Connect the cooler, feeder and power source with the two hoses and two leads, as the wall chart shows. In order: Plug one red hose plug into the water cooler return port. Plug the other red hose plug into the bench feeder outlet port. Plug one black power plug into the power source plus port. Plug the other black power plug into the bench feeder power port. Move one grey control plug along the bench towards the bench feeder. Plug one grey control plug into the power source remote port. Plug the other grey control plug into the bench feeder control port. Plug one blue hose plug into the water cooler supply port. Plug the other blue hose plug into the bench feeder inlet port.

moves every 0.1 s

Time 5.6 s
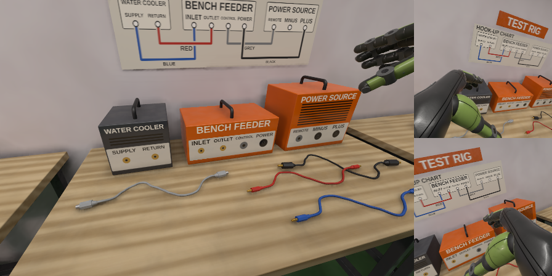C527 R558503325433550555544467583096t515488623i521606624m504606625r487607622l472604602e618554282 L425490306573556540529527408096t515512623i521394624m504394625r487393622l472396602e378541240 E468527

R499499500 L499500500
R499497500 L499498500
R499493500e500494500 L499493500e500494500
R499488500e500488500 L499487499e500488500
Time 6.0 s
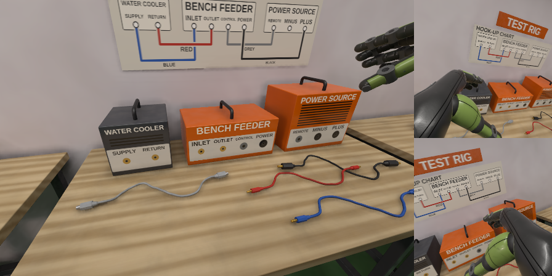C527 R558503325433550555544467583096t515488623i521606624m504606625r487607622l472604602e618554282 L425490306573556540529527408096t515512623i521394624m504394625r487393622l472396602e378542240 E468527

R498482499e500483500 L499482499e500483500
R498477499e500478500 L498479500e501479500
R499475500e500476500 L498476500e501477501
R499476500e500478500 L499477500e501478501
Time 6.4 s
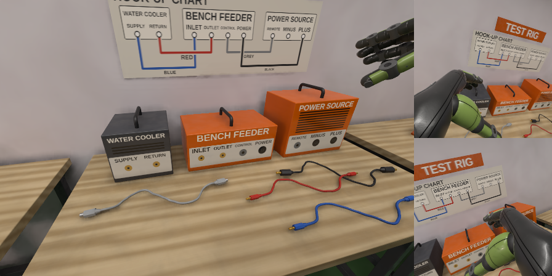C527 R558502325433550555544467583096t515488623i521606624m504606625r487607622l472604602e618552282 L425488306573556540529527408096t515512623i521394624m504394625r487393622l472396602e379539241 E468527

R499478500e500479501 L499479500e500480500
R498480500e500480501 L499480499e499481500
R498479499e500480500 L499480499e499480499
R499478499e500479500 L498479500e500480499
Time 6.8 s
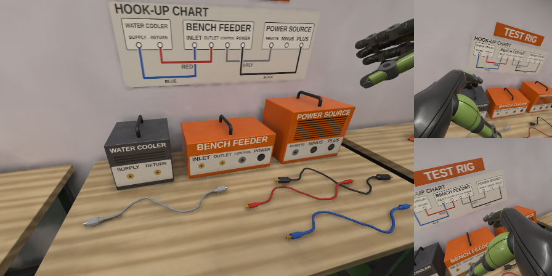C527 R558502325433550555544467583096t515488623i521606624m504606625r487607622l472604602e618552282 L425489306573556540529527408096t515512623i521394624m504394625r487393622l472396602e379540240 E468527

R499480499e500481500 L498480499e500481500
R499480499e500481500 L499480499e500481500
R499480499e500481500 L499481500e500482500
R499482500e500483500 L499483500e499483500
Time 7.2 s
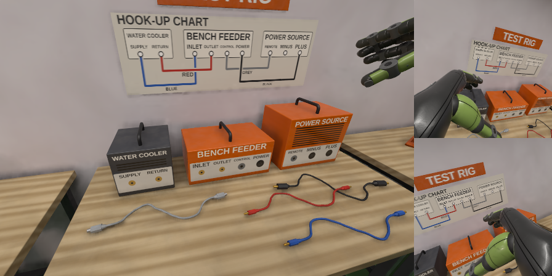C527 R558502325433550555544467583096t515488623i521606624m504606625r487607622l472604602e618553282 L425488306573556540529527408096t515512623i521394624m504394625r487393622l472396602e379540240 E468527

R499480500e500481501 L499481499e499481500
R499477499e500478501 L499477499e500478500
R499477499e500478500 L499477499e500478500
R499477499e500478500 L499478499e500478500
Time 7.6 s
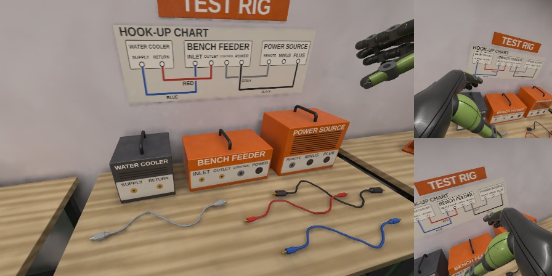C527 R558502325433550555544467583096t515488623i521606624m504606625r487607622l472604602e618552282 L425489306573556540529527408096t515512623i521394624m504394625r487393622l472396602e379540240 E468527

R499479499e500480500 L499480499e499480499
R499484499e500484500 L499484499e498484498
R499490498e500490500 L499490499e498491499
R499495498e500495498
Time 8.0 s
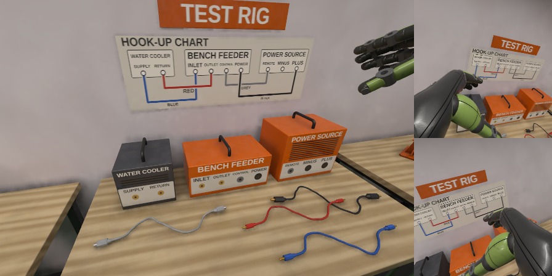C527 R558504325433550555544467583096t515488623i521606624m504606625r487607622l472604602e618555282 L425491306573556540529527408096t515512623i521394624m504394625r487393622l472396602e378542240 E468527

Re500499500
hold
hold
hold
E503503
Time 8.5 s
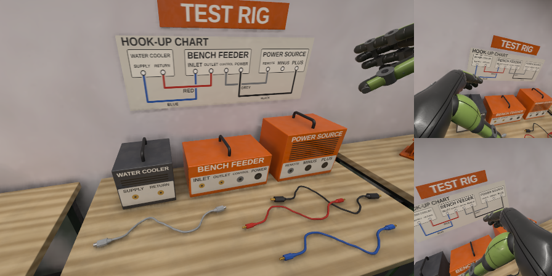C527 R558504325433550555544467583096t515488623i521606624m504606625r487607622l472604602e618554282 L425490306573556540529527408096t515512623i521394624m504394625r487393622l472396602e378541240 E468527

L499499498 E521518
E551544
E582570
E600586
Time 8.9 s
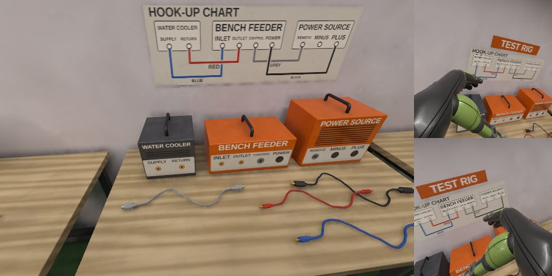C533 R569501317440550563554467577096t515488623i521606624m504606625r487607622l472604602e623552268 L435488315577556530518527405096t515512623i521394624m504394625r487393622l472396602e381539256 E475533

E598584
E575565
hold
hold
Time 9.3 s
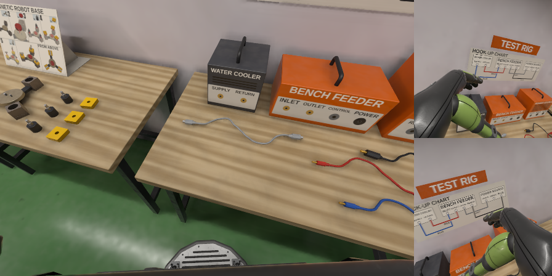C553 R597495286470550582580467549096t515488623i521606624m504606625r487607622l472604602e628546219 L473482337583556497479527406096t515512623i521394624m504394625r487393622l472396602e400533304 E499553

hold
hold
hold
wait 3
R497499501500499501500
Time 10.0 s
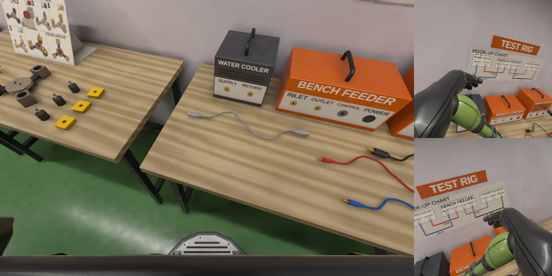C554 R598495285472550582581467548096t515488623i521606624m504606625r487607622l472604602e627545217 L475482338583556496477527407096t515512623i521394624m504394625r487393622l472396602e401533306 E500554

R494498503500497502500
R490498506500496504500
R486497509500494507500e501495505
R482497511500492510500e501495506
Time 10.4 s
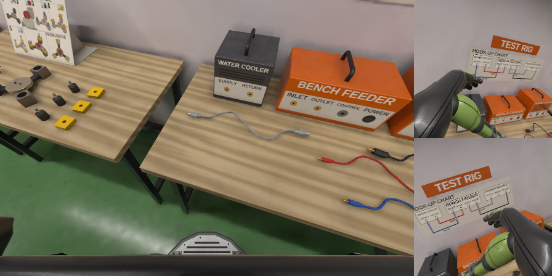C554 R594495287464548580580472553096t515488623i521606624m504606625r487607622l472604602e628544219 L476482338583556496477527407096t515512623i521394624m504394625r487393622l472396602e401533306 E500554

R479497512499490512500e502495510
R475497513498488515500
R472496514497487518500
R470496514496486521500
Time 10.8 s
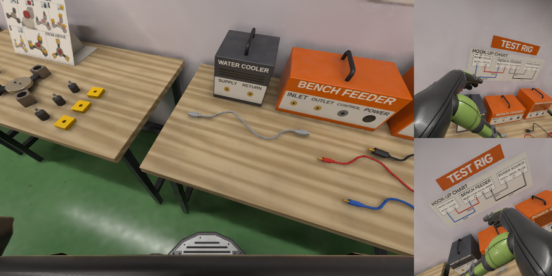C554 R583493293441539570574492567096t515488623i521606624m504606625r487607622l472604602e629542224 L476482338583556496477527407096t515512623i521394624m504394625r487393622l472396602e401533306 E500554

R468496513495485524500
R467496512492485527500
R468495511489484530500e503501523
R469494510486483533500e503505529
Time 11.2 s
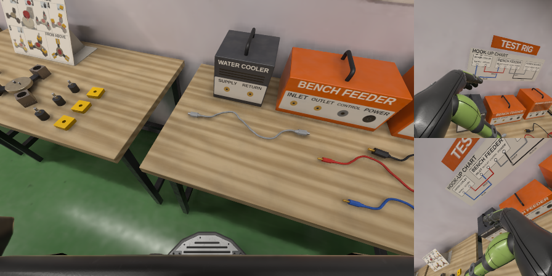C554 R568491298415517550552528581096t515488623i521606624m504606625r487607622l472604602e630541233 L476482338583556495477527407096t515512623i521394624m504394625r487393622l472396602e402533306 E500554

R472492509483483536500e502508528
R476491508480484539500e501511526
R482489507476483541500e501514527
R488488507472483542500e500518524
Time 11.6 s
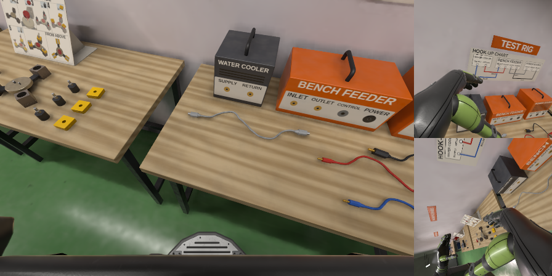C554 R559486301407480530510565575096t515488623i521606624m504606625r487607622l472604602e631545244 L475482338583556496477527407096t515512623i521394624m504394625r487393622l472396602e401533306 E500554

R494489507469482543500e499521522 Le501500501
R498491507466480544500e497526518
R500493509461477547500e496532518
R502498509460475545500e494536516
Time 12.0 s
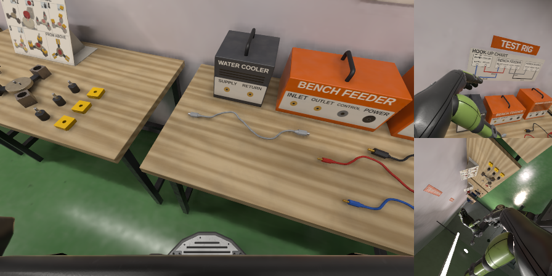C554 R558480305432432528435573521096t515488623i521606624m504606625r487607622l472604602e630556252 L476482338583556495477527407096t515512623i521394624m504394625r487393622l472396602e402533306 E500554

R505501509459474544500e493536509
R512505512457473545500e491537504
R519510517456473545500e490539498
R525518523455473545500e489539493
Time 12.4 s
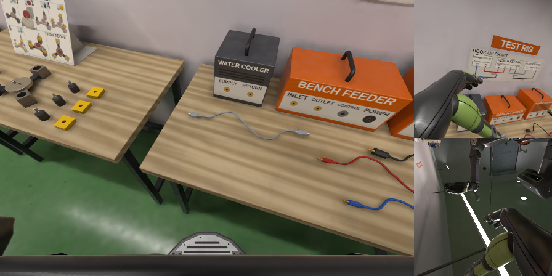C554 R564481311463423553409518462096t515488623i521606624m504606625r487607622l472604602e626573254 L476482338583556495477527407096t515512623i521394624m504394625r487393622l472396602e402533306 E500554

R529526527454473544500e488538487
R531535528454474544500e486536482
R530543527455476545500e485534477
R528552525456477545500
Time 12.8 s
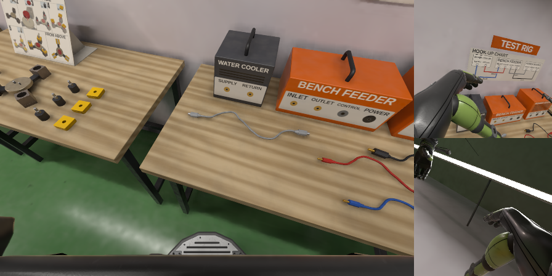C554 R580499327477461589458421455096t515488623i521606624m504606625r487607622l472604602e620588246 L476482338583556495477527407096t515512623i521394624m504394625r487393622l472396602e402533306 E500554

R525559523458478544500
R521565521458482543500
R516570520457488538500
R509572518458492529500e495501473
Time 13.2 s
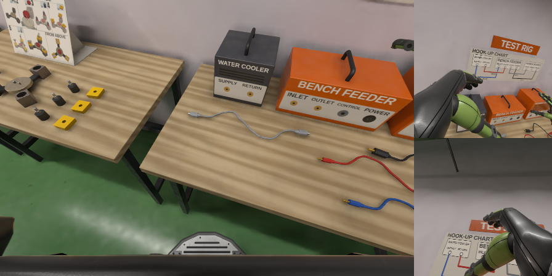C554 R589525337464499593518402506096t515488623i521606624m504606625r487607622l472604602e615597232 L476482338583556495477527407096t515512623i521394624m504394625r487393622l472396602e402533306 E500554

R503570514461494519500e499495480
R497566508464495512500e503492485
R493562501466495508500e505490489
R490557494468494506500e505490491
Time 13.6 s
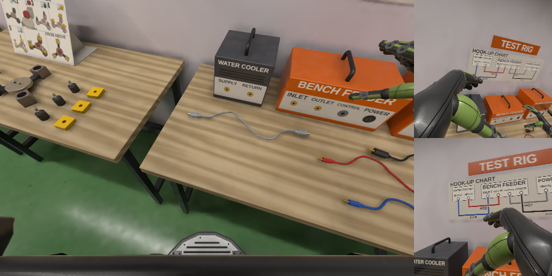C554 R589561342449542575541435564096t515488623i521606624m504606625r487607622l472604602e615594225 L475482338583556495477527407096t515512623i521394624m504394625r487393622l472396602e402533306 E500554

R489552488470494505500e505490492
R488546484473493504500e505490493
R488539482476493503500e505490495
R488533480479493502500e504491496
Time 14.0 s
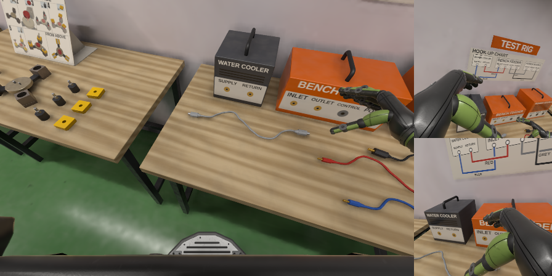C554 R583584335439563547536470588096t515488623i521606624m504606625r487607622l472604602e617591221 L476482338583556495477527407096t515512623i521394624m504394625r487393622l472396602e402533306 E500554

R489528480482493502500e503493496
R490522481484494502500e503494497
R491516483487495502500
R493511487490496501500
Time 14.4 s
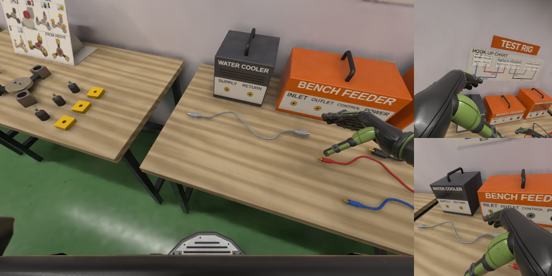C554 R579595326433570525528493596096t515488623i521606624m504606625r487607622l472604602e618588220 L476482338583556495477527407096t515512623i521394624m504394625r487393622l472396602e402533306 E500554

R495507490493497501500
R497504493
R499501497499499500500
hold
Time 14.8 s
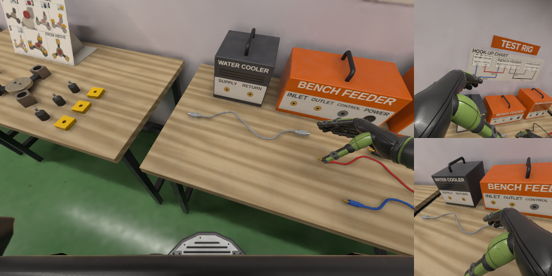C554 R577598323431571518525500597096t515488623i521606624m504606625r487607622l472604602e618587219 L476482338583556495477527407096t515512623i521394624m504394625r487393622l472396602e402533306 E500554

hold
hold
hold
R499498498
R498497498
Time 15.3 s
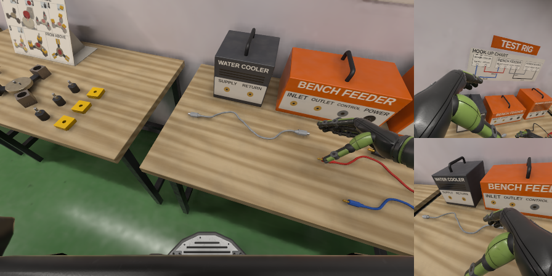C554 R577597323431571518525500597096t515488623i521606624m504606625r487607622l472604602e618587219 L476482338583556495477527407096t515512623i521394624m504394625r487393622l472396602e402533306 E500554

hold
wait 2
Rm500499500
Ri498500500m500488501r500494501l500499501
Ri496500500m500457488r500467498l502482507
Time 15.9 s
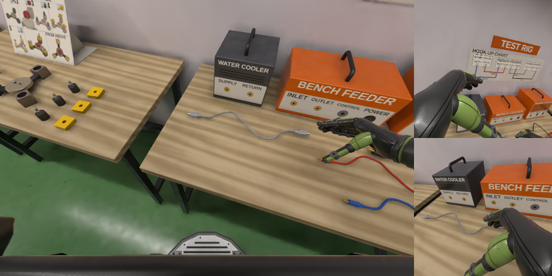C554 R577597323431571518525500597096t515488623i520606624m504598626r488603622l472603603e618587219 L476482338583556495477527407096t515512623i521394624m504394625r487393622l472396602e402533306 E500554

Ri495500500m501442464r502438474l505451500
Rm502457455r502445453l507438474
Ri498500500m502481466r503470452l505457454
Rr501493473l503485459
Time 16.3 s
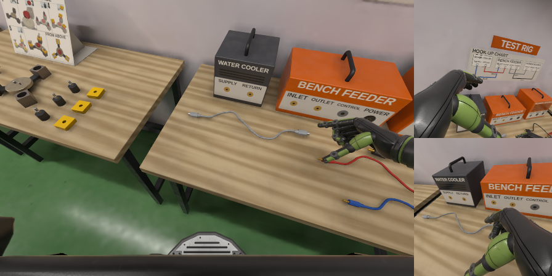C554 R577597323431571518525500597072t515488623i516604624m506546582r490541579l478539580e618587219 L476482338583556495477527407096t515512623i521394624m504394625r487393622l472396602e402533306 E500554

Rm500498493r500499491l500500480
Rm500499495
R502499499t500510501i500490501r500501496l500500498 L498502498t500490501i500510501m500511500r500511500l500508504
R507500499t500512501i500489501 L495507497500499500500t500489501i500512501m500512500r500512500l500509505
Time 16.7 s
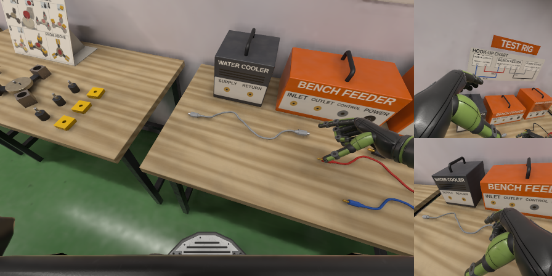C554 R578597323431571518525500597068t515490624i515603625m506543575r490540569l478539560e618587219 L475483338583556495477527407096t515510624i521397625m504396625r487396622l472397603e401533306 E500554

R516501499500500499500t500514501i500486501 L490516496499497501500t500487501i500513500m500512500r500512500
R527502499500501498500t500512500i500487500 L483528494498496502500t500488500i500511500m500512500r500512500l501507503
R537503499500501498500t500513500i500487500 L478538493498495502500t500488500i500512500m500512500r500512500l501509503
R545505500499500498500t500513500i500488500 L475546492497494502500t500488500i500512500m500512500r500512500l500510502
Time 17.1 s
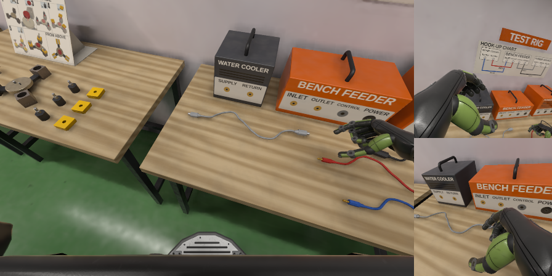C554 R589599323433572518526500597041t515507624i516584625m506543574r490540567l478539560e617588218 L469495336582557499482525405065t515493624i521414625m504413625r488413622l473409608e393543302 E500554

R550505500499500497500t500512500i500488500 L473549491497493503500t500489500i500512500m500512500r500512500l500513501
R552505500499500497500t500510500i500488500 L473550491497493503500t500490500i500510500m500512500r500512500l500511500
R549505500499500498500t500509500i500495500 L473551491496494503500t500491500i500505500m500505500r500505500l500509500e468530460
R543504500499500498500t500507500i500496500 L473550492496494503500t500498500i500503500m500504500r500504500l500504500e470527455
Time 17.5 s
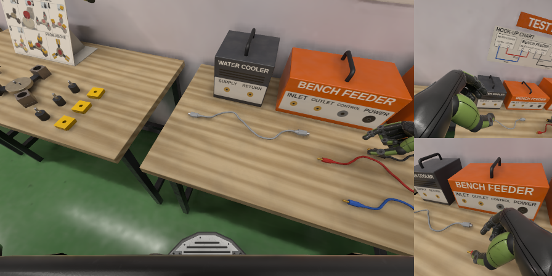C554 R614602324435574517526500597020t515522624i516571625m506543574r490540567l478539560e619587221 L456520333579561506493518402038t515479625i521427625m504427625r488426622l472424610e379558288 E500554

R533503499500500497500t501507498i501490498m500500499r500500499l501500499 L474548492497494503500t500497500l500503500
R520502499t500501500i499497500m500501500l501500500 L476546492497494503500t500494498i500505499m500503499
R511500500t501511498i501490498m500500499r500500499l501500499 L478543492497494502500t500499500i500501500m500501500e478507445
R505500499t499498501i499503501m500500501l500500501 L480539493497495502500t500500501e484508452
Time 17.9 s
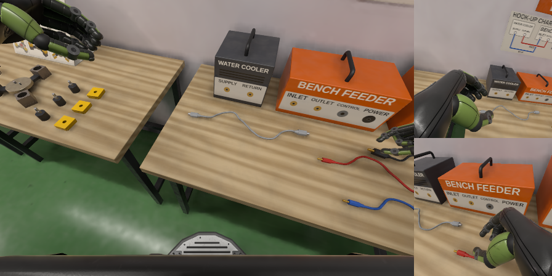C554 R623603324437576517526499597008t516530623i516563624m506543573r490540566l479539559e621585224 L446540330577563511502514401032t515477624i521430625m504429625r488428622l472426609e369566265 E500554

R501499499t499498501 L481536494497496502500t500502501e499524474
Ri499506501 L480537495497496502500e510543487
Rt500498500 L477543496496494502500e515550483
L474549495495493502500
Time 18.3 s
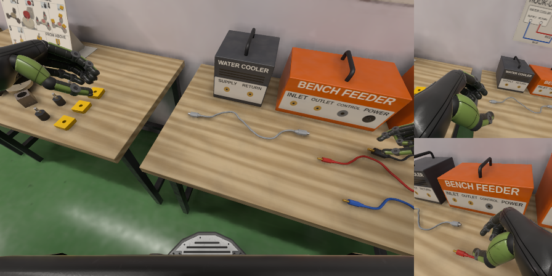C554 R623602324437576517526499597015t515525625i515568625m506543574r490540566l479539560e621585224 L438555328574565513508511401034t515478625i521429625m504429625r488428622l472426609e371581255 E500554

L472551494495494502500
L473552493496494502500
L474553492496493502500
L475551492496493502500
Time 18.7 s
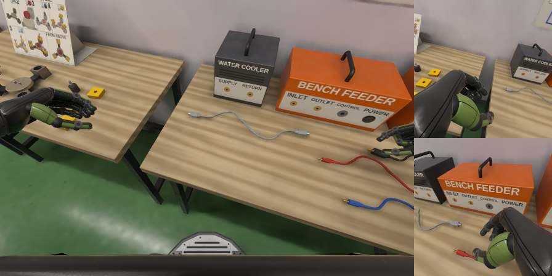C554 R623603324437576517526499597016t515525624i515569625m506543574r490540566l478539560e621585224 L425581325571568517520504402034t515478625i521429625m504429625r488428622l472426609e381600240 E500554

L477546493496494502500
L480539494496495502500
L486528496497497501500
L491517498498498500500
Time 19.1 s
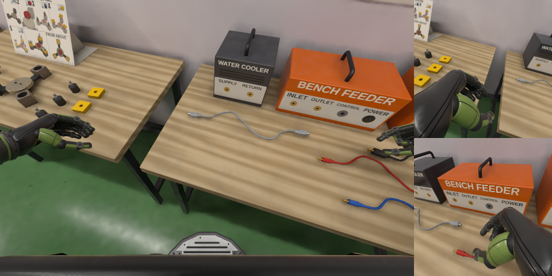C554 R623603324437576517526499597016t515525624i515569625m506543574r490540566l478539560e621585224 L418595323569570519525501403034t515478625i521429625m504429625r488428622l472426609e389607229 E500554

L495508500
hold
hold
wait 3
R500500501
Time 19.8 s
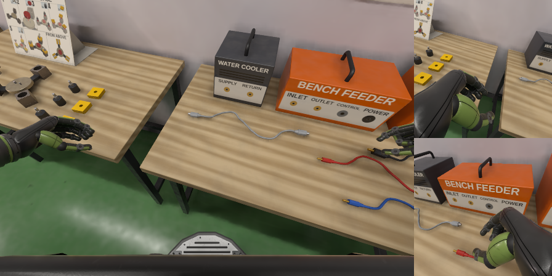C554 R623603324437576517526499597016t515525624i515569625m506543574r490540566l478539560e621585224 L417597323568570519526500404034t515478625i521429625m504429625r488428622l472426609e390607228 E500554

hold
hold
R498500501
R495504502
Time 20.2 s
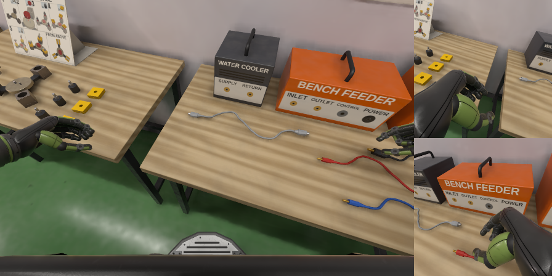C554 R623603324437576517526499597016t515525624i515569625m506543574r490540566l478539560e621585225 L417597323569570519526500404034t515478625i521429625m504429625r488428622l472426609e390607228 E500554

R490510503
R481519505
R473528507499501500500
R469534509e494509497
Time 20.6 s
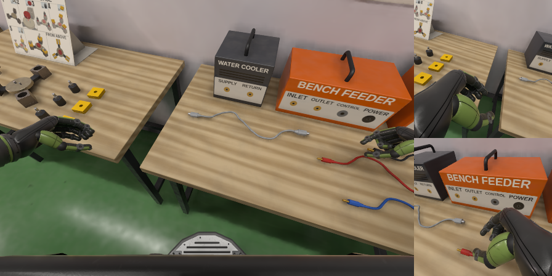C554 R616612327437576517527500596016t515525624i515569625m506543574r490540566l478539560e619588224 L417597323568570519526500404034t515478625i521429625m504429625r488428622l472426609e390607228 E500554

R468536509e494510499
R474535507e493512500
R482531505
R490524503
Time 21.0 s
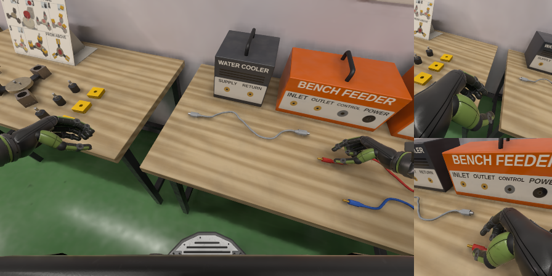C554 R605627330437576517527501596016t515525624i515569625m506543575r490540566l478539560e616593224 L417597323569570519526500404034t515478625i521429625m504429625r488428622l472426609e390607228 E500554

R495517501
R498511500
R500505500
R500502500
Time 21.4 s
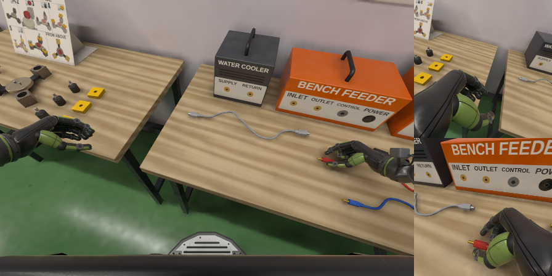C554 R604633330437576517527501596016t515525624i515569625m506543575r490540566l478539560e615595224 L417597323569570519526500404034t515478625i521429625m504429625r488428622l472426609e390607228 E500554

hold
hold
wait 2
R500501500
R500503500
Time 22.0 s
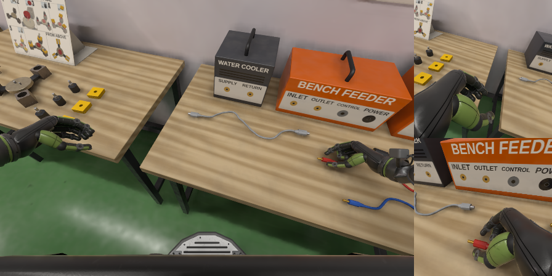C554 R604633330438576517527501596016t515525624i515569625m506543575r490540566l478539560e614595224 L417597323569570519526500404034t515478625i521429625m504429625r488428622l472426609e390607228 E500554

R499504500501500500500
R499505500
R500505500
R500499500
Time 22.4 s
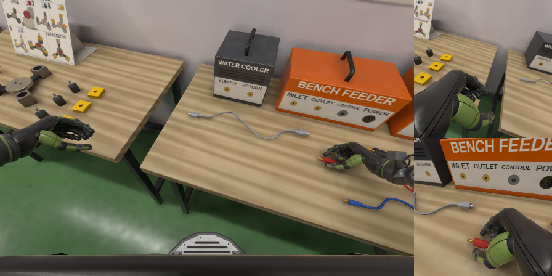C554 R604635331437576518527499596016t516525624i516568625m506543574r490540566l478539560e614597225 L417597323569570519526500404034t515478625i521429625m504429625r488428622l472426609e390607228 E500554

Rt499501500i499500500
hold
hold
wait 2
R500500499t500501500
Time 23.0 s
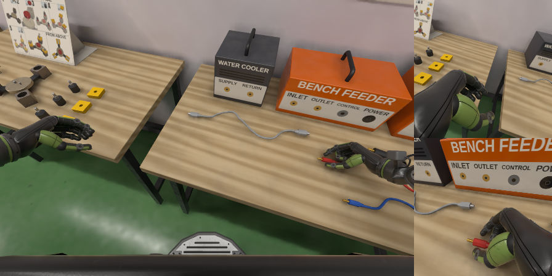C554 R604635330438576518527500596015t515526624i515568625m506543574r490540566l478539560e614596224 L417597323569570519526500404034t515478625i521429625m504429625r488428622l472426609e390607228 E500554

R501500498t500505500i500496500
R502500496
Rt500504500i500496500
Rt499504500i500495500
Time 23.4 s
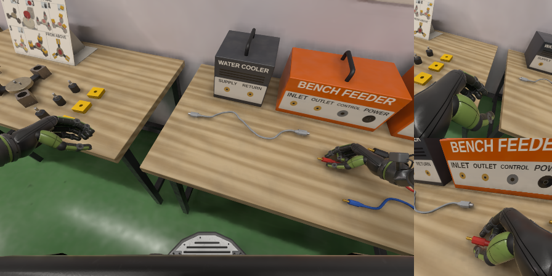C554 R605635329438576518527500596008t516530624i515565625m506543574r490540566l478539560e613596224 L417597323569570519526500404034t515478625i521429625m504429625r488428622l472426609e390607228 E500554

R500499500
Rt499504500i500495500
Rt500504500i501495500
Rt500505500
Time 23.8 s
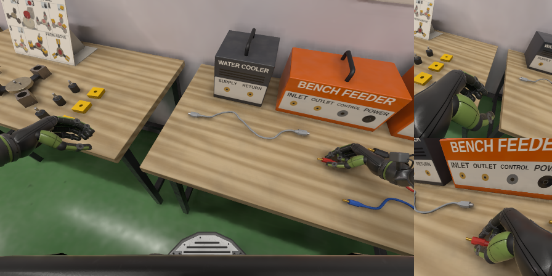C554 R605635329437576518527500596004t515533625i515561626m506543574r490540566l478539560e614596223 L417597323569570519526500404034t515478625i521429625m504429625r488428622l472426609e390607228 E500554

Rt500506498i501493498m500500499l500500499
Rt502519493i503481492m500500497r500500498l501500497
Rt503528487i505472486r500500497
Rt502521492i504481492m500500497r500500497l501501497
Rt501514495i502487495m500500497r500500497l501500497
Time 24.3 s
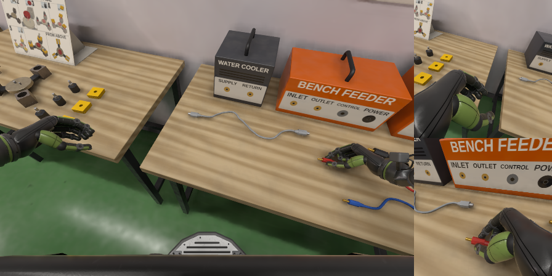C554 R605635329438576518527500596001t515535624i517559625m506544571r490540563l479539557e613596223 L417597323569570519526500404034t515478625i521429625m504429625r488428622l472426609e390607228 E500554

R499495501m500500497r500500497l501500498
R499490502m500500497r500500497l500500498
R497484503500501500500t502514495m500500497r500501497l500500498
R494480505499503500500
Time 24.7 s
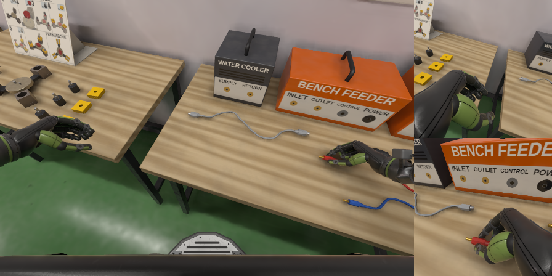C554 R604631330438576518528500596001t515535624i516559625m506544568r490540559l479540554e614595224 L417597323569570519526500404034t515478625i521429625m504429625r488428622l472426609e390607228 E500554

R487479510497508501500m500500497r500501497l500501498
R480480514494513502500
R472484518492518503500t502516494i503484494m500500497r500501498e504499515
R468488522491523504500t502519493i503481492m500501498l500501499e498510524
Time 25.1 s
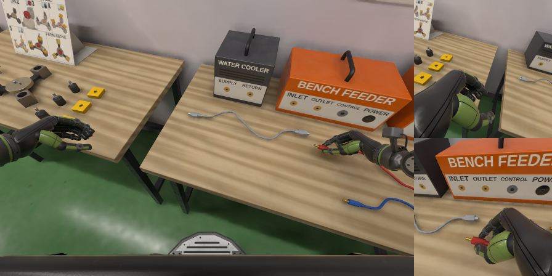C554 R595623336439576523544509589001t515535624i516559625m507544565r490541557l478541552e617592227 L417597323568570519526500404034t515478625i521429625m504429625r488428622l472426609e389607228 E500554

R466489524491525505500t503522491i504478490m500501498r500501499
R466489524491525505500t503525489i505475488r499502499l500501499
R466489524492525506500t504528487i505473486
R466489524493525508500t505530486i504470484
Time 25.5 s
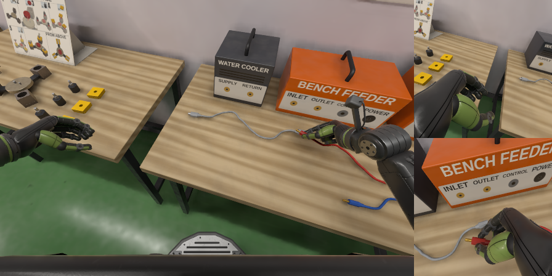C554 R581619346443575534572525565001t514536624i517559625m507545563r490543556l478542551e613600244 L417597323568570519526500404034t515478625i521429625m504429625r488428622l472426609e390607228 E500554

R465491523493525509500
R464493523494524509500
R465495523495524509500t505527488i505473487
R465498523496524510500t504520493i503480492m500501499
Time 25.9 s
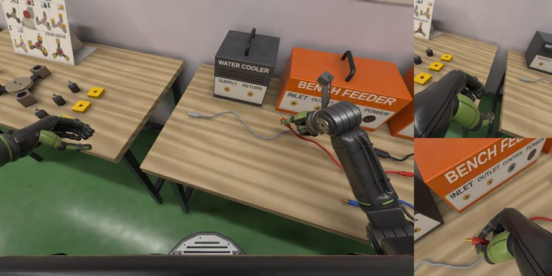C554 R565617357448571547585541532001t514536624i516559625m507545563r489543556l478542551e596610266 L417597323568570519526500404034t515478625i521429625m504429625r488428622l472426609e390607228 E500554

R464500522497524511500t504513496i502487495r500500499e454510539
R464501522498524511500e454506534
R465501522499524511500e452503530
R465501522500524511500t503514495m500499501e452501526
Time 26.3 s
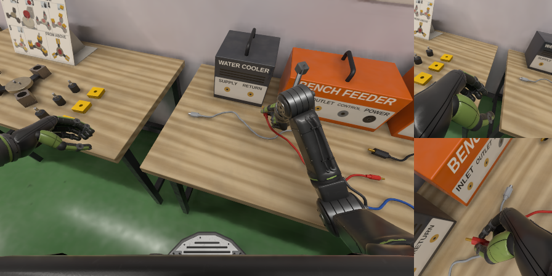C554 R550618368457565562582556498003t515535624i516559625m507546562r490543555l478542551e576613281 L417597323569570519526500404034t515478625i521429625m504429625r488428622l472426609e390607228 E500554

R467502521501522511500
R472502521502520510500
R481504522502514507500
R490506522502508504500t503517494i503483493r500500501
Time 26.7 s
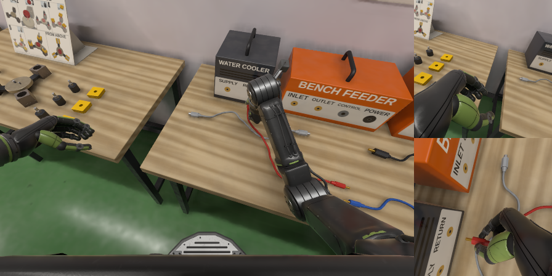C554 R538619378468559574570567477002t515535624i516559625m507545563r490543555l478542551e559612289 L417597322569570519526500404034t515478625i521429625m504429625r488428622l472426609e390607227 E500554

R500508520503504502500t504520492i504479491
R506508517502500501500t504523491i505477490
R507505512501499500500t504526489i504474488
R505502507501499500500t504529487i506471486
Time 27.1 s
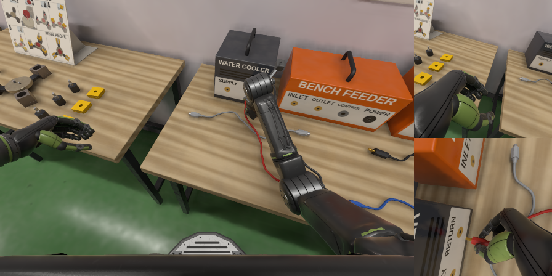C554 R538623386469557576568569476001t516535624i516559625m507545563r490543556l478542551e557610291 L417597322569570519526500404034t515478625i521429625m504429625r488428622l472426609e390607227 E500554

Rt504528488i505473487
Rt503520493i503480492m500501499r500501499
Rt503513495i502487495
hold
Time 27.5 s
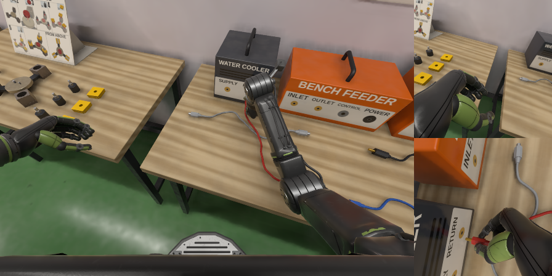C554 R538623387468556576568569477002t515535624i516559625m507546562r490544556l478542551e557610291 L417597322569570519526500404034t515478625i521429625m504429625r488428622l472426609e390607227 E500554

Ri502486495
Rm500500501
hold
R502499498
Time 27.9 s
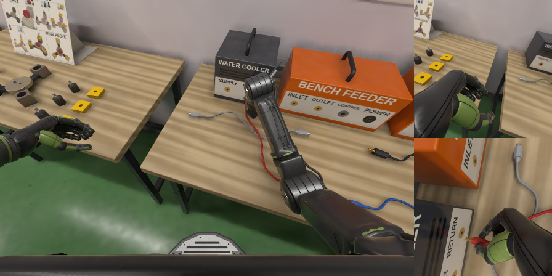C554 R538623387468556576568569477002t516535624i516559625m507546562r490544555l478542551e557610291 L417597322569570519526500404034t515478625i521429625m504429625r488428622l472426609e390607227 E500554

hold
hold
hold
R503500501499501500500
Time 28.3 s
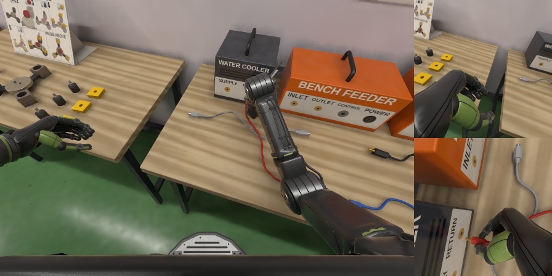C554 R539623387469556576568569477002t516535624i516559625m507546563r490544555l478542551e557610291 L417597322569570519526500404034t515478625i521429625m504429625r488428622l472426609e390607227 E500554

R504501502499502500500
R505501502498502501500
R505501502498502501500
hold
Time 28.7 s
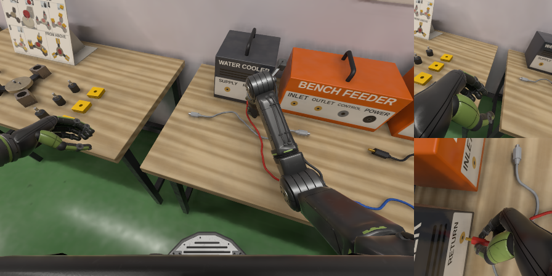C554 R540624388470558576567569473002t516535624i516559625m507546563r490544555l478542551e557609293 L417597322569570519526500404034t515478625i521429625m504429625r488428622l472426609e390607227 E500554

R502499500
hold
R501499499
Rt501512496i502487495
R501500500t501510497i502489496e503498502
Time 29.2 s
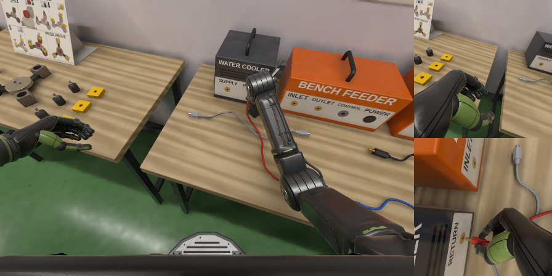C554 R541624388470558576567569473002t516535624i516559625m507546563r490544555l478542551e557609293 L417597322569570519526500404034t515478625i521429625m504429625r488428622l472426609e390607227 E500554

R502500502t501509498i501490497
R502499502t502508498i502491497
R502498502i501492498
R502498502t502508498
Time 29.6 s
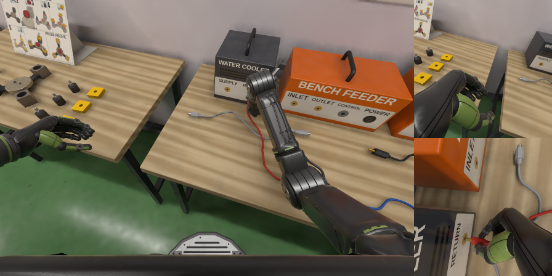C554 R541624390470558576567569473003t516534624i516560625m507546563r490544555l478542551e558608294 L417597322569570519526500404034t515478625i521429625m504429625r488428622l472426609e390607227 E500554

R502499503t502507498
R501499503
R501498502i501492497r500499500
R501498501t501506498m500499500
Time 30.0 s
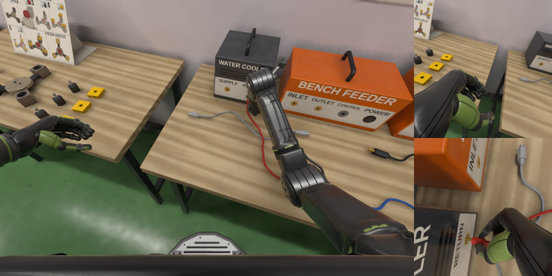C554 R541624391470558576567569473003t516534624i516560625m507546563r490543556l478542551e557607295 L417597322569570519526500404034t515478625i521429625m504429625r488428622l472426609e390607227 E500554

hold
Rt501507498
Rt502509497i502490497
R501499500t502513496i502487496r500500501
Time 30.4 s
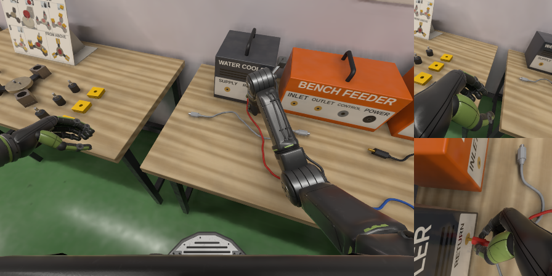C554 R541624391470558576567569473002t516535624i516560625m507545563r490543556l478542551e557607295 L417597322569570519526500404034t515478625i521429625m504429625r488428622l472426609e390607227 E500554

R501499501t503521492i504479491m500500501l501500501
R502499503t504528488i506472486
R502499504t504529487i505470485
R501497505r500500499
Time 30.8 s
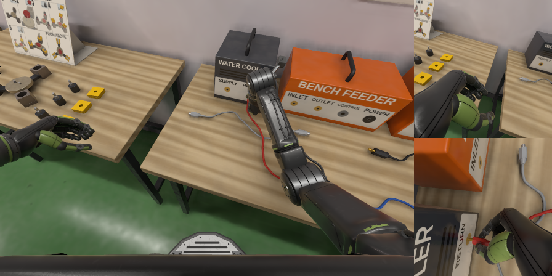C554 R542624392470559576567569473001t515536623i516559625m507545563r490543557l478542552e557606296 L417597323569570519526500404034t515478625i521429625m504429625r488428622l472426609e390607228 E500554

R501497506m500500499l500500499
R501497506
R500497504
hold
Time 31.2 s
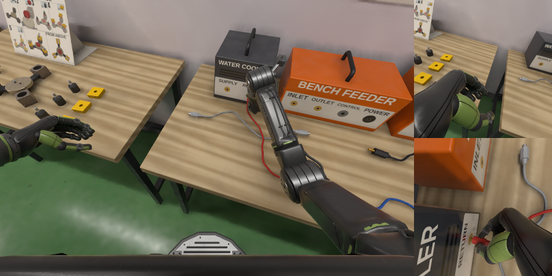C554 R541624393471559575567569472001t515536623i517559625m507545563r490543556l478542551e557605297 L417597323569570519526500404034t515478625i521429625m504429625r488428622l472426609e390607228 E500554

hold
hold
R501498501t503514495i502484494
R502499499t500499500i500499500
R502500499t500498500i500502500
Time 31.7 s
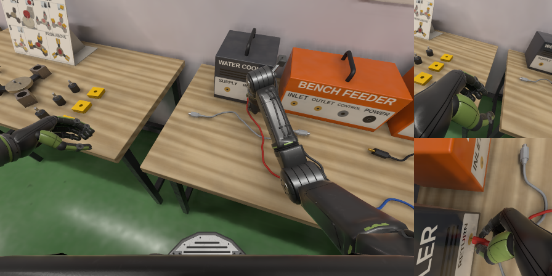C554 R542624393470558576567569473003t515535624i516561625m507545563r490543556l478542551e557606296 L417597323569570519526500404034t515478625i521429625m504429625r488428622l472426609e390607228 E500554

R502501499t500496500i500504500
R501501495501500500500i500504500
R499501490503499499500t500497500i500503500
R497501488504498499500t500497500i500501500m500499504r500498502l500499501
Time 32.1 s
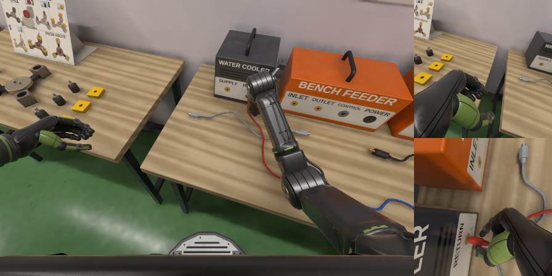C554 R541625390470556577568569475008t515531624i516565625m507545563r490543556l478542551e558608294 L417597322569570519526500404034t515478625i521429625m504429625r488428622l472426609e390607227 E500554

R496501488503498499500i499500500m500499506r500498506l501498505
Rt500498501i499500500m500500506r500500505l500499504
Rt500498501i499501500m500500503r500499503l500500504
R501499499m499500502r500500502l500499504
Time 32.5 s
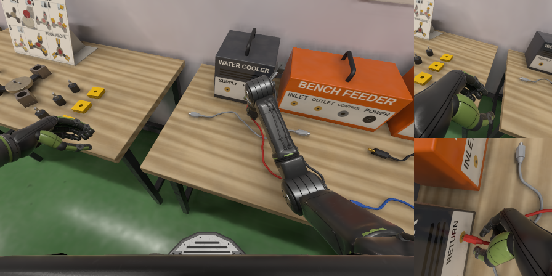C554 R540625389470555578569569478011t515528624i515566625m507544569r490541561l478540556e558610291 L417597322569570519526500404034t515478625i521429625m504429625r488428622l472426609e390607227 E500554

Rm499500502r500500502l501499504
Rt500506500i500495500m500500505r500500505l501499503
Rt500506500m500500505
R500499498t500506500i500495500
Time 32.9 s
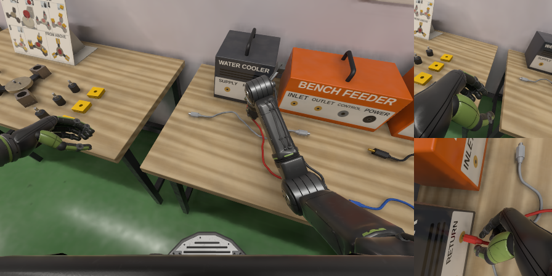C554 R540625388470555578569569478005t515533625i515562626m506543574r490540566l479539559e558610291 L417597322569570519526500404034t515478625i521429625m504429625r488428622l472426609e390607227 E500554

R500499499t500505500i501494500
R501499500t500505500i501495500
Rt500505500i501494500
Rt501510497i501489497m500500499r500500499
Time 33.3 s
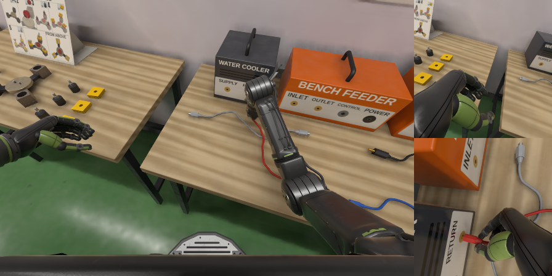C554 R540625388470555578569569478000t514536625i516559627m506544575r490540566l479539559e558610291 L417597322569570519526500404034t515478625i521429625m504429625r488428622l472426609e390607227 E500554

R501499500t503527488i505473487m500500497r500500497l500501498
Rt506541477i509460475l501500497
Rt507545473i510457471m500500497r500500497l501500497
Rm500500497r500500497l501500498
R501497502t507543474m500500497r500500497l500500498
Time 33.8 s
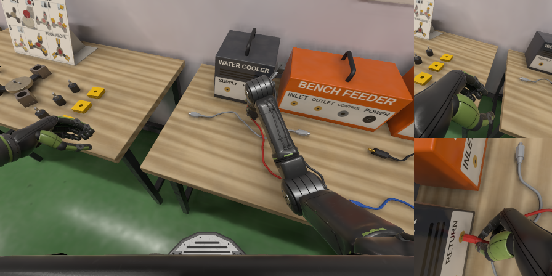C554 R540625388470555578569569477000t514538624i516557626m506544571r490540563l479539556e558610291 L417597323569570519526500404034t515478625i521429625m504429625r488428622l472426609e390607228 E500554

R500497505m500500497r500500497l500500498
R501496507m500500497r500500497l500500498
R501495508
R502496510m500500497r500501497l500501498
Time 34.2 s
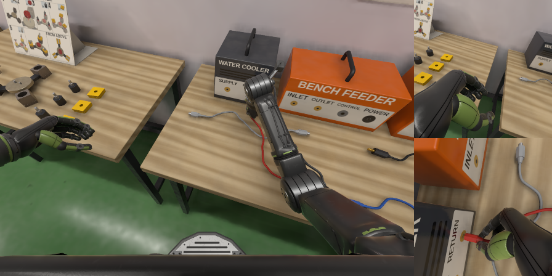C554 R540625390470556577569569477000t514541623i515560626m506544567r491540559l479539554e557609293 L417597323569570519526500404034t515478625i521429625m504429625r488428622l472426609e390607228 E500554

R502496512502500500500
R502495513m500500497l500501498
R502494514t508538476r499501499l500501499
R502493514
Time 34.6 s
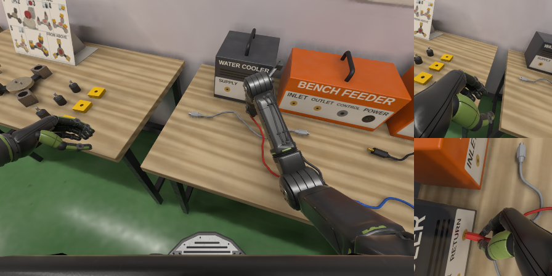C554 R539624391470557577568569476000t513545622i515565627m506544564r490541557l478541551e557608295 L417597323569570519526500404034t515478625i521429625m504429625r488428622l472426609e390607229 E500554

R501492514t508535477m500501499r499501499l500501499
R501492513
R501492511
R501492511
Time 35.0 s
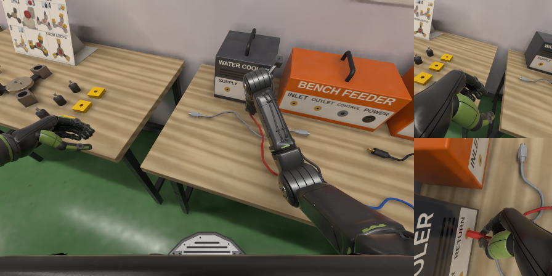C554 R539623392470557576568569475000t514549621i514568627m507545563r490542556l478542551e556607296 L417597323569570519526500404034t515478625i521429625m504429625r488428622l472426609e390607228 E500554

hold
hold
Rt507530479i512445469r500501500
hold
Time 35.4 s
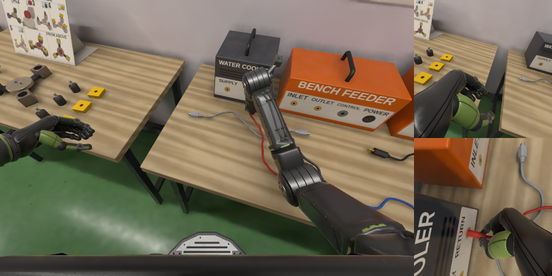C554 R539623392470557576568569475000t514550620i514569627m507545563r490542556l478542551e556607296 L417597323569570519526500404034t515478625i521429625m504429625r488428622l472426609e390607228 E500554

R503495509t507528482i512447472
R505498506t506525485i510449475
R506501503t506523486i510451477e507502497
R507503500t505522487i509453479e508504495
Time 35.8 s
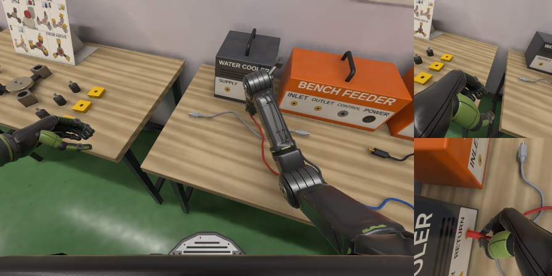C554 R539623392470556577568569476000t514548621i514567627m507545563r490543556l478542551e557608295 L417597323569570519526500404034t515478625i521429625m504429625r488428622l472426609e391607228 E500554

R507505498t505523487i509456480e506505494
R505505496i508458481
R503503495i508461481
R502502496t503528486
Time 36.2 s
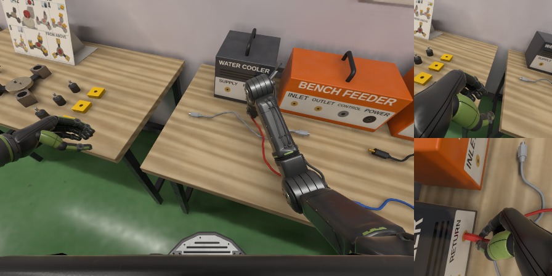C554 R540625390470555578569569478000t516541624i515560627m507545563r490543556l478542551e558610292 L417597322569570519526500404034t515478625i521429625m504429625r488428622l472426609e390607227 E500554

Ri507464482
hold
hold
R502500497t503528486i507466483
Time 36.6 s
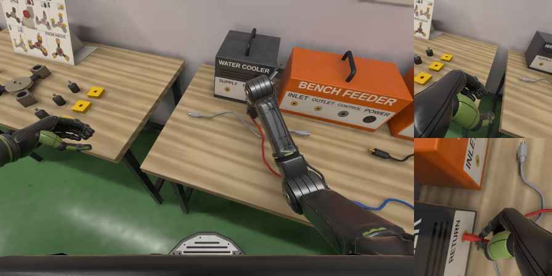C554 R540625389470555578569569478000t516540624i516559627m507545563r490543556l478542551e558610291 L417597322569570519526500404034t515478625i521429625m504429625r488428622l472426609e390607227 E500554

R502500496t501515493i504479491m500499503r500499502l501499502
Rt500494499i501500497m500499504r500499504l501498505
R502499495t499482501i499512499m500499510r500498509l501498508
R503495493t498481500i497515499m500500509
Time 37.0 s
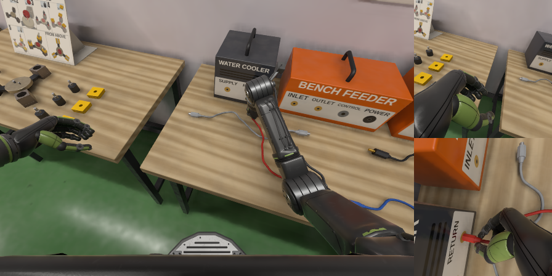C554 R540625388470555578569569478003t516534624i517561625m507544568r490541561l479540555e558610291 L417597322569570519526500404034t515478625i521429625m504429625r488428622l472426609e390607227 E500554

R504491490i497513500r500499506
R505483483t499495500i499504500l500500502
R505474476r500500501
R505467471500498499500e509501497
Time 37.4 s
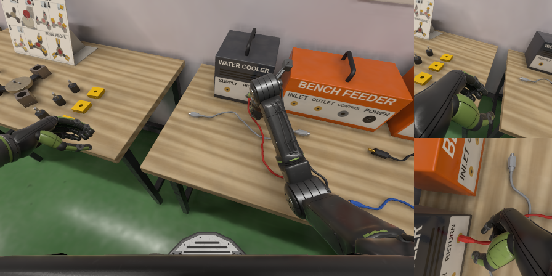C554 R542618382470555578569569478023t515520624i515573625m507544574r490540566l479539560e560612289 L417597322569570519526500404034t515478625i521429625m504429625r488428622l472426609e390607227 E500554

R506466470499495498500t500501500i500499500e513499499
R510472471499490496500e518499497
R514479472499486493500e524500493
R517486473499481491500e531500489
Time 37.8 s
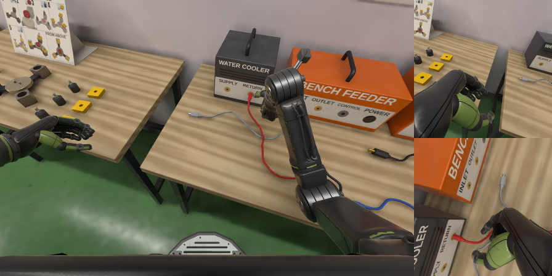C554 R545606371464557574574565485022t515521624i515573625m507544574r490540566l479539560e568612287 L417597322569570519526500404034t515478625i521429625m504429625r488428622l472426609e390607227 E500554

R519491474500478489500
R520494475501477489500
R520494475501476489500
R520494475502476490500
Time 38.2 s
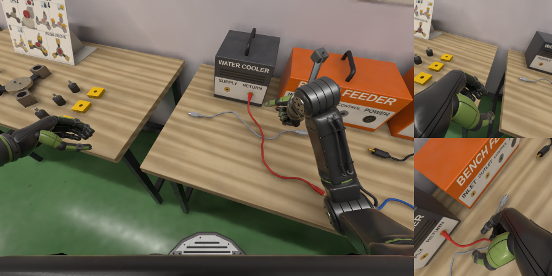C554 R553602358451564559585550517022t515521624i515573625m507544574r490540566l479539560e584611278 L417597323569570519526500404034t515478625i521429625m504429625r488428622l472426609e390607228 E500554

R520494476504477490500
R520494478505477490500
R520494479506477491500
R521495480506477492500
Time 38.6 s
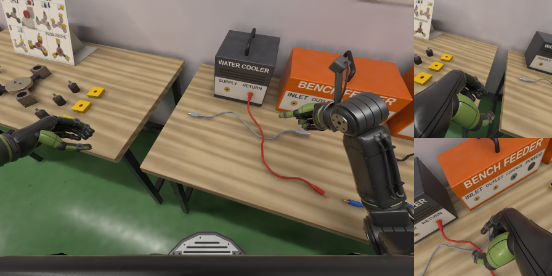C554 R561600347442568545579535550022t515521624i515573625m507544574r490540566l479539560e600608264 L417597323569570519526500404034t515478625i521429625m504429625r488428622l472426609e390607228 E500554

R522495480507476492500
R521495479508476493500
R520494476509477494500
R518494474509477495500
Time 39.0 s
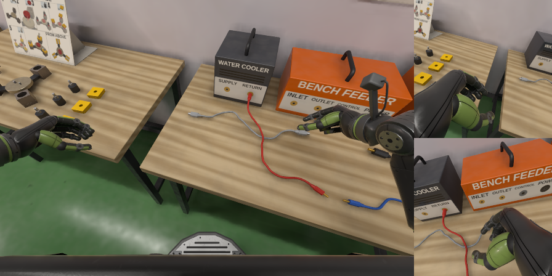C554 R570598338436571531559519578022t515521624i515573625m507544574r490540566l479539560e611602244 L417597323569570519526500404034t515478625i521429625m504429625r488428622l472426609e390607228 E500554

R515495472509477496500
R513495474509479497500
R511495478508482497500
R507497484506487498500
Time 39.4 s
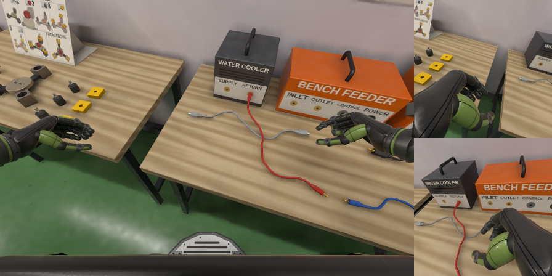C554 R576595326432571521533504594022t515521624i515573625m507544574r490540566l479539560e611601229 L417597323569570519526500404034t515478625i521429625m504429625r488428622l472426609e390607228 E500554

R504498490504492499500
hold
R500500499
hold
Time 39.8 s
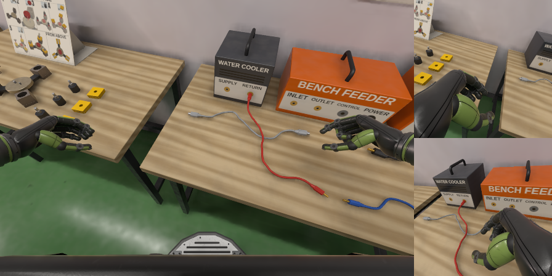C554 R577595323432571519526500597022t515521624i515573625m507544574r490540566l479539560e610602226 L417597323569570519526500404034t515478625i521429625m504429625r488428622l472426609e390607228 E500554

hold
hold
hold
R499500501
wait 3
Lt500501500i500498500
R500500500 Lt500508501i499489502m500509494r500505498l500501500
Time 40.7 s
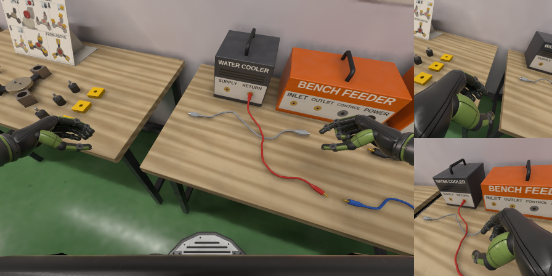C554 R577595323432571518526500597022t515521624i515573625m507544574r490540566l479539560e610602227 L417597323569570519526500404034t515478625i521429625m504429625r488428622l472426609e390607228 E500554

Lt500520501i497477501m501520479r501522485l503514495
Lt500529499i495473499m502526461r502532464l506530481
Lt500526497i495477496m501518462r502525455l506531463
Lm501507476r501510465l503519460
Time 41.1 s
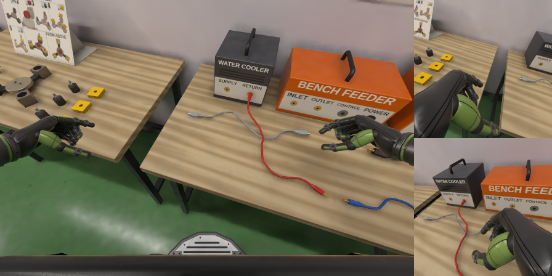C554 R577595323432571518526500597022t515521624i515573625m507544574r490540566l479539560e610602226 L417597323569570519526500404058t515501625i517403626m505454594r489457595l477450597e390607228 E500554

Lm501500487r500500480l500504473
Lr500498493l500500487
Lt500501500m500500496r500499496
Lt500499501i500502501l501500497
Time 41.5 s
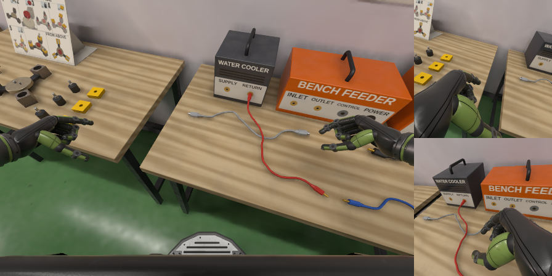C554 R577595323432571518526500597022t515521624i515573625m507544574r490540566l479539560e609602226 L417597323569570519526500404072t515512623i515394623m506456575r490460567l478461561e390607228 E500554

L497500500500502500500t500482502i500519502
L493500500500504501500t500483502i500518502
L486501500500508502500t500488500i500513500
L478502499499513502500i500511500
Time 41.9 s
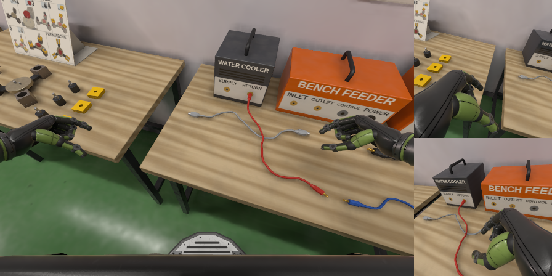C554 R577595323432571518526500597022t515521624i515573625m507544574r490540566l479539560e609602227 L413598322569571514520500402047t515496626i515412625m506457574r490460566l479461560e388606229 E500554

L470502499499518503500i500512500
L464502499500522504500t500498498i500512500
L462502499500523504500t500490500i500512500
L462502498501523504500t500488500i500505500
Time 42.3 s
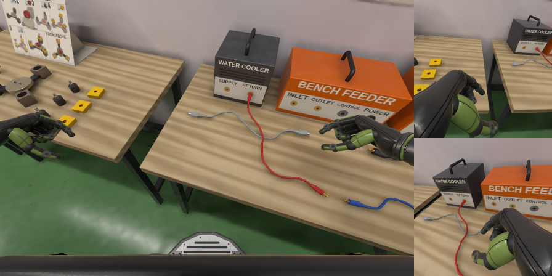C554 R577595323432571518526500597022t515521624i515573625m507544574r490540566l479539560e610602226 L401599321567574495493500400039t515494624i515425625m506457574r490460566l479461560e379597236 E500554

L465502498501522504500t500489500i500505500
L470502498501519503500t500490500
L477501498501514502500t500498500i500502500
L485500499500509502500t501489498i502514497m500500499r500499499l500500499
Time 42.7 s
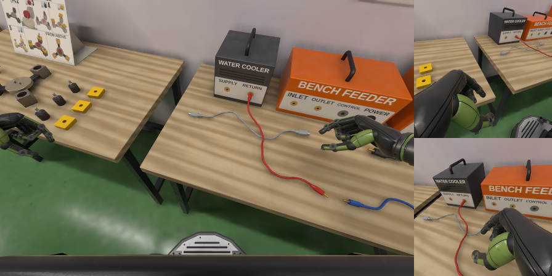C554 R577595323432571518526500597022t515521624i515573625m507544574r490540566l479539560e610602226 L385600319559577476461501408022t515480625i515430626m506457574r490460566l479461560e373587244 E500554

L493500499500505502500t500496500i500501500m500499500r500499500l501500500
Lt500496500l501500500
Lt500491498i500505498m500500499r500500499l500500499
Lt500499500i499497500m500500501r500501500l500501500
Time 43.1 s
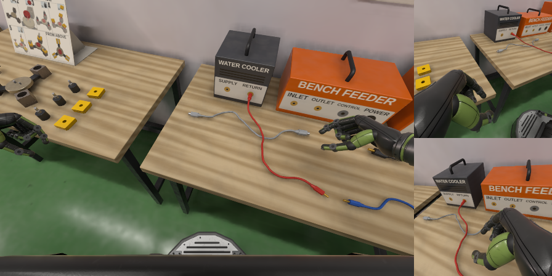C554 R577595323432571518526500597022t515521624i515573625m507544574r490540566l479539560e610602226 L383601319556578473457500410014t515474624i516435625m506456574r490459566l479461559e372585246 E500554

Ll500501500
Lm500500501r500500501l500500501
Lt500502501
L501498500
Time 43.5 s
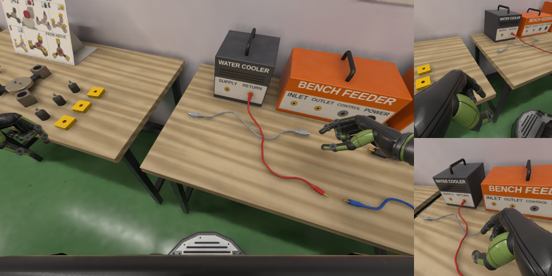C554 R577595323432571518526500597022t515521624i515573625m507544574r490540566l479539560e610602226 L383601319556578473457500410016t515474624i515432625m506456575r490460566l479461560e372585246 E500554

hold
hold
hold
B500498499
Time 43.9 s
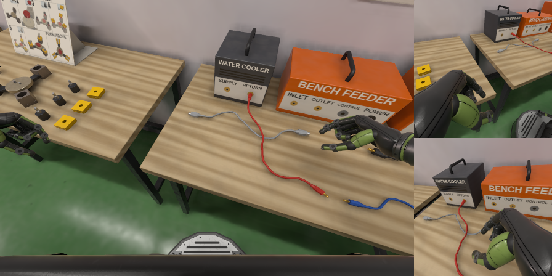C554 R577595323432571518526500597022t515521624i515573625m507544574r490540566l479539560e610602226 L383600319556578473457500410016t515475625i515431625m506456575r490460566l478461560e372585246 E500554

B500493498
B499487497
B498481495
B498474492
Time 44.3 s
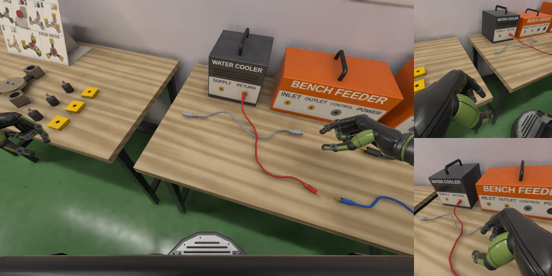C554 R578595323432571518526500597022t515521624i515573625m507544574r490540566l479539560e609602227 L384601319556578473457500410016t515475625i515431625m506456575r490460566l478461560e372585246 E500554

B498467490
B498462489
B497457488
B496452487
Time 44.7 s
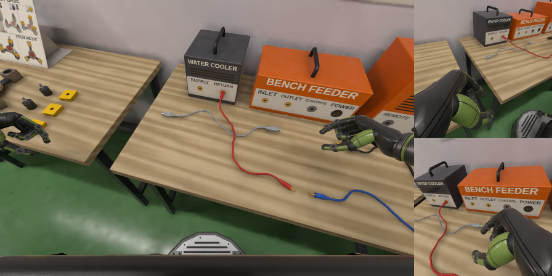C554 R577595323432571518526500597022t515521624i515573625m507544574r490540566l479539560e608602227 L383601319556578473457500410016t515475625i515431625m506456575r490460566l478461560e370585245 E500554

B496448485
B496444484
B495440483
B495437482
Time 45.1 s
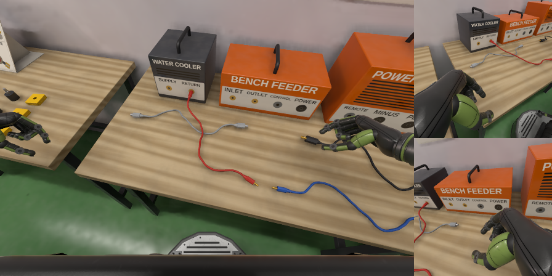C554 R577595323432571518526500597022t515521624i515573625m507544574r490540566l479539560e607602227 L383601319556578473457500410016t515475625i515431625m506456575r490460566l478461560e369585245 E500554

B495435482
B495434481
B495433481
B495432481
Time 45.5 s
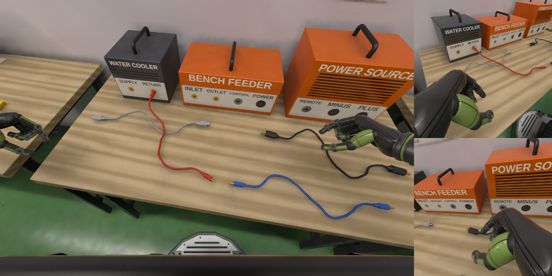C554 R577595323432571518526500597022t515521624i515573625m507544574r490540566l479539560e606602227 L383601319556578473457500410016t515475625i515431625m506456575r490460566l478461560e368585245 E500554

B495432481
B495434481
B495436481
B495438482
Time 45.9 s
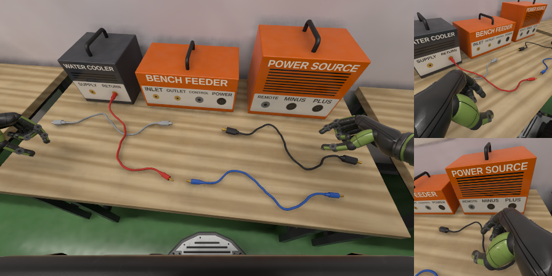C554 R577595323432571518526500597022t515521624i515573625m507544574r490540566l479539560e606602227 L383600319556578473457500410016t515475625i515431625m506456575r490460566l478461560e368585245 E500554

B495440483
B496444484
B496448485
B496452487
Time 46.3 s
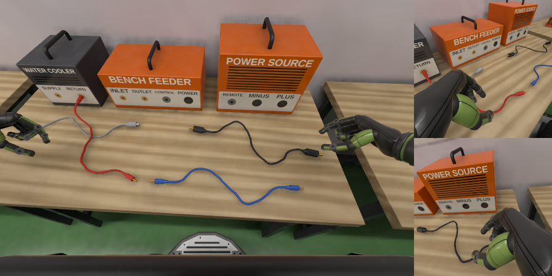C554 R577595323432571518526500597022t515521624i515573625m507544574r490540566l479539560e606602227 L383600319556579473457500410016t515475625i515431625m506456575r490460566l478461560e369585246 E500554

B497457488
B498463489
B498468491
B498474493
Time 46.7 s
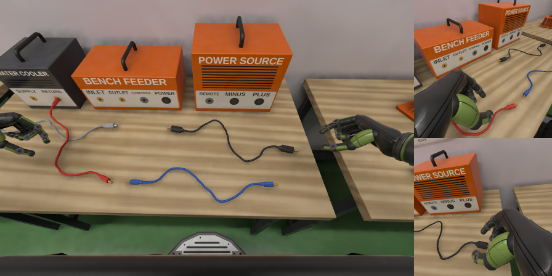C554 R577595323432571518526500597022t515521624i515573625m507544574r490540566l479539560e608602227 L383600319556579473457500410016t515475625i515431625m506456575r490460566l478461560e370585246 E500554

B498481495
B499487496
B500493498
hold
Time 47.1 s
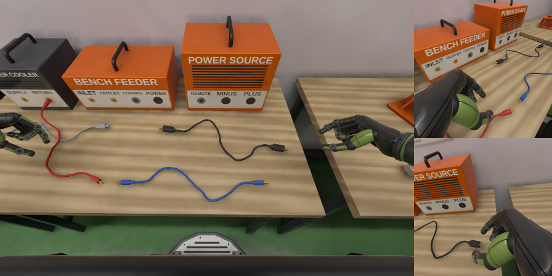C554 R577595323432571518526500597022t515521624i515573625m507544574r490540566l479539560e609602227 L383600319556579473457500410016t515475625i515431625m506456575r490460566l478461560e371585246 E500554

hold
hold
hold
hold
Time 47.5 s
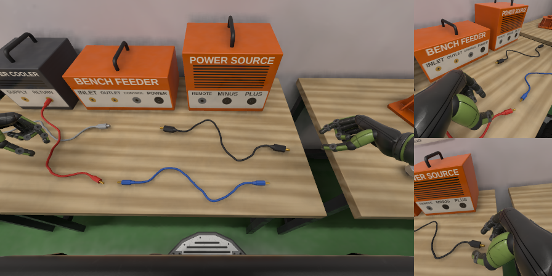C554 R577595323432571518526500597022t515521624i515573625m507544574r490540566l479539560e610602226 L383601319556578473457500410016t515475625i515431625m506456575r490460566l478461560e372585246 E500554

L502499499i500501500
L505503498
L509509497
L515517495
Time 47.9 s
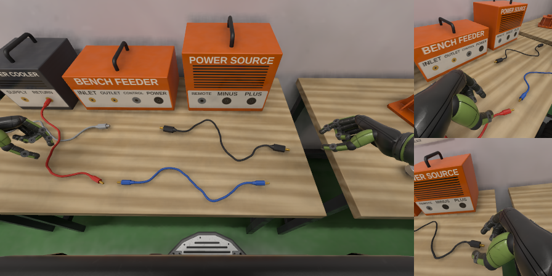C554 R577595323432571518526500597022t515521624i515573625m507544574r490540566l479539560e610602226 L386603318556578473457500410016t515475625i515432625m506456575r490460566l478461560e373587245 E500554

L522525493500500499500
L529532490
L532536489499500499500
L531536489499500499500
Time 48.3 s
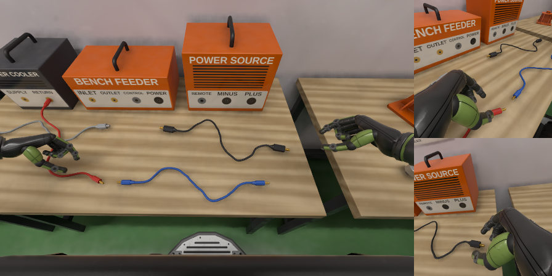C554 R577595323432571518526500597022t515521624i515573625m507544574r490540566l479539560e610602226 L398618314557577472457499410016t515475625i515432625m506456575r490460566l478461560e379597238 E500554

L527535491500500499500
L519531493500500499500
L512527495
L506521498
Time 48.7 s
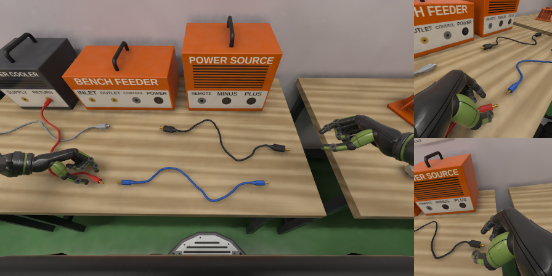C554 R577595323432571518526500597022t515521624i515573625m507544574r490540566l479539560e610602226 L406631311558576472457500410016t515475625i515432625m506456575r490460566l478461560e385604233 E500554

L503515499
L501509500
L500504500
L500501500
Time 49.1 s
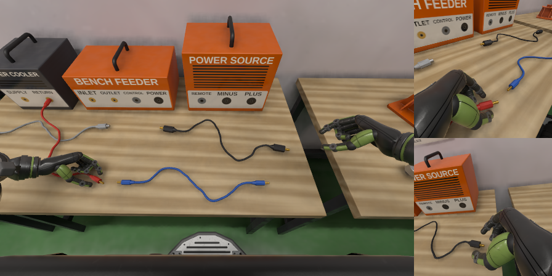C554 R577595323432571518526500597022t515521624i515573625m507544574r490540566l479539560e610602226 L406635311558577472457500410016t515475625i515432625m506456575r490460566l478461560e387605233 E500554

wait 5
L499499500
hold
hold
hold
L500500500
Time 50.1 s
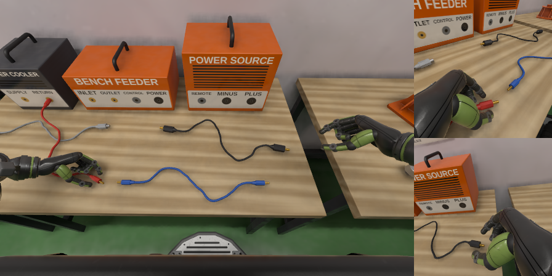C554 R577595323432571518526500597022t515521624i515573625m507544574r490540566l479539560e610602226 L406635311558577472457500410016t515475625i515432625m506456575r490460566l478461560e387605233 E500554

L500501500
L500502500
L500504500
L500504500
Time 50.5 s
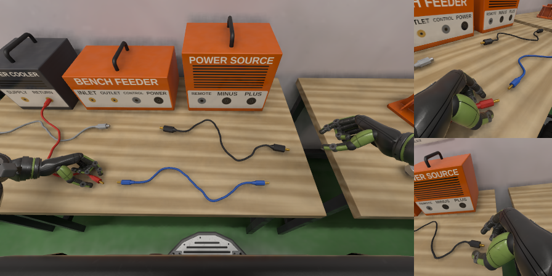C554 R577595323432571518526500597022t515521624i515573625m507544574r490540566l479539560e610602226 L406637311558577473457500410016t516475625i515432625m506456575r490460566l478461560e387606233 E500554

L501504500
L501499500
Li500499500
hold
hold
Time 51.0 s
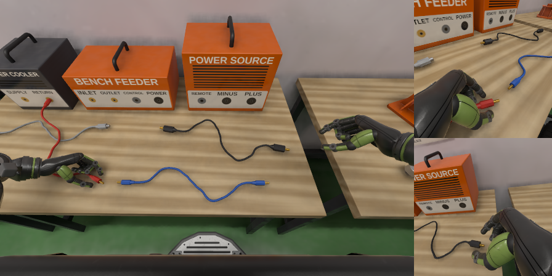C554 R577595323432571518526500597022t515521624i515573625m507544574r490540566l479539560e610602226 L406636311558577472457500410016t516475625i515432625m506456575r490460566l478461560e387606233 E500554

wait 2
L499499499t499494499i499504500
L498499499i500504500
Lt500495500i500504500
Lt500497500i500505500
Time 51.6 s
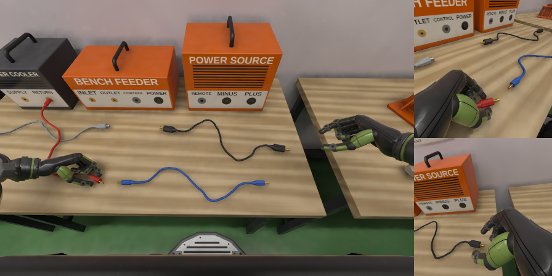C554 R577595323432571518526500597022t515521624i515573625m507544574r490540566l479539560e610602226 L405636311558577472457500410009t515469624i515436625m506457574r490460566l478461560e387605233 E500554

Lt500497500i500504500
Lt500496500i500505500
Li501505500
Lt500499500i500503500
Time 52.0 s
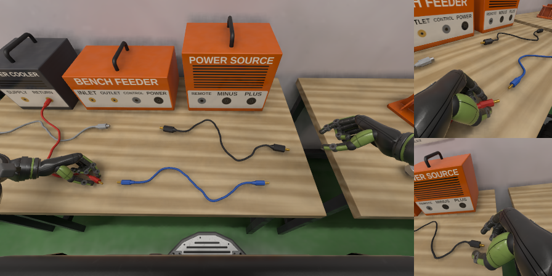C554 R577595323432571518526500597022t515521624i515573625m507544574r490540566l479539560e610602226 L405636311558577472457500410004t515467625i516440626m506457574r490460566l478461560e387605233 E500554

Lt501489496i502511496m500500498r500500499l501500498
Lt503477491i504522490m500500497r500500497l501500497
Lt504468485i506530484m500500497
Lm500500497r500500497l501500497
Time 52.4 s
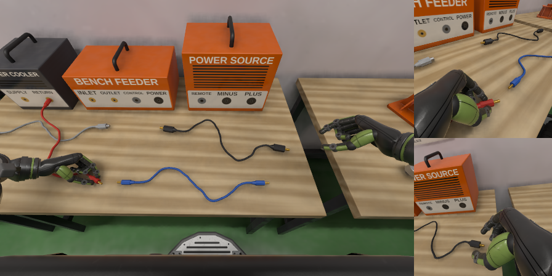C554 R577595323432571518526500597022t515521624i515573625m507544574r490540566l479539560e610602226 L405636311558577472457500410002t515465624i516442625m506456572r490460564l479461558e387605233 E500554

Lt504468485i506530484m500500497r500500497
L501496500m500500497l501500498
L501491500m500500497r500500497l500500498
L501485501500499500500
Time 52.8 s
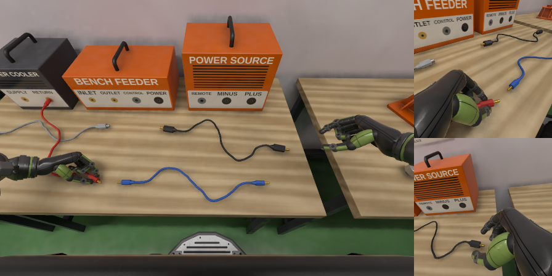C554 R577595323432571518526500597022t515521624i515573625m507544574r490540566l479539560e610602226 L406634311558577473458500409001t515465624i516442625m506456568r490460560l479461555e387605233 E500554

L501480503500497500500t504469485m500500497r500499497l500500498
L500479506499492500500
L499481510499487500500m500500497r500499498l500499498
L499486514499482501500
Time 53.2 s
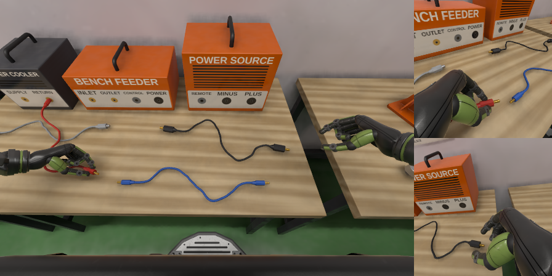C554 R577595323432571518526500597022t515521624i515573625m507544574r490540566l479539560e610602226 L406626314561576479468499405001t515465624i516442625m506456565r490459558l479460553e386604232 E500554

L500490517498477501500
L500492518498475501500m500499498r500499499l500499499
L499492518498475501500
L499492518498474500500
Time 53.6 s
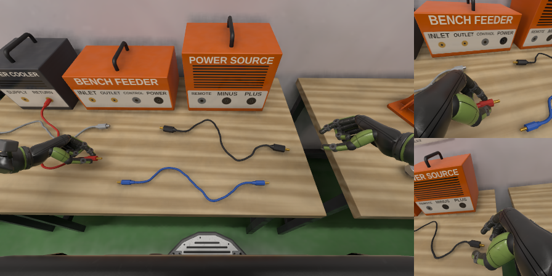C554 R577595323432571518526500597022t515521624i515573625m507544574r490540566l479539560e610602226 L405622324564577502509495401002t515465624i516442625m507455563r490458557l478459551e388606228 E500554

L499493519498474500500r499499499l500499499
L500493519498474500500
L500493519498474500500
L500494519497474500500
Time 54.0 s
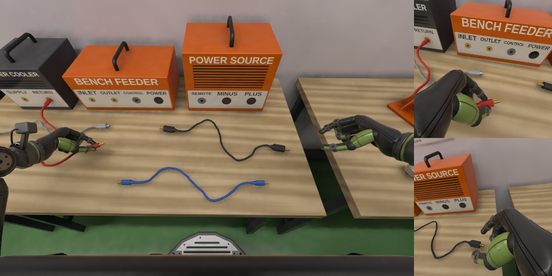C554 R577595323432571518526500597022t515521624i515573625m507544574r490540566l479539560e610602226 L405620332560577521542492410002t515465624i516442625m507455563r490458556l478458551e391609229 E500554

L500494519498474499500e513513518
L500495519498474499500e517516521
L500497519498474499500
L499499520498474499500
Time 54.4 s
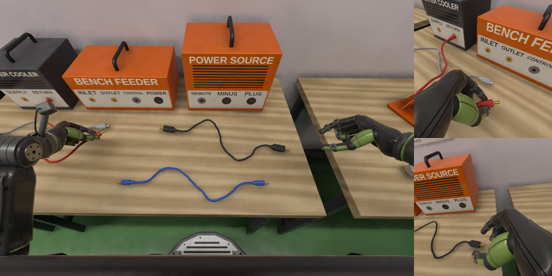C554 R577595323432571518526500597022t515521624i515573625m507544574r490540566l479539560e610602226 L404618342547578542576488436002t513465623i516442625m507455563r490458556l478458551e398615238 E500554

L500500520498474499500
L500500519498474499500
L500501519498474498500t507469486r500499500
L500501520499474498500
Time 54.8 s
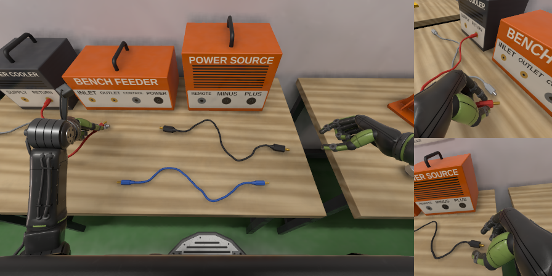C554 R577595323432571518526500597022t515521624i515573625m507544574r490540566l479539560e609602226 L404618352530578555594484471001t513465623i516442625m507455563r490457556l478458551e408620252 E500554

L500501520499474499500
L500501520499474498500
L501500520499474498500t509469486i506530485
L501501520499477498500
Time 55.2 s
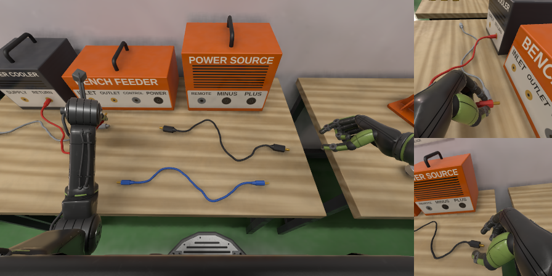C554 R577595323432571518526500597022t515521624i515573625m507544574r490540566l479539560e609602226 L403619360512578561598481505002t513465624i516442625m507455563r490457556l478458551e419620268 E500554

L500502521499481499500e516490531
L499505521499487499500
L498507521499493499500
L498508520
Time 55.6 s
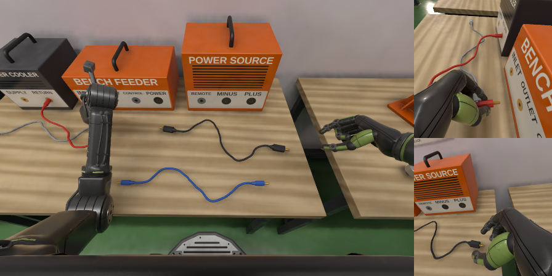C554 R577595323432571518526500597022t515521624i515573625m507544574r490540566l479539560e609602226 L403622371500579561595480526001t514464624i516441625m507455563r490457556l478458551e425616280 E500554

L498507517499501500500
L498505511
L499502506
L499500502
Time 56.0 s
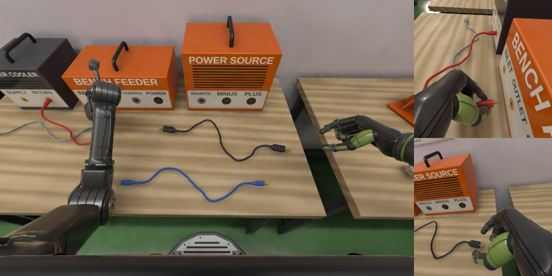C554 R577595323432571518526500597022t515521624i515573625m507544574r490540566l479539560e609602226 L403624376501580560595480524001t514464624i516441625m507455563r490457556l478458551e426614283 E500554

L499499500
hold
hold
hold
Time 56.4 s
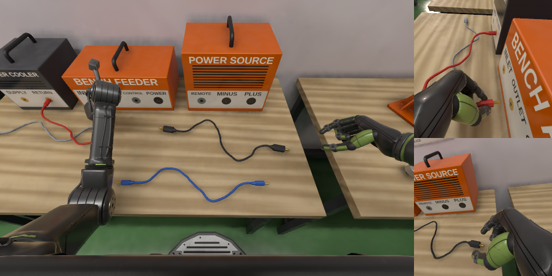C554 R577595323432571518526500597022t515521624i515573625m507544574r490540566l479539560e609602226 L402624376501580560595480524001t514464624i516441625m507455563r490457556l478458551e426614283 E500554

hold
L499499498
hold
hold
hold
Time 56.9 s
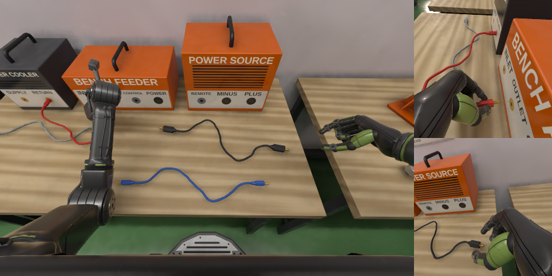C554 R577595323432571518526500597022t515521624i515573625m507544574r490540566l479539560e609602226 L402624375501580560595480524001t515464624i516441625m507455563r490457556l478458551e426614283 E500554

hold
Lt508470486
hold
L499499501500502500500
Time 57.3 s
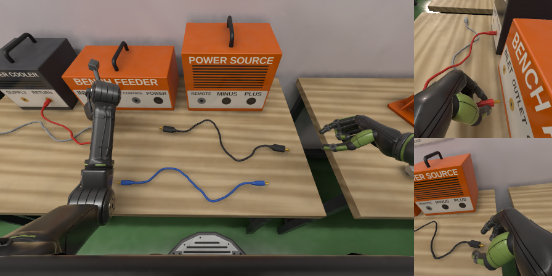C554 R577595323432571518526500597022t515521624i515573625m507544574r490540566l479539560e609602226 L402624375501580560595480524002t516464624i516441625m507455563r490457556l478458551e426614283 E500554

L499498502500504500500
L500497505501506500500
L500497507502508500500
L500497506502507500500
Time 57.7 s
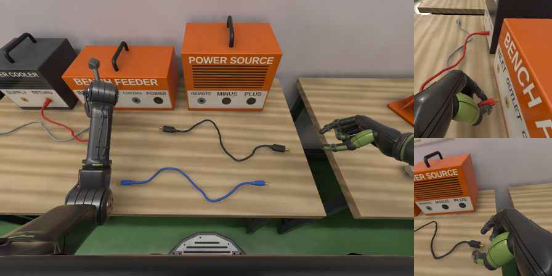C554 R577595323432571518526500597022t515521624i515573625m507544574r490540566l479539560e609602226 L403624378506579561597480515001t518464624i516441625m507455563r490457556l478458551e424613283 E500554

L500498503502505500500
L500498501t503470486i506531484
hold
hold
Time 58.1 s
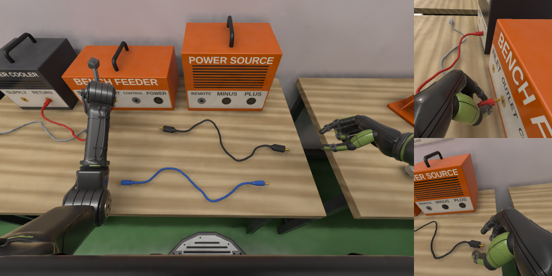C554 R577595323432571518526500597022t515521624i515573625m507544574r490540566l479539560e609602226 L403623379509578562597480511001t518464624i516441625m507455563r490457556l478458551e424614283 E500554

hold
L499499499
hold
hold
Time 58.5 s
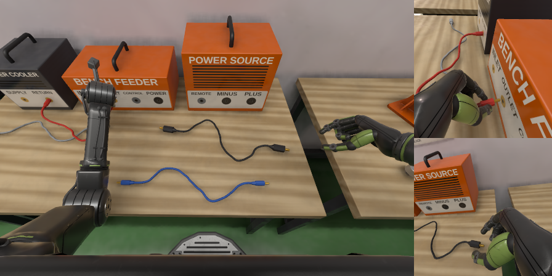C554 R577595323432571518526500597022t515521624i515573625m507544574r490540566l479539560e609602226 L403623379509578562597480511001t518464624i516441625m507455563r490457556l478458551e424614282 E500554

hold
hold
hold
hold
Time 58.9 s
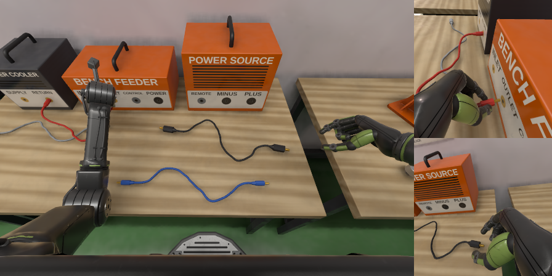C554 R577595323432571518526500597022t515521624i515573625m507544574r490540566l479539560e609602226 L403623379509578562597480511001t517464624i516441625m507455563r490457556l478458551e424614283 E500554

hold
hold
Lt503471486i506531483
hold
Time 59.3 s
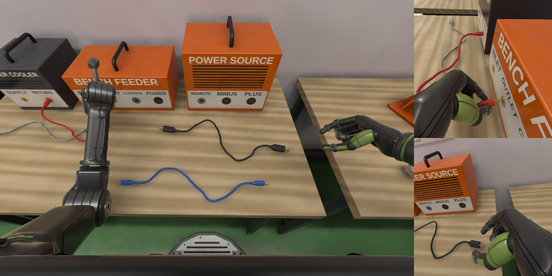C554 R577595323432571518526500597022t515521624i515573625m507544574r490540566l479539560e609602226 L403623379509578562597480511001t517464624i516441625m507455563r490457556l478458551e424614282 E500554

hold
hold
hold
hold
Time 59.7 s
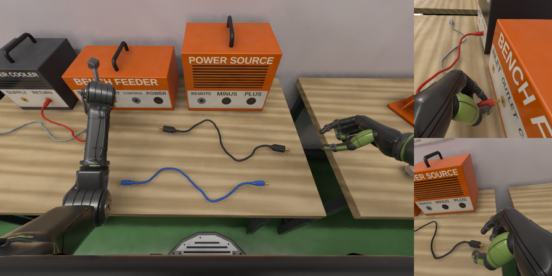C554 R577595323432571518526500597022t515521624i515573625m507544574r490540566l479539560e609602226 L403623379509578562597480511002t517464624i516441625m507455563r490457556l478458551e424614283 E500554

hold
hold
hold
hold
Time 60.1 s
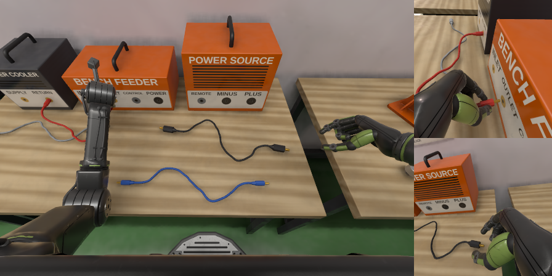C554 R577595323432571518526500597022t515521624i515573625m507544574r490540566l479539560e609602226 L403623379509578562597480511002t516465624i516441625m507455563r490457556l478458551e424614283 E500554

hold
hold
hold
hold
L499499499499502500500
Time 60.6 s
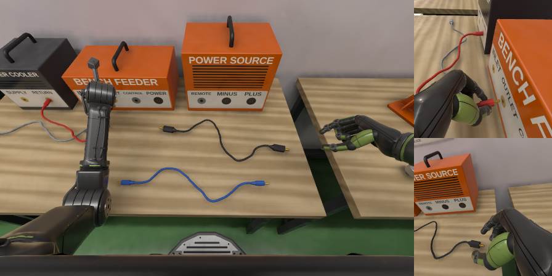C554 R577595323432571518526500597022t515521624i515573625m507544574r490540566l479539560e609602226 L403623379509578562597480511002t516465624i516442625m507455563r490457556l478458551e424614283 E500554

L499499499499505500500
L498499499500505500500
L499500499500505499500
Lt503470486
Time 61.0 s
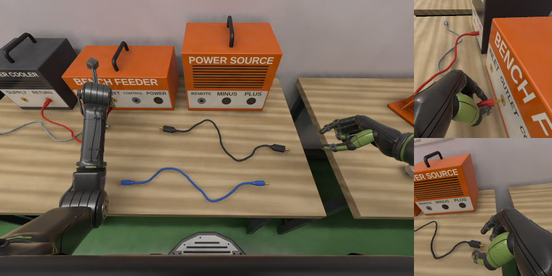C554 R577595323432571518526500597022t515521624i515573625m507544574r490540566l479539560e609602226 L403623379514578560598480504002t516465624i516442625m507455563r490457556l478458551e422614282 E500554

L499499498
hold
hold
hold
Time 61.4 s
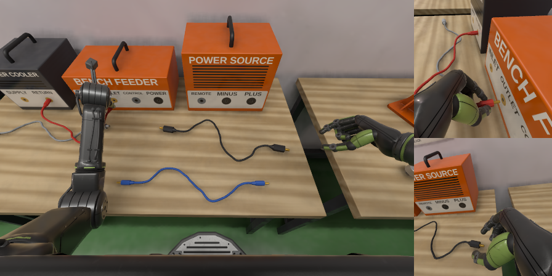C554 R577595323432571518526500597022t515521624i515573625m507544574r490540566l479539560e609602226 L403623379515578560598480503002t515464624i516442625m507455563r490457556l478458551e422614281 E500554

hold
hold
L500499500500498500500
L500499500500496500500
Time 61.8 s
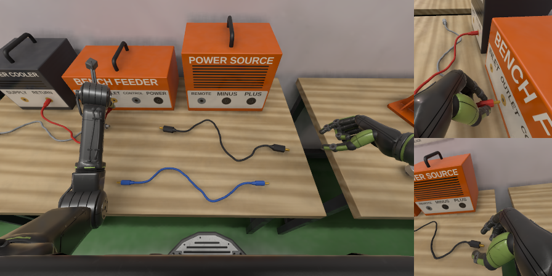C554 R577595323432571518526500597022t515521624i515573625m507544574r490540566l479539560e609602226 L403623379514579560598480504002t514464624i516442625m507455563r490457556l478458551e422614282 E500554

L500499500500496500500
L500498499500496500500
L500498499
hold
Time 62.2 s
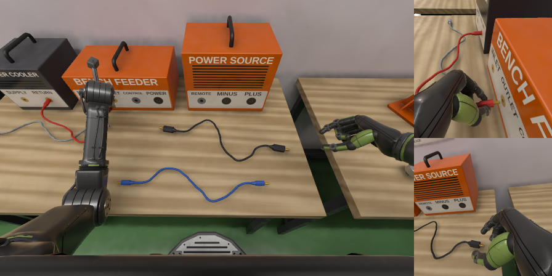C554 R577595323432571518526500597022t515521624i515573625m507544574r490540566l479539560e609602226 L403623379511579561597480509001t514464624i516441625m507455563r490457556l478458551e423613283 E500554

hold
hold
hold
Lt507470486
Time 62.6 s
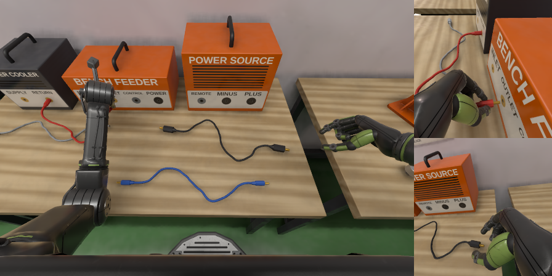C554 R577595323432571518526500597022t515521624i515573625m507544574r490540566l479539560e609602226 L403623379511579561598480509001t514464624i516441625m507455563r490457556l478458551e423613283 E500554

L499499500499499500500t506474489i505527487
L499499501499496500500t506477491i505524489
L500499502500495500500t505479492i504522490
L500499502t505481493i504520492
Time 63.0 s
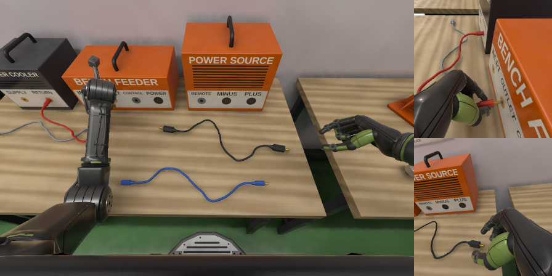C554 R577595323432571518526500597022t515521624i515573625m507544574r490540566l479539560e609602226 L403623380508579561597480513002t515465624i516442625m507455563r490457556l478458551e424612285 E500554

L500499501t504482493i503519492
L500499502t504483494i502518493
L500499503
L500498503t505483494i503517493
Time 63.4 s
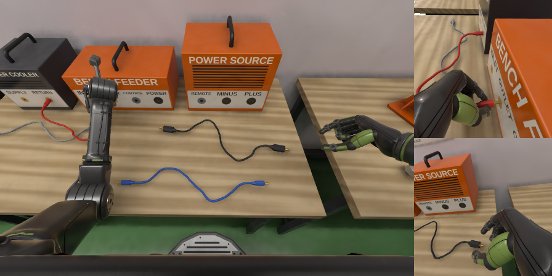C554 R577595323432571518526500597022t515521624i515573625m507544574r490540566l479539560e609602226 L403623381508579561597480514003t515465624i516441625m507455563r490457556l478458551e425612286 E500554

L500498503e497497504
L500499501t504484495
L500499500500500500500i503516494
hold
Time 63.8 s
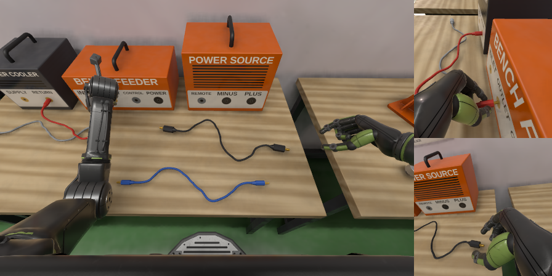C554 R577595323432571518526500597022t515521624i515573625m507544574r490540566l479539560e609602226 L403623382508579561597480514003t515465624i516441625m507455563r490457556l478458551e424611287 E500554

Lt505484495
Lt506478491i504522490l501500501
L499499502t506471487i505529485
L499500503
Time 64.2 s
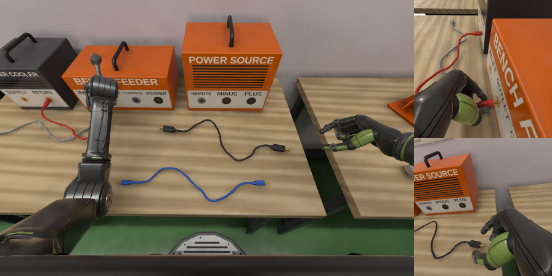C554 R577595323432571518526500597022t515521624i515573625m507544574r490540566l479539560e609602226 L403623383508579560597480514002t515465624i516441625m507455563r490457556l478458551e424611287 E500554

L501499504t506470487i506530485
L502498505t507471487
L502499506
L502500505
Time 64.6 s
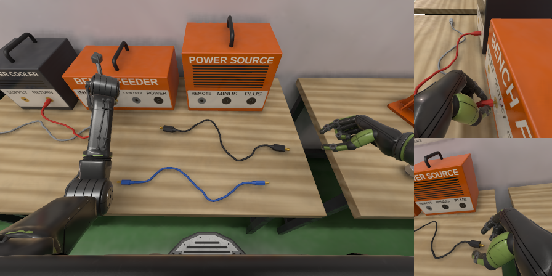C554 R577595323432571518526500597022t515521624i515573625m507544574r490540566l479539560e609602226 L403623384507579560597480514001t514464624i516441625m507455563r490457556l478458551e425610288 E500554

L502499503
hold
hold
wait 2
L500499501t504485495i503516494
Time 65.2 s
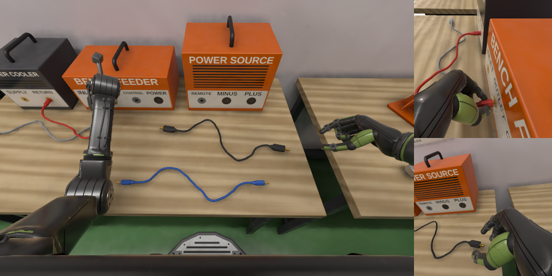C554 R577595323432571518526500597022t515521624i515573625m507544574r490540566l479539560e609602226 L404623384507579560597480514001t514464624i516441625m507455563r490457556l478458551e425610288 E500554

L499499500t500501500i500501500
L498500500t500502500i500498500
L498500499t500504500i499496500
L498500495502504500500t501506500i500495499m500500502r500501502l500501501
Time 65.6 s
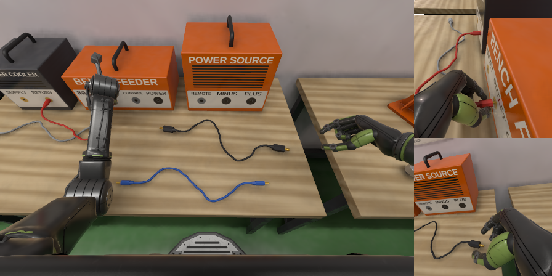C554 R577595323432571518526500597022t515521624i515573625m507544574r490540566l479539560e609602226 L403623384508579561597480513007t514467624i516437626m507455563r490457556l478458551e424610287 E500554

L498500489504508500500t501506500i499495499m500503504r500500504l500500503
L497500486505509500500i500498500m500500505r500501504l500501504
L498500487505509500500m500502506
L499500492503506500500m500500507r500503504l501503504
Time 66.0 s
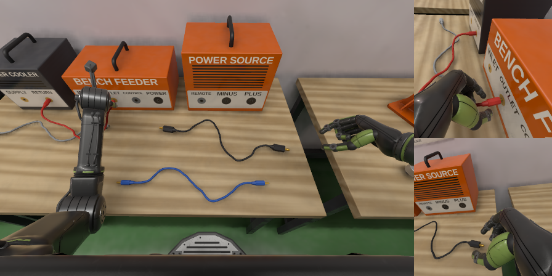C554 R577595323432571518526500597022t515521624i515573625m507544574r490540566l479539560e609602226 L403623379515575564598480500013t515472624i515433625m507456568r490458560l478459555e421615279 E500554

Lt500500501r500502505l501502503
Ll501501503
Lm500499502
Lt500495500i500505500r500500501l500500502
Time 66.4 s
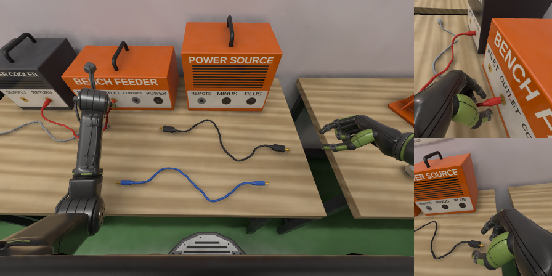C554 R577595323432571518526500597022t515521624i515573625m507544574r490540566l479539560e609602226 L403624379516575564598480498012t515472625i516434625m507457574r490460565l479461559e420615278 E500554

L499500499t500494500r500500501l500500501
L499501499t500494500i500505500
Lt500495500i500505500
Lt500495500i500505500
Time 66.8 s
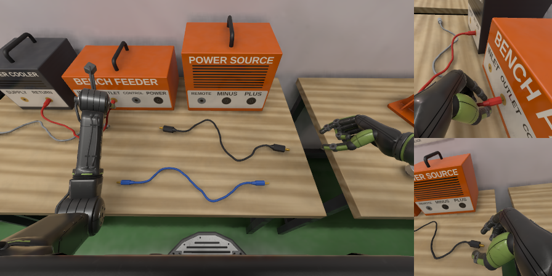C554 R577595323432571518526500597022t515521624i515573625m507544574r490540566l479539560e609602226 L403624379516575564598480498003t515465625i515440626m507456574r490460566l479461560e420616278 E500554

Lt500495500
Lt501491497i502509497
Lt503475489i505525488m500500497r500500497l500499498
L499500500t505461478i508538477l501500497
Lt506458474i509540473m500500497r500500497l501499497
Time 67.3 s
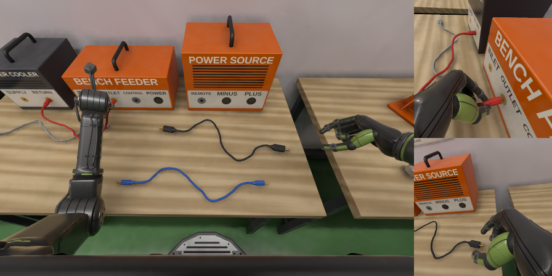C554 R577595323432571518526500597022t515521624i515573625m507544574r490540566l479539560e609602226 L403624379516575564598480498000t515463624i516443625m507456572r490460564l479461558e420616278 E500554

L500499500i509540474m500500497r500500497l501499497
L502498502m500500497r500500497
L503498504m500500497r500500497l500500498
L504498506i510542473m500500497r500499497l500500498
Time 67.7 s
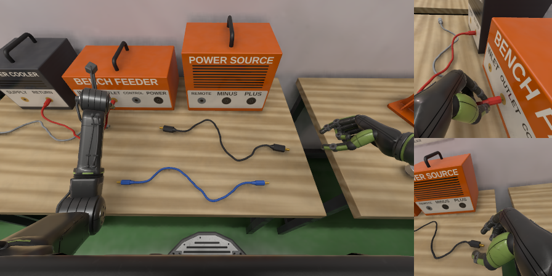C554 R577595323432571518526500597022t515521624i515573625m507544574r490540566l479539560e609602226 L403624379516575564598480499000t514460623i516440625m507456569r490460561l479460555e421615279 E500554

L506498507
L506498509i510544473m500500497r500499497l500499498
L507498511
L508498512t507463477m500500497r500499498l500499498
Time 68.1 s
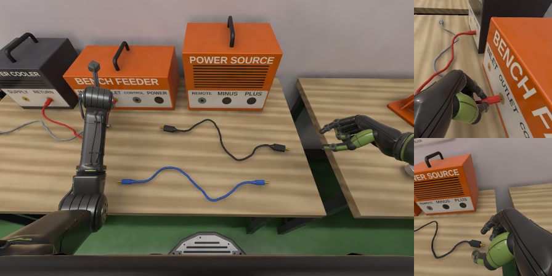C554 R577595324432571519526500597022t515521624i515573625m507544574r490540566l479539560e610602227 L404624381515575564598480500000t514458622i515438626m507456566r490459558l478459553e422615281 E500554

L509498513
L510497513
L511496513t507467479i511549471m500499499r499499499
L510496512
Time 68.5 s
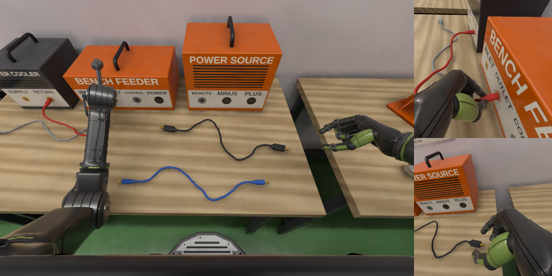C554 R577595324432571519526500597022t515521624i515573625m507544574r490540566l479539560e610602227 L406623382515576564598480501000t515452620i514432626m507456563r490458556l478459551e424614283 E500554

L509495509
L508495509
Lt506473481r500499500
hold
hold
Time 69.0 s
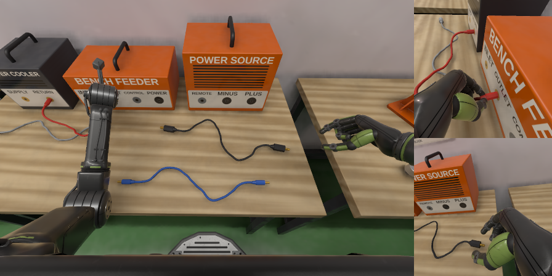C554 R577595324432571519526500597022t515521624i515573625m507544574r490540566l479539560e610602227 L407623382515576563598480501000t515449619i514430626m507455563r490457556l478459551e424614283 E500554

L502497507t505476485i511552475
L497498504t504479487i510549477
L493499502t504480488i509547479
L491501500t504480488i509545480e490500495
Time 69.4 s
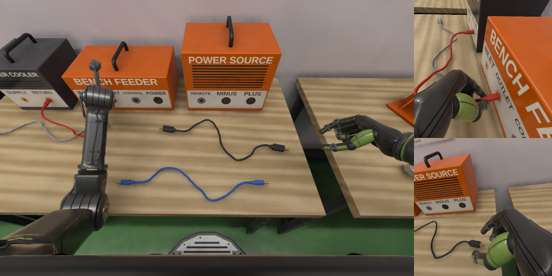C554 R577595323432571518526500597022t515521624i515573625m507544574r490540566l479539560e609602227 L404624381516575564598480500000t516454621i515434626m507455563r490457556l478459551e422615281 E500554

L492501498t503478488i508542482
L493501496t503477487i508539482
Lt502475487
L496500498i507535483
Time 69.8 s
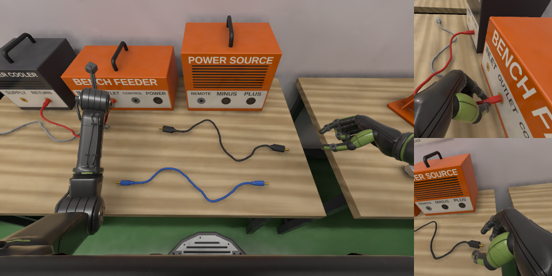C554 R577595323432571518526500597022t515521624i515573625m507544574r490540566l479539560e609602226 L403624380517575564598480498000t517459623i515439626m507455563r490457556l478459551e420615278 E500554

hold
Lt502473487
Lt502474487i507533484
Lt500483493i504523490m499500502r500501502l500501501
L497499497t498504499i501503497m499501505r500502506l500501503
L497498496t498518501i500489499m500503508r500502505l501502507
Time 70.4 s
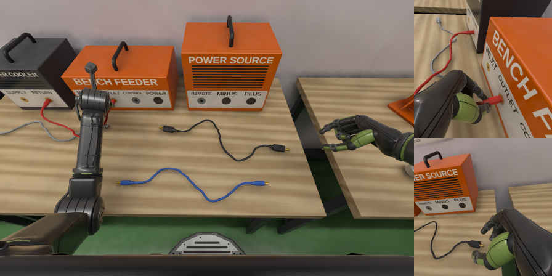C554 R577595323432571518526500597022t515521624i515573625m507544574r490540566l479539560e609602226 L403624380517575564598480498000t517462623i516440626m506455565r490458558l478459552e420615278 E500554

L497497496t498520501i500485500m500501508r500502507
L498494494t498517501i499485501r500501505
L498489491t499507500i499494500m500499503r500501503l500500502
L497478484t500501500m500500502r500500502l500500502
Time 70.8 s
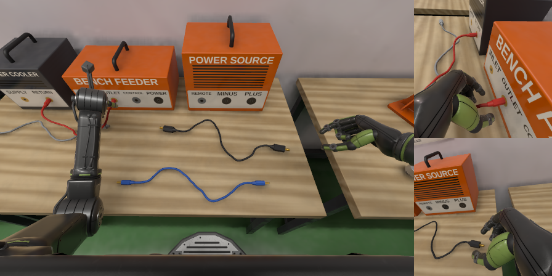C554 R577595323432571518526500597022t515521624i515573625m507544574r490540566l479539560e609602226 L402621377516575565598480498025t515481624i515425625m506456573r490460565l479461558e419615277 E500554

L497468478i500501500
L501463476500503500500
L507463476500507501500t500499500e489496499
L516472482500512502500e489497497
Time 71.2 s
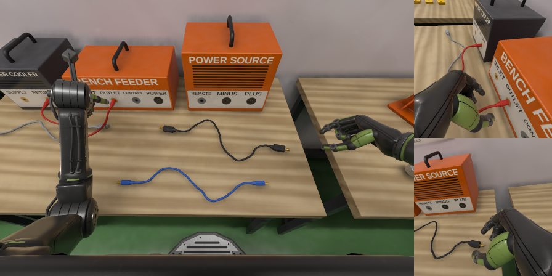C554 R577595323432571518526500597022t515521624i515573625m507544574r490540566l479539560e609602226 L403607368519575564598481494024t515480624i515426625m506457574r490460566l478461560e416615276 E500554

L525482488500518503500
L534491493500523503500
L538496496500526503500
L540498498501527503500
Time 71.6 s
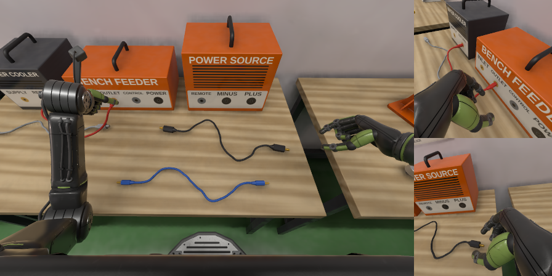C554 R577595323432571518526500597022t515521624i515573625m507544574r490540566l479539560e609602226 L418602364535576555592485463024t515480624i515426625m506457574r490460566l478461560e414615274 E500554

L540498498502527503500
L540498498502527503500
L540498498502527503500
L540498498503527502500e495497501
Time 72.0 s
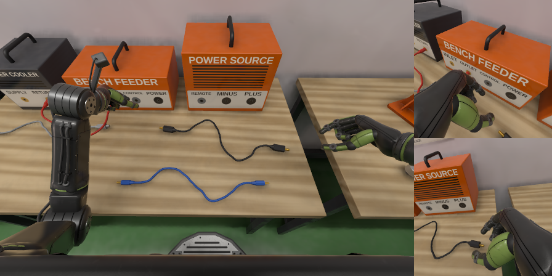C554 R577595323432571518526500597022t515521624i515573625m507544574r490540566l479539560e609602226 L437602363550577539569491429024t515480624i515426625m506457574r490460566l478461560e413616273 E500554

L540498498503527502500
L540498498503527502500
L540498498503526501500
L536499499503524500500
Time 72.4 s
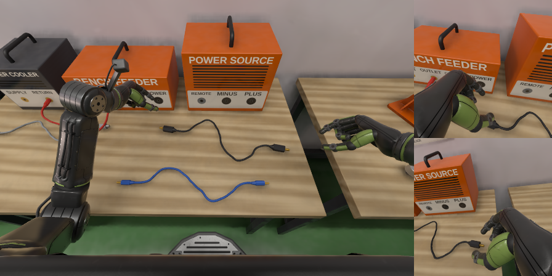C554 R577595323432571518526500597022t515521624i515573625m507544574r490540566l479539560e609602226 L453601362559577522540496408024t515480624i515426625m506457574r490460566l478461560e413614275 E500554

L531498499503521500500
L522498499502515500500
L513498499501509500500
L506499499
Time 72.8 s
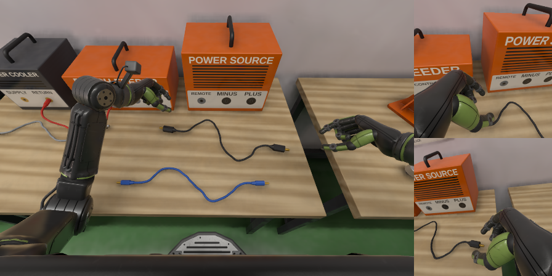C554 R577595323432571518526500597022t515521624i515573625m507544574r490540566l479539560e609602226 L466601361563577507512499401024t515480624i515426625m506457574r490460566l478461560e414612279 E500554

hold
hold
hold
B499497496
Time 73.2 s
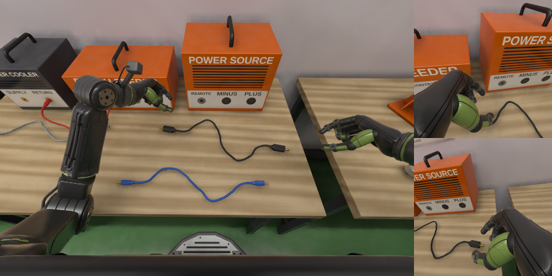C554 R577595323432571518526500597022t515521624i515573625m507544574r490540566l479539560e609602226 L467601361563577507512499401024t515480624i515426625m506457574r490460566l478461560e414612279 E500554

B494488483
B488475465
L505497496 B482464450
B478458441
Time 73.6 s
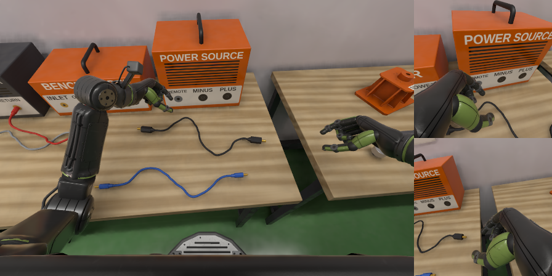C554 R578595322432571518526500597022t515521624i515573625m507544574r490540566l479539560e608602228 L468601360563577507512499401024t515480624i515426625m506457574r490460566l478461560e412612277 E500554

B476455438
B477457440
B481464448
B487474461
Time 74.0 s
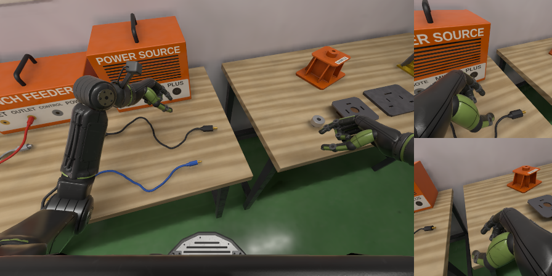C554 R576595323431570518526500597022t515521624i515573625m507544574r490540566l479539560e606602229 L466600361563578507512500401024t515480624i515426625m506457574r490460566l478461560e409612279 E500554

B493485479
hold
hold
hold
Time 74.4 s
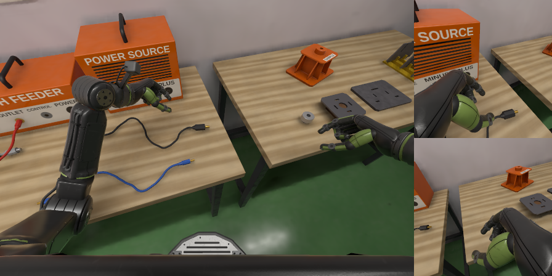C554 R576595323432571518526500597022t515521624i515573625m507544574r490540566l479539560e610602226 L466601361563577507512499401024t515480624i515426625m506457574r490460566l478461560e414612279 E500554

hold
hold
hold
hold
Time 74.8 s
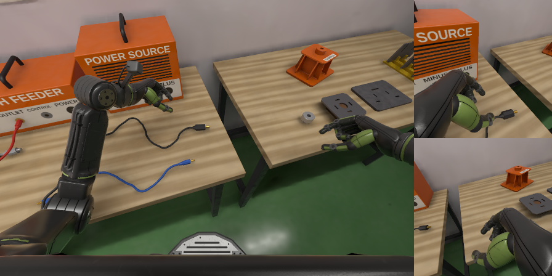C554 R577595323432571518526500597022t515521624i515573625m507544574r490540566l479539560e609602226 L467601361563577507512499401024t515480624i515426625m506457574r490460566l478461560e414612279 E500554

hold
hold
Le493497500
Le481490501
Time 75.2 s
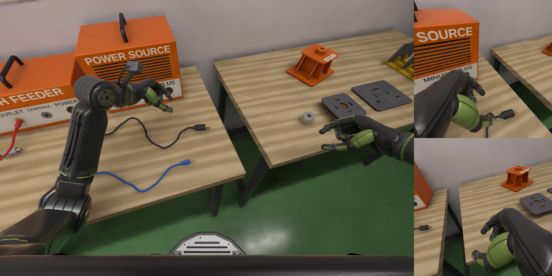C554 R577595323432571518526500597022t515521624i515573625m507544574r490540566l479539560e609602226 L467601361563577507512499401024t515480624i515426625m506457574r490460566l478461560e413612279 E500554

Le473485501
Le471482501
L499499499e472480501
Le479483501
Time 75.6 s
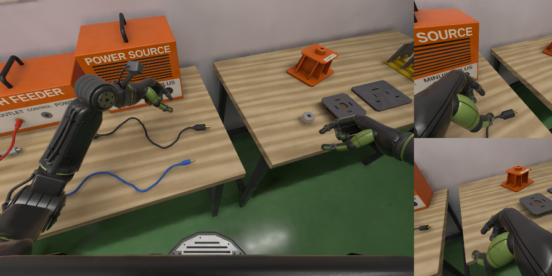C554 R577595323432571518526500597022t515521624i515573625m507544574r490540566l479539560e609602226 L467601361563577507512499401024t515480624i515426625m506457574r490460566l478461560e401604280 E500554

hold
hold
hold
L503503499i500501500
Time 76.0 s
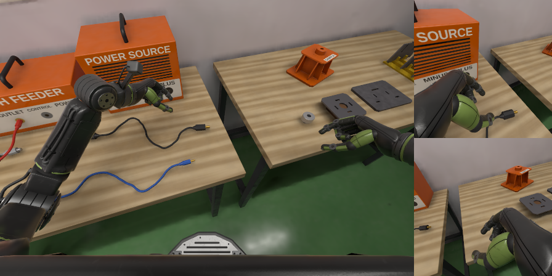C554 R577595323432571518526500597022t515521624i515573625m507544574r490540566l479539560e609602226 L467601361563577507512499401024t515480624i515426625m506457574r490460566l478461560e398602280 E500554

L508509500
L515518501
L522526502500501499500
L528533503501501499500
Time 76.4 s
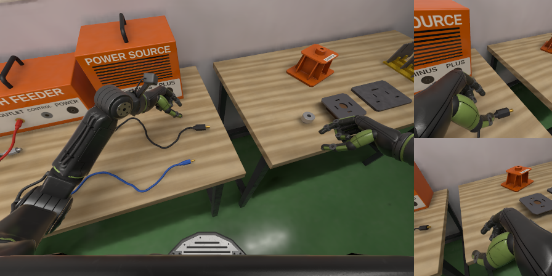C554 R577595323432571518526500597022t515521624i515573625m507544574r490540566l479539560e609602226 L475611362564577506511499401023t515480624i515427625m506457574r490460566l478461560e403606279 E500554

L531538504501501499500
L530537503501501499500
L526535502
L519531502
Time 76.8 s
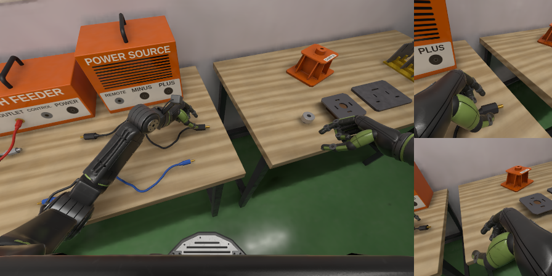C554 R577595323432571518526500597022t515521624i515573625m507544574r490540566l479539560e609602226 L486625363564576506510500400023t515480624i515427625m506457574r490460566l478461560e413613277 E500554

L512527501
L506521500
L502515499
L499508499500501500500
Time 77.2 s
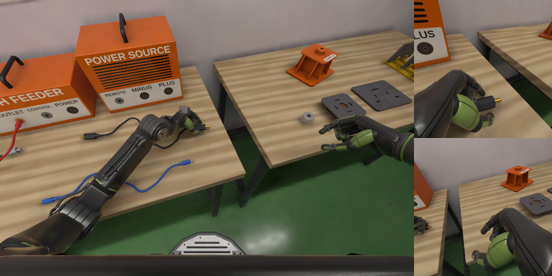C554 R577595323432571518526500597022t515521624i515573625m507544574r490540566l479539560e609602226 L490636364564576506509500400023t515480624i515427625m506457574r490460566l478461560e417616275 E500554

L499503499
L499501500
hold
Lt499499500
hold
L499500499t499495500i500505500
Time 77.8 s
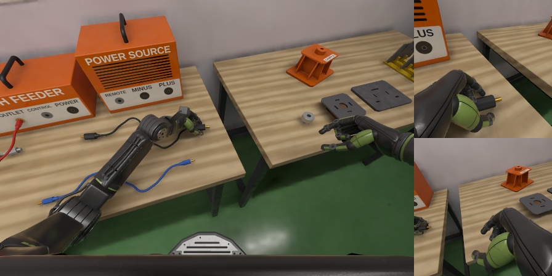C554 R577595323432571518526500597022t515521624i515573625m507544574r490540566l479539560e609602226 L490636364564576505509500400023t516480624i515427625m506457574r490460566l478461560e417616276 E500554

L498498499
L497496499t499495500i500505500
Lt500495500i500505500
Lt500496500i500505500
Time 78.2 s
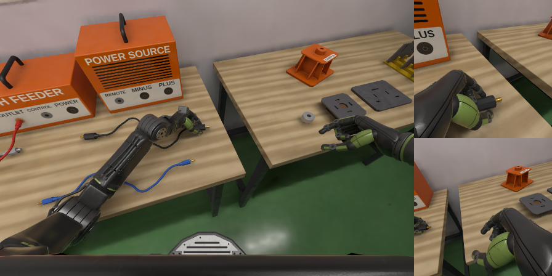C554 R577595323432571518526500597022t515521624i515573625m507544574r490540566l479539560e609602226 L490636364564576505509500400015t515474624i515433626m506457574r490460566l478461560e417615276 E500554

L499498499t500496500i500505500
Lt500496500i500505500
Lt500498499i500503499
Lt501492498i501508498m500500499r500499498l501500498
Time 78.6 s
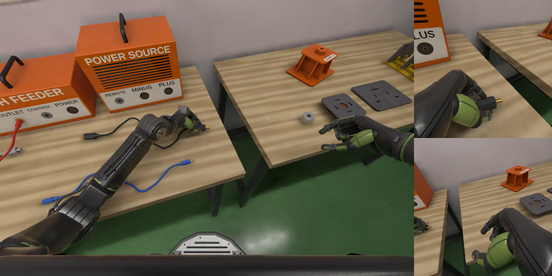C554 R577595323432571518526500597022t515521624i515573625m507544574r490540566l479539560e609602226 L490636364564576506509500400011t515472625i515436626m506457574r490460566l478461560e417615276 E500554

Lt501486496i502514495m500500497r500500497
Lt501484495i502515495r500500497l501500497
Lt501484495i502516495m500500497r500500497
Lm500500497r500500497l501500497
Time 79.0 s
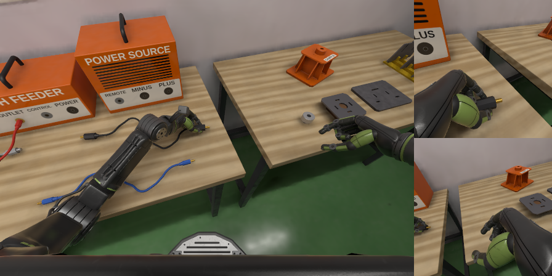C554 R577595323432571518526500597022t515521624i515573625m507544574r490540566l479539560e609602226 L490636364564576506509500400009t515471624i515437625m507457571r490460563l479461557e417615276 E500554

L499498499m500500497r500500497
L499495499m500500497r500500497l500500498
L499490499i503516495m500500497r500499497l500500498
L498484500500498499500
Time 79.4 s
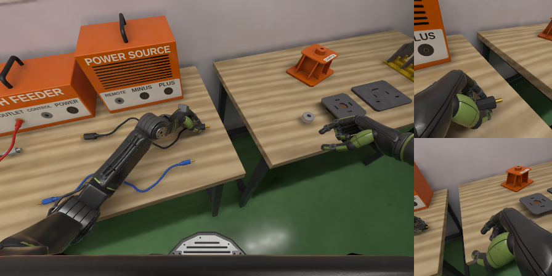C554 R577595323432571518526500597022t515521624i515573625m507544574r490540566l479539560e609602226 L490634364564576506509500400009t515471624i515437625m507456567r490460560l479461554e416615276 E500554

L498480501499495499500m500500497r500499497l500499498
L496480502496490500500
L493481503494486499500
L490485504493481498500m500499498r500499499l500499499e512501506
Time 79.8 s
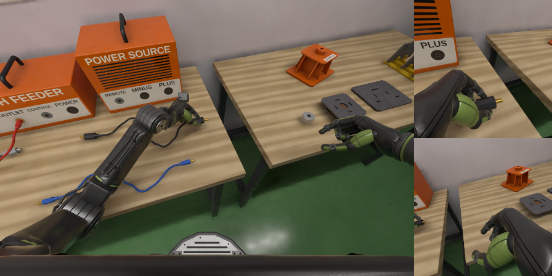C554 R577595323432571518526500597022t515521624i515573625m507544574r490540566l479539560e609602226 L489627365564576510520496402009t515470624i516437626m507456564r490459557l479460552e420615278 E500554

L488489505491477498500
L487491505491476497500
L488491505491476496500t503485496r499499499l500499499
L488491505491476495500e511495512
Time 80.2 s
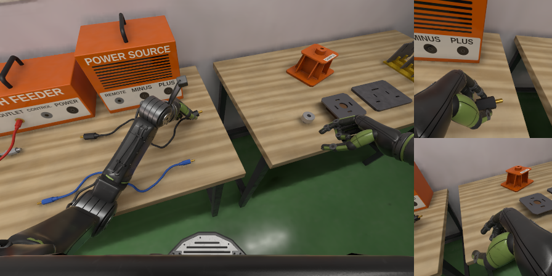C554 R577595323432571518526500597022t515521624i515573625m507544574r490540566l479539560e609602226 L484622368562575521551482416010t514470624i516437626m507455563r490458556l478459551e427616280 E500554

L488491506491475494500e501489517
L487493506492475494500e498488517
L487493505493476493500e499489515
L487495505494476492500e502491512
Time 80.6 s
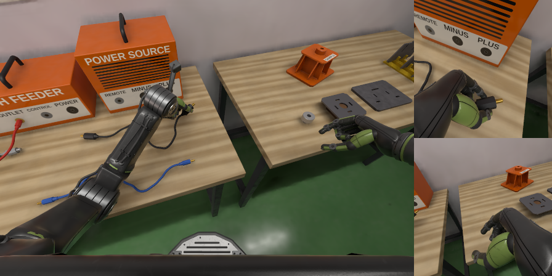C554 R577595323432571518526500597022t515521624i515573625m507544574r490540566l479539560e609602226 L478619372558573537577465447010t515471624i516437626m507455563r490458556l478458551e427611287 E500554

L488497505495476491500e502491512
L489500505495476491500e499491511
L488501505496476491500e502493509
L488501505497476490500e502494507
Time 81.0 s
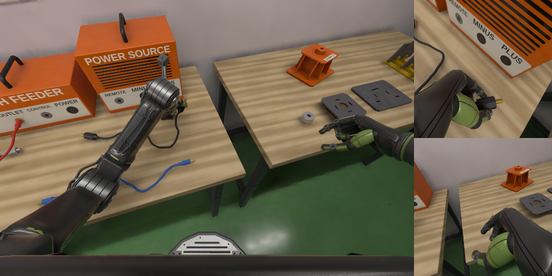C554 R577595323432571518526500597022t515521624i515573625m507544574r490540566l479539560e609602226 L473618375552569550585453476010t515471624i516437626m507455563r490458556l478458551e428608291 E500554

L488502505498475490500e505496505
L488502505499475490500e510500502
L489502506500476490500e513502501
L489504507501478491500
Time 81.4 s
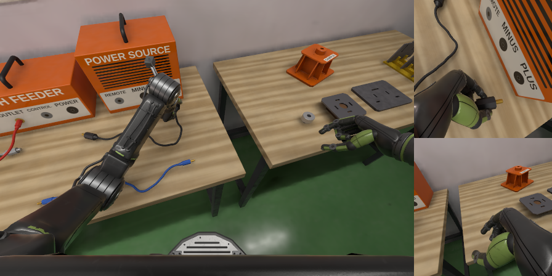C554 R577595323432571518526500597022t515521624i515573625m507544574r490540566l479539560e609602226 L468620378541563566579439509010t514470624i516437626m507455563r490458556l478458551e431608293 E500554

L489504508501481492500
L489506511501487494500t504485496r500499500
L490508515502493496500
L491508516
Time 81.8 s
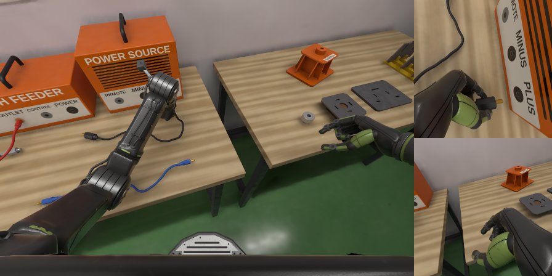C554 R577595323432571518526500597022t515521624i515573625m507544574r490540566l479539560e609602226 L462623384530558576567431527010t515470624i516437626m507455563r490457556l478458551e435608293 E500554

L492508515501501500500
L495506511501502500500
L497503506
L498500502
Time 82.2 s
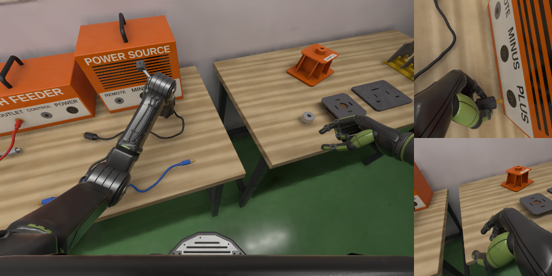C554 R577595323432571518526500597022t515521624i515573625m507544574r490540566l479539560e609602226 L460626389531557576567430525010t515470624i516437626m507455563r490457556l478458551e435606294 E500554

hold
hold
L498497501
L497495503498499499500
L497494505498498499500
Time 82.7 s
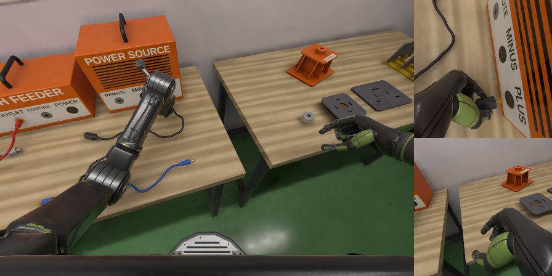C554 R577595323432571518526500597022t515521624i515573625m507544574r490540566l479539560e609602226 L460625391531558576567430526010t515470624i516437626m507455563r490457556l478458551e435605296 E500554

L498495504498498499500
hold
L499498500
hold
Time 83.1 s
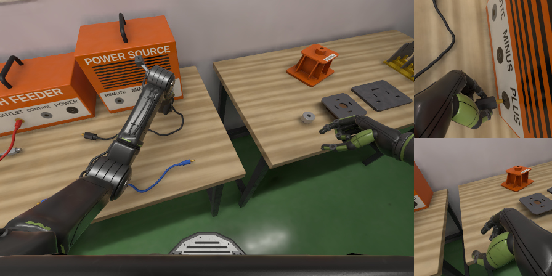C554 R577595323432571518526500597022t515521624i515573625m507544574r490540566l479539560e609602226 L459624392530559575566430528010t515470624i516437626m507455563r490457556l478458551e436604297 E500554

Lt504485496
Lt505484495
L499498500
L498498502499500500500t504483495i502517494
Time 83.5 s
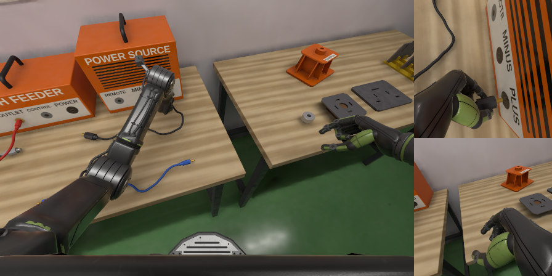C554 R577595323432571518526500597022t515521624i515573625m507544574r490540566l479539560e609602226 L459624392530559575566431528009t517470624i516437626m507455563r490457556l478458551e436603297 E500554

L498498502
L498499502
L498499502
L498498503
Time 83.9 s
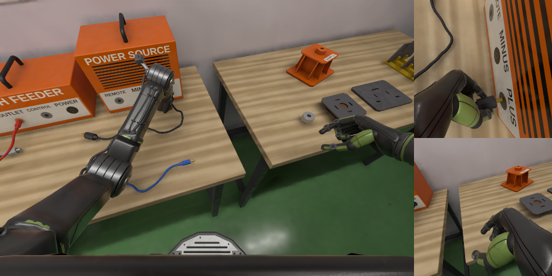C554 R577595323432571518526500597022t515521624i515573625m507544574r490540566l479539560e609602226 L459624394530560575566431529009t517470624i516437626m507455563r490457556l478458551e436602299 E500554

L499498503
L499498503
L498498503t502484496
hold
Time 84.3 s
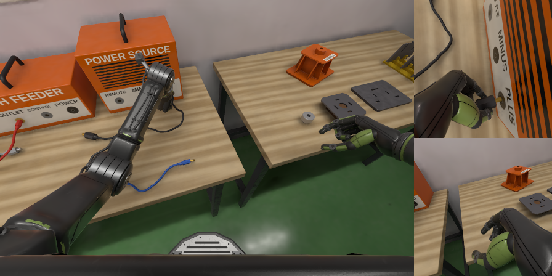C554 R577595323432571518526500597022t515521624i515573625m507544574r490540566l479539560e609602226 L459624395530560574566431529009t516470624i515436626m507455563r490457556l478458551e436601300 E500554

hold
hold
hold
L499499500
L499499498
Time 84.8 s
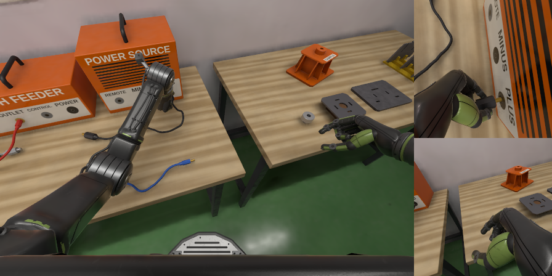C554 R577595323432571518526500597022t515521624i515573625m507544574r490540566l479539560e609602226 L459624395530560574566431529009t515470624i515436626m507455563r490457556l478458551e436602300 E500554

L500499496
L500499495
hold
L500498497
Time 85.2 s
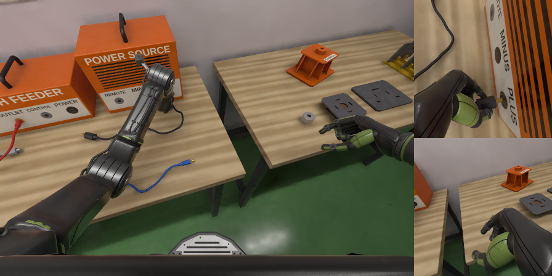C554 R577595323432571518526500597022t515521624i515573625m507544574r490540566l479539560e609602226 L459624393530560575566431529009t516470624i516436626m507455563r490457556l478458551e436603298 E500554

hold
L499499499
hold
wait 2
L499499498501500500500
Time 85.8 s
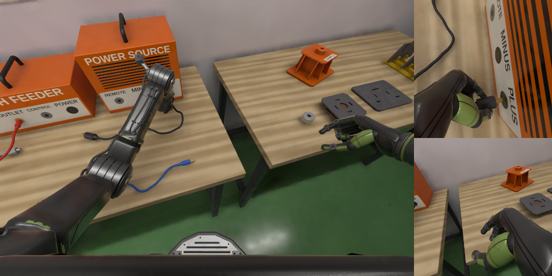C554 R577595323432571518526500597022t515521624i515573625m507544574r490540566l479539560e609602226 L459624393530560575566431529009t516470624i516437626m507455563r490457556l478458551e436603298 E500554

L499499497502501500500
L499500497502502500500
L500500497502502500500
Le496500499
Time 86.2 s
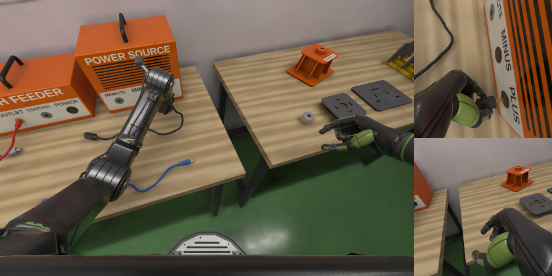C554 R577595323432571518526500597022t515521624i515573625m507544574r490540566l479539560e609602226 L459624392531557576567430525009t516470624i516437626m507455563r490457556l478458551e435604297 E500554

hold
L498498500
hold
hold
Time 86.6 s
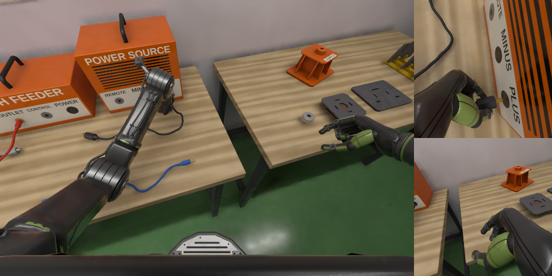C554 R577595323432571518526500597022t515521624i515573625m507544574r490540566l479539560e609602226 L459624392531557576567430525009t516470624i516437626m507455563r490457556l478458551e434604297 E500554

hold
L499498500
L498498501501500501500
L498499502
L498499502
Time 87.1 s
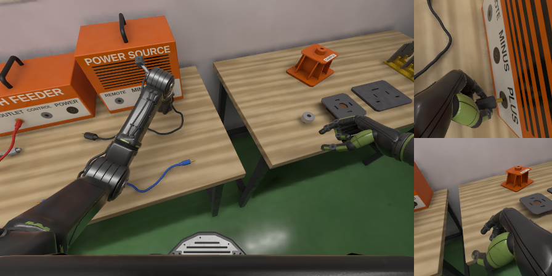C554 R577595323432571518526500597022t515521624i515573625m507544574r490540566l479539560e609602226 L459624393531557576568431524009t516470624i516437626m507455563r490457556l478458551e434604297 E500554

L498499502
L498499502
L499498502
L499498502
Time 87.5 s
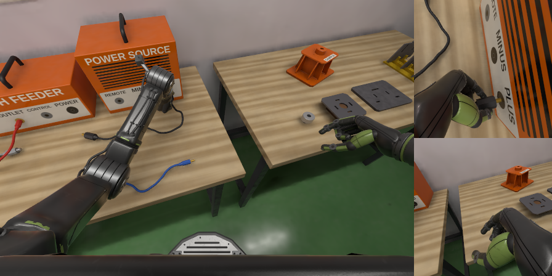C554 R577595323432571518526500597022t515521624i515573625m507544574r490540566l479539560e609602226 L459624395531557576568431524009t516470624i516436626m507455563r490457556l478458551e435603298 E500554

hold
hold
Lt502484495i503518494
hold
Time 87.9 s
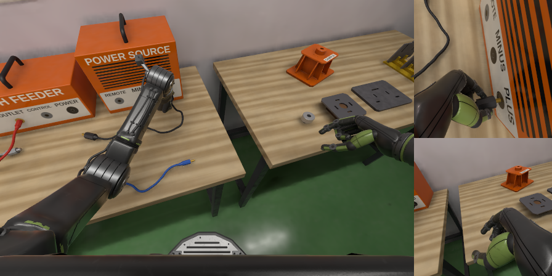C554 R577595323432571518526500597022t515521624i515573625m507544574r490540566l479539560e609602226 L459624395531557576568431525009t516470624i516436626m507455563r490457556l478458551e435603298 E500554

hold
L499498501t502475490i504527488l501500501
L498498503t503471488i505532485
L498498505t504470487i505533484
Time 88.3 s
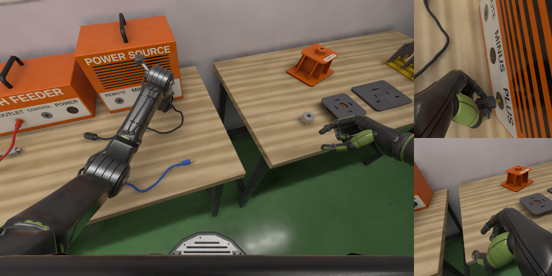C554 R577595323432571518526500597022t515521624i515573625m507544574r490540566l479539560e609602226 L458624396531557576568431525008t514469624i516437626m507455563r490457556l478458551e435602299 E500554

L499497506
L499496506
L499496507
L500497505
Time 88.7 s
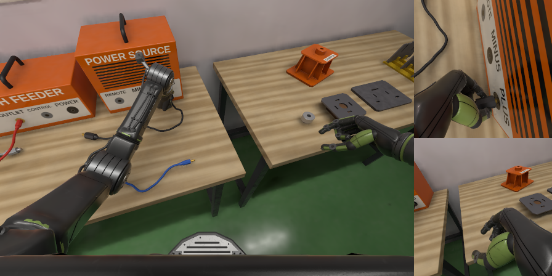C554 R577595323432571518526500597022t515521624i515573625m507544574r490540566l479539560e609602226 L458624397531558576568431525008t515468624i516436626m507455563r490457556l478458551e436601300 E500554

hold
hold
hold
hold
L499497501t505475491i505529488
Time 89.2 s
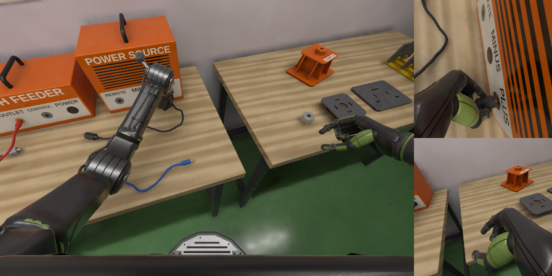C554 R577595323432571518526500597022t515521624i515573625m507544574r490540566l479539560e609602226 L458624397531558576568431525008t515468624i516436626m507455563r490457556l478458551e436601300 E500554

L499498500t502489497i502513496
L498499500t500501500i501499500
L498500499t500502500i501497500
L499500496t500505500i500496500
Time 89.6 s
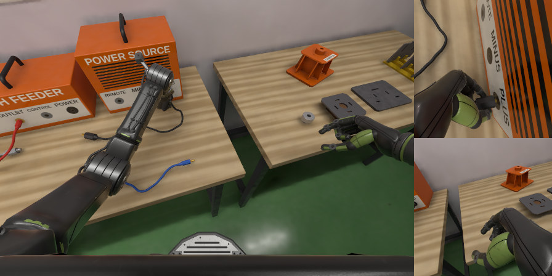C554 R577595323432571518526500597022t515521624i515573625m507544574r490540566l479539560e609602226 L458624397531557576568431525011t515470624i516433626m507455563r490457556l478458551e435601299 E500554

L500500492501501500500t500508500i500495500m500501504r500502503l500502502
L502500487502501500500t500506500m500502507r500501503l500501503
L503500485503501501500i499499499m500502507r500502506l501502505
L503500486m500500506l500501504
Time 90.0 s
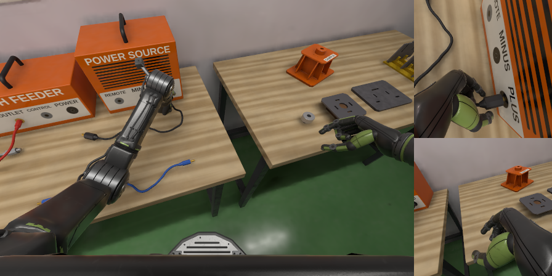C554 R577595323432571518526500597022t515521624i515573625m507544574r490540566l479539560e609602226 L459624392531555577569430521019t515477624i515429625m507458570r490459561l478460555e434605296 E500554

L502499490501500500500i500501500m499499505l500500503
L500499495r500500502l500500502
Lr500500502
Lr500500502l501500501
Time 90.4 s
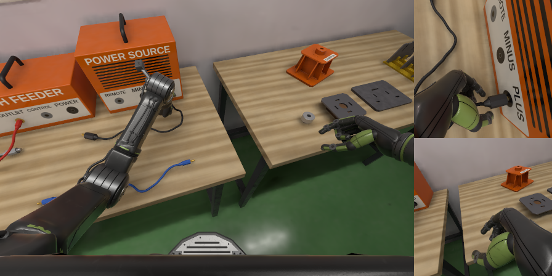C554 R577595323432571518526500597022t515521624i515573625m507544574r490540566l479539560e609602226 L460624390531555578569430521019t515477624i515429626m506457574r490459564l478460558e434607294 E500554

Lr500500502l501500501
Lt500496501i499506500l501501502
L500499498
Lt500496500i500506500
Lt501494500i501507500
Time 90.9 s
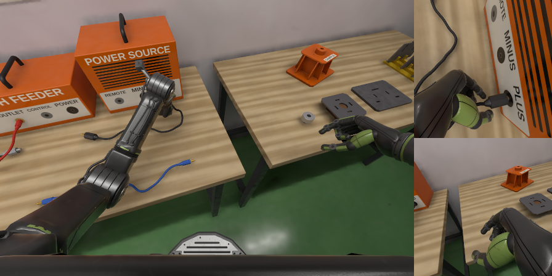C554 R577595323432571518526500597022t515521624i515573625m507544574r490540566l479539560e609602226 L460624390531555578569430521014t515474625i515434626m506457574r490459566l479461560e434607294 E500554

Lt500494500i501507500
Lt500495500i500507500
Lt500495500i500502500
Lt500495500i500501499
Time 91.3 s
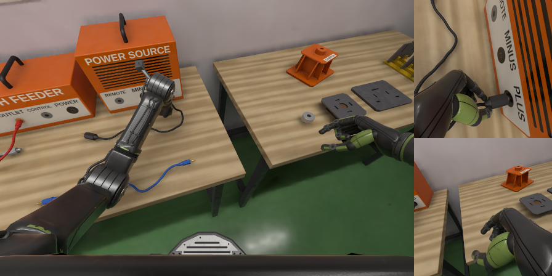C554 R577595323432571518526500597022t515521624i515573625m507544574r490540566l479539560e609602226 L460624390531555578569430521005t515467625i515440626m506456574r490459566l479461560e434607294 E500554

Lt500498499i501505498
L499499500t502483494i504522492m500500499r500500499l500499498
Lt504468485i507537482m500500497r500500497l500500497
L499497502t506458476i509544472l501500497
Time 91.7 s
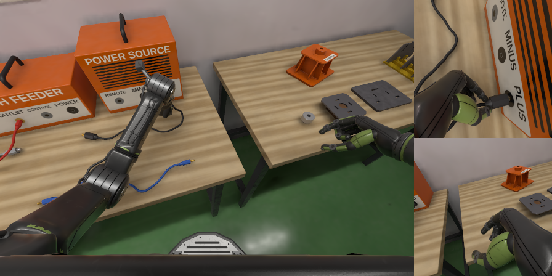C554 R577595323432571518526500597022t515521624i515573625m507544574r490540566l479539560e609602226 L460625390531555577569430522000t515465624i516443626m506456572r490459564l479461558e434607294 E500554

L500495505m500500497r500500497l501500497
L500495507t506458476m500500497r500500497
L499495509i510543472l501500498
L498495511m500500497r500500497l500500498
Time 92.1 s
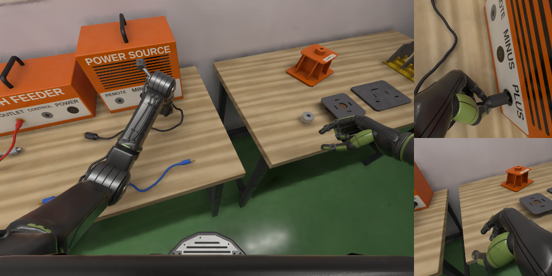C554 R577595324432571518526500597022t515521624i515573625m507544574r490540566l479539560e609602227 L460624391531556577568431522000t514462623i516441626m506456569r490460561l479461555e434606296 E500554

L498495513m500500497l500500498
L498495514
L498494515i511548470m500500497r500499498l500499498e498492508
L498493515e498492508
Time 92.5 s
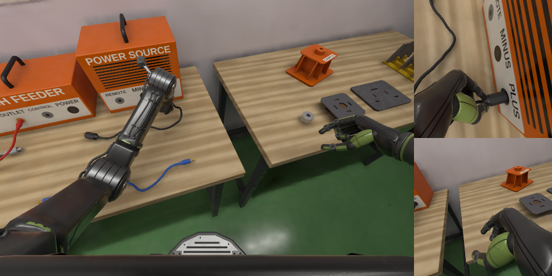C554 R577595324432571519526500597022t515521624i515573625m507544574r490540566l479539560e609602227 L460623393531556577568431523000t514457622i515436627m506456566r490459558l479460553e435604298 E500554

L499492513m500500497r500499498
L500491513
L500491513m500499498r500499499l500499499
Lt507470480
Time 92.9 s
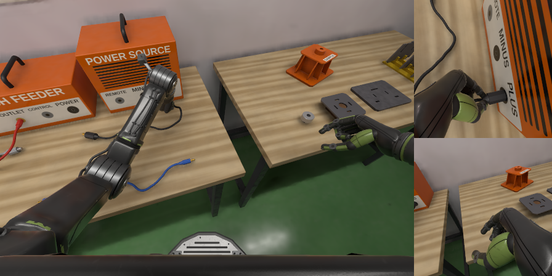C554 R577595324432571519526500597022t515521624i515573625m507544574r490540566l479539560e609602227 L461622394531557576568431524000t513452620i514432627m506455563r490458557l478459551e435603299 E500554

Lt507471481r499499499l500499499
Lr499499499
hold
Lt507474484i512554471
L497496509t507477486i511552474
L496500505t506479487i510550476
L495503502t506480489i510548478
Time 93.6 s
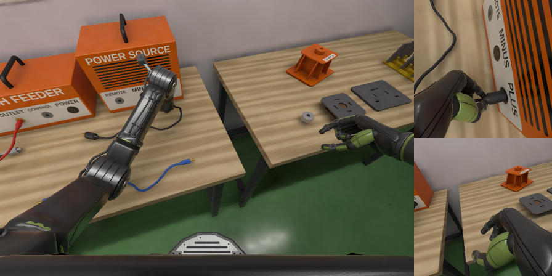C554 R577595324432571518526500597022t515521624i515573625m507544574r490540566l479539560e609602227 L461623393531556577568431523000t514453620i514433627m506455562r490457556l478458551e435604298 E500554

L495504499t505480489i509546479
L496504497i509542480
L497504495i508540481
L498502496
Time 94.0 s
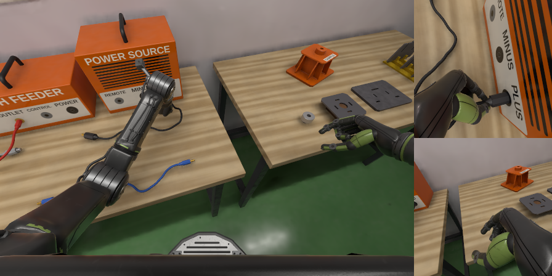C554 R577595323432571518526500597022t515521624i515573625m507544574r490540566l479539560e609602226 L460624391531555578568430521000t516460623i516442626m506455562r490457556l478458551e433606295 E500554

Lt503474487
Lt503473487
hold
R500499499t500499500i500501500 Lt503473487i507535482
R505499499 Lt502483493i505524489m500500502r500501502l500501501
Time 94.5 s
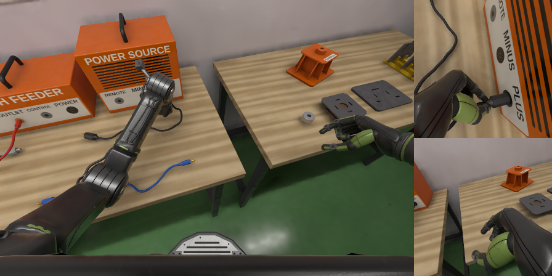C554 R577595323432571518526500597023t515521624i515573625m507544574r490540566l479539560e609602226 L460624390531554578568430521000t516461623i516443627m506455563r490457556l478458551e433606294 E500554

R512500501500501500500 L499499497t500502499i501502497m500501504r500502506l501502505
R523501503500503499500 Lt499516501i500487499m500501509l501502507
R533501504500504498500 L499498497t498518501i499484499m500501505l501501506
R542502506499504498500 L498495494t498517501i499484500m500500503r500500502
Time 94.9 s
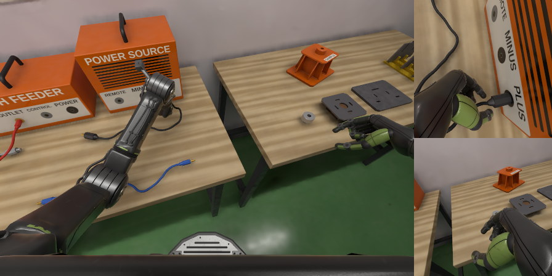C554 R589596325434572521530500595023t515520624i515574625m507544574r490540566l479539560e610601226 L460624389531555578569430521018t515476624i515430625m506456570r490459562l479461558e433607294 E500554

R549503507499505499500 L496491490t499507500i499494500m500500502r500500502l500500502
R552503508500505499500 L495482484t500501500
R552503508500505498500 L495473477m500500504r500500502
R551503508499505498500 L494467472500503501500m500500502r500500502e488500497
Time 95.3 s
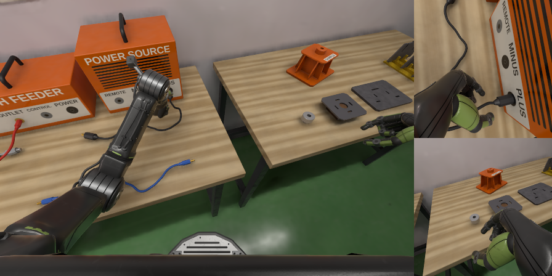C554 R613598329436573525537500593023t515520624i515574625m507544574r490540566l479539560e613598229 L458615381532555578569430521023t515479624i515427625m506456573r490459564l478461559e431608292 E500554

R552503507499506498500 L492466470500505503500i500501500m500500502l501500501e484498498
R552503507500506497500 L488471470500510505500
R552503508499506497500 L485479471499515507500r500500501
R551502508499506498500 L481486473499519509500
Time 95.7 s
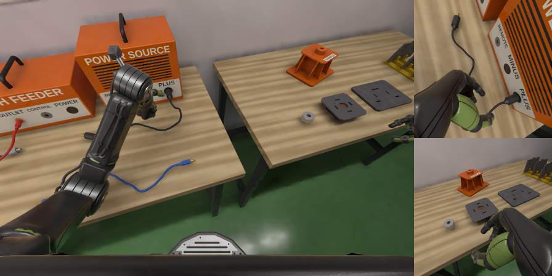C554 R636600333440575530545500589023t515520624i515574625m507544574r490540566l479539560e618592235 L453604368540558571577437508022t515479624i515427625m506457574r490459566l479461560e421608289 E500554

R550502508499505498500 L478492474500522511500
R545502507500505498500 L476494474501523511500
R538502505500505498500 L476494475502523511500e457493475
R526501503 L477494475504523511500e456490471
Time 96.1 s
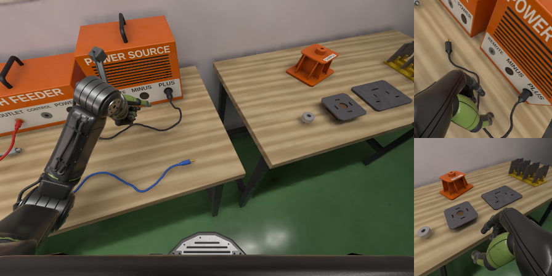C554 R655602336443575533551500586023t515520624i515574625m507544574r490540566l479539560e623584243 L443602357551564557585451478022t515479624i515427625m506457574r490459566l479461560e404607280 E500554

R516500502499502498500 L477494475505523510500
R507499501 L476495476505523510500
L475495478506523510500
L475495479507523509500
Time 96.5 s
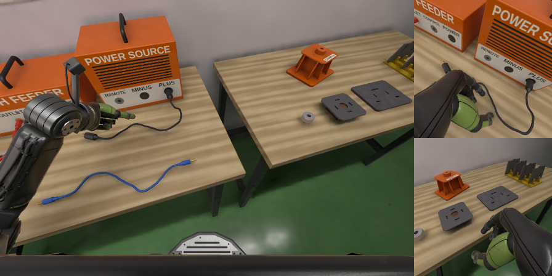C554 R659602337445576533551500586023t515520624i515574625m507544574r490540566l479539560e624582246 L434601346559569543577468446022t515479624i515427625m506457574r490459566l479461560e386601263 E500554

L475494480507523508500
R499499499 L476494478508523507500
L477495476509524506500
L479495473510524505500
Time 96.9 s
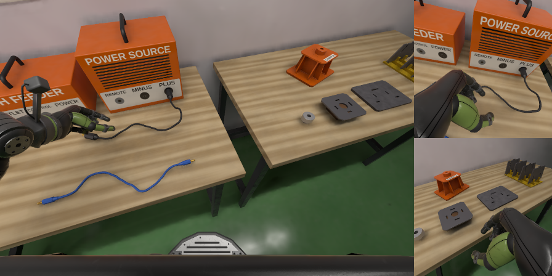C554 R659602337445577533552500586023t515520624i515574625m507544574r490540566l479539560e624582246 L424599336565571529555483418022t515479624i515427625m506457574r490459566l479461560e374589241 E500554

L480495471510523505500
L483496472509520504500
L486497476508517503500
L490498483506512502500
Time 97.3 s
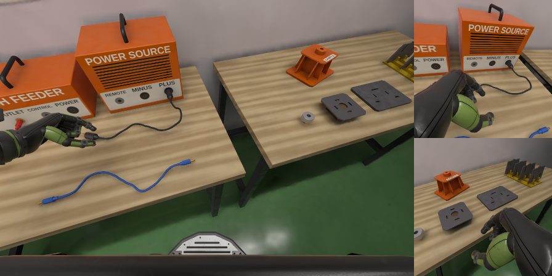C554 R659602337445576533552500586023t515520624i515574625m507544574r490540566l479539560e624582246 L417597325568571521531498405022t515479624i515427625m506457574r490459566l479461560e376590223 E500554

L494499490504508501500
L497499496
hold
L499500500
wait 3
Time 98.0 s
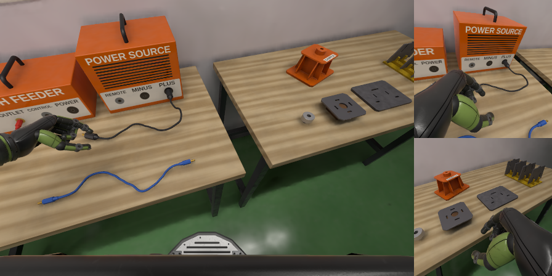C554 R659602337445577533552500586023t515520624i515574625m507544574r490540566l479539560e624582246 L416597323568571519526500404022t515479624i515427625m506457574r490459566l479461560e378591220 E500554

R499498500
L500501500
R499498499
R499498499
hold
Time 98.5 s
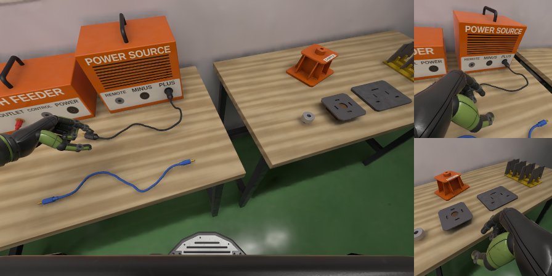C554 R659601337445577533552500586023t515520624i515574625m507544574r490540566l479539560e624582246 L416597323568571519526500404022t515479624i515427625m506457574r490459566l479461560e378591220 E500554

hold
B500501500
B500504501
B500510502
B500515503
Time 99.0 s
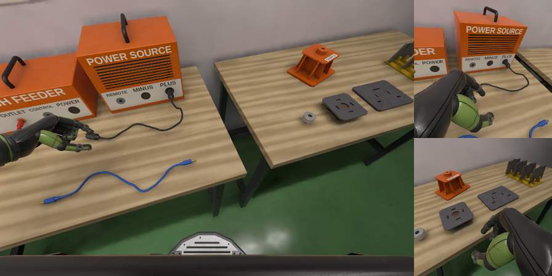C554 R658602337445576533552500586023t515520624i515574625m507544574r490540566l479539560e623582246 L416597323568571519526500404022t515479624i515427625m506457574r490459566l479461560e377591220 E500554

R496497500 B500520504
B500525505
L498500500 B500530506
B500534507
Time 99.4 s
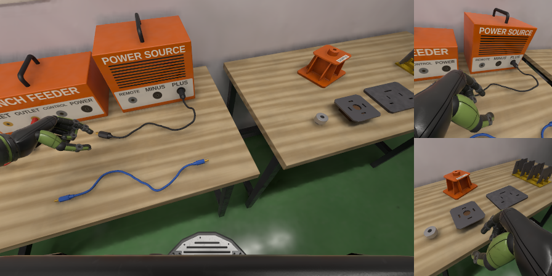C554 R658601337445577533552500586023t515520624i515574625m507544574r490540566l479539560e623582246 L416597323568571519527500404022t515479624i515427625m506457574r490459566l479461560e377591220 E500554

B500538508
B500542508
B500546509
B500550510
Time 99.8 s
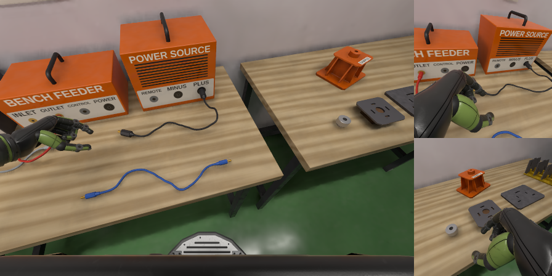C554 R658602337445576533552500586023t515520624i515574625m507544574r490540566l479539560e621582246 L416597323568571519527500404022t515479624i515427625m506457574r490459566l479461560e375591219 E500554

B500554511
B500557512
B500560512
B500562513
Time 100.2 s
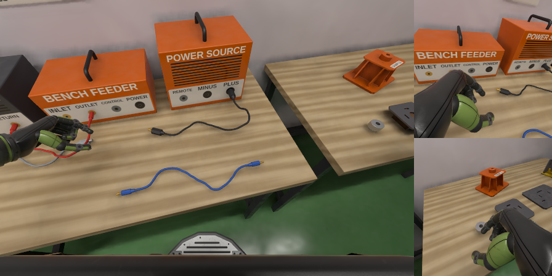C554 R658601337445577533552500586023t515520624i515574625m507544574r490540566l479539560e620582246 L416597323568571519527500404022t515479624i515427625m506457574r490459566l479461560e374591219 E500554

B499564513
B499566514
B500568514
B500569514
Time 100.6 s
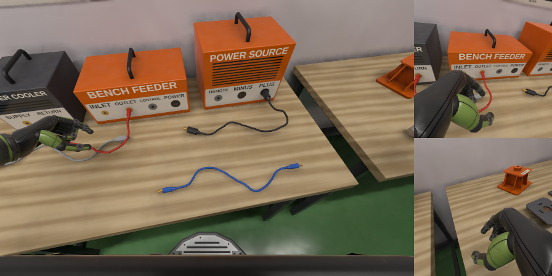C554 R658602337445577533552500586023t515520624i515574625m507544574r490540566l479539560e620582247 L416597323568571519526500404022t515479624i515427625m506457574r490459566l479461560e374591219 E500554

B500569514
B500570514
B499570514
B499570514
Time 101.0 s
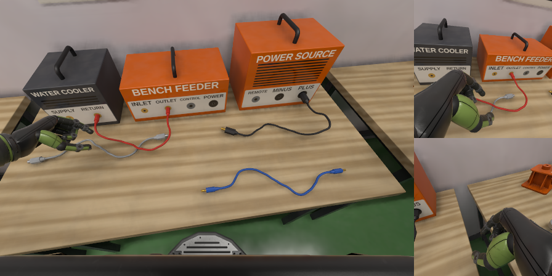C554 R659602337445577533552500586023t515520624i515574625m507544574r490540566l479539560e624582246 L416597323568571519526500404022t515479624i515427625m506457574r490459566l479461560e378591220 E500554

B500569514
B500568514
B499567514
B499565513
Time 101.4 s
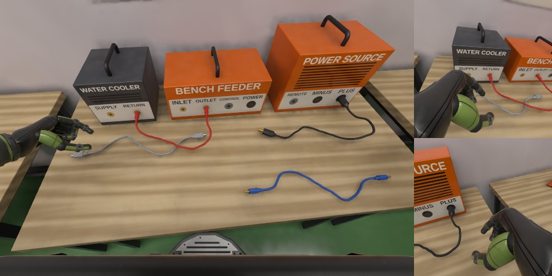C554 R659601337445577533552500586023t515520624i515574625m507544574r490540566l479539560e624582246 L416597323568571519526500404022t515479624i515427625m506457574r490459566l479461560e378591220 E500554

B500563513
B500561512
B500558512
B500554511
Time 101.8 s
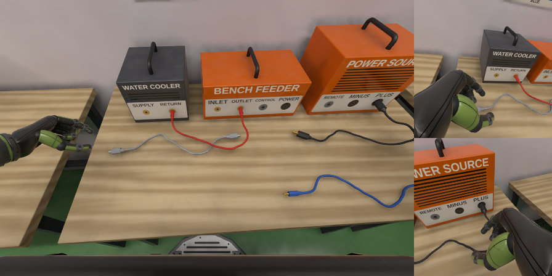C554 R659601337445577533552500586023t515520624i515574625m507544574r490540566l479539560e621582246 L416597323568571519526500404022t515479624i515427625m506457574r490459566l479461560e375591219 E500554

B500551511
B500548510
B500544509
B500540508
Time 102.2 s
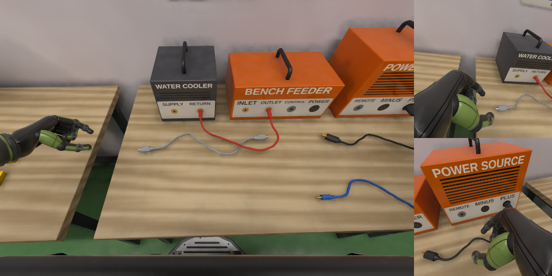C554 R659601337445577533552500586023t515520624i515574625m507544574r490540566l479539560e625582246 L417597323568571519526500404022t515479624i515427625m506457574r490459566l479461560e378591220 E500554

L501499500 B500535507
B500531506
B500526505
B500521504
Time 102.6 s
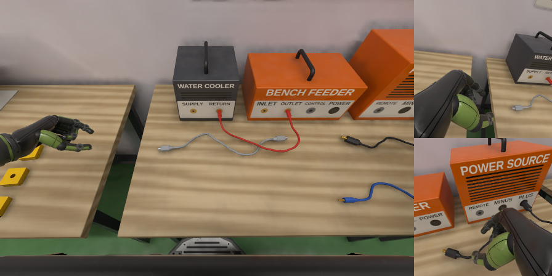C554 R659601337445577533552500586023t515520624i515574625m507544574r490540566l479539560e623582246 L417597323568571519526500404022t515479624i515427625m506457574r490459566l479461560e377591220 E500554

B500517504
B500512503
B500506501
hold
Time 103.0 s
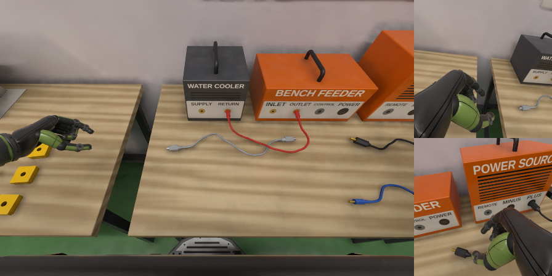C554 R659601337445577533552500586023t515520624i515574625m507544574r490540566l479539560e625582246 L417597323568570519526500404022t515479624i515427625m506457574r490459566l479461560e379591220 E500554

hold
hold
hold
hold
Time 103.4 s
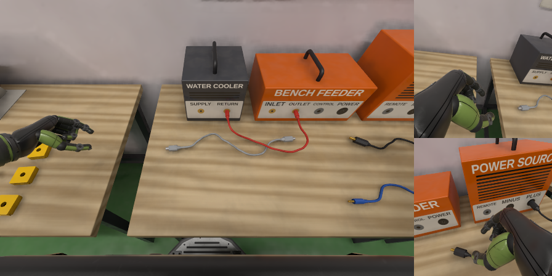C554 R659602337445577533552500586023t515520624i515574625m507544574r490540566l479539560e624582246 L416597323568571519526500404022t515479624i515427625m506457574r490459566l479461560e378591220 E500554

R495502502
R492508504t500501500i500499500
R487517508
R482525511
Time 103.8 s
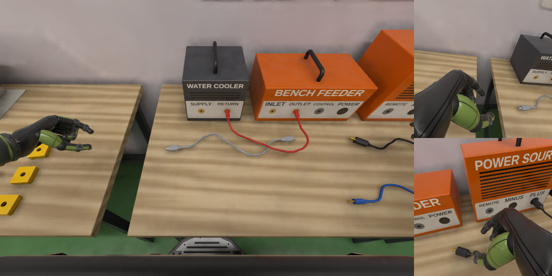C554 R656606339445577533552500586023t515521624i515573625m507544574r490540566l479539560e623584246 L416597323568571519526500404022t515479624i515427625m506457574r490459566l479461560e378591220 E500554

R477531515501499501500
R474535517
R475535515
R479533512
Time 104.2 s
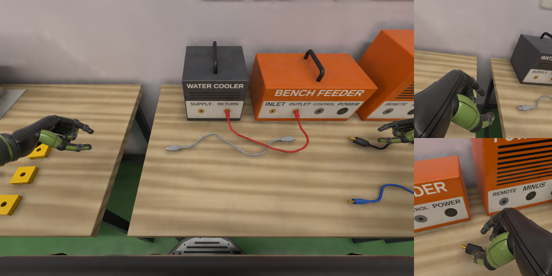C554 R647619345444576533551500586022t515521624i515573625m507544574r490540566l479539560e617593248 L416597323568571519527500404022t515479624i515427625m506457574r490459566l479461560e378591220 E500554

R484529509501500500500
R490525506
R495519503
R497513501
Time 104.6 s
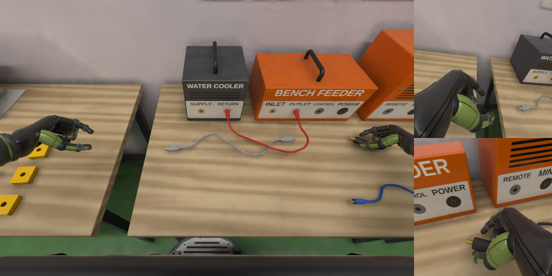C554 R641633349444576533551500586022t515521624i515573625m507544574r490540566l479539560e613599250 L416597323568571519526500404022t515479624i515427625m506457574r490459566l479461560e378591220 E500554

R499507500
R500503499
R500501499
hold
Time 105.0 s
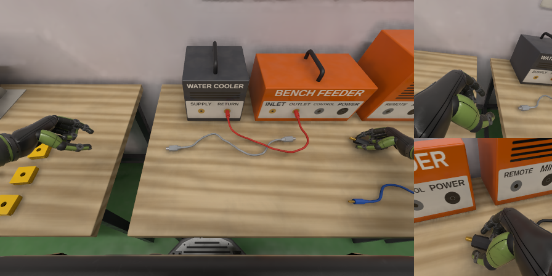C554 R641635349444576534551500586022t515521624i515573625m507544574r490540566l479539560e613599250 L416597323568571519526500404022t515479624i515427625m506457574r490459566l479461560e378591220 E500554

hold
R501499498t500504500i500495500
R502499496
Rt500504500i500495500
R500498498t500504500i500495500
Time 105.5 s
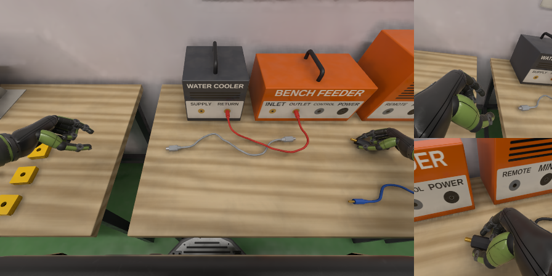C554 R642635348444576534551500586017t515524624i515569625m507544574r490540566l479539560e613599250 L416597323568571519526500404022t515479624i515427625m506457574r490459566l479461560e378591220 E500554

Rt500504500i500495500
Rt500504500i500495500
Rt500504500i500495500
Rt500503499i500496499
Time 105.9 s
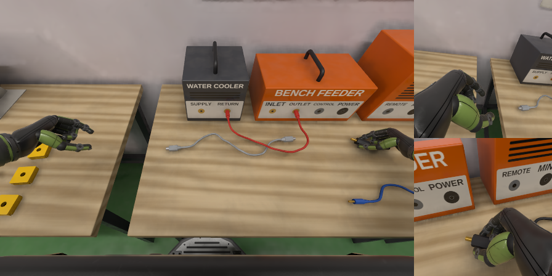C554 R642635347444576534551500586011t515528625i515564626m507544574r490540566l479539560e613599249 L416597323568571519526500404022t515479624i515427625m506457574r490459566l479461560e378591220 E500554

Rt500508498i501491497m500500498r500500498l500500498
Rt501514496i502486495m500500497r500500497
Rt501516496i502485495m500500497r500500497l501500497
Rt502516495m500500497r500500497
Rm500500497r500500497l501501497
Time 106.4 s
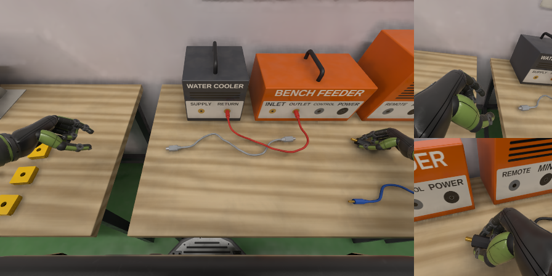C554 R642635347444576534551500586009t515529624i515562625m507544571r490540563l479539557e613599249 L416597323568571519526500404022t515479624i515427625m506457574r490459566l479461560e378591220 E500554

R499495500m500500497r500500497
R499491501m500500497r500500497l500500498
R499485502500501500500m500500497r500501497l500500498
R498480502499503501500
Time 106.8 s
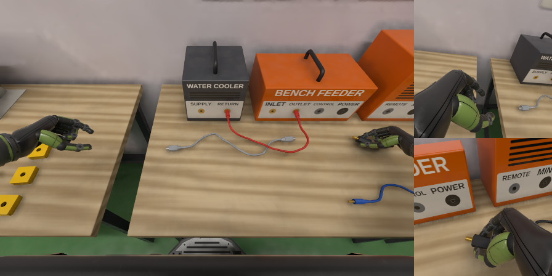C554 R641631348444576534552500586009t515529624i515562625m507544567r490540560l479540554e614598249 L416597323568571519526500404022t515479624i515427625m506457574r490459566l479461560e378591220 E500554

R496478501497507501500i503485495m500500497r500501497l500501498
R494479501495512502500
R493481500494517503500m500500497r500501498l500501498e507491485
R491484500493520504500
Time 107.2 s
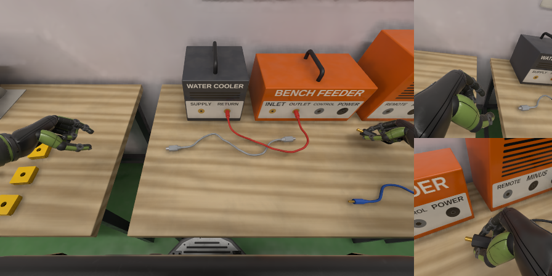C554 R639623349448576538565507575009t515529624i516563625m507544564r490541557l478541552e616595244 L416597323568571519526500404022t515479624i515427625m506457574r490459566l479461560e378591220 E500554

R490486500493522506500
R490487500493523507500t502515496m500501499r499501499
R491489500494524507500
R491492500494524507500
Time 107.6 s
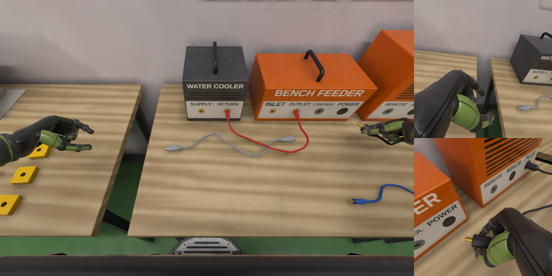C554 R636618349454576545583520552009t515529624i516563625m507545562r490542556l478541551e617594242 L416597323568571519526500404022t515479624i515427625m506457574r490459566l479461560e378591220 E500554

R491496500495524508500
R491499500496524509500
R490501500496523509500
R490502501497522509500e494506513
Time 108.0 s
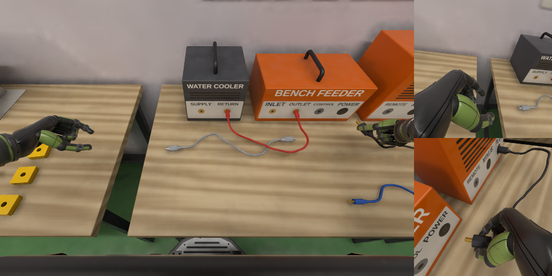C554 R632618349463574556592536513010t514529624i516563625m507545562r490543556l478541551e614598247 L416597323568571519527500404022t515479624i515427625m506457574r490459566l479461560e378591220 E500554

R492503504498519508500e494506514
R493505507499515507500e493507516
R495507512499510505500e493505517
R497508516500505503500e494503518
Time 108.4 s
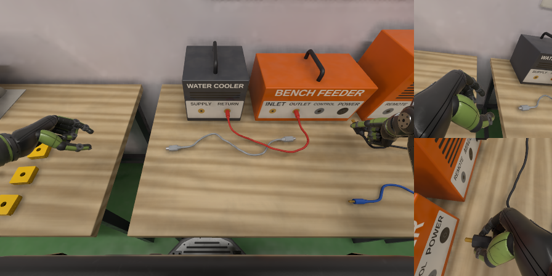C554 R629620353469572562589546491010t514529624i517563625m507545562r490542556l478541551e612600254 L416597323568571519527500404022t515479624i515427625m506457574r490459566l479461560e378591220 E500554

R498508518e495501516
R499508516
R500504512500499500500
R500502507500499500500
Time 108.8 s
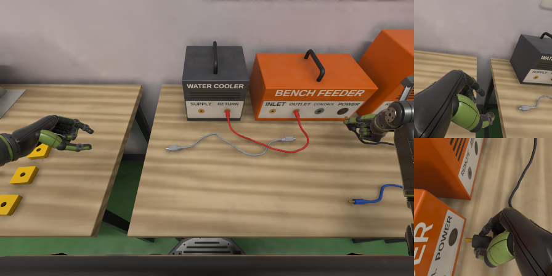C554 R629624360468572562588547491010t514529624i517563625m507545562r490542556l478541551e610600260 L416597323568571519526500404022t515479624i515427625m506457574r490459566l479461560e378591220 E500554

hold
R500499500
hold
hold
R499499503500501500500
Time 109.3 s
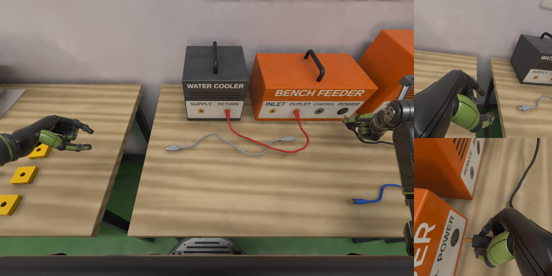C554 R629624361468572562588547491010t514529624i517563625m507545562r490542556l478541551e609600261 L416597323568571519526500404022t515479624i515427625m506457574r490459566l479461560e378591220 E500554

R499498507499503500500
R499497509499504500500
R499497508499503500500
R499498504
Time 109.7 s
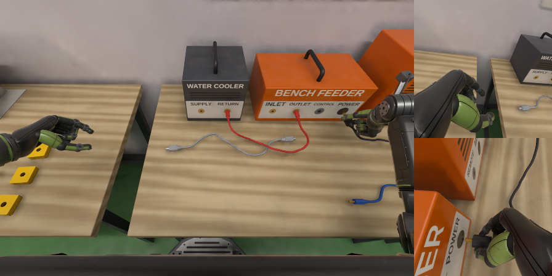C554 R629624364471572562587547487010t514529624i517563625m507545562r490542556l478541551e608600265 L416597323568571519527500404022t515479624i515427625m506457574r490459566l479461560e378591220 E500554

hold
hold
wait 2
R500499499
R500500499
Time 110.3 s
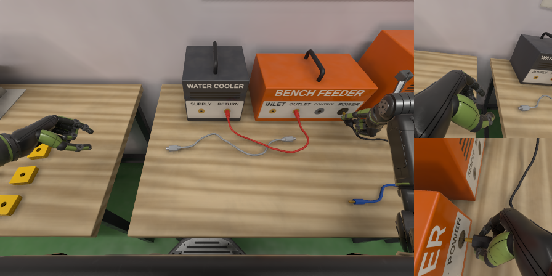C554 R629624365471572562587547487010t514529624i517563625m507545562r490542556l478541551e608600266 L416597323568571519526500404022t515479624i515427625m506457574r490459566l479461560e378591220 E500554

hold
hold
hold
R500498501499501500500t503516495i502483494r500501500
R500498502
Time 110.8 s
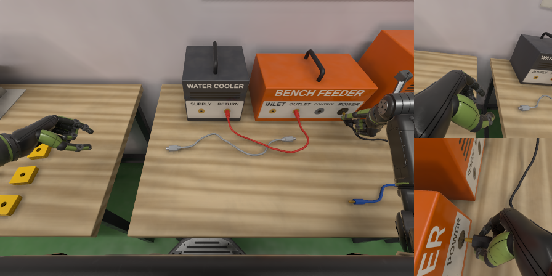C554 R629624365471573562587547486010t514529624i517563625m507545562r490543556l478541551e608600266 L416597323568571519526500404022t515479624i515427625m506457574r490459566l479461560e378591220 E500554

R499499502
R499499502
R500498503
R500498503
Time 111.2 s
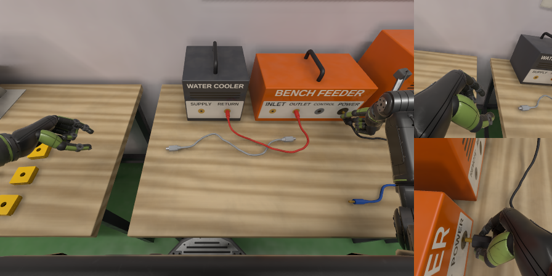C554 R629624366471573562587547486010t514529624i517563625m507545562r490543556l478541551e607599268 L416597323568571519526500404022t515479624i515427625m506457574r490459566l479461560e378591220 E500554

R499499503
R499499503
hold
R499498500
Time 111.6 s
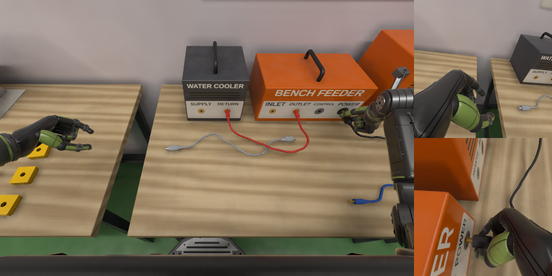C554 R629624368471573562587547486009t513529624i517563625m507545562r490543556l478541551e607599269 L416597323568571519526500404022t515479624i515427625m506457574r490459566l479461560e378591220 E500554

hold
R499499500
Rt503520494i502480493m500500501
R499498502t505529489i504471487
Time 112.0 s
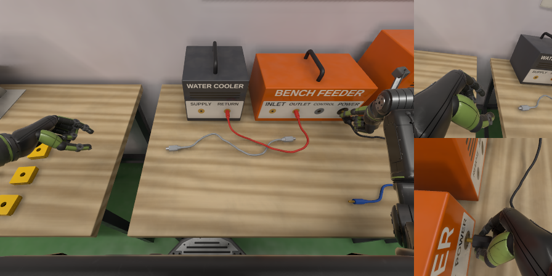C554 R629624368471573562587547486009t513530624i516563625m507545562r490543556l478541551e607599269 L416597323568571519526500404022t515479624i515427625m506457574r490459566l479461560e378591220 E500554

R499498505t505531488i505469486
R498498506
R497498506i505468485
R496498506
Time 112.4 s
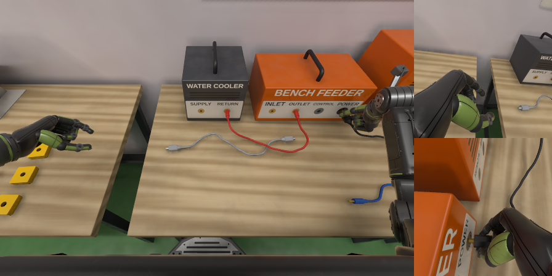C554 R629624369471573562587547485008t510532623i516564626m507545563r490543556l478541551e606599271 L416597323568571519526500404022t515479624i515427625m506457574r490459566l479461560e378591220 E500554

R495497507
hold
Rt507530488i505466485
R496498503
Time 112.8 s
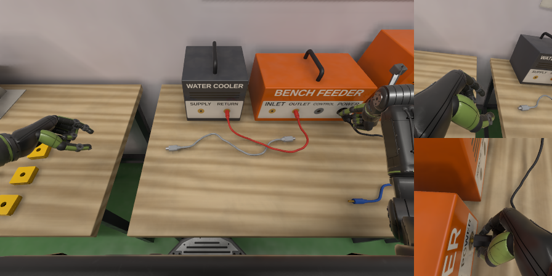C554 R628623370472573562587547485007t511532623i516564626m507545563r490543556l478541551e605598272 L416597323568571519526500404022t515479624i515427625m506457574r490459566l479461560e378591220 E500554

hold
R496499503501499500500i506465484
R497500501t506521492i504474489m500500502r500499502l500499501
R499500500t505504499i501491497m499499504r500499503l501498506
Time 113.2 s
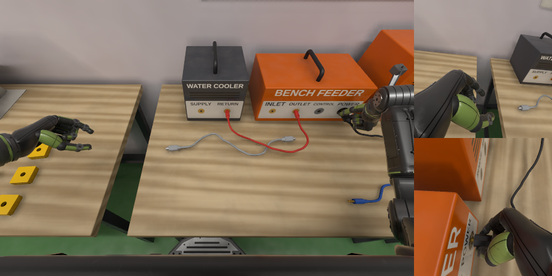C554 R628623370472573562587546485007t511532623i515565626m507545564r490543557l478541552e606599272 L416597323568571519526500404022t515479624i515427625m506457574r490459566l479461560e378591220 E500554

R500500500t504492501i500504499m499499506r500498508l501498505
R500500500t504491501i500506499m500499508r500499505
R500500498501499500500t504490501m500499506l500500502
R500501494502498500500t501495500m500499504r500500502l500500503
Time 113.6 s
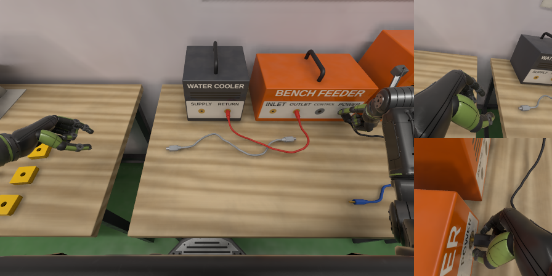C554 R629624369471572562588547487019t516523624i516571625m506544573r490541563l479539557e606599271 L417597323568571519526500404022t515479624i515427625m506457574r490459566l479461560e378591220 E500554

R501501489503496500500t500499500m500500502
R501501486503495500500i499500500r500500502l501500504
R501501484504495500500r500500502l501500502
R501500485504495500500r500499502
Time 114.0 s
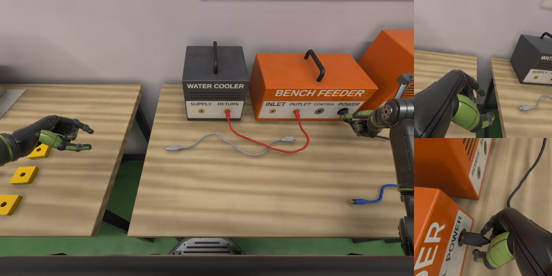C554 R629624364467569564588547496019t516523624i515571625m506544574r490541565l479539560e608601263 L416597323568571519526500404022t515479624i515427625m506457574r490459566l479461560e378591220 E500554

R500499488503496500500r500499502l500500499
R500499492502497500500
hold
hold
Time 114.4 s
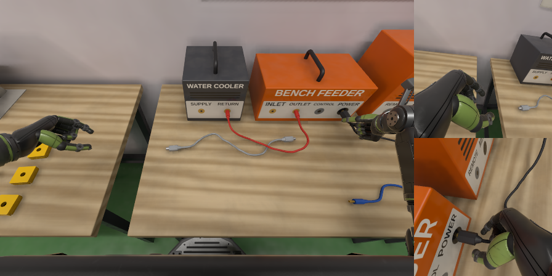C554 R629624361464568564589547500019t516523624i515571625m506544574r490540567l479539560e609601258 L416597323568571519526500404022t515479624i515427625m506457574r490459566l479461560e378591220 E500554

hold
hold
R500499498t499505500i500496500
Rr500500499
hold
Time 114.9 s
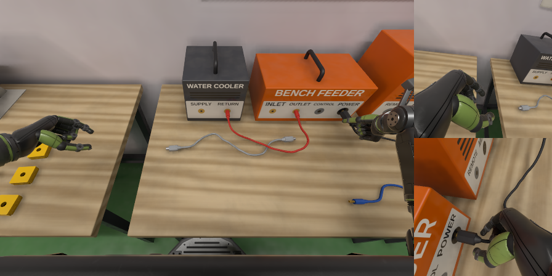C554 R629624361464568564588547500014t515527624i515568625m507544574r490540567l479539559e610601257 L417597323568571519526500404022t515479624i515427625m506457574r490459566l479461560e378591220 E500554

R500499500t500504500i500496500
Rt500504500
Rt500504500i500496500
R500499500t500504500i500496500
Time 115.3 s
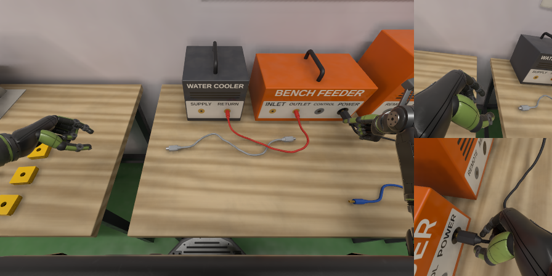C554 R629624361464568564589547500007t515531624i515564625m507544574r490540566l479539559e609601257 L416597323568571519526500404022t515479624i515427625m506457574r490459566l479461560e378591220 E500554

Rt500504500i500496500
Rt500504500i500496500
Rt500504500i500496500
R498498502t501506498i501494498e502498500
R496497504t502518494i503483494m500500497r500500497l500501498
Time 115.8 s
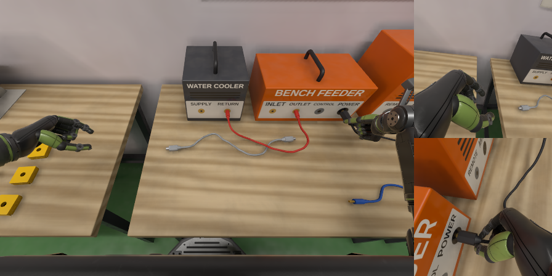C554 R629624361464568564589547500002t515535625i515561626m507544574r490540566l479539559e610601258 L416597323568571519526500404022t515479624i515427625m506457574r490459566l479461560e378591220 E500554

R495496506501500500500t503527489i505473489l501500497
R494496508t504531485i506468485m500500497r500500497l501500497
R494496510t505534482i507465481m500500497r500500497l501501498
R493496512t506537479i508461477m500500497r500500497l501500498
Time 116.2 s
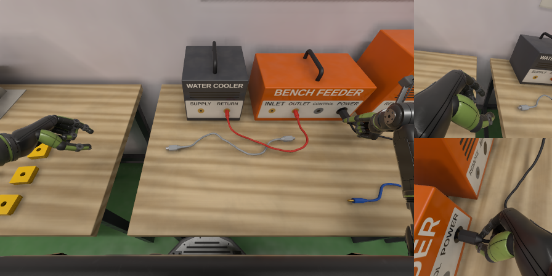C554 R628623363465568564589546499000t514539623i515561625m507544570r490540563l479540556e609601260 L416597323568571519526501404022t515479624i515427625m506457574r490459566l479461560e378591221 E500554

R492496513t507539476i509458474m500500497r500500497l500500498
R492495514m500500497r500500497l500500498
R491493514m500500497l500500498
R491492512t507535479i510455474m500500497r500501497l500501498
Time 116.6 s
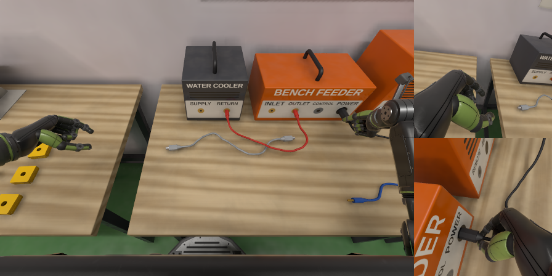C554 R626623364465569564589546498000t513545621i515566626m507544566r490540559l479540553e608601262 L416597323568571519526501404022t515479624i515427625m506457574r490459566l479461560e377591221 E500554

R491491511
R491491511503498500500t508530480m500501497l500501499
hold
R492492511t508528481i511448473r500501499l500501499
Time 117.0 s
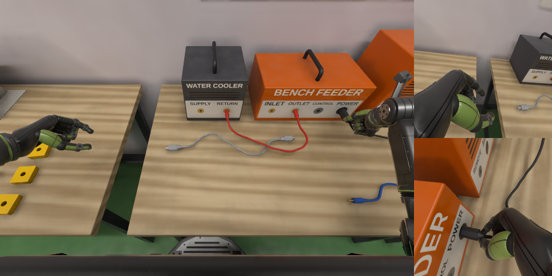C554 R625622364466570563589546497000t513549620i514571626m507545563r490540557l478541552e608601263 L416597323568571519526501404022t515479624i515427625m506457574r490459566l479461560e377591221 E500554

Rt508527482
Rr500501499
R494493511t508525484i511449475r499502499
R498496508t507522486i510451477
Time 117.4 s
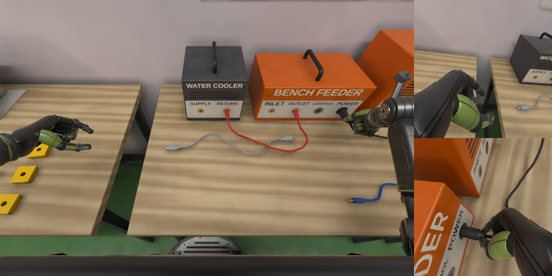C554 R625622364466570563589546497000t513550619i514571626m507545563r490542556l478542551e608601263 L416597323568571519526501404022t515479624i515427625m506457574r490459566l479461560e377591221 E500554

R502499505t506520488i509453480
R505501503t506519489i509456481
R507503500t506520489i508458482
R507504498t505521488i507461483
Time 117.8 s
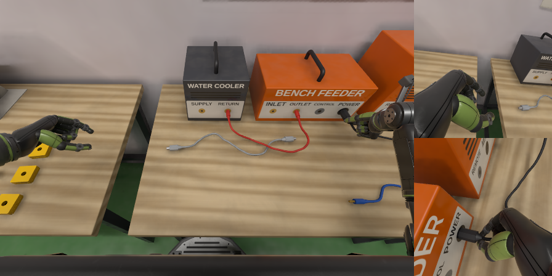C554 R628623363465568564589546500000t514543622i515563626m507545562r490543556l478542551e610601260 L417597323568571519527500404022t515479624i515427625m506457574r490459566l479461560e378591221 E500554

R505504496t505523488i507464484
R503502497i506467484
hold
R502501499
hold
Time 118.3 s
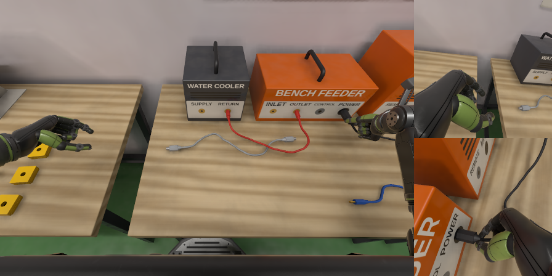C554 R629623362464567565589546501000t516541623i516560625m507545562r490543556l478542551e610601258 L417597323568571519526500404022t515479624i515427625m506457574r490459566l479461560e378591220 E500554

Rt502525488i505470485
Rt501515493i503479491m500500502r500499502l500500501
R503500498t499496500i500497498m500499507r500499504l501498503
R503500497t499482502i499511500m499500507r501497507l501498505
R502499497t498481501i499514500m499499509r500498508
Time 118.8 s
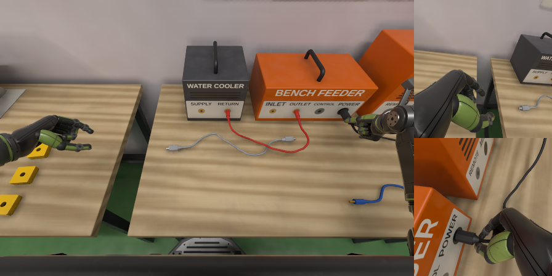C554 R629624361464567565589546500002t516535623i516560624m507544568r490541560l479540554e610601257 L417597323568571519526500404022t515479624i515427625m506457574r490459566l479461560e378591220 E500554

R502495495t499483501i499514501
R503489491t500494500i500505500l500500502
R506479484
R508470478l500500502
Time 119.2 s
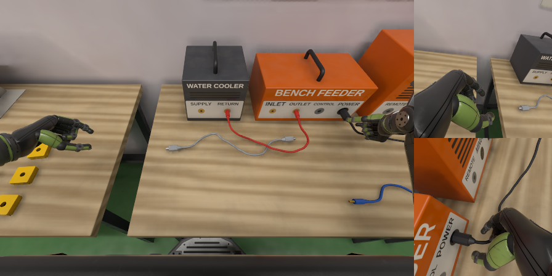C554 R631619357464567565589546500023t515520624i515573625m506543574r490540566l478540557e612599254 L417597323568571519526500404022t515479624i515427625m506457574r490459566l479461560e378591220 E500554

R508464475500497499500t500501500
R506465474500494498500
R504473478500488497500l501500501
R502483482501483496500
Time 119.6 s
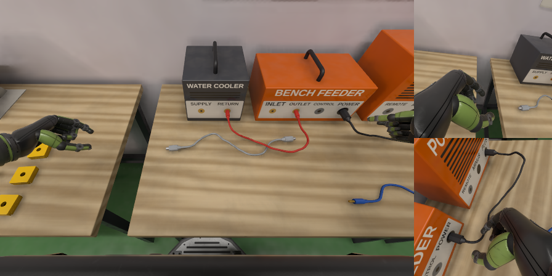C554 R633605347460568561590543509022t515521624i515573625m506543574r490540566l478540559e617595247 L416597323568571519526500404022t515479624i515427625m506457574r490459566l479461560e378591220 E500554

R502491485502479494500
R501497487502475494500l500499501
R500499488503474494500
R500499489504474494500
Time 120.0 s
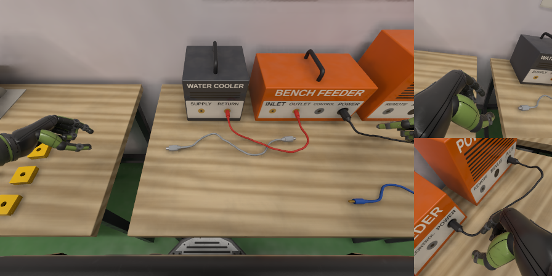C554 R633603340448571548584534542022t515521624i515573625m506543574r490540566l479539560e618593240 L416597323568571519526500404022t515479624i515427625m506457574r490459566l479461560e378591220 E500554

R500499489504475494500
R500498488505475494500
R500499488506474495500
R499499488506474496500
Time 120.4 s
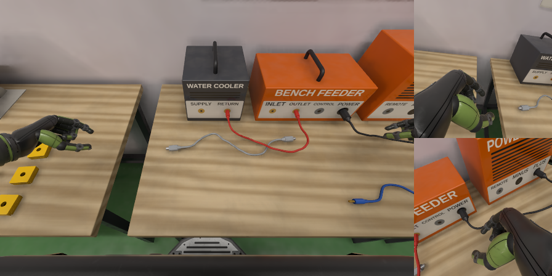C554 R633602334439573531564522574022t515521624i515573625m506543574r490540566l478539560e618593238 L416597323568571519526500404022t515479624i515427625m506457574r490459566l479461560e378591220 E500554

R499498488506474496500
R500498489507474497500
R500499489507474498500
R499499489507475498500
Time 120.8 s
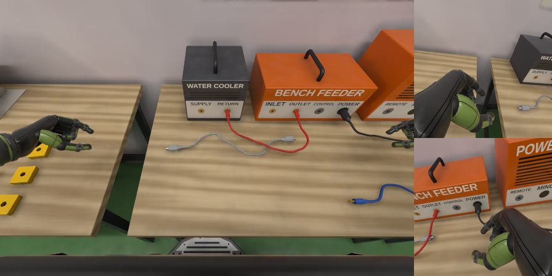C554 R633602329433573514531511594022t515521624i515573625m506543574r490540566l478539560e619591240 L416597323568571519526500404022t515479624i515427625m506457574r490459566l479461560e378591220 E500554

R499498489507477499500
R499498490506480499500
R499499493504486500500
R499499496502491500500
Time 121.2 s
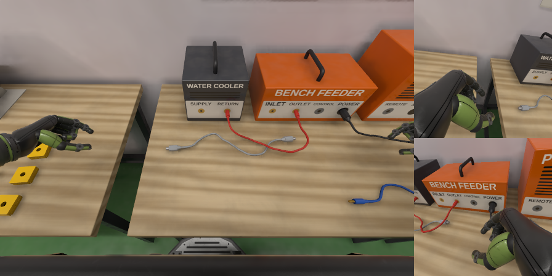C554 R632602324433574502505502600022t515521624i515573625m506543574r490540566l478539560e621588244 L416597323568571519526500404022t515479624i515427625m506457574r490459566l479461560e378591220 E500554

hold
hold
R499499500500500500500
hold
B499500500
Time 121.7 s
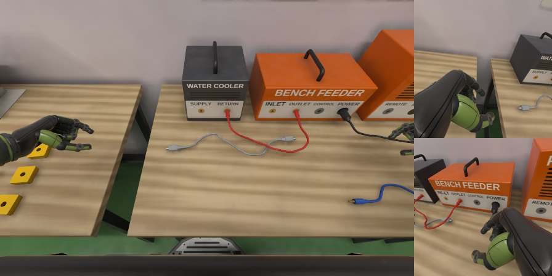C554 R632602324433574499499500600022t515521624i515573625m506543574r490540566l478539560e621587245 L416597323568571519526500404022t515479624i515427625m506457574r490459566l479461560e378591220 E500554

B492500500
B479500501
B465499502
B455499503
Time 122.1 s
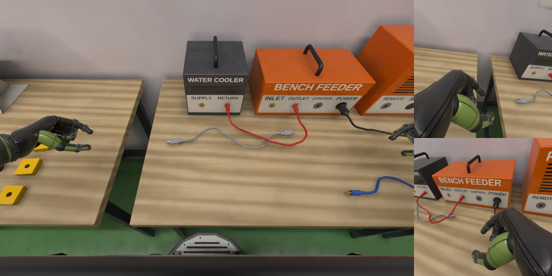C555 R633602322433574499499501600022t515521624i515573625m506543574r490540566l478539560e621587245 L416597321568571519526500404022t515479624i515427625m506457574r490459566l479461560e378591220 E500554

B451499503
B454499503
B462499502
B474500501
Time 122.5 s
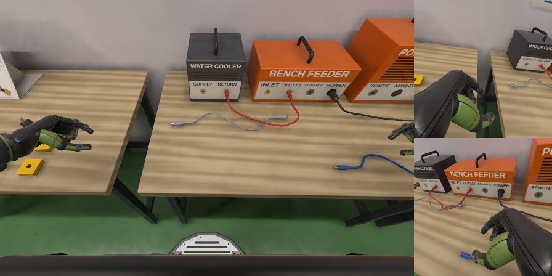C554 R632601325433574500499500600022t515521624i515573625m506543574r490540566l478539560e621588249 L416597324568571519527501404022t515479624i515427625m506457574r490459566l479461560e378591224 E500554

B488500500
hold
hold
hold
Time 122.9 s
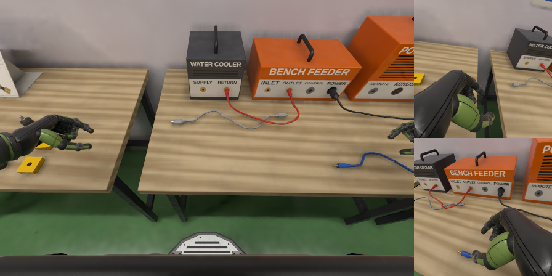C554 R632602324433574499499501600022t515521624i515573625m506543574r490540566l478539560e621587245 L416597323568571519526500404022t515479624i515427625m506457574r490459566l479461560e378591220 E500554

hold
hold
hold
hold
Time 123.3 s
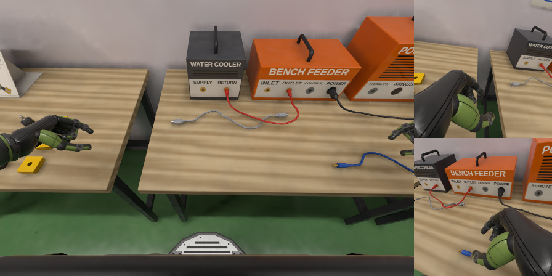C554 R632602324433574499499500600022t515521624i515573625m506543574r490540566l478539560e621587245 L416597323568571519526500404022t515479624i515427625m506457574r490459566l479461560e378591220 E500554

hold
R494499503t500501500i500499500
R486499506t500507499i500495499l500500499
R475499510t500501500i500499500l501500500
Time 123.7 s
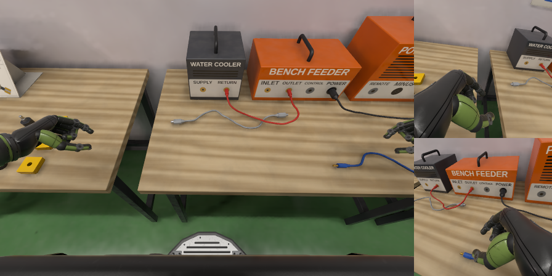C554 R628602326433574499499500600017t515525624i515570625m506543574r490540566l478539559e621589245 L416597323568571519526500404022t515479624i515427625m506457574r490459566l479461560e378591220 E500554

R465498515500499499500t501509499i501492499m500500499r500501499l501500499
R456498520t500497501i500501501m500500501r500501500l501500500
R450498522501499500500
R447498522501499500500i499504501r500500501
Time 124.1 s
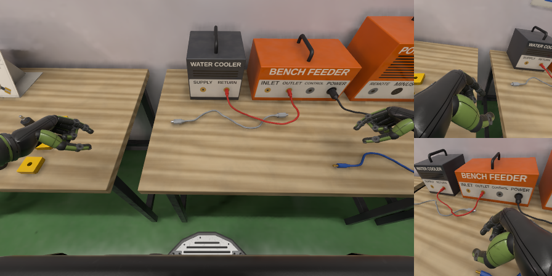C554 R609601334433574498497500600018t515523625i516571626m506543574r490541566l479539559e617594246 L416597323568571519527500404022t515479624i515427625m506457574r490459566l479461560e378591220 E500554

R448498523t500498500
R449498523501499500500
R449498523
R449498523
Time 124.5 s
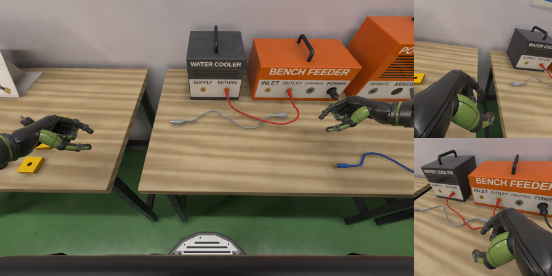C554 R586601344434575497496500600020t515522625i515572626m506543575r490540566l479539559e614597253 L417597323568571519526500404022t515479624i515427625m506457574r490459566l479461560e378591220 E500554

R448498522500499499500
R448497522
R449497523501500500500
R449498523501500500500
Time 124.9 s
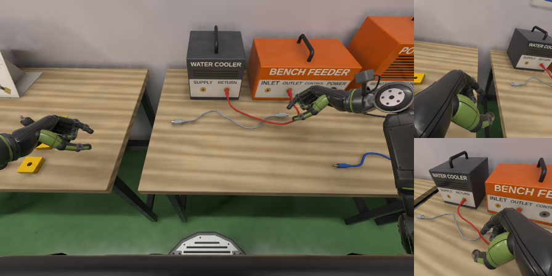C554 R563601354434575496494501600020t515522625i515572626m506543575r490540566l479539559e609600264 L417597323568571519527500404022t515479624i515427625m506457574r490459566l479461560e378591220 E500554

R449498522501499499500
R450498522
R450498522501499500500
R449498522
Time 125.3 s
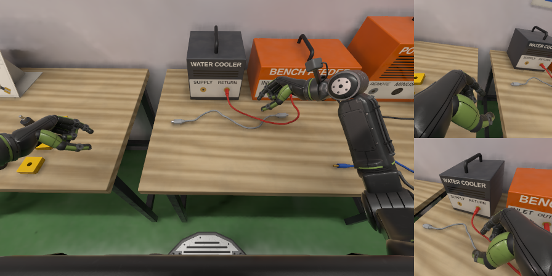C554 R541600364435576494492501600020t515522625i515572626m506543575r490540566l479539559e598602279 L417597323568571519527500404022t515479624i515427625m506457574r490459566l479461560e378591220 E500554

R450497522
R455497519501500499500
R463498515501499499500
R474499510
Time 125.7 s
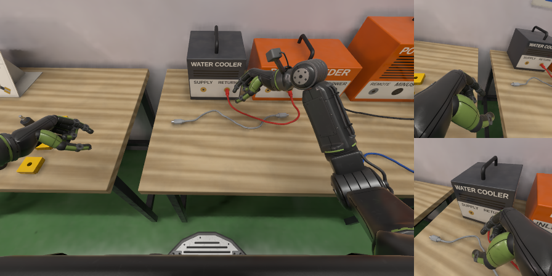C554 R523600372435576494491501600020t515522625i515572626m506543575r490540566l479539559e585601290 L417597323568571519527500404022t515479624i515427625m506457574r490459566l479461560e379591220 E500554

R485499506
R494498503
hold
hold
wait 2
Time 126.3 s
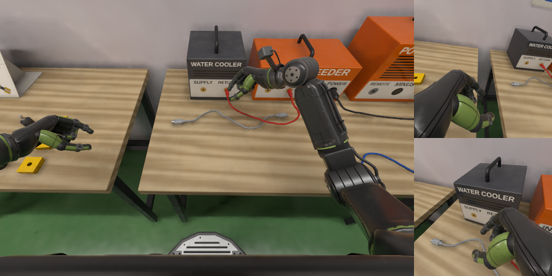C554 R519600374435576494491500600020t515522625i515572626m506543575r490540566l479539559e582601293 L417597323568571519526500404022t515479624i515427625m506457574r490459566l479461560e379591220 E500554

hold
R502499498
hold
R502499499
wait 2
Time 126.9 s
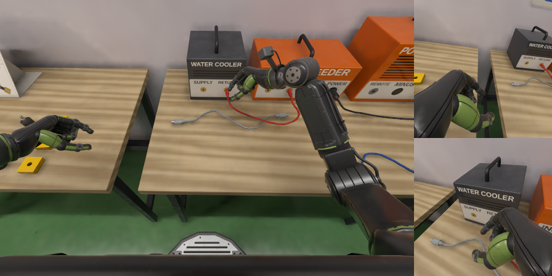C554 R519600374435576494491500600020t515522625i515572626m506543575r490540566l479539559e582601293 L417597323568571519526500404022t515479624i515427625m506457574r490459566l479461560e379591220 E500554

B500501500
B500508500
B500520500
B499533500
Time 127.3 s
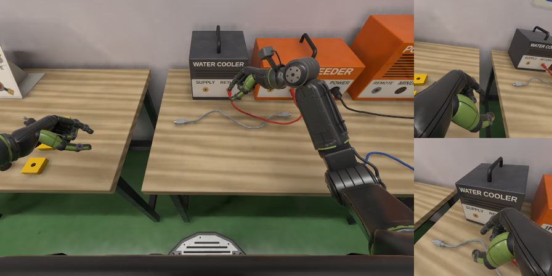C554 R519600374435576494491500600020t515522625i515572626m506543575r490540566l479539559e580601293 L416597323568571519527500404022t515479624i515427625m506457574r490459566l479461560e376591220 E500554

B499543500
B499546501
B499544501
B500536500
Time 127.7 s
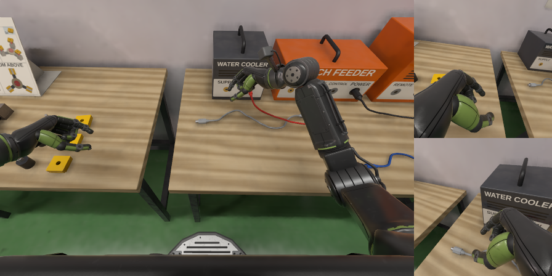C554 R520600374436576494491500600020t515522625i515572626m506543575r490540566l479539559e586601293 L417598323569570519527500404022t515479624i515427625m506457574r490459566l479461560e382591220 E500554

B500524500
hold
hold
hold
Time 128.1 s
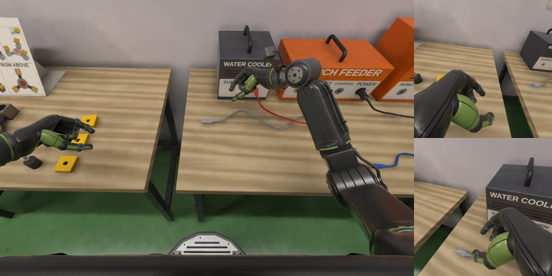C554 R520600374435576494491500600020t515522625i515572626m506543575r490540566l479539559e583601292 L418597323568571519526500404022t515479624i515427625m506457574r490459566l479461560e378591220 E500554

hold
hold
hold
hold
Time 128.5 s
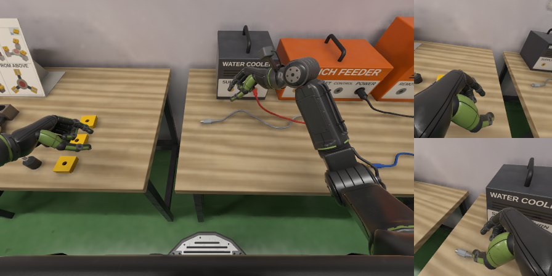C554 R519600374435576494491500600020t515522625i515572626m506543575r490540566l479539559e583601293 L417597323568570519526500404022t515479624i515427625m506457574r490459566l479461560e379591220 E500554

hold
hold
R498503499i500499500
R493509499
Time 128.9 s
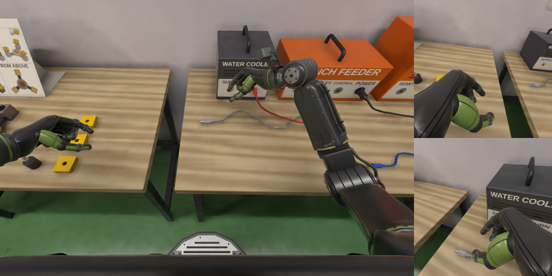C554 R518601374435576494491500600020t515522624i515571626m506543575r490540566l479539559e582601293 L417597323568571519526500404022t515479624i515427625m506457574r490459566l479461560e378591220 E500554

R486518498
R480525498 L500499499
R475532499501501501500
R473537499
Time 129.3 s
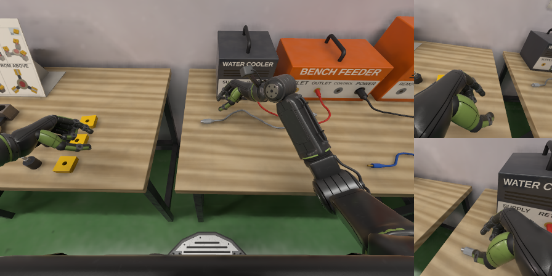C554 R509614374435576495492500600019t515522624i515571626m506543575r490540566l479539559e577606290 L417597323568571519526500404022t515479624i515427625m506457574r490459566l479461560e379591220 E500554

R474537498
R478534498500500501500
R484530498
R490525499
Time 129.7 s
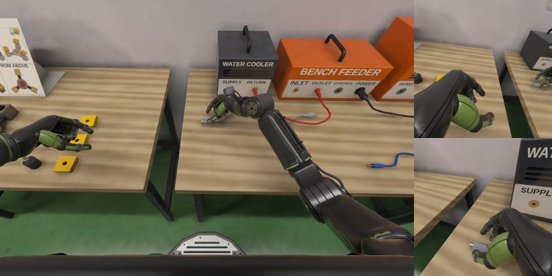C554 R500629374434575494492500600019t515522624i515571626m506543575r490540566l479539559e570611287 L417597323568571519527500404022t515479624i515427625m506457574r490459566l479461560e379591220 E500554

R495519499
R499513499
R501508499
R501504499
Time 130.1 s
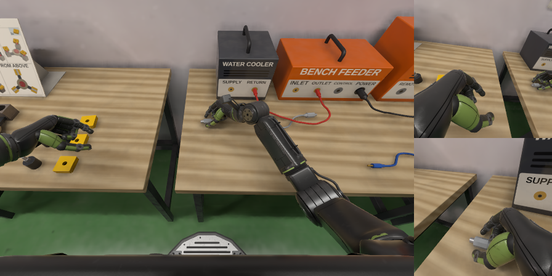C554 R499635374434575495492500600019t515522624i515571626m506543575r490540566l479539559e568613286 L417597323568571519526500404022t515479624i515427625m506457574r490459566l479461560e379591220 E500554

hold
hold
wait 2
R502501499t500505500i500494500
R503502499
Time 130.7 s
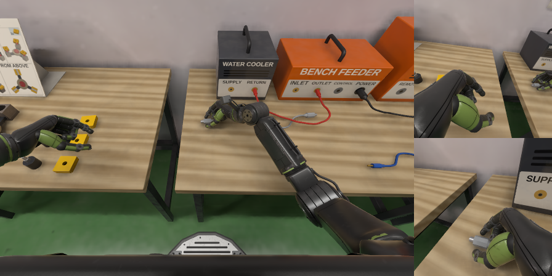C554 R499636373434575495492500600016t515525625i515568626m506543575r490540566l479539559e568613285 L417597323568571519526500404022t515479624i515427625m506457574r490459566l479461560e379591220 E500554

Rt500505500i500494500
Rt500505500i500493500
Rt500505500i500493500
Ri500493500
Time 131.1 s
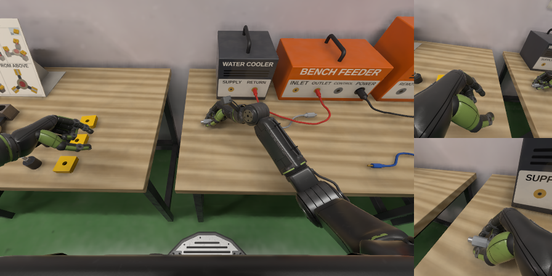C554 R499636374434575495492500600008t515529625i515562626m506543575r490540566l479539559e568613285 L417597323568571519526500404022t515479624i515427625m506457574r490459566l479461560e379591220 E500554

Rt500503499i501495498
Rt500509497i501490496m500500498r500500498l500501499
Rt501515495i503486494m500500497r500500497l500500497
Rt500510497i501492497
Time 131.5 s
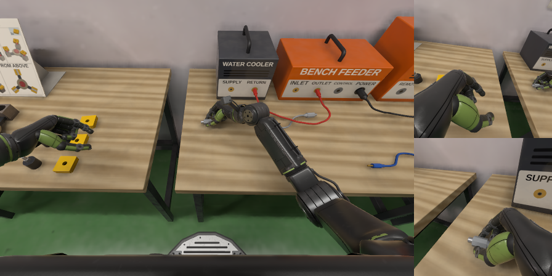C554 R499636374434575495492500600007t515530624i516560625m506544573r490540564l479539558e568613285 L417597323568571519526500404022t515479624i515427625m506457574r490459566l479461560e379591220 E500554

Rt500508498i501494498m500500497r500500497l501500497
Rm500500497r500500497
Ri501493498m500500497l501501498
R499496498m500500497r500500497l500500498
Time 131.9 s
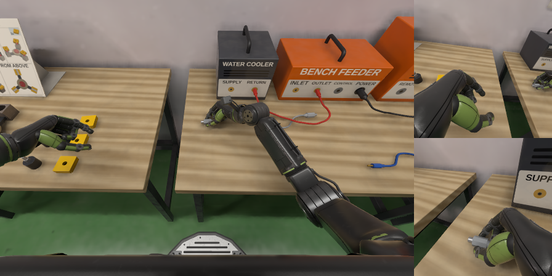C554 R499636374434575495492500600007t515530624i516561625m506544570r490540561l479540555e568613285 L417597323568571519526500404022t515479624i515427625m506457574r490459566l479461560e379591220 E500554

R497493496
R493488493501499500500t501507498m500500497r500501498l500501498
R488485489501498500500
R483484485500497500500
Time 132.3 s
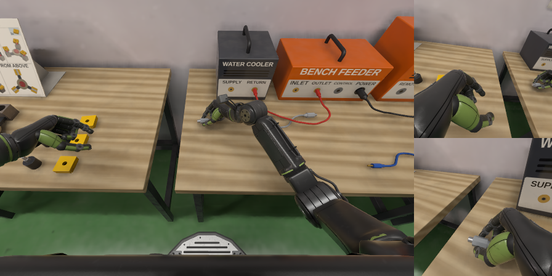C554 R496632371434575494491499600007t515530624i516561625m506544566r490541559l479540553e567613285 L417597323568571519526500404022t515479624i515427625m506457574r490459566l479461560e379591220 E500554

R478485482500497500500m500501498r500501499e498499503
R472489478500496500500e500497504
R470493475500495500500t501508498i501492498r500501499e500496505
R468495474500495500500t501507498i501493498m500500499l500501499e497497504
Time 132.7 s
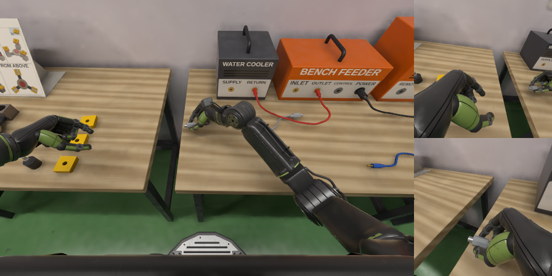C554 R482627360435576490484500599008t515530624i515561625m506545565r490542558l479541552e567613286 L417597323568571519526500404022t515479624i515427625m506457574r490459566l479461560e379591220 E500554

R468497474500495500500t501508498i501492498e495497506
R467497473500495500500t500507498i501493498e493497506
R467496473500495500500e487500503
R467496473500494500500e481503500
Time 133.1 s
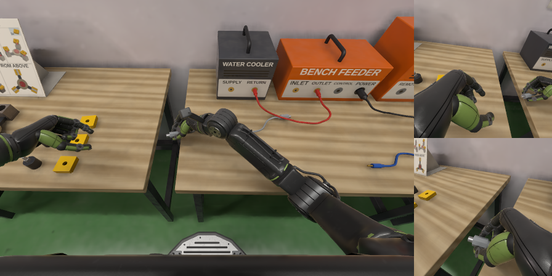C554 R467626349437576485476500597008t515530624i515561626m506545564r490542558l478542552e563612288 L417597323568571519526500404022t515479624i515427625m506457574r490459566l479461560e379591220 E500554

R467497473501494500500e479504499
R467497473501495500500e478503499
R468496474500496500500
R471496477500496500500
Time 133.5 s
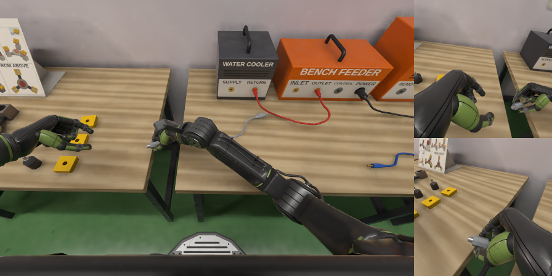C554 R452625337438576480469500595008t515530624i515561626m506545564r490542558l478542552e554613287 L417597323568571519527500404022t515479624i515427625m506457574r490459566l479461560e379591220 E500554

R476497480500496500500
R484498486501497500500
R491498491
R497498496
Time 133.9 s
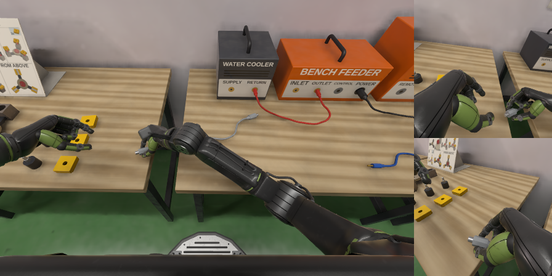C554 R446625332439577479466499594008t515530624i515561626m506545564r490542558l478542552e548614286 L417597323568571519526500404022t515479624i515427625m506457574r490459566l479461560e379591220 E500554

hold
hold
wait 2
R503496501500502500500
R506493503499504500500
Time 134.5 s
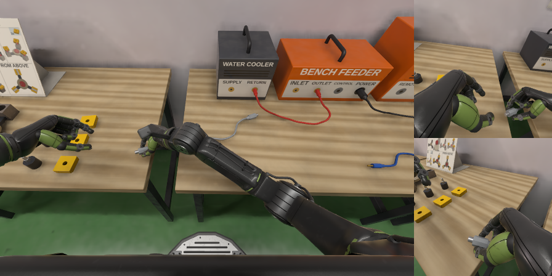C554 R446624332439576479467499594008t515530624i515561626m506545564r490542558l478542552e548614286 L417597323568571519526500404022t515479624i515427625m506457574r490459566l479461560e379591220 E500554

R510488505499507500500
R515482508499511499500
R520476512499515499500
R523472515499519500500t501508499i501492498
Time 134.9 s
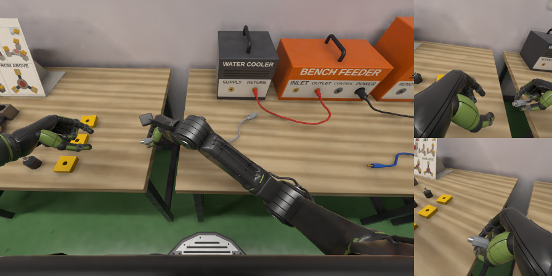C554 R453616338437577490486502599008t515530624i515561626m506545564r490542558l478542552e548614286 L417597323568571519526500404022t515479624i515427625m506457574r490459566l479461560e379591220 E500554

R526468517498522500500t502509498i502490497r499501499e500492511
R530466518497523500500t502511497i502488496m500500499e503486520
R534467519498523500500t502513497i502487496e507483522
R538471518498522500500t501514496i502486495e516478525
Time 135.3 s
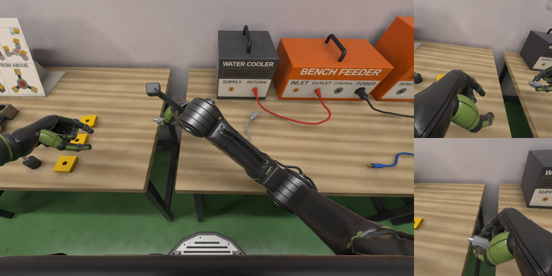C554 R466602346436576509520505598007t516530624i516560626m506545563r490543557l478542552e549610292 L417597323568571519527500404022t515479624i515427625m506457574r490459566l479461560e379591220 E500554

R544478515498518500500t501516495i502484494r500500499l500500499e530475525
R549486513498514500500e542474521
R553492510499512500500e545480511
R555495508499510500500e541490499
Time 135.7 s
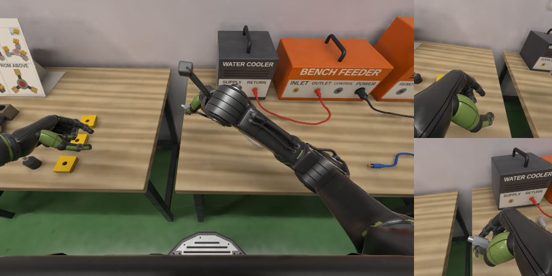C554 R488596352439577521541507591007t516530624i515560625m506545563r490542556l478542551e566600300 L417597323568571519526500404022t515479624i515427625m506457574r490459566l479461560e379591220 E500554

R555496507499509500500t501510497i502489496e537497491
R555496508499509500500t501508498i502491497e535498488
R555497508498509500500t501507498i501493498e534497486
R555497508499509500500l500500501e534496485
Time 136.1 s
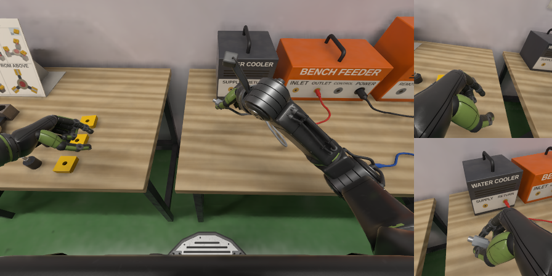C554 R512595357442577528553509584008t516530624i516560625m506545563r490542556l478542551e582599295 L417597323568571519526500404022t515479624i515427625m506457574r490459566l479461560e379591220 E500554

R556497508499509500500m500500501r500500501e533495483
R556497508499509500500e532494482
R555497508499509500500e531492481
R555498508499510500500e529492480
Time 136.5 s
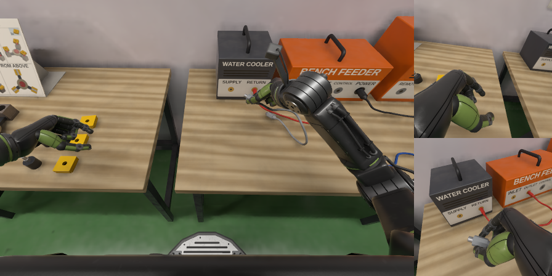C554 R533594360446577534563510577008t516530624i515561625m506545564r490542557l478542552e597596287 L416597323568571519526500404022t515479624i515427625m506457574r490459566l479461560e378591220 E500554

R556499508499511501500e526492480
R555500508499512501500e520497480
R554503509499513501500e515499482
R553506510499514501500
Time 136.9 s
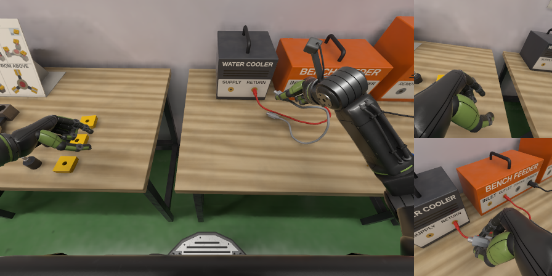C554 R558595365451577542575513565008t516530624i515561625m506545564r490542557l478542552e606594279 L416597323568571519526500404022t515479624i515427625m506457574r490459566l479461560e378591220 E500554

R553508510499515501500
R554508510500516501500i501492498
R553508510500516501500
R553508510499516501500
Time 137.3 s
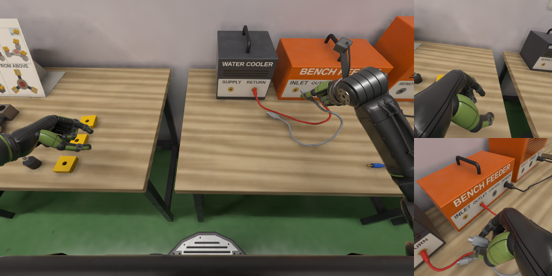C554 R585599371462576552589515543008t515530624i515561626m506545564r490542557l478542552e610592273 L416597323568571519526500404022t515479624i515427625m506457574r490459566l479461560e378591220 E500554

R553508510499516501500e507494496
R553508510499515501500t501509498i502490497l501500500
R553507510500515501500t501511497i502488496m500500499r500501499
R552507510500516501500t501512497i502487496
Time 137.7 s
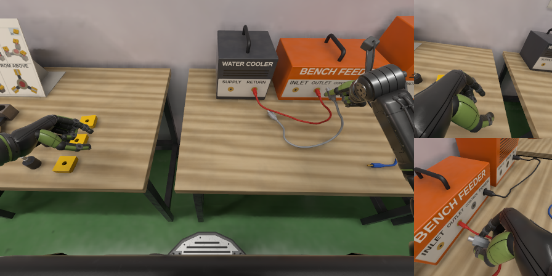C554 R609603376473576559596518521007t516530624i516561626m506545563r490543557l478542552e612590272 L416597323568571519527500404022t515479624i515427625m506457574r490459566l479461560e378591220 E500554

R552507510500516500500t501514496i502485495l500500499
R551507511500515501500t501515495i502484494
R545508512500513501500e496494513
R537511512500511500500t501515496e495494514
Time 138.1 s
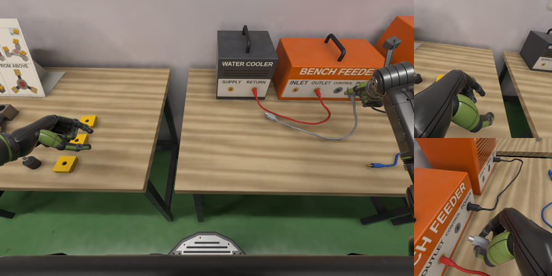C554 R628606380483576562598520502007t516530624i515560625m506545563r490543556l478542551e611588276 L416597323568571519526500404022t515479624i515427625m506457574r490459566l479461560e378591220 E500554

R526514512500507500500
R515517513500503500500
R507518514
R501519514500499499500
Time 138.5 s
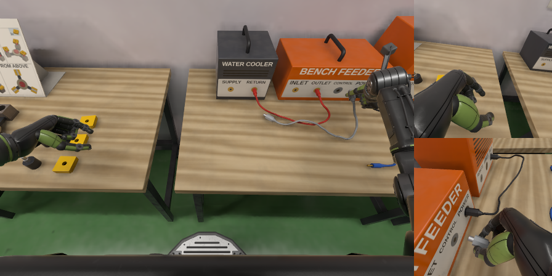C554 R637616387487576563598521496007t516530624i516560625m506545563r490543556l478542551e607588282 L416597323568571519527500404022t515479624i515427625m506457574r490459566l479461560e378591220 E500554

R499518513500498499500
R499515511
R500510507500499500500
R500505504t501513496i502487496
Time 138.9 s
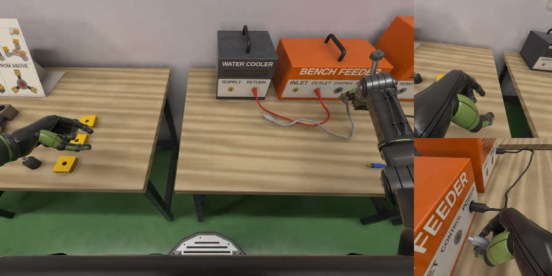C554 R637622391485577563598521498007t516530624i516560625m506545563r490543556l478542551e603588287 L416597323568571519527500404022t515479624i515427625m506457574r490459566l479461560e378591220 E500554

R500502501t500508498i501492498
Rt500507498i501493498
Rm500500501l501500501
Rr500499501
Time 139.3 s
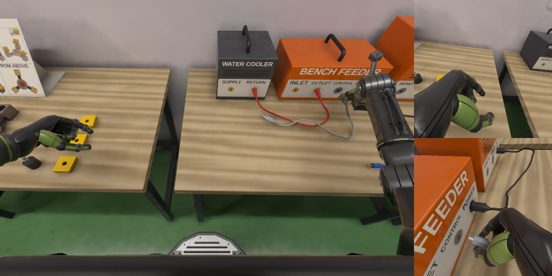C554 R637623392485577563598520498008t516530624i515561626m506545563r490543556l478542551e603588287 L416597323568571519526500404022t515479624i515427625m506457574r490459566l479461560e378591220 E500554

hold
hold
R499498499
R498498499
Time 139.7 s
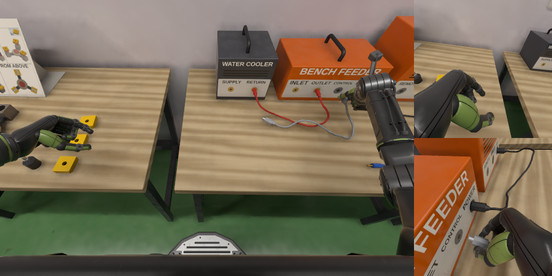C554 R637623392485577563598520498008t516530624i515561626m506545564r490542557l478542552e603588287 L416597323568571519526500404022t515479624i515427625m506457574r490459566l479461560e378591220 E500554

R499498499500499500500
hold
hold
hold
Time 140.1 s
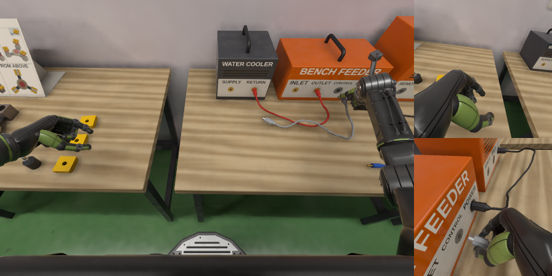C554 R637623392485577563598521499008t516530624i515561626m506545564r490542557l478542552e603588287 L416597323568571519526500404022t515479624i515427625m506457574r490459566l479461560e378591220 E500554

R500499501499500500500
R501499502497500500500
R501498505494499500500
R502498507491499500500
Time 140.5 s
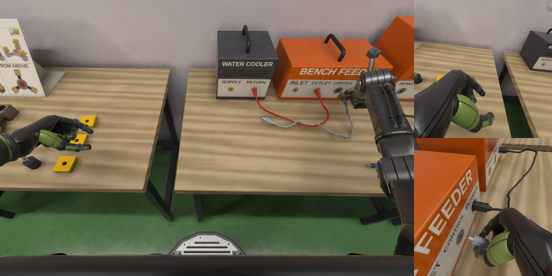C554 R637623394484580557598521498008t516530624i515561626m506545564r490542557l478542552e601586291 L416597323568571519526500404022t515479624i515427625m506457574r490459566l479461560e378591220 E500554

R501498508490499500500t500508498
R501498508490498500500
R501497506492498499500
R501497503495499499500t501509498i502490497r500501499
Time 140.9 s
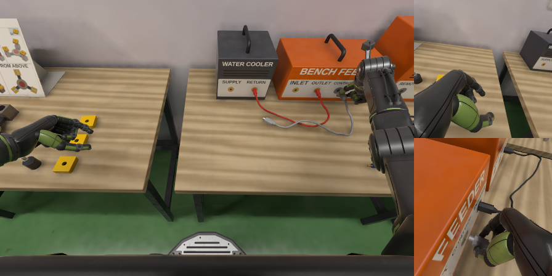C554 R637623396483587545598521498008t516530624i515561626m506545564r490542557l478542552e595576301 L416597323568571519527500404022t515479624i515427625m506457574r490459566l479461560e378591219 E500554

Rt500508498i501492497m500500499
Rt500507499i501492498m500501500
Ri501493498m500500501
Rt500507498m500500501r500499500
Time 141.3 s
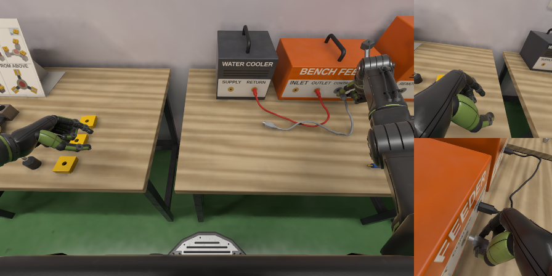C554 R637623396483588544598520498008t516530625i515561626m507545564r490543557l478542552e594574303 L416597323568571519526500404022t515479624i515427625m506457574r490459566l479461560e378591219 E500554

hold
hold
hold
R499500499
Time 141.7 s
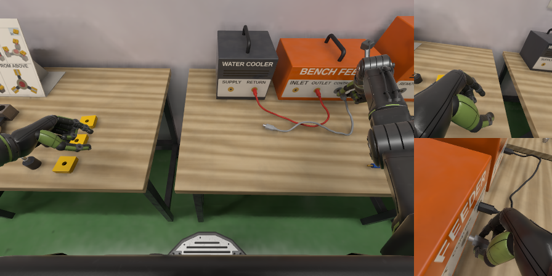C554 R637623396483588545598520498008t516530624i516561626m507545564r490542557l478542552e594574303 L416597323568571519526500404022t515479624i515427625m506457574r490459566l479461560e378591219 E500554

R498501499
R497502498500499500500
R498502498
R499501498500499500500
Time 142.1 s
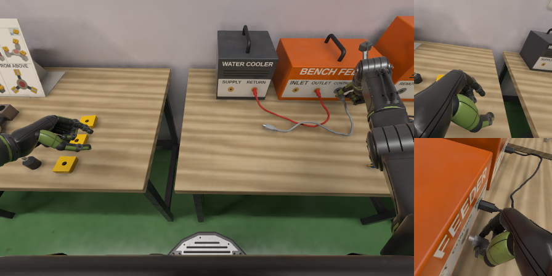C554 R636625396482588544598520499008t516530624i516561626m507545564r490542557l478542552e594576302 L416597323568571519526500404022t515479624i515427625m506457574r490459566l479461560e378591219 E500554

R499500499
R500499499
hold
hold
hold
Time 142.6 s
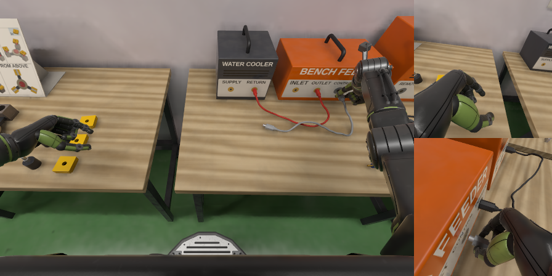C554 R636625396482588544598520499008t516530624i516561626m507545564r490542557l478542552e594576302 L416597323568571519526500404022t515479624i515427625m506457574r490459566l479461560e378591219 E500554

R501498500499500500500
R502496502497499500500
R502495502495499500500
R500495500495499500500t500508498i502491497e476455524
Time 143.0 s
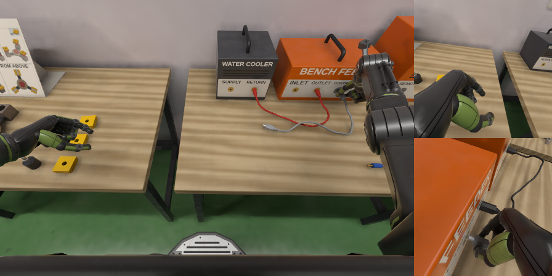C554 R637624397481590539598521499008t516530624i516561626m507545564r490542557l478542552e590568307 L416597323568571519527500404022t515479624i515427625m506457574r490459566l479461560e378591219 E500554

R499495497m500500499r500501500e482467517
Rt500510498i501489497r500501499e493488506
Rt500512497i501488496l500500499e499499502
R500501498t500508498i501492498
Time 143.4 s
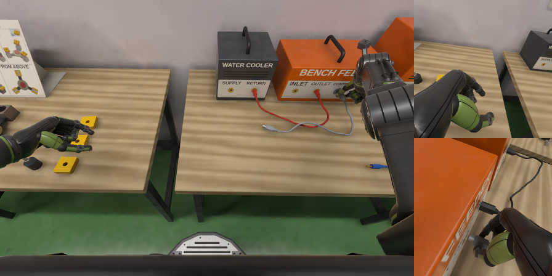C554 R636625397481591538598520500007t516530624i515560626m507545563r490543556l478542551e585560312 L416598322568571519527500404022t515479624i515427625m506457574r490459566l479461560e379592219 E500554

hold
hold
Rl500500501
hold
R500499498
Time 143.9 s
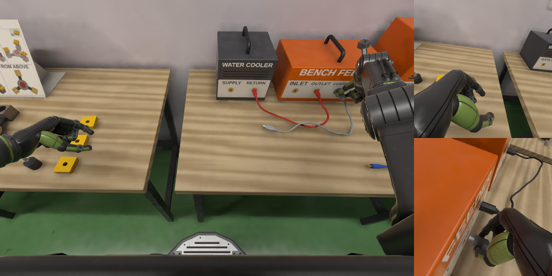C554 R636625397481590538598520500008t516530624i516561626m507545563r490543556l478542552e585561312 L416598322568571519526500404022t515479624i515427625m506457574r490459566l479461560e379592219 E500554

hold
hold
Re506508496
hold
R500499498t500509498i501490497
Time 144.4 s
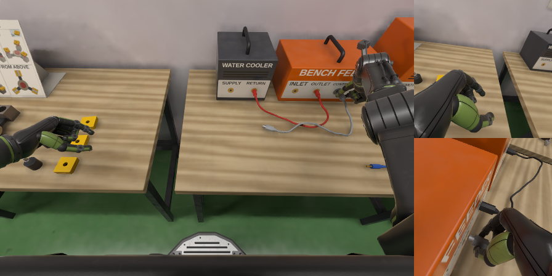C554 R637625397481591538598520499008t516530624i516561626m507545563r490543556l478542552e587563310 L416598323568571519526500404022t515479624i515427625m506457574r490459566l479461560e379592219 E500554

R499500497t500507498i501491497e509511495
R498499495e518523486
R499499494500500500500t500508498e516521486
R499499494t500511497i501490497e509513491
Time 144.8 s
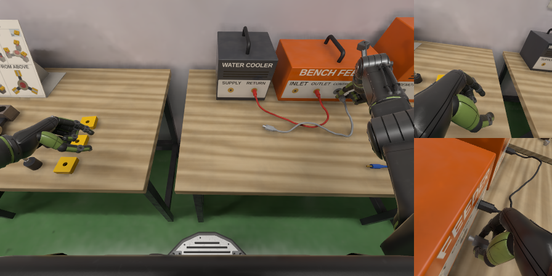C554 R636625395482591538598520499008t516529624i516560625m507545563r490543556l478542552e592570306 L416598322568571519527500404022t515479624i515427625m506457574r490459566l479461560e379592219 E500554

Rt500508498i501493498l501500500e504505496
R500498498
hold
hold
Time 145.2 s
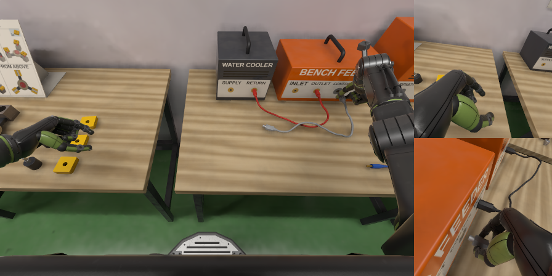C554 R636625395481591538598520500008t516529624i516560626m507545563r490543556l478542551e593571304 L416598323568571519526500404022t515479624i515427625m506457574r490459566l479461560e379592219 E500554

hold
hold
hold
R501498499
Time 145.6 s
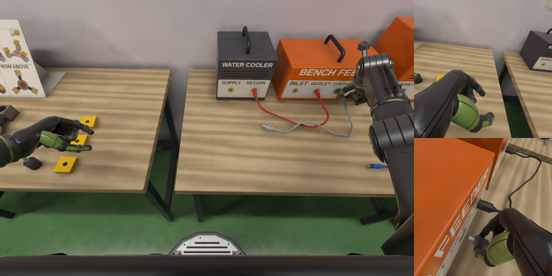C554 R636625395481591538598520500008t516529624i516560626m507545563r490543556l478542551e593571304 L416598323568571519526500404022t515479624i515427625m506457574r490459566l479461560e378592219 E500554

hold
hold
R499499499
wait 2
R500499495
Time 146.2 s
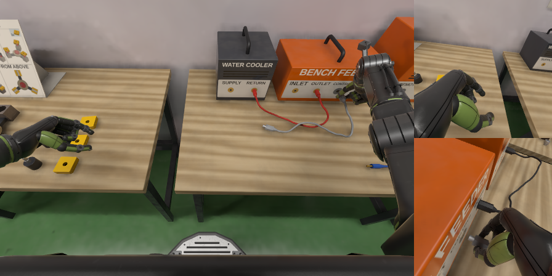C554 R636625395481591538598520500008t516529624i516560626m507545563r490543556l478542551e593571305 L416598323568571519526500404022t515479624i515427625m506457574r490459566l479461560e379592219 E500554

R500500490
R500501483502500499500
R499503478504501497500
R499506474508501495500i501492498m500500501r500500501
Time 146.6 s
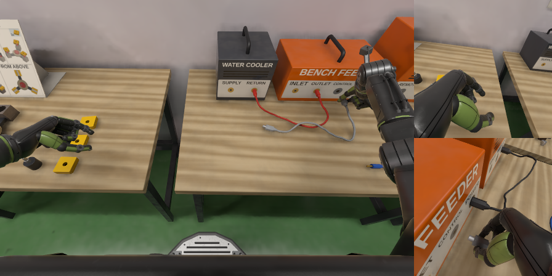C554 R637625389484590541598518499008t516529624i516560626m507545563r490543556l478542551e602580294 L416598322568571519526500404022t515479624i515427625m506457574r490459566l479461560e379592219 E500554

R498508473513501493500t500510498i501490497
R497508476515501491500t501512497i502489496m500501500r499500500
R496508481515500490500t501513497i502487496m500500499
R496506487512500493500t501511497i502489496l500500499
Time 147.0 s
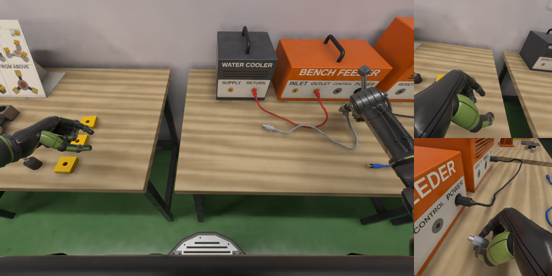C554 R637628380497581559600504499008t516530624i516560625m507545563r490543557l478542552e611589275 L416598323568571519526500404022t515479624i515427625m506457574r490459566l479461560e378592220 E500554

R498504492508500496500t500509497i501491497r500500499
R499501496t500507498i501493498
Rm500500501r500500501l500500501
Rr500500501
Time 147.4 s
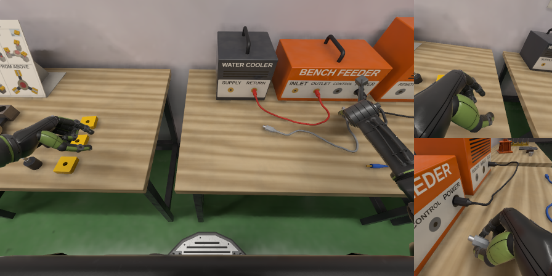C554 R636629378501577564600500499008t516530624i515560626m507545563r490543556l478542551e612591271 L416598323568571519526500404022t515479624i515427625m506457574r490459566l479461560e378592220 E500554

hold
hold
R500500499
R500501499
R500503499
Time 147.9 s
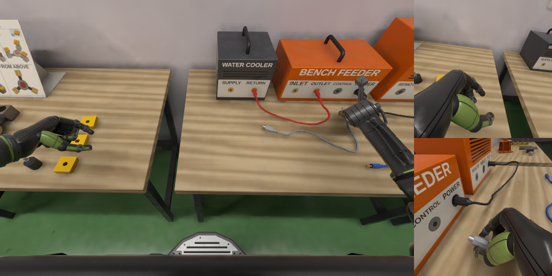C554 R636630378500577564600500499008t516530624i515561626m507545564r490543557l478542552e612591271 L416598323568571519526500404022t515479624i515427625m506457574r490459566l479461560e378592220 E500554

R500504499
R500504499
R500504499
R499504499
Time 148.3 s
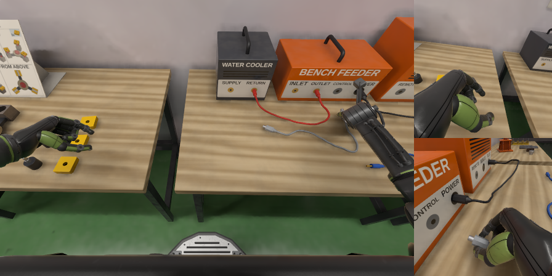C554 R636632378500577564600500499008t516530624i515561626m507545564r490543557l478542552e611592271 L416598323568571519526500404022t515479624i515427625m506457574r490459566l479461560e378592220 E500554

R499504499
R500504500
R500504500
R500503499
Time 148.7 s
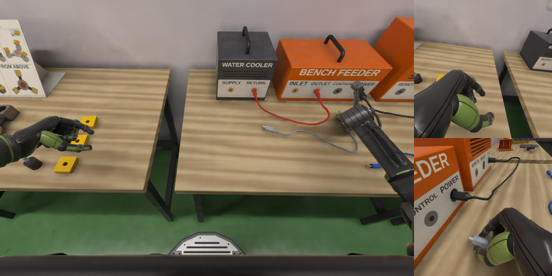C554 R636635378500577564600500499008t516530624i515561626m507545564r490543557l478542552e611593271 L416598323568571519526500404022t515479624i515427625m506457574r490459566l479461560e378592220 E500554

R500504498
R500504499
R500503499
R500502499
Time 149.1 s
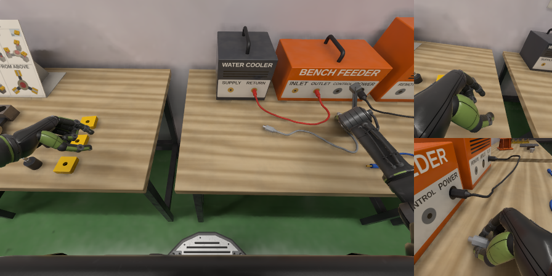C554 R636637378500577564600500499008t516530624i515561626m507545564r490543557l478542552e610594271 L416598323568571519526500404022t515479624i515427625m506457574r490459566l479461560e378592220 E500554

R499503499t499507499m500500501
R500499499t499509498i502490497
Rm500500499r500500499
R500499500l501500499
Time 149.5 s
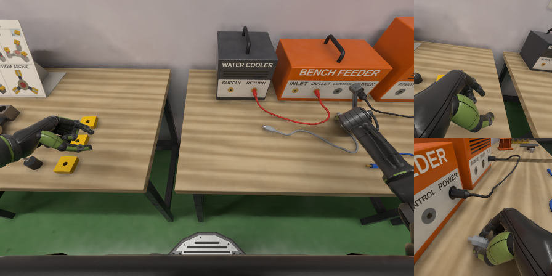C554 R637637378500577564600500499008t516530624i516560626m507545564r490543557l478542552e610594271 L416598323568571519526500404022t515479624i515427625m506457574r490459566l479461560e378592220 E500554

hold
hold
hold
Rt499505499i500495499
Rt500501500i500499500
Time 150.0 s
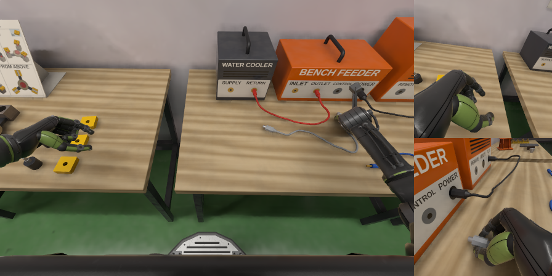C554 R636636378500577564600500499008t516530624i516561626m507545563r490543556l478542551e610594271 L416598323568571519526500404022t515479624i515427625m506457574r490459566l479461560e378592220 E500554

Rt500498500i500502500
Rt500496500i500504500
Rt500491500i500510500m500500502r500499502l500499501
Rt499490499i500510499m500499505r500500504l500498504
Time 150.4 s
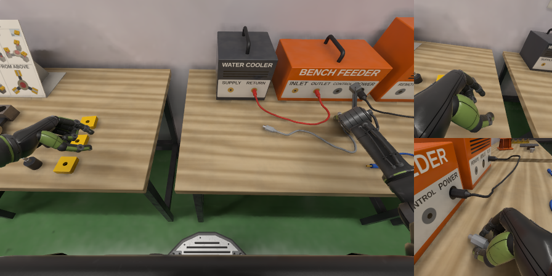C554 R636637378500577564600500499012t516527624i516564626m507545563r490543556l478542551e610594271 L416598323568571519526500404022t515479624i515427625m506457574r490459566l479461560e378592220 E500554

Rt499491499i500506499m500500506r500499503l500499503
Rt498494500m499500506r500498506l501499505
Rt499499500i499500500m499500506l500500503
Rt499502501m500499505r500499505l500500503
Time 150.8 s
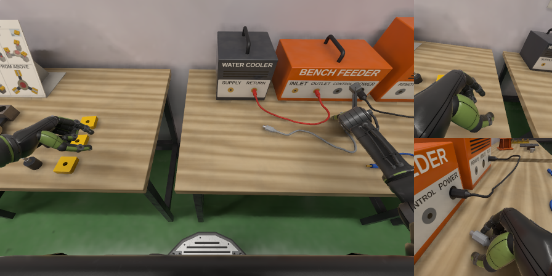C554 R636636378500577564600500499025t515518624i515572625m506544571r490540563l478540557e610594271 L416598323568571519526500404022t515479624i515427625m506457574r490459566l479461560e378592220 E500554

Rr500500502l500500502
Rt499503500i500499500r500500502
R500498499
R500494498l501500501
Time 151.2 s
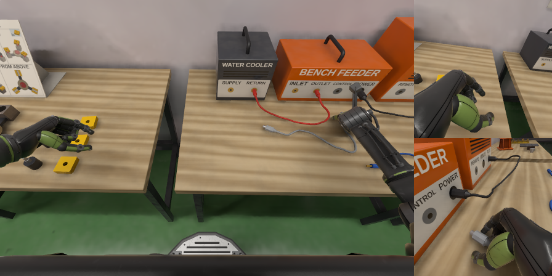C554 R636636378500577564600500499022t515520624i515572625m507543574r490540566l478540558e610594271 L416598323568571519526500404022t515479624i515427625m506457574r490459566l479461560e378592220 E500554

R500486497t500502500
R500478495
R500470493l500499501
R500464492
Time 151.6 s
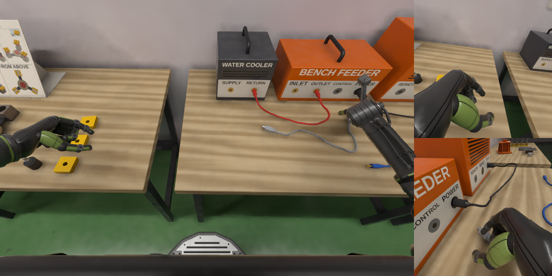C554 R636628376500577564600500499020t515522624i515572625m507543574r490540566l479539559e613591269 L416598323568571519526500404022t515479624i515427625m506457574r490459566l479461560e378592220 E500554

R500463492
R501466493e511485495
R500473495e509487497
R500482496
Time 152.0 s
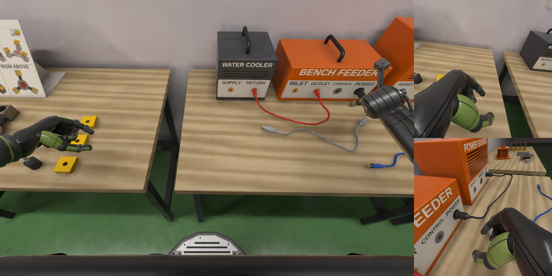C554 R636612374500577564600500500020t515522624i515572625m507543574r490540566l479539560e618585267 L416598323568571519526500404022t515479624i515427625m506457574r490459566l479461560e378592220 E500554

R500490497
R500495499
hold
hold
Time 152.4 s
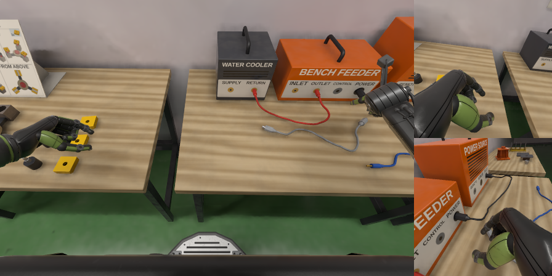C554 R636611373500577564600500500020t515522624i515572625m507543574r490540566l479539560e618584267 L416598323568571519526500404022t515479624i515427625m506457574r490459566l479461560e378592220 E500554

R500494496t500499500i500501500
R500487492
R500478485
R500470480
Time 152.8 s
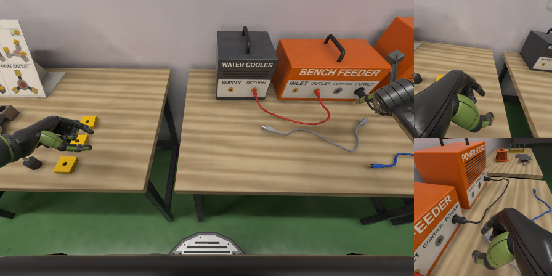C554 R636606370500577564600500500022t515521624i515573625m507543574r490540566l479539560e621581264 L416598323568571519526500404022t515479624i515427625m506457574r490459566l479461560e378592220 E500554

R500466478
R500468479
R500476484
R500484490
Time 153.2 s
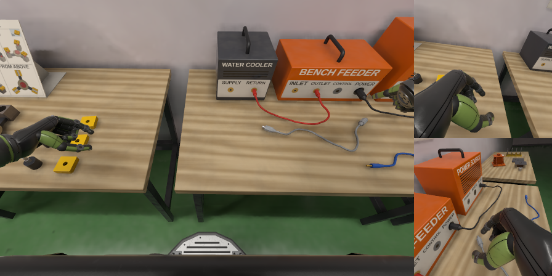C554 R636592361500577564600500500022t515521624i515573625m507543574r490540566l479539560e626573258 L416598323568571519526500404022t515479624i515427625m506457574r490459566l479461560e378592220 E500554

hold
R500498499
R499499500
hold
hold
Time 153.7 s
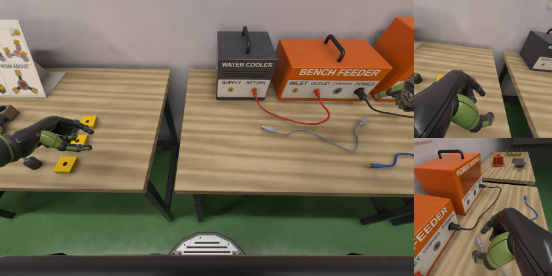C554 R636591361500577564600500500022t515521624i515573625m507543574r490540566l479539560e626572257 L416598323568571519526500404022t515479624i515427625m506457574r490459566l479461560e378592220 E500554

R497501499500499501500
R490505499498496502500
R480509499496490503500e499504498
R470514498494485505500e497511496
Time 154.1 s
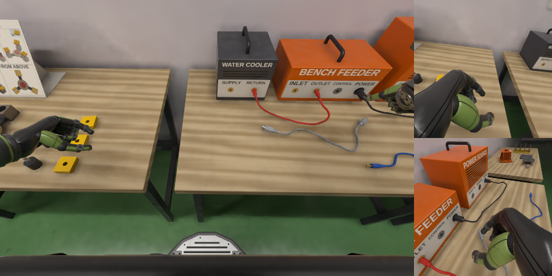C554 R631593361493579561600503508022t515521624i515573625m507543574r490540566l479539560e626573256 L416598323568571519526500404022t515479624i515427625m506457574r490459566l479461560e378592220 E500554

R461518495493480507500e496515494
R454518491494476508500e495518490
R450517486495473508500e494520486
R450513481496471508500e494519483
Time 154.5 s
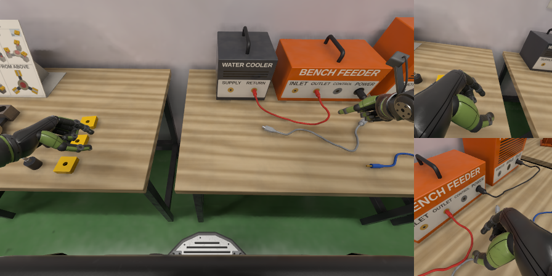C554 R608602355462581544587517546022t515521624i515573625m507543574r490540566l479539560e624581252 L416598323568571519526500404022t515479624i515427625m506457574r490459566l479461560e378592220 E500554

R451508476499470507500e493520479
R454503472502470507500e492520475
R460498468505471506500e491518472
R467493467507474505500
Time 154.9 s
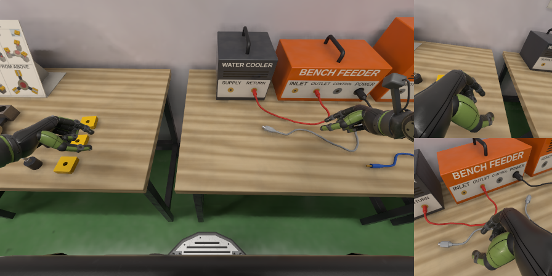C554 R588603342440575526558519579022t515521624i515573625m507543574r490540566l479539560e620589242 L416598323568571519526500404022t515479624i515427625m506457574r490459566l479461560e378592220 E500554

R473490467509477503500
R479489469510480502500e491509471
R484489472509484501500e493505473
R488489476508487500500e494502477
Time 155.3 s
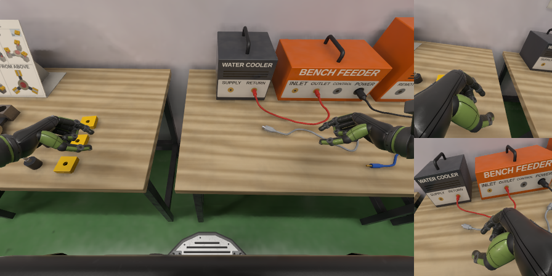C554 R579598328432571519534507594022t515521624i515573625m507543574r490540566l479539560e617593229 L416598323568571519526500404022t515479624i515427625m506457574r490459566l479461560e378592220 E500554

R491490482507490499500e495501481
R495493487506493499500e496500486
R498496493503496500500e498500491
R499498497e500500497
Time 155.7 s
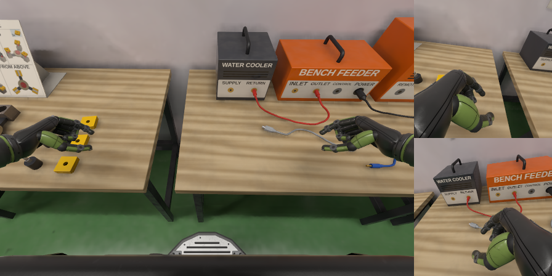C554 R577596323432571518526500597022t515521624i515573625m507543574r490540566l479539560e615594222 L416598323568571519526500404022t515479624i515427625m506457574r490459566l479461560e379592220 E500554

hold
R500500501500500500500
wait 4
R500500501
hold
R500500501
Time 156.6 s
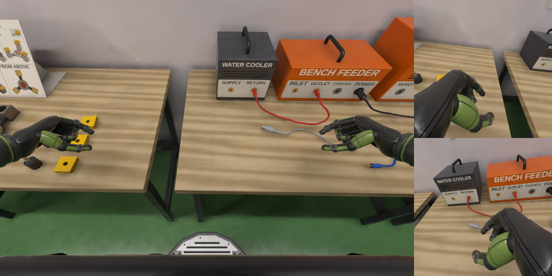C554 R577596324432571518526500597022t515521624i515573625m507543574r490540566l479539560e615594222 L416598323568571519526500404022t515479624i515427625m506457574r490459566l479461560e378592220 E500554

hold
hold
L498500503500497500500t500498500i500503500
L495500508500494501500t501490498i501510498m500500498r500500498l500500498
L491501514499490502500t500495499i500505499m499500500r500501500l500500499
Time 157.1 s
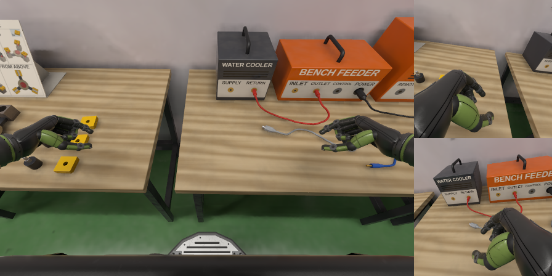C554 R577596324432571518526500597022t515521624i515573625m507543574r490540566l479539560e615594223 L415598325567571522531500405018t515476624i515431625m506457574r490459566l479461560e378592221 E500554

L486502520499485502500t500502501i500498501m500500501
L482502526499480502500r500500501l500500501
L480503530498477503500t500504501
L480503532498476503500
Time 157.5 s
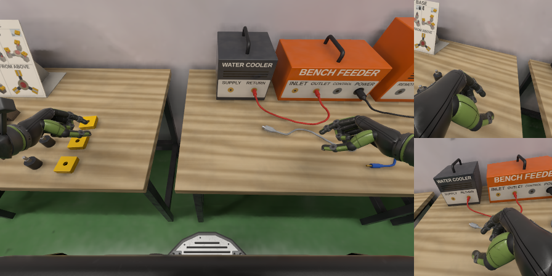C554 R577596324432571518526500597022t515521624i515573625m507543574r490540566l479539560e615594223 L408600336556574537556499417020t515478625i515429626m506457574r490460566l478461560e376590228 E500554

L480502531498476503500
L482502527498478503500
L485501523499481502500
L489500516499487501500
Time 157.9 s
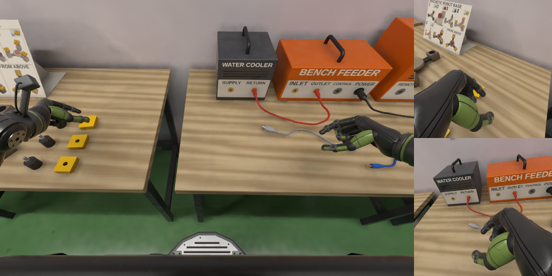C554 R577596324432571518526500597022t515521624i515573625m507543574r490540566l479539560e615593222 L400601347541577549577500436020t515478624i515429626m506457574r490460566l478461560e375590241 E500554

L494500509499492501500
L497500504
hold
hold
hold
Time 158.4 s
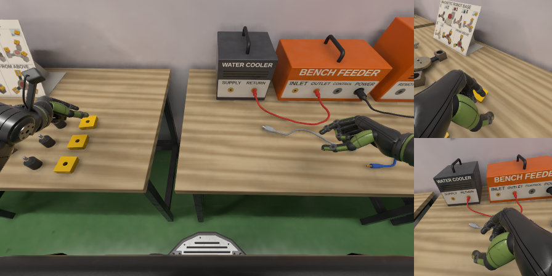C554 R577596324432571518526500597022t515521624i515573625m507543574r490540566l479539560e615593222 L397601351535578552583500445020t515478624i515429626m506457574r490460566l478461560e375591245 E500554

hold
hold
L501499499
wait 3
B500499500
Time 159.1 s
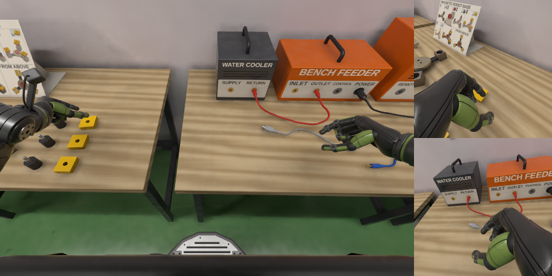C554 R577596324432571518526500597022t515521624i515573625m507543574r490540566l479539560e615594222 L397601351535578552583500445020t515478624i515429626m506457574r490460566l478461560e375591245 E500554

B500495499
B501490498
B501485496
B501480495
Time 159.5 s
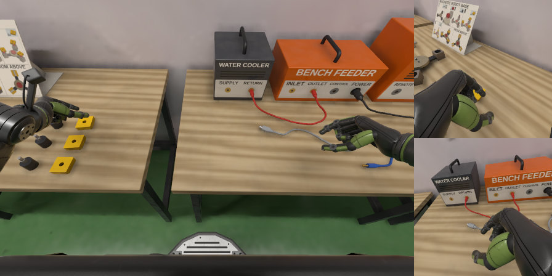C554 R578595324432571518526500597022t515521624i515573625m507543574r490540566l479539560e616594222 L398601351535578552583500445020t515478624i515429626m506457574r490460566l478461560e376591245 E500554

B501475494
B502470494
B502466492
B502462491
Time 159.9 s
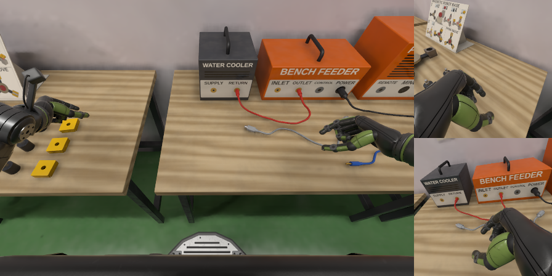C554 R578596324432571518526500597022t515521624i515573625m507543574r490540566l479539560e616594222 L398601351535578552583500445020t515478624i515429626m506457574r490460566l478461560e376591245 E500554

B502458490
B502453490
B502450489
B502447488
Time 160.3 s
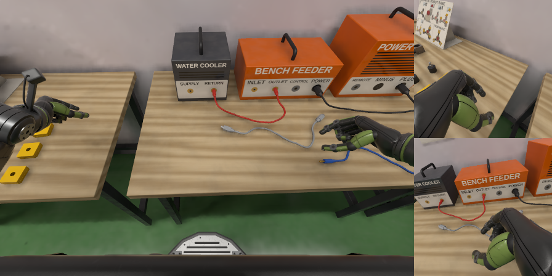C554 R578596324432571518526500597022t515521624i515573625m507543574r490540566l479539560e619594222 L398601351535578552583500445020t515478624i515429626m506457574r490460566l478461560e379591246 E500554

B502444487
B503441486
B503439485
B503437485
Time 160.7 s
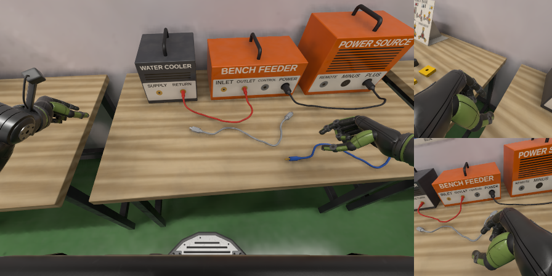C554 R577596324432571518526500597022t515521624i515573625m507543574r490540566l479539560e616593222 L398601351535578552583500445020t515478624i515429626m506457574r490460566l478461560e375591245 E500554

B503435485
B503434485
B503433485
B503433485
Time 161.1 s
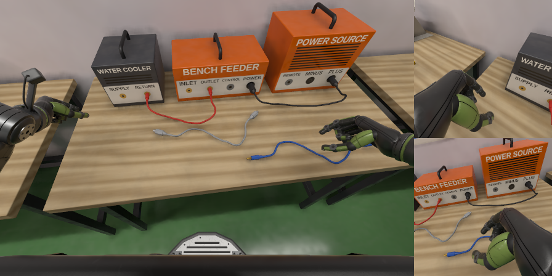C554 R577596324432571518526500597022t515521624i515573625m507543574r490540566l479539560e619593222 L397601351535578552583500445020t515478624i515429626m506457574r490460566l478461560e379591246 E500554

B502433485
L500499500 B502433485
B503434485
B503435485
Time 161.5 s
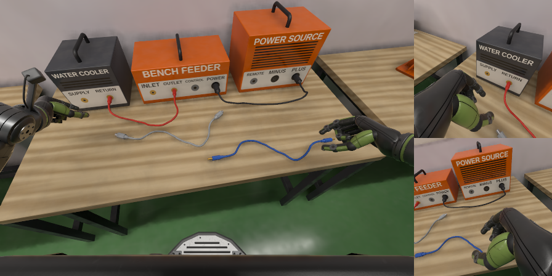C554 R577596324432571518526500597022t515521624i515573625m507543574r490540566l479539560e615593222 L397601351535578552583500445020t515478624i515429626m506457574r490460566l478461560e375591245 E500554

B503437485
B503439485
B503441486
B502443487
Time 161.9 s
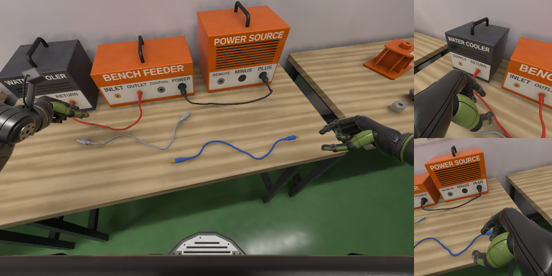C554 R577596324432571518526500597022t515521624i515573625m507543574r490540566l479539560e615593222 L397601351535578552583500445020t515478624i515429626m506457574r490460566l478461560e375591245 E500554

B502446488
B502450489
B502454489
B502457490
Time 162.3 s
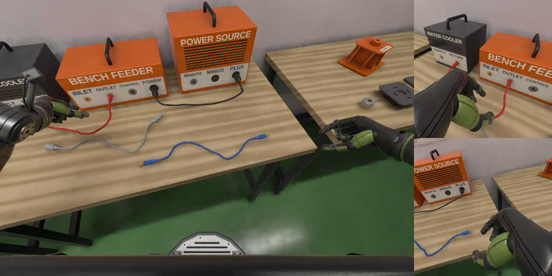C554 R577596324431571518526500597022t515521624i515573625m507543574r490540566l479539560e615594222 L397601351535578552583500445020t515478624i515429626m506457574r490460566l478461560e374591245 E500554

B502461491
B502466492
B502471493
B501475495
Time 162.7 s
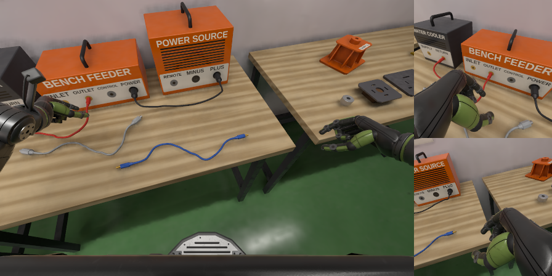C554 R577596324431571518526500597022t515521624i515573625m507543574r490540566l479539560e616594222 L397601351535578552583500445020t515478624i515429626m506457574r490460566l478461560e376591246 E500554

B501480496
B501485496
B501490497
B500495499
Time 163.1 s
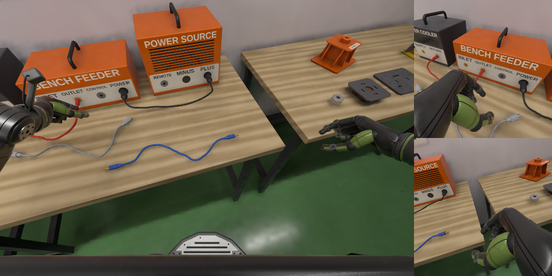C554 R577596324432571518525500597022t515521624i515573625m507543574r490540566l479539560e615593222 L397601351535578552583500445020t515478624i515429626m506457574r490460566l478461560e374591245 E500554

hold
hold
hold
hold
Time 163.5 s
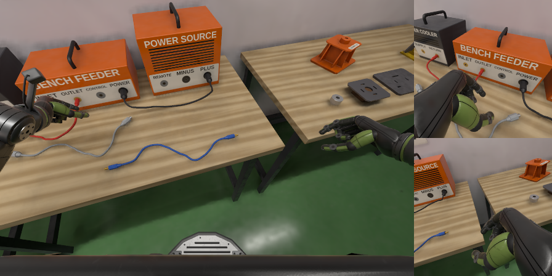C554 R577596324432571518526500597022t515521624i515573625m507543574r490540566l479539560e616594222 L398601351535578552583500445020t515478624i515429626m506457574r490460566l478461560e375591245 E500554

hold
L504503503
L506509507
L510518514
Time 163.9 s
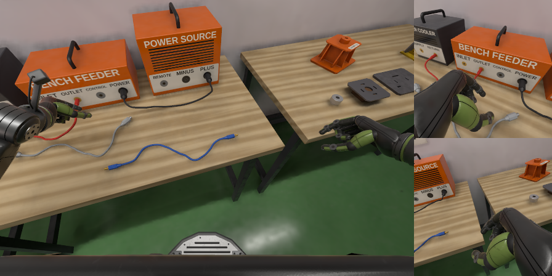C554 R577596324432571518526500597022t515521624i515573625m507543574r490540566l479539560e615593222 L399603353535578552583500445020t515478624i515429626m506457574r490460566l478461560e376592247 E500554

L515526520
L521532525501499500500
L524536527
L523536526
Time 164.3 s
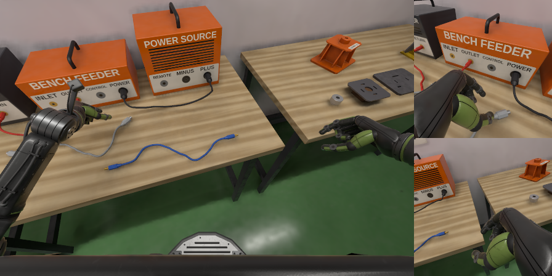C554 R577596324432571518526500597022t515521624i515573625m507543574r490540566l479539560e615594222 L407617363535578553584500445020t515478624i515429626m506457574r490460566l478461560e385602255 E500554

L520535523501500499500
L514532517
L509528511
L504521505e508506502
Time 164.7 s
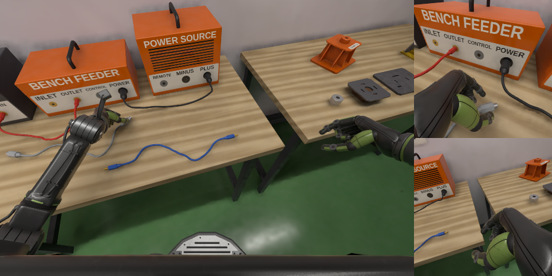C554 R577596324432571518526500597022t515521624i515573625m507543574r490540566l479539560e615593222 L414631371535577553583500445020t515478624i515429626m506457574r490460566l478461560e395610260 E500554

L501515501e503503499
L499509500
L500505499
hold
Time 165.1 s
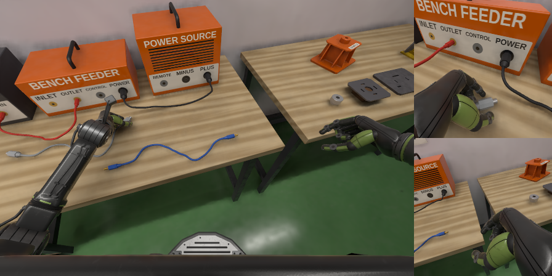C554 R577596324432571518526500597022t515521624i515573625m507543574r490540566l479539560e615593222 L415636372535577553584500445020t515478624i515429626m506457574r490460566l478461560e396611260 E500554

hold
L499499500
hold
Lt500494500i500507500
L499499500
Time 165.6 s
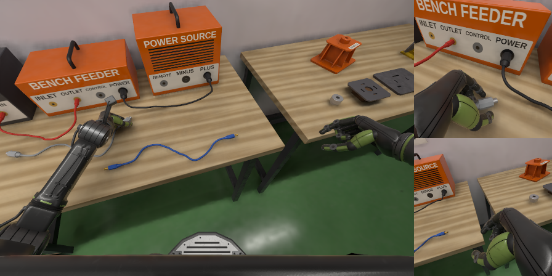C554 R577596324432571518526500597022t515521624i515573625m507543574r490540566l479539560e615593222 L415637372535577553584500445016t515475624i515432626m506457574r490460566l478461560e396611260 E500554

L498500500t500494500i500507499
Lt500495500i500507500
Lt500496500i500506500
Lt500496500i500503500
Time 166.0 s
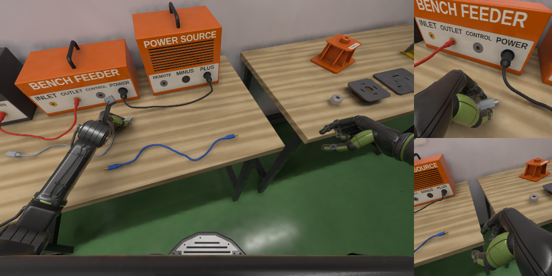C554 R577596324432571518526500597022t515521624i515573625m507543574r490540566l479539560e615593222 L414637372535577553584500445009t515471625i515438626m506457574r490460566l478461560e396611260 E500554

Lt500495499i501506498m500500499
Lt501489497i502511496m500500497r500500497l501500497
Lt501484495i503516494
Lm500500497r500500497
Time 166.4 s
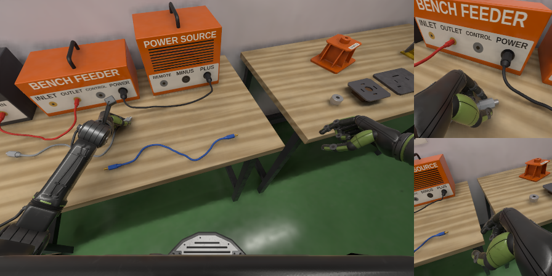C554 R577596324432571518526500597022t515521624i515573625m507543574r490540566l479539560e615593222 L414637372535577553584500445007t515470625i516440625m506456572r490460563l479461557e396611260 E500554

Lt501483494i502516494m500500497r500500497l501500497
Lm500500497
Lm500500497r500500497
Lt502483495m500500497r500499497l500500498
hold
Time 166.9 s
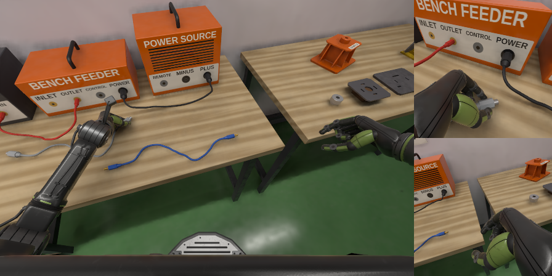C554 R577596324432571518526500597022t515521624i515573625m507543574r490540566l479539560e615593222 L414637372535577553584500445007t515469624i515440625m507456568r490460560l479461554e396611260 E500554

L499498500m500500497r500499497l500499498
hold
L499498499m500500497r500499498l500499499
hold
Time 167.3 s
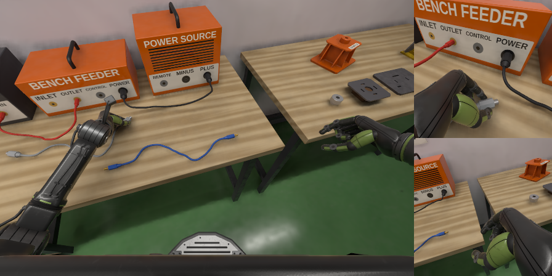C554 R577596324432571518526500597022t515521624i515573625m507543574r490540566l479539560e615593222 L414637372535577553584500445007t515470624i515440625m507456565r490459557l479460552e396610260 E500554

hold
Lm500499499r499499499l500499499
L500497499
L500493499
L500485499
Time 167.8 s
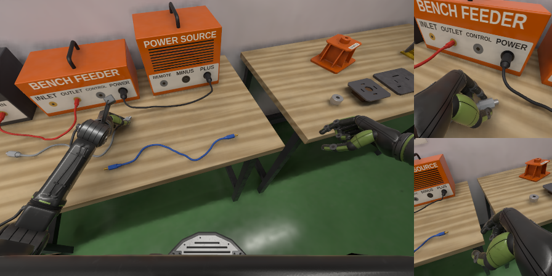C554 R577596324432571518526500597022t515521624i515573625m507543574r490540566l479539560e615593222 L414635372535577553584500445007t515470624i515440625m507455563r489458556l478458551e395610260 E500554

L500476499
L503469500500499500500
L506464501499497498500e499493516
L511464504497493495500e507494525
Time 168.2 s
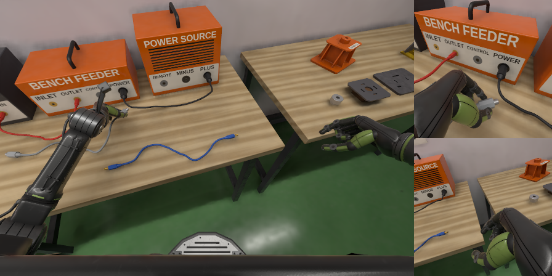C554 R577596324432571518526500597022t515521624i515573625m507543574r490540566l479539560e615593222 L415625372535577554584499446007t515470624i516440625m507455563r489458556l478458551e394608264 E500554

L517469508495488492500e519498534
L524476512494484489500
L528481515493481486500
L530485517494479485500
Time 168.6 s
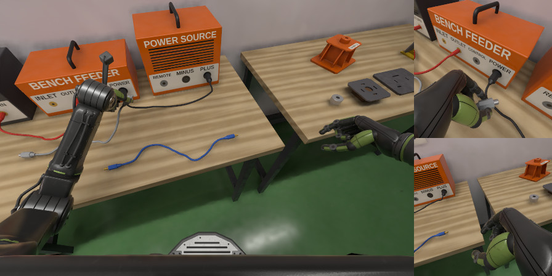C554 R577596324432571518526500597022t515521624i515573625m507543574r490540566l479539560e615593222 L425612378535576555593480469007t515469624i515440625m507455563r489458556l478458551e407607281 E500554

L531488516495479484500
L531491515496479484500
L530496515498479484500e537490525
L530500515499479483500e528488520
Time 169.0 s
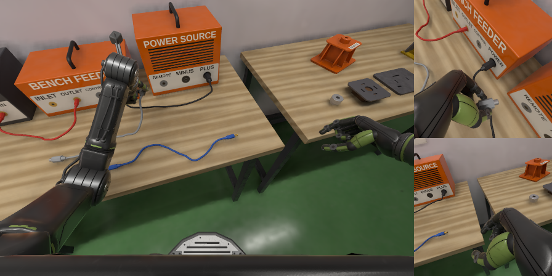C554 R577596323432571518526500597022t515521624i515573625m507543574r490540566l479539560e615593222 L439608385534571562590457500007t515469624i515440625m507455563r489458556l478458551e425604294 E500554

L530503515501480483500e521488517
L528506515502481485500e520490513
L524509515502483486500e524494509
L518511515503487489500e522497505
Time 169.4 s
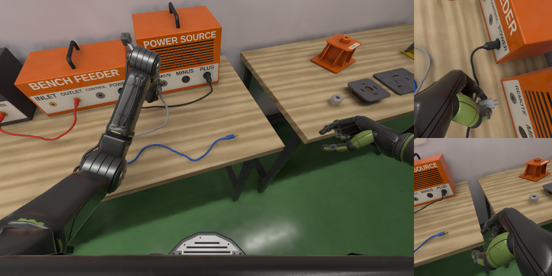C554 R577596323432571518526500597022t515521624i515573625m507543574r490540566l479539560e615594222 L451611393530562573574437523007t515469624i515440625m507455563r489458556l478458551e435600300 E500554

L510515514503492493500e514499502
L502518513502496496500
L496521513501500498500
L494520512501502499500
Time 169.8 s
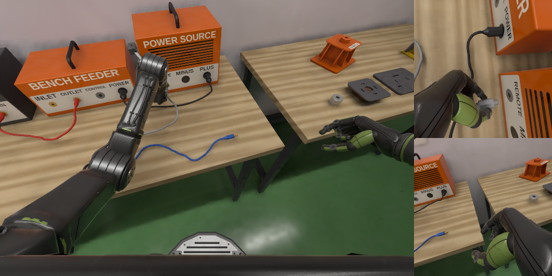C554 R577596323432571518526500597022t515521624i515573625m507543574r490540566l479539560e615594222 L454619400529558576567431527007t515469624i515440625m507455563r489458556l478458551e439599301 E500554

L494518510501502500500
L495514508
L497509505501501500500
L498504502
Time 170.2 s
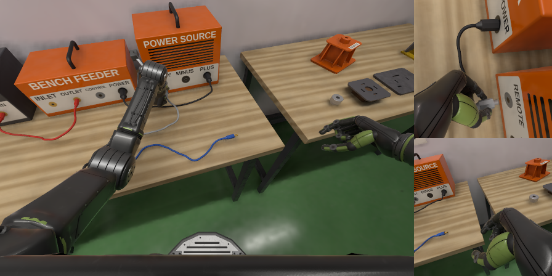C554 R577596323432571518526500597022t515521624i515573625m507543574r490540566l479539560e615594222 L452626404531557576568431524007t515469624i515440625m507455563r489458556l478458551e439599302 E500554

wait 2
L499499499
hold
L499499500t504483495i503516495r500499500
L499498501
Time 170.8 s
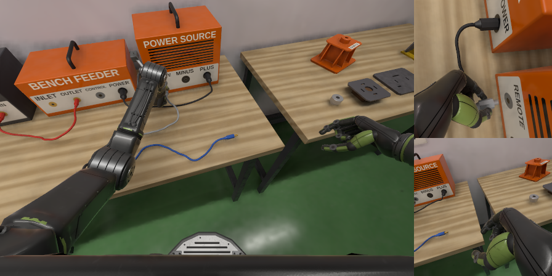C554 R577596323432571518526500597022t515521624i515573625m507543574r490540566l479539560e615594222 L452626404531557577568431524007t515469624i515440625m507455563r489458556l478458551e439599302 E500554

L498497504499500500500
L497496506498500499500
L497496506
L498497505499499500500
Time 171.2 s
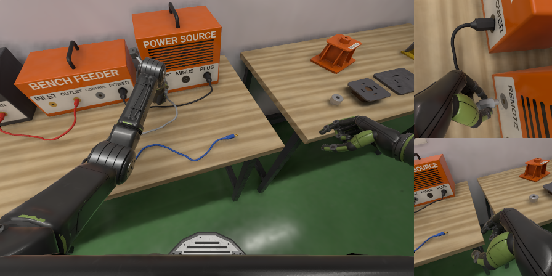C554 R577596323432571518526500597022t515521624i515573625m507543574r490540566l479539560e615594222 L451625407531558575567431525007t516469624i516439626m507455563r490457556l478458551e439596304 E500554

L498498503
hold
hold
hold
hold
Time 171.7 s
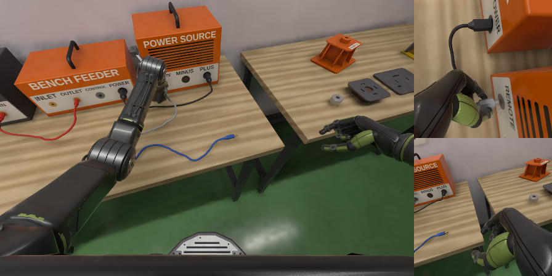C554 R577596323432571518526500597022t515521624i515573625m507543574r490540566l479539560e615594222 L451625408530558575567431526007t516469624i516439626m507455563r490457556l478458551e440594305 E500554

L499499500499500499500t503483495i502518494
L499499502
L499498502
L499498501
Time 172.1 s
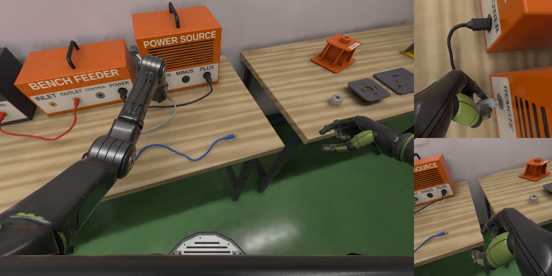C554 R577596323432571518526500597022t515521624i515573625m507543574r490540566l479539560e615594222 L451625409531559575567431527007t516469624i516439626m507455563r490457556l478458551e440593306 E500554

L499498502
L498498503
L498498502
L499499502
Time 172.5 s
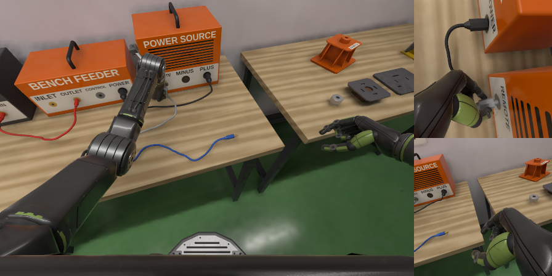C554 R577596323432571518526500597022t515521624i515573625m507543574r490540566l479539560e615594222 L451625410531559575567431527007t515469624i516439626m507455563r490457556l478458551e440591307 E500554

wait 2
L499499500500500500500
hold
Li503519493
L499498501t504478492i504523490
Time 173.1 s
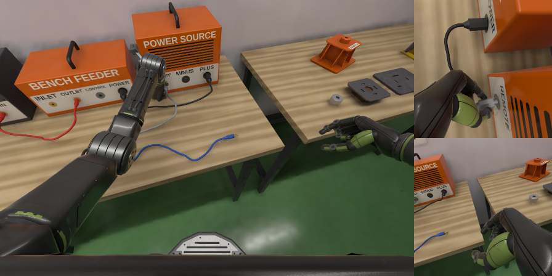C554 R577596323432571518526500597022t515521624i515573625m507543574r490540566l479539560e615593222 L451625410531559575567431527007t515469624i515439626m507455563r490457556l478458551e441591308 E500554

L498497503t505470488i506531485
L498496505t505468486i506532484
L499495507
L500495506i506532484
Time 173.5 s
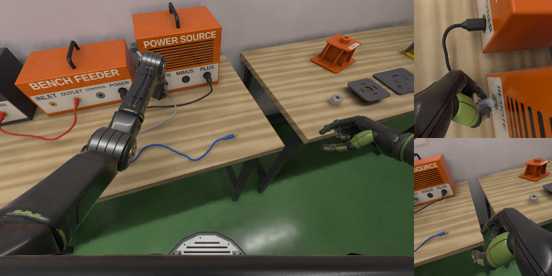C554 R577596324432571518526500597022t515521624i515573625m507543574r490540566l479539560e615594222 L450625412530560574567431528006t514467624i516439626m507455563r490457556l478458551e441588309 E500554

L500495505
Lt506471487
hold
hold
L499497502t504479493i504525490
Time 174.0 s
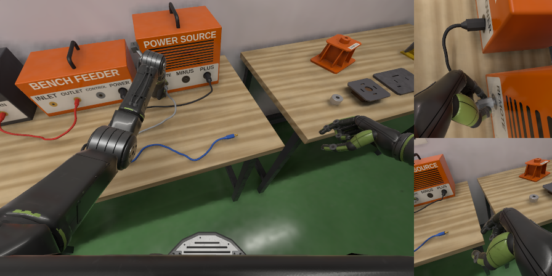C554 R577596324432571518526500597022t515521624i515573625m507543574r490540566l479539560e615593222 L451625412530560574567431528005t515467623i516438626m507455563r490457556l478458551e442588310 E500554

L499498500t501494498i501508498
L498498501t499502500i497499500
L498497501t498504500i493497499
L499499497501501500500t501506500i498495499m500500501
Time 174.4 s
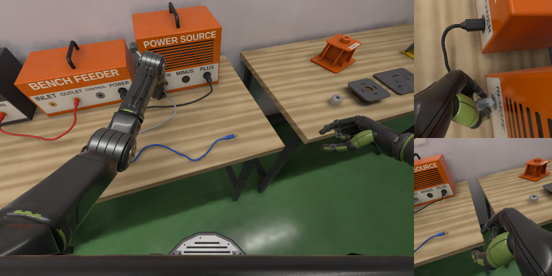C554 R577596323432571518526500597022t515521624i515573625m507543574r490540566l479539560e615593222 L450625412531559575567431527010t514469624i515435626m507455563r490457556l478458551e441589309 E500554

L501500493502501501500t501508501i499494499m500499504r500500503l500500503
L502500489503501501500t501505501m500500505r500502506l500501503
L502500487504502501500i500499500m500500506r500501504l501502506
L502500488504502501500r500502506l501501503
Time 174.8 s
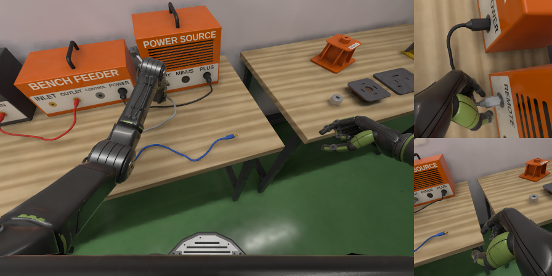C554 R577596323432571518526500597022t515521624i515573625m507543574r490540566l479539560e615594222 L451625407532556577569431522018t515476625i515430626m507455569r490458561l478460556e440595304 E500554

L501500491503501501500t500499500i500502500l500500503
Lm499500502l500500502
Lm499500502r500500502
hold
Lm500500502l501500501
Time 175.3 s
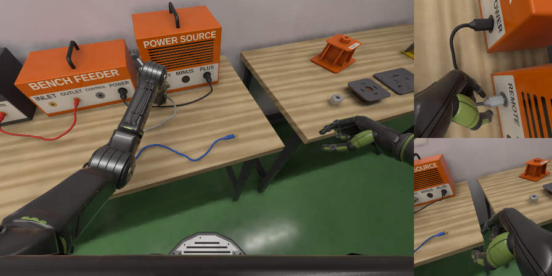C554 R577596323432571518526500597022t515521624i515573625m507543574r490540566l479539560e615594222 L452625406531555577569431521017t515475625i515431626m506455572r490460566l478460558e439598302 E500554

Lt500495500i500506500m500501503l501501501
L499498498
Lt500495500i500507500e496499500
Lt500495500i501507500
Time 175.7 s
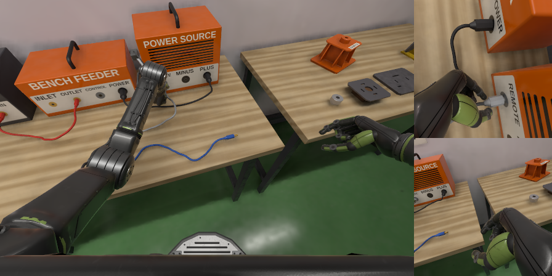C554 R577596323432571518526500597022t515521624i515573625m507543574r490540566l479539560e615594222 L452625406531555577570431521008t515470625i515438626m506456574r490460566l479461559e438598302 E500554

Lt500495500i501507500
L500499500t500495500i500502500
Lt500495500i500501499
Lt501491497i502513496m500500499
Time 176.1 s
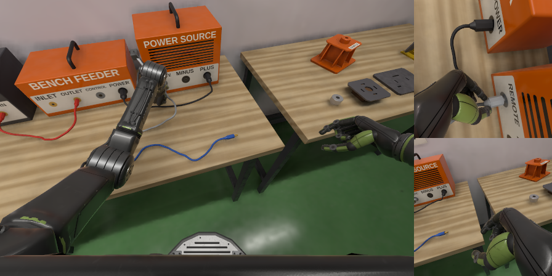C554 R577596323432571518526500597022t515521624i515573625m507543574r490540566l479539560e615594222 L452625406531555577569431521003t515465625i515439626m506456575r490460566l479461559e438598302 E500554

Lt503476490i506530487m500500497r500500497l500499498
Lt505463479i509543475l501500497
L499498500t506459476i510543472m500500497r500500497l501500497
L499497502t506459476i510543472m500500497r500500497l501500498
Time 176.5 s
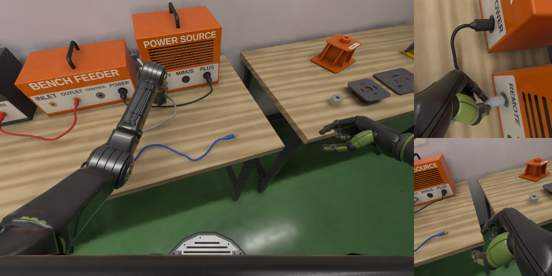C554 R577596323432571518526500597022t515521624i515573625m507543574r490540566l479539560e615594222 L452625406531555577569431521000t515463624i516442626m506456571r490460563l479461556e438598302 E500554

L500496505m500500497r500500497l500500498
L500495507m500500497r500500497l500500498
L499495508t507461476i510545471m500500497r500500497l500500498
L499495510
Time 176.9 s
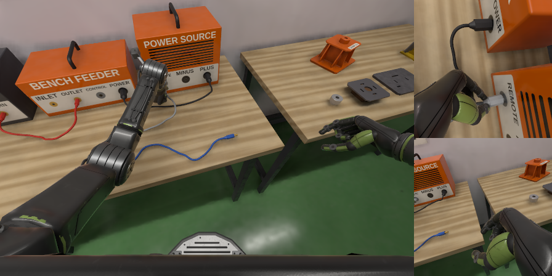C554 R577596324432571518526500597022t515521624i515573625m507543574r490540566l479539560e615594223 L452625407531556577569431522000t514460623i515439626m506456567r490460559l479461554e439597304 E500554

L499495512t507462477m500500497r500499497l500499498
L499495512
L499494511t506464478i511549470m500500497
L500493512m500500497r500499499l500499499
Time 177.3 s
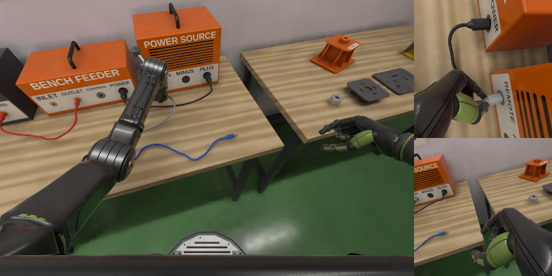C554 R577596324432571518526500597022t515521624i515573625m507543574r490540566l479539560e615594223 L452624409531557576569431523000t514457622i515435627m506456564r490459557l478460552e439595306 E500554

L501492512
L501491513
L501491513t506468480m500499500r500499499l500499499
hold
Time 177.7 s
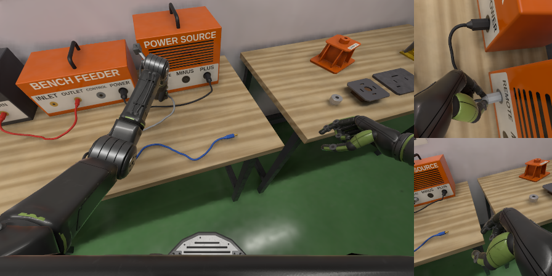C554 R577596324432571518526500597022t515521624i515573625m507543574r490540566l479539560e615594223 L453623409531558576569432524000t514452620i514431627m506455563r490458556l478458551e440593307 E500554

hold
L499493512
hold
L499494511t507474483i512555471r499499500
L497497508t506478486i511552474
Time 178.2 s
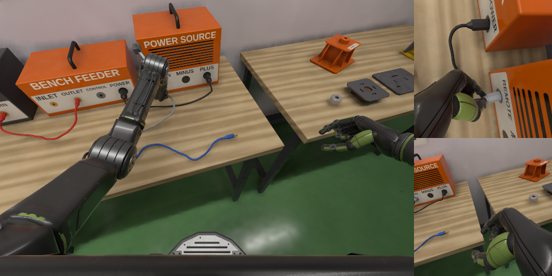C554 R577596324432571518526500597022t515521624i515573625m507543574r490540566l479539560e615594223 L453622409531558576569432524000t515448618i514430627m506455563r490458556l478458551e440593307 E500554

L496501505t504483489i510551476
L495504502t504484491i510549478
L495506500t503487493i508544482
L496506497t502490495i507537486l501500501
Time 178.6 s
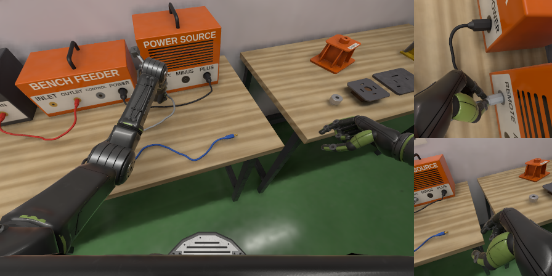C554 R577596324432571518526500597022t515521624i515573625m507543574r490540566l479539560e615594223 L452624407531555577569431521000t516454621i515437627m506455563r490457556l478458551e439596304 E500554

L497505496t501493497i505529490m500501501r500500501l501501501
L499503498t500494498i504521493m500501503r500501502l501501502
Lt499497500i502511497m500501504r500501503l501501503
Lt499497499i501508497m500501504r500501503
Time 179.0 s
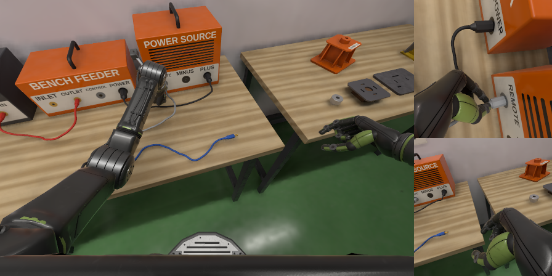C554 R577596324432571518526500597022t515521624i515573625m507543574r490540566l479539560e615594222 L452625406531555577569431521000t517460623i517446626m506456565r490458558l479459553e438598303 E500554

L501501501m500500504r500501503l500501503
hold
L501501500
L501501499
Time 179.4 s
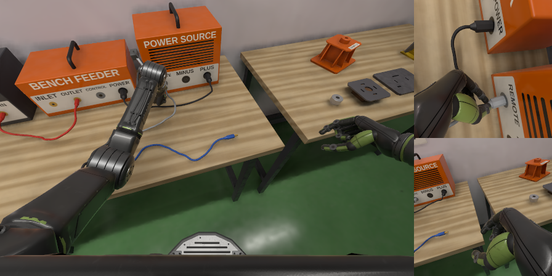C554 R577596324432571518526500597022t515521624i515573625m507543574r490540566l479539560e615594222 L452625406531555578569431521000t517461623i517446625m506456569r490459561l478460555e438598302 E500554

hold
L501501498
L502501497i501508498m500500501r500500501l501500501
hold
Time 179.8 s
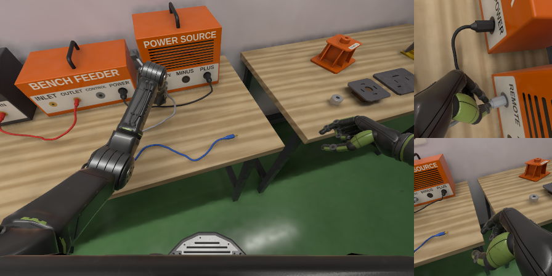C554 R577596324432571518526500597022t515521624i515573625m507543574r490540566l479539560e615594222 L452625405531555578569431521000t517461623i517446625m506456569r490459561l478460556e438599302 E500554

hold
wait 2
L501500498
L501500497t498501500i500501499m500501501r500501501l500500501
L501500497t498511501i499489500m500501503r500500502l500500502
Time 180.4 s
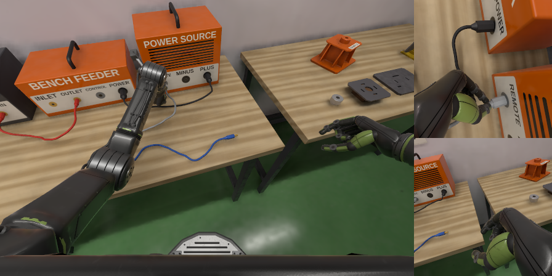C554 R577596323432571518526500597022t515521624i515573625m507543574r490540566l479539560e615594222 L452625405531555578569431521000t517461623i517447625m506456570r490459562l479460557e438599301 E500554

L501499497t498517501i498481500m500500504r500500502
L499497494t499517501i498481500r500500502l500500502
L496492490t500510500i499489500
L494482483t500504500r500501501
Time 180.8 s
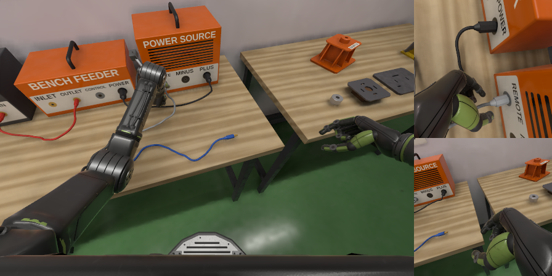C554 R577596323432571518526500597022t515521624i515573625m507543574r490540566l479539560e615594222 L452623403531555577569431521021t515478624i515428625m506456574r490459565l478460559e437601300 E500554

L494473476r500501501l501501501
L494468471500502501500e486507492
L493466469500505502500
L490471467499510505500
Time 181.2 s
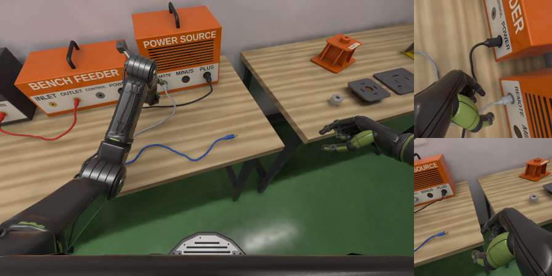C554 R577596323432571518525500597022t515521624i515573625m507543574r490540566l479539560e615594222 L449610391533555576571432518023t515479624i515428625m506456574r490460566l479461560e432604296 E500554

L487478467499514507500
L483486467500518509500
L481491467500522510500
L480494466501524511500e459504476
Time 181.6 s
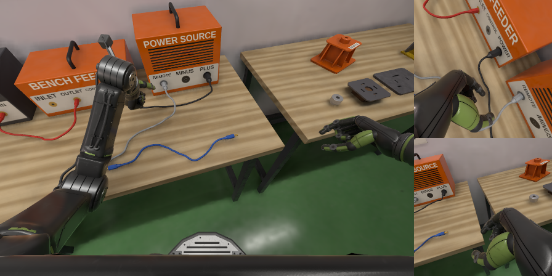C554 R577596323432571518526500597022t515521624i515573625m507543574r490540566l479539560e615593222 L444604378543560568580441502023t515479624i515428625m506456574r490460566l479461560e419607289 E500554

L480494466502523511500e458502473
L481494466503523511500e460500470
L482493467504524510500e461498466
L481494467505523510500e461496462
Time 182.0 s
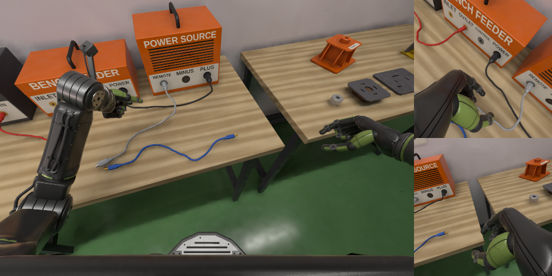C554 R577596324432571518526500597022t515521624i515573625m507543574r490540566l479539560e615594222 L436602361555566551584457466023t515479624i515428625m506456574r490460566l479461560e402607276 E500554

L481494466506523509500
L482494466507523508500
L482494467508523508500
L482494467508523507500
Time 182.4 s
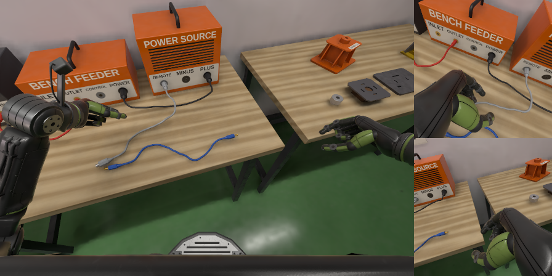C554 R577596324432571518526500597022t515521624i515573625m507543574r490540566l479539560e615594222 L428599346561569538571473435023t515479624i515427625m506456574r490460566l479461560e387604256 E500554

L483494467508524506500
L483495468509524506500
L483495469510523505500
L485495472510520504500
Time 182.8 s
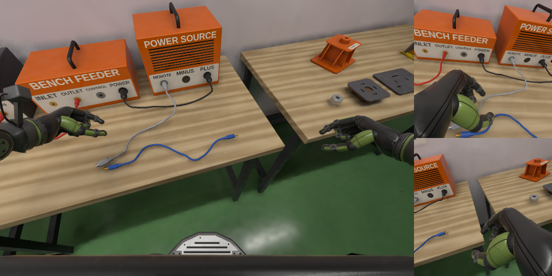C554 R577596324432571518525500597022t515521624i515573625m507543574r490540566l479539560e615594222 L422597333566571526548487413023t515479624i515427625m506456574r490460566l479461560e381599234 E500554

L487496476508517503500
L491497483505513502500
L494498489503508501500
L497499495502504500500
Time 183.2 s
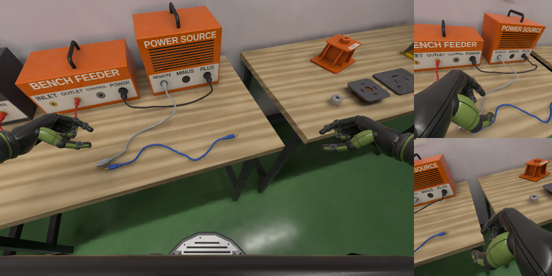C554 R577596324432571518526500597022t515521624i515573625m507543574r490540566l479539560e615594223 L417596324568571519528499404023t515479624i515427625m506456574r490460566l479461560e383600225 E500554

hold
hold
hold
hold
L501501501
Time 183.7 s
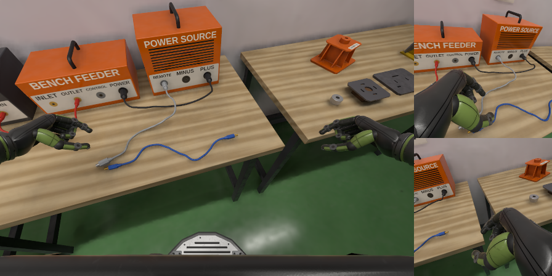C554 R577596324432571518526500597022t515521624i515573625m507543574r490540566l479539560e615593223 L416596323568570519526500403023t515479624i515427625m506456574r490460566l479461560e384600225 E500554

L501501501499500500500
hold
hold
R493500502500497500500t500503500i500498500
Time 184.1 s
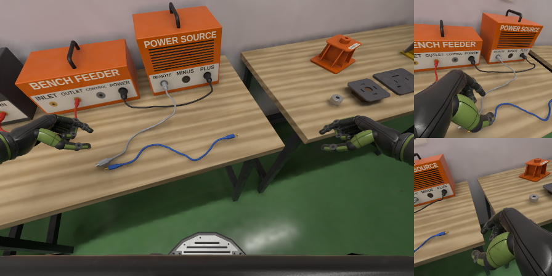C554 R577596324432571518525500597022t515521624i515573625m507543574r490540566l479539560e615593223 L417596323569571518526500403023t515479624i515427625m506456574r490460566l479461560e384600225 E500554

R484502505500494499500t501508499i501493499m500500498r500500498l500501498
R471504511500490498500t500503500i500497500m499500500r500500499l500500499
R460505515500486498500t500498500i500501500r500500501
R457506515500484497500r500500501l501500501
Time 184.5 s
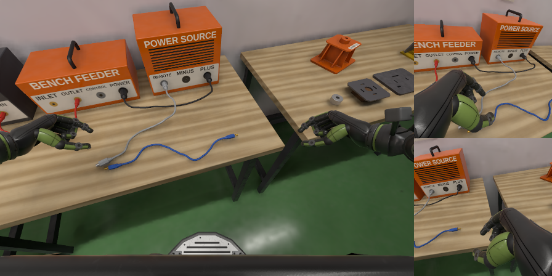C554 R563598328432573505507500600018t515524624i516570625m506543574r490540566l478539559e620589232 L417596323568571518526500403023t515479624i515427625m506456574r490460566l479461560e384600225 E500554

R458506514500485497500
R458505514500485497500m500500501e499499547 L500500500
R457505515500484497500e487516549
R459505514501485498500
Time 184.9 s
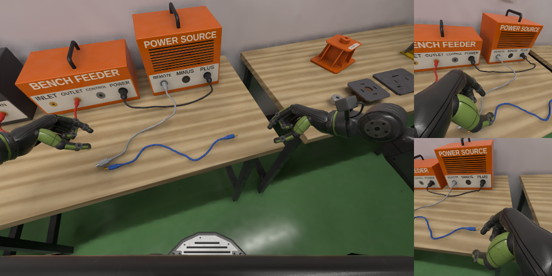C554 R547601333435576491487501599020t515522624i516571625m506543574r490540566l479539559e620589252 L417596323568571518526500403023t515479624i515427625m506456574r490460566l479461560e384600225 E500554

R469503510501490499500
R482501506501494499500
R493500501
R499499499
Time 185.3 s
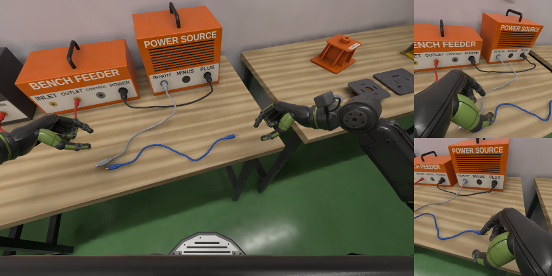C554 R537602336438577484476500597020t515522624i515572625m506543575r490540566l479539559e615594262 L417596323568571518526500403023t515479624i515427625m506456574r490460566l479461560e384600224 E500554

hold
hold
hold
hold
B500504502
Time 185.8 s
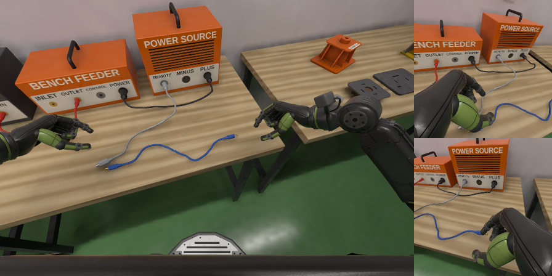C554 R537602336438577485476500597020t515522624i515572625m506543575r490540566l479539559e615594261 L417596323568571518526500403023t515479624i515427625m506456574r490460566l479461560e384600225 E500554

B501512507
B502522513
B503532518
B504541523
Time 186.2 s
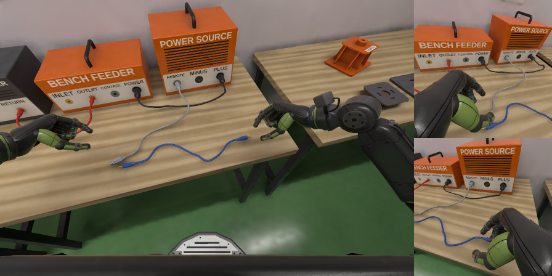C554 R537602336437576485476500597020t515522624i515572625m506543575r490540566l479539559e612594262 L416596323568571518526500403023t515479624i515427625m506456574r490460566l479461560e382600225 E500554

B504548527
B504553531
B504557533
B504559534
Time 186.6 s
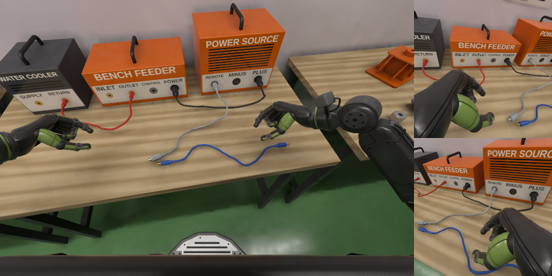C554 R537602336437577485476500597020t515522624i515572625m506543575r490540566l479539559e618594260 L417596323568571518526499403023t515479624i515427625m506456574r490460566l479461560e387600225 E500554

B504559534
B504558534
B504556532
B503551529
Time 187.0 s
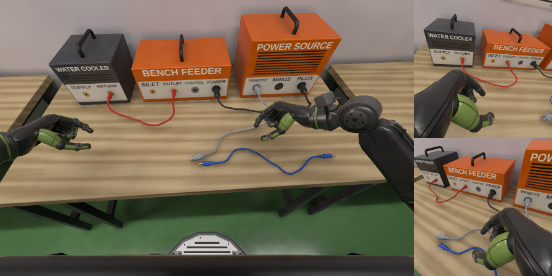C554 R538602336438577485476500597020t515522624i515572625m506543575r490540566l479539559e615594261 L417596323569571518526499403023t515479624i515427625m506456574r490460566l479461560e384600224 E500554

B503544526
B503536521
B503528516
B502518510
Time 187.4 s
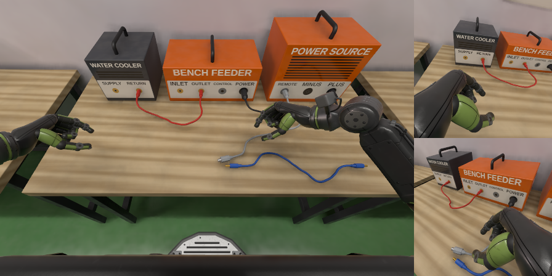C554 R538602336438577485476500597020t515522624i515572625m506543575r490540566l479539559e617593261 L418596323569570518526499403023t515479624i515427625m506456574r490460566l479461560e386600225 E500554

B501508505
hold
hold
hold
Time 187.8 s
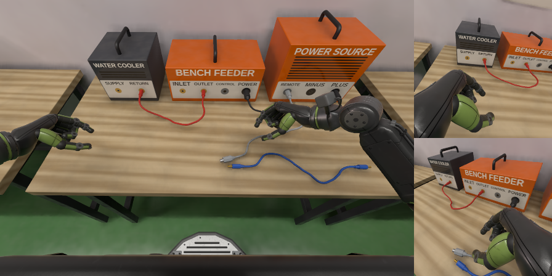C554 R538602336437576485476500597020t515522624i515572625m506543575r490540566l479539559e614593261 L417596323568571518526500403023t515479624i515427625m506456574r490460566l479461560e383600225 E500554

hold
hold
hold
hold
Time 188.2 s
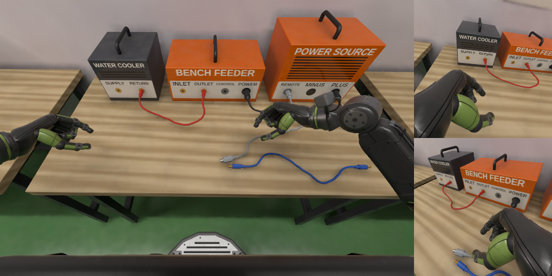C554 R538602336438577485476500597020t515522624i515572625m506543575r490540566l479539559e615594262 L417596323569571518526500403023t515479624i515427625m506456574r490460566l479461560e384600225 E500554

hold
R497503498
R492509498t500504500i500497500m500500499
R485517496t500501500i499501500m500501500
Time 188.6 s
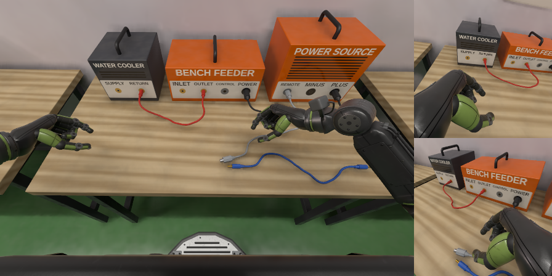C554 R536604336438577485476500597019t515523624i516571625m506543574r490540566l479539559e614595262 L417596323568571518526500403023t515479624i515427625m506456574r490460566l479461560e384600225 E500554

R479524495t500506499i500495499m500500499r500500499l500500499
R473530494500500501500t500498500i499500500m500500501r500501500l500499500
R470534493r500500501l500500501
R472535493i500502501r500500501l500500501
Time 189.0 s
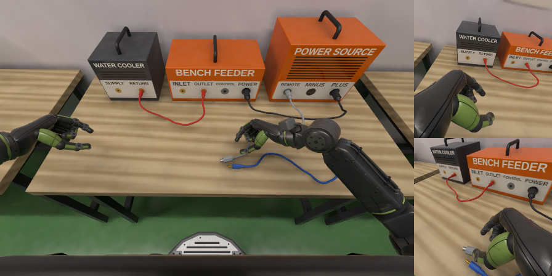C554 R523619333437576484476500597018t515523624i515571625m506543574r490540566l479539560e607603260 L417596323568571518526500403023t515479624i515427625m506456574r490460566l479461560e384600225 E500554

R477534494m500501500
R484530495500500501500
R489525497
R495519498
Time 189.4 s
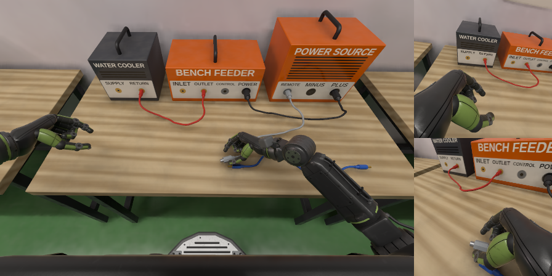C554 R516632331436575484476500597020t515523624i515572626m506544574r490540567l479539560e601610258 L417596323569571518526500403023t515479624i515427625m506456574r490460566l479461560e384600225 E500554

R498513499
R500508499
R501505499
hold
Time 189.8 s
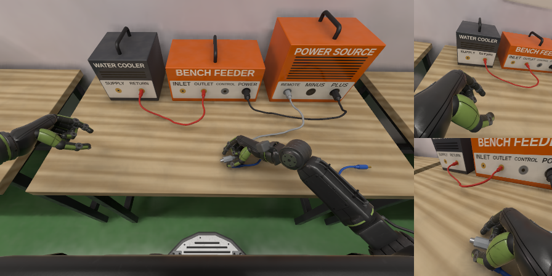C554 R516635331436576484476500597020t517522624i515572626m506544574r490540567l479539560e600611256 L417596323569571518526500403023t515479624i515427625m506456574r490460566l479461560e384600225 E500554

R501500500
Rt498500500
hold
R501500500t498504500i500494499
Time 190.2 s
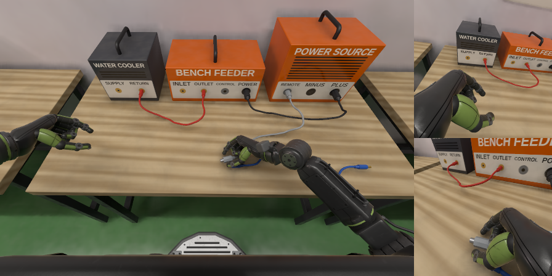C554 R516635331436576484476500597020t517522624i515571626m506544574r490540567l479539560e600611256 L417596323569571518526500403023t515479624i515427625m506456574r490460566l479461560e384600225 E500554

R502502500
R504504500t498499500
Rt498498500i500497500
Ri500497501
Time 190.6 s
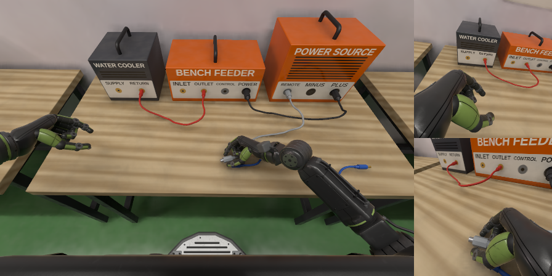C554 R517636332436575484476500597016t519524624i516566625m506544574r490540567l479539560e600611256 L417596323569571518526500403023t515479624i515427625m506456574r490460566l479461560e384600225 E500554

hold
Ri500496500
Ri500494500
Ri500494500
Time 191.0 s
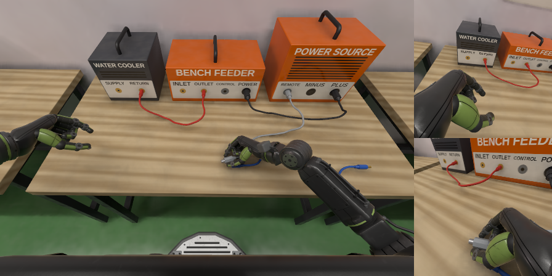C554 R517636332436575484476500597013t519524624i516560626m506544574r490540567l479539560e600611256 L417596323569571518526500403023t515479624i515427625m506456574r490460566l479461560e384600225 E500554

Ri500494500
Ri501493500
Ri501493499
Rt496506499i501494497r500500499l500500499
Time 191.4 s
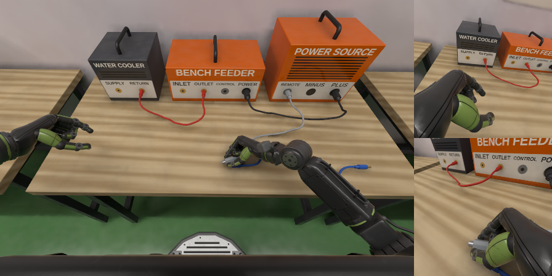C554 R517636332436575484476500597011t519523624i516555626m506544574r490540567l479539560e600611256 L417596323569571518526500403023t515479624i515427625m506456574r490460566l479461560e384600225 E500554

Rt497513497i502490495m500500497r500500497l500500497
R501500499t497518496i502486494l501500497
R501497499m500500497r500500497
R501491500m500500497r500500497l501501497
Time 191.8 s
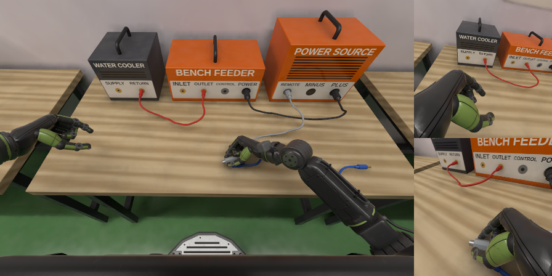C554 R517636331436576484476501597009t519525624i516556626m506544571r490540563l479539557e600611256 L417596323569571518526500403023t515479624i515427625m506456574r490460566l479461560e384600225 E500554

R500484501500501500500t498514496i503485494m500500497r500500497
R499479502499503499500t499509498i502489496m500500497r500500497l500500498
R499477506498507499500t500506499i501492497m500500497r500500497l500500498
R500479510496513499500m500500497l500500498
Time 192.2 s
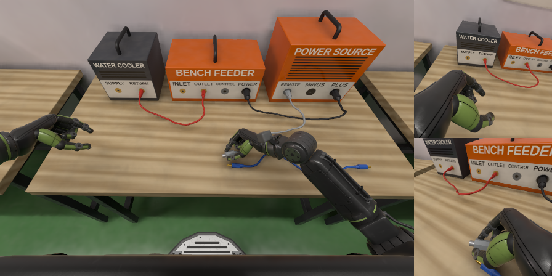C554 R516627333436576487484503599010t517525624i516556626m506544567r490540559l479540554e599611259 L417596323569571518526500403023t515479624i515427625m506456574r490460566l479461560e384600225 E500554

R500484515494519498500i501493498m500500497r500501498l500501498
R500489518492522498500t501508499m500500497
R501490520491524499500t501510498i501491497l500501499
R501491520491524500500t502511498i502489496r499501499l500501499
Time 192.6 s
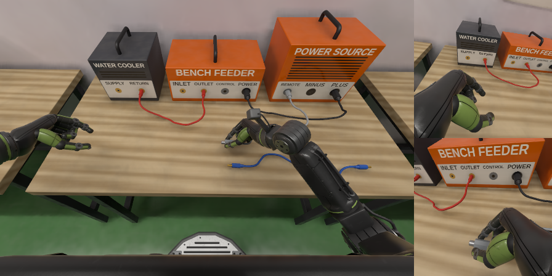C554 R516622342435576499518516597010t517525624i516556626m506544564r490541558l478541552e590615265 L417596323569571518526500403023t515479624i515427625m506456574r490460566l479461560e384600225 E500554

R500491519492524500500t501512497i502487495m500501499
R500492519492525501500t501514497i502486495r500501499
R501492520491525502500t501516496i502485494r500501499
R501492520491524503500i503485494m500500499
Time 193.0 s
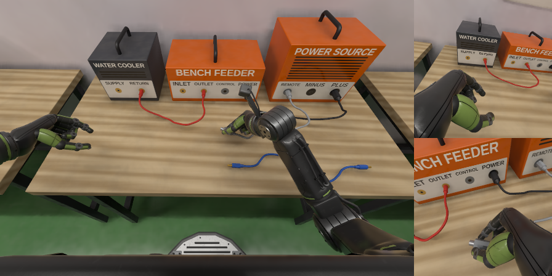C554 R516619350435575511547528583010t518525624i516556626m506545563r490542557l478541551e577617273 L417596323569571518526500403023t515479624i515427625m506456574r490460566l479461560e384600225 E500554

R501493519492524504500r500501499
R501496519492524504500t502515496e476496519
R501498519493524505500t502514497i502487495e486491521
R501500519494524506500t502510497i501489496e493488521
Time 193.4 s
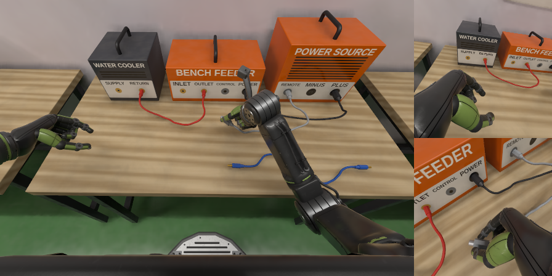C554 R516618360437573527573543553010t519526624i517556626m506545563r490543556l478541551e567615282 L417596323569571518526499403023t515479624i515427625m506456574r490460566l479461560e384600224 E500554

R501502519494524507500t501506499i500493498e495487520
R501502519495525508500t501507498m500500501e495487520
R500502519496525508500t500507499e495487518
R500502519497524509500i501492497r500500501e495487517
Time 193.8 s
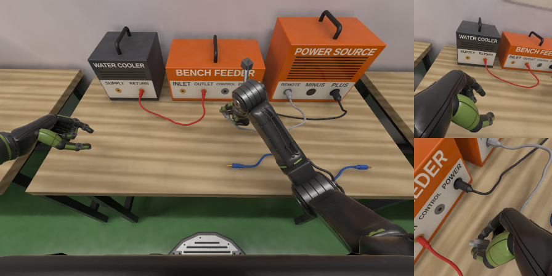C554 R516619369441569542581554524010t518526624i516557626m506545563r490543556l478541551e565610290 L417596323569571518526499403023t515479624i515427625m506456574r490460566l479461560e384600224 E500554

R501502519498524509500t497508499i501489497e490490514
R501502519498523509500i502489497e483494510
R501502520499520509500e480495508
R501505520500517507500t501510498i502488496m500499501l500500501e483495508
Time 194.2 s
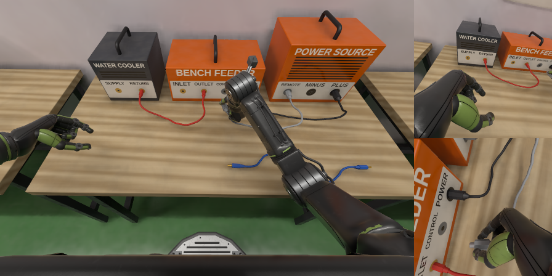C554 R516621378449563559576565495011t514525625i516556626m506545564r490543557l478541551e559607295 L417596323569571518526500403023t515479624i515427625m506456574r490460566l479461560e384600224 E500554

R502507521500512504500t502512498i502486496
R504508521500507502500t502514497i502485495m500500499r499500499l501500500
R504509519500504501500t502516496i502483494l500500499
R504507515t503518496i503480493
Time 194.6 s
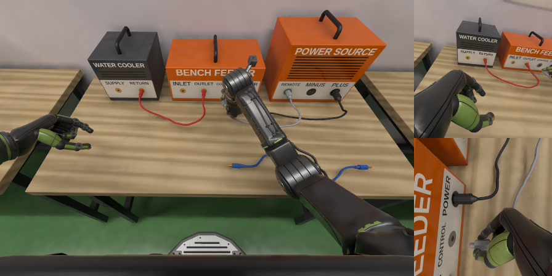C554 R518626389455562564571568484010t513525625i516555627m506545563r490543557l478541551e554603298 L417596323569571518526499403023t515479624i515427625m506456574r490460566l479461560e384600224 E500554

R503504510t503520495i504479492r500501499
R502502506t503519495i503480492
Rt502515497i499485495
Rt502512498i502488496
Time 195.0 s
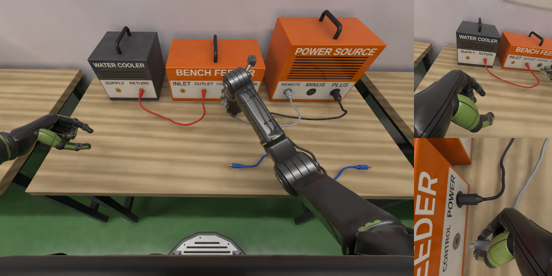C554 R518627392455562565571568484010t513525625i516555627m506545563r490543556l478541551e553602300 L417596323569571518526500403023t515479624i515427625m506456574r490460566l479461560e384600224 E500554

Rm500500501
Rr500499501l501500501
hold
hold
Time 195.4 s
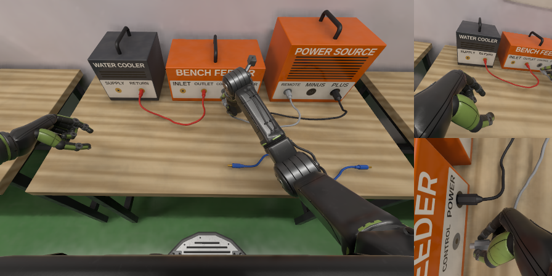C554 R518627391455562565571568484010t512525625i516555627m506545564r490542557l478541552e553602300 L417596323569571518526499403023t515479624i515427625m506456574r490460566l479461560e384600224 E500554

R502499498
hold
R502498498
hold
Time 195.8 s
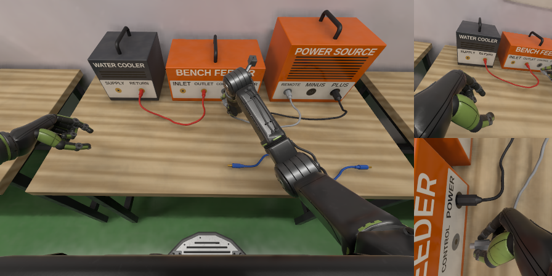C554 R518627391455562565571568484010t512525625i516555627m506545564r490542557l478541552e553602299 L417596323569571518526499403023t515479624i515427625m506456574r490460566l479461560e384600224 E500554

hold
hold
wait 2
R501498502500503500500
R501497504499506500500
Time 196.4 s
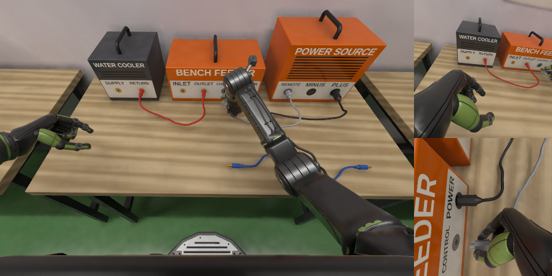C554 R518627392456562565571568483010t512525625i516555627m506545564r490542557l478541552e553602300 L417596323569571518526499403023t515479624i515427625m506456574r490460566l479461560e384600224 E500554

R501496507499508500500
R501496510499510500500
R502496509499510500500
R501496505500507501500
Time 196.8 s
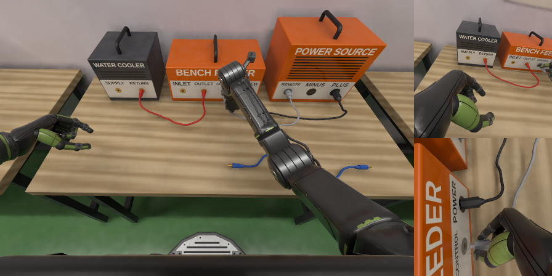C554 R519626396465563569568568472010t512525625i516555627m506545564r490542557l478541552e548597303 L417596323569571518526499403023t515479624i515427625m506456574r490460566l479461560e384600224 E500554

R502498502
R501499500500501500500
hold
hold
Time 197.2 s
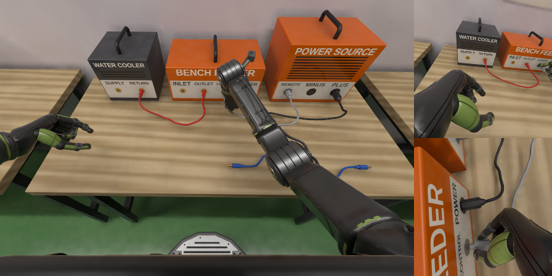C554 R519626396467563570567568470010t512525625i516555627m506545564r490542557l478541552e547596304 L417596323569571518526500403023t515479624i515427625m506456574r490460566l479461560e384600224 E500554

hold
hold
hold
R501498500
R501498502
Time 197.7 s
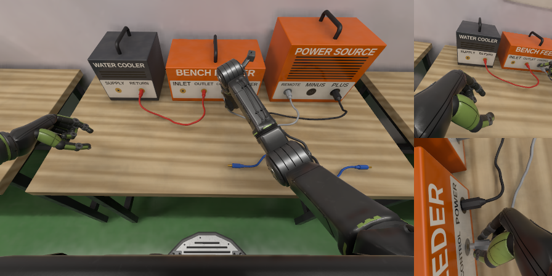C554 R519625397467563570567568470010t512525625i516555627m506545564r490542557l478541552e547596304 L417596323569571518526499403023t515479624i515427625m506456574r490460566l479461560e384600224 E500554

R500498502e503495503
R501499501e504495504
R502499502e502495503
R501498503t503513497i502487496
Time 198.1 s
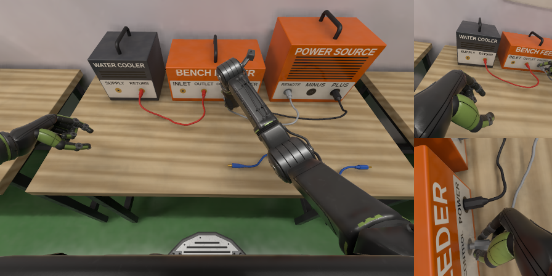C554 R519626398467563570567568470010t512525625i516555627m506545564r490542557l478541552e548594305 L417596323569571518526499403023t515479624i515427625m506456574r490460566l479461560e384600224 E500554

R501498503
R500498502
R500498501501499500500t504514497i503486495
R501498501t504515497i503484495m500500499r500501499l500500499
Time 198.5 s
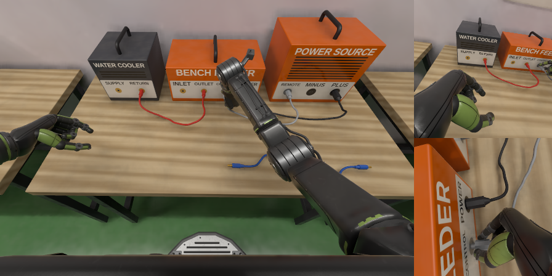C554 R519626399467563570568568471010t512525625i517556627m506545564r490542557l478541552e548593306 L417596323569571518526499403023t515479624i515427625m506456574r490460566l479461560e384600224 E500554

Rt504517496i503482493
Rt504518496i502480493
Rt504520495i503478492
R500497501t505526492i505473488
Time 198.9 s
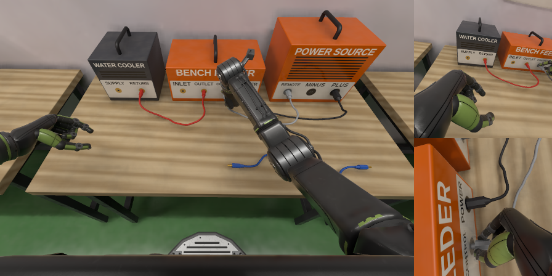C554 R519626399467563570568568471009t512526625i516555627m506545563r490543556l478541551e548593306 L417596323569571518526499403023t515479624i515427625m506456574r490460566l479461560e384600224 E500554

R499497503t506536486i507464481
R498496505t507537486i508464481e498491506
R497495506e500489507
R497495506i507463480e499491506
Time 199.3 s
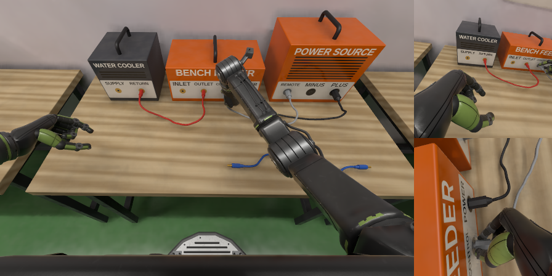C554 R518625401467564570568567470008t511527624i516555627m506545563r490543556l478541551e547591308 L417596323568571518526500403023t515479624i515427625m506456574r490460566l479461560e384600224 E500554

hold
hold
hold
R498496502i507463481
R498497500t506524492i504477489m500499503r500499502l500499501
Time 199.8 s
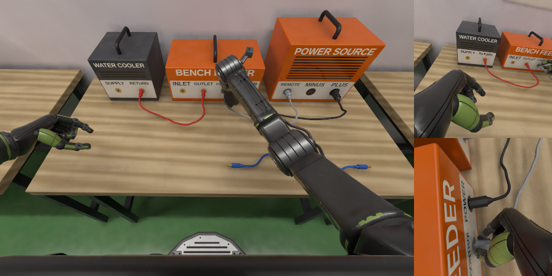C554 R518625401467564570568567470007t511528624i516556627m506545563r490543556l478541551e548591308 L417596323569571518526500403023t515479624i515427625m506456574r490460566l479461560e384600225 E500554

R499497500t505508498i500499497m500500506r500498506l500499503
R499497500t504498500i499512499m500499510r500497508l500499505
R499498496502496500500t504496500i499512498r500499504l501499504
R500500491504492500500t504495500i499510498r500500504
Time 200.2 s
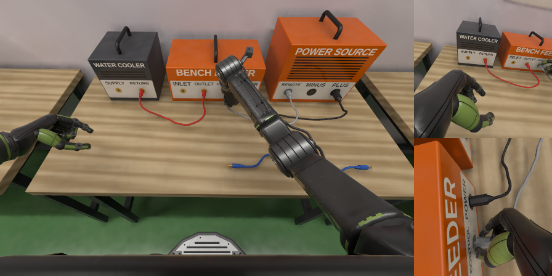C554 R518625400466563570568568472010t513529624i516564626m506544571r490541563l478540555e549592307 L417596323569571518526499403023t515479624i515427625m506456574r490460566l479461560e384600224 E500554

R501503487506487499500i500505499m500500502r500500504l501500502
R501503484507484498500t500499500i500500501r500500504
R500502486506485499500t499501500i500498501l500500502
R500502490504489499500r500500499l500500502
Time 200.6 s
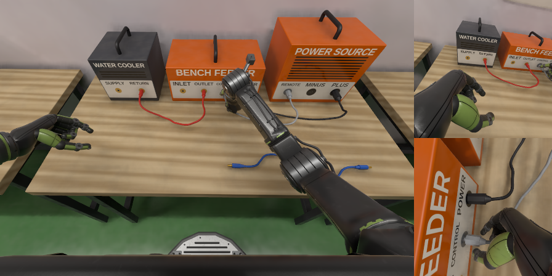C554 R517625395452557567573568495017t515524624i515570625m506544574r490541567l479540558e558600301 L417596323569571518526500403023t515479624i515427625m506456574r490460566l479461560e384600224 E500554

R500501494502494499500
hold
Rl501499501
hold
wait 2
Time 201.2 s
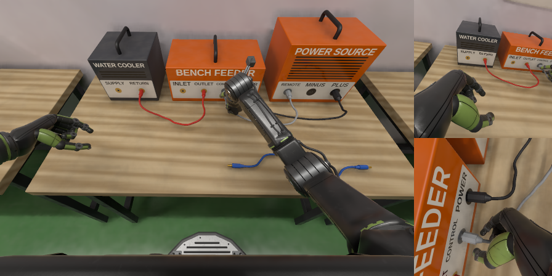C554 R517626393449556565574567500016t515525624i515569625m506544574r490540566l479539560e560602299 L417596323569571518526499403023t515479624i515427625m506456574r490460566l479461560e384600224 E500554

hold
R501499497t500504500i500495500
R502500496
Ri500495500
R502499500t500503500i500495500
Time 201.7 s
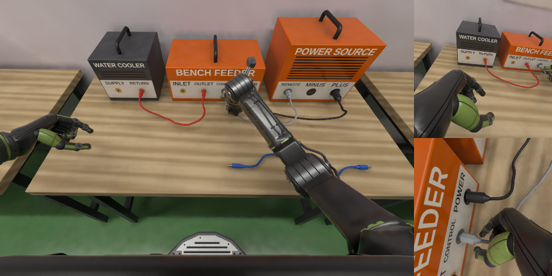C554 R517626393449556565574567500010t515529624i515564626m506544574r490540566l479539560e560602299 L417596323569571518526499403023t515479624i515427625m506456574r490460566l479461560e384600224 E500554

Rt500503500i500495500
Rt500503500i501495500
Rt500503500i501494500
Rt500503501i500499500
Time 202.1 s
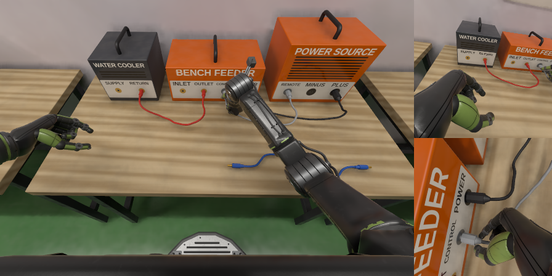C554 R517626393449556565574567500005t515532624i516560626m506544574r490540566l479539560e560602299 L417596323569571518526499403023t515479624i515427625m506456574r490460566l479461560e384600224 E500554

Rt500503500
Rt500505500
R499498501t501507498i502489497l500500499
R498497503t502518493i504478492m500500497r500500497l500500498
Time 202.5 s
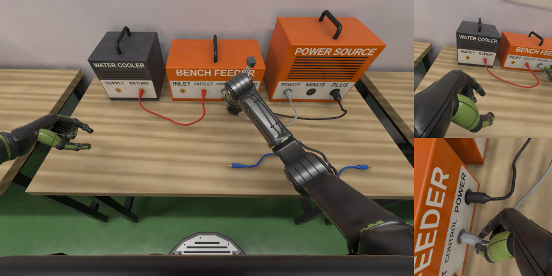C554 R517626393449556565574567499001t515535624i516560626m506544574r490540566l479539559e560602299 L417596323569571518526500403023t515479624i515427625m506456574r490460566l479461560e384600224 E500554

R498496505t503523491i505473489l501500497
R498494507t503526488i505470485m500500497r500500497
R497494509t504530486i506466483m500500497r500500497l501501497
R497494510t506533483i508462479m500500497r500500497
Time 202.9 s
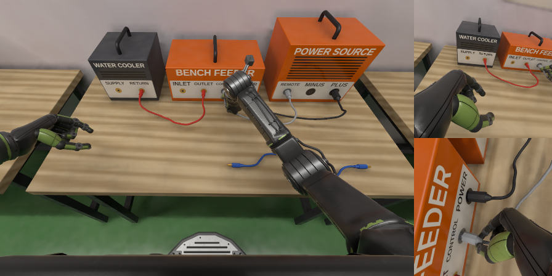C554 R516626395450557565574567498000t514537623i516559626m506544570r490540562l479539556e558601301 L417596323569571518526500403023t515479624i515427625m506456574r490460566l479461560e384600225 E500554

R497493511t507536480i509459475m500500497r500500497l500500498
R496492513t507540476i510455471m500500497r500500497l500500498
R495492512m500500497l500500498e498491507
R495491511t507537478m500500497r500501497l500501498
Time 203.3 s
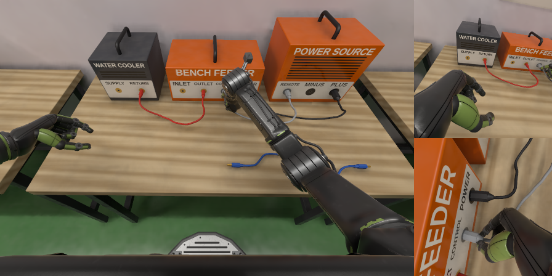C554 R515624396450558565574567498000t514543622i515564627m507544566r490540559l479540553e557599303 L417596323568571518526500403023t515479624i515427625m506456574r490460566l479461560e384600225 E500554

R495490511t507535479i511451470m500500497l500501498
R495491511
Rt506531480m500501498r499501499l500501499
R496492510
hold
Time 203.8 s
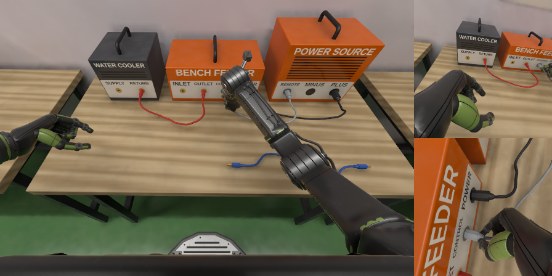C554 R515624396451559564575567497000t514546621i514568627m507545563r490542556l478541551e556598304 L417596323569571518526500403023t515479624i515427625m506456574r490460566l479461560e384600225 E500554

Rm500500499r500502499
R497493510t506528483i511448472
R499496507t506525485i511450475
R502500504t506523487i510452477
R504503502t505522488i509454479
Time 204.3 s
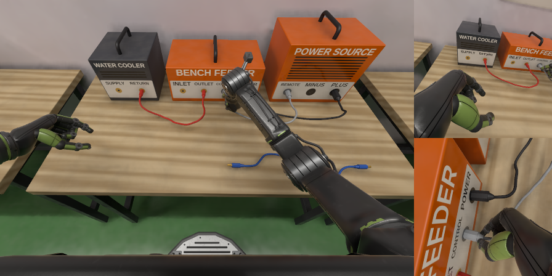C554 R516624395450557565574567498000t515544622i515565627m507545562r490543556l478541551e558599303 L417596323569571518526500403023t515479624i515427625m506456574r490460566l479461560e384600225 E500554

R505505499t504522488i509456480
R505505497i508459481
R504504495t503525487
R503503495i507463482
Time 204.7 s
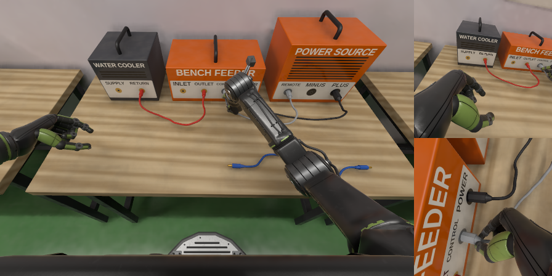C554 R517626394449556566574567500000t517539623i516559626m507545562r490543556l478541551e560601300 L417596323569571518526499403023t515479624i515427625m506456574r490460566l479461560e384600224 E500554

R502501496
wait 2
Rt502529487i507466483
R502500496t500519492i504476489m500500502r500499502l500500501
Rt499501499i501497497m500499507r500499504l500499503
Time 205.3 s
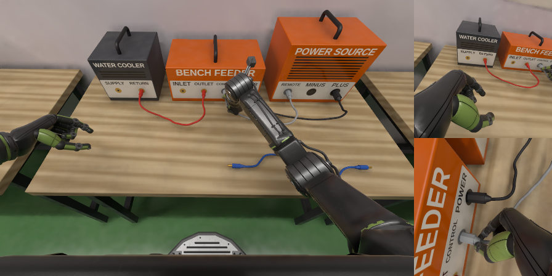C554 R517626393449556566574567500000t517537624i516557626m507545563r490543556l478541551e561602299 L417596322569571518526499403023t515479624i515427625m506456574r490460566l479461560e384600224 E500554

R502499495t498488500i500512499m500497508r500497507l500499505
R504496493t497486500i498514499m499499508r500498508l500499504
R507491491t498486501i498515501
R509482485500500501500t499494500i499506500m500501503r500500502l500500502
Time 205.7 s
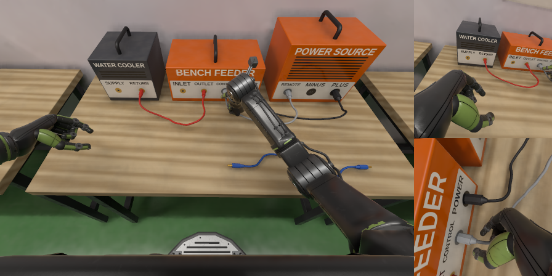C554 R519624391449556566574567500017t515524624i515570625m506543572r490540565l478540556e562603298 L417596322569571518526500403023t515479624i515427625m506456574r490460566l479461560e384600224 E500554

R512473478t500499500i500501500m500500502r500500501
R516467474500498499500r500500501l501500502e520499496
R521466472500496498500i500499500m500500501e525497496
R530473473500492497500e532497491
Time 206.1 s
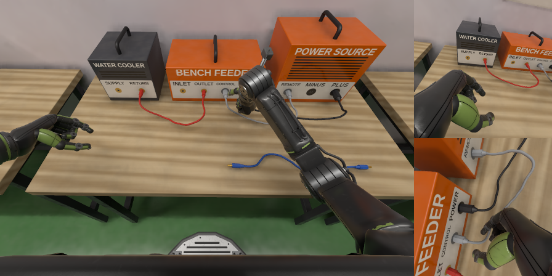C554 R525611380448556564575566502019t515523624i515571625m506543574r490540566l478540558e571603296 L417596323569571518526499403023t515479624i515427625m506456574r490460566l479461560e384600224 E500554

R538482474500488495500l500499501e539497486
R546489476500484493500e547495479
R551495477500482492500e551493473
R553497478501481491500e552489467
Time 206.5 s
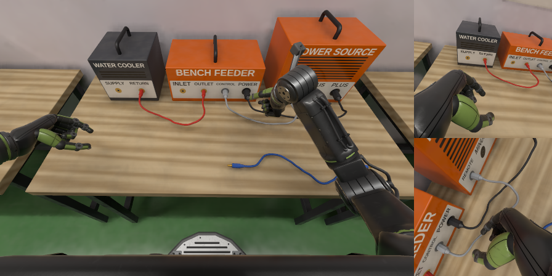C554 R544606370441561552578559520019t515523624i515571625m506543574r490540566l478539559e591601287 L417596323569571518526499403023t515479624i515427625m506456574r490460566l479461560e384600224 E500554

R553498477502481492500
R553497477503481492500
R553497477503481492500
R552497477504481493500
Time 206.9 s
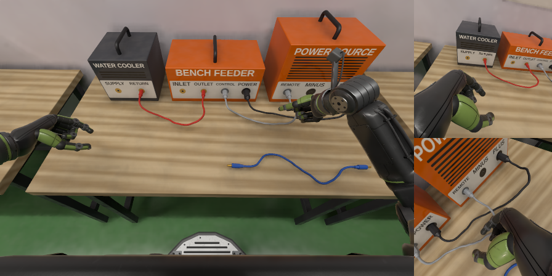C554 R567605359436567537576547545019t515523624i515571625m506543574r490540566l478539559e612594269 L417596323569571518526499403023t515479624i515427625m506456574r490460566l479461560e384600224 E500554

R551498477504482493500
R552498477505482493500
R552498477505481494500e523468454
R551497477506481494500e512481461
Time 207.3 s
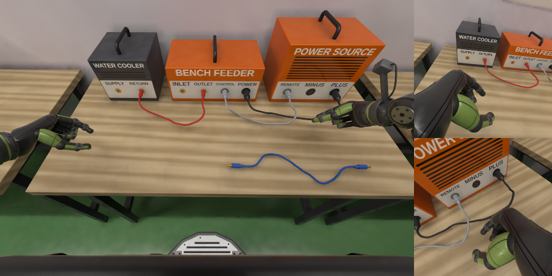C554 R586604351435571527566536566019t515523624i515571625m506543574r490540566l478539559e625580248 L417596323569571518526500403023t515479624i515427625m506456574r490460566l479461560e384600225 E500554

R550497477506481494500e502499468
R550497477507481495500e496510476
R550498478507481495500
R551498478507481495500
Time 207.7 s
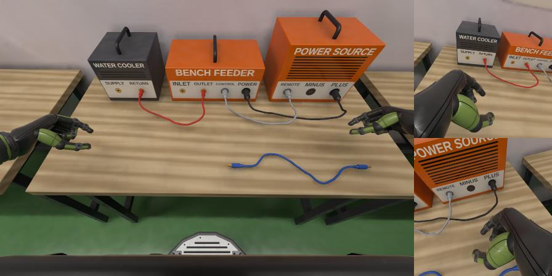C554 R612603339435575515544522587019t515523624i515571625m506543574r490540566l478539559e624581237 L417596323569571518526500403023t515479624i515427625m506456574r490460566l479461560e384600225 E500554

R551497478507481496500
R550497478508481497500
R549497478508481497500
R544498480507483498500
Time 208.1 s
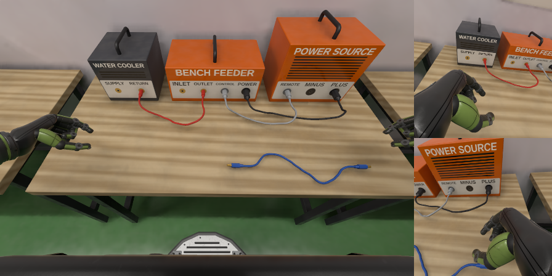C554 R634602329436576506519508598019t515523624i515571625m506543574r490540566l478539559e625580239 L417596323568571518526500403023t515479624i515427625m506456574r490460566l479461560e383600225 E500554

R538498483506485498500
R527498487504490498500
R516498492503494499500
R507499496
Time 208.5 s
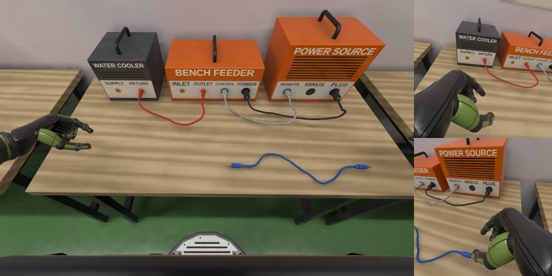C554 R646601323436577502504501600019t515523624i515571625m506543574r490540566l478539559e627575246 L417596323568571518526500403023t515479624i515427625m506456574r490460566l479461560e383600225 E500554

hold
hold
hold
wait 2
R497499501
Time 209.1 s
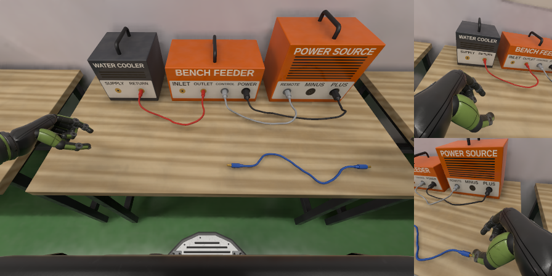C554 R648601323437577502503500600019t515523624i515571625m506543574r490540566l478539559e627574246 L417596323568571518526500403023t515479624i515427625m506456574r490460566l479461560e383600225 E500554

hold
hold
hold
B500501500
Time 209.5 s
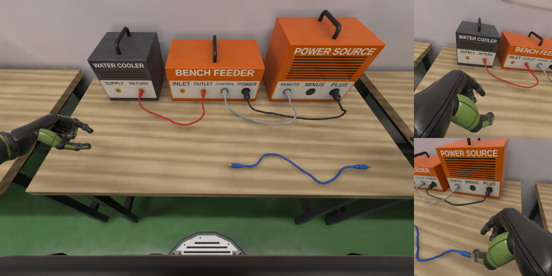C554 R647601323437577502503500600019t515523624i515571625m506543574r490540566l478539559e627574246 L417596323568571518526500403023t515479624i515427625m506456574r490460566l479461560e383600225 E500554

B500507500
B500515500
B500524500
B500533500
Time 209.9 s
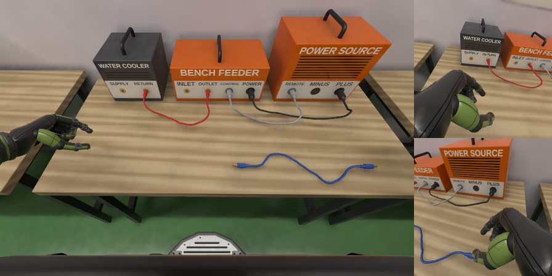C554 R646602323436577502503500600019t515523624i515571625m506543574r490540566l478539559e625574246 L416596323568571518526500403023t515479624i515427625m506456574r490460566l479461560e382600225 E500554

B500541500
B500547500
B499552500
B499557500
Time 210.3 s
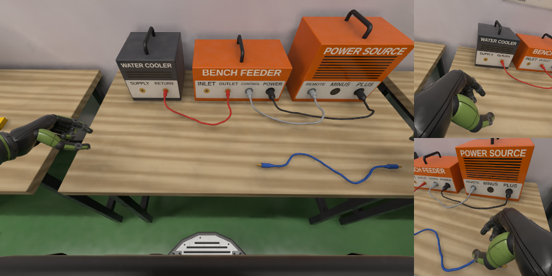C554 R647602323437577502503500600019t515523624i515571625m506543574r490540566l478539559e629575246 L416596323568571518526500403023t515479624i515427625m506456574r490460566l479461560e386600224 E500554

B500561501
B500564501
B500566500
B500566500
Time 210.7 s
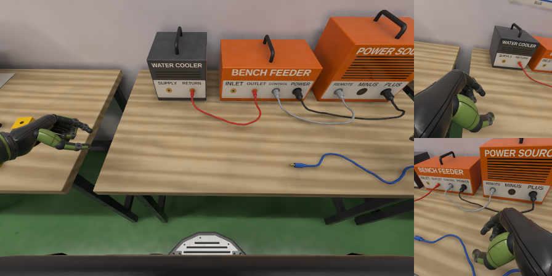C554 R647601323437577502503500600019t515523624i515571625m506543574r490540566l478539559e630574246 L416596323568571518526500403023t515479624i515427625m506456574r490460566l479461560e387600225 E500554

B500564500
B499561500
B499558500
B500554500
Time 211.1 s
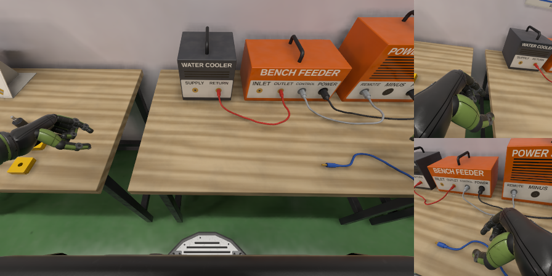C554 R647601323437577502503500600019t515523624i515571625m506543574r490540566l478539559e630574246 L417596323569571518526500403023t515479624i515427625m506456574r490460566l479461560e387600225 E500554

B500548500
B500541500
B500533500
B500525500
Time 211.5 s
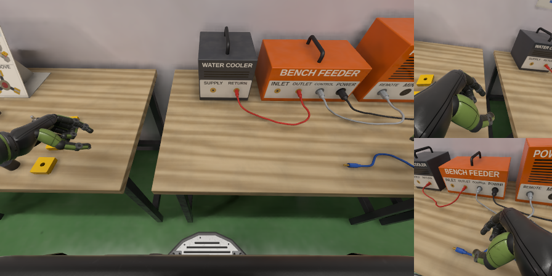C554 R648601323437578502503500600019t515523624i515571625m506543574r490540566l478539559e628574246 L417596323569570518526500403023t515479624i515427625m506456574r490460566l479461560e385600225 E500554

B500517501
B500508501
hold
hold
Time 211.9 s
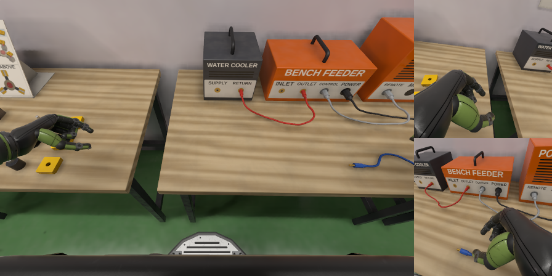C554 R647601323437577502503500600019t515523624i515571625m506543574r490540566l478539559e627574246 L417596323568571518526500403023t515479624i515427625m506456574r490460566l479461560e384600225 E500554

hold
Re497508505
Re494514509
R498498501e494513511
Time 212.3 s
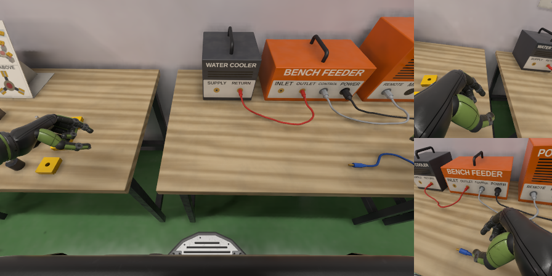C554 R647601323437577502503500600019t515523624i515571625m506543574r490540566l478539559e626578248 L417596323568571518526500403023t515479624i515427625m506456574r490460566l479461560e383600225 E500554

R499498501e494511511
Re496507507
hold
hold
hold
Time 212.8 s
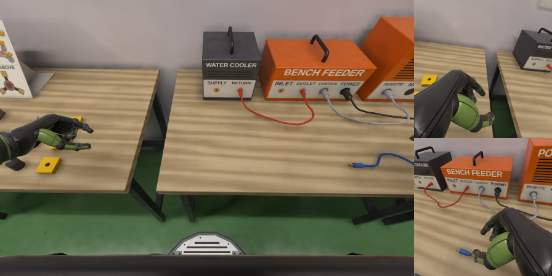C554 R647602323436577502503500600019t515523624i515571625m506543574r490540566l478539559e624581251 L417596323568571518526500403023t515479624i515427625m506456574r490460566l479461560e383600225 E500554

R496503500t500503500i500497500
R492509501t501512498i501488498m500500498r500500498l501500499
R486517502500501500500t500505499i500495499m500501500r500500499l501500500
R481525503t501515496i502485496m500500498r500500498l501500498
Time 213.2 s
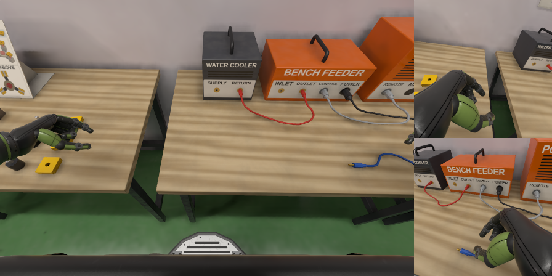C554 R645605324437577502503500600009t515530623i516564624m506543573r490540565l479539559e622585250 L417596323568571518526500403023t515479624i515427625m506456574r490460566l479461560e383600225 E500554

R476533503500501500500t499495501i499505501m500500501r500500501l500500501
R473537504501502501500
R474537503
R478534503t500496501
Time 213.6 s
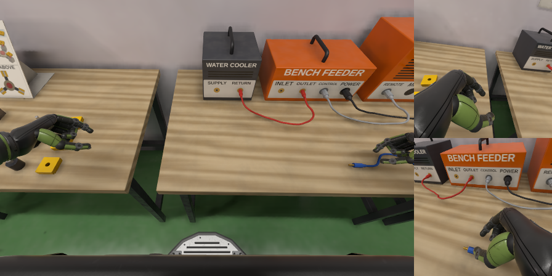C554 R634622325436577504506500600013t515527624i515567625m506543574r490540566l479539559e615597245 L417596323568571518526500403023t515479624i515427625m506456574r490460566l479461560e383600225 E500554

R485530502500501500500
R490525501
R494519500
R497513500
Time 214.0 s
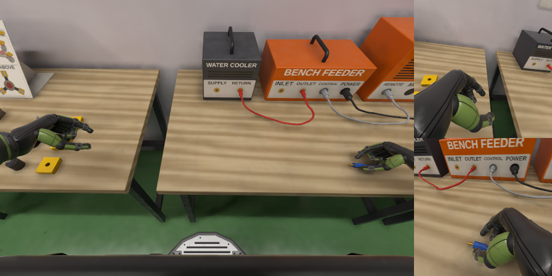C554 R629634326436577504507500600015t515526624i515568625m506543574r490540566l479539560e611602244 L417596323568571518526500403023t515479624i515427625m506456574r490460566l479461560e383600225 E500554

R499507500
R500503500
hold
hold
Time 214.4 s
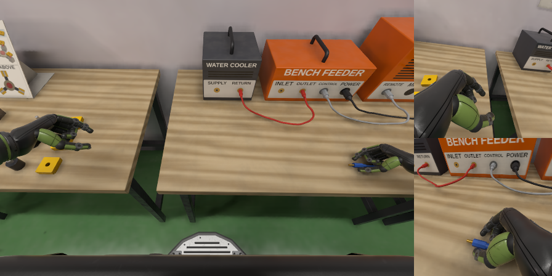C554 R629636326436577504507500600015t515526624i515568625m506543574r490540566l479539560e610603245 L417596323568571518526500403023t515479624i515427625m506456574r490460566l479461560e384600225 E500554

R501500497t500505500i500496500
R502500495
Rt500505500
Rt500504500i500496500
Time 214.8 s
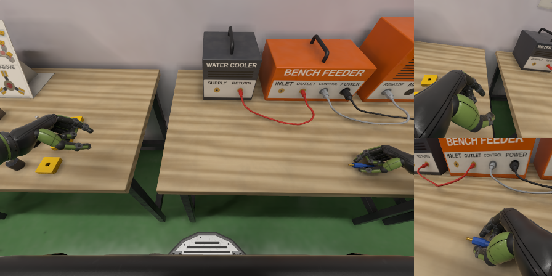C554 R630636325436577504507500600008t515531624i515564625m506543574r490540566l479539560e611603244 L417596323568571518526500403023t515479624i515427625m506456574r490460566l479461560e384600225 E500554

Rt500504500i500496500
Ri500496500
Rt499504500i500495500
Rt499504500i500495500
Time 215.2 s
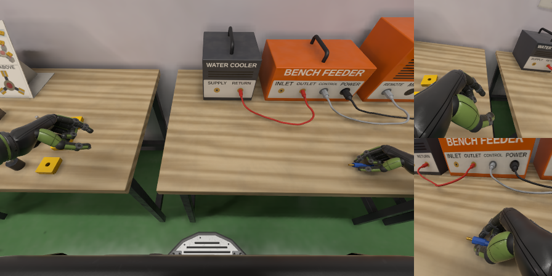C554 R630636325436577504507500600003t515534625i515561626m506543574r490540566l479539560e611603244 L417596323568571518526500403023t515479624i515427625m506456574r490460566l479461560e384600225 E500554

Rt500501500i500498500
Rt501513495i502487495m500500499r500500498l500500499
Rt503525490i505475489m500500497r500500497l501500497
Rt503528488i505473487
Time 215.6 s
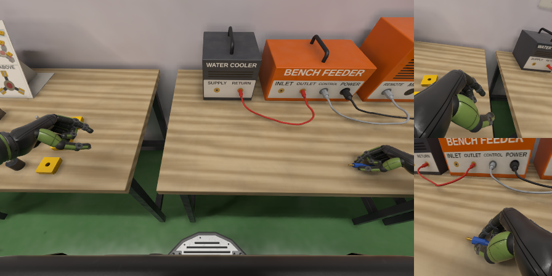C554 R630636325436577504507500600001t515535624i516559625m507543572r490540564l479539558e611603244 L417596323568571518526500403023t515479624i515427625m506456574r490460566l479461560e384600225 E500554

R499499500t502520492i504481492m500500497r500500497l501501497
R499495500t502517493i503483493m500500497r500500497l501500497
R499491500t501513495i501486495m500500497l500500498
R500482501m500500497r500500497l500500498
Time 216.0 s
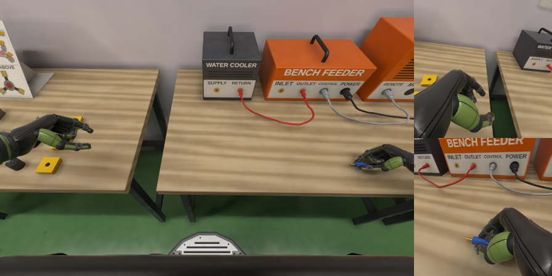C554 R629633325436577504507500600001t515535624i516559625m507544569r490540561l479539555e611602244 L417596323568571518526500403023t515479624i515427625m506456574r490460566l479461560e383600225 E500554

R499474502m500500497l500500498
R495468504499502500500m500500497r500501497l500501498
R489465506498504500500
R480468510497507500500t502516495i503485494m500500497l500501499
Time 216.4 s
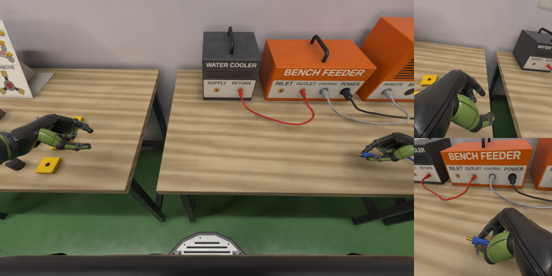C554 R626619327436577505511502599001t515535624i516559625m507544565r490541558l479540552e613600242 L417596323568571518526500403023t515479624i515427625m506456574r490460566l479461560e383600225 E500554

R470474514495511501500t502519493i503481492m500501498r500501499l500501499
R460482518494515501500t503522491i504478490m500501498l500501499
R453488521493518501500t504525489i505476489r499501499l500501499
R450491522492519502500t504528487i505473487r499501499
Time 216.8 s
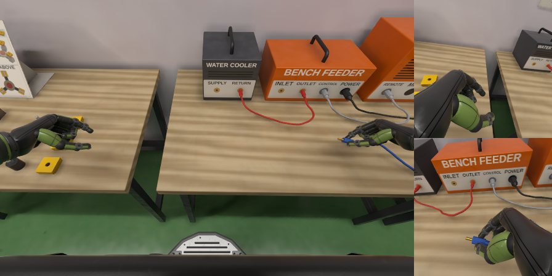C554 R611613334437577511530511595001t515536624i517559625m507545563r490541557l478542551e610603240 L417596323568571518526500403023t515479624i515427625m506456574r490460566l479461560e383600225 E500554

R449491523492519503500t504531486i505470485
R450491523492519504500t504530486r500502499
R450491522492520505500
R451491522493520505500
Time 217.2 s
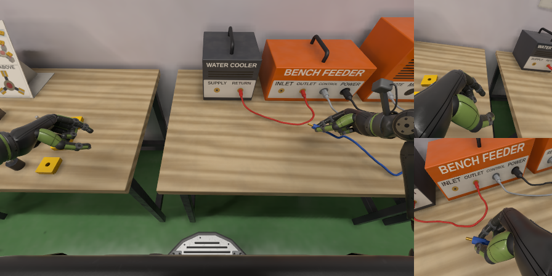C554 R586610346437575520557527577001t515536624i516559625m507545563r490543556l478542551e608605249 L417596323568571518526500403023t515479624i515427625m506456574r490460566l479461560e384600225 E500554

R451491522493519505500
R450493522493519506500
R450495522494520507500
R450496522494519507500
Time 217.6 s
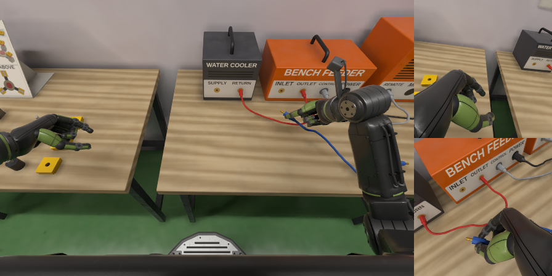C554 R566608355437572529572539558001t515536624i516559625m507545563r490543556l478542551e598608267 L417596323568571518526500403023t515479624i515427625m506456574r490460566l479461560e384600225 E500554

R450498522495519507500t504523490i504476489m500501499
R450499521496519507500t503515495i502484494r500500499l500500499
R450499521496519508500t503513496i502486495
R450499521497519509500
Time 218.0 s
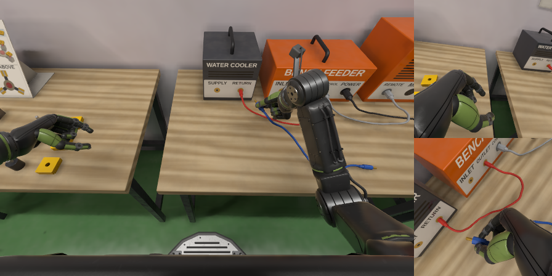C554 R541608367440567543580553529002t515535624i516559625m507546562r490543555l478542550e578611284 L417596323568571518526499403023t515479624i515427625m506456574r490460566l479461560e384600224 E500554

R450500520497519509500e459494526
R451501520498519509500e471486526
R453501521499518509500t503516494i502485494r500500501l501500501e477482526
R458503520499516509500t504519493i503481493e476484521
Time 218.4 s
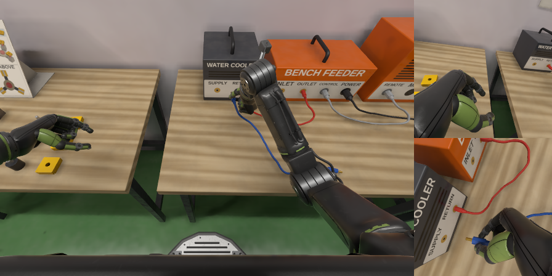C554 R520609377445562557577564505002t515535624i516559625m507546562r490543555l478542550e563606295 L417596323569571518526499403023t515479624i515427625m506456574r490460566l479461560e384600224 E500554

R464506519500514508500t504522491i504478491m500499501e471489514
R474510517501509505500t504525489i504475488
R485514515501504503500t505528487i501472485
R495517515502501502500t508529486i496470482
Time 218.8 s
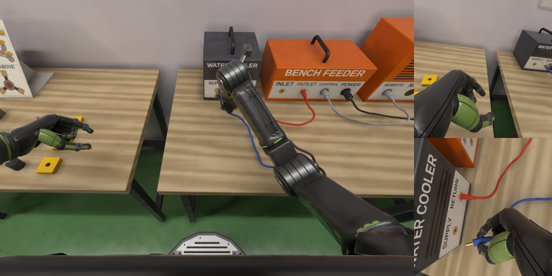C554 R509614385448558563572569496000t510537623i518559625m507545563r490543556l478542551e553603299 L417597323569571518526499403023t515479624i515427625m506456574r490460566l479461560e385600224 E500554

R501519514502499501500t513529486i502470483
R503519512501498500500i505471485
R503515510501498500500t513531485
R502510507
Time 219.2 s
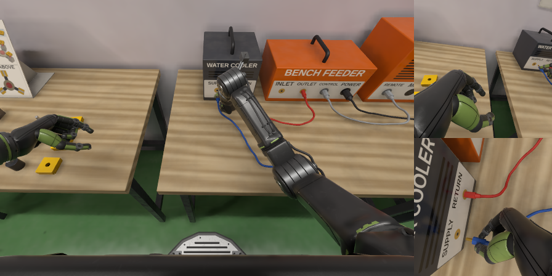C554 R510622390447556563572569499001t517535624i516558625m507545563r490543556l478542551e552603299 L417596323568571518526499403023t515479624i515427625m506456574r490460566l479461560e384600224 E500554

R501506504t508529486i505475488
R501502501501500500500t504521492i503482493m500501499r500500499l500500499
Rt501514495i502488496
Rt499513496
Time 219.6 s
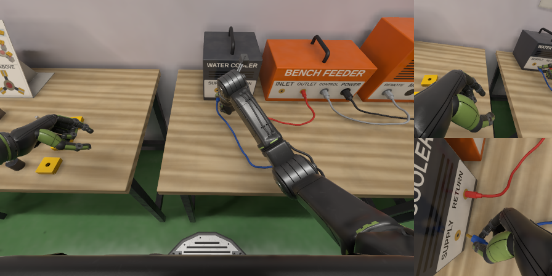C554 R510624391447556564572569499002t520536624i516560625m507546562r490543555l478542550e552603299 L417596323569571518526499403023t515479624i515427625m506456574r490460566l479461560e384600224 E500554

hold
Ri502486495l500500501
hold
hold
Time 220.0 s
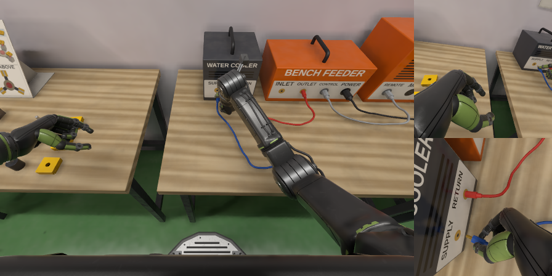C554 R510624391447556564572569499002t519535624i516560625m507546562r490543555l478542551e552603299 L417596323569571518526499403023t515479624i515427625m506456574r490460566l479461560e384600224 E500554

R502498498
hold
Rt499514495
hold
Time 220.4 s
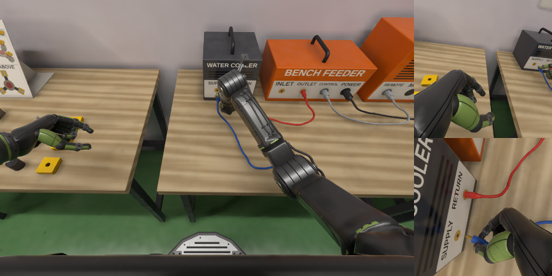C554 R510623391447556564572569499002t518535624i516560625m507546562r490543555l478542551e552603298 L417596323569571518526499403023t515479624i515427625m506456574r490460566l479461560e384600224 E500554

hold
hold
hold
R501500501499499501500
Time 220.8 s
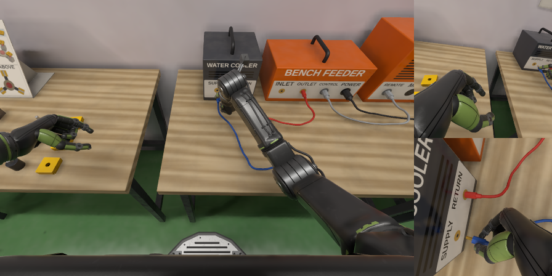C554 R510623391447556564572569499002t517535624i516560625m507546562r490543555l478542551e552603298 L417596323569571518526499403023t515479624i515427625m506456574r490460566l479461560e384600224 E500554

R501500504498498501500
R500501508498497500500
R499502510497496500500
R500502508497497500500
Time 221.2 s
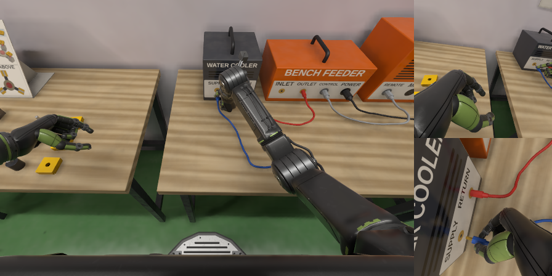C554 R509625395443558558572570500002t516535624i516560625m507546562r490543555l478542551e551600301 L417596323569571518526499403023t515479624i515427625m506456574r490460566l479461560e384600224 E500554

R501500505498498500500
hold
hold
R501499499
hold
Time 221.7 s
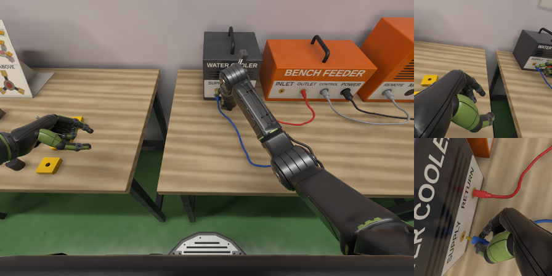C554 R509625396443559557572570500002t516535624i516560625m507546562r490543555l478542551e551599302 L417596323569571518526500403023t515479624i515427625m506456574r490460566l479461560e384600224 E500554

Rt501512496i502487495
R501499501500501500500t501510497i502488496
R501499502499502500500t501509497i502490496
R500498502499502500500t500508498i501491497
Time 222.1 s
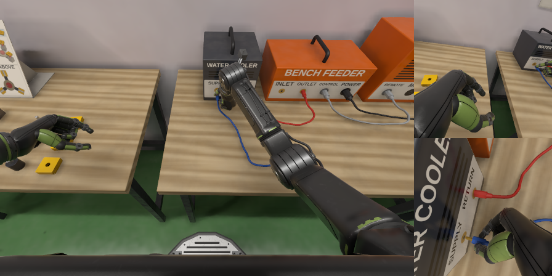C554 R509625397444560557572570498003t516535624i516560625m507546562r490543555l478542551e550598303 L417596323569571518526499403023t515479624i515427625m506456574r490460566l479461560e384600224 E500554

R500499502
R501499502t501507498i501492498
R501498503
R501498503m500499501
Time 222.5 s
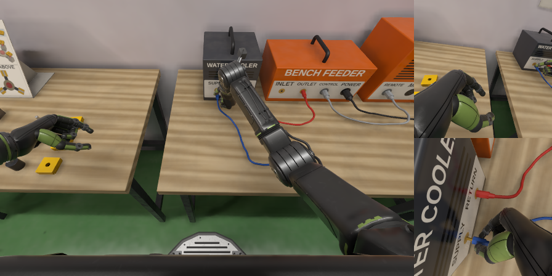C554 R509625398444560558572569497003t515535624i516560625m507546562r490543555l478542551e549597304 L417596323569571518526499403023t515479624i515427625m506456574r490460566l479461560e384600224 E500554

R501498503r499500501
R500498501t501506498
Rt501507498
Rt502509497i502489496
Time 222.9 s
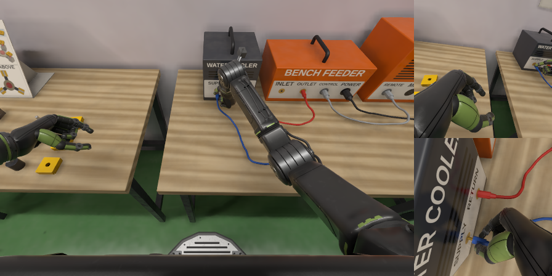C554 R509625399444560557572569497002t515535624i516560625m507545563r489543556l478542551e548596305 L417596323569571518526499403023t515479624i515427625m506456574r490460566l479461560e384600224 E500554

Rt502510497i502488496
Rt503515495i503484494
R501498502t503524490i504475489
R501497503t504529486i506470485
R500496505t504528487
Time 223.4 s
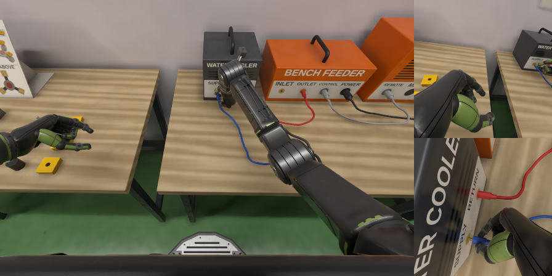C554 R509625399444560557572569497000t515537623i517560625m507545563r489543556l478542551e548595305 L417596323569571518526500403023t515479624i515427625m506456574r490460566l479461560e384600224 E500554

R498495506i504469484
R498496506t506527488i506469485
R498496505
hold
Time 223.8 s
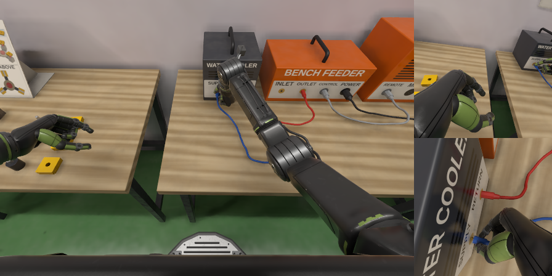C554 R509625401444560557572569497000t515537623i516560625m507545563r489543556l478542551e547593306 L417596323569571518526500403023t515479624i515427625m506456574r490460566l479461560e384600225 E500554

hold
hold
R500498501t503515495i503483494
R501499500t501500500i500499500
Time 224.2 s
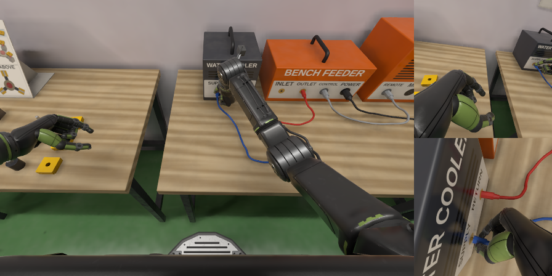C554 R509625401444560557572569497001t515536624i515560625m507545563r489543556l478542551e547594306 L417596323569571518526500403023t515479624i515427625m506456574r490460566l479461560e384600224 E500554

R502500500t500498500i500502500
R503501499501500500500t500496500i500504500
R501502495503501500500t500493500i500505500m500500502r500499502l500499501
R499503489505503500500t500493500m500497504r500500504l501498505e507514491
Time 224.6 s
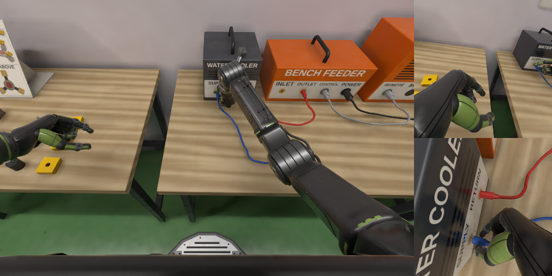C554 R509625399445558560572569498009t515531624i515566626m507544564r489542557l478541552e548596304 L417596323569571518526499403023t515479624i515427625m506456574r490460566l479461560e384600224 E500554

R499502486506504500500i499501500m500499507r500499504l501499503
R499502487506504500500t500498501m500500504l501499505
R499501492i500499500m499500503r501497504l501499504
R500500497m499500502r501498504
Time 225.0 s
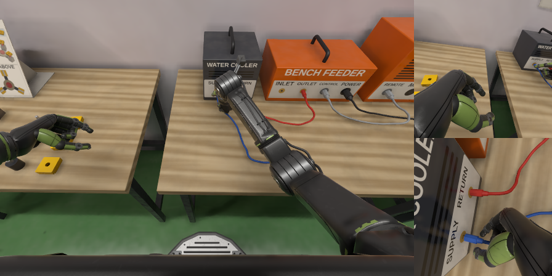C554 R509626396448555566572569499012t514527625i515566626m507543569r490541561l478540557e550601300 L417596323569571518526500403023t515479624i515427625m506456574r490460566l479461560e384600224 E500554

Rr500499505l500500502
Rm500500502r500500503l500500501
Rm500500502r500500503l500500501
Rm500500502
Rm500500502r500501501
R501499498t500506500i500494500m500501502r500501500
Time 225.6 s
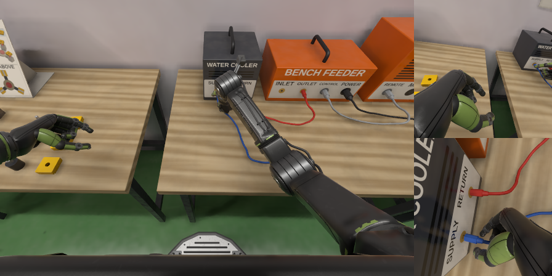C554 R509626396448555566572569499012t514527625i515566626m506543573r490540567l479539560e550601300 L417596323569571518526500403023t515479624i515427625m506456574r490460566l479461560e384600224 E500554

R501498498r500500499
R501498498t500507500i500493500
Rt501506500i501493500
Rt501506500
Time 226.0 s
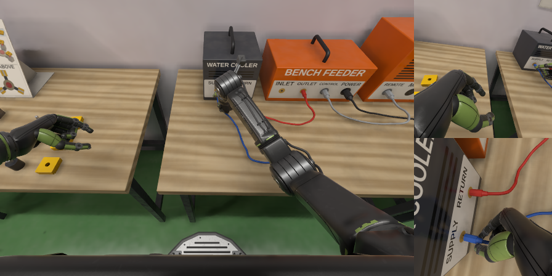C554 R509626395448555566572569499001t515535625i516559627m506544574r490540566l479539560e550601300 L417596323569571518526499403023t515479624i515427625m506456574r490460566l479461560e384600224 E500554

Ri500499499
Rt501516494i503481493m500500499r500501499l500500499
R501499500t504533484i507465483m500500497r500500497l500500497
Rt507545473i511453471l501500497
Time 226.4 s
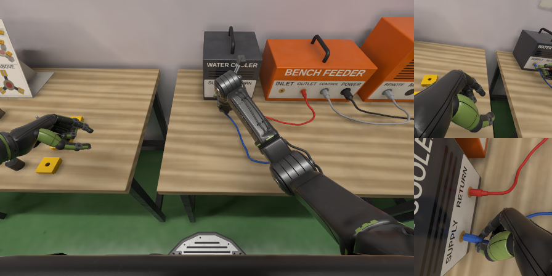C554 R508626395448555565572569499000t514541623i516553625m506544572r490540564l478539558e551601300 L417596323569571518526499403023t515479624i515427625m506456574r490460566l479461560e384600224 E500554

Rm500500497r500500497
R502495501i509461472m500500497r500500497l501501498
R502494503t507538476m500500497l501501498
R502493505m500500497r500500497l500500498
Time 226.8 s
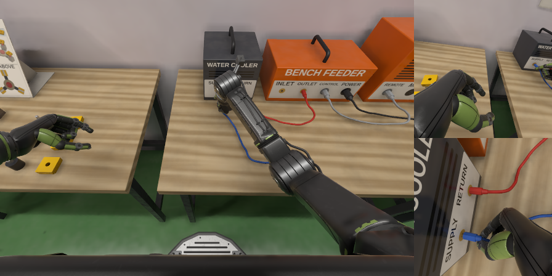C554 R508626395448555565572569499000t514544623i517552625m506544569r490540561l479540555e550601300 L417596323569571518526499403023t515479624i515427625m506456574r490460566l479461560e384600224 E500554

R501492507m500500497r500500497l500500498
R500492509
R500492511m500500497r500501497l500501498
R500492513
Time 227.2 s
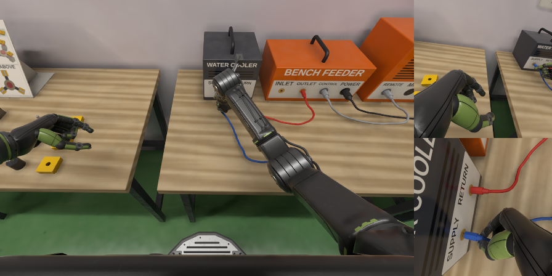C554 R507626397448556564572569498000t513546622i516554625m506544565r490541558l479541553e549600303 L417596323569571518526500403023t515479624i515427625m506456574r490460566l479461560e384600226 E500554

R500491514
R499490515m500501498r499501498l500501498
R499488515e499488509
R499487515t509532479r500501499e502487509
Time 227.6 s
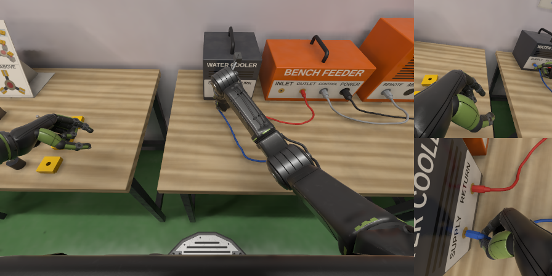C554 R506626398448557564572569497000t512550620i516557626m506545563r490542556l478542551e548598304 L417596323569571518526500403023t515479624i515427625m506456574r490460566l479461560e384600226 E500554

R500486515e502488509
R500485514e501489508
hold
hold
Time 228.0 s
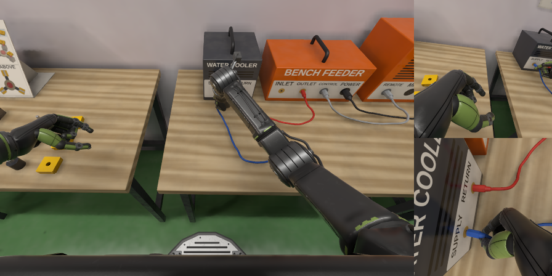C554 R506625398449557564572569496000t511552619i516558626m506545563r490543557l478542551e549597305 L417596323569571518526500403023t515479624i515427625m506456574r490460566l479461560e384600225 E500554

Rt509528482r499501499
hold
R502487511t509525484i509458475l500500501
R503488506t507510494i506471486m500500502r500499502l500500502
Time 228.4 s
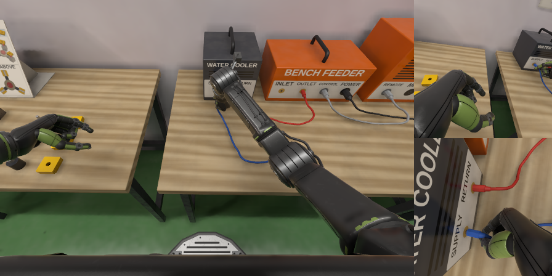C554 R506625398448557564572569497000t511552619i516558626m506545563r489544556l478542551e549597305 L417596323569571518526500403023t515479624i515427625m506456574r490460566l479461560e384600225 E500554

R504490502t505488503i501494497m500499507r501498506l501498506
R505491502t504477505i500507500m500499510l501498505
R505492503t504477505i499509500r500499504
R507494502t501484503i499507500m500500505r500499504l500500502
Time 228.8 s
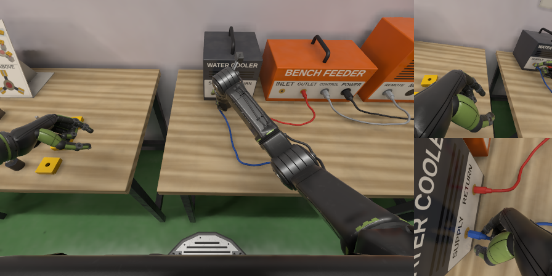C554 R507624397448555566572570499011t515529624i515567626m506544573r490542562l479540556e551598303 L417596323569571518526499403023t515479624i515427625m506456574r490460566l479461560e384600224 E500554

R506498501t500495500i500503499r500499504l500500502
R504501500r500500504
R503502499i500499500r500499502l500500502
R503502499t500501500i500498500
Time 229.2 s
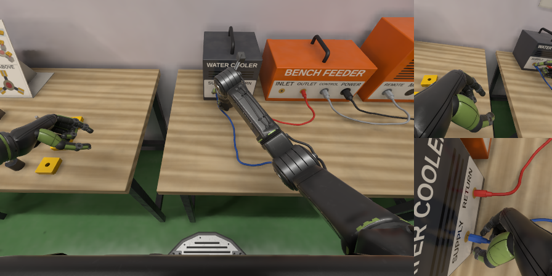C554 R508625398448555566572569499013t515527624i515568625m507544574r490541566l478540558e552598302 L417596323569571518526499403023t515479624i515427625m506456574r490460566l479461560e384600224 E500554

R503501498
R502501496501500500500i500498500l501499501
R501500494502500500500
R501500493502500501500
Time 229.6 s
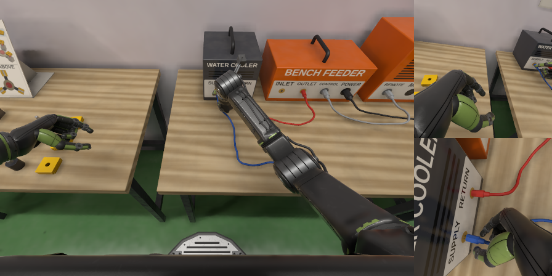C554 R509625396448553567572569501012t515528624i515566625m507544574r490540567l479539560e553600301 L417596323569571518526499403023t515479624i515427625m506456574r490460566l479461560e384600224 E500554

R501501494
R501500497501500500500
hold
hold
R501498499t499503500i500496500
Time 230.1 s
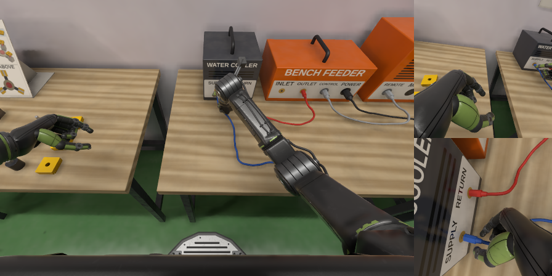C554 R509626395448553567572569501012t515528624i515566625m507544574r490540567l479539560e554602300 L417596323569571518526499403023t515479624i515427625m506456574r490460566l479461560e384600224 E500554

R501497500t499504500i500495500
Rt500504500i501495500
R501498500t500504500i500495500
Rt500504500i500495500
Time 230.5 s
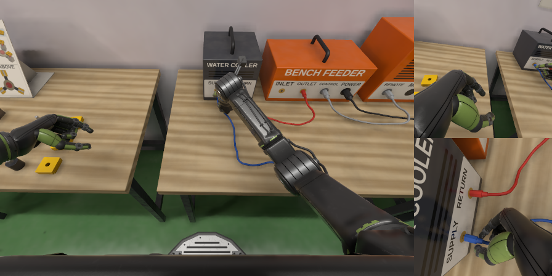C554 R509626396448553567572569501004t515533624i516560626m507544574r490540567l479539560e553601300 L417596323569571518526499403023t515479624i515427625m506456574r490460566l479461560e384600224 E500554

Rt500504500i500496500
Rt500504500i500500499
Rt501507498i502490497r500501499l500500499
Rt503523490i505473488m500500497r500500497l500500498
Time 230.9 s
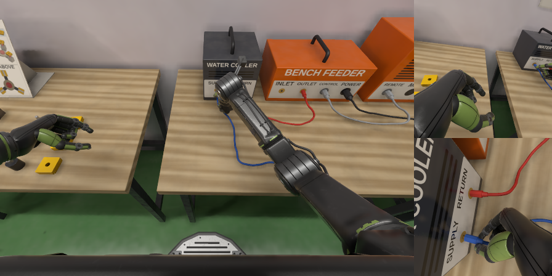C554 R509625396448553567572569501000t515536624i516558626m507544574r490540566l479539559e553601300 L417596323569571518526499403023t515479624i515427625m506456574r490460566l479461560e384600224 E500554

Rt505537480i508460477l501500497
R500497502t506540476i509459473m500500497r500500497
R499496504t506540476i509459472m500500497r500500497l501500497
R498495506t506540476m500500497r500500497
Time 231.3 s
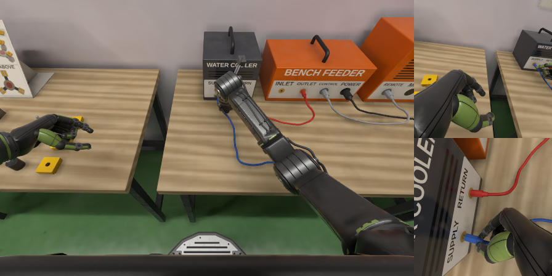C554 R509625396448553567572569501000t515538623i516558625m507544571r490540563l480539557e553601301 L417596323569571518526500403023t515479624i515427625m506456574r490460566l479461560e384600225 E500554

R498495508i510457472m500500497r500500497l500500498
R498494510m500500497r500500497l500500498
R498494511
R497494512t507537478m500500497r500501497l500501498
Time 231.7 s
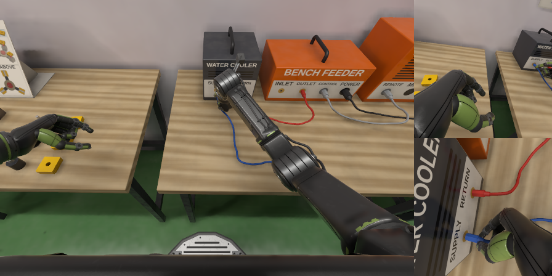C554 R508625398449554567572569500000t514541622i515561626m507544567r491540559l479539554e551599303 L417596323569571518526500403023t515479624i515427625m506456574r490460566l479461560e384600225 E500554

R497493513
R496492511m500500497
R496490511r499501499l500501499
R496489511
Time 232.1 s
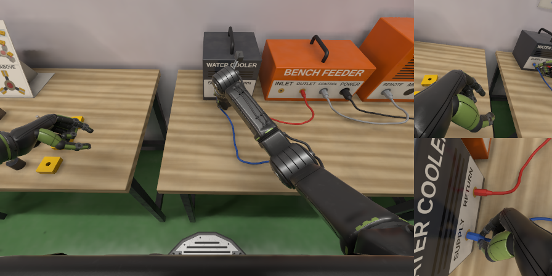C554 R507624399449555566572569499000t514545621i515565626m507544564r490541557l479540552e550598304 L417596323568571518526500403023t515479624i515427625m506456574r490460566l479461560e384600225 E500554

R496489511
Rt507531480m500501499r500501499l500501499
hold
hold
R500494508t507526484i511450474r500502499
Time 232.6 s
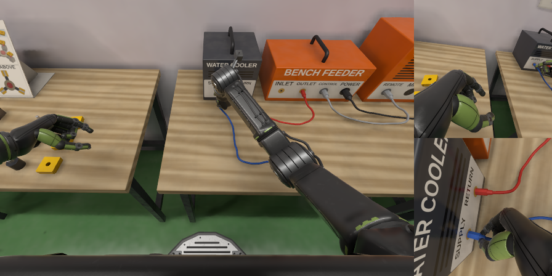C554 R507623399449555566572569498000t513547620i514567627m507545563r490542556l478542551e549597305 L417596323569571518526500403023t515479624i515427625m506456574r490460566l479461560e384600225 E500554

R502498505t506524486i510452477
R504501502t505522487i509454478
R506503500t505522488i509456480
R505504498t504522488i508459481e509504497
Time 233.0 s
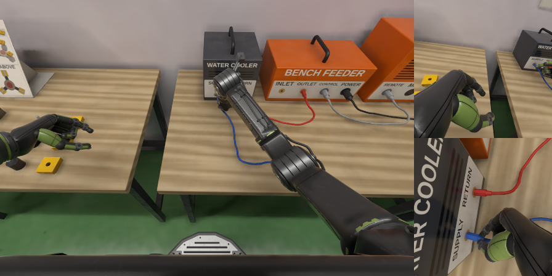C554 R508625398448553567572569500000t515542622i515562626m507545562r490543556l478542551e551599302 L417596323569571518526500403023t515479624i515427625m506456574r490460566l479461560e384600225 E500554

R504503496
R503502496
Ri507465482
Ri507466483
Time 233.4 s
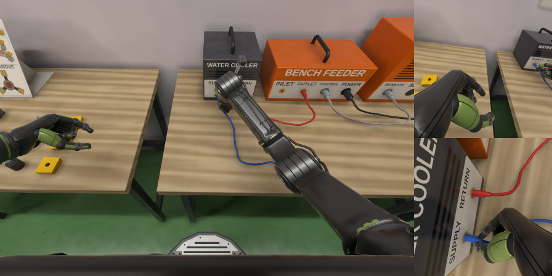C554 R509625396448552567572570501000t516538623i516558626m507545562r490543556l478542551e554600301 L417596323569571518526499403023t515479624i515427625m506456574r490460566l479461560e384600224 E500554

Rt503528487
Ri507467483
R502499497t501518492i504477489m500500502r500499502l500499501
Rt500499499i501498497m500498506r500498506l501498505
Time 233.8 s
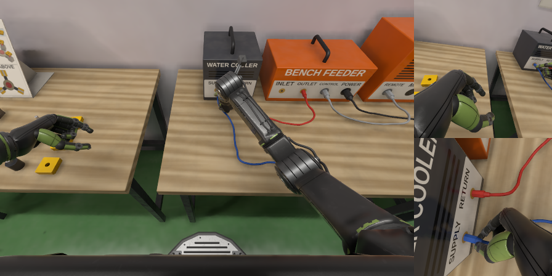C554 R509625396448552567572569501000t517537624i518558626m507545564r490543557l478541551e554600301 L417596322569571518526499403023t515479624i515427625m506456574r490460566l479461560e384600224 E500554

R502499497t499485501i499512499m499499507r500499506
R502498496t498483501i498515500m499500506r500498508l501499507
R504495494t498485501i497516500m500500506
R506491491t500494500i499506500m500499504
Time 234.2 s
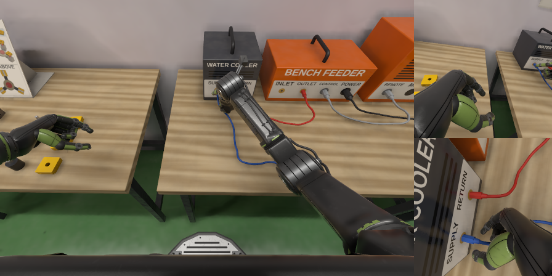C554 R510624395448553567572569501023t515521624i515574625m506544572r490540565l479539559e555601300 L417596323569571518526499403023t515479624i515427625m506456574r490460566l479461560e384600224 E500554

R509481484t500499500m500500503l500500501
R512472477t500501500i500498500
R512467475500498499500
R510466477500494497500
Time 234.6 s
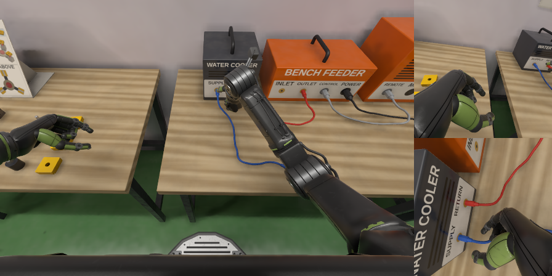C554 R514612386447553566573568503022t515521624i515573625m506544574r490540566l479539559e560603298 L417596323569571518526500403023t515479624i515427625m506456574r490460566l479461560e384600224 E500554

R507471483501489494500e516492504
R505478491502485491500
R503486497502481488500
R502490500503478487500
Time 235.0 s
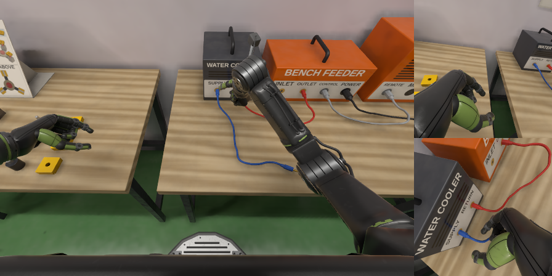C554 R516604382441560554579556524022t515521624i515573625m506544574r490540566l479539559e567599300 L417596323569571518526499403023t515479624i515427625m506456574r490460566l479461560e384600224 E500554

R501492500505477488500
R501492500506477488500
R502492500507477489500
R502492500508477490500e521491499
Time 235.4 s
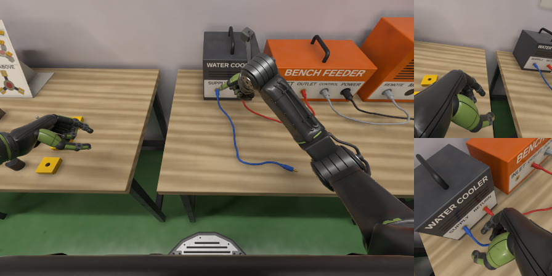C554 R516601382435566538573538557022t515521624i515573625m506544574r490540566l479539559e575596301 L417596323569571518526500403023t515479624i515427625m506456574r490460566l479461560e384600224 E500554

R501493500509477490500e521491498
R501493500510477491500e520492497
R501493500511477492500
R502493500511478493500
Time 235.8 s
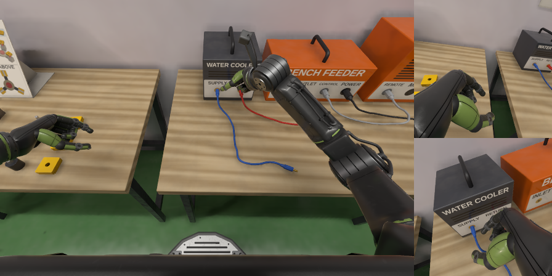C554 R515598382434570526552518583022t515521624i515573625m506544574r490540566l479539559e584592299 L417596323569571518526499403023t515479624i515427625m506456574r490460566l479461560e384600224 E500554

R503493498511479495500
R506493494510480496500
R515495486508484497500
R524496478506489499500
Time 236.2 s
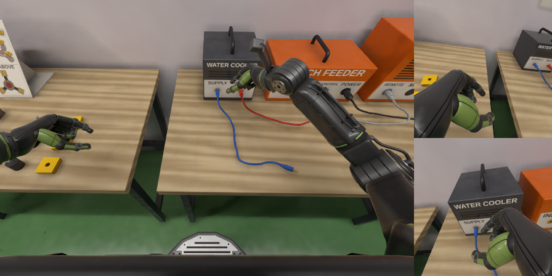C554 R520596378432571518529503596022t515521624i515573625m506544574r490540566l479539559e593590295 L417596323569571518526499403023t515479624i515427625m506456574r490460566l479461560e384600224 E500554

R532498470503494500500
R538499463
R542499460
R543500460
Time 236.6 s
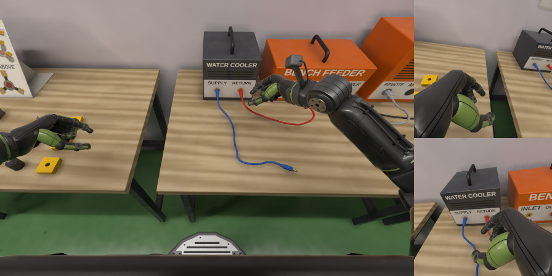C554 R534595364432571518526500597022t515521624i515573625m506544574r490540566l479539559e610588279 L417596323569571518526500403023t515479624i515427625m506456574r490460566l479461560e384600224 E500554

R543500460e542470449
R542500460
R540500461
R538500463499500501500
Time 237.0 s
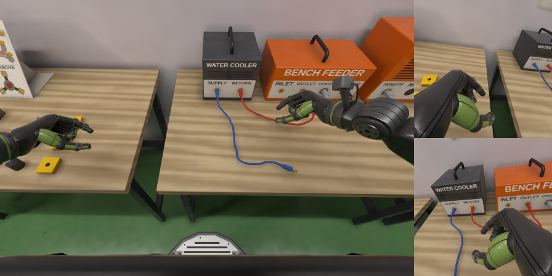C554 R554596346432571518526500597022t515521624i515573625m506544574r490540566l479539559e627571256 L417596323569571518526500403023t515479624i515427625m506456574r490460566l479461560e384600225 E500554

R536500465
R534499466e505407466
R533499467e493419473
R534498469e485430479
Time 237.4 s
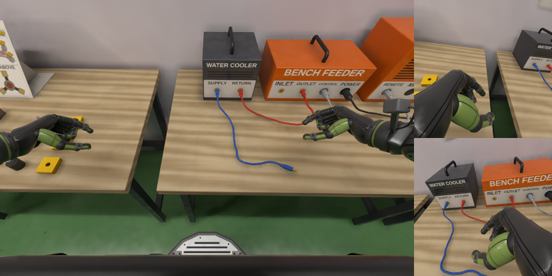C554 R569595331432571519526500597022t515521624i515573625m506544574r490540566l479539559e630534240 L417596323569571518526500403023t515479624i515427625m506456574r490460566l479461560e384600225 E500554

R529499471e481440490
R520499479499499501500e484457498
R512499489e490477501
R504501495e495490502
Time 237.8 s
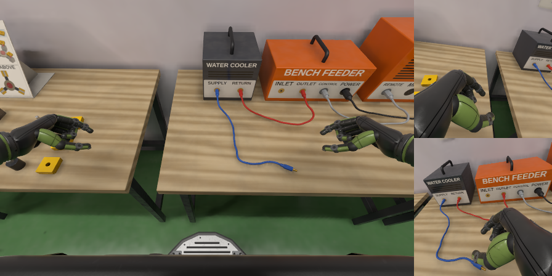C554 R577595324431571518525500597022t515521624i515573625m506544574r490540566l479539559e624515237 L417596323568571518526500403023t515479624i515427625m506456574r490460566l479461560e384600225 E500554

R501500499e498496502
Re500499501
hold
R500500500 L500500501500501500500t500499500i500501500
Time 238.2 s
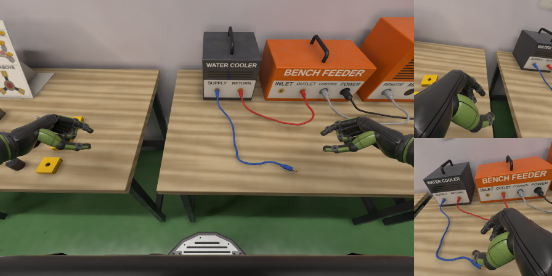C554 R577595324431571517525500597022t515521624i515573625m506544574r490540566l479539559e623514237 L417596323568571518526500403023t515479624i515428625m506456574r490460566l479461560e384600225 E500554

L500501503500503501500t501490498i501510498m500500499r500499499l500500499
L500503506500507502500t500498500i500502500m500501500r500499500
L500505510500512503500t500488498i501511498m500500498r500500499l500499499
L500507513499516505500t499502501i499499501m500500501r500500501l500500501
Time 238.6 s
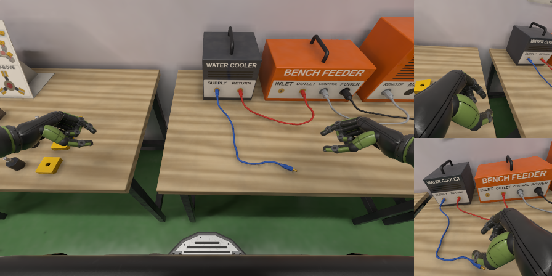C554 R577596324431571517525500597022t515521624i515573625m506544574r490540566l479539559e623514238 L417598326568573508512500401010t515471623i516436624m506457573r490460565l479461559e381598229 E500554

L500508515500518505500t500490498i501511498m500500499r500500499l500500499
L500507514500517505500t500505501i499495501m500500501r500500501l500500501
L500505510500512504500t500504501
L500502505500507502500
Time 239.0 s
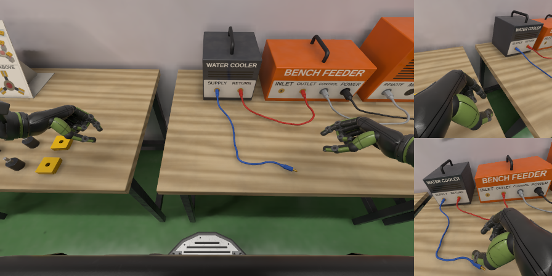C554 R577596323431571517525500597022t515521624i515573625m506544574r490540566l479539559e623514237 L417602330563578493490500401014t515473624i515433625m506456574r490460566l478461560e375592239 E500554

L501501501
hold
L500499499501500500500
hold
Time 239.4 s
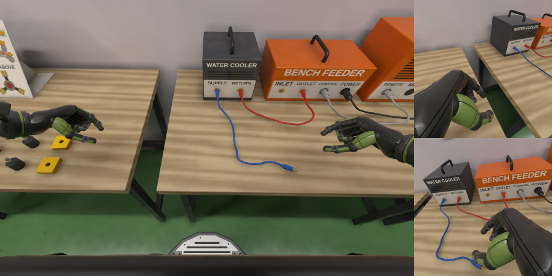C554 R577596324431571517525500597022t515521624i515573625m506544574r490540566l479539559e623514237 L417602331562578493488500401016t515475624i515432625m506456574r490460566l478461560e375592240 E500554

hold
hold
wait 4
B500495497
B499486493
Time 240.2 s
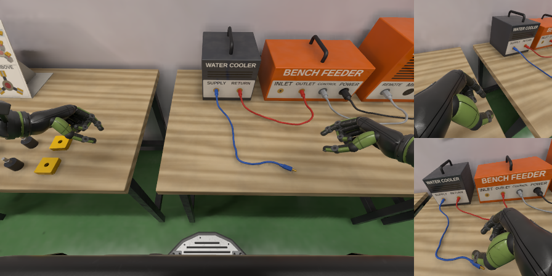C554 R578595323432571517525500597022t515521624i515573625m506544574r490540566l479539559e624514238 L417602331563577493488500401016t515475624i515432625m506456574r490460566l478461560e376592240 E500554

B498476488
B498468484
L505496499 B497461481
B496454478
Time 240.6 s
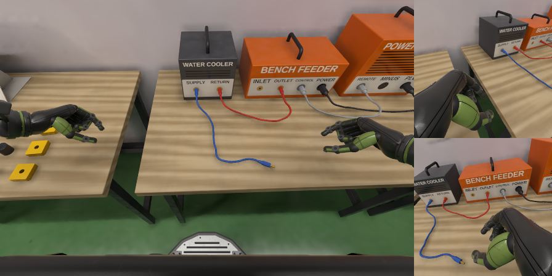C554 R578596323431571517525501597022t515521624i515573625m506544574r490540566l479539559e621514239 L418602331563578493488500401016t515475624i515432625m506456574r490460566l478461560e373592239 E500554

B496448475
B495444473
B495441471
B495439470
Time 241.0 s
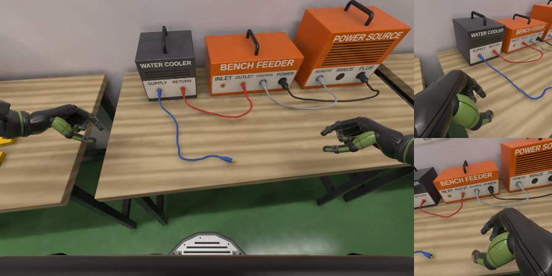C554 R577596323431571517525500597022t515521624i515573625m506544574r490540566l479539559e620514239 L417602331563578493488500401016t515475624i515432625m506456574r490460566l478461560e372592239 E500554

B494439470
B494440470
B495442471
B496445473
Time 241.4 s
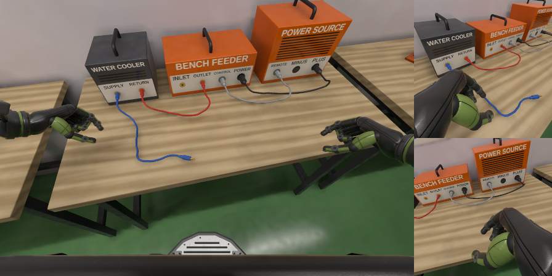C554 R577596324431570517525500597022t515521624i515573625m506544574r490540566l479539559e620514239 L417601331562578493488500401016t515475624i515432625m506456574r490460566l478461560e372592239 E500554

B496450476
B496456478
B497463481
B498470485
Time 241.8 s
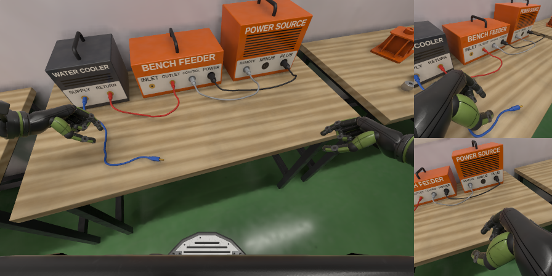C554 R577596324431570517525501597022t515521624i515573625m506544574r490540566l479539559e620514238 L416601331562578493488500401016t515475624i515432625m506456574r490460566l478461560e372592240 E500554

B498479490
B499488494
hold
hold
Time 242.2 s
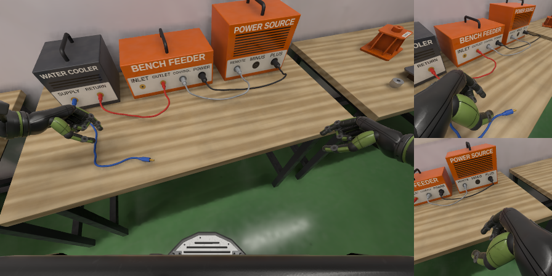C554 R577596324431571517525500597022t515521624i515573625m506544574r490540566l479539559e622514237 L416601331562578493488500401016t515475624i515432625m506456574r490460566l478461560e374592240 E500554

hold
hold
hold
hold
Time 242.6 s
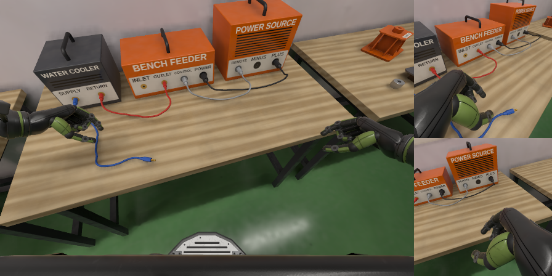C554 R577596324431571517525500597022t515521624i515573625m506544574r490540566l479539559e623514237 L417602331563578493488500401016t515475624i515432625m506456574r490460566l478461560e375592240 E500554

hold
hold
hold
Le503504501
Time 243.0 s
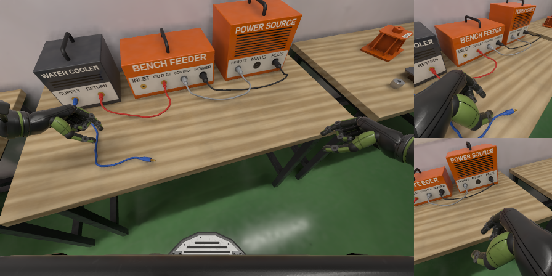C554 R577596324431571517525500597022t515521624i515573625m506544574r490540566l479539559e623514237 L417602331562578493488500401016t515475624i515432625m506456574r490460566l478461560e375592240 E500554

Le512517506
Le521528512
Le525531516
Le527529518
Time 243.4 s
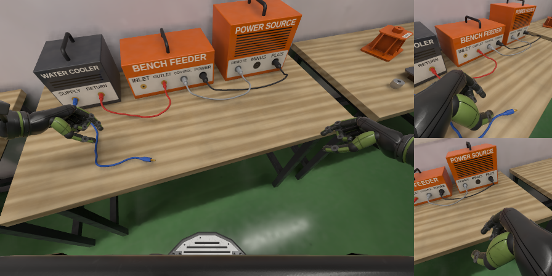C554 R577596324431571517525500597022t515521624i515573625m506544574r490540566l479539559e623514237 L417602331563578493488500401016t515475624i515432625m506456574r490460566l479461560e383602245 E500554

Le528526520
L499499499e529522521
Le530520522
Le530516523
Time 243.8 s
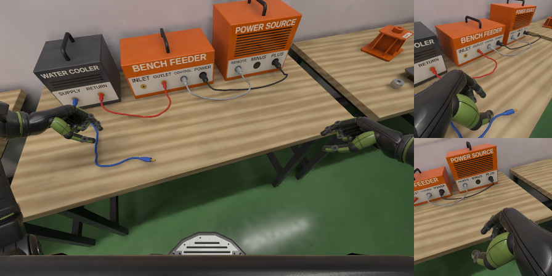C554 R577596323431571517525500597022t515521624i515573625m506544574r490540566l479539559e623514237 L417602331563578493488501401016t515475624i515432625m506456574r490460566l479461560e396612254 E500554

Le520510517
hold
hold
hold
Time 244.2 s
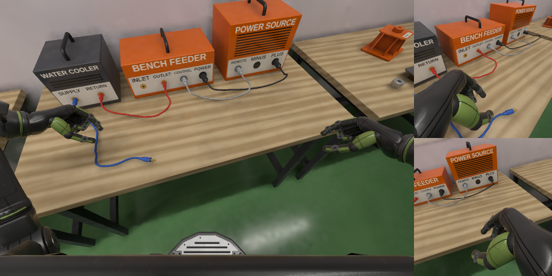C554 R577596324431571517525500597022t515521624i515573625m506544574r490540566l479539559e623514237 L417601331562578493488500401016t515475624i515432625m506456574r490460566l479461560e401615258 E500554

hold
L504504500e498500493
L510510499e497501486
L517518498500500499500e505507484
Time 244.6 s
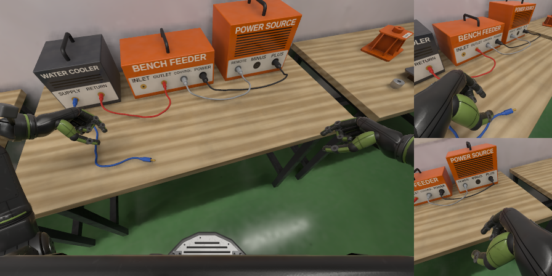C554 R577596323431571517525500597022t515521624i515573625m506544574r490540566l479539559e623514237 L420605330562578493488500401016t515475624i515432625m506456574r490460566l479461560e400615255 E500554

L524526498
L531533498500500499500
L534537498500500499500
L533538499500500499500
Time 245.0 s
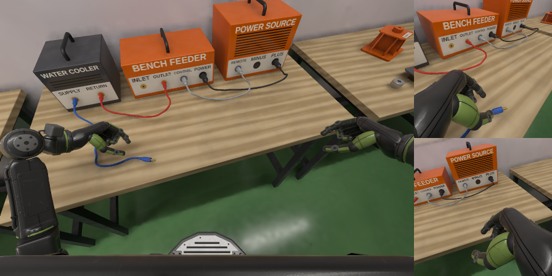C554 R577596324431571517525500597022t515521624i515573625m506544574r490540566l479539559e623514237 L434620330564577492488500401016t515475624i515432625m506456574r490460566l479461560e409621248 E500554

L528536499500500499500
L521532498
L514528498500500499500
L507522499e513504493
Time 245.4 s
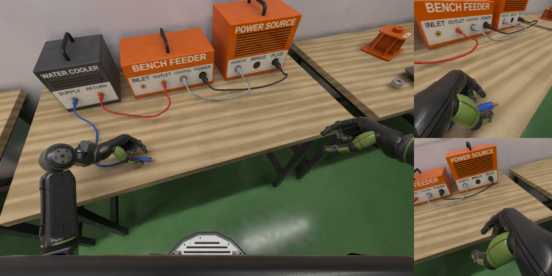C554 R577596324431571517525500597022t515521624i515573625m506544574r490540566l479539559e623514237 L442634330565576492487500401016t515475624i515432625m506456574r490460566l479461560e418625241 E500554

L502515500
L500509500
L499505499
L499502499
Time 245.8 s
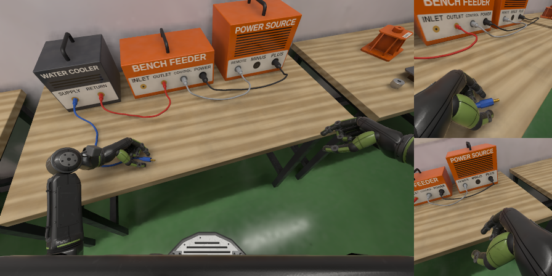C554 R577596323431571517525500597022t515521624i515573625m506544574r490540566l479539559e623514237 L443637330565576492488500401016t515475624i515432625m506456574r490460566l479461560e420626240 E500554

hold
Lt499500500
hold
Lt499495500i500505500
hold
Li500505500
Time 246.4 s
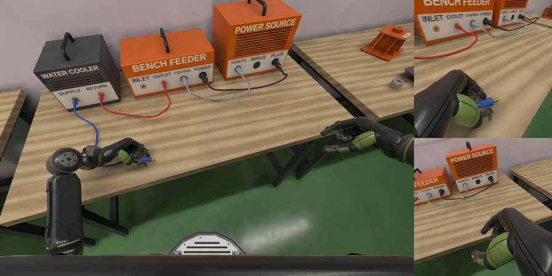C554 R577596324431571517525500597022t515521624i515573625m506544574r490540566l479539559e623514237 L443637330565576492488500401012t516472625i515435625m506456574r490460566l479461560e420626240 E500554

Lt499495500i500505500
Li500505500
Lt499495500i501506500
Lt499495500i501506500
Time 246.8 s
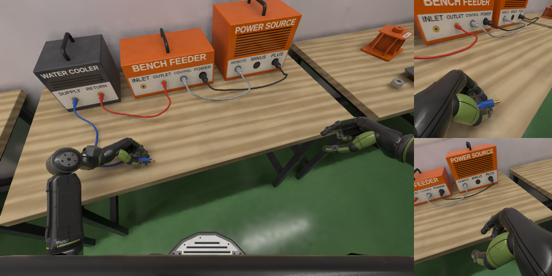C554 R577596324431571517525500597022t515521624i515573625m506544574r490540566l479539559e623514237 L443637330565576492488500401005t516468625i516440626m506456574r490460566l479461560e420626240 E500554

Lt499498499i500502499
Lt500486495i502513495m500500499r500500498l500500498
Lt501474489i504524488m500500497r500500497l501500497
Li505524489
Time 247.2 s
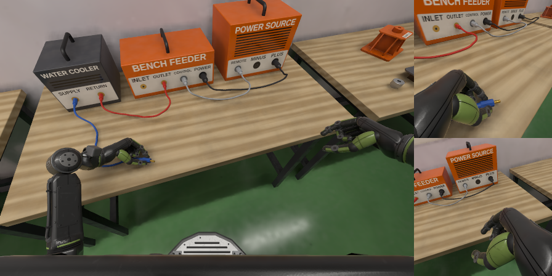C554 R577596324431571517525500597022t515521624i515573625m506544574r490540566l479539559e623514237 L443637330565576492488500401002t517466624i518442625m506456572r490460564l479461558e420626240 E500554

Lt500484494i502516494m500500497r500500497l501499497
Lt500485495i501514495m500500497r500500497
Lm500500497l500500498
Lm500500497r500500497l500500498
L499499500
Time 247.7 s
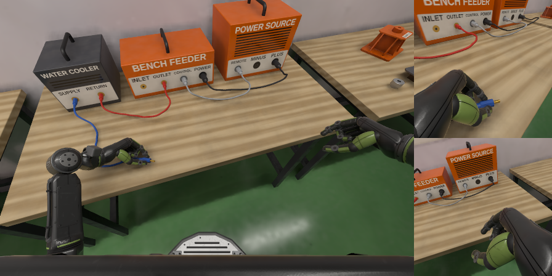C554 R577596324431571517525500597022t515521624i515573625m506544574r490540566l479539559e623514237 L443637330565576492488500401002t516466624i516442625m507456568r490460560l479460554e420626240 E500554

L499496500m500500497r500499497l500499498
L499491500
L499483500m500500497r500499498l500499498
L499476500
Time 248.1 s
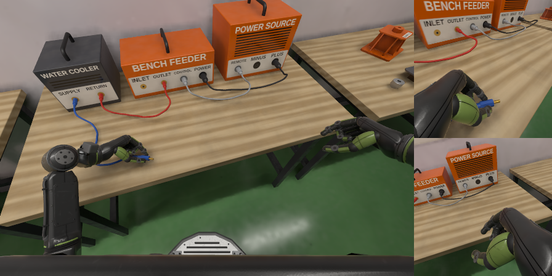C554 R577596324431571517525500597022t515521624i515573625m506544574r490540566l479539559e623514237 L443632330565576492488500401002t516466624i516442625m507456565r490459557l478459552e419625241 E500554

L498469501500498500500
L497465503499495500500t501485495m500499498r500499499l500499499
L494469506499491500500
L491476509499486500500t502482494i503518493r499499499e503500511
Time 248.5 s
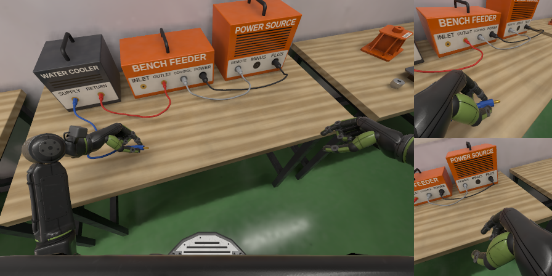C554 R577596324431571517525500597022t515521624i515573625m506544574r490540566l479539559e623514237 L441619332565576498498499400003t516466624i516442625m507455563r490458556l478458551e416624246 E500554

L489485512498480500500t502485495i503515494r499499499e509503507
L487491515498477500500t502484495i503516494e512503505
L486494516498475500500t501486495i502515494e514503506
L486495516498475500500t502482494i503518493e513503507
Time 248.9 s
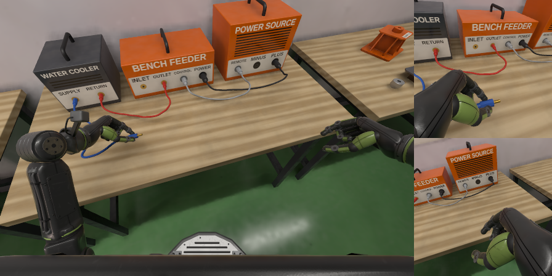C554 R577596324431571517525500597022t515521624i515573625m506544574r490540566l479539559e623514237 L435615339562576518533496406003t516466624i516442625m507455563r490457556l478458551e421625249 E500554

L487495516498475500500t502478492i504521491e504501507
L487495517498474500500t502480493i504519492e502499509
L486495517498474500500t501484494i501516493e505499513
L486494516498475500500t502486495i499515494e502497515
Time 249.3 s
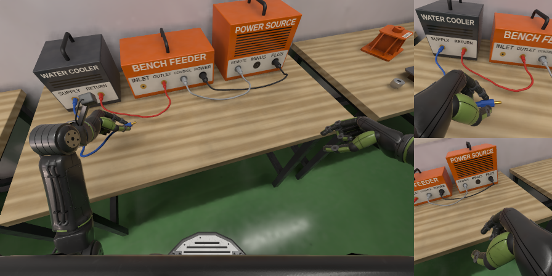C554 R577595324431571517525500597022t515521624i515573625m506544574r490540566l479539559e623514237 L429613348551577538566492426003t515466624i518442625m507455563r490457556l478458551e423625253 E500554

L487495516498475499500e501496518
L487495517498474499500t504482494i502518493e499495521
L487495517498474499500t503483494i502516494e505495524
L486495517498475498500t503485495i502514495e505493526
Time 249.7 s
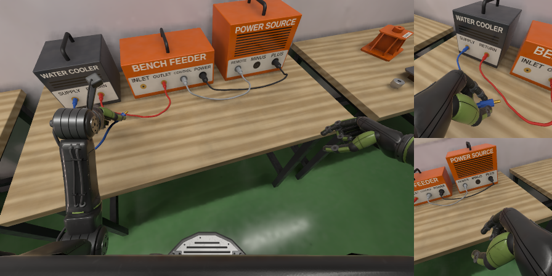C554 R577596323431571517525500597022t515521624i515573625m506544574r490540566l479539559e623514237 L423611356535578552589489457003t516466624i516442625m507455562r490457556l478458551e424623262 E500554

L487495517498475498500e503491527
L487495517499474499500e506490529
L488495518499474498500e504487530
L488495518499475498500t502484495i502517494e503485531
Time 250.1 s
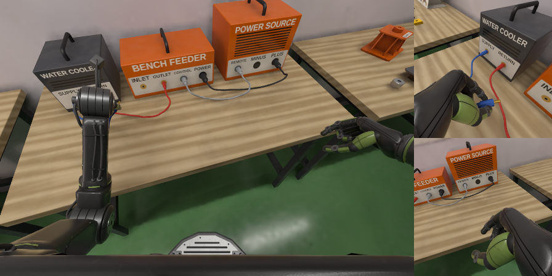C554 R577596323431571517525501597022t515521624i515573625m506544574r490540566l479539559e623514237 L417609365515578560599486494003t517466624i516441625m507455562r490457556l478458551e426619275 E500554

L486494517499475498500t503486495i502515494e510484531
L487495517499475497500t502486495e516484531
L488495518500474497500t503484495i503516494e516481531
L488495518500475498500t502485495i502514495
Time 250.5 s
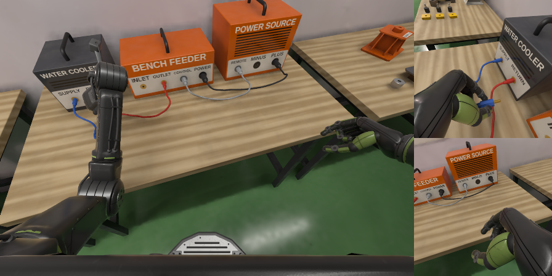C554 R577596323431571517525501597022t515521624i515573625m506544574r490540566l479539559e623514237 L411607373494579561593482532003t517466624i516442625m507455562r490457556l478458551e431611288 E500554

L489494516500478498500t502484495i502516494
L490495513500481498500
L492497509500487499500t502486495i502515494
L496498505500492500500
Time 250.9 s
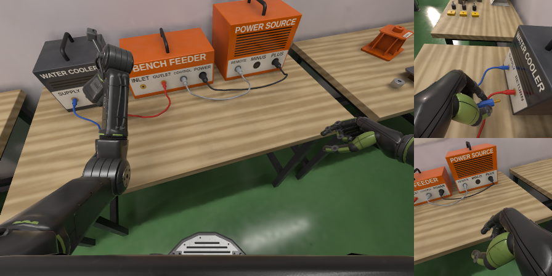C554 R577596323431571517525501597022t515521624i515573625m506544574r490540566l479539559e623514237 L407606378480579558582481554003t517466624i516442625m507455562r490457556l478458551e435602298 E500554

L498498501501496500500
hold
hold
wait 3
L498499499
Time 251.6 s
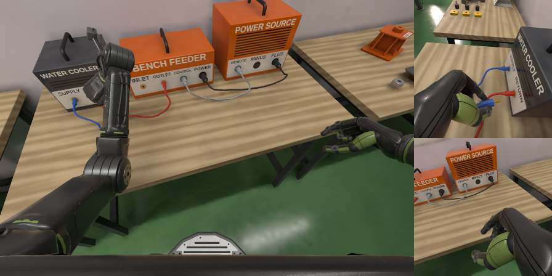C554 R577596323431571517525501597022t515521624i515573625m506544574r490540566l479539559e623514237 L406606379479579558581480556003t517466624i516442625m507455562r490457556l478458551e436602299 E500554

L497500498
hold
L499499499
hold
hold
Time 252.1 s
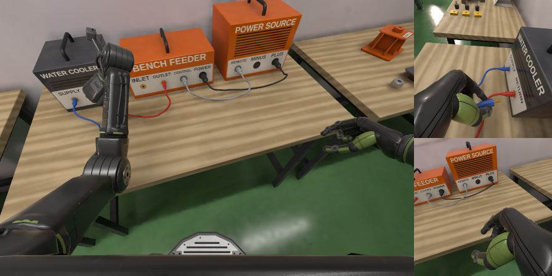C554 R577596323431571517525501597022t515521624i515573625m506544574r490540566l479539559e623514237 L406606379479579558581480556003t517466624i516442625m507455562r490457556l478458551e436602299 E500554

hold
B502495500
B505484500
B509471500
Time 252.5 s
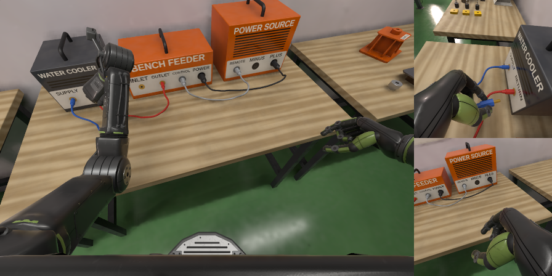C554 R578595324432571517525500597022t515521624i515573625m506544574r490540566l479539559e624514237 L407606379480579558581480555003t517466624i516442625m507455562r490457556l478458551e437602299 E500554

B512460500
B514455500
B514455500
Lt502485495 B513461500
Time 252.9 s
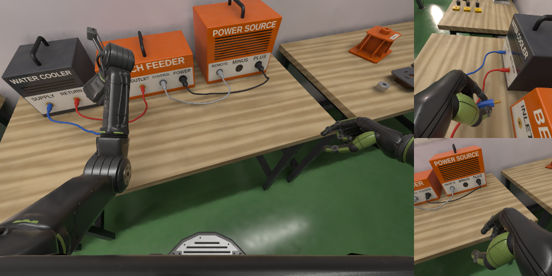C554 R577596323431570517525501597022t515521624i515573625m506544574r490540566l479539559e619514236 L406606379479579558581481555003t516466624i516442625m507455562r490457556l478458551e432602298 E500554

B509473500
L493500497500499499500t504483495i503517494 B504487500
Lt505480493i504520492
Lt505476491i504523490
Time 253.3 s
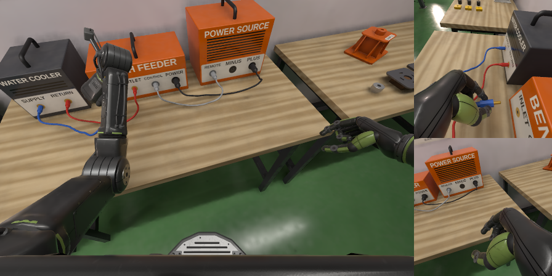C554 R576595323431571517525500597022t515521624i515573625m506544574r490540566l479539559e622514236 L405606378479579558580480556002t515465624i519441626m507455562r490457556l478458551e435602299 E500554

Lt505474489i504527487
Lt506471487i502531484
Lt508470486i504533482
Li505532483
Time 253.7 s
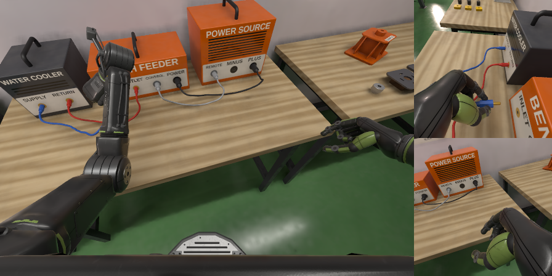C554 R577596323431571517525501597022t515521624i515573625m506544574r490540566l479539559e623514237 L406606379479579558580480556002t514465624i516442625m507455562r490457556l478458551e436601299 E500554

hold
Lt508469485
L497500498
L499499499
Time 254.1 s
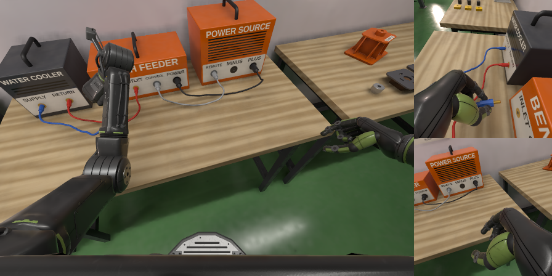C554 R577596323431571517525500597022t515521624i515573625m506544574r490540566l479539559e623514237 L406606378479579558580480556002t516465624i516441625m507455562r490457556l478458551e436602299 E500554

hold
L500503500
L499509501
L498516504500501500500
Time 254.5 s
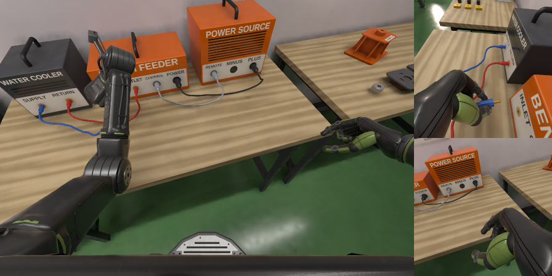C554 R577596323431571517525501597022t515521624i515573625m506544574r490540566l479539559e623514237 L406609379479579558581480556002t516465624i516441625m507455562r490457556l478458551e436602299 E500554

L496521508
L495524511500501499500
R499499499 L494524512
L494521512501501500500
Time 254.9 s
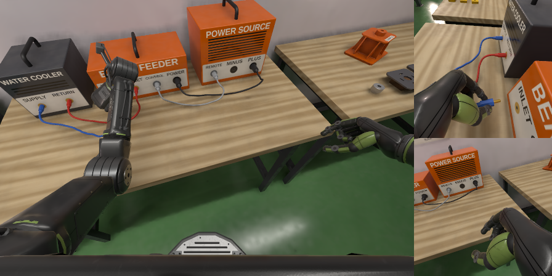C554 R577596323431571517525500597022t515521624i515573625m506544574r490540566l479539559e623514237 L404620384480579558581480555002t517465624i516441625m507455562r490457556l478458551e436602299 E500554

L495518511501502500500
L496513508
L496507504
L498503501500500500500
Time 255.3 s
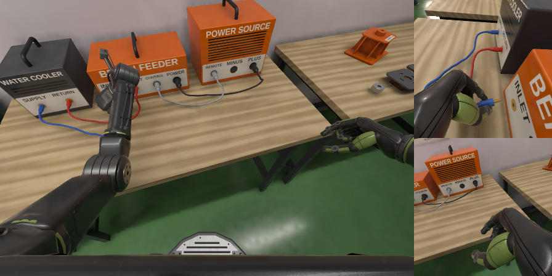C554 R577596323431571517525501597022t515521624i515573625m506544574r490540566l479539559e623514237 L403625388481579559582480553002t518465624i516441625m507455562r490457556l478458551e436601299 E500554

hold
hold
L499499499
hold
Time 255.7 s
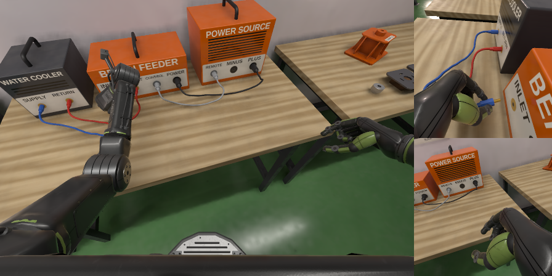C554 R577596323431571517525500597022t515521624i515573625m506544574r490540566l479539559e623514237 L403625388481579559582480553002t518464624i516441625m507455562r490457556l478458551e436601299 E500554

Lt505470486
hold
hold
L499499500499502500500
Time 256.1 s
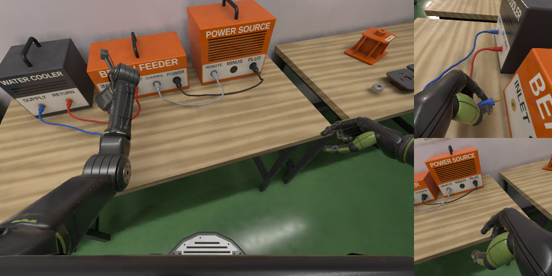C554 R577596323431571517525501597022t515521624i515573625m506544574r490540566l479539559e623514237 L403625388482579559583480553002t519465624i516442625m507455562r490457556l478458551e436601299 E500554

L498498502498505499500
L497497504497508499500
L496497506497510499500t503470486
L496497507497510499500
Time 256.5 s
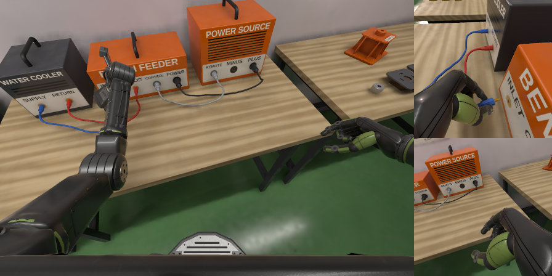C554 R577596323431571517525501597022t515521624i515573625m506544574r490540566l479539559e623514237 L402625390489581557588481544002t519465624i516442625m507455562r490457556l478458551e434600300 E500554

L497497506496510499500t502471487i506531484
L498497504497508499500t502472488i506530485
L498497502499504499500t501476490i505526487
Lt500485494i503519492r500499499l500500499
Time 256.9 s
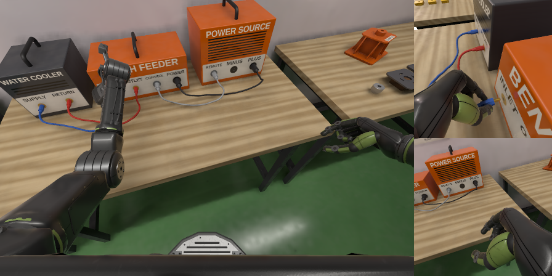C554 R577596323431571517525501597022t515521624i515573625m506544574r490540566l479539559e623514237 L402624393496584555592482535002t519465624i516442625m507455562r490457556l478458551e432599301 E500554

Lt500488496i503516494
hold
Lt501486496i503515494l501500500
Lr500500501
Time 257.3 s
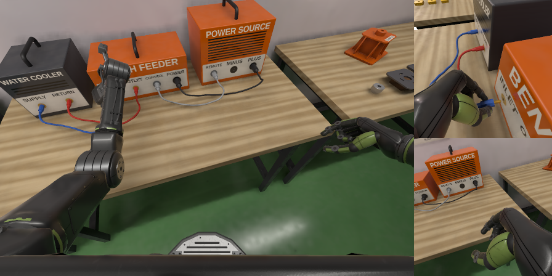C554 R577596323431571517525501597022t515521624i515573625m506544574r490540566l479539559e623514237 L402624393496583555592481535003t517467624i517442625m507455562r490457555l478458550e432599301 E500554

hold
hold
hold
hold
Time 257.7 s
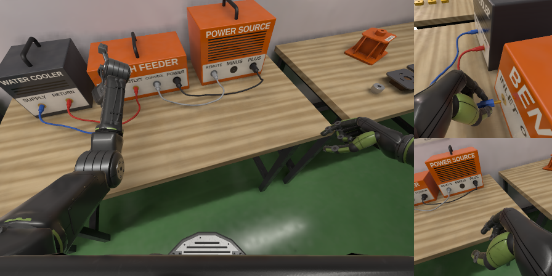C554 R577596323431571517525501597022t515521624i515573625m506544574r490540566l479539559e623514237 L402624393496583555592481535003t516467624i517442625m507455562r490457556l478458550e432599301 E500554

hold
hold
L499500499498498499500
L499500499497496499500t504484495
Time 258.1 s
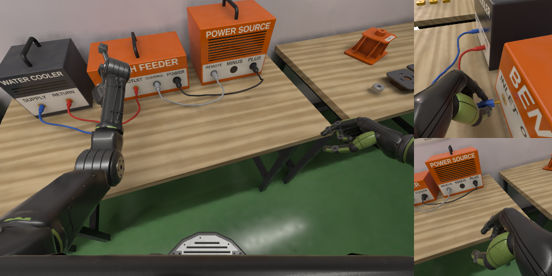C554 R577596323431571517525501597022t515521624i515573625m506544574r490540566l479539559e623514237 L402624393496584554591481536003t516467624i517442625m507455562r490457556l478458550e432598302 E500554

L499499500497495499500t504483494i502516494
L498499500497495499500t504484495i502514495
Li501514495
Lt503485495
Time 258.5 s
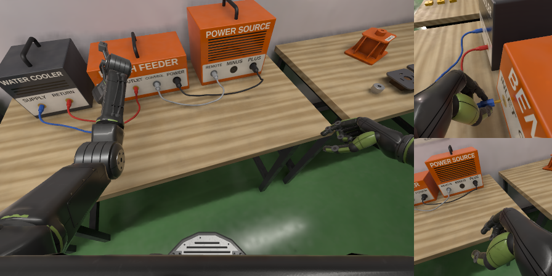C554 R577596323431571517525501597022t515521624i515573625m506544574r490540566l479539559e623514237 L401625393494586550589482542003t517466624i516441625m507455562r490457556l478458550e433594304 E500554

hold
hold
hold
hold
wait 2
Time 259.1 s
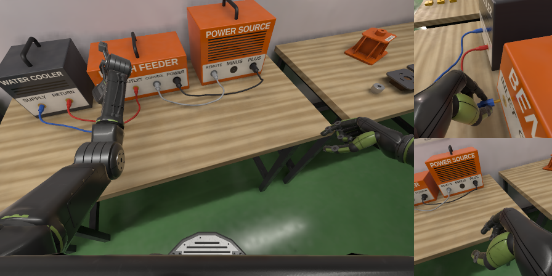C554 R577596323431571517525501597022t515521624i515573625m506544574r490540566l479539559e623514237 L402625393494586550589482542003t517466624i516441625m507455562r490457556l478458550e433594304 E500554

L500498499500501500500
L500498499500503500500
L499499499500503500500
L498499499500503500500
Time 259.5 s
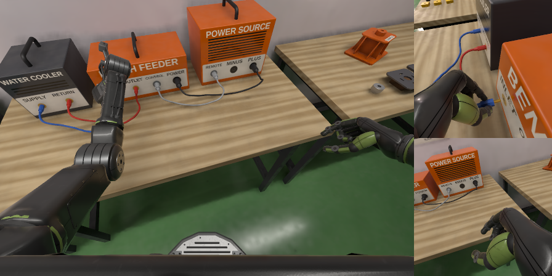C554 R577596323431571517525501597022t515521624i515573625m506544574r490540566l479539559e623514237 L402624393496586550591482539003t517466624i516441625m507455562r490457556l478458550e433595304 E500554

hold
L499499499
hold
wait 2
Lt502486495i503516494
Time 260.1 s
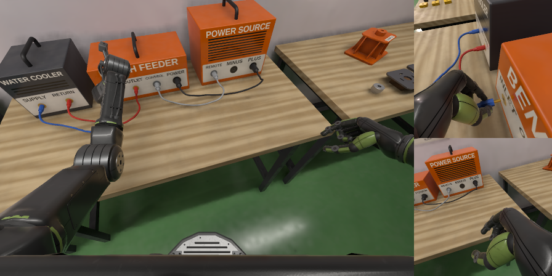C554 R577596323431571517525501597022t515521624i515573625m506544574r490540566l479539559e623514237 L402624393496586550591482538003t518466624i516441625m507455562r490457556l478458550e433596303 E500554

hold
hold
L499499501500501499500t501487496i502515494
L498499502499502499500t501489497i502513495
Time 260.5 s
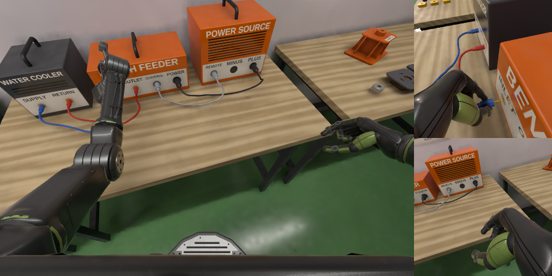C554 R577596323431571517525501597022t515521624i515573625m506544574r490540566l479539559e623514237 L402624393497586550591482537003t517466624i516441625m507455562r490457556l478458550e432595304 E500554

L498499502t501491497i502512496
L498499501500500500500i501510497
L499499502t502491498i501509497
L498499503t502492498
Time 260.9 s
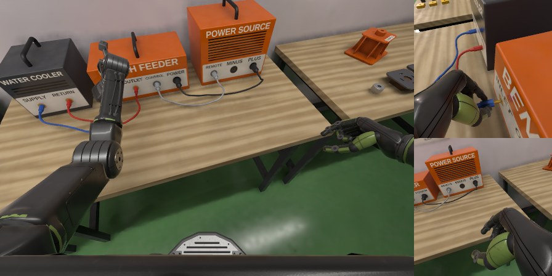C554 R577596323431571517525501597022t515521624i515573625m506544574r490540566l479539559e623514237 L401624395497587550591482536004t516467624i516441625m507455562r490457556l478458550e432594305 E500554

L499499503
L499499503i501509497
Lt503491497i501510496
Lt504489497i502512496
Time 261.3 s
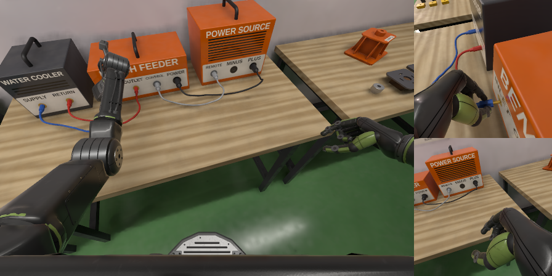C554 R577596323431571517525500597022t515521624i515573625m506544574r490540566l479539559e623514237 L401624396497587549591482536004t515466624i516441625m507455562r490457556l478458550e432592306 E500554

Lt504488496i502514495
Lt505487496i503516494
Lt505485495i503517493
Li503518493
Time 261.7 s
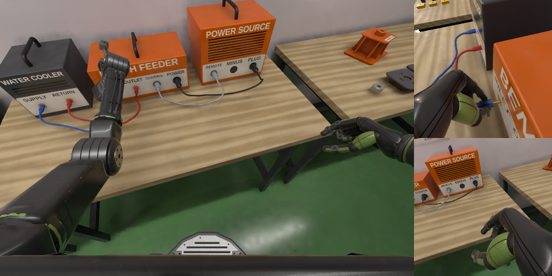C554 R577596324431571517525500597022t515521624i515573625m506544574r490540566l479539559e623514237 L401625396497587549591482536003t515466624i516441625m507455562r490457556l478458550e432592306 E500554

L499498499
L500498497
L500499495
L501499495t504487496i503514495
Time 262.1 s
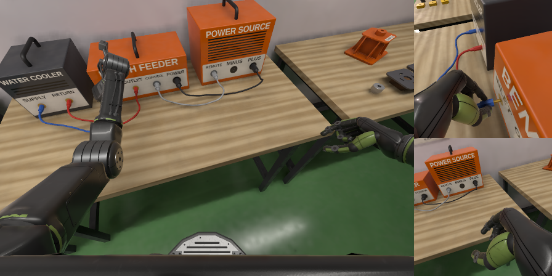C554 R577596323431571517525501597022t515521624i515573625m506544574r490540566l479539559e623514237 L402624394497587550591482536003t517466624i516442625m507455562r490457556l478458550e432594304 E500554

L500499496t503489497i502513496
Lt502490497i502511496
Lt501492498i501510497
Lt500492498i501508497
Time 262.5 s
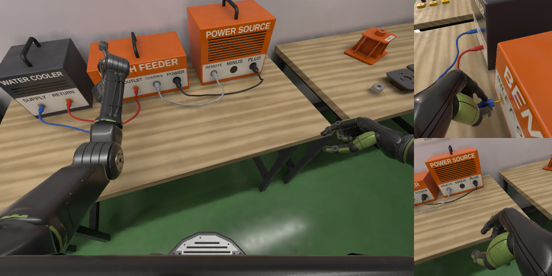C554 R577596323431571517525500597022t515521624i515573625m506544574r490540566l479539559e623514237 L402624394497587550591482536004t517467624i516441625m507455562r490457556l478458550e432595304 E500554

L499500499t501493498m500500501l500501501
hold
Li501508498
L499499498499499500500
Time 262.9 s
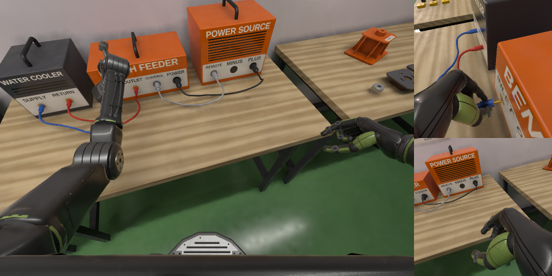C554 R577596323431571517525501597022t515521624i515573625m506544574r490540566l479539559e623514237 L402625394497587549591482536004t516467624i516441625m507455563r490457556l478459551e432595304 E500554

L499499498498498499500
L499498498497497499500t502492498i501509497
L499498497496496499500i501508497
L499499497497497499500
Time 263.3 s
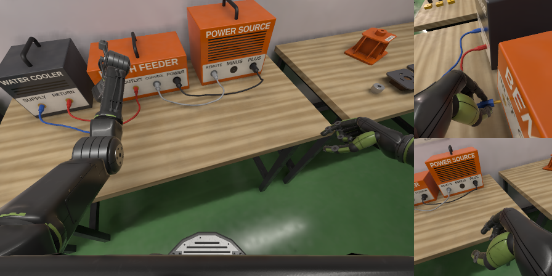C554 R577596323431571517525501597022t515521624i515573625m506544574r490540566l479539559e623514237 L402624393496589545589483542004t516467624i516441625m507455563r490457556l478459551e433592306 E500554

hold
hold
hold
hold
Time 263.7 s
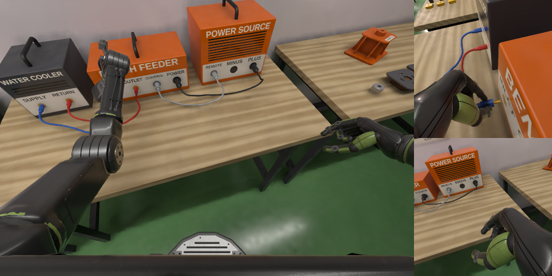C554 R577596323431571517525501597022t515521624i515573625m506544574r490540566l479539559e623514237 L402624393496589545589483542004t516467624i516441625m507455563r490457556l478459551e433591307 E500554

hold
L499500499499499499500
L499500500498499499500
L499499500498499499500
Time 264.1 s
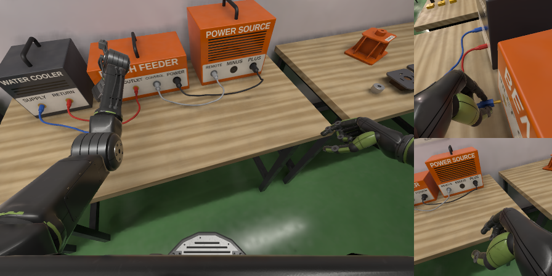C554 R577596323431571517525501597022t515521624i515573625m506544574r490540566l479539559e623514237 L401625393497590543589483543004t516467624i516441625m507455563r490457556l478459551e433590307 E500554

L499499500498499499500
hold
hold
hold
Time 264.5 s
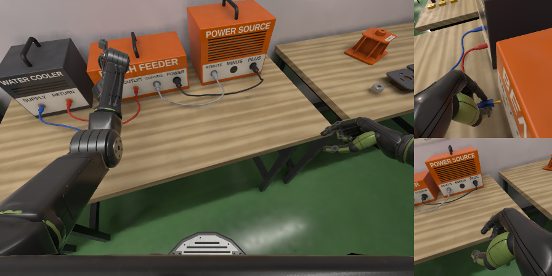C554 R577596323431571517525501597022t515521624i515573625m506544574r490540566l479539559e623514237 L401625393497591541588483544004t516467624i516441625m507455563r490457556l478459551e433588308 E500554

hold
hold
hold
hold
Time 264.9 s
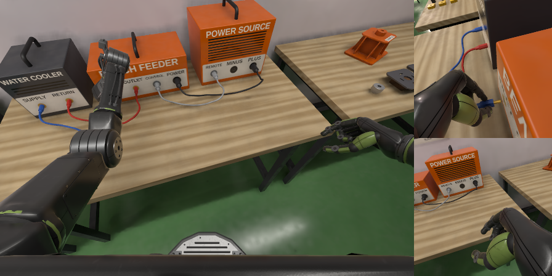C554 R577596323431571517525501597022t515521624i515573625m506544574r490540566l479539559e623514237 L401625393497591541588483544004t516467624i516441625m507455563r490457556l478459551e433588308 E500554

L499499499499499500500
L499499499497499499500
L499499499497499499500
L499499499497499499500
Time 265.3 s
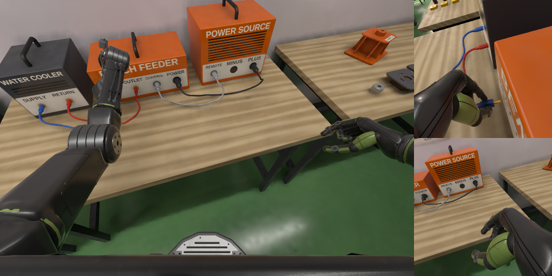C554 R577596323431571517525501597022t515521624i515573625m506544574r490540566l479539559e623514237 L401625393497592538588484546004t516467624i516441625m507455563r490457556l478459551e433585310 E500554

L499499499
hold
hold
hold
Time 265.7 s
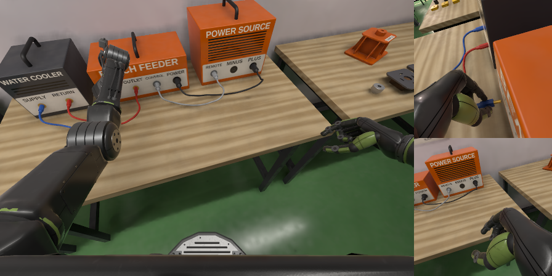C554 R577596323431571517525501597022t515521624i515573625m506544574r490540566l479539559e623514237 L401625393497593537587484546004t516467624i516441625m507455563r490457556l478459551e433584311 E500554

hold
hold
L500499499499500500500
L500499499498500499500
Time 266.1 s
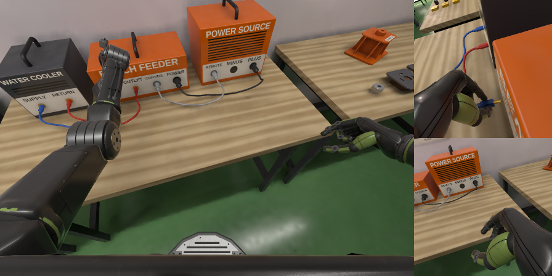C554 R577596323431571517525501597022t515521624i515573625m506544574r490540566l479539559e623514237 L402625393497593536587485546004t516467624i516441625m507455563r490457556l478459551e433583311 E500554

L501499499498500499500
L501500498498499499500
hold
L500499499499500500500
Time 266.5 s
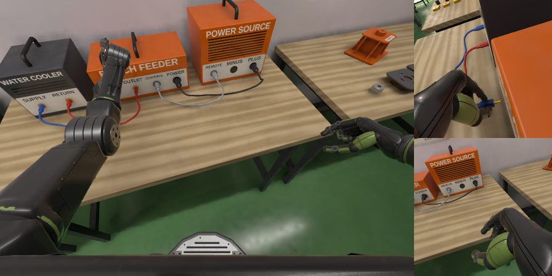C554 R577596323431571517525501597022t515521624i515573625m506544574r490540566l479539559e623514236 L402625393498594534587485547004t516467624i516441625m507455563r490457556l478459551e433580312 E500554

hold
hold
L499499498
hold
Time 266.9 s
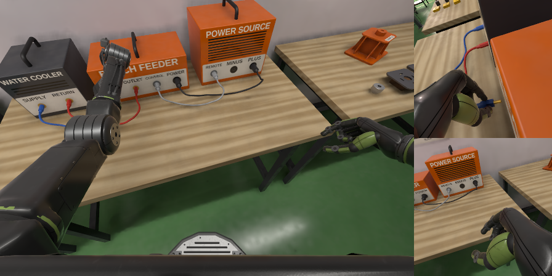C554 R577596323431571517525501597022t515521624i515573625m506544574r490540566l479539559e623514236 L402625393498594533587485547004t516467624i516441625m507455563r490457556l478459551e434580312 E500554

hold
L498508499
L497517500499499499500
L497520500498499499500
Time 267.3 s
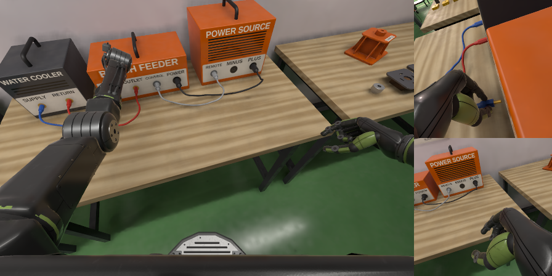C554 R577596323431571517525500597022t515521624i515573625m506544574r490540566l479539559e623514237 L402629393498595532587485547004t516467624i516441625m507455563r490457556l478459551e433578313 E500554

L497518500t502490497i501509497
L498513498t503488497i502511497e500465511
L499505497500500499500t503486496i502513496e500472508
Lt503485495i503515494m500500499e500489503
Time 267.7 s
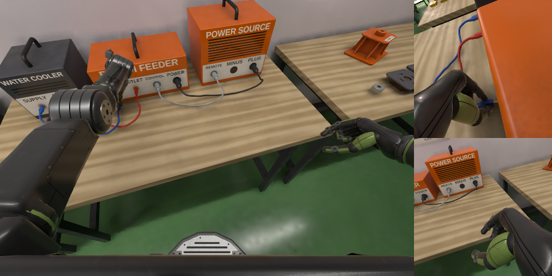C554 R577596323431571517525501597022t515521624i515573625m506544574r490540566l479539559e623514236 L401636393499595531586485548003t517466624i516441626m507455563r490457556l478459551e433566317 E500554

Lt502490497i502512496
Lt501492498i501510497l500499500
Li500508497
Lt501493498l501500500
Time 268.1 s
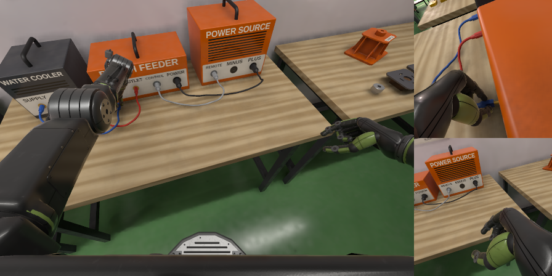C554 R577596323431571517525501597022t515521624i515573625m506544574r490540566l479539559e623514236 L401636393499595531586485548004t517467625i516441625m507455562r490457556l478458551e433565317 E500554

Lm500500501
Lt502492498i501508498
L500498497i501507498
hold
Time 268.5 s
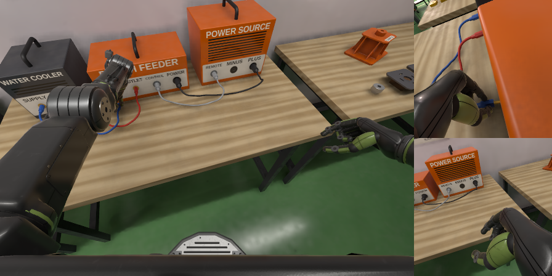C554 R577596323431571517525501597022t515521624i515573625m506544574r490540566l479539559e623514236 L401636393499595531586485548004t517467625i516441626m507455563r490457556l478458551e433564317 E500554

Li501509497
Li501508498
hold
hold
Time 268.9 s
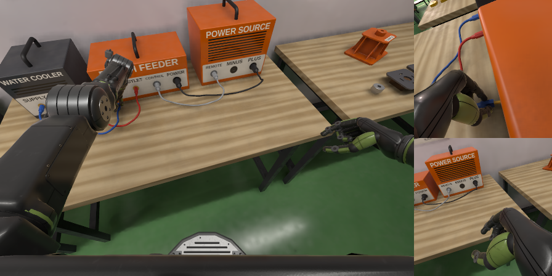C554 R577596323431571517525501597022t515521624i515573625m506544574r490540566l479539559e623514236 L401636393499595531586485548004t517467625i516441626m507455563r490457556l478458551e434564317 E500554

Li501508497
Li501509497
Li501508497
hold
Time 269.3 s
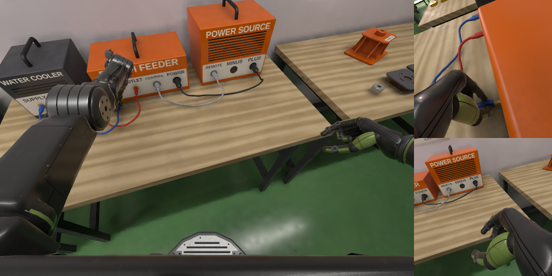C554 R577596323431571517525501597022t515521624i515573625m506544574r490540566l479539559e623514236 L401636393499595531586485548004t517467625i516441625m507455563r490457556l478458551e434564317 E500554

hold
hold
hold
hold
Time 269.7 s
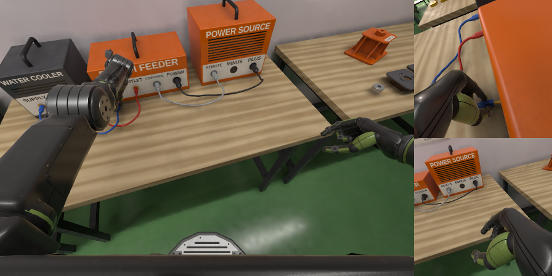C554 R577596323431571517525501597022t515521624i515573625m506544574r490540566l479539559e623514236 L401636393499595531586485548004t517467625i516441625m507455563r490457556l478458551e434564317 E500554

hold
hold
hold
hold
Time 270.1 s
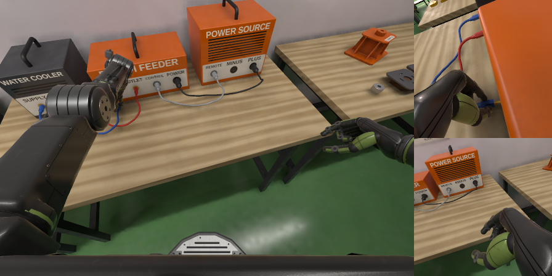C554 R577596323431571517525501597022t515521624i515573625m506544574r490540566l479539559e623514236 L401636393499595531586485548004t517467625i516441625m507455563r490457556l478458551e434564317 E500554

hold
hold
hold
hold
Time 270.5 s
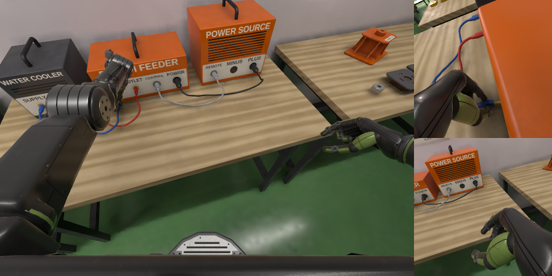C554 R577596323431571517525501597022t515521624i515573625m506544574r490540566l479539559e623514236 L401636393499595531586485548004t517467625i516441625m507455563r490457556l478458551e434564317 E500554

hold
hold
hold
hold
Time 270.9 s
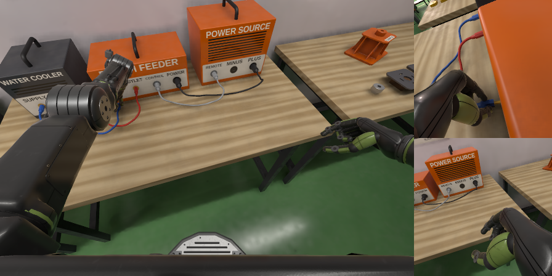C554 R577596323431571517525501597022t515521624i515573625m506544574r490540566l479539559e623514236 L401636393499595531586485548004t517467625i516441625m507455563r490457556l478458551e434564317 E500554

Lt501492498
L499499499
hold
hold
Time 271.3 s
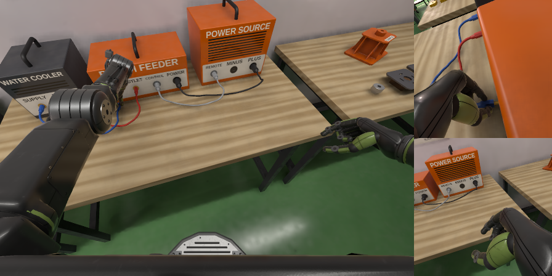C554 R577596323431571517525501597022t515521624i515573625m506544574r490540566l479539559e623514236 L401636393499595531587485548004t516467625i516441625m507455563r490457556l478458551e433566317 E500554

hold
hold
hold
hold
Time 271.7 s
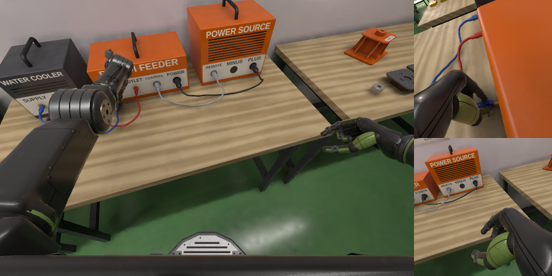C554 R577596323431571517525501597022t515521624i515573625m506544574r490540566l479539559e623514236 L401636393499595531587485548004t516467625i516441625m507455563r490457556l478458551e433566317 E500554

hold
hold
hold
hold
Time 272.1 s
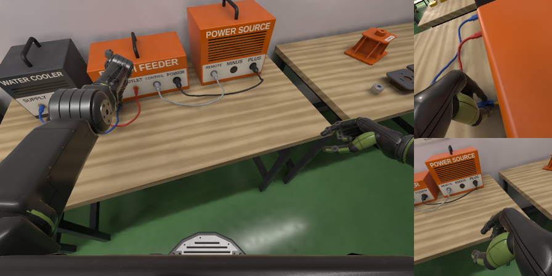C554 R577596323431571517525501597022t515521624i515573625m506544574r490540566l479539559e623514236 L401636393499595531587485548004t516467625i516441625m507455563r490457556l478458551e433566317 E500554

hold
hold
hold
hold
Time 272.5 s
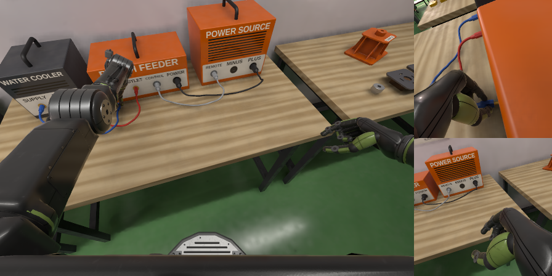C554 R577596323431571517525501597022t515521624i515573625m506544574r490540566l479539559e623514236 L401636393499595531587485548004t516467625i516441625m507455563r490457556l478458551e433566317 E500554

hold
hold
hold
hold
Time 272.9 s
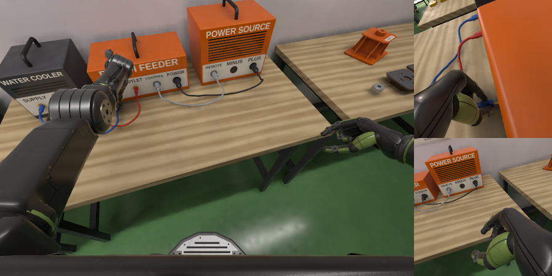C554 R577596323431571517525501597022t515521624i515573625m506544574r490540566l479539559e623514236 L401636393499595531587485548004t516467625i516441625m507455563r490457556l478458551e433566317 E500554

hold
hold
hold
hold
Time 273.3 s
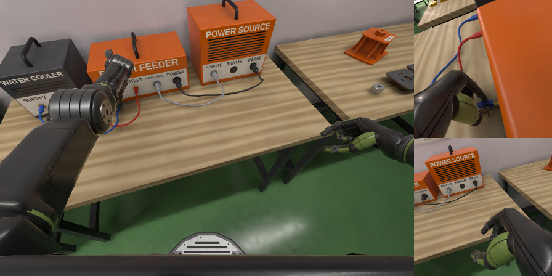C554 R577596323431571517525501597022t515521624i515573625m506544574r490540566l479539559e623514236 L401636393499595531587485548004t516467625i516441625m507455563r490457556l478458551e433566317 E500554

hold
hold
hold
hold
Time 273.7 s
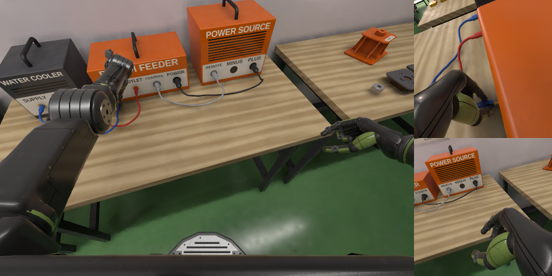C554 R577596323431571517525501597022t515521624i515573625m506544574r490540566l479539559e623514236 L401636393499595531587485548004t516467625i516441625m507455563r490457556l478458551e433566317 E500554

hold
Lt503492498
hold
hold
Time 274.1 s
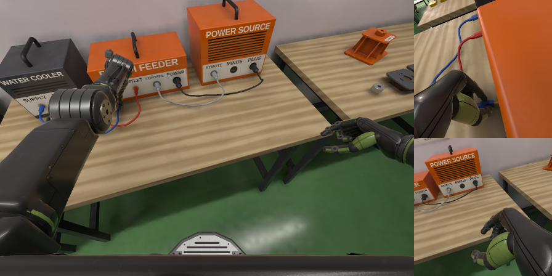C554 R577596323431571517525501597022t515521624i515573625m506544574r490540566l479539559e623514236 L401636393499595531587485548004t517467625i516441625m507455563r490457556l478458551e433566317 E500554

hold
hold
Li501507498
hold
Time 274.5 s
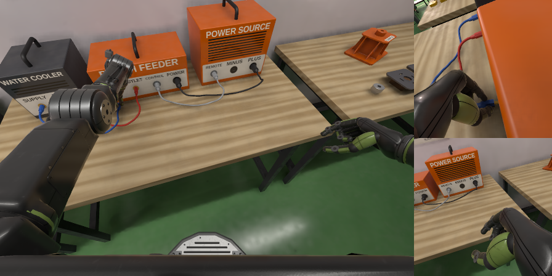C554 R577596323431571517525501597022t515521624i515573625m506544574r490540566l479539559e623514236 L401636393499595531587485548004t517467625i516441625m507455563r490457556l478458551e433566317 E500554

hold
hold
Lt501492498
hold
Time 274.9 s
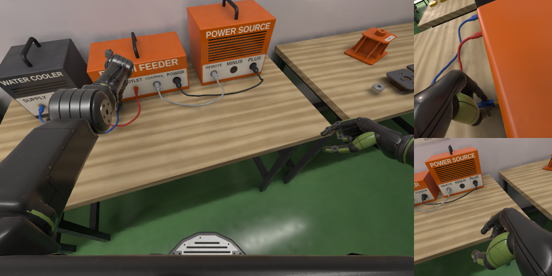C554 R577596323431571517525501597022t515521624i515573625m506544574r490540566l479539559e623514236 L401636393499595531587485548004t517467625i516441625m507455563r490457556l478458551e433566317 E500554

hold
hold
hold
hold
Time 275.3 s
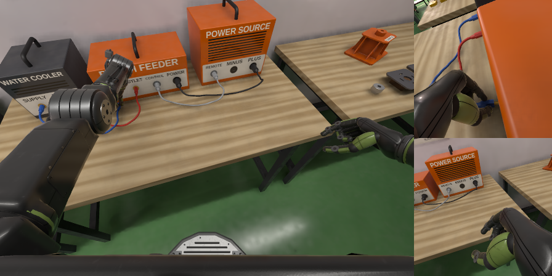C554 R577596323431571517525501597022t515521624i515573625m506544574r490540566l479539559e623514236 L401636393499595531587485548004t517467625i516441625m507455563r490457556l478458551e433566317 E500554

hold
hold
hold
hold
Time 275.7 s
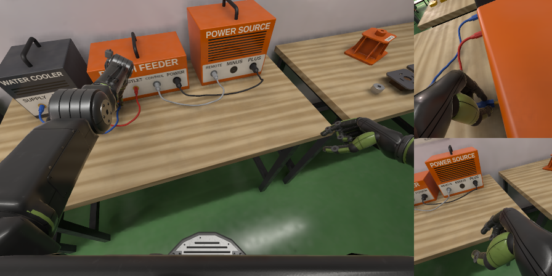C554 R577596323431571517525501597022t515521624i515573625m506544574r490540566l479539559e623514236 L401636393499595531587485548004t517467625i516441625m507455563r490457556l478458551e433566317 E500554

hold
hold
hold
hold
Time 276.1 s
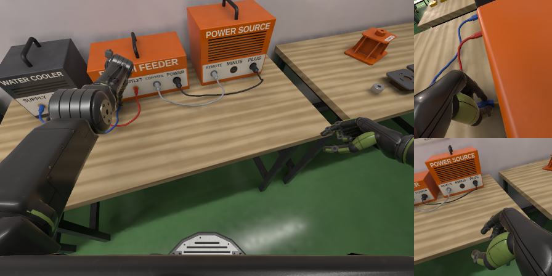C554 R577596323431571517525501597022t515521624i515573625m506544574r490540566l479539559e623514236 L401636393499595531587485548004t517467625i516441625m507455563r490457556l478458551e433566317 E500554

hold
hold
hold
hold
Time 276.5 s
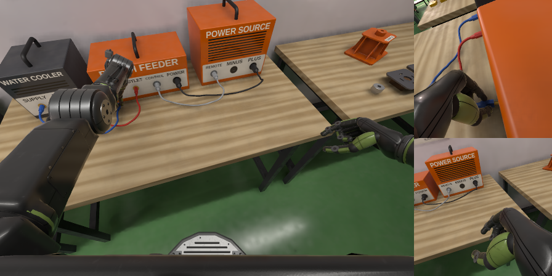C554 R577596323431571517525501597022t515521624i515573625m506544574r490540566l479539559e623514236 L401636393499595531587485548004t517467625i516441625m507455563r490457556l478458551e433566317 E500554

hold
hold
hold
hold
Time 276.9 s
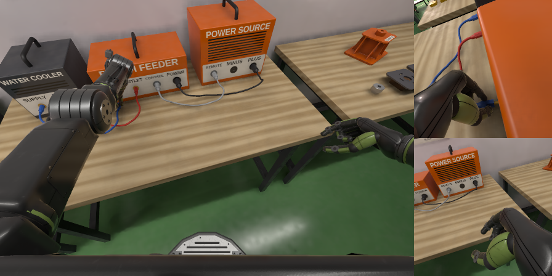C554 R577596323431571517525501597022t515521624i515573625m506544574r490540566l479539559e623514236 L401636393499595531587485548004t517467625i516441625m507455563r490457556l478458551e433566317 E500554

hold
hold
hold
hold
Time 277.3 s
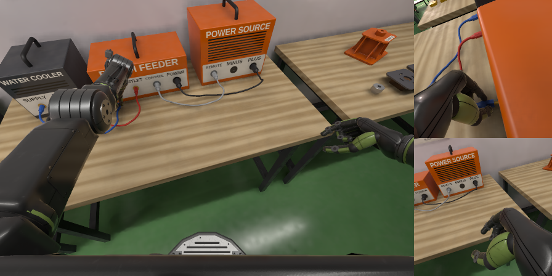C554 R577596323431571517525501597022t515521624i515573625m506544574r490540566l479539559e623514236 L401636393499595531587485548004t517467625i516441625m507455563r490457556l478458551e433566317 E500554

hold
hold
hold
hold
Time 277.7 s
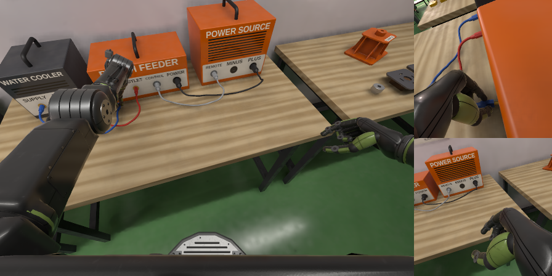C554 R577596323431571517525501597022t515521624i515573625m506544574r490540566l479539559e623514236 L401636393499595531587485548004t517467625i516441625m507455563r490457556l478458551e433566317 E500554

hold
hold
hold
hold
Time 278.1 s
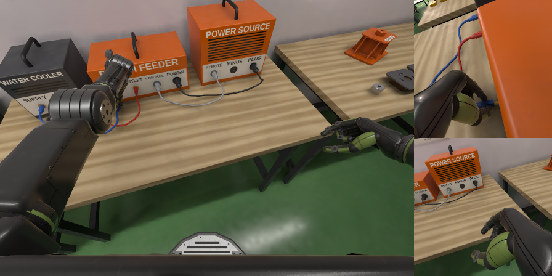C554 R577596323431571517525501597022t515521624i515573625m506544574r490540566l479539559e623514236 L401636393499595531587485548004t517467625i516441625m507455563r490457556l478458551e433566317 E500554

hold
hold
hold
hold
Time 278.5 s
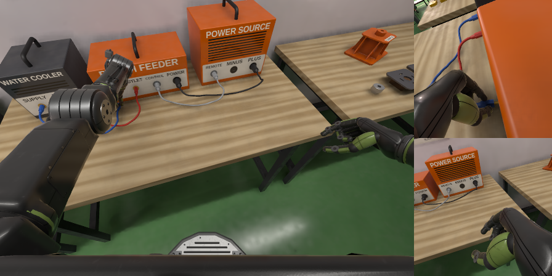C554 R577596323431571517525501597022t515521624i515573625m506544574r490540566l479539559e623514236 L401636393499595531587485548004t517467625i516441625m507455563r490457556l478458551e433566317 E500554

hold
hold
hold
hold
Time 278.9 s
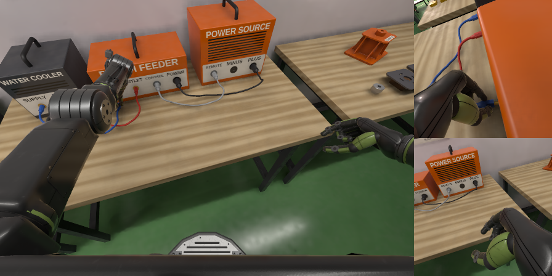C554 R577596323431571517525501597022t515521624i515573625m506544574r490540566l479539559e623514236 L401636393499595531587485548004t517467625i516441625m507455563r490457556l478458551e433566317 E500554

hold
hold
hold
hold
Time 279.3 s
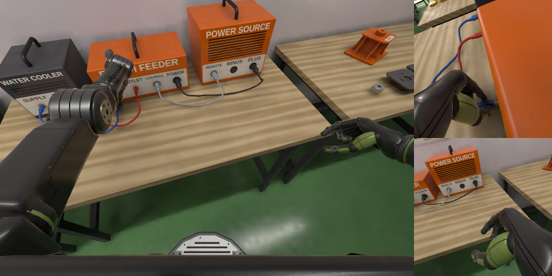C554 R577596323431571517525501597022t515521624i515573625m506544574r490540566l479539559e623514236 L401636393499595531587485548004t517467625i516441625m507455563r490457556l478458551e433566317 E500554

hold
hold
hold
hold
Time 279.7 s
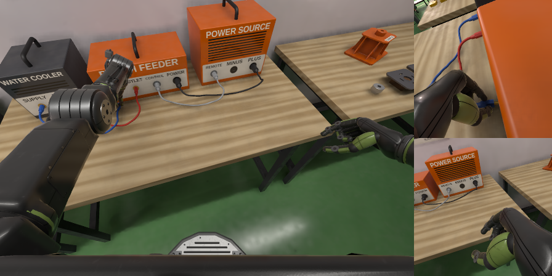C554 R577596323431571517525501597022t515521624i515573625m506544574r490540566l479539559e623514236 L401636393499595531587485548004t517467625i516441625m507455563r490457556l478458551e433566317 E500554

hold
hold
hold
hold
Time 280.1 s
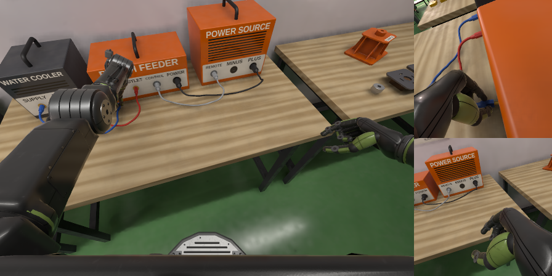C554 R577596323431571517525501597022t515521624i515573625m506544574r490540566l479539559e623514236 L401636393499595531587485548004t517467625i516441625m507455563r490457556l478458551e433566317 E500554

hold
hold
hold
hold
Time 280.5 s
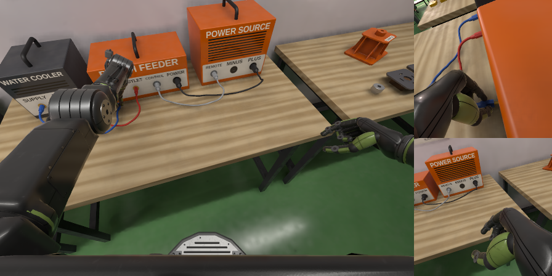C554 R577596323431571517525501597022t515521624i515573625m506544574r490540566l479539559e623514236 L401636393499595531587485548004t517467625i516441625m507455563r490457556l478458551e433566317 E500554

hold
hold
hold
hold
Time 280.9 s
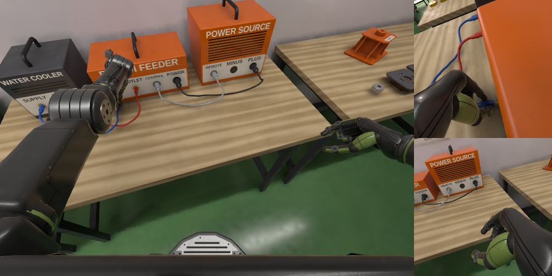C554 R577596323431571517525501597022t515521624i515573625m506544574r490540566l479539559e623514236 L401636393499595531587485548004t517467625i516441625m507455563r490457556l478458551e433566317 E500554

hold
hold
hold
hold
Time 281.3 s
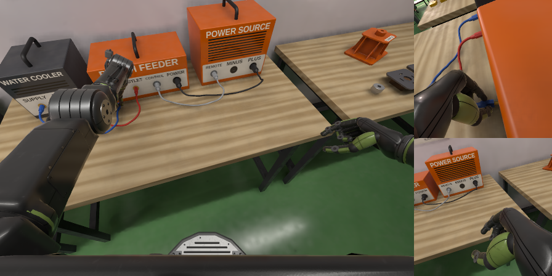C554 R577596323431571517525501597022t515521624i515573625m506544574r490540566l479539559e623514236 L401636393499595531587485548004t517467625i516441625m507455563r490457556l478458551e433566317 E500554

hold
hold
hold
hold
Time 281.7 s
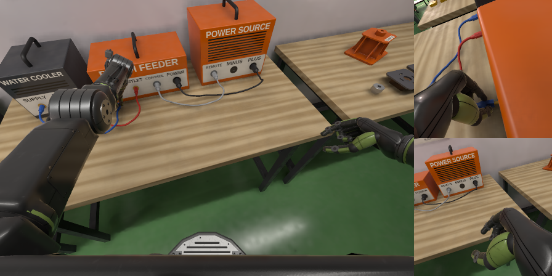C554 R577596323431571517525501597022t515521624i515573625m506544574r490540566l479539559e623514236 L401636393499595531587485548004t517467625i516441625m507455563r490457556l478458551e433566317 E500554

hold
hold
hold
hold
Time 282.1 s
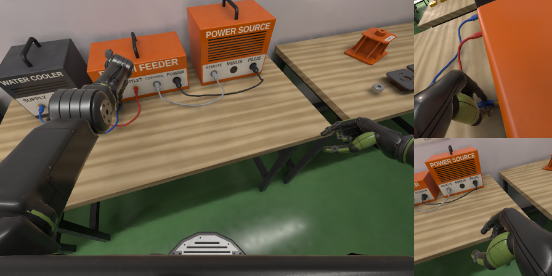C554 R577596323431571517525501597022t515521624i515573625m506544574r490540566l479539559e623514236 L401636393499595531587485548004t517467625i516441625m507455563r490457556l478458551e433566317 E500554

hold
hold
hold
hold
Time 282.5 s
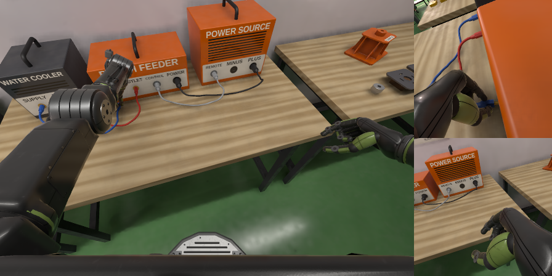C554 R577596323431571517525501597022t515521624i515573625m506544574r490540566l479539559e623514236 L401636393499595531587485548004t517467625i516441625m507455563r490457556l478458551e433566317 E500554

hold
hold
hold
hold
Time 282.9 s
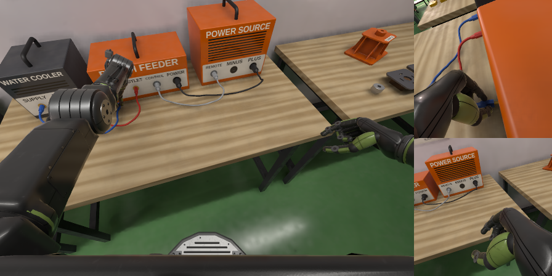C554 R577596323431571517525501597022t515521624i515573625m506544574r490540566l479539559e623514236 L401636393499595531587485548004t517467625i516441625m507455563r490457556l478458551e433566317 E500554

hold
hold
Le500508498
hold
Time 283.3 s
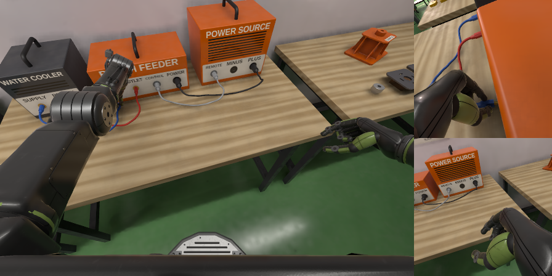C554 R577596323431571517525501597022t515521624i515573625m506544574r490540566l479539559e623514236 L401635393499595531587485548004t517467625i516441625m507455563r490457556l478458551e433567317 E500554

hold
Le500506498
L500498496e499519496
L500499495e499523493
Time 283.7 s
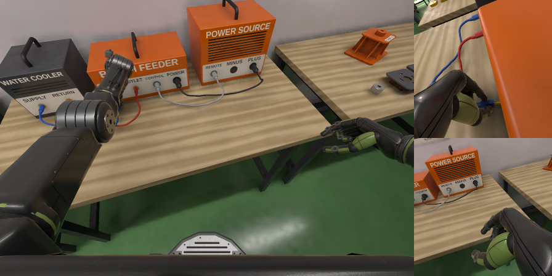C554 R577596323431571517525501597022t515521624i515573625m506544574r490540566l479539559e623515236 L401636393499595531586485548004t517467625i516441625m507455563r490457556l478458551e433572315 E500554

L500499495e499519494
hold
L499499497
Lt501492498
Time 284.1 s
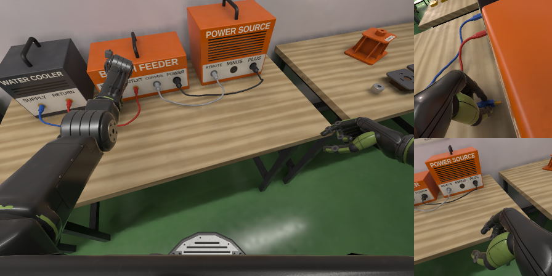C554 R577596323431571517525501597022t515521624i515573625m506544574r490540566l479539559e623514237 L402635392499595531587485548004t517467625i516441625m507455563r490457556l478458551e433577313 E500554

hold
hold
hold
hold
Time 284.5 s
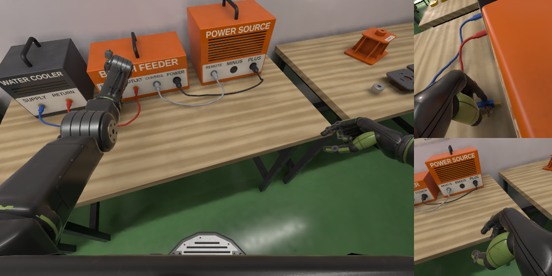C554 R577596323431571517525501597022t515521624i515573625m506544574r490540566l479539559e623514236 L401635392499595531586485548004t516467625i516441626m507455563r490457556l478458551e433578313 E500554

L501499494
L502499489500500501500
L504499483502500503500i501508497
L506497478504499505500i501507498
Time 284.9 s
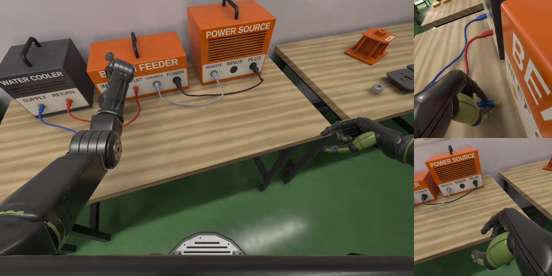C554 R577596323431571517525501597022t515521624i515573625m506544574r490540566l479539559e623514236 L403635387496594533587487548004t516467625i516441625m507455563r490457556l478458551e433588308 E500554

L508496474508498509500t502491497i501509497
L509494475512498514500t503489497i502510497
L508493479514499516500t503488496i502512496
L506493484514499516500t503487496i502514496m500500499
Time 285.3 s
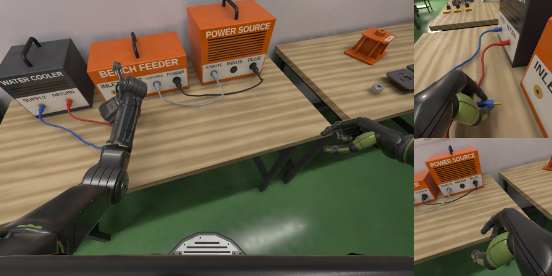C554 R577596323431571517525500597022t515521624i515573625m506544574r490540566l479539559e623514237 L406632379480586547588495548004t516466624i516440625m507455563r490457556l478458551e434607294 E500554

L504495489511499512500t503485495i502515495
L502497493507499508500t503485495i503516494
L500498496i503516494
hold
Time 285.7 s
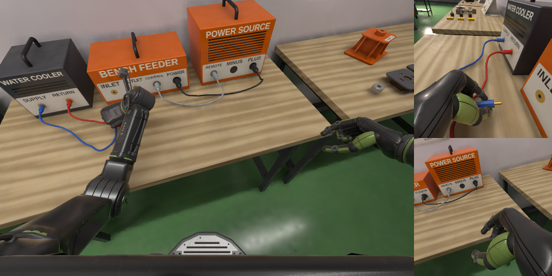C554 R577596323431571517525501597022t515521624i515573625m506544574r490540566l479539559e623514237 L407631376469577556587500548003t516466624i517441626m507455563r490457556l478458551e434612288 E500554

hold
Lt502486495i501514495
Lt502491497i500509497
Lt502492498i500507498
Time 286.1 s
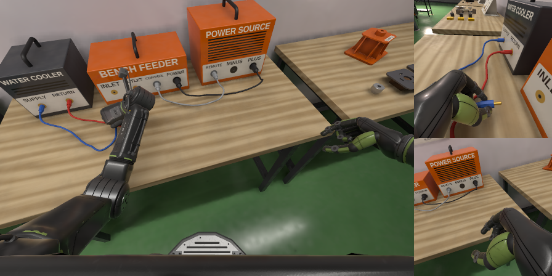C554 R577596323431571517525501597022t515521624i515573625m506544574r490540566l479539559e623514237 L407631376469577556587500548004t516467624i516441626m507455562r490457556l478458551e434612288 E500554

L499500500i501507498m500500501
Lt503493498
L499499500501500500500
Lt503492498i501508497r500501501l500500501
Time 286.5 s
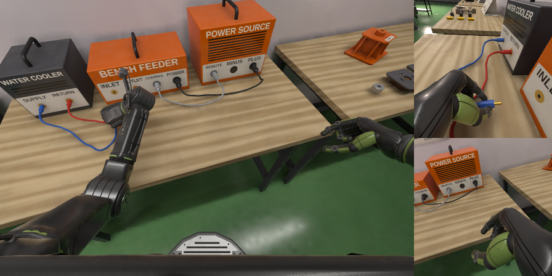C554 R577596323431571517525501597022t515521624i515573625m506544574r490540566l479539559e623514237 L407631376469577556587500548004t516467624i516440626m507455563r490457556l478458551e434612288 E500554

Lt502493498
Lt502491498i501509497
Lt502493498i501507498r500500499
L500500499t502492498i501508498
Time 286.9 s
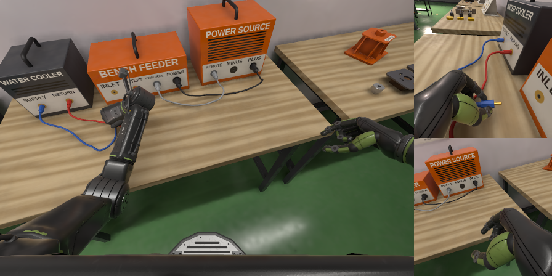C554 R577596323431571517525501597022t515521624i515573625m506544574r490540566l479539559e623514237 L407631376469576556588500548005t516467624i516440626m507455563r490458557l478458552e434612288 E500554

L500501499t502493498
L499502499i501508498
L499503499t502492498i501509497
L499505499t502493498i501508497m500500501r500500501
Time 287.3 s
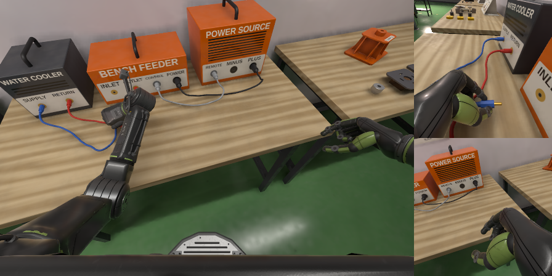C554 R577596323431571517525501597022t515521624i515573625m506544574r490540566l479539559e623514237 L407632376469576556588500548005t516467624i516440626m507455563r490458556l478458552e434612288 E500554

L499505499
L499504499t502492498
L499504499t502493498
L499505499
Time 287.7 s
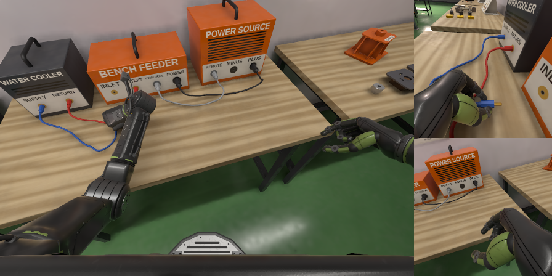C554 R577596323431571517525501597022t515521624i515573625m506544574r490540566l479539559e623514237 L407634376469576556588500548005t516467624i516440625m507455564r490458557l478458552e434612287 E500554

L500505499t503492498i501508498
L500504499i501507498
L499504499
L499505498t502492498i501509498
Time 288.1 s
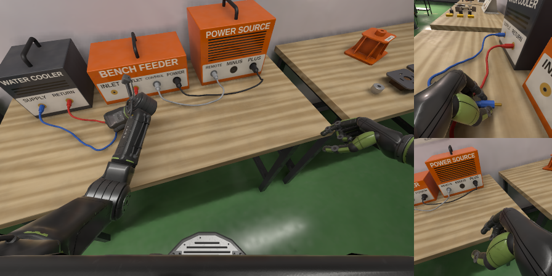C554 R577596323431571517525501597022t515521624i515573625m506544574r490540566l479539559e623514237 L407637376469576556588500548005t517467624i516440626m507455564r490458557l478458552e435613287 E500554

L499505498t502493498i501508498
L499504499t499493498
L499499499t499490497i502511496r500500499
Lm500500499r500499499l501500499
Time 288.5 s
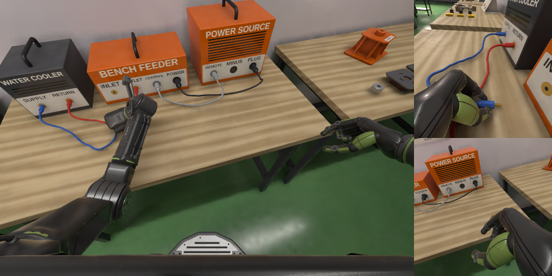C554 R577596323431571517525500597022t515521624i515573625m506544574r490540566l479539559e623514237 L407637376469576556588500548004t515467624i516441626m507455564r490458557l478458552e435613287 E500554

hold
Ll500500499
hold
hold
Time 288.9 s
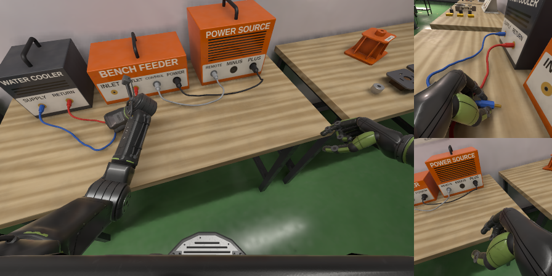C554 R577596323431571517525501597022t515521624i515573625m506544574r490540566l479539559e623514237 L407637376469576556588500548004t515467624i516441625m507455563r490457556l478458551e435613287 E500554

Lt501492498i501508498
Lt500496499i500504499
Lt500499500i500501500
Lt500502500i500499500
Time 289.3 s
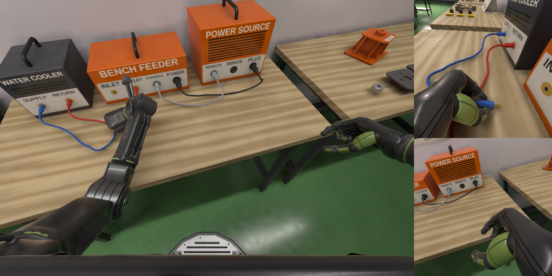C554 R577596323431571517525501597022t515521624i515573625m506544574r490540566l479539559e623514237 L407637376469576556588500548005t515467624i516439626m507455563r490457556l478458551e435613287 E500554

Lt500504500i500497499
Lt500509500i499492499m500500502r500501502l500500501
Lt500509500i499492499r500502503l501501504
Lt500508500i499493500m499501507r500503505l500501503
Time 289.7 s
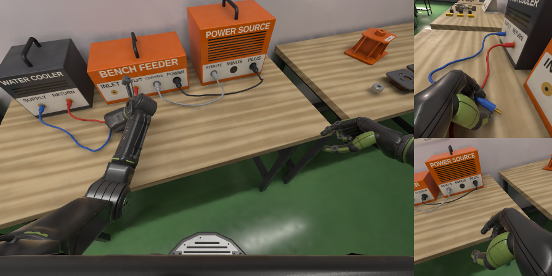C554 R577596323431571517525500597022t515521624i515573625m506544574r490540566l479539559e623514237 L407638376469576556587500548017t515475624i515431625m507455565r490458559l478459553e435613287 E500554

Lt500506500i500498500m499502508r500501506l501502505
Li500501500m499501507r500501504l500500503
Lm500501503r500500504l500500503
Lm500499502l500500502
Lt499500500r500500502
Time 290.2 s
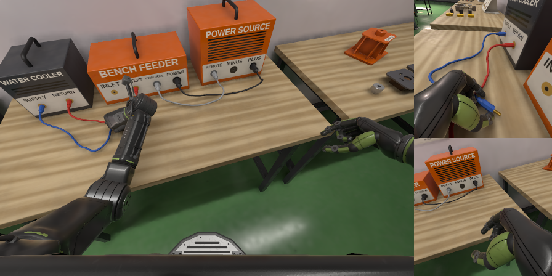C554 R577596323431571517525501597022t515521624i515573625m506544574r490540566l479539559e623514237 L407638376469576556587500548020t515479624i515430625m506457573r490460564l478460557e435613287 E500554

L500497499
L500493498t499499500l501500501
L500487497t500498500
L500479496t501497500
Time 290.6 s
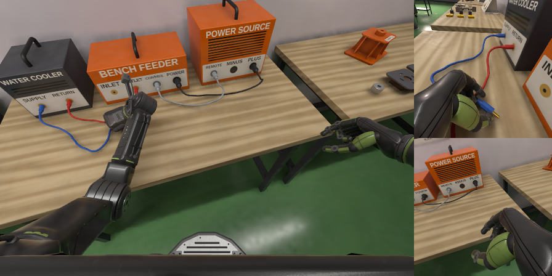C554 R577596323431571517525501597022t515521624i515573625m506544574r490540566l479539559e623514237 L407635376469577556587500548020t515478624i515430625m506456574r490460566l479460559e435613287 E500554

L502470495l500501501
L502464493t500498500
L502463493
L502466494
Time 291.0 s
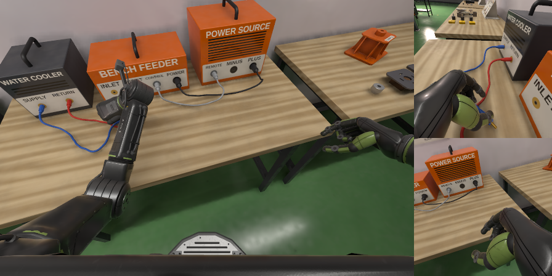C554 R577596323431571517525500597022t515521624i515573625m506544574r490540566l479539559e623514237 L408620373469576556588500548017t515475624i515430625m506456574r490460566l479461560e435612288 E500554

L502474495
L501483496e497495505
L500489498
hold
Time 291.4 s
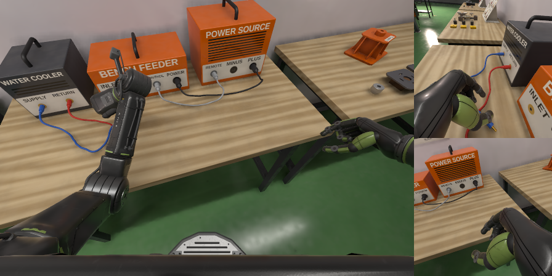C554 R577596323431571517525501597022t515521624i515573625m506544574r490540566l479539559e623515237 L409612372469576556587500548017t515475624i515430625m506456574r490460566l479461560e434610290 E500554

hold
hold
L498498497500503500500
L496496496499507500500
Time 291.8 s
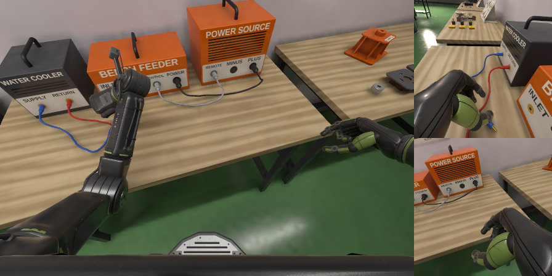C554 R577596323431571517525501597022t515521624i515573625m506544574r490540566l479539559e623515237 L409612371470577557589501546017t515475624i515430625m506456574r490460566l479461560e433610290 E500554

L493493493499513500500
L491491491499519499500
L489490489499523499500
L488489488499525499500e469508476
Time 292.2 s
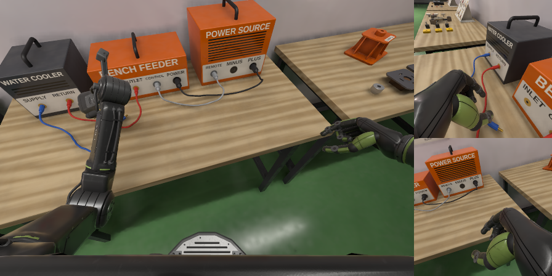C554 R577596323431571517525501597022t515521624i515573625m506544574r490540566l479539559e623515237 L406608368489578562599500517017t515475624i515430625m506456574r490460566l479461560e425614282 E500554

L487488488499526500500e466504476
L488487488498527500500
L488487489498527500500
L488487489499527500500
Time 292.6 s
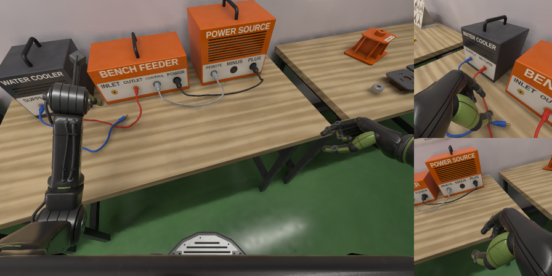C554 R577596323431571517525500597022t515521624i515573625m506544574r490540566l479539559e623514237 L402603363514580559597500476017t515475624i515431625m506456574r490460566l479461560e411615273 E500554

L490488490499525500500
L492490491499521500500
L494493494499515500500
L496495496500509500500e487495493
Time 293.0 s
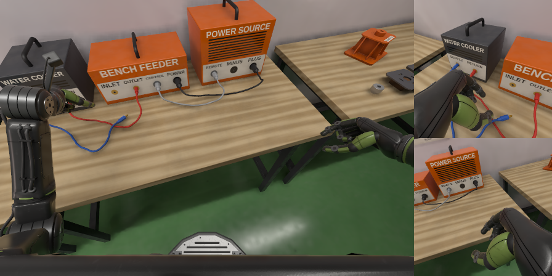C554 R577596323431571517525500597022t515521624i515573625m506544574r490540566l479539559e623515237 L400599360529580552587500450017t515475624i515431625m506456574r490460566l479461560e402612266 E500554

L498498497500504500500
hold
hold
L501504502
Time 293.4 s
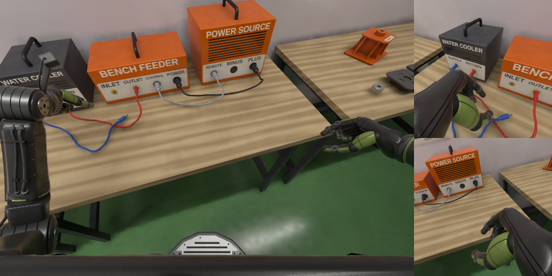C554 R577596323431571517525500597022t515521624i515573625m506544574r490540566l479539559e623514237 L400599360530580551586500449017t515475624i515430625m506456574r490460566l479461560e400611265 E500554

L503510506t500496499i500505499r500500499l500500499
L506520510t500501500i500499500r499500500
L508529515t501495499i501505499r500500499
L511537519t501490498i501509498m500500497r500500497l501499498
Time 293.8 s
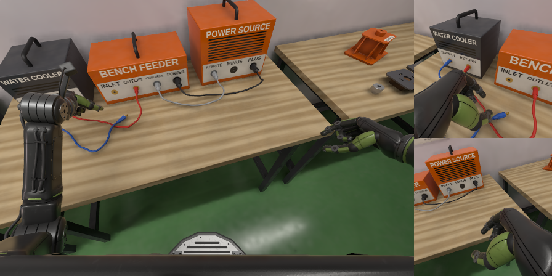C554 R577596323431571517525500597022t515521624i515573625m506544574r490540566l479539559e623514237 L403610366531580551586500449013t515472623i516434625m506456574r490460565l478461559e403614265 E500554

L513542521499500500500t501486497i501514497l501499497
L512542519t499504501i499496501m500500501r500500502l500500501
L510539517m500500502r500500502l500500502
L507535512m500500502r500500502
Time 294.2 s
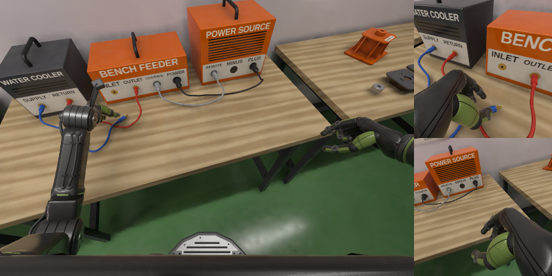C554 R577596323431571517525501597022t515521624i515573625m506544574r490540566l479539559e623514237 L407626373531581550586499448010t515470623i515435625m506456573r490460565l479461559e411617265 E500554

L505529508m500500501r500500501l500500501
L502521503e503502497
L500514500500500501500
L499508499
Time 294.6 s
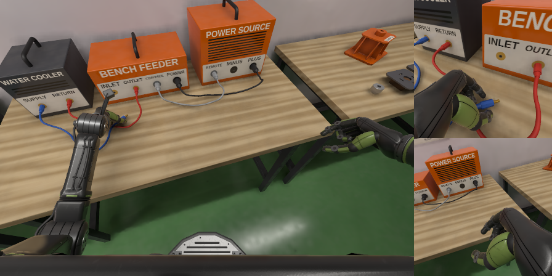C554 R577596323431571517525501597022t515521624i515573625m506544574r490540566l479539559e623514237 L409637376530581550586500448015t515474624i515432625m506456574r490460566l478461560e413619265 E500554

L500504500
hold
L499500499t500501500
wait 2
Lt500497500i500504500
hold
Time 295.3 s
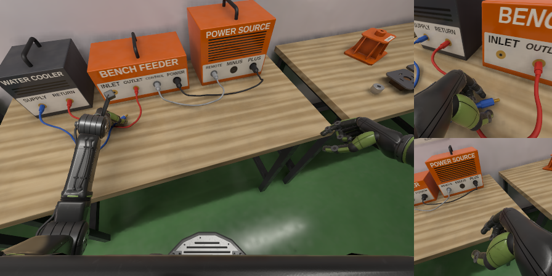C554 R577596323431571517525500597022t515521624i515573625m506544574r490540566l479539559e623515237 L409638376530581550586500448015t515474624i515433625m506456574r490460566l478461560e413619264 E500554

Lt500496500i500504500
Lt499497500i500504500
Lt499497500i500504500
Lt499497500i500504500
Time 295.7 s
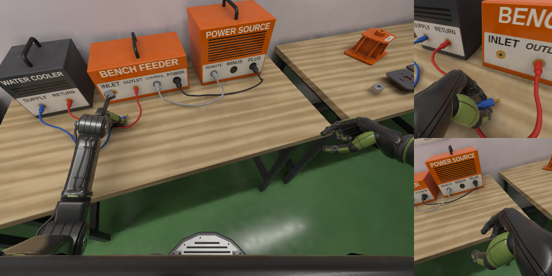C554 R577596323431571517525501597022t515521624i515573625m506544574r490540566l479539559e623515237 L409638376530581550586500448008t516470624i515438625m506456574r490460566l478461560e413619264 E500554

Lt499496500i500504500
Lt499496500i500504500
Lt499496500i500505500
Lt500494498i501506498
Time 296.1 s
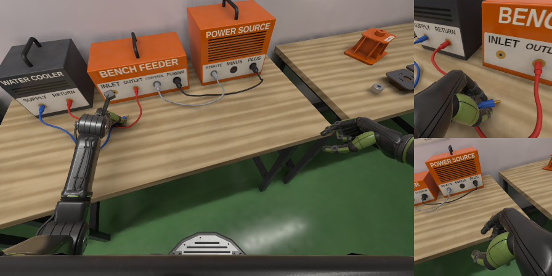C554 R577596323431571517525500597022t515521624i515573625m506544574r490540566l479539559e623515237 L409638376530581550586500448005t516468625i516441626m506456574r490460566l478461560e413619265 E500554

Lt501482494i503518493m500500497r500500498l501500498
Lt502472487i505527486r500500497
Lt501479493i503519492m500500497l501500497
Lt500486496i502513495m500500497r500500497l501500497
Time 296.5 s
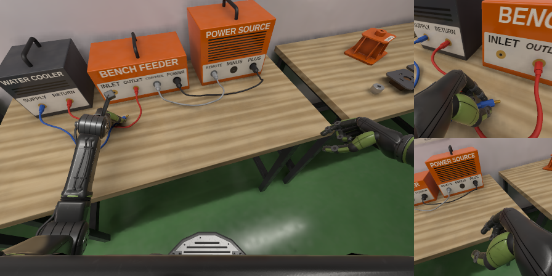C554 R577596323431571517525501597022t515521624i515573625m506544574r490540566l479539559e623515237 L409638376530581550586500449002t516467624i516443625m506456571r490460563l479461557e413619264 E500554

Lt501487496m500500497r500500497
Lm500500497r500500497l500500498
Lm500500497r500500497l500500498
L500497499
L500494499m500500497r500499497l500499498
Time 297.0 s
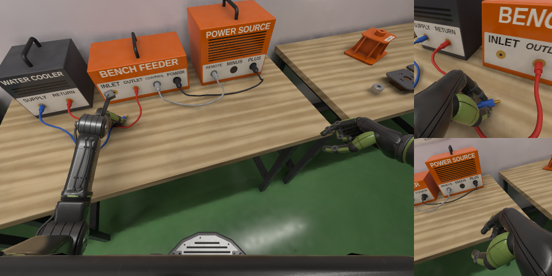C554 R577596323431571517525501597022t515521624i515573625m506544574r490540566l479539559e623515237 L409637376530581550586500448003t516467624i516442625m506456567r490460559l479461554e413619264 E500554

L499486500
L499476500m500500497l500499498
L499468499500499499500
L499463499499496498500m500499498r499499499l500499499
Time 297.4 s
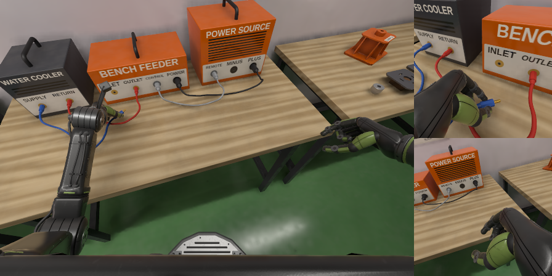C554 R577596323431571517525501597022t515521624i515573625m506544574r490540566l479539559e623514237 L409628376530581550586499449003t516467624i516442625m507456564r490459557l479459552e412618267 E500554

L499463500499492497500
L499469500497487495500t501483494i503517493r500499499l500499499
L498476500496482493500t502480492i504520491r500498499
L498481501496478492500t502477490i504523489e515490528
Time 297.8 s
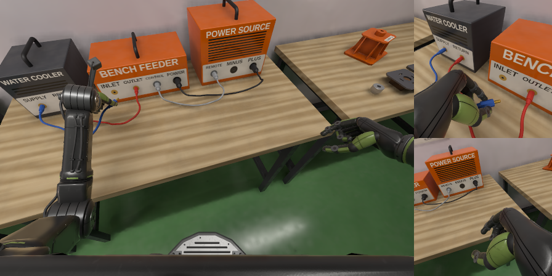C554 R577596323431571517525501597022t515521624i515573625m506544574r490540566l479539559e623514237 L408615376526581552594491467003t516466624i517442625m507455563r490458556l478458551e417614277 E500554

L498486501496476491500t503474489i504526487
L497491501497475490500t504471487i501529484
L497498501498475490500t506470486i503530483
L497507502499475490500t508473488i505526486
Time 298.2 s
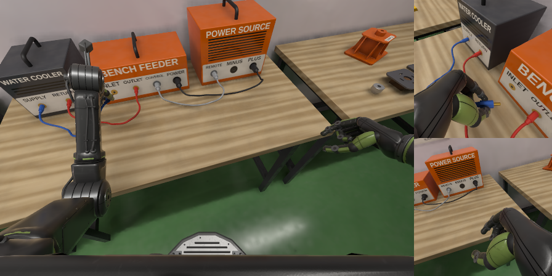C554 R577596323431571517525501597022t515521624i515573625m506544574r490540566l479539559e623514237 L407611377518580557597476504002t512466623i517443625m507455563r490457556l478458551e425610288 E500554

L497516502500475489500t508476490i504524488
L498522501501476490500t507484495i502516494m500500499r500499499
L497524501502477491500t506487496i502513495
L497525503502479492500
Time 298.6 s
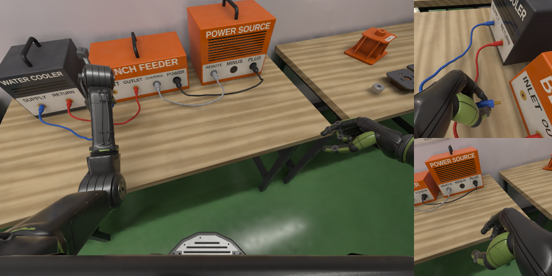C554 R577596323431571517525501597022t515521624i515573625m506544574r490540566l479539559e623514237 L406620378508578563584461537003t515466624i516442625m507455562r490456555l478458551e433609291 E500554

L496524505502484493500t505485495i503515494
L496523508502490495500t505482493i504519492m500500501e502497503
L495523511502495498500t505479492i504522490e495497502
L494523512t502481494i502520492e490497502
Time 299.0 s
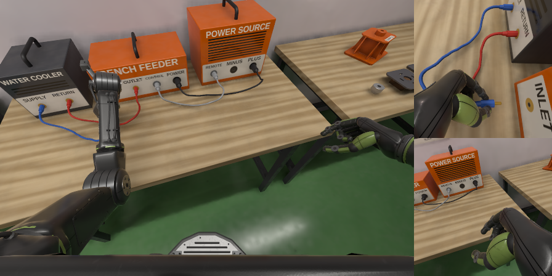C554 R577596323431571517525501597022t515521624i515573625m506544574r490540566l479539559e623514237 L404631383502575566574454550002t515466623i519442625m507455563r490456555l478458551e435608293 E500554

L494521512501501500500t502479492i501523490e487496503
L495518511t503475490i502526488e486495503
L496513508t505472488i503529485e489495503
L498513504500501500500t507467485i506530483
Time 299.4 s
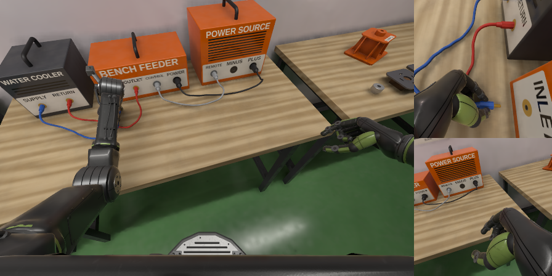C554 R577596323431570517525500597022t515521624i515573625m506544574r490540566l479539559e623514237 L402637388502574567574454549003t510468624i517446624m507455563r490456555l478458551e429606295 E500554

L499512504i505528484r500500501
L500511502i505526486
Lt511464485
hold
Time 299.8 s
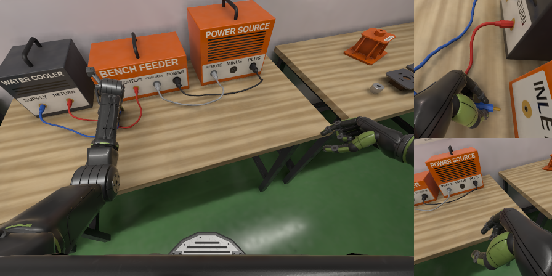C554 R577596324431571517525500597022t515521624i515573625m506544574r490540566l479539559e623514238 L401638389502574567575454548003t507470624i517449623m507455563r490457556l478458551e428605295 E500554

hold
hold
L501509501
L501506501
L502502501
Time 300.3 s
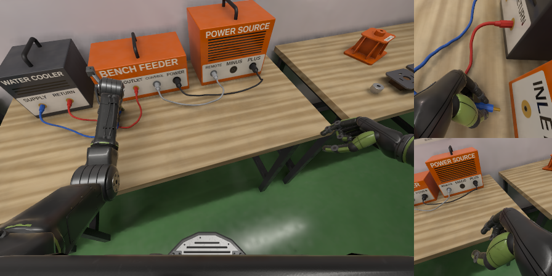C554 R577596324431571517525500597022t515521624i515573625m506544574r490540566l479539559e623514238 L401638389502574567575454548003t506469624i517449623m507455563r490457556l478458551e428605295 E500554

L502494502
L502485502t512463485i505526486
L502477501t512466487i505524488
L502476499t511474492i503518492m500500499r499500499
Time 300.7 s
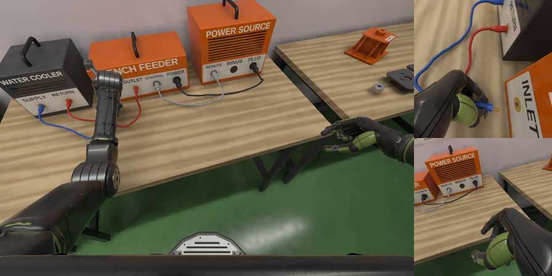C554 R577596323431571517525501597022t515521624i515573625m506544574r490540566l479539559e623514237 L403632389503575567575454548002t505467623i517446625m507455563r490456556l478458551e429604296 E500554

L501482498t511481495i502513495
L500489499i502515494
L499494500
hold
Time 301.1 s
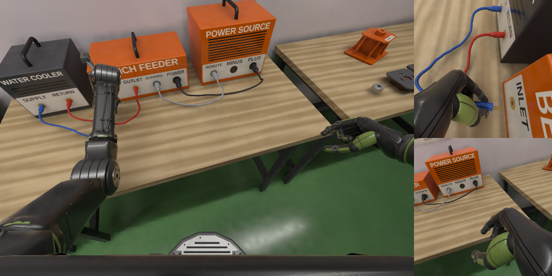C554 R577596323431571517525500597022t515521624i515573625m506544574r490540566l479539559e623514237 L403627389503574567575454548003t508467624i516444626m507455562r489456556l478458551e429603297 E500554

hold
hold
hold
hold
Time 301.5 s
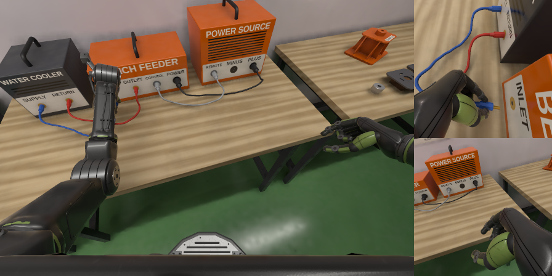C554 R577596323431571517525501597022t515521624i515573625m506544574r490540566l479539559e623514237 L403627389503574567575454548003t509467624i516444626m507455562r489456556l478458551e429603297 E500554

hold
hold
hold
hold
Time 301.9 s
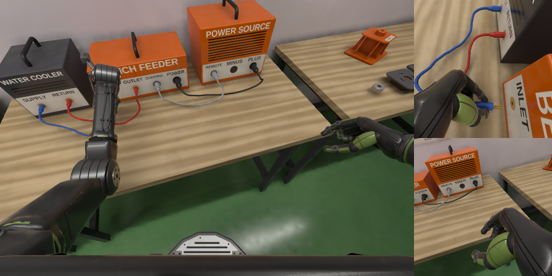C554 R577596323431571517525501597022t515521624i515573625m506544574r490540566l479539559e623514237 L403628389503574567575454548003t509467624i516444626m507455562r489456556l478458551e429603297 E500554

hold
hold
hold
hold
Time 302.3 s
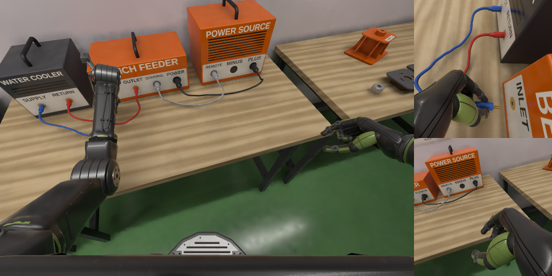C554 R577596323431571517525501597022t515521624i515573625m506544574r490540566l479539559e623514237 L403627389503574567575454548003t509467624i516444626m507455562r489456556l478458551e429603297 E500554

hold
hold
hold
hold
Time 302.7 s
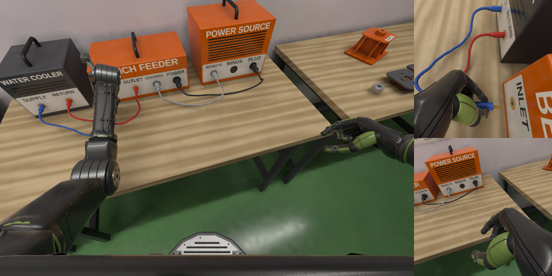C554 R577596323431571517525501597022t515521624i515573625m506544574r490540566l479539559e623514237 L403627389503574567575454548003t509467624i516444626m507455562r489456556l478458551e429603297 E500554

hold
hold
hold
hold
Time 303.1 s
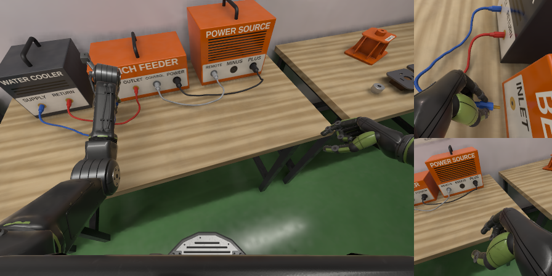C554 R577596323431571517525501597022t515521624i515573625m506544574r490540566l479539559e623514237 L403627389503574567575454548003t509467624i516444626m507455562r489456556l478458551e429603297 E500554

hold
hold
hold
hold
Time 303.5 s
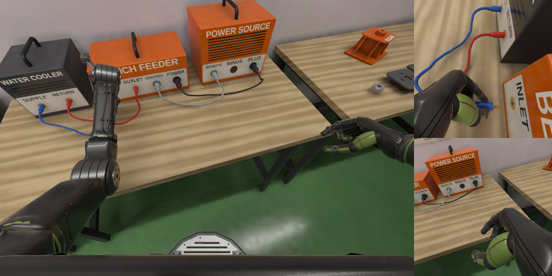C554 R577596323431571517525501597022t515521624i515573625m506544574r490540566l479539559e623514237 L403628389503574567575454548003t509467624i516444626m507455562r489456556l478458551e429603297 E500554

hold
hold
hold
hold
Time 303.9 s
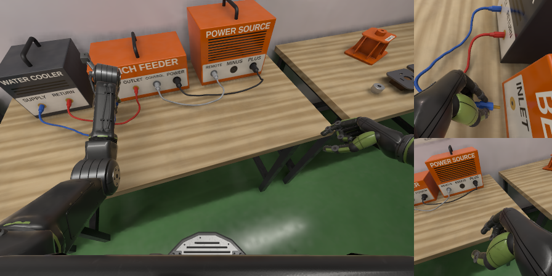C554 R577596323431571517525501597022t515521624i515573625m506544574r490540566l479539559e623514237 L403628389503574567575454548003t509467624i516444626m507455562r489456556l478458551e429603297 E500554

hold
hold
hold
hold
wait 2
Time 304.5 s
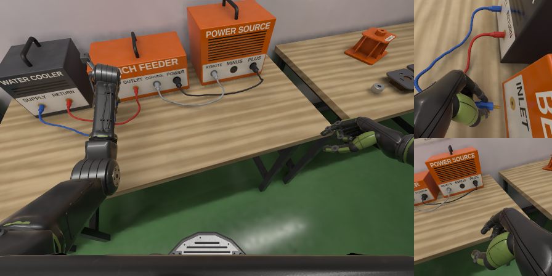C554 R577596323431571517525501597022t515521624i515573625m506544574r490540566l479539559e623514237 L403628389503574567575454548003t509467624i516444626m507455562r489456556l478458551e429603297 E500554

hold
hold
hold
hold
L499498500500498500500
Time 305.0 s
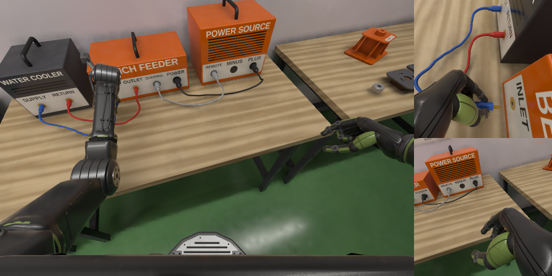C554 R577596323431571517525501597022t515521624i515573625m506544574r490540566l479539559e623514237 L403628389503574567575454548003t509467624i516444626m507455562r489456556l478458551e429603297 E500554

L498496502500496500500
L497493504500493500500
L496492506501491500500
L496493505501492500500
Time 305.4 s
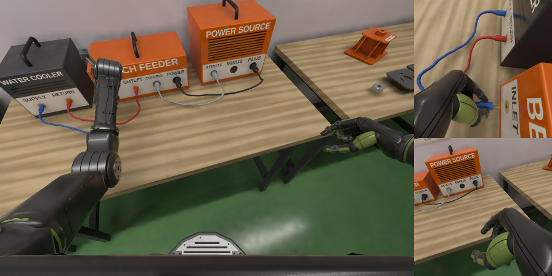C554 R577596323431571517525501597022t515521624i515573625m506544574r490540566l479539559e623514237 L402625392495574567569454556003t509467624i516444626m507455562r489456556l478458551e430599301 E500554

L497495503500495500500
L498497501
hold
hold
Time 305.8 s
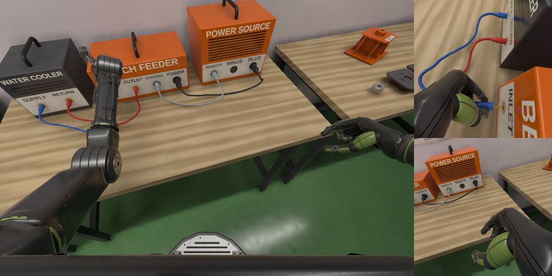C554 R577596323431571517525501597022t515521624i515573625m506544574r490540566l479539559e623514237 L401624392493574567568454558003t509467624i516444626m507455562r489456556l478458551e431597302 E500554

hold
Lm500500501
Lt507480494i503517493
L499499500500499500500t507484496i503514495
L499499501t507485497i502512496
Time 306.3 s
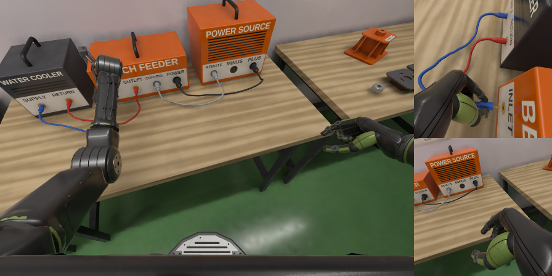C554 R577596323431571517525501597022t515521624i515573625m506544574r490540566l479539559e623514237 L401624393493574567567454558003t509467624i516444626m507455563r489456556l478458551e431596303 E500554

L499499502t507486497
L498499502t506487497i501512496
L498498502t506488497i502512496
L498498502
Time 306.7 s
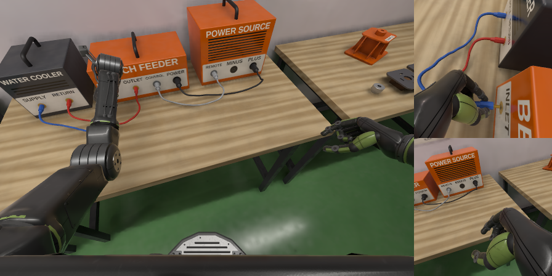C554 R577596323431571517525501597022t515521624i515573625m506544574r490540566l479539559e623514237 L401624394493574567567454558003t510467625i517443626m507455563r489456556l478458551e431595304 E500554

L498499502t505489497i501511496
L498499503t505489497
hold
L499498500501499500500
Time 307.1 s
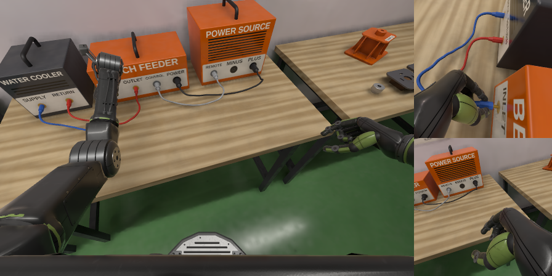C554 R577596323431571517525501597022t515521624i515573625m506544574r490540566l479539559e623514237 L400624395493574567567454558003t510466624i516442626m507455563r489456556l478458551e431593305 E500554

hold
L499499500t506488497i502512496
Lt506486496i502514495
Lt506484495i502517494
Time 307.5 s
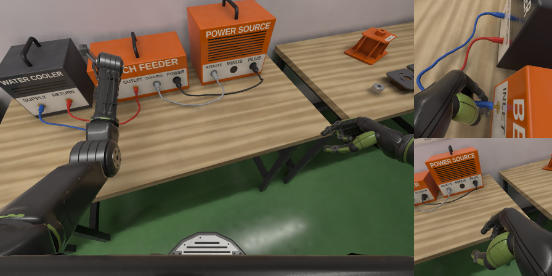C554 R577596323431571517525500597022t515521624i515573625m506544574r490540566l479539559e623514237 L400624395492574567567454559003t510466624i516442626m507455563r489456556l478458551e431593305 E500554

L499499501t507476491i504524489m500500501r500501501l500500501
L499499502t509467486i507533483
L499498503t509467485i507534482
L500498504t510467485m500500499r500500499l501500500
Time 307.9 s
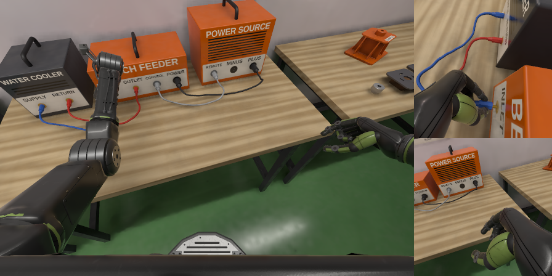C554 R577596323431571517525500597022t515521624i515573625m506544574r490540566l479539559e623514237 L400624396492574567567454559001t508465624i516443626m507455564r490457557l478458551e431592306 E500554

L501498505
L501497506
hold
hold
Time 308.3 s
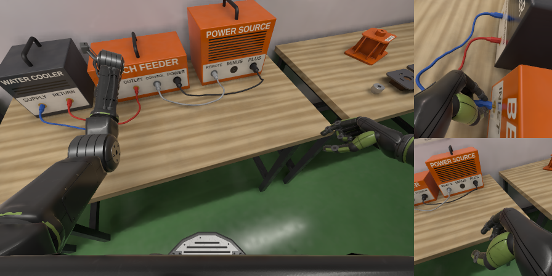C554 R577596323431571517525500597022t515521624i515573625m506544574r490540566l479539559e623514237 L400624398492574566566454559000t508463623i516442626m507455563r490457556l478458551e431590307 E500554

hold
hold
L501499501t510471487i506532483m500500501r500500501
L501499500t509484494i503519492m500501504r500500503l500500502
L500499500t508501500i500500498m500503506r500502508l501503504
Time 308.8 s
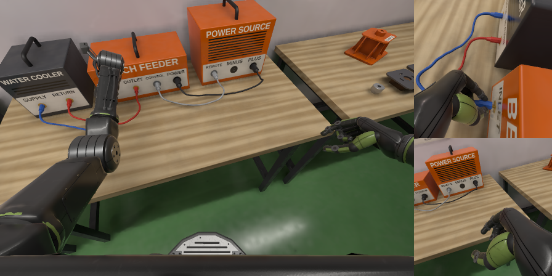C554 R577596323431571517525501597022t515521624i515573625m506544574r490540566l479539559e623514237 L400624397492574567567454559000t508463623i516442626m507455564r490457557l478458552e431591307 E500554

L499500499501502499500t507509501i499493499m499501509r500502505l501502507
L499500498501504500500t507510501i499493499r500501504
L499500495502507501500t505509501i499494499r500500504l500500504
L499500493503511501500t501503500i499497500m500500502r500500504
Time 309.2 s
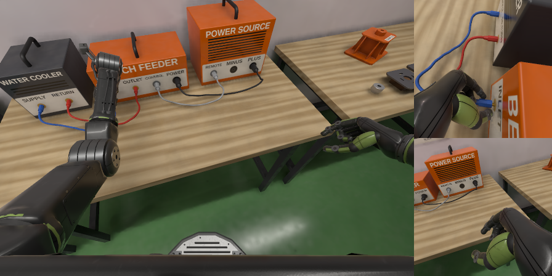C554 R577596323431571517525501597022t515521624i515573625m506544574r490540566l479539559e623514236 L400624397496573568570454554013t516473624i515434625m506456573r490460563l479461558e430594304 E500554

L499501491504515502500t500499500i499500500r500500505e485521480
L500501491504517502500t499498500i500501500r500500502e483521478
L500501491504516502500t499499500i500501500e487519480
L500501493503513502500r500500499e491514484
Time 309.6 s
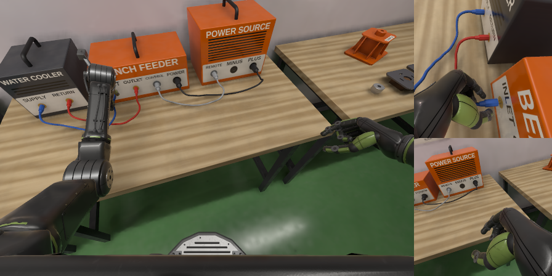C554 R577596323431571517525501597022t515521624i515573625m506544574r490540566l479539559e623514237 L401625394510569572582453533012t516472624i515434625m506457574r490460567l478461559e425603295 E500554

L500500495502509501500
L500499497501505500500
hold
hold
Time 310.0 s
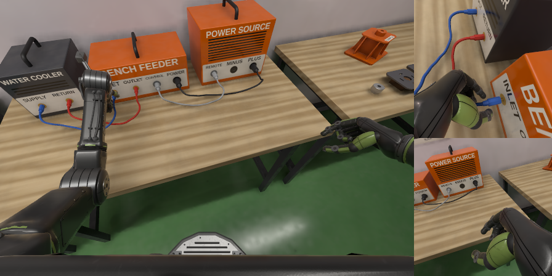C554 R577596323431571517525501597022t515521624i515573625m506544574r490540566l479539559e623514237 L401625392516568572585454525012t515472624i515434625m506457574r490460567l478461559e423606292 E500554

hold
L499500499t500495500i500504500
L500500499
L500500499i500505500
Lt500496500i501505500
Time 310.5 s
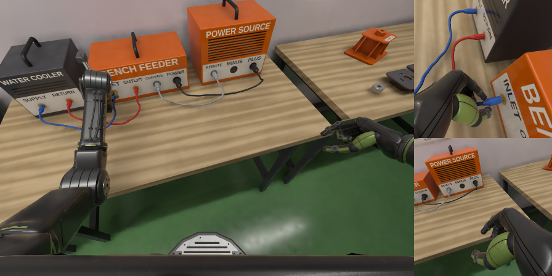C554 R577596323431571517525501597022t515521624i515573625m506544574r490540566l479539559e623514237 L402625392516568572585454525006t515468624i515438625m506457574r490460567l478461559e423606292 E500554

Lt500496500i501505500
Lt500496500i500501500
L499499500t500496500i500499500
Lt500492497i501510497r500500499
Lt502480492i504524491m500500497r500500497l501500498
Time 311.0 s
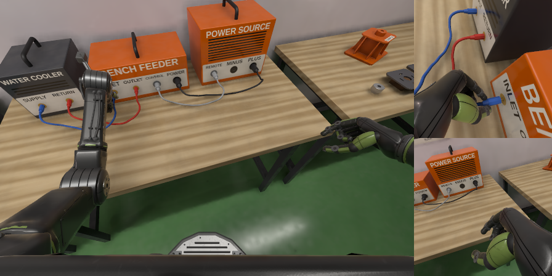C554 R577596323431571517525500597022t515521624i515573625m506544574r490540566l479539559e623514237 L402625393516568572585454525001t515464624i516439626m506456574r490460566l478461559e423606292 E500554

Lt504470485i506533483
L500498502t504470485i506532483m500500497r500500497l501500497
L501497504t505466482i507535480m500500497r500500497
L502496507501500500500t506463479i508538476m500500497r500500497l501500498
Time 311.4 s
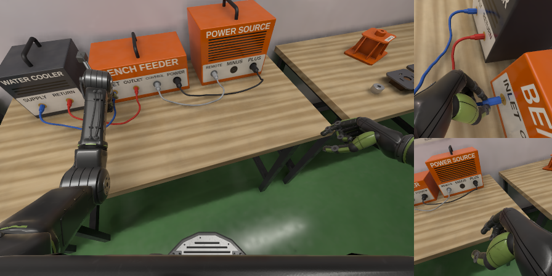C554 R577596323431571517525500597022t515521624i515573625m506544574r490540566l479539559e623514237 L402625393516568571585454526000t515462623i516441625m506456570r490460563l479461556e423605293 E500554

L502496509t507462477i509541474m500500497r500500497l500500498
L501496510m500500497r500500497l500500498
L501496512m500500497l500500498
L501495513t507466479m500500497r500499497l500499498
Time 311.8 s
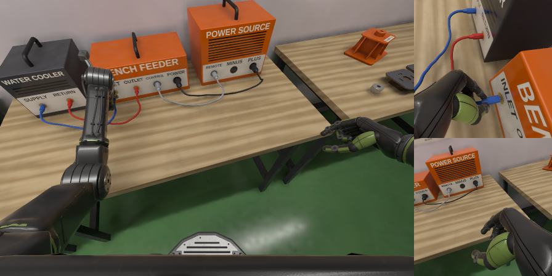C554 R577596324431571517525500597022t515521624i515573625m506544574r490540566l479539559e623514238 L402625395515569571585454526000t515459622i515439626m506456567r490460560l479461554e424604296 E500554

L502495514t506466479i510544473m500500497l500499498
L503495512
L503492512i510546473m500499498r500499498l500499499
L504491512
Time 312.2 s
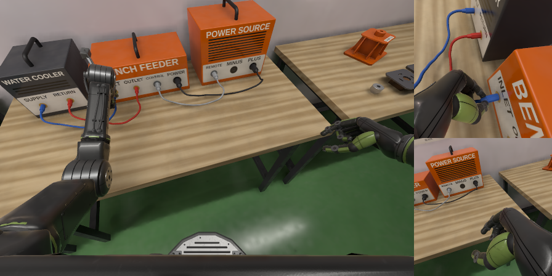C554 R577596324431571518525500597022t515521624i515573625m506544574r490540566l479539559e623514238 L403624397515569570585454527000t515454620i515434626m506456563r490459557l478459552e425602298 E500554

L504491512
Li511550472r499498499l500499499
hold
hold
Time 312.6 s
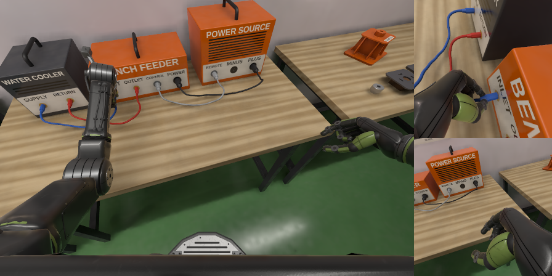C554 R577596324431571517525500597022t515521624i515573625m506544574r490540566l479539559e623514238 L404624397514570570584454528000t515452619i514431626m506455563r490457556l478458551e425602298 E500554

L499495507t505476485i510548475
L496498503t505478487i510546478
L494500500t504480489i509544480
L493501498t504480489i508542482
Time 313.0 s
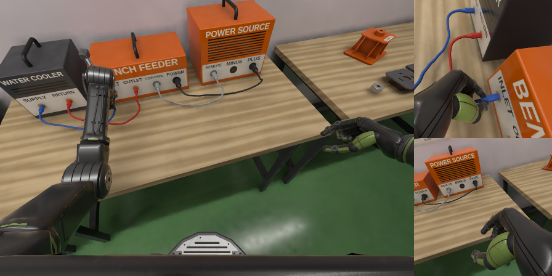C554 R577596324431571517525500597022t515521624i515573625m506544574r490540566l479539559e623514238 L403624395515569571585454527000t516455621i515434626m506455563r490457556l478458551e424603296 E500554

L494502496i508539483
L495502494t503477488i507537483
hold
Li507533484
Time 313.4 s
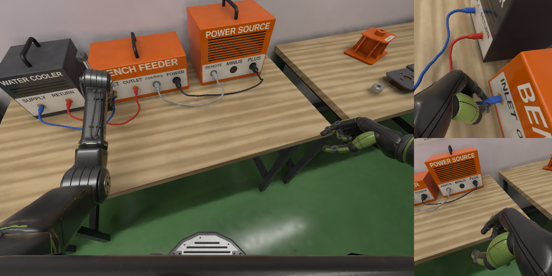C554 R577596323431571517525501597022t515521624i515573625m506544574r490540566l479539559e623514237 L401625394516568572585454525000t517460623i516440626m506455563r490457556l478458551e423605293 E500554

hold
L498500497
Lt501480491i505525489
Lt500493498i501509498
L498499496t500501500i500499500
Lt500503500i500497500
L498498496t500504499i500495499
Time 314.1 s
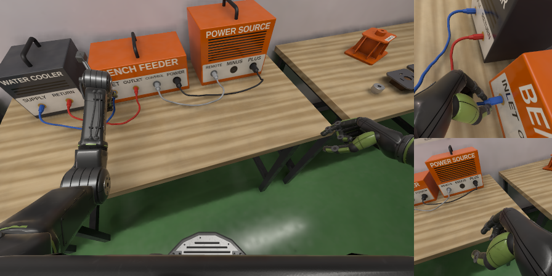C554 R577596323431571517525500597022t515521624i515573625m506544574r490540566l479539559e623514237 L401625393516568572585454525002t517463624i515439626m506455563r490457556l478458551e423605293 E500554

L498495494t498513500i499489499m500501505r500502504l501502504
L498491491t498513501i499492500m500501504r500501504l500501503
L498481485t498509501i499496500m500501507r500502507l501502505
L499470478r500500504l500501502e492503493
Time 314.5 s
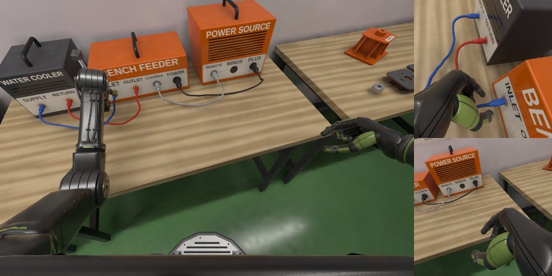C554 R577596323431571517525501597022t515521624i515573625m506544574r490540566l479539559e623514237 L401620389515568572585454525018t515476624i515429625m506456567r490459560l478460554e422607291 E500554

L501462472m500499504r500500504l500500502e491502494
L503457469i501501500m500499503r500500502l500500502e493500497
L505455467m500500502r500500502e495498500
L508456468i500501500m500500502r500500502e496495503
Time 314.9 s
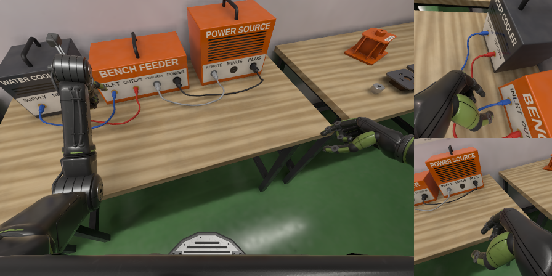C554 R577596323431571517525500597022t515521624i515573625m506544574r490540566l479539559e623514237 L402603376515567572585454525019t515476624i515430625m507456572r490459564l478460557e419607289 E500554

L508463474500500500500m500500502l501500502e507496507
L507471480r500501501e542500515
L506479482e562499519
L506486485l500501501e550495514
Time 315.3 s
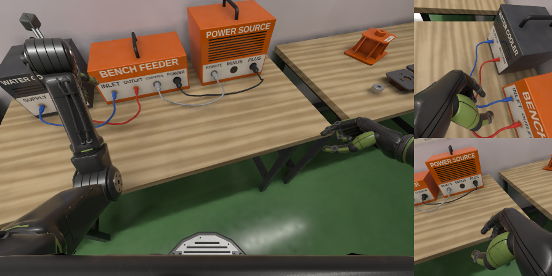C554 R577596323431571517525500597022t515521624i515573625m506544574r490540566l479539559e623515237 L405590368515567573585454525018t515476624i515430625m507456574r490459566l479460559e434606295 E500554

L503490490499500500500e530494509
L500494495e514495505
hold
hold
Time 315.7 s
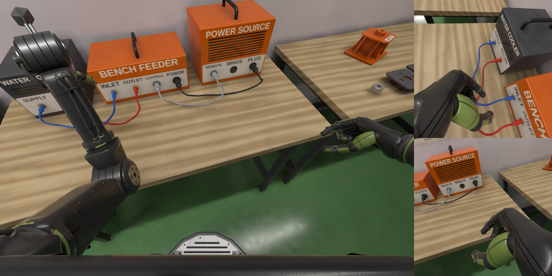C554 R577596323431571517525501597022t515521624i515573625m506544574r490540566l479539559e623514237 L406587364515568572585454525018t515476624i515430625m507456574r490460566l478461560e441605297 E500554

hold
hold
hold
hold
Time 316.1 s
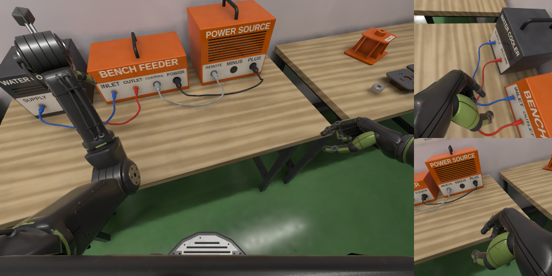C554 R577596323431571517525501597022t515521624i515573625m506544574r490540566l479539559e623514237 L406587364515568572585454525018t515476624i515430625m507456574r490460566l478461560e441605297 E500554

hold
hold
hold
hold
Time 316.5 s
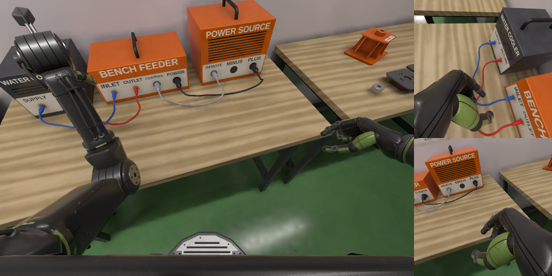C554 R577596323431571517525501597022t515521624i515573625m506544574r490540566l479539559e623514237 L406587364515568572585454525018t515476624i515430625m507456574r490460566l478461560e441605297 E500554

hold
hold
hold
hold
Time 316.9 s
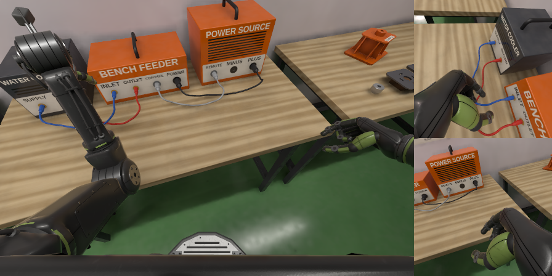C554 R577596323431571517525501597022t515521624i515573625m506544574r490540566l479539559e623514237 L406587364515568572585454525018t515476624i515430625m507456574r490460566l478461560e441605297 E500554

done
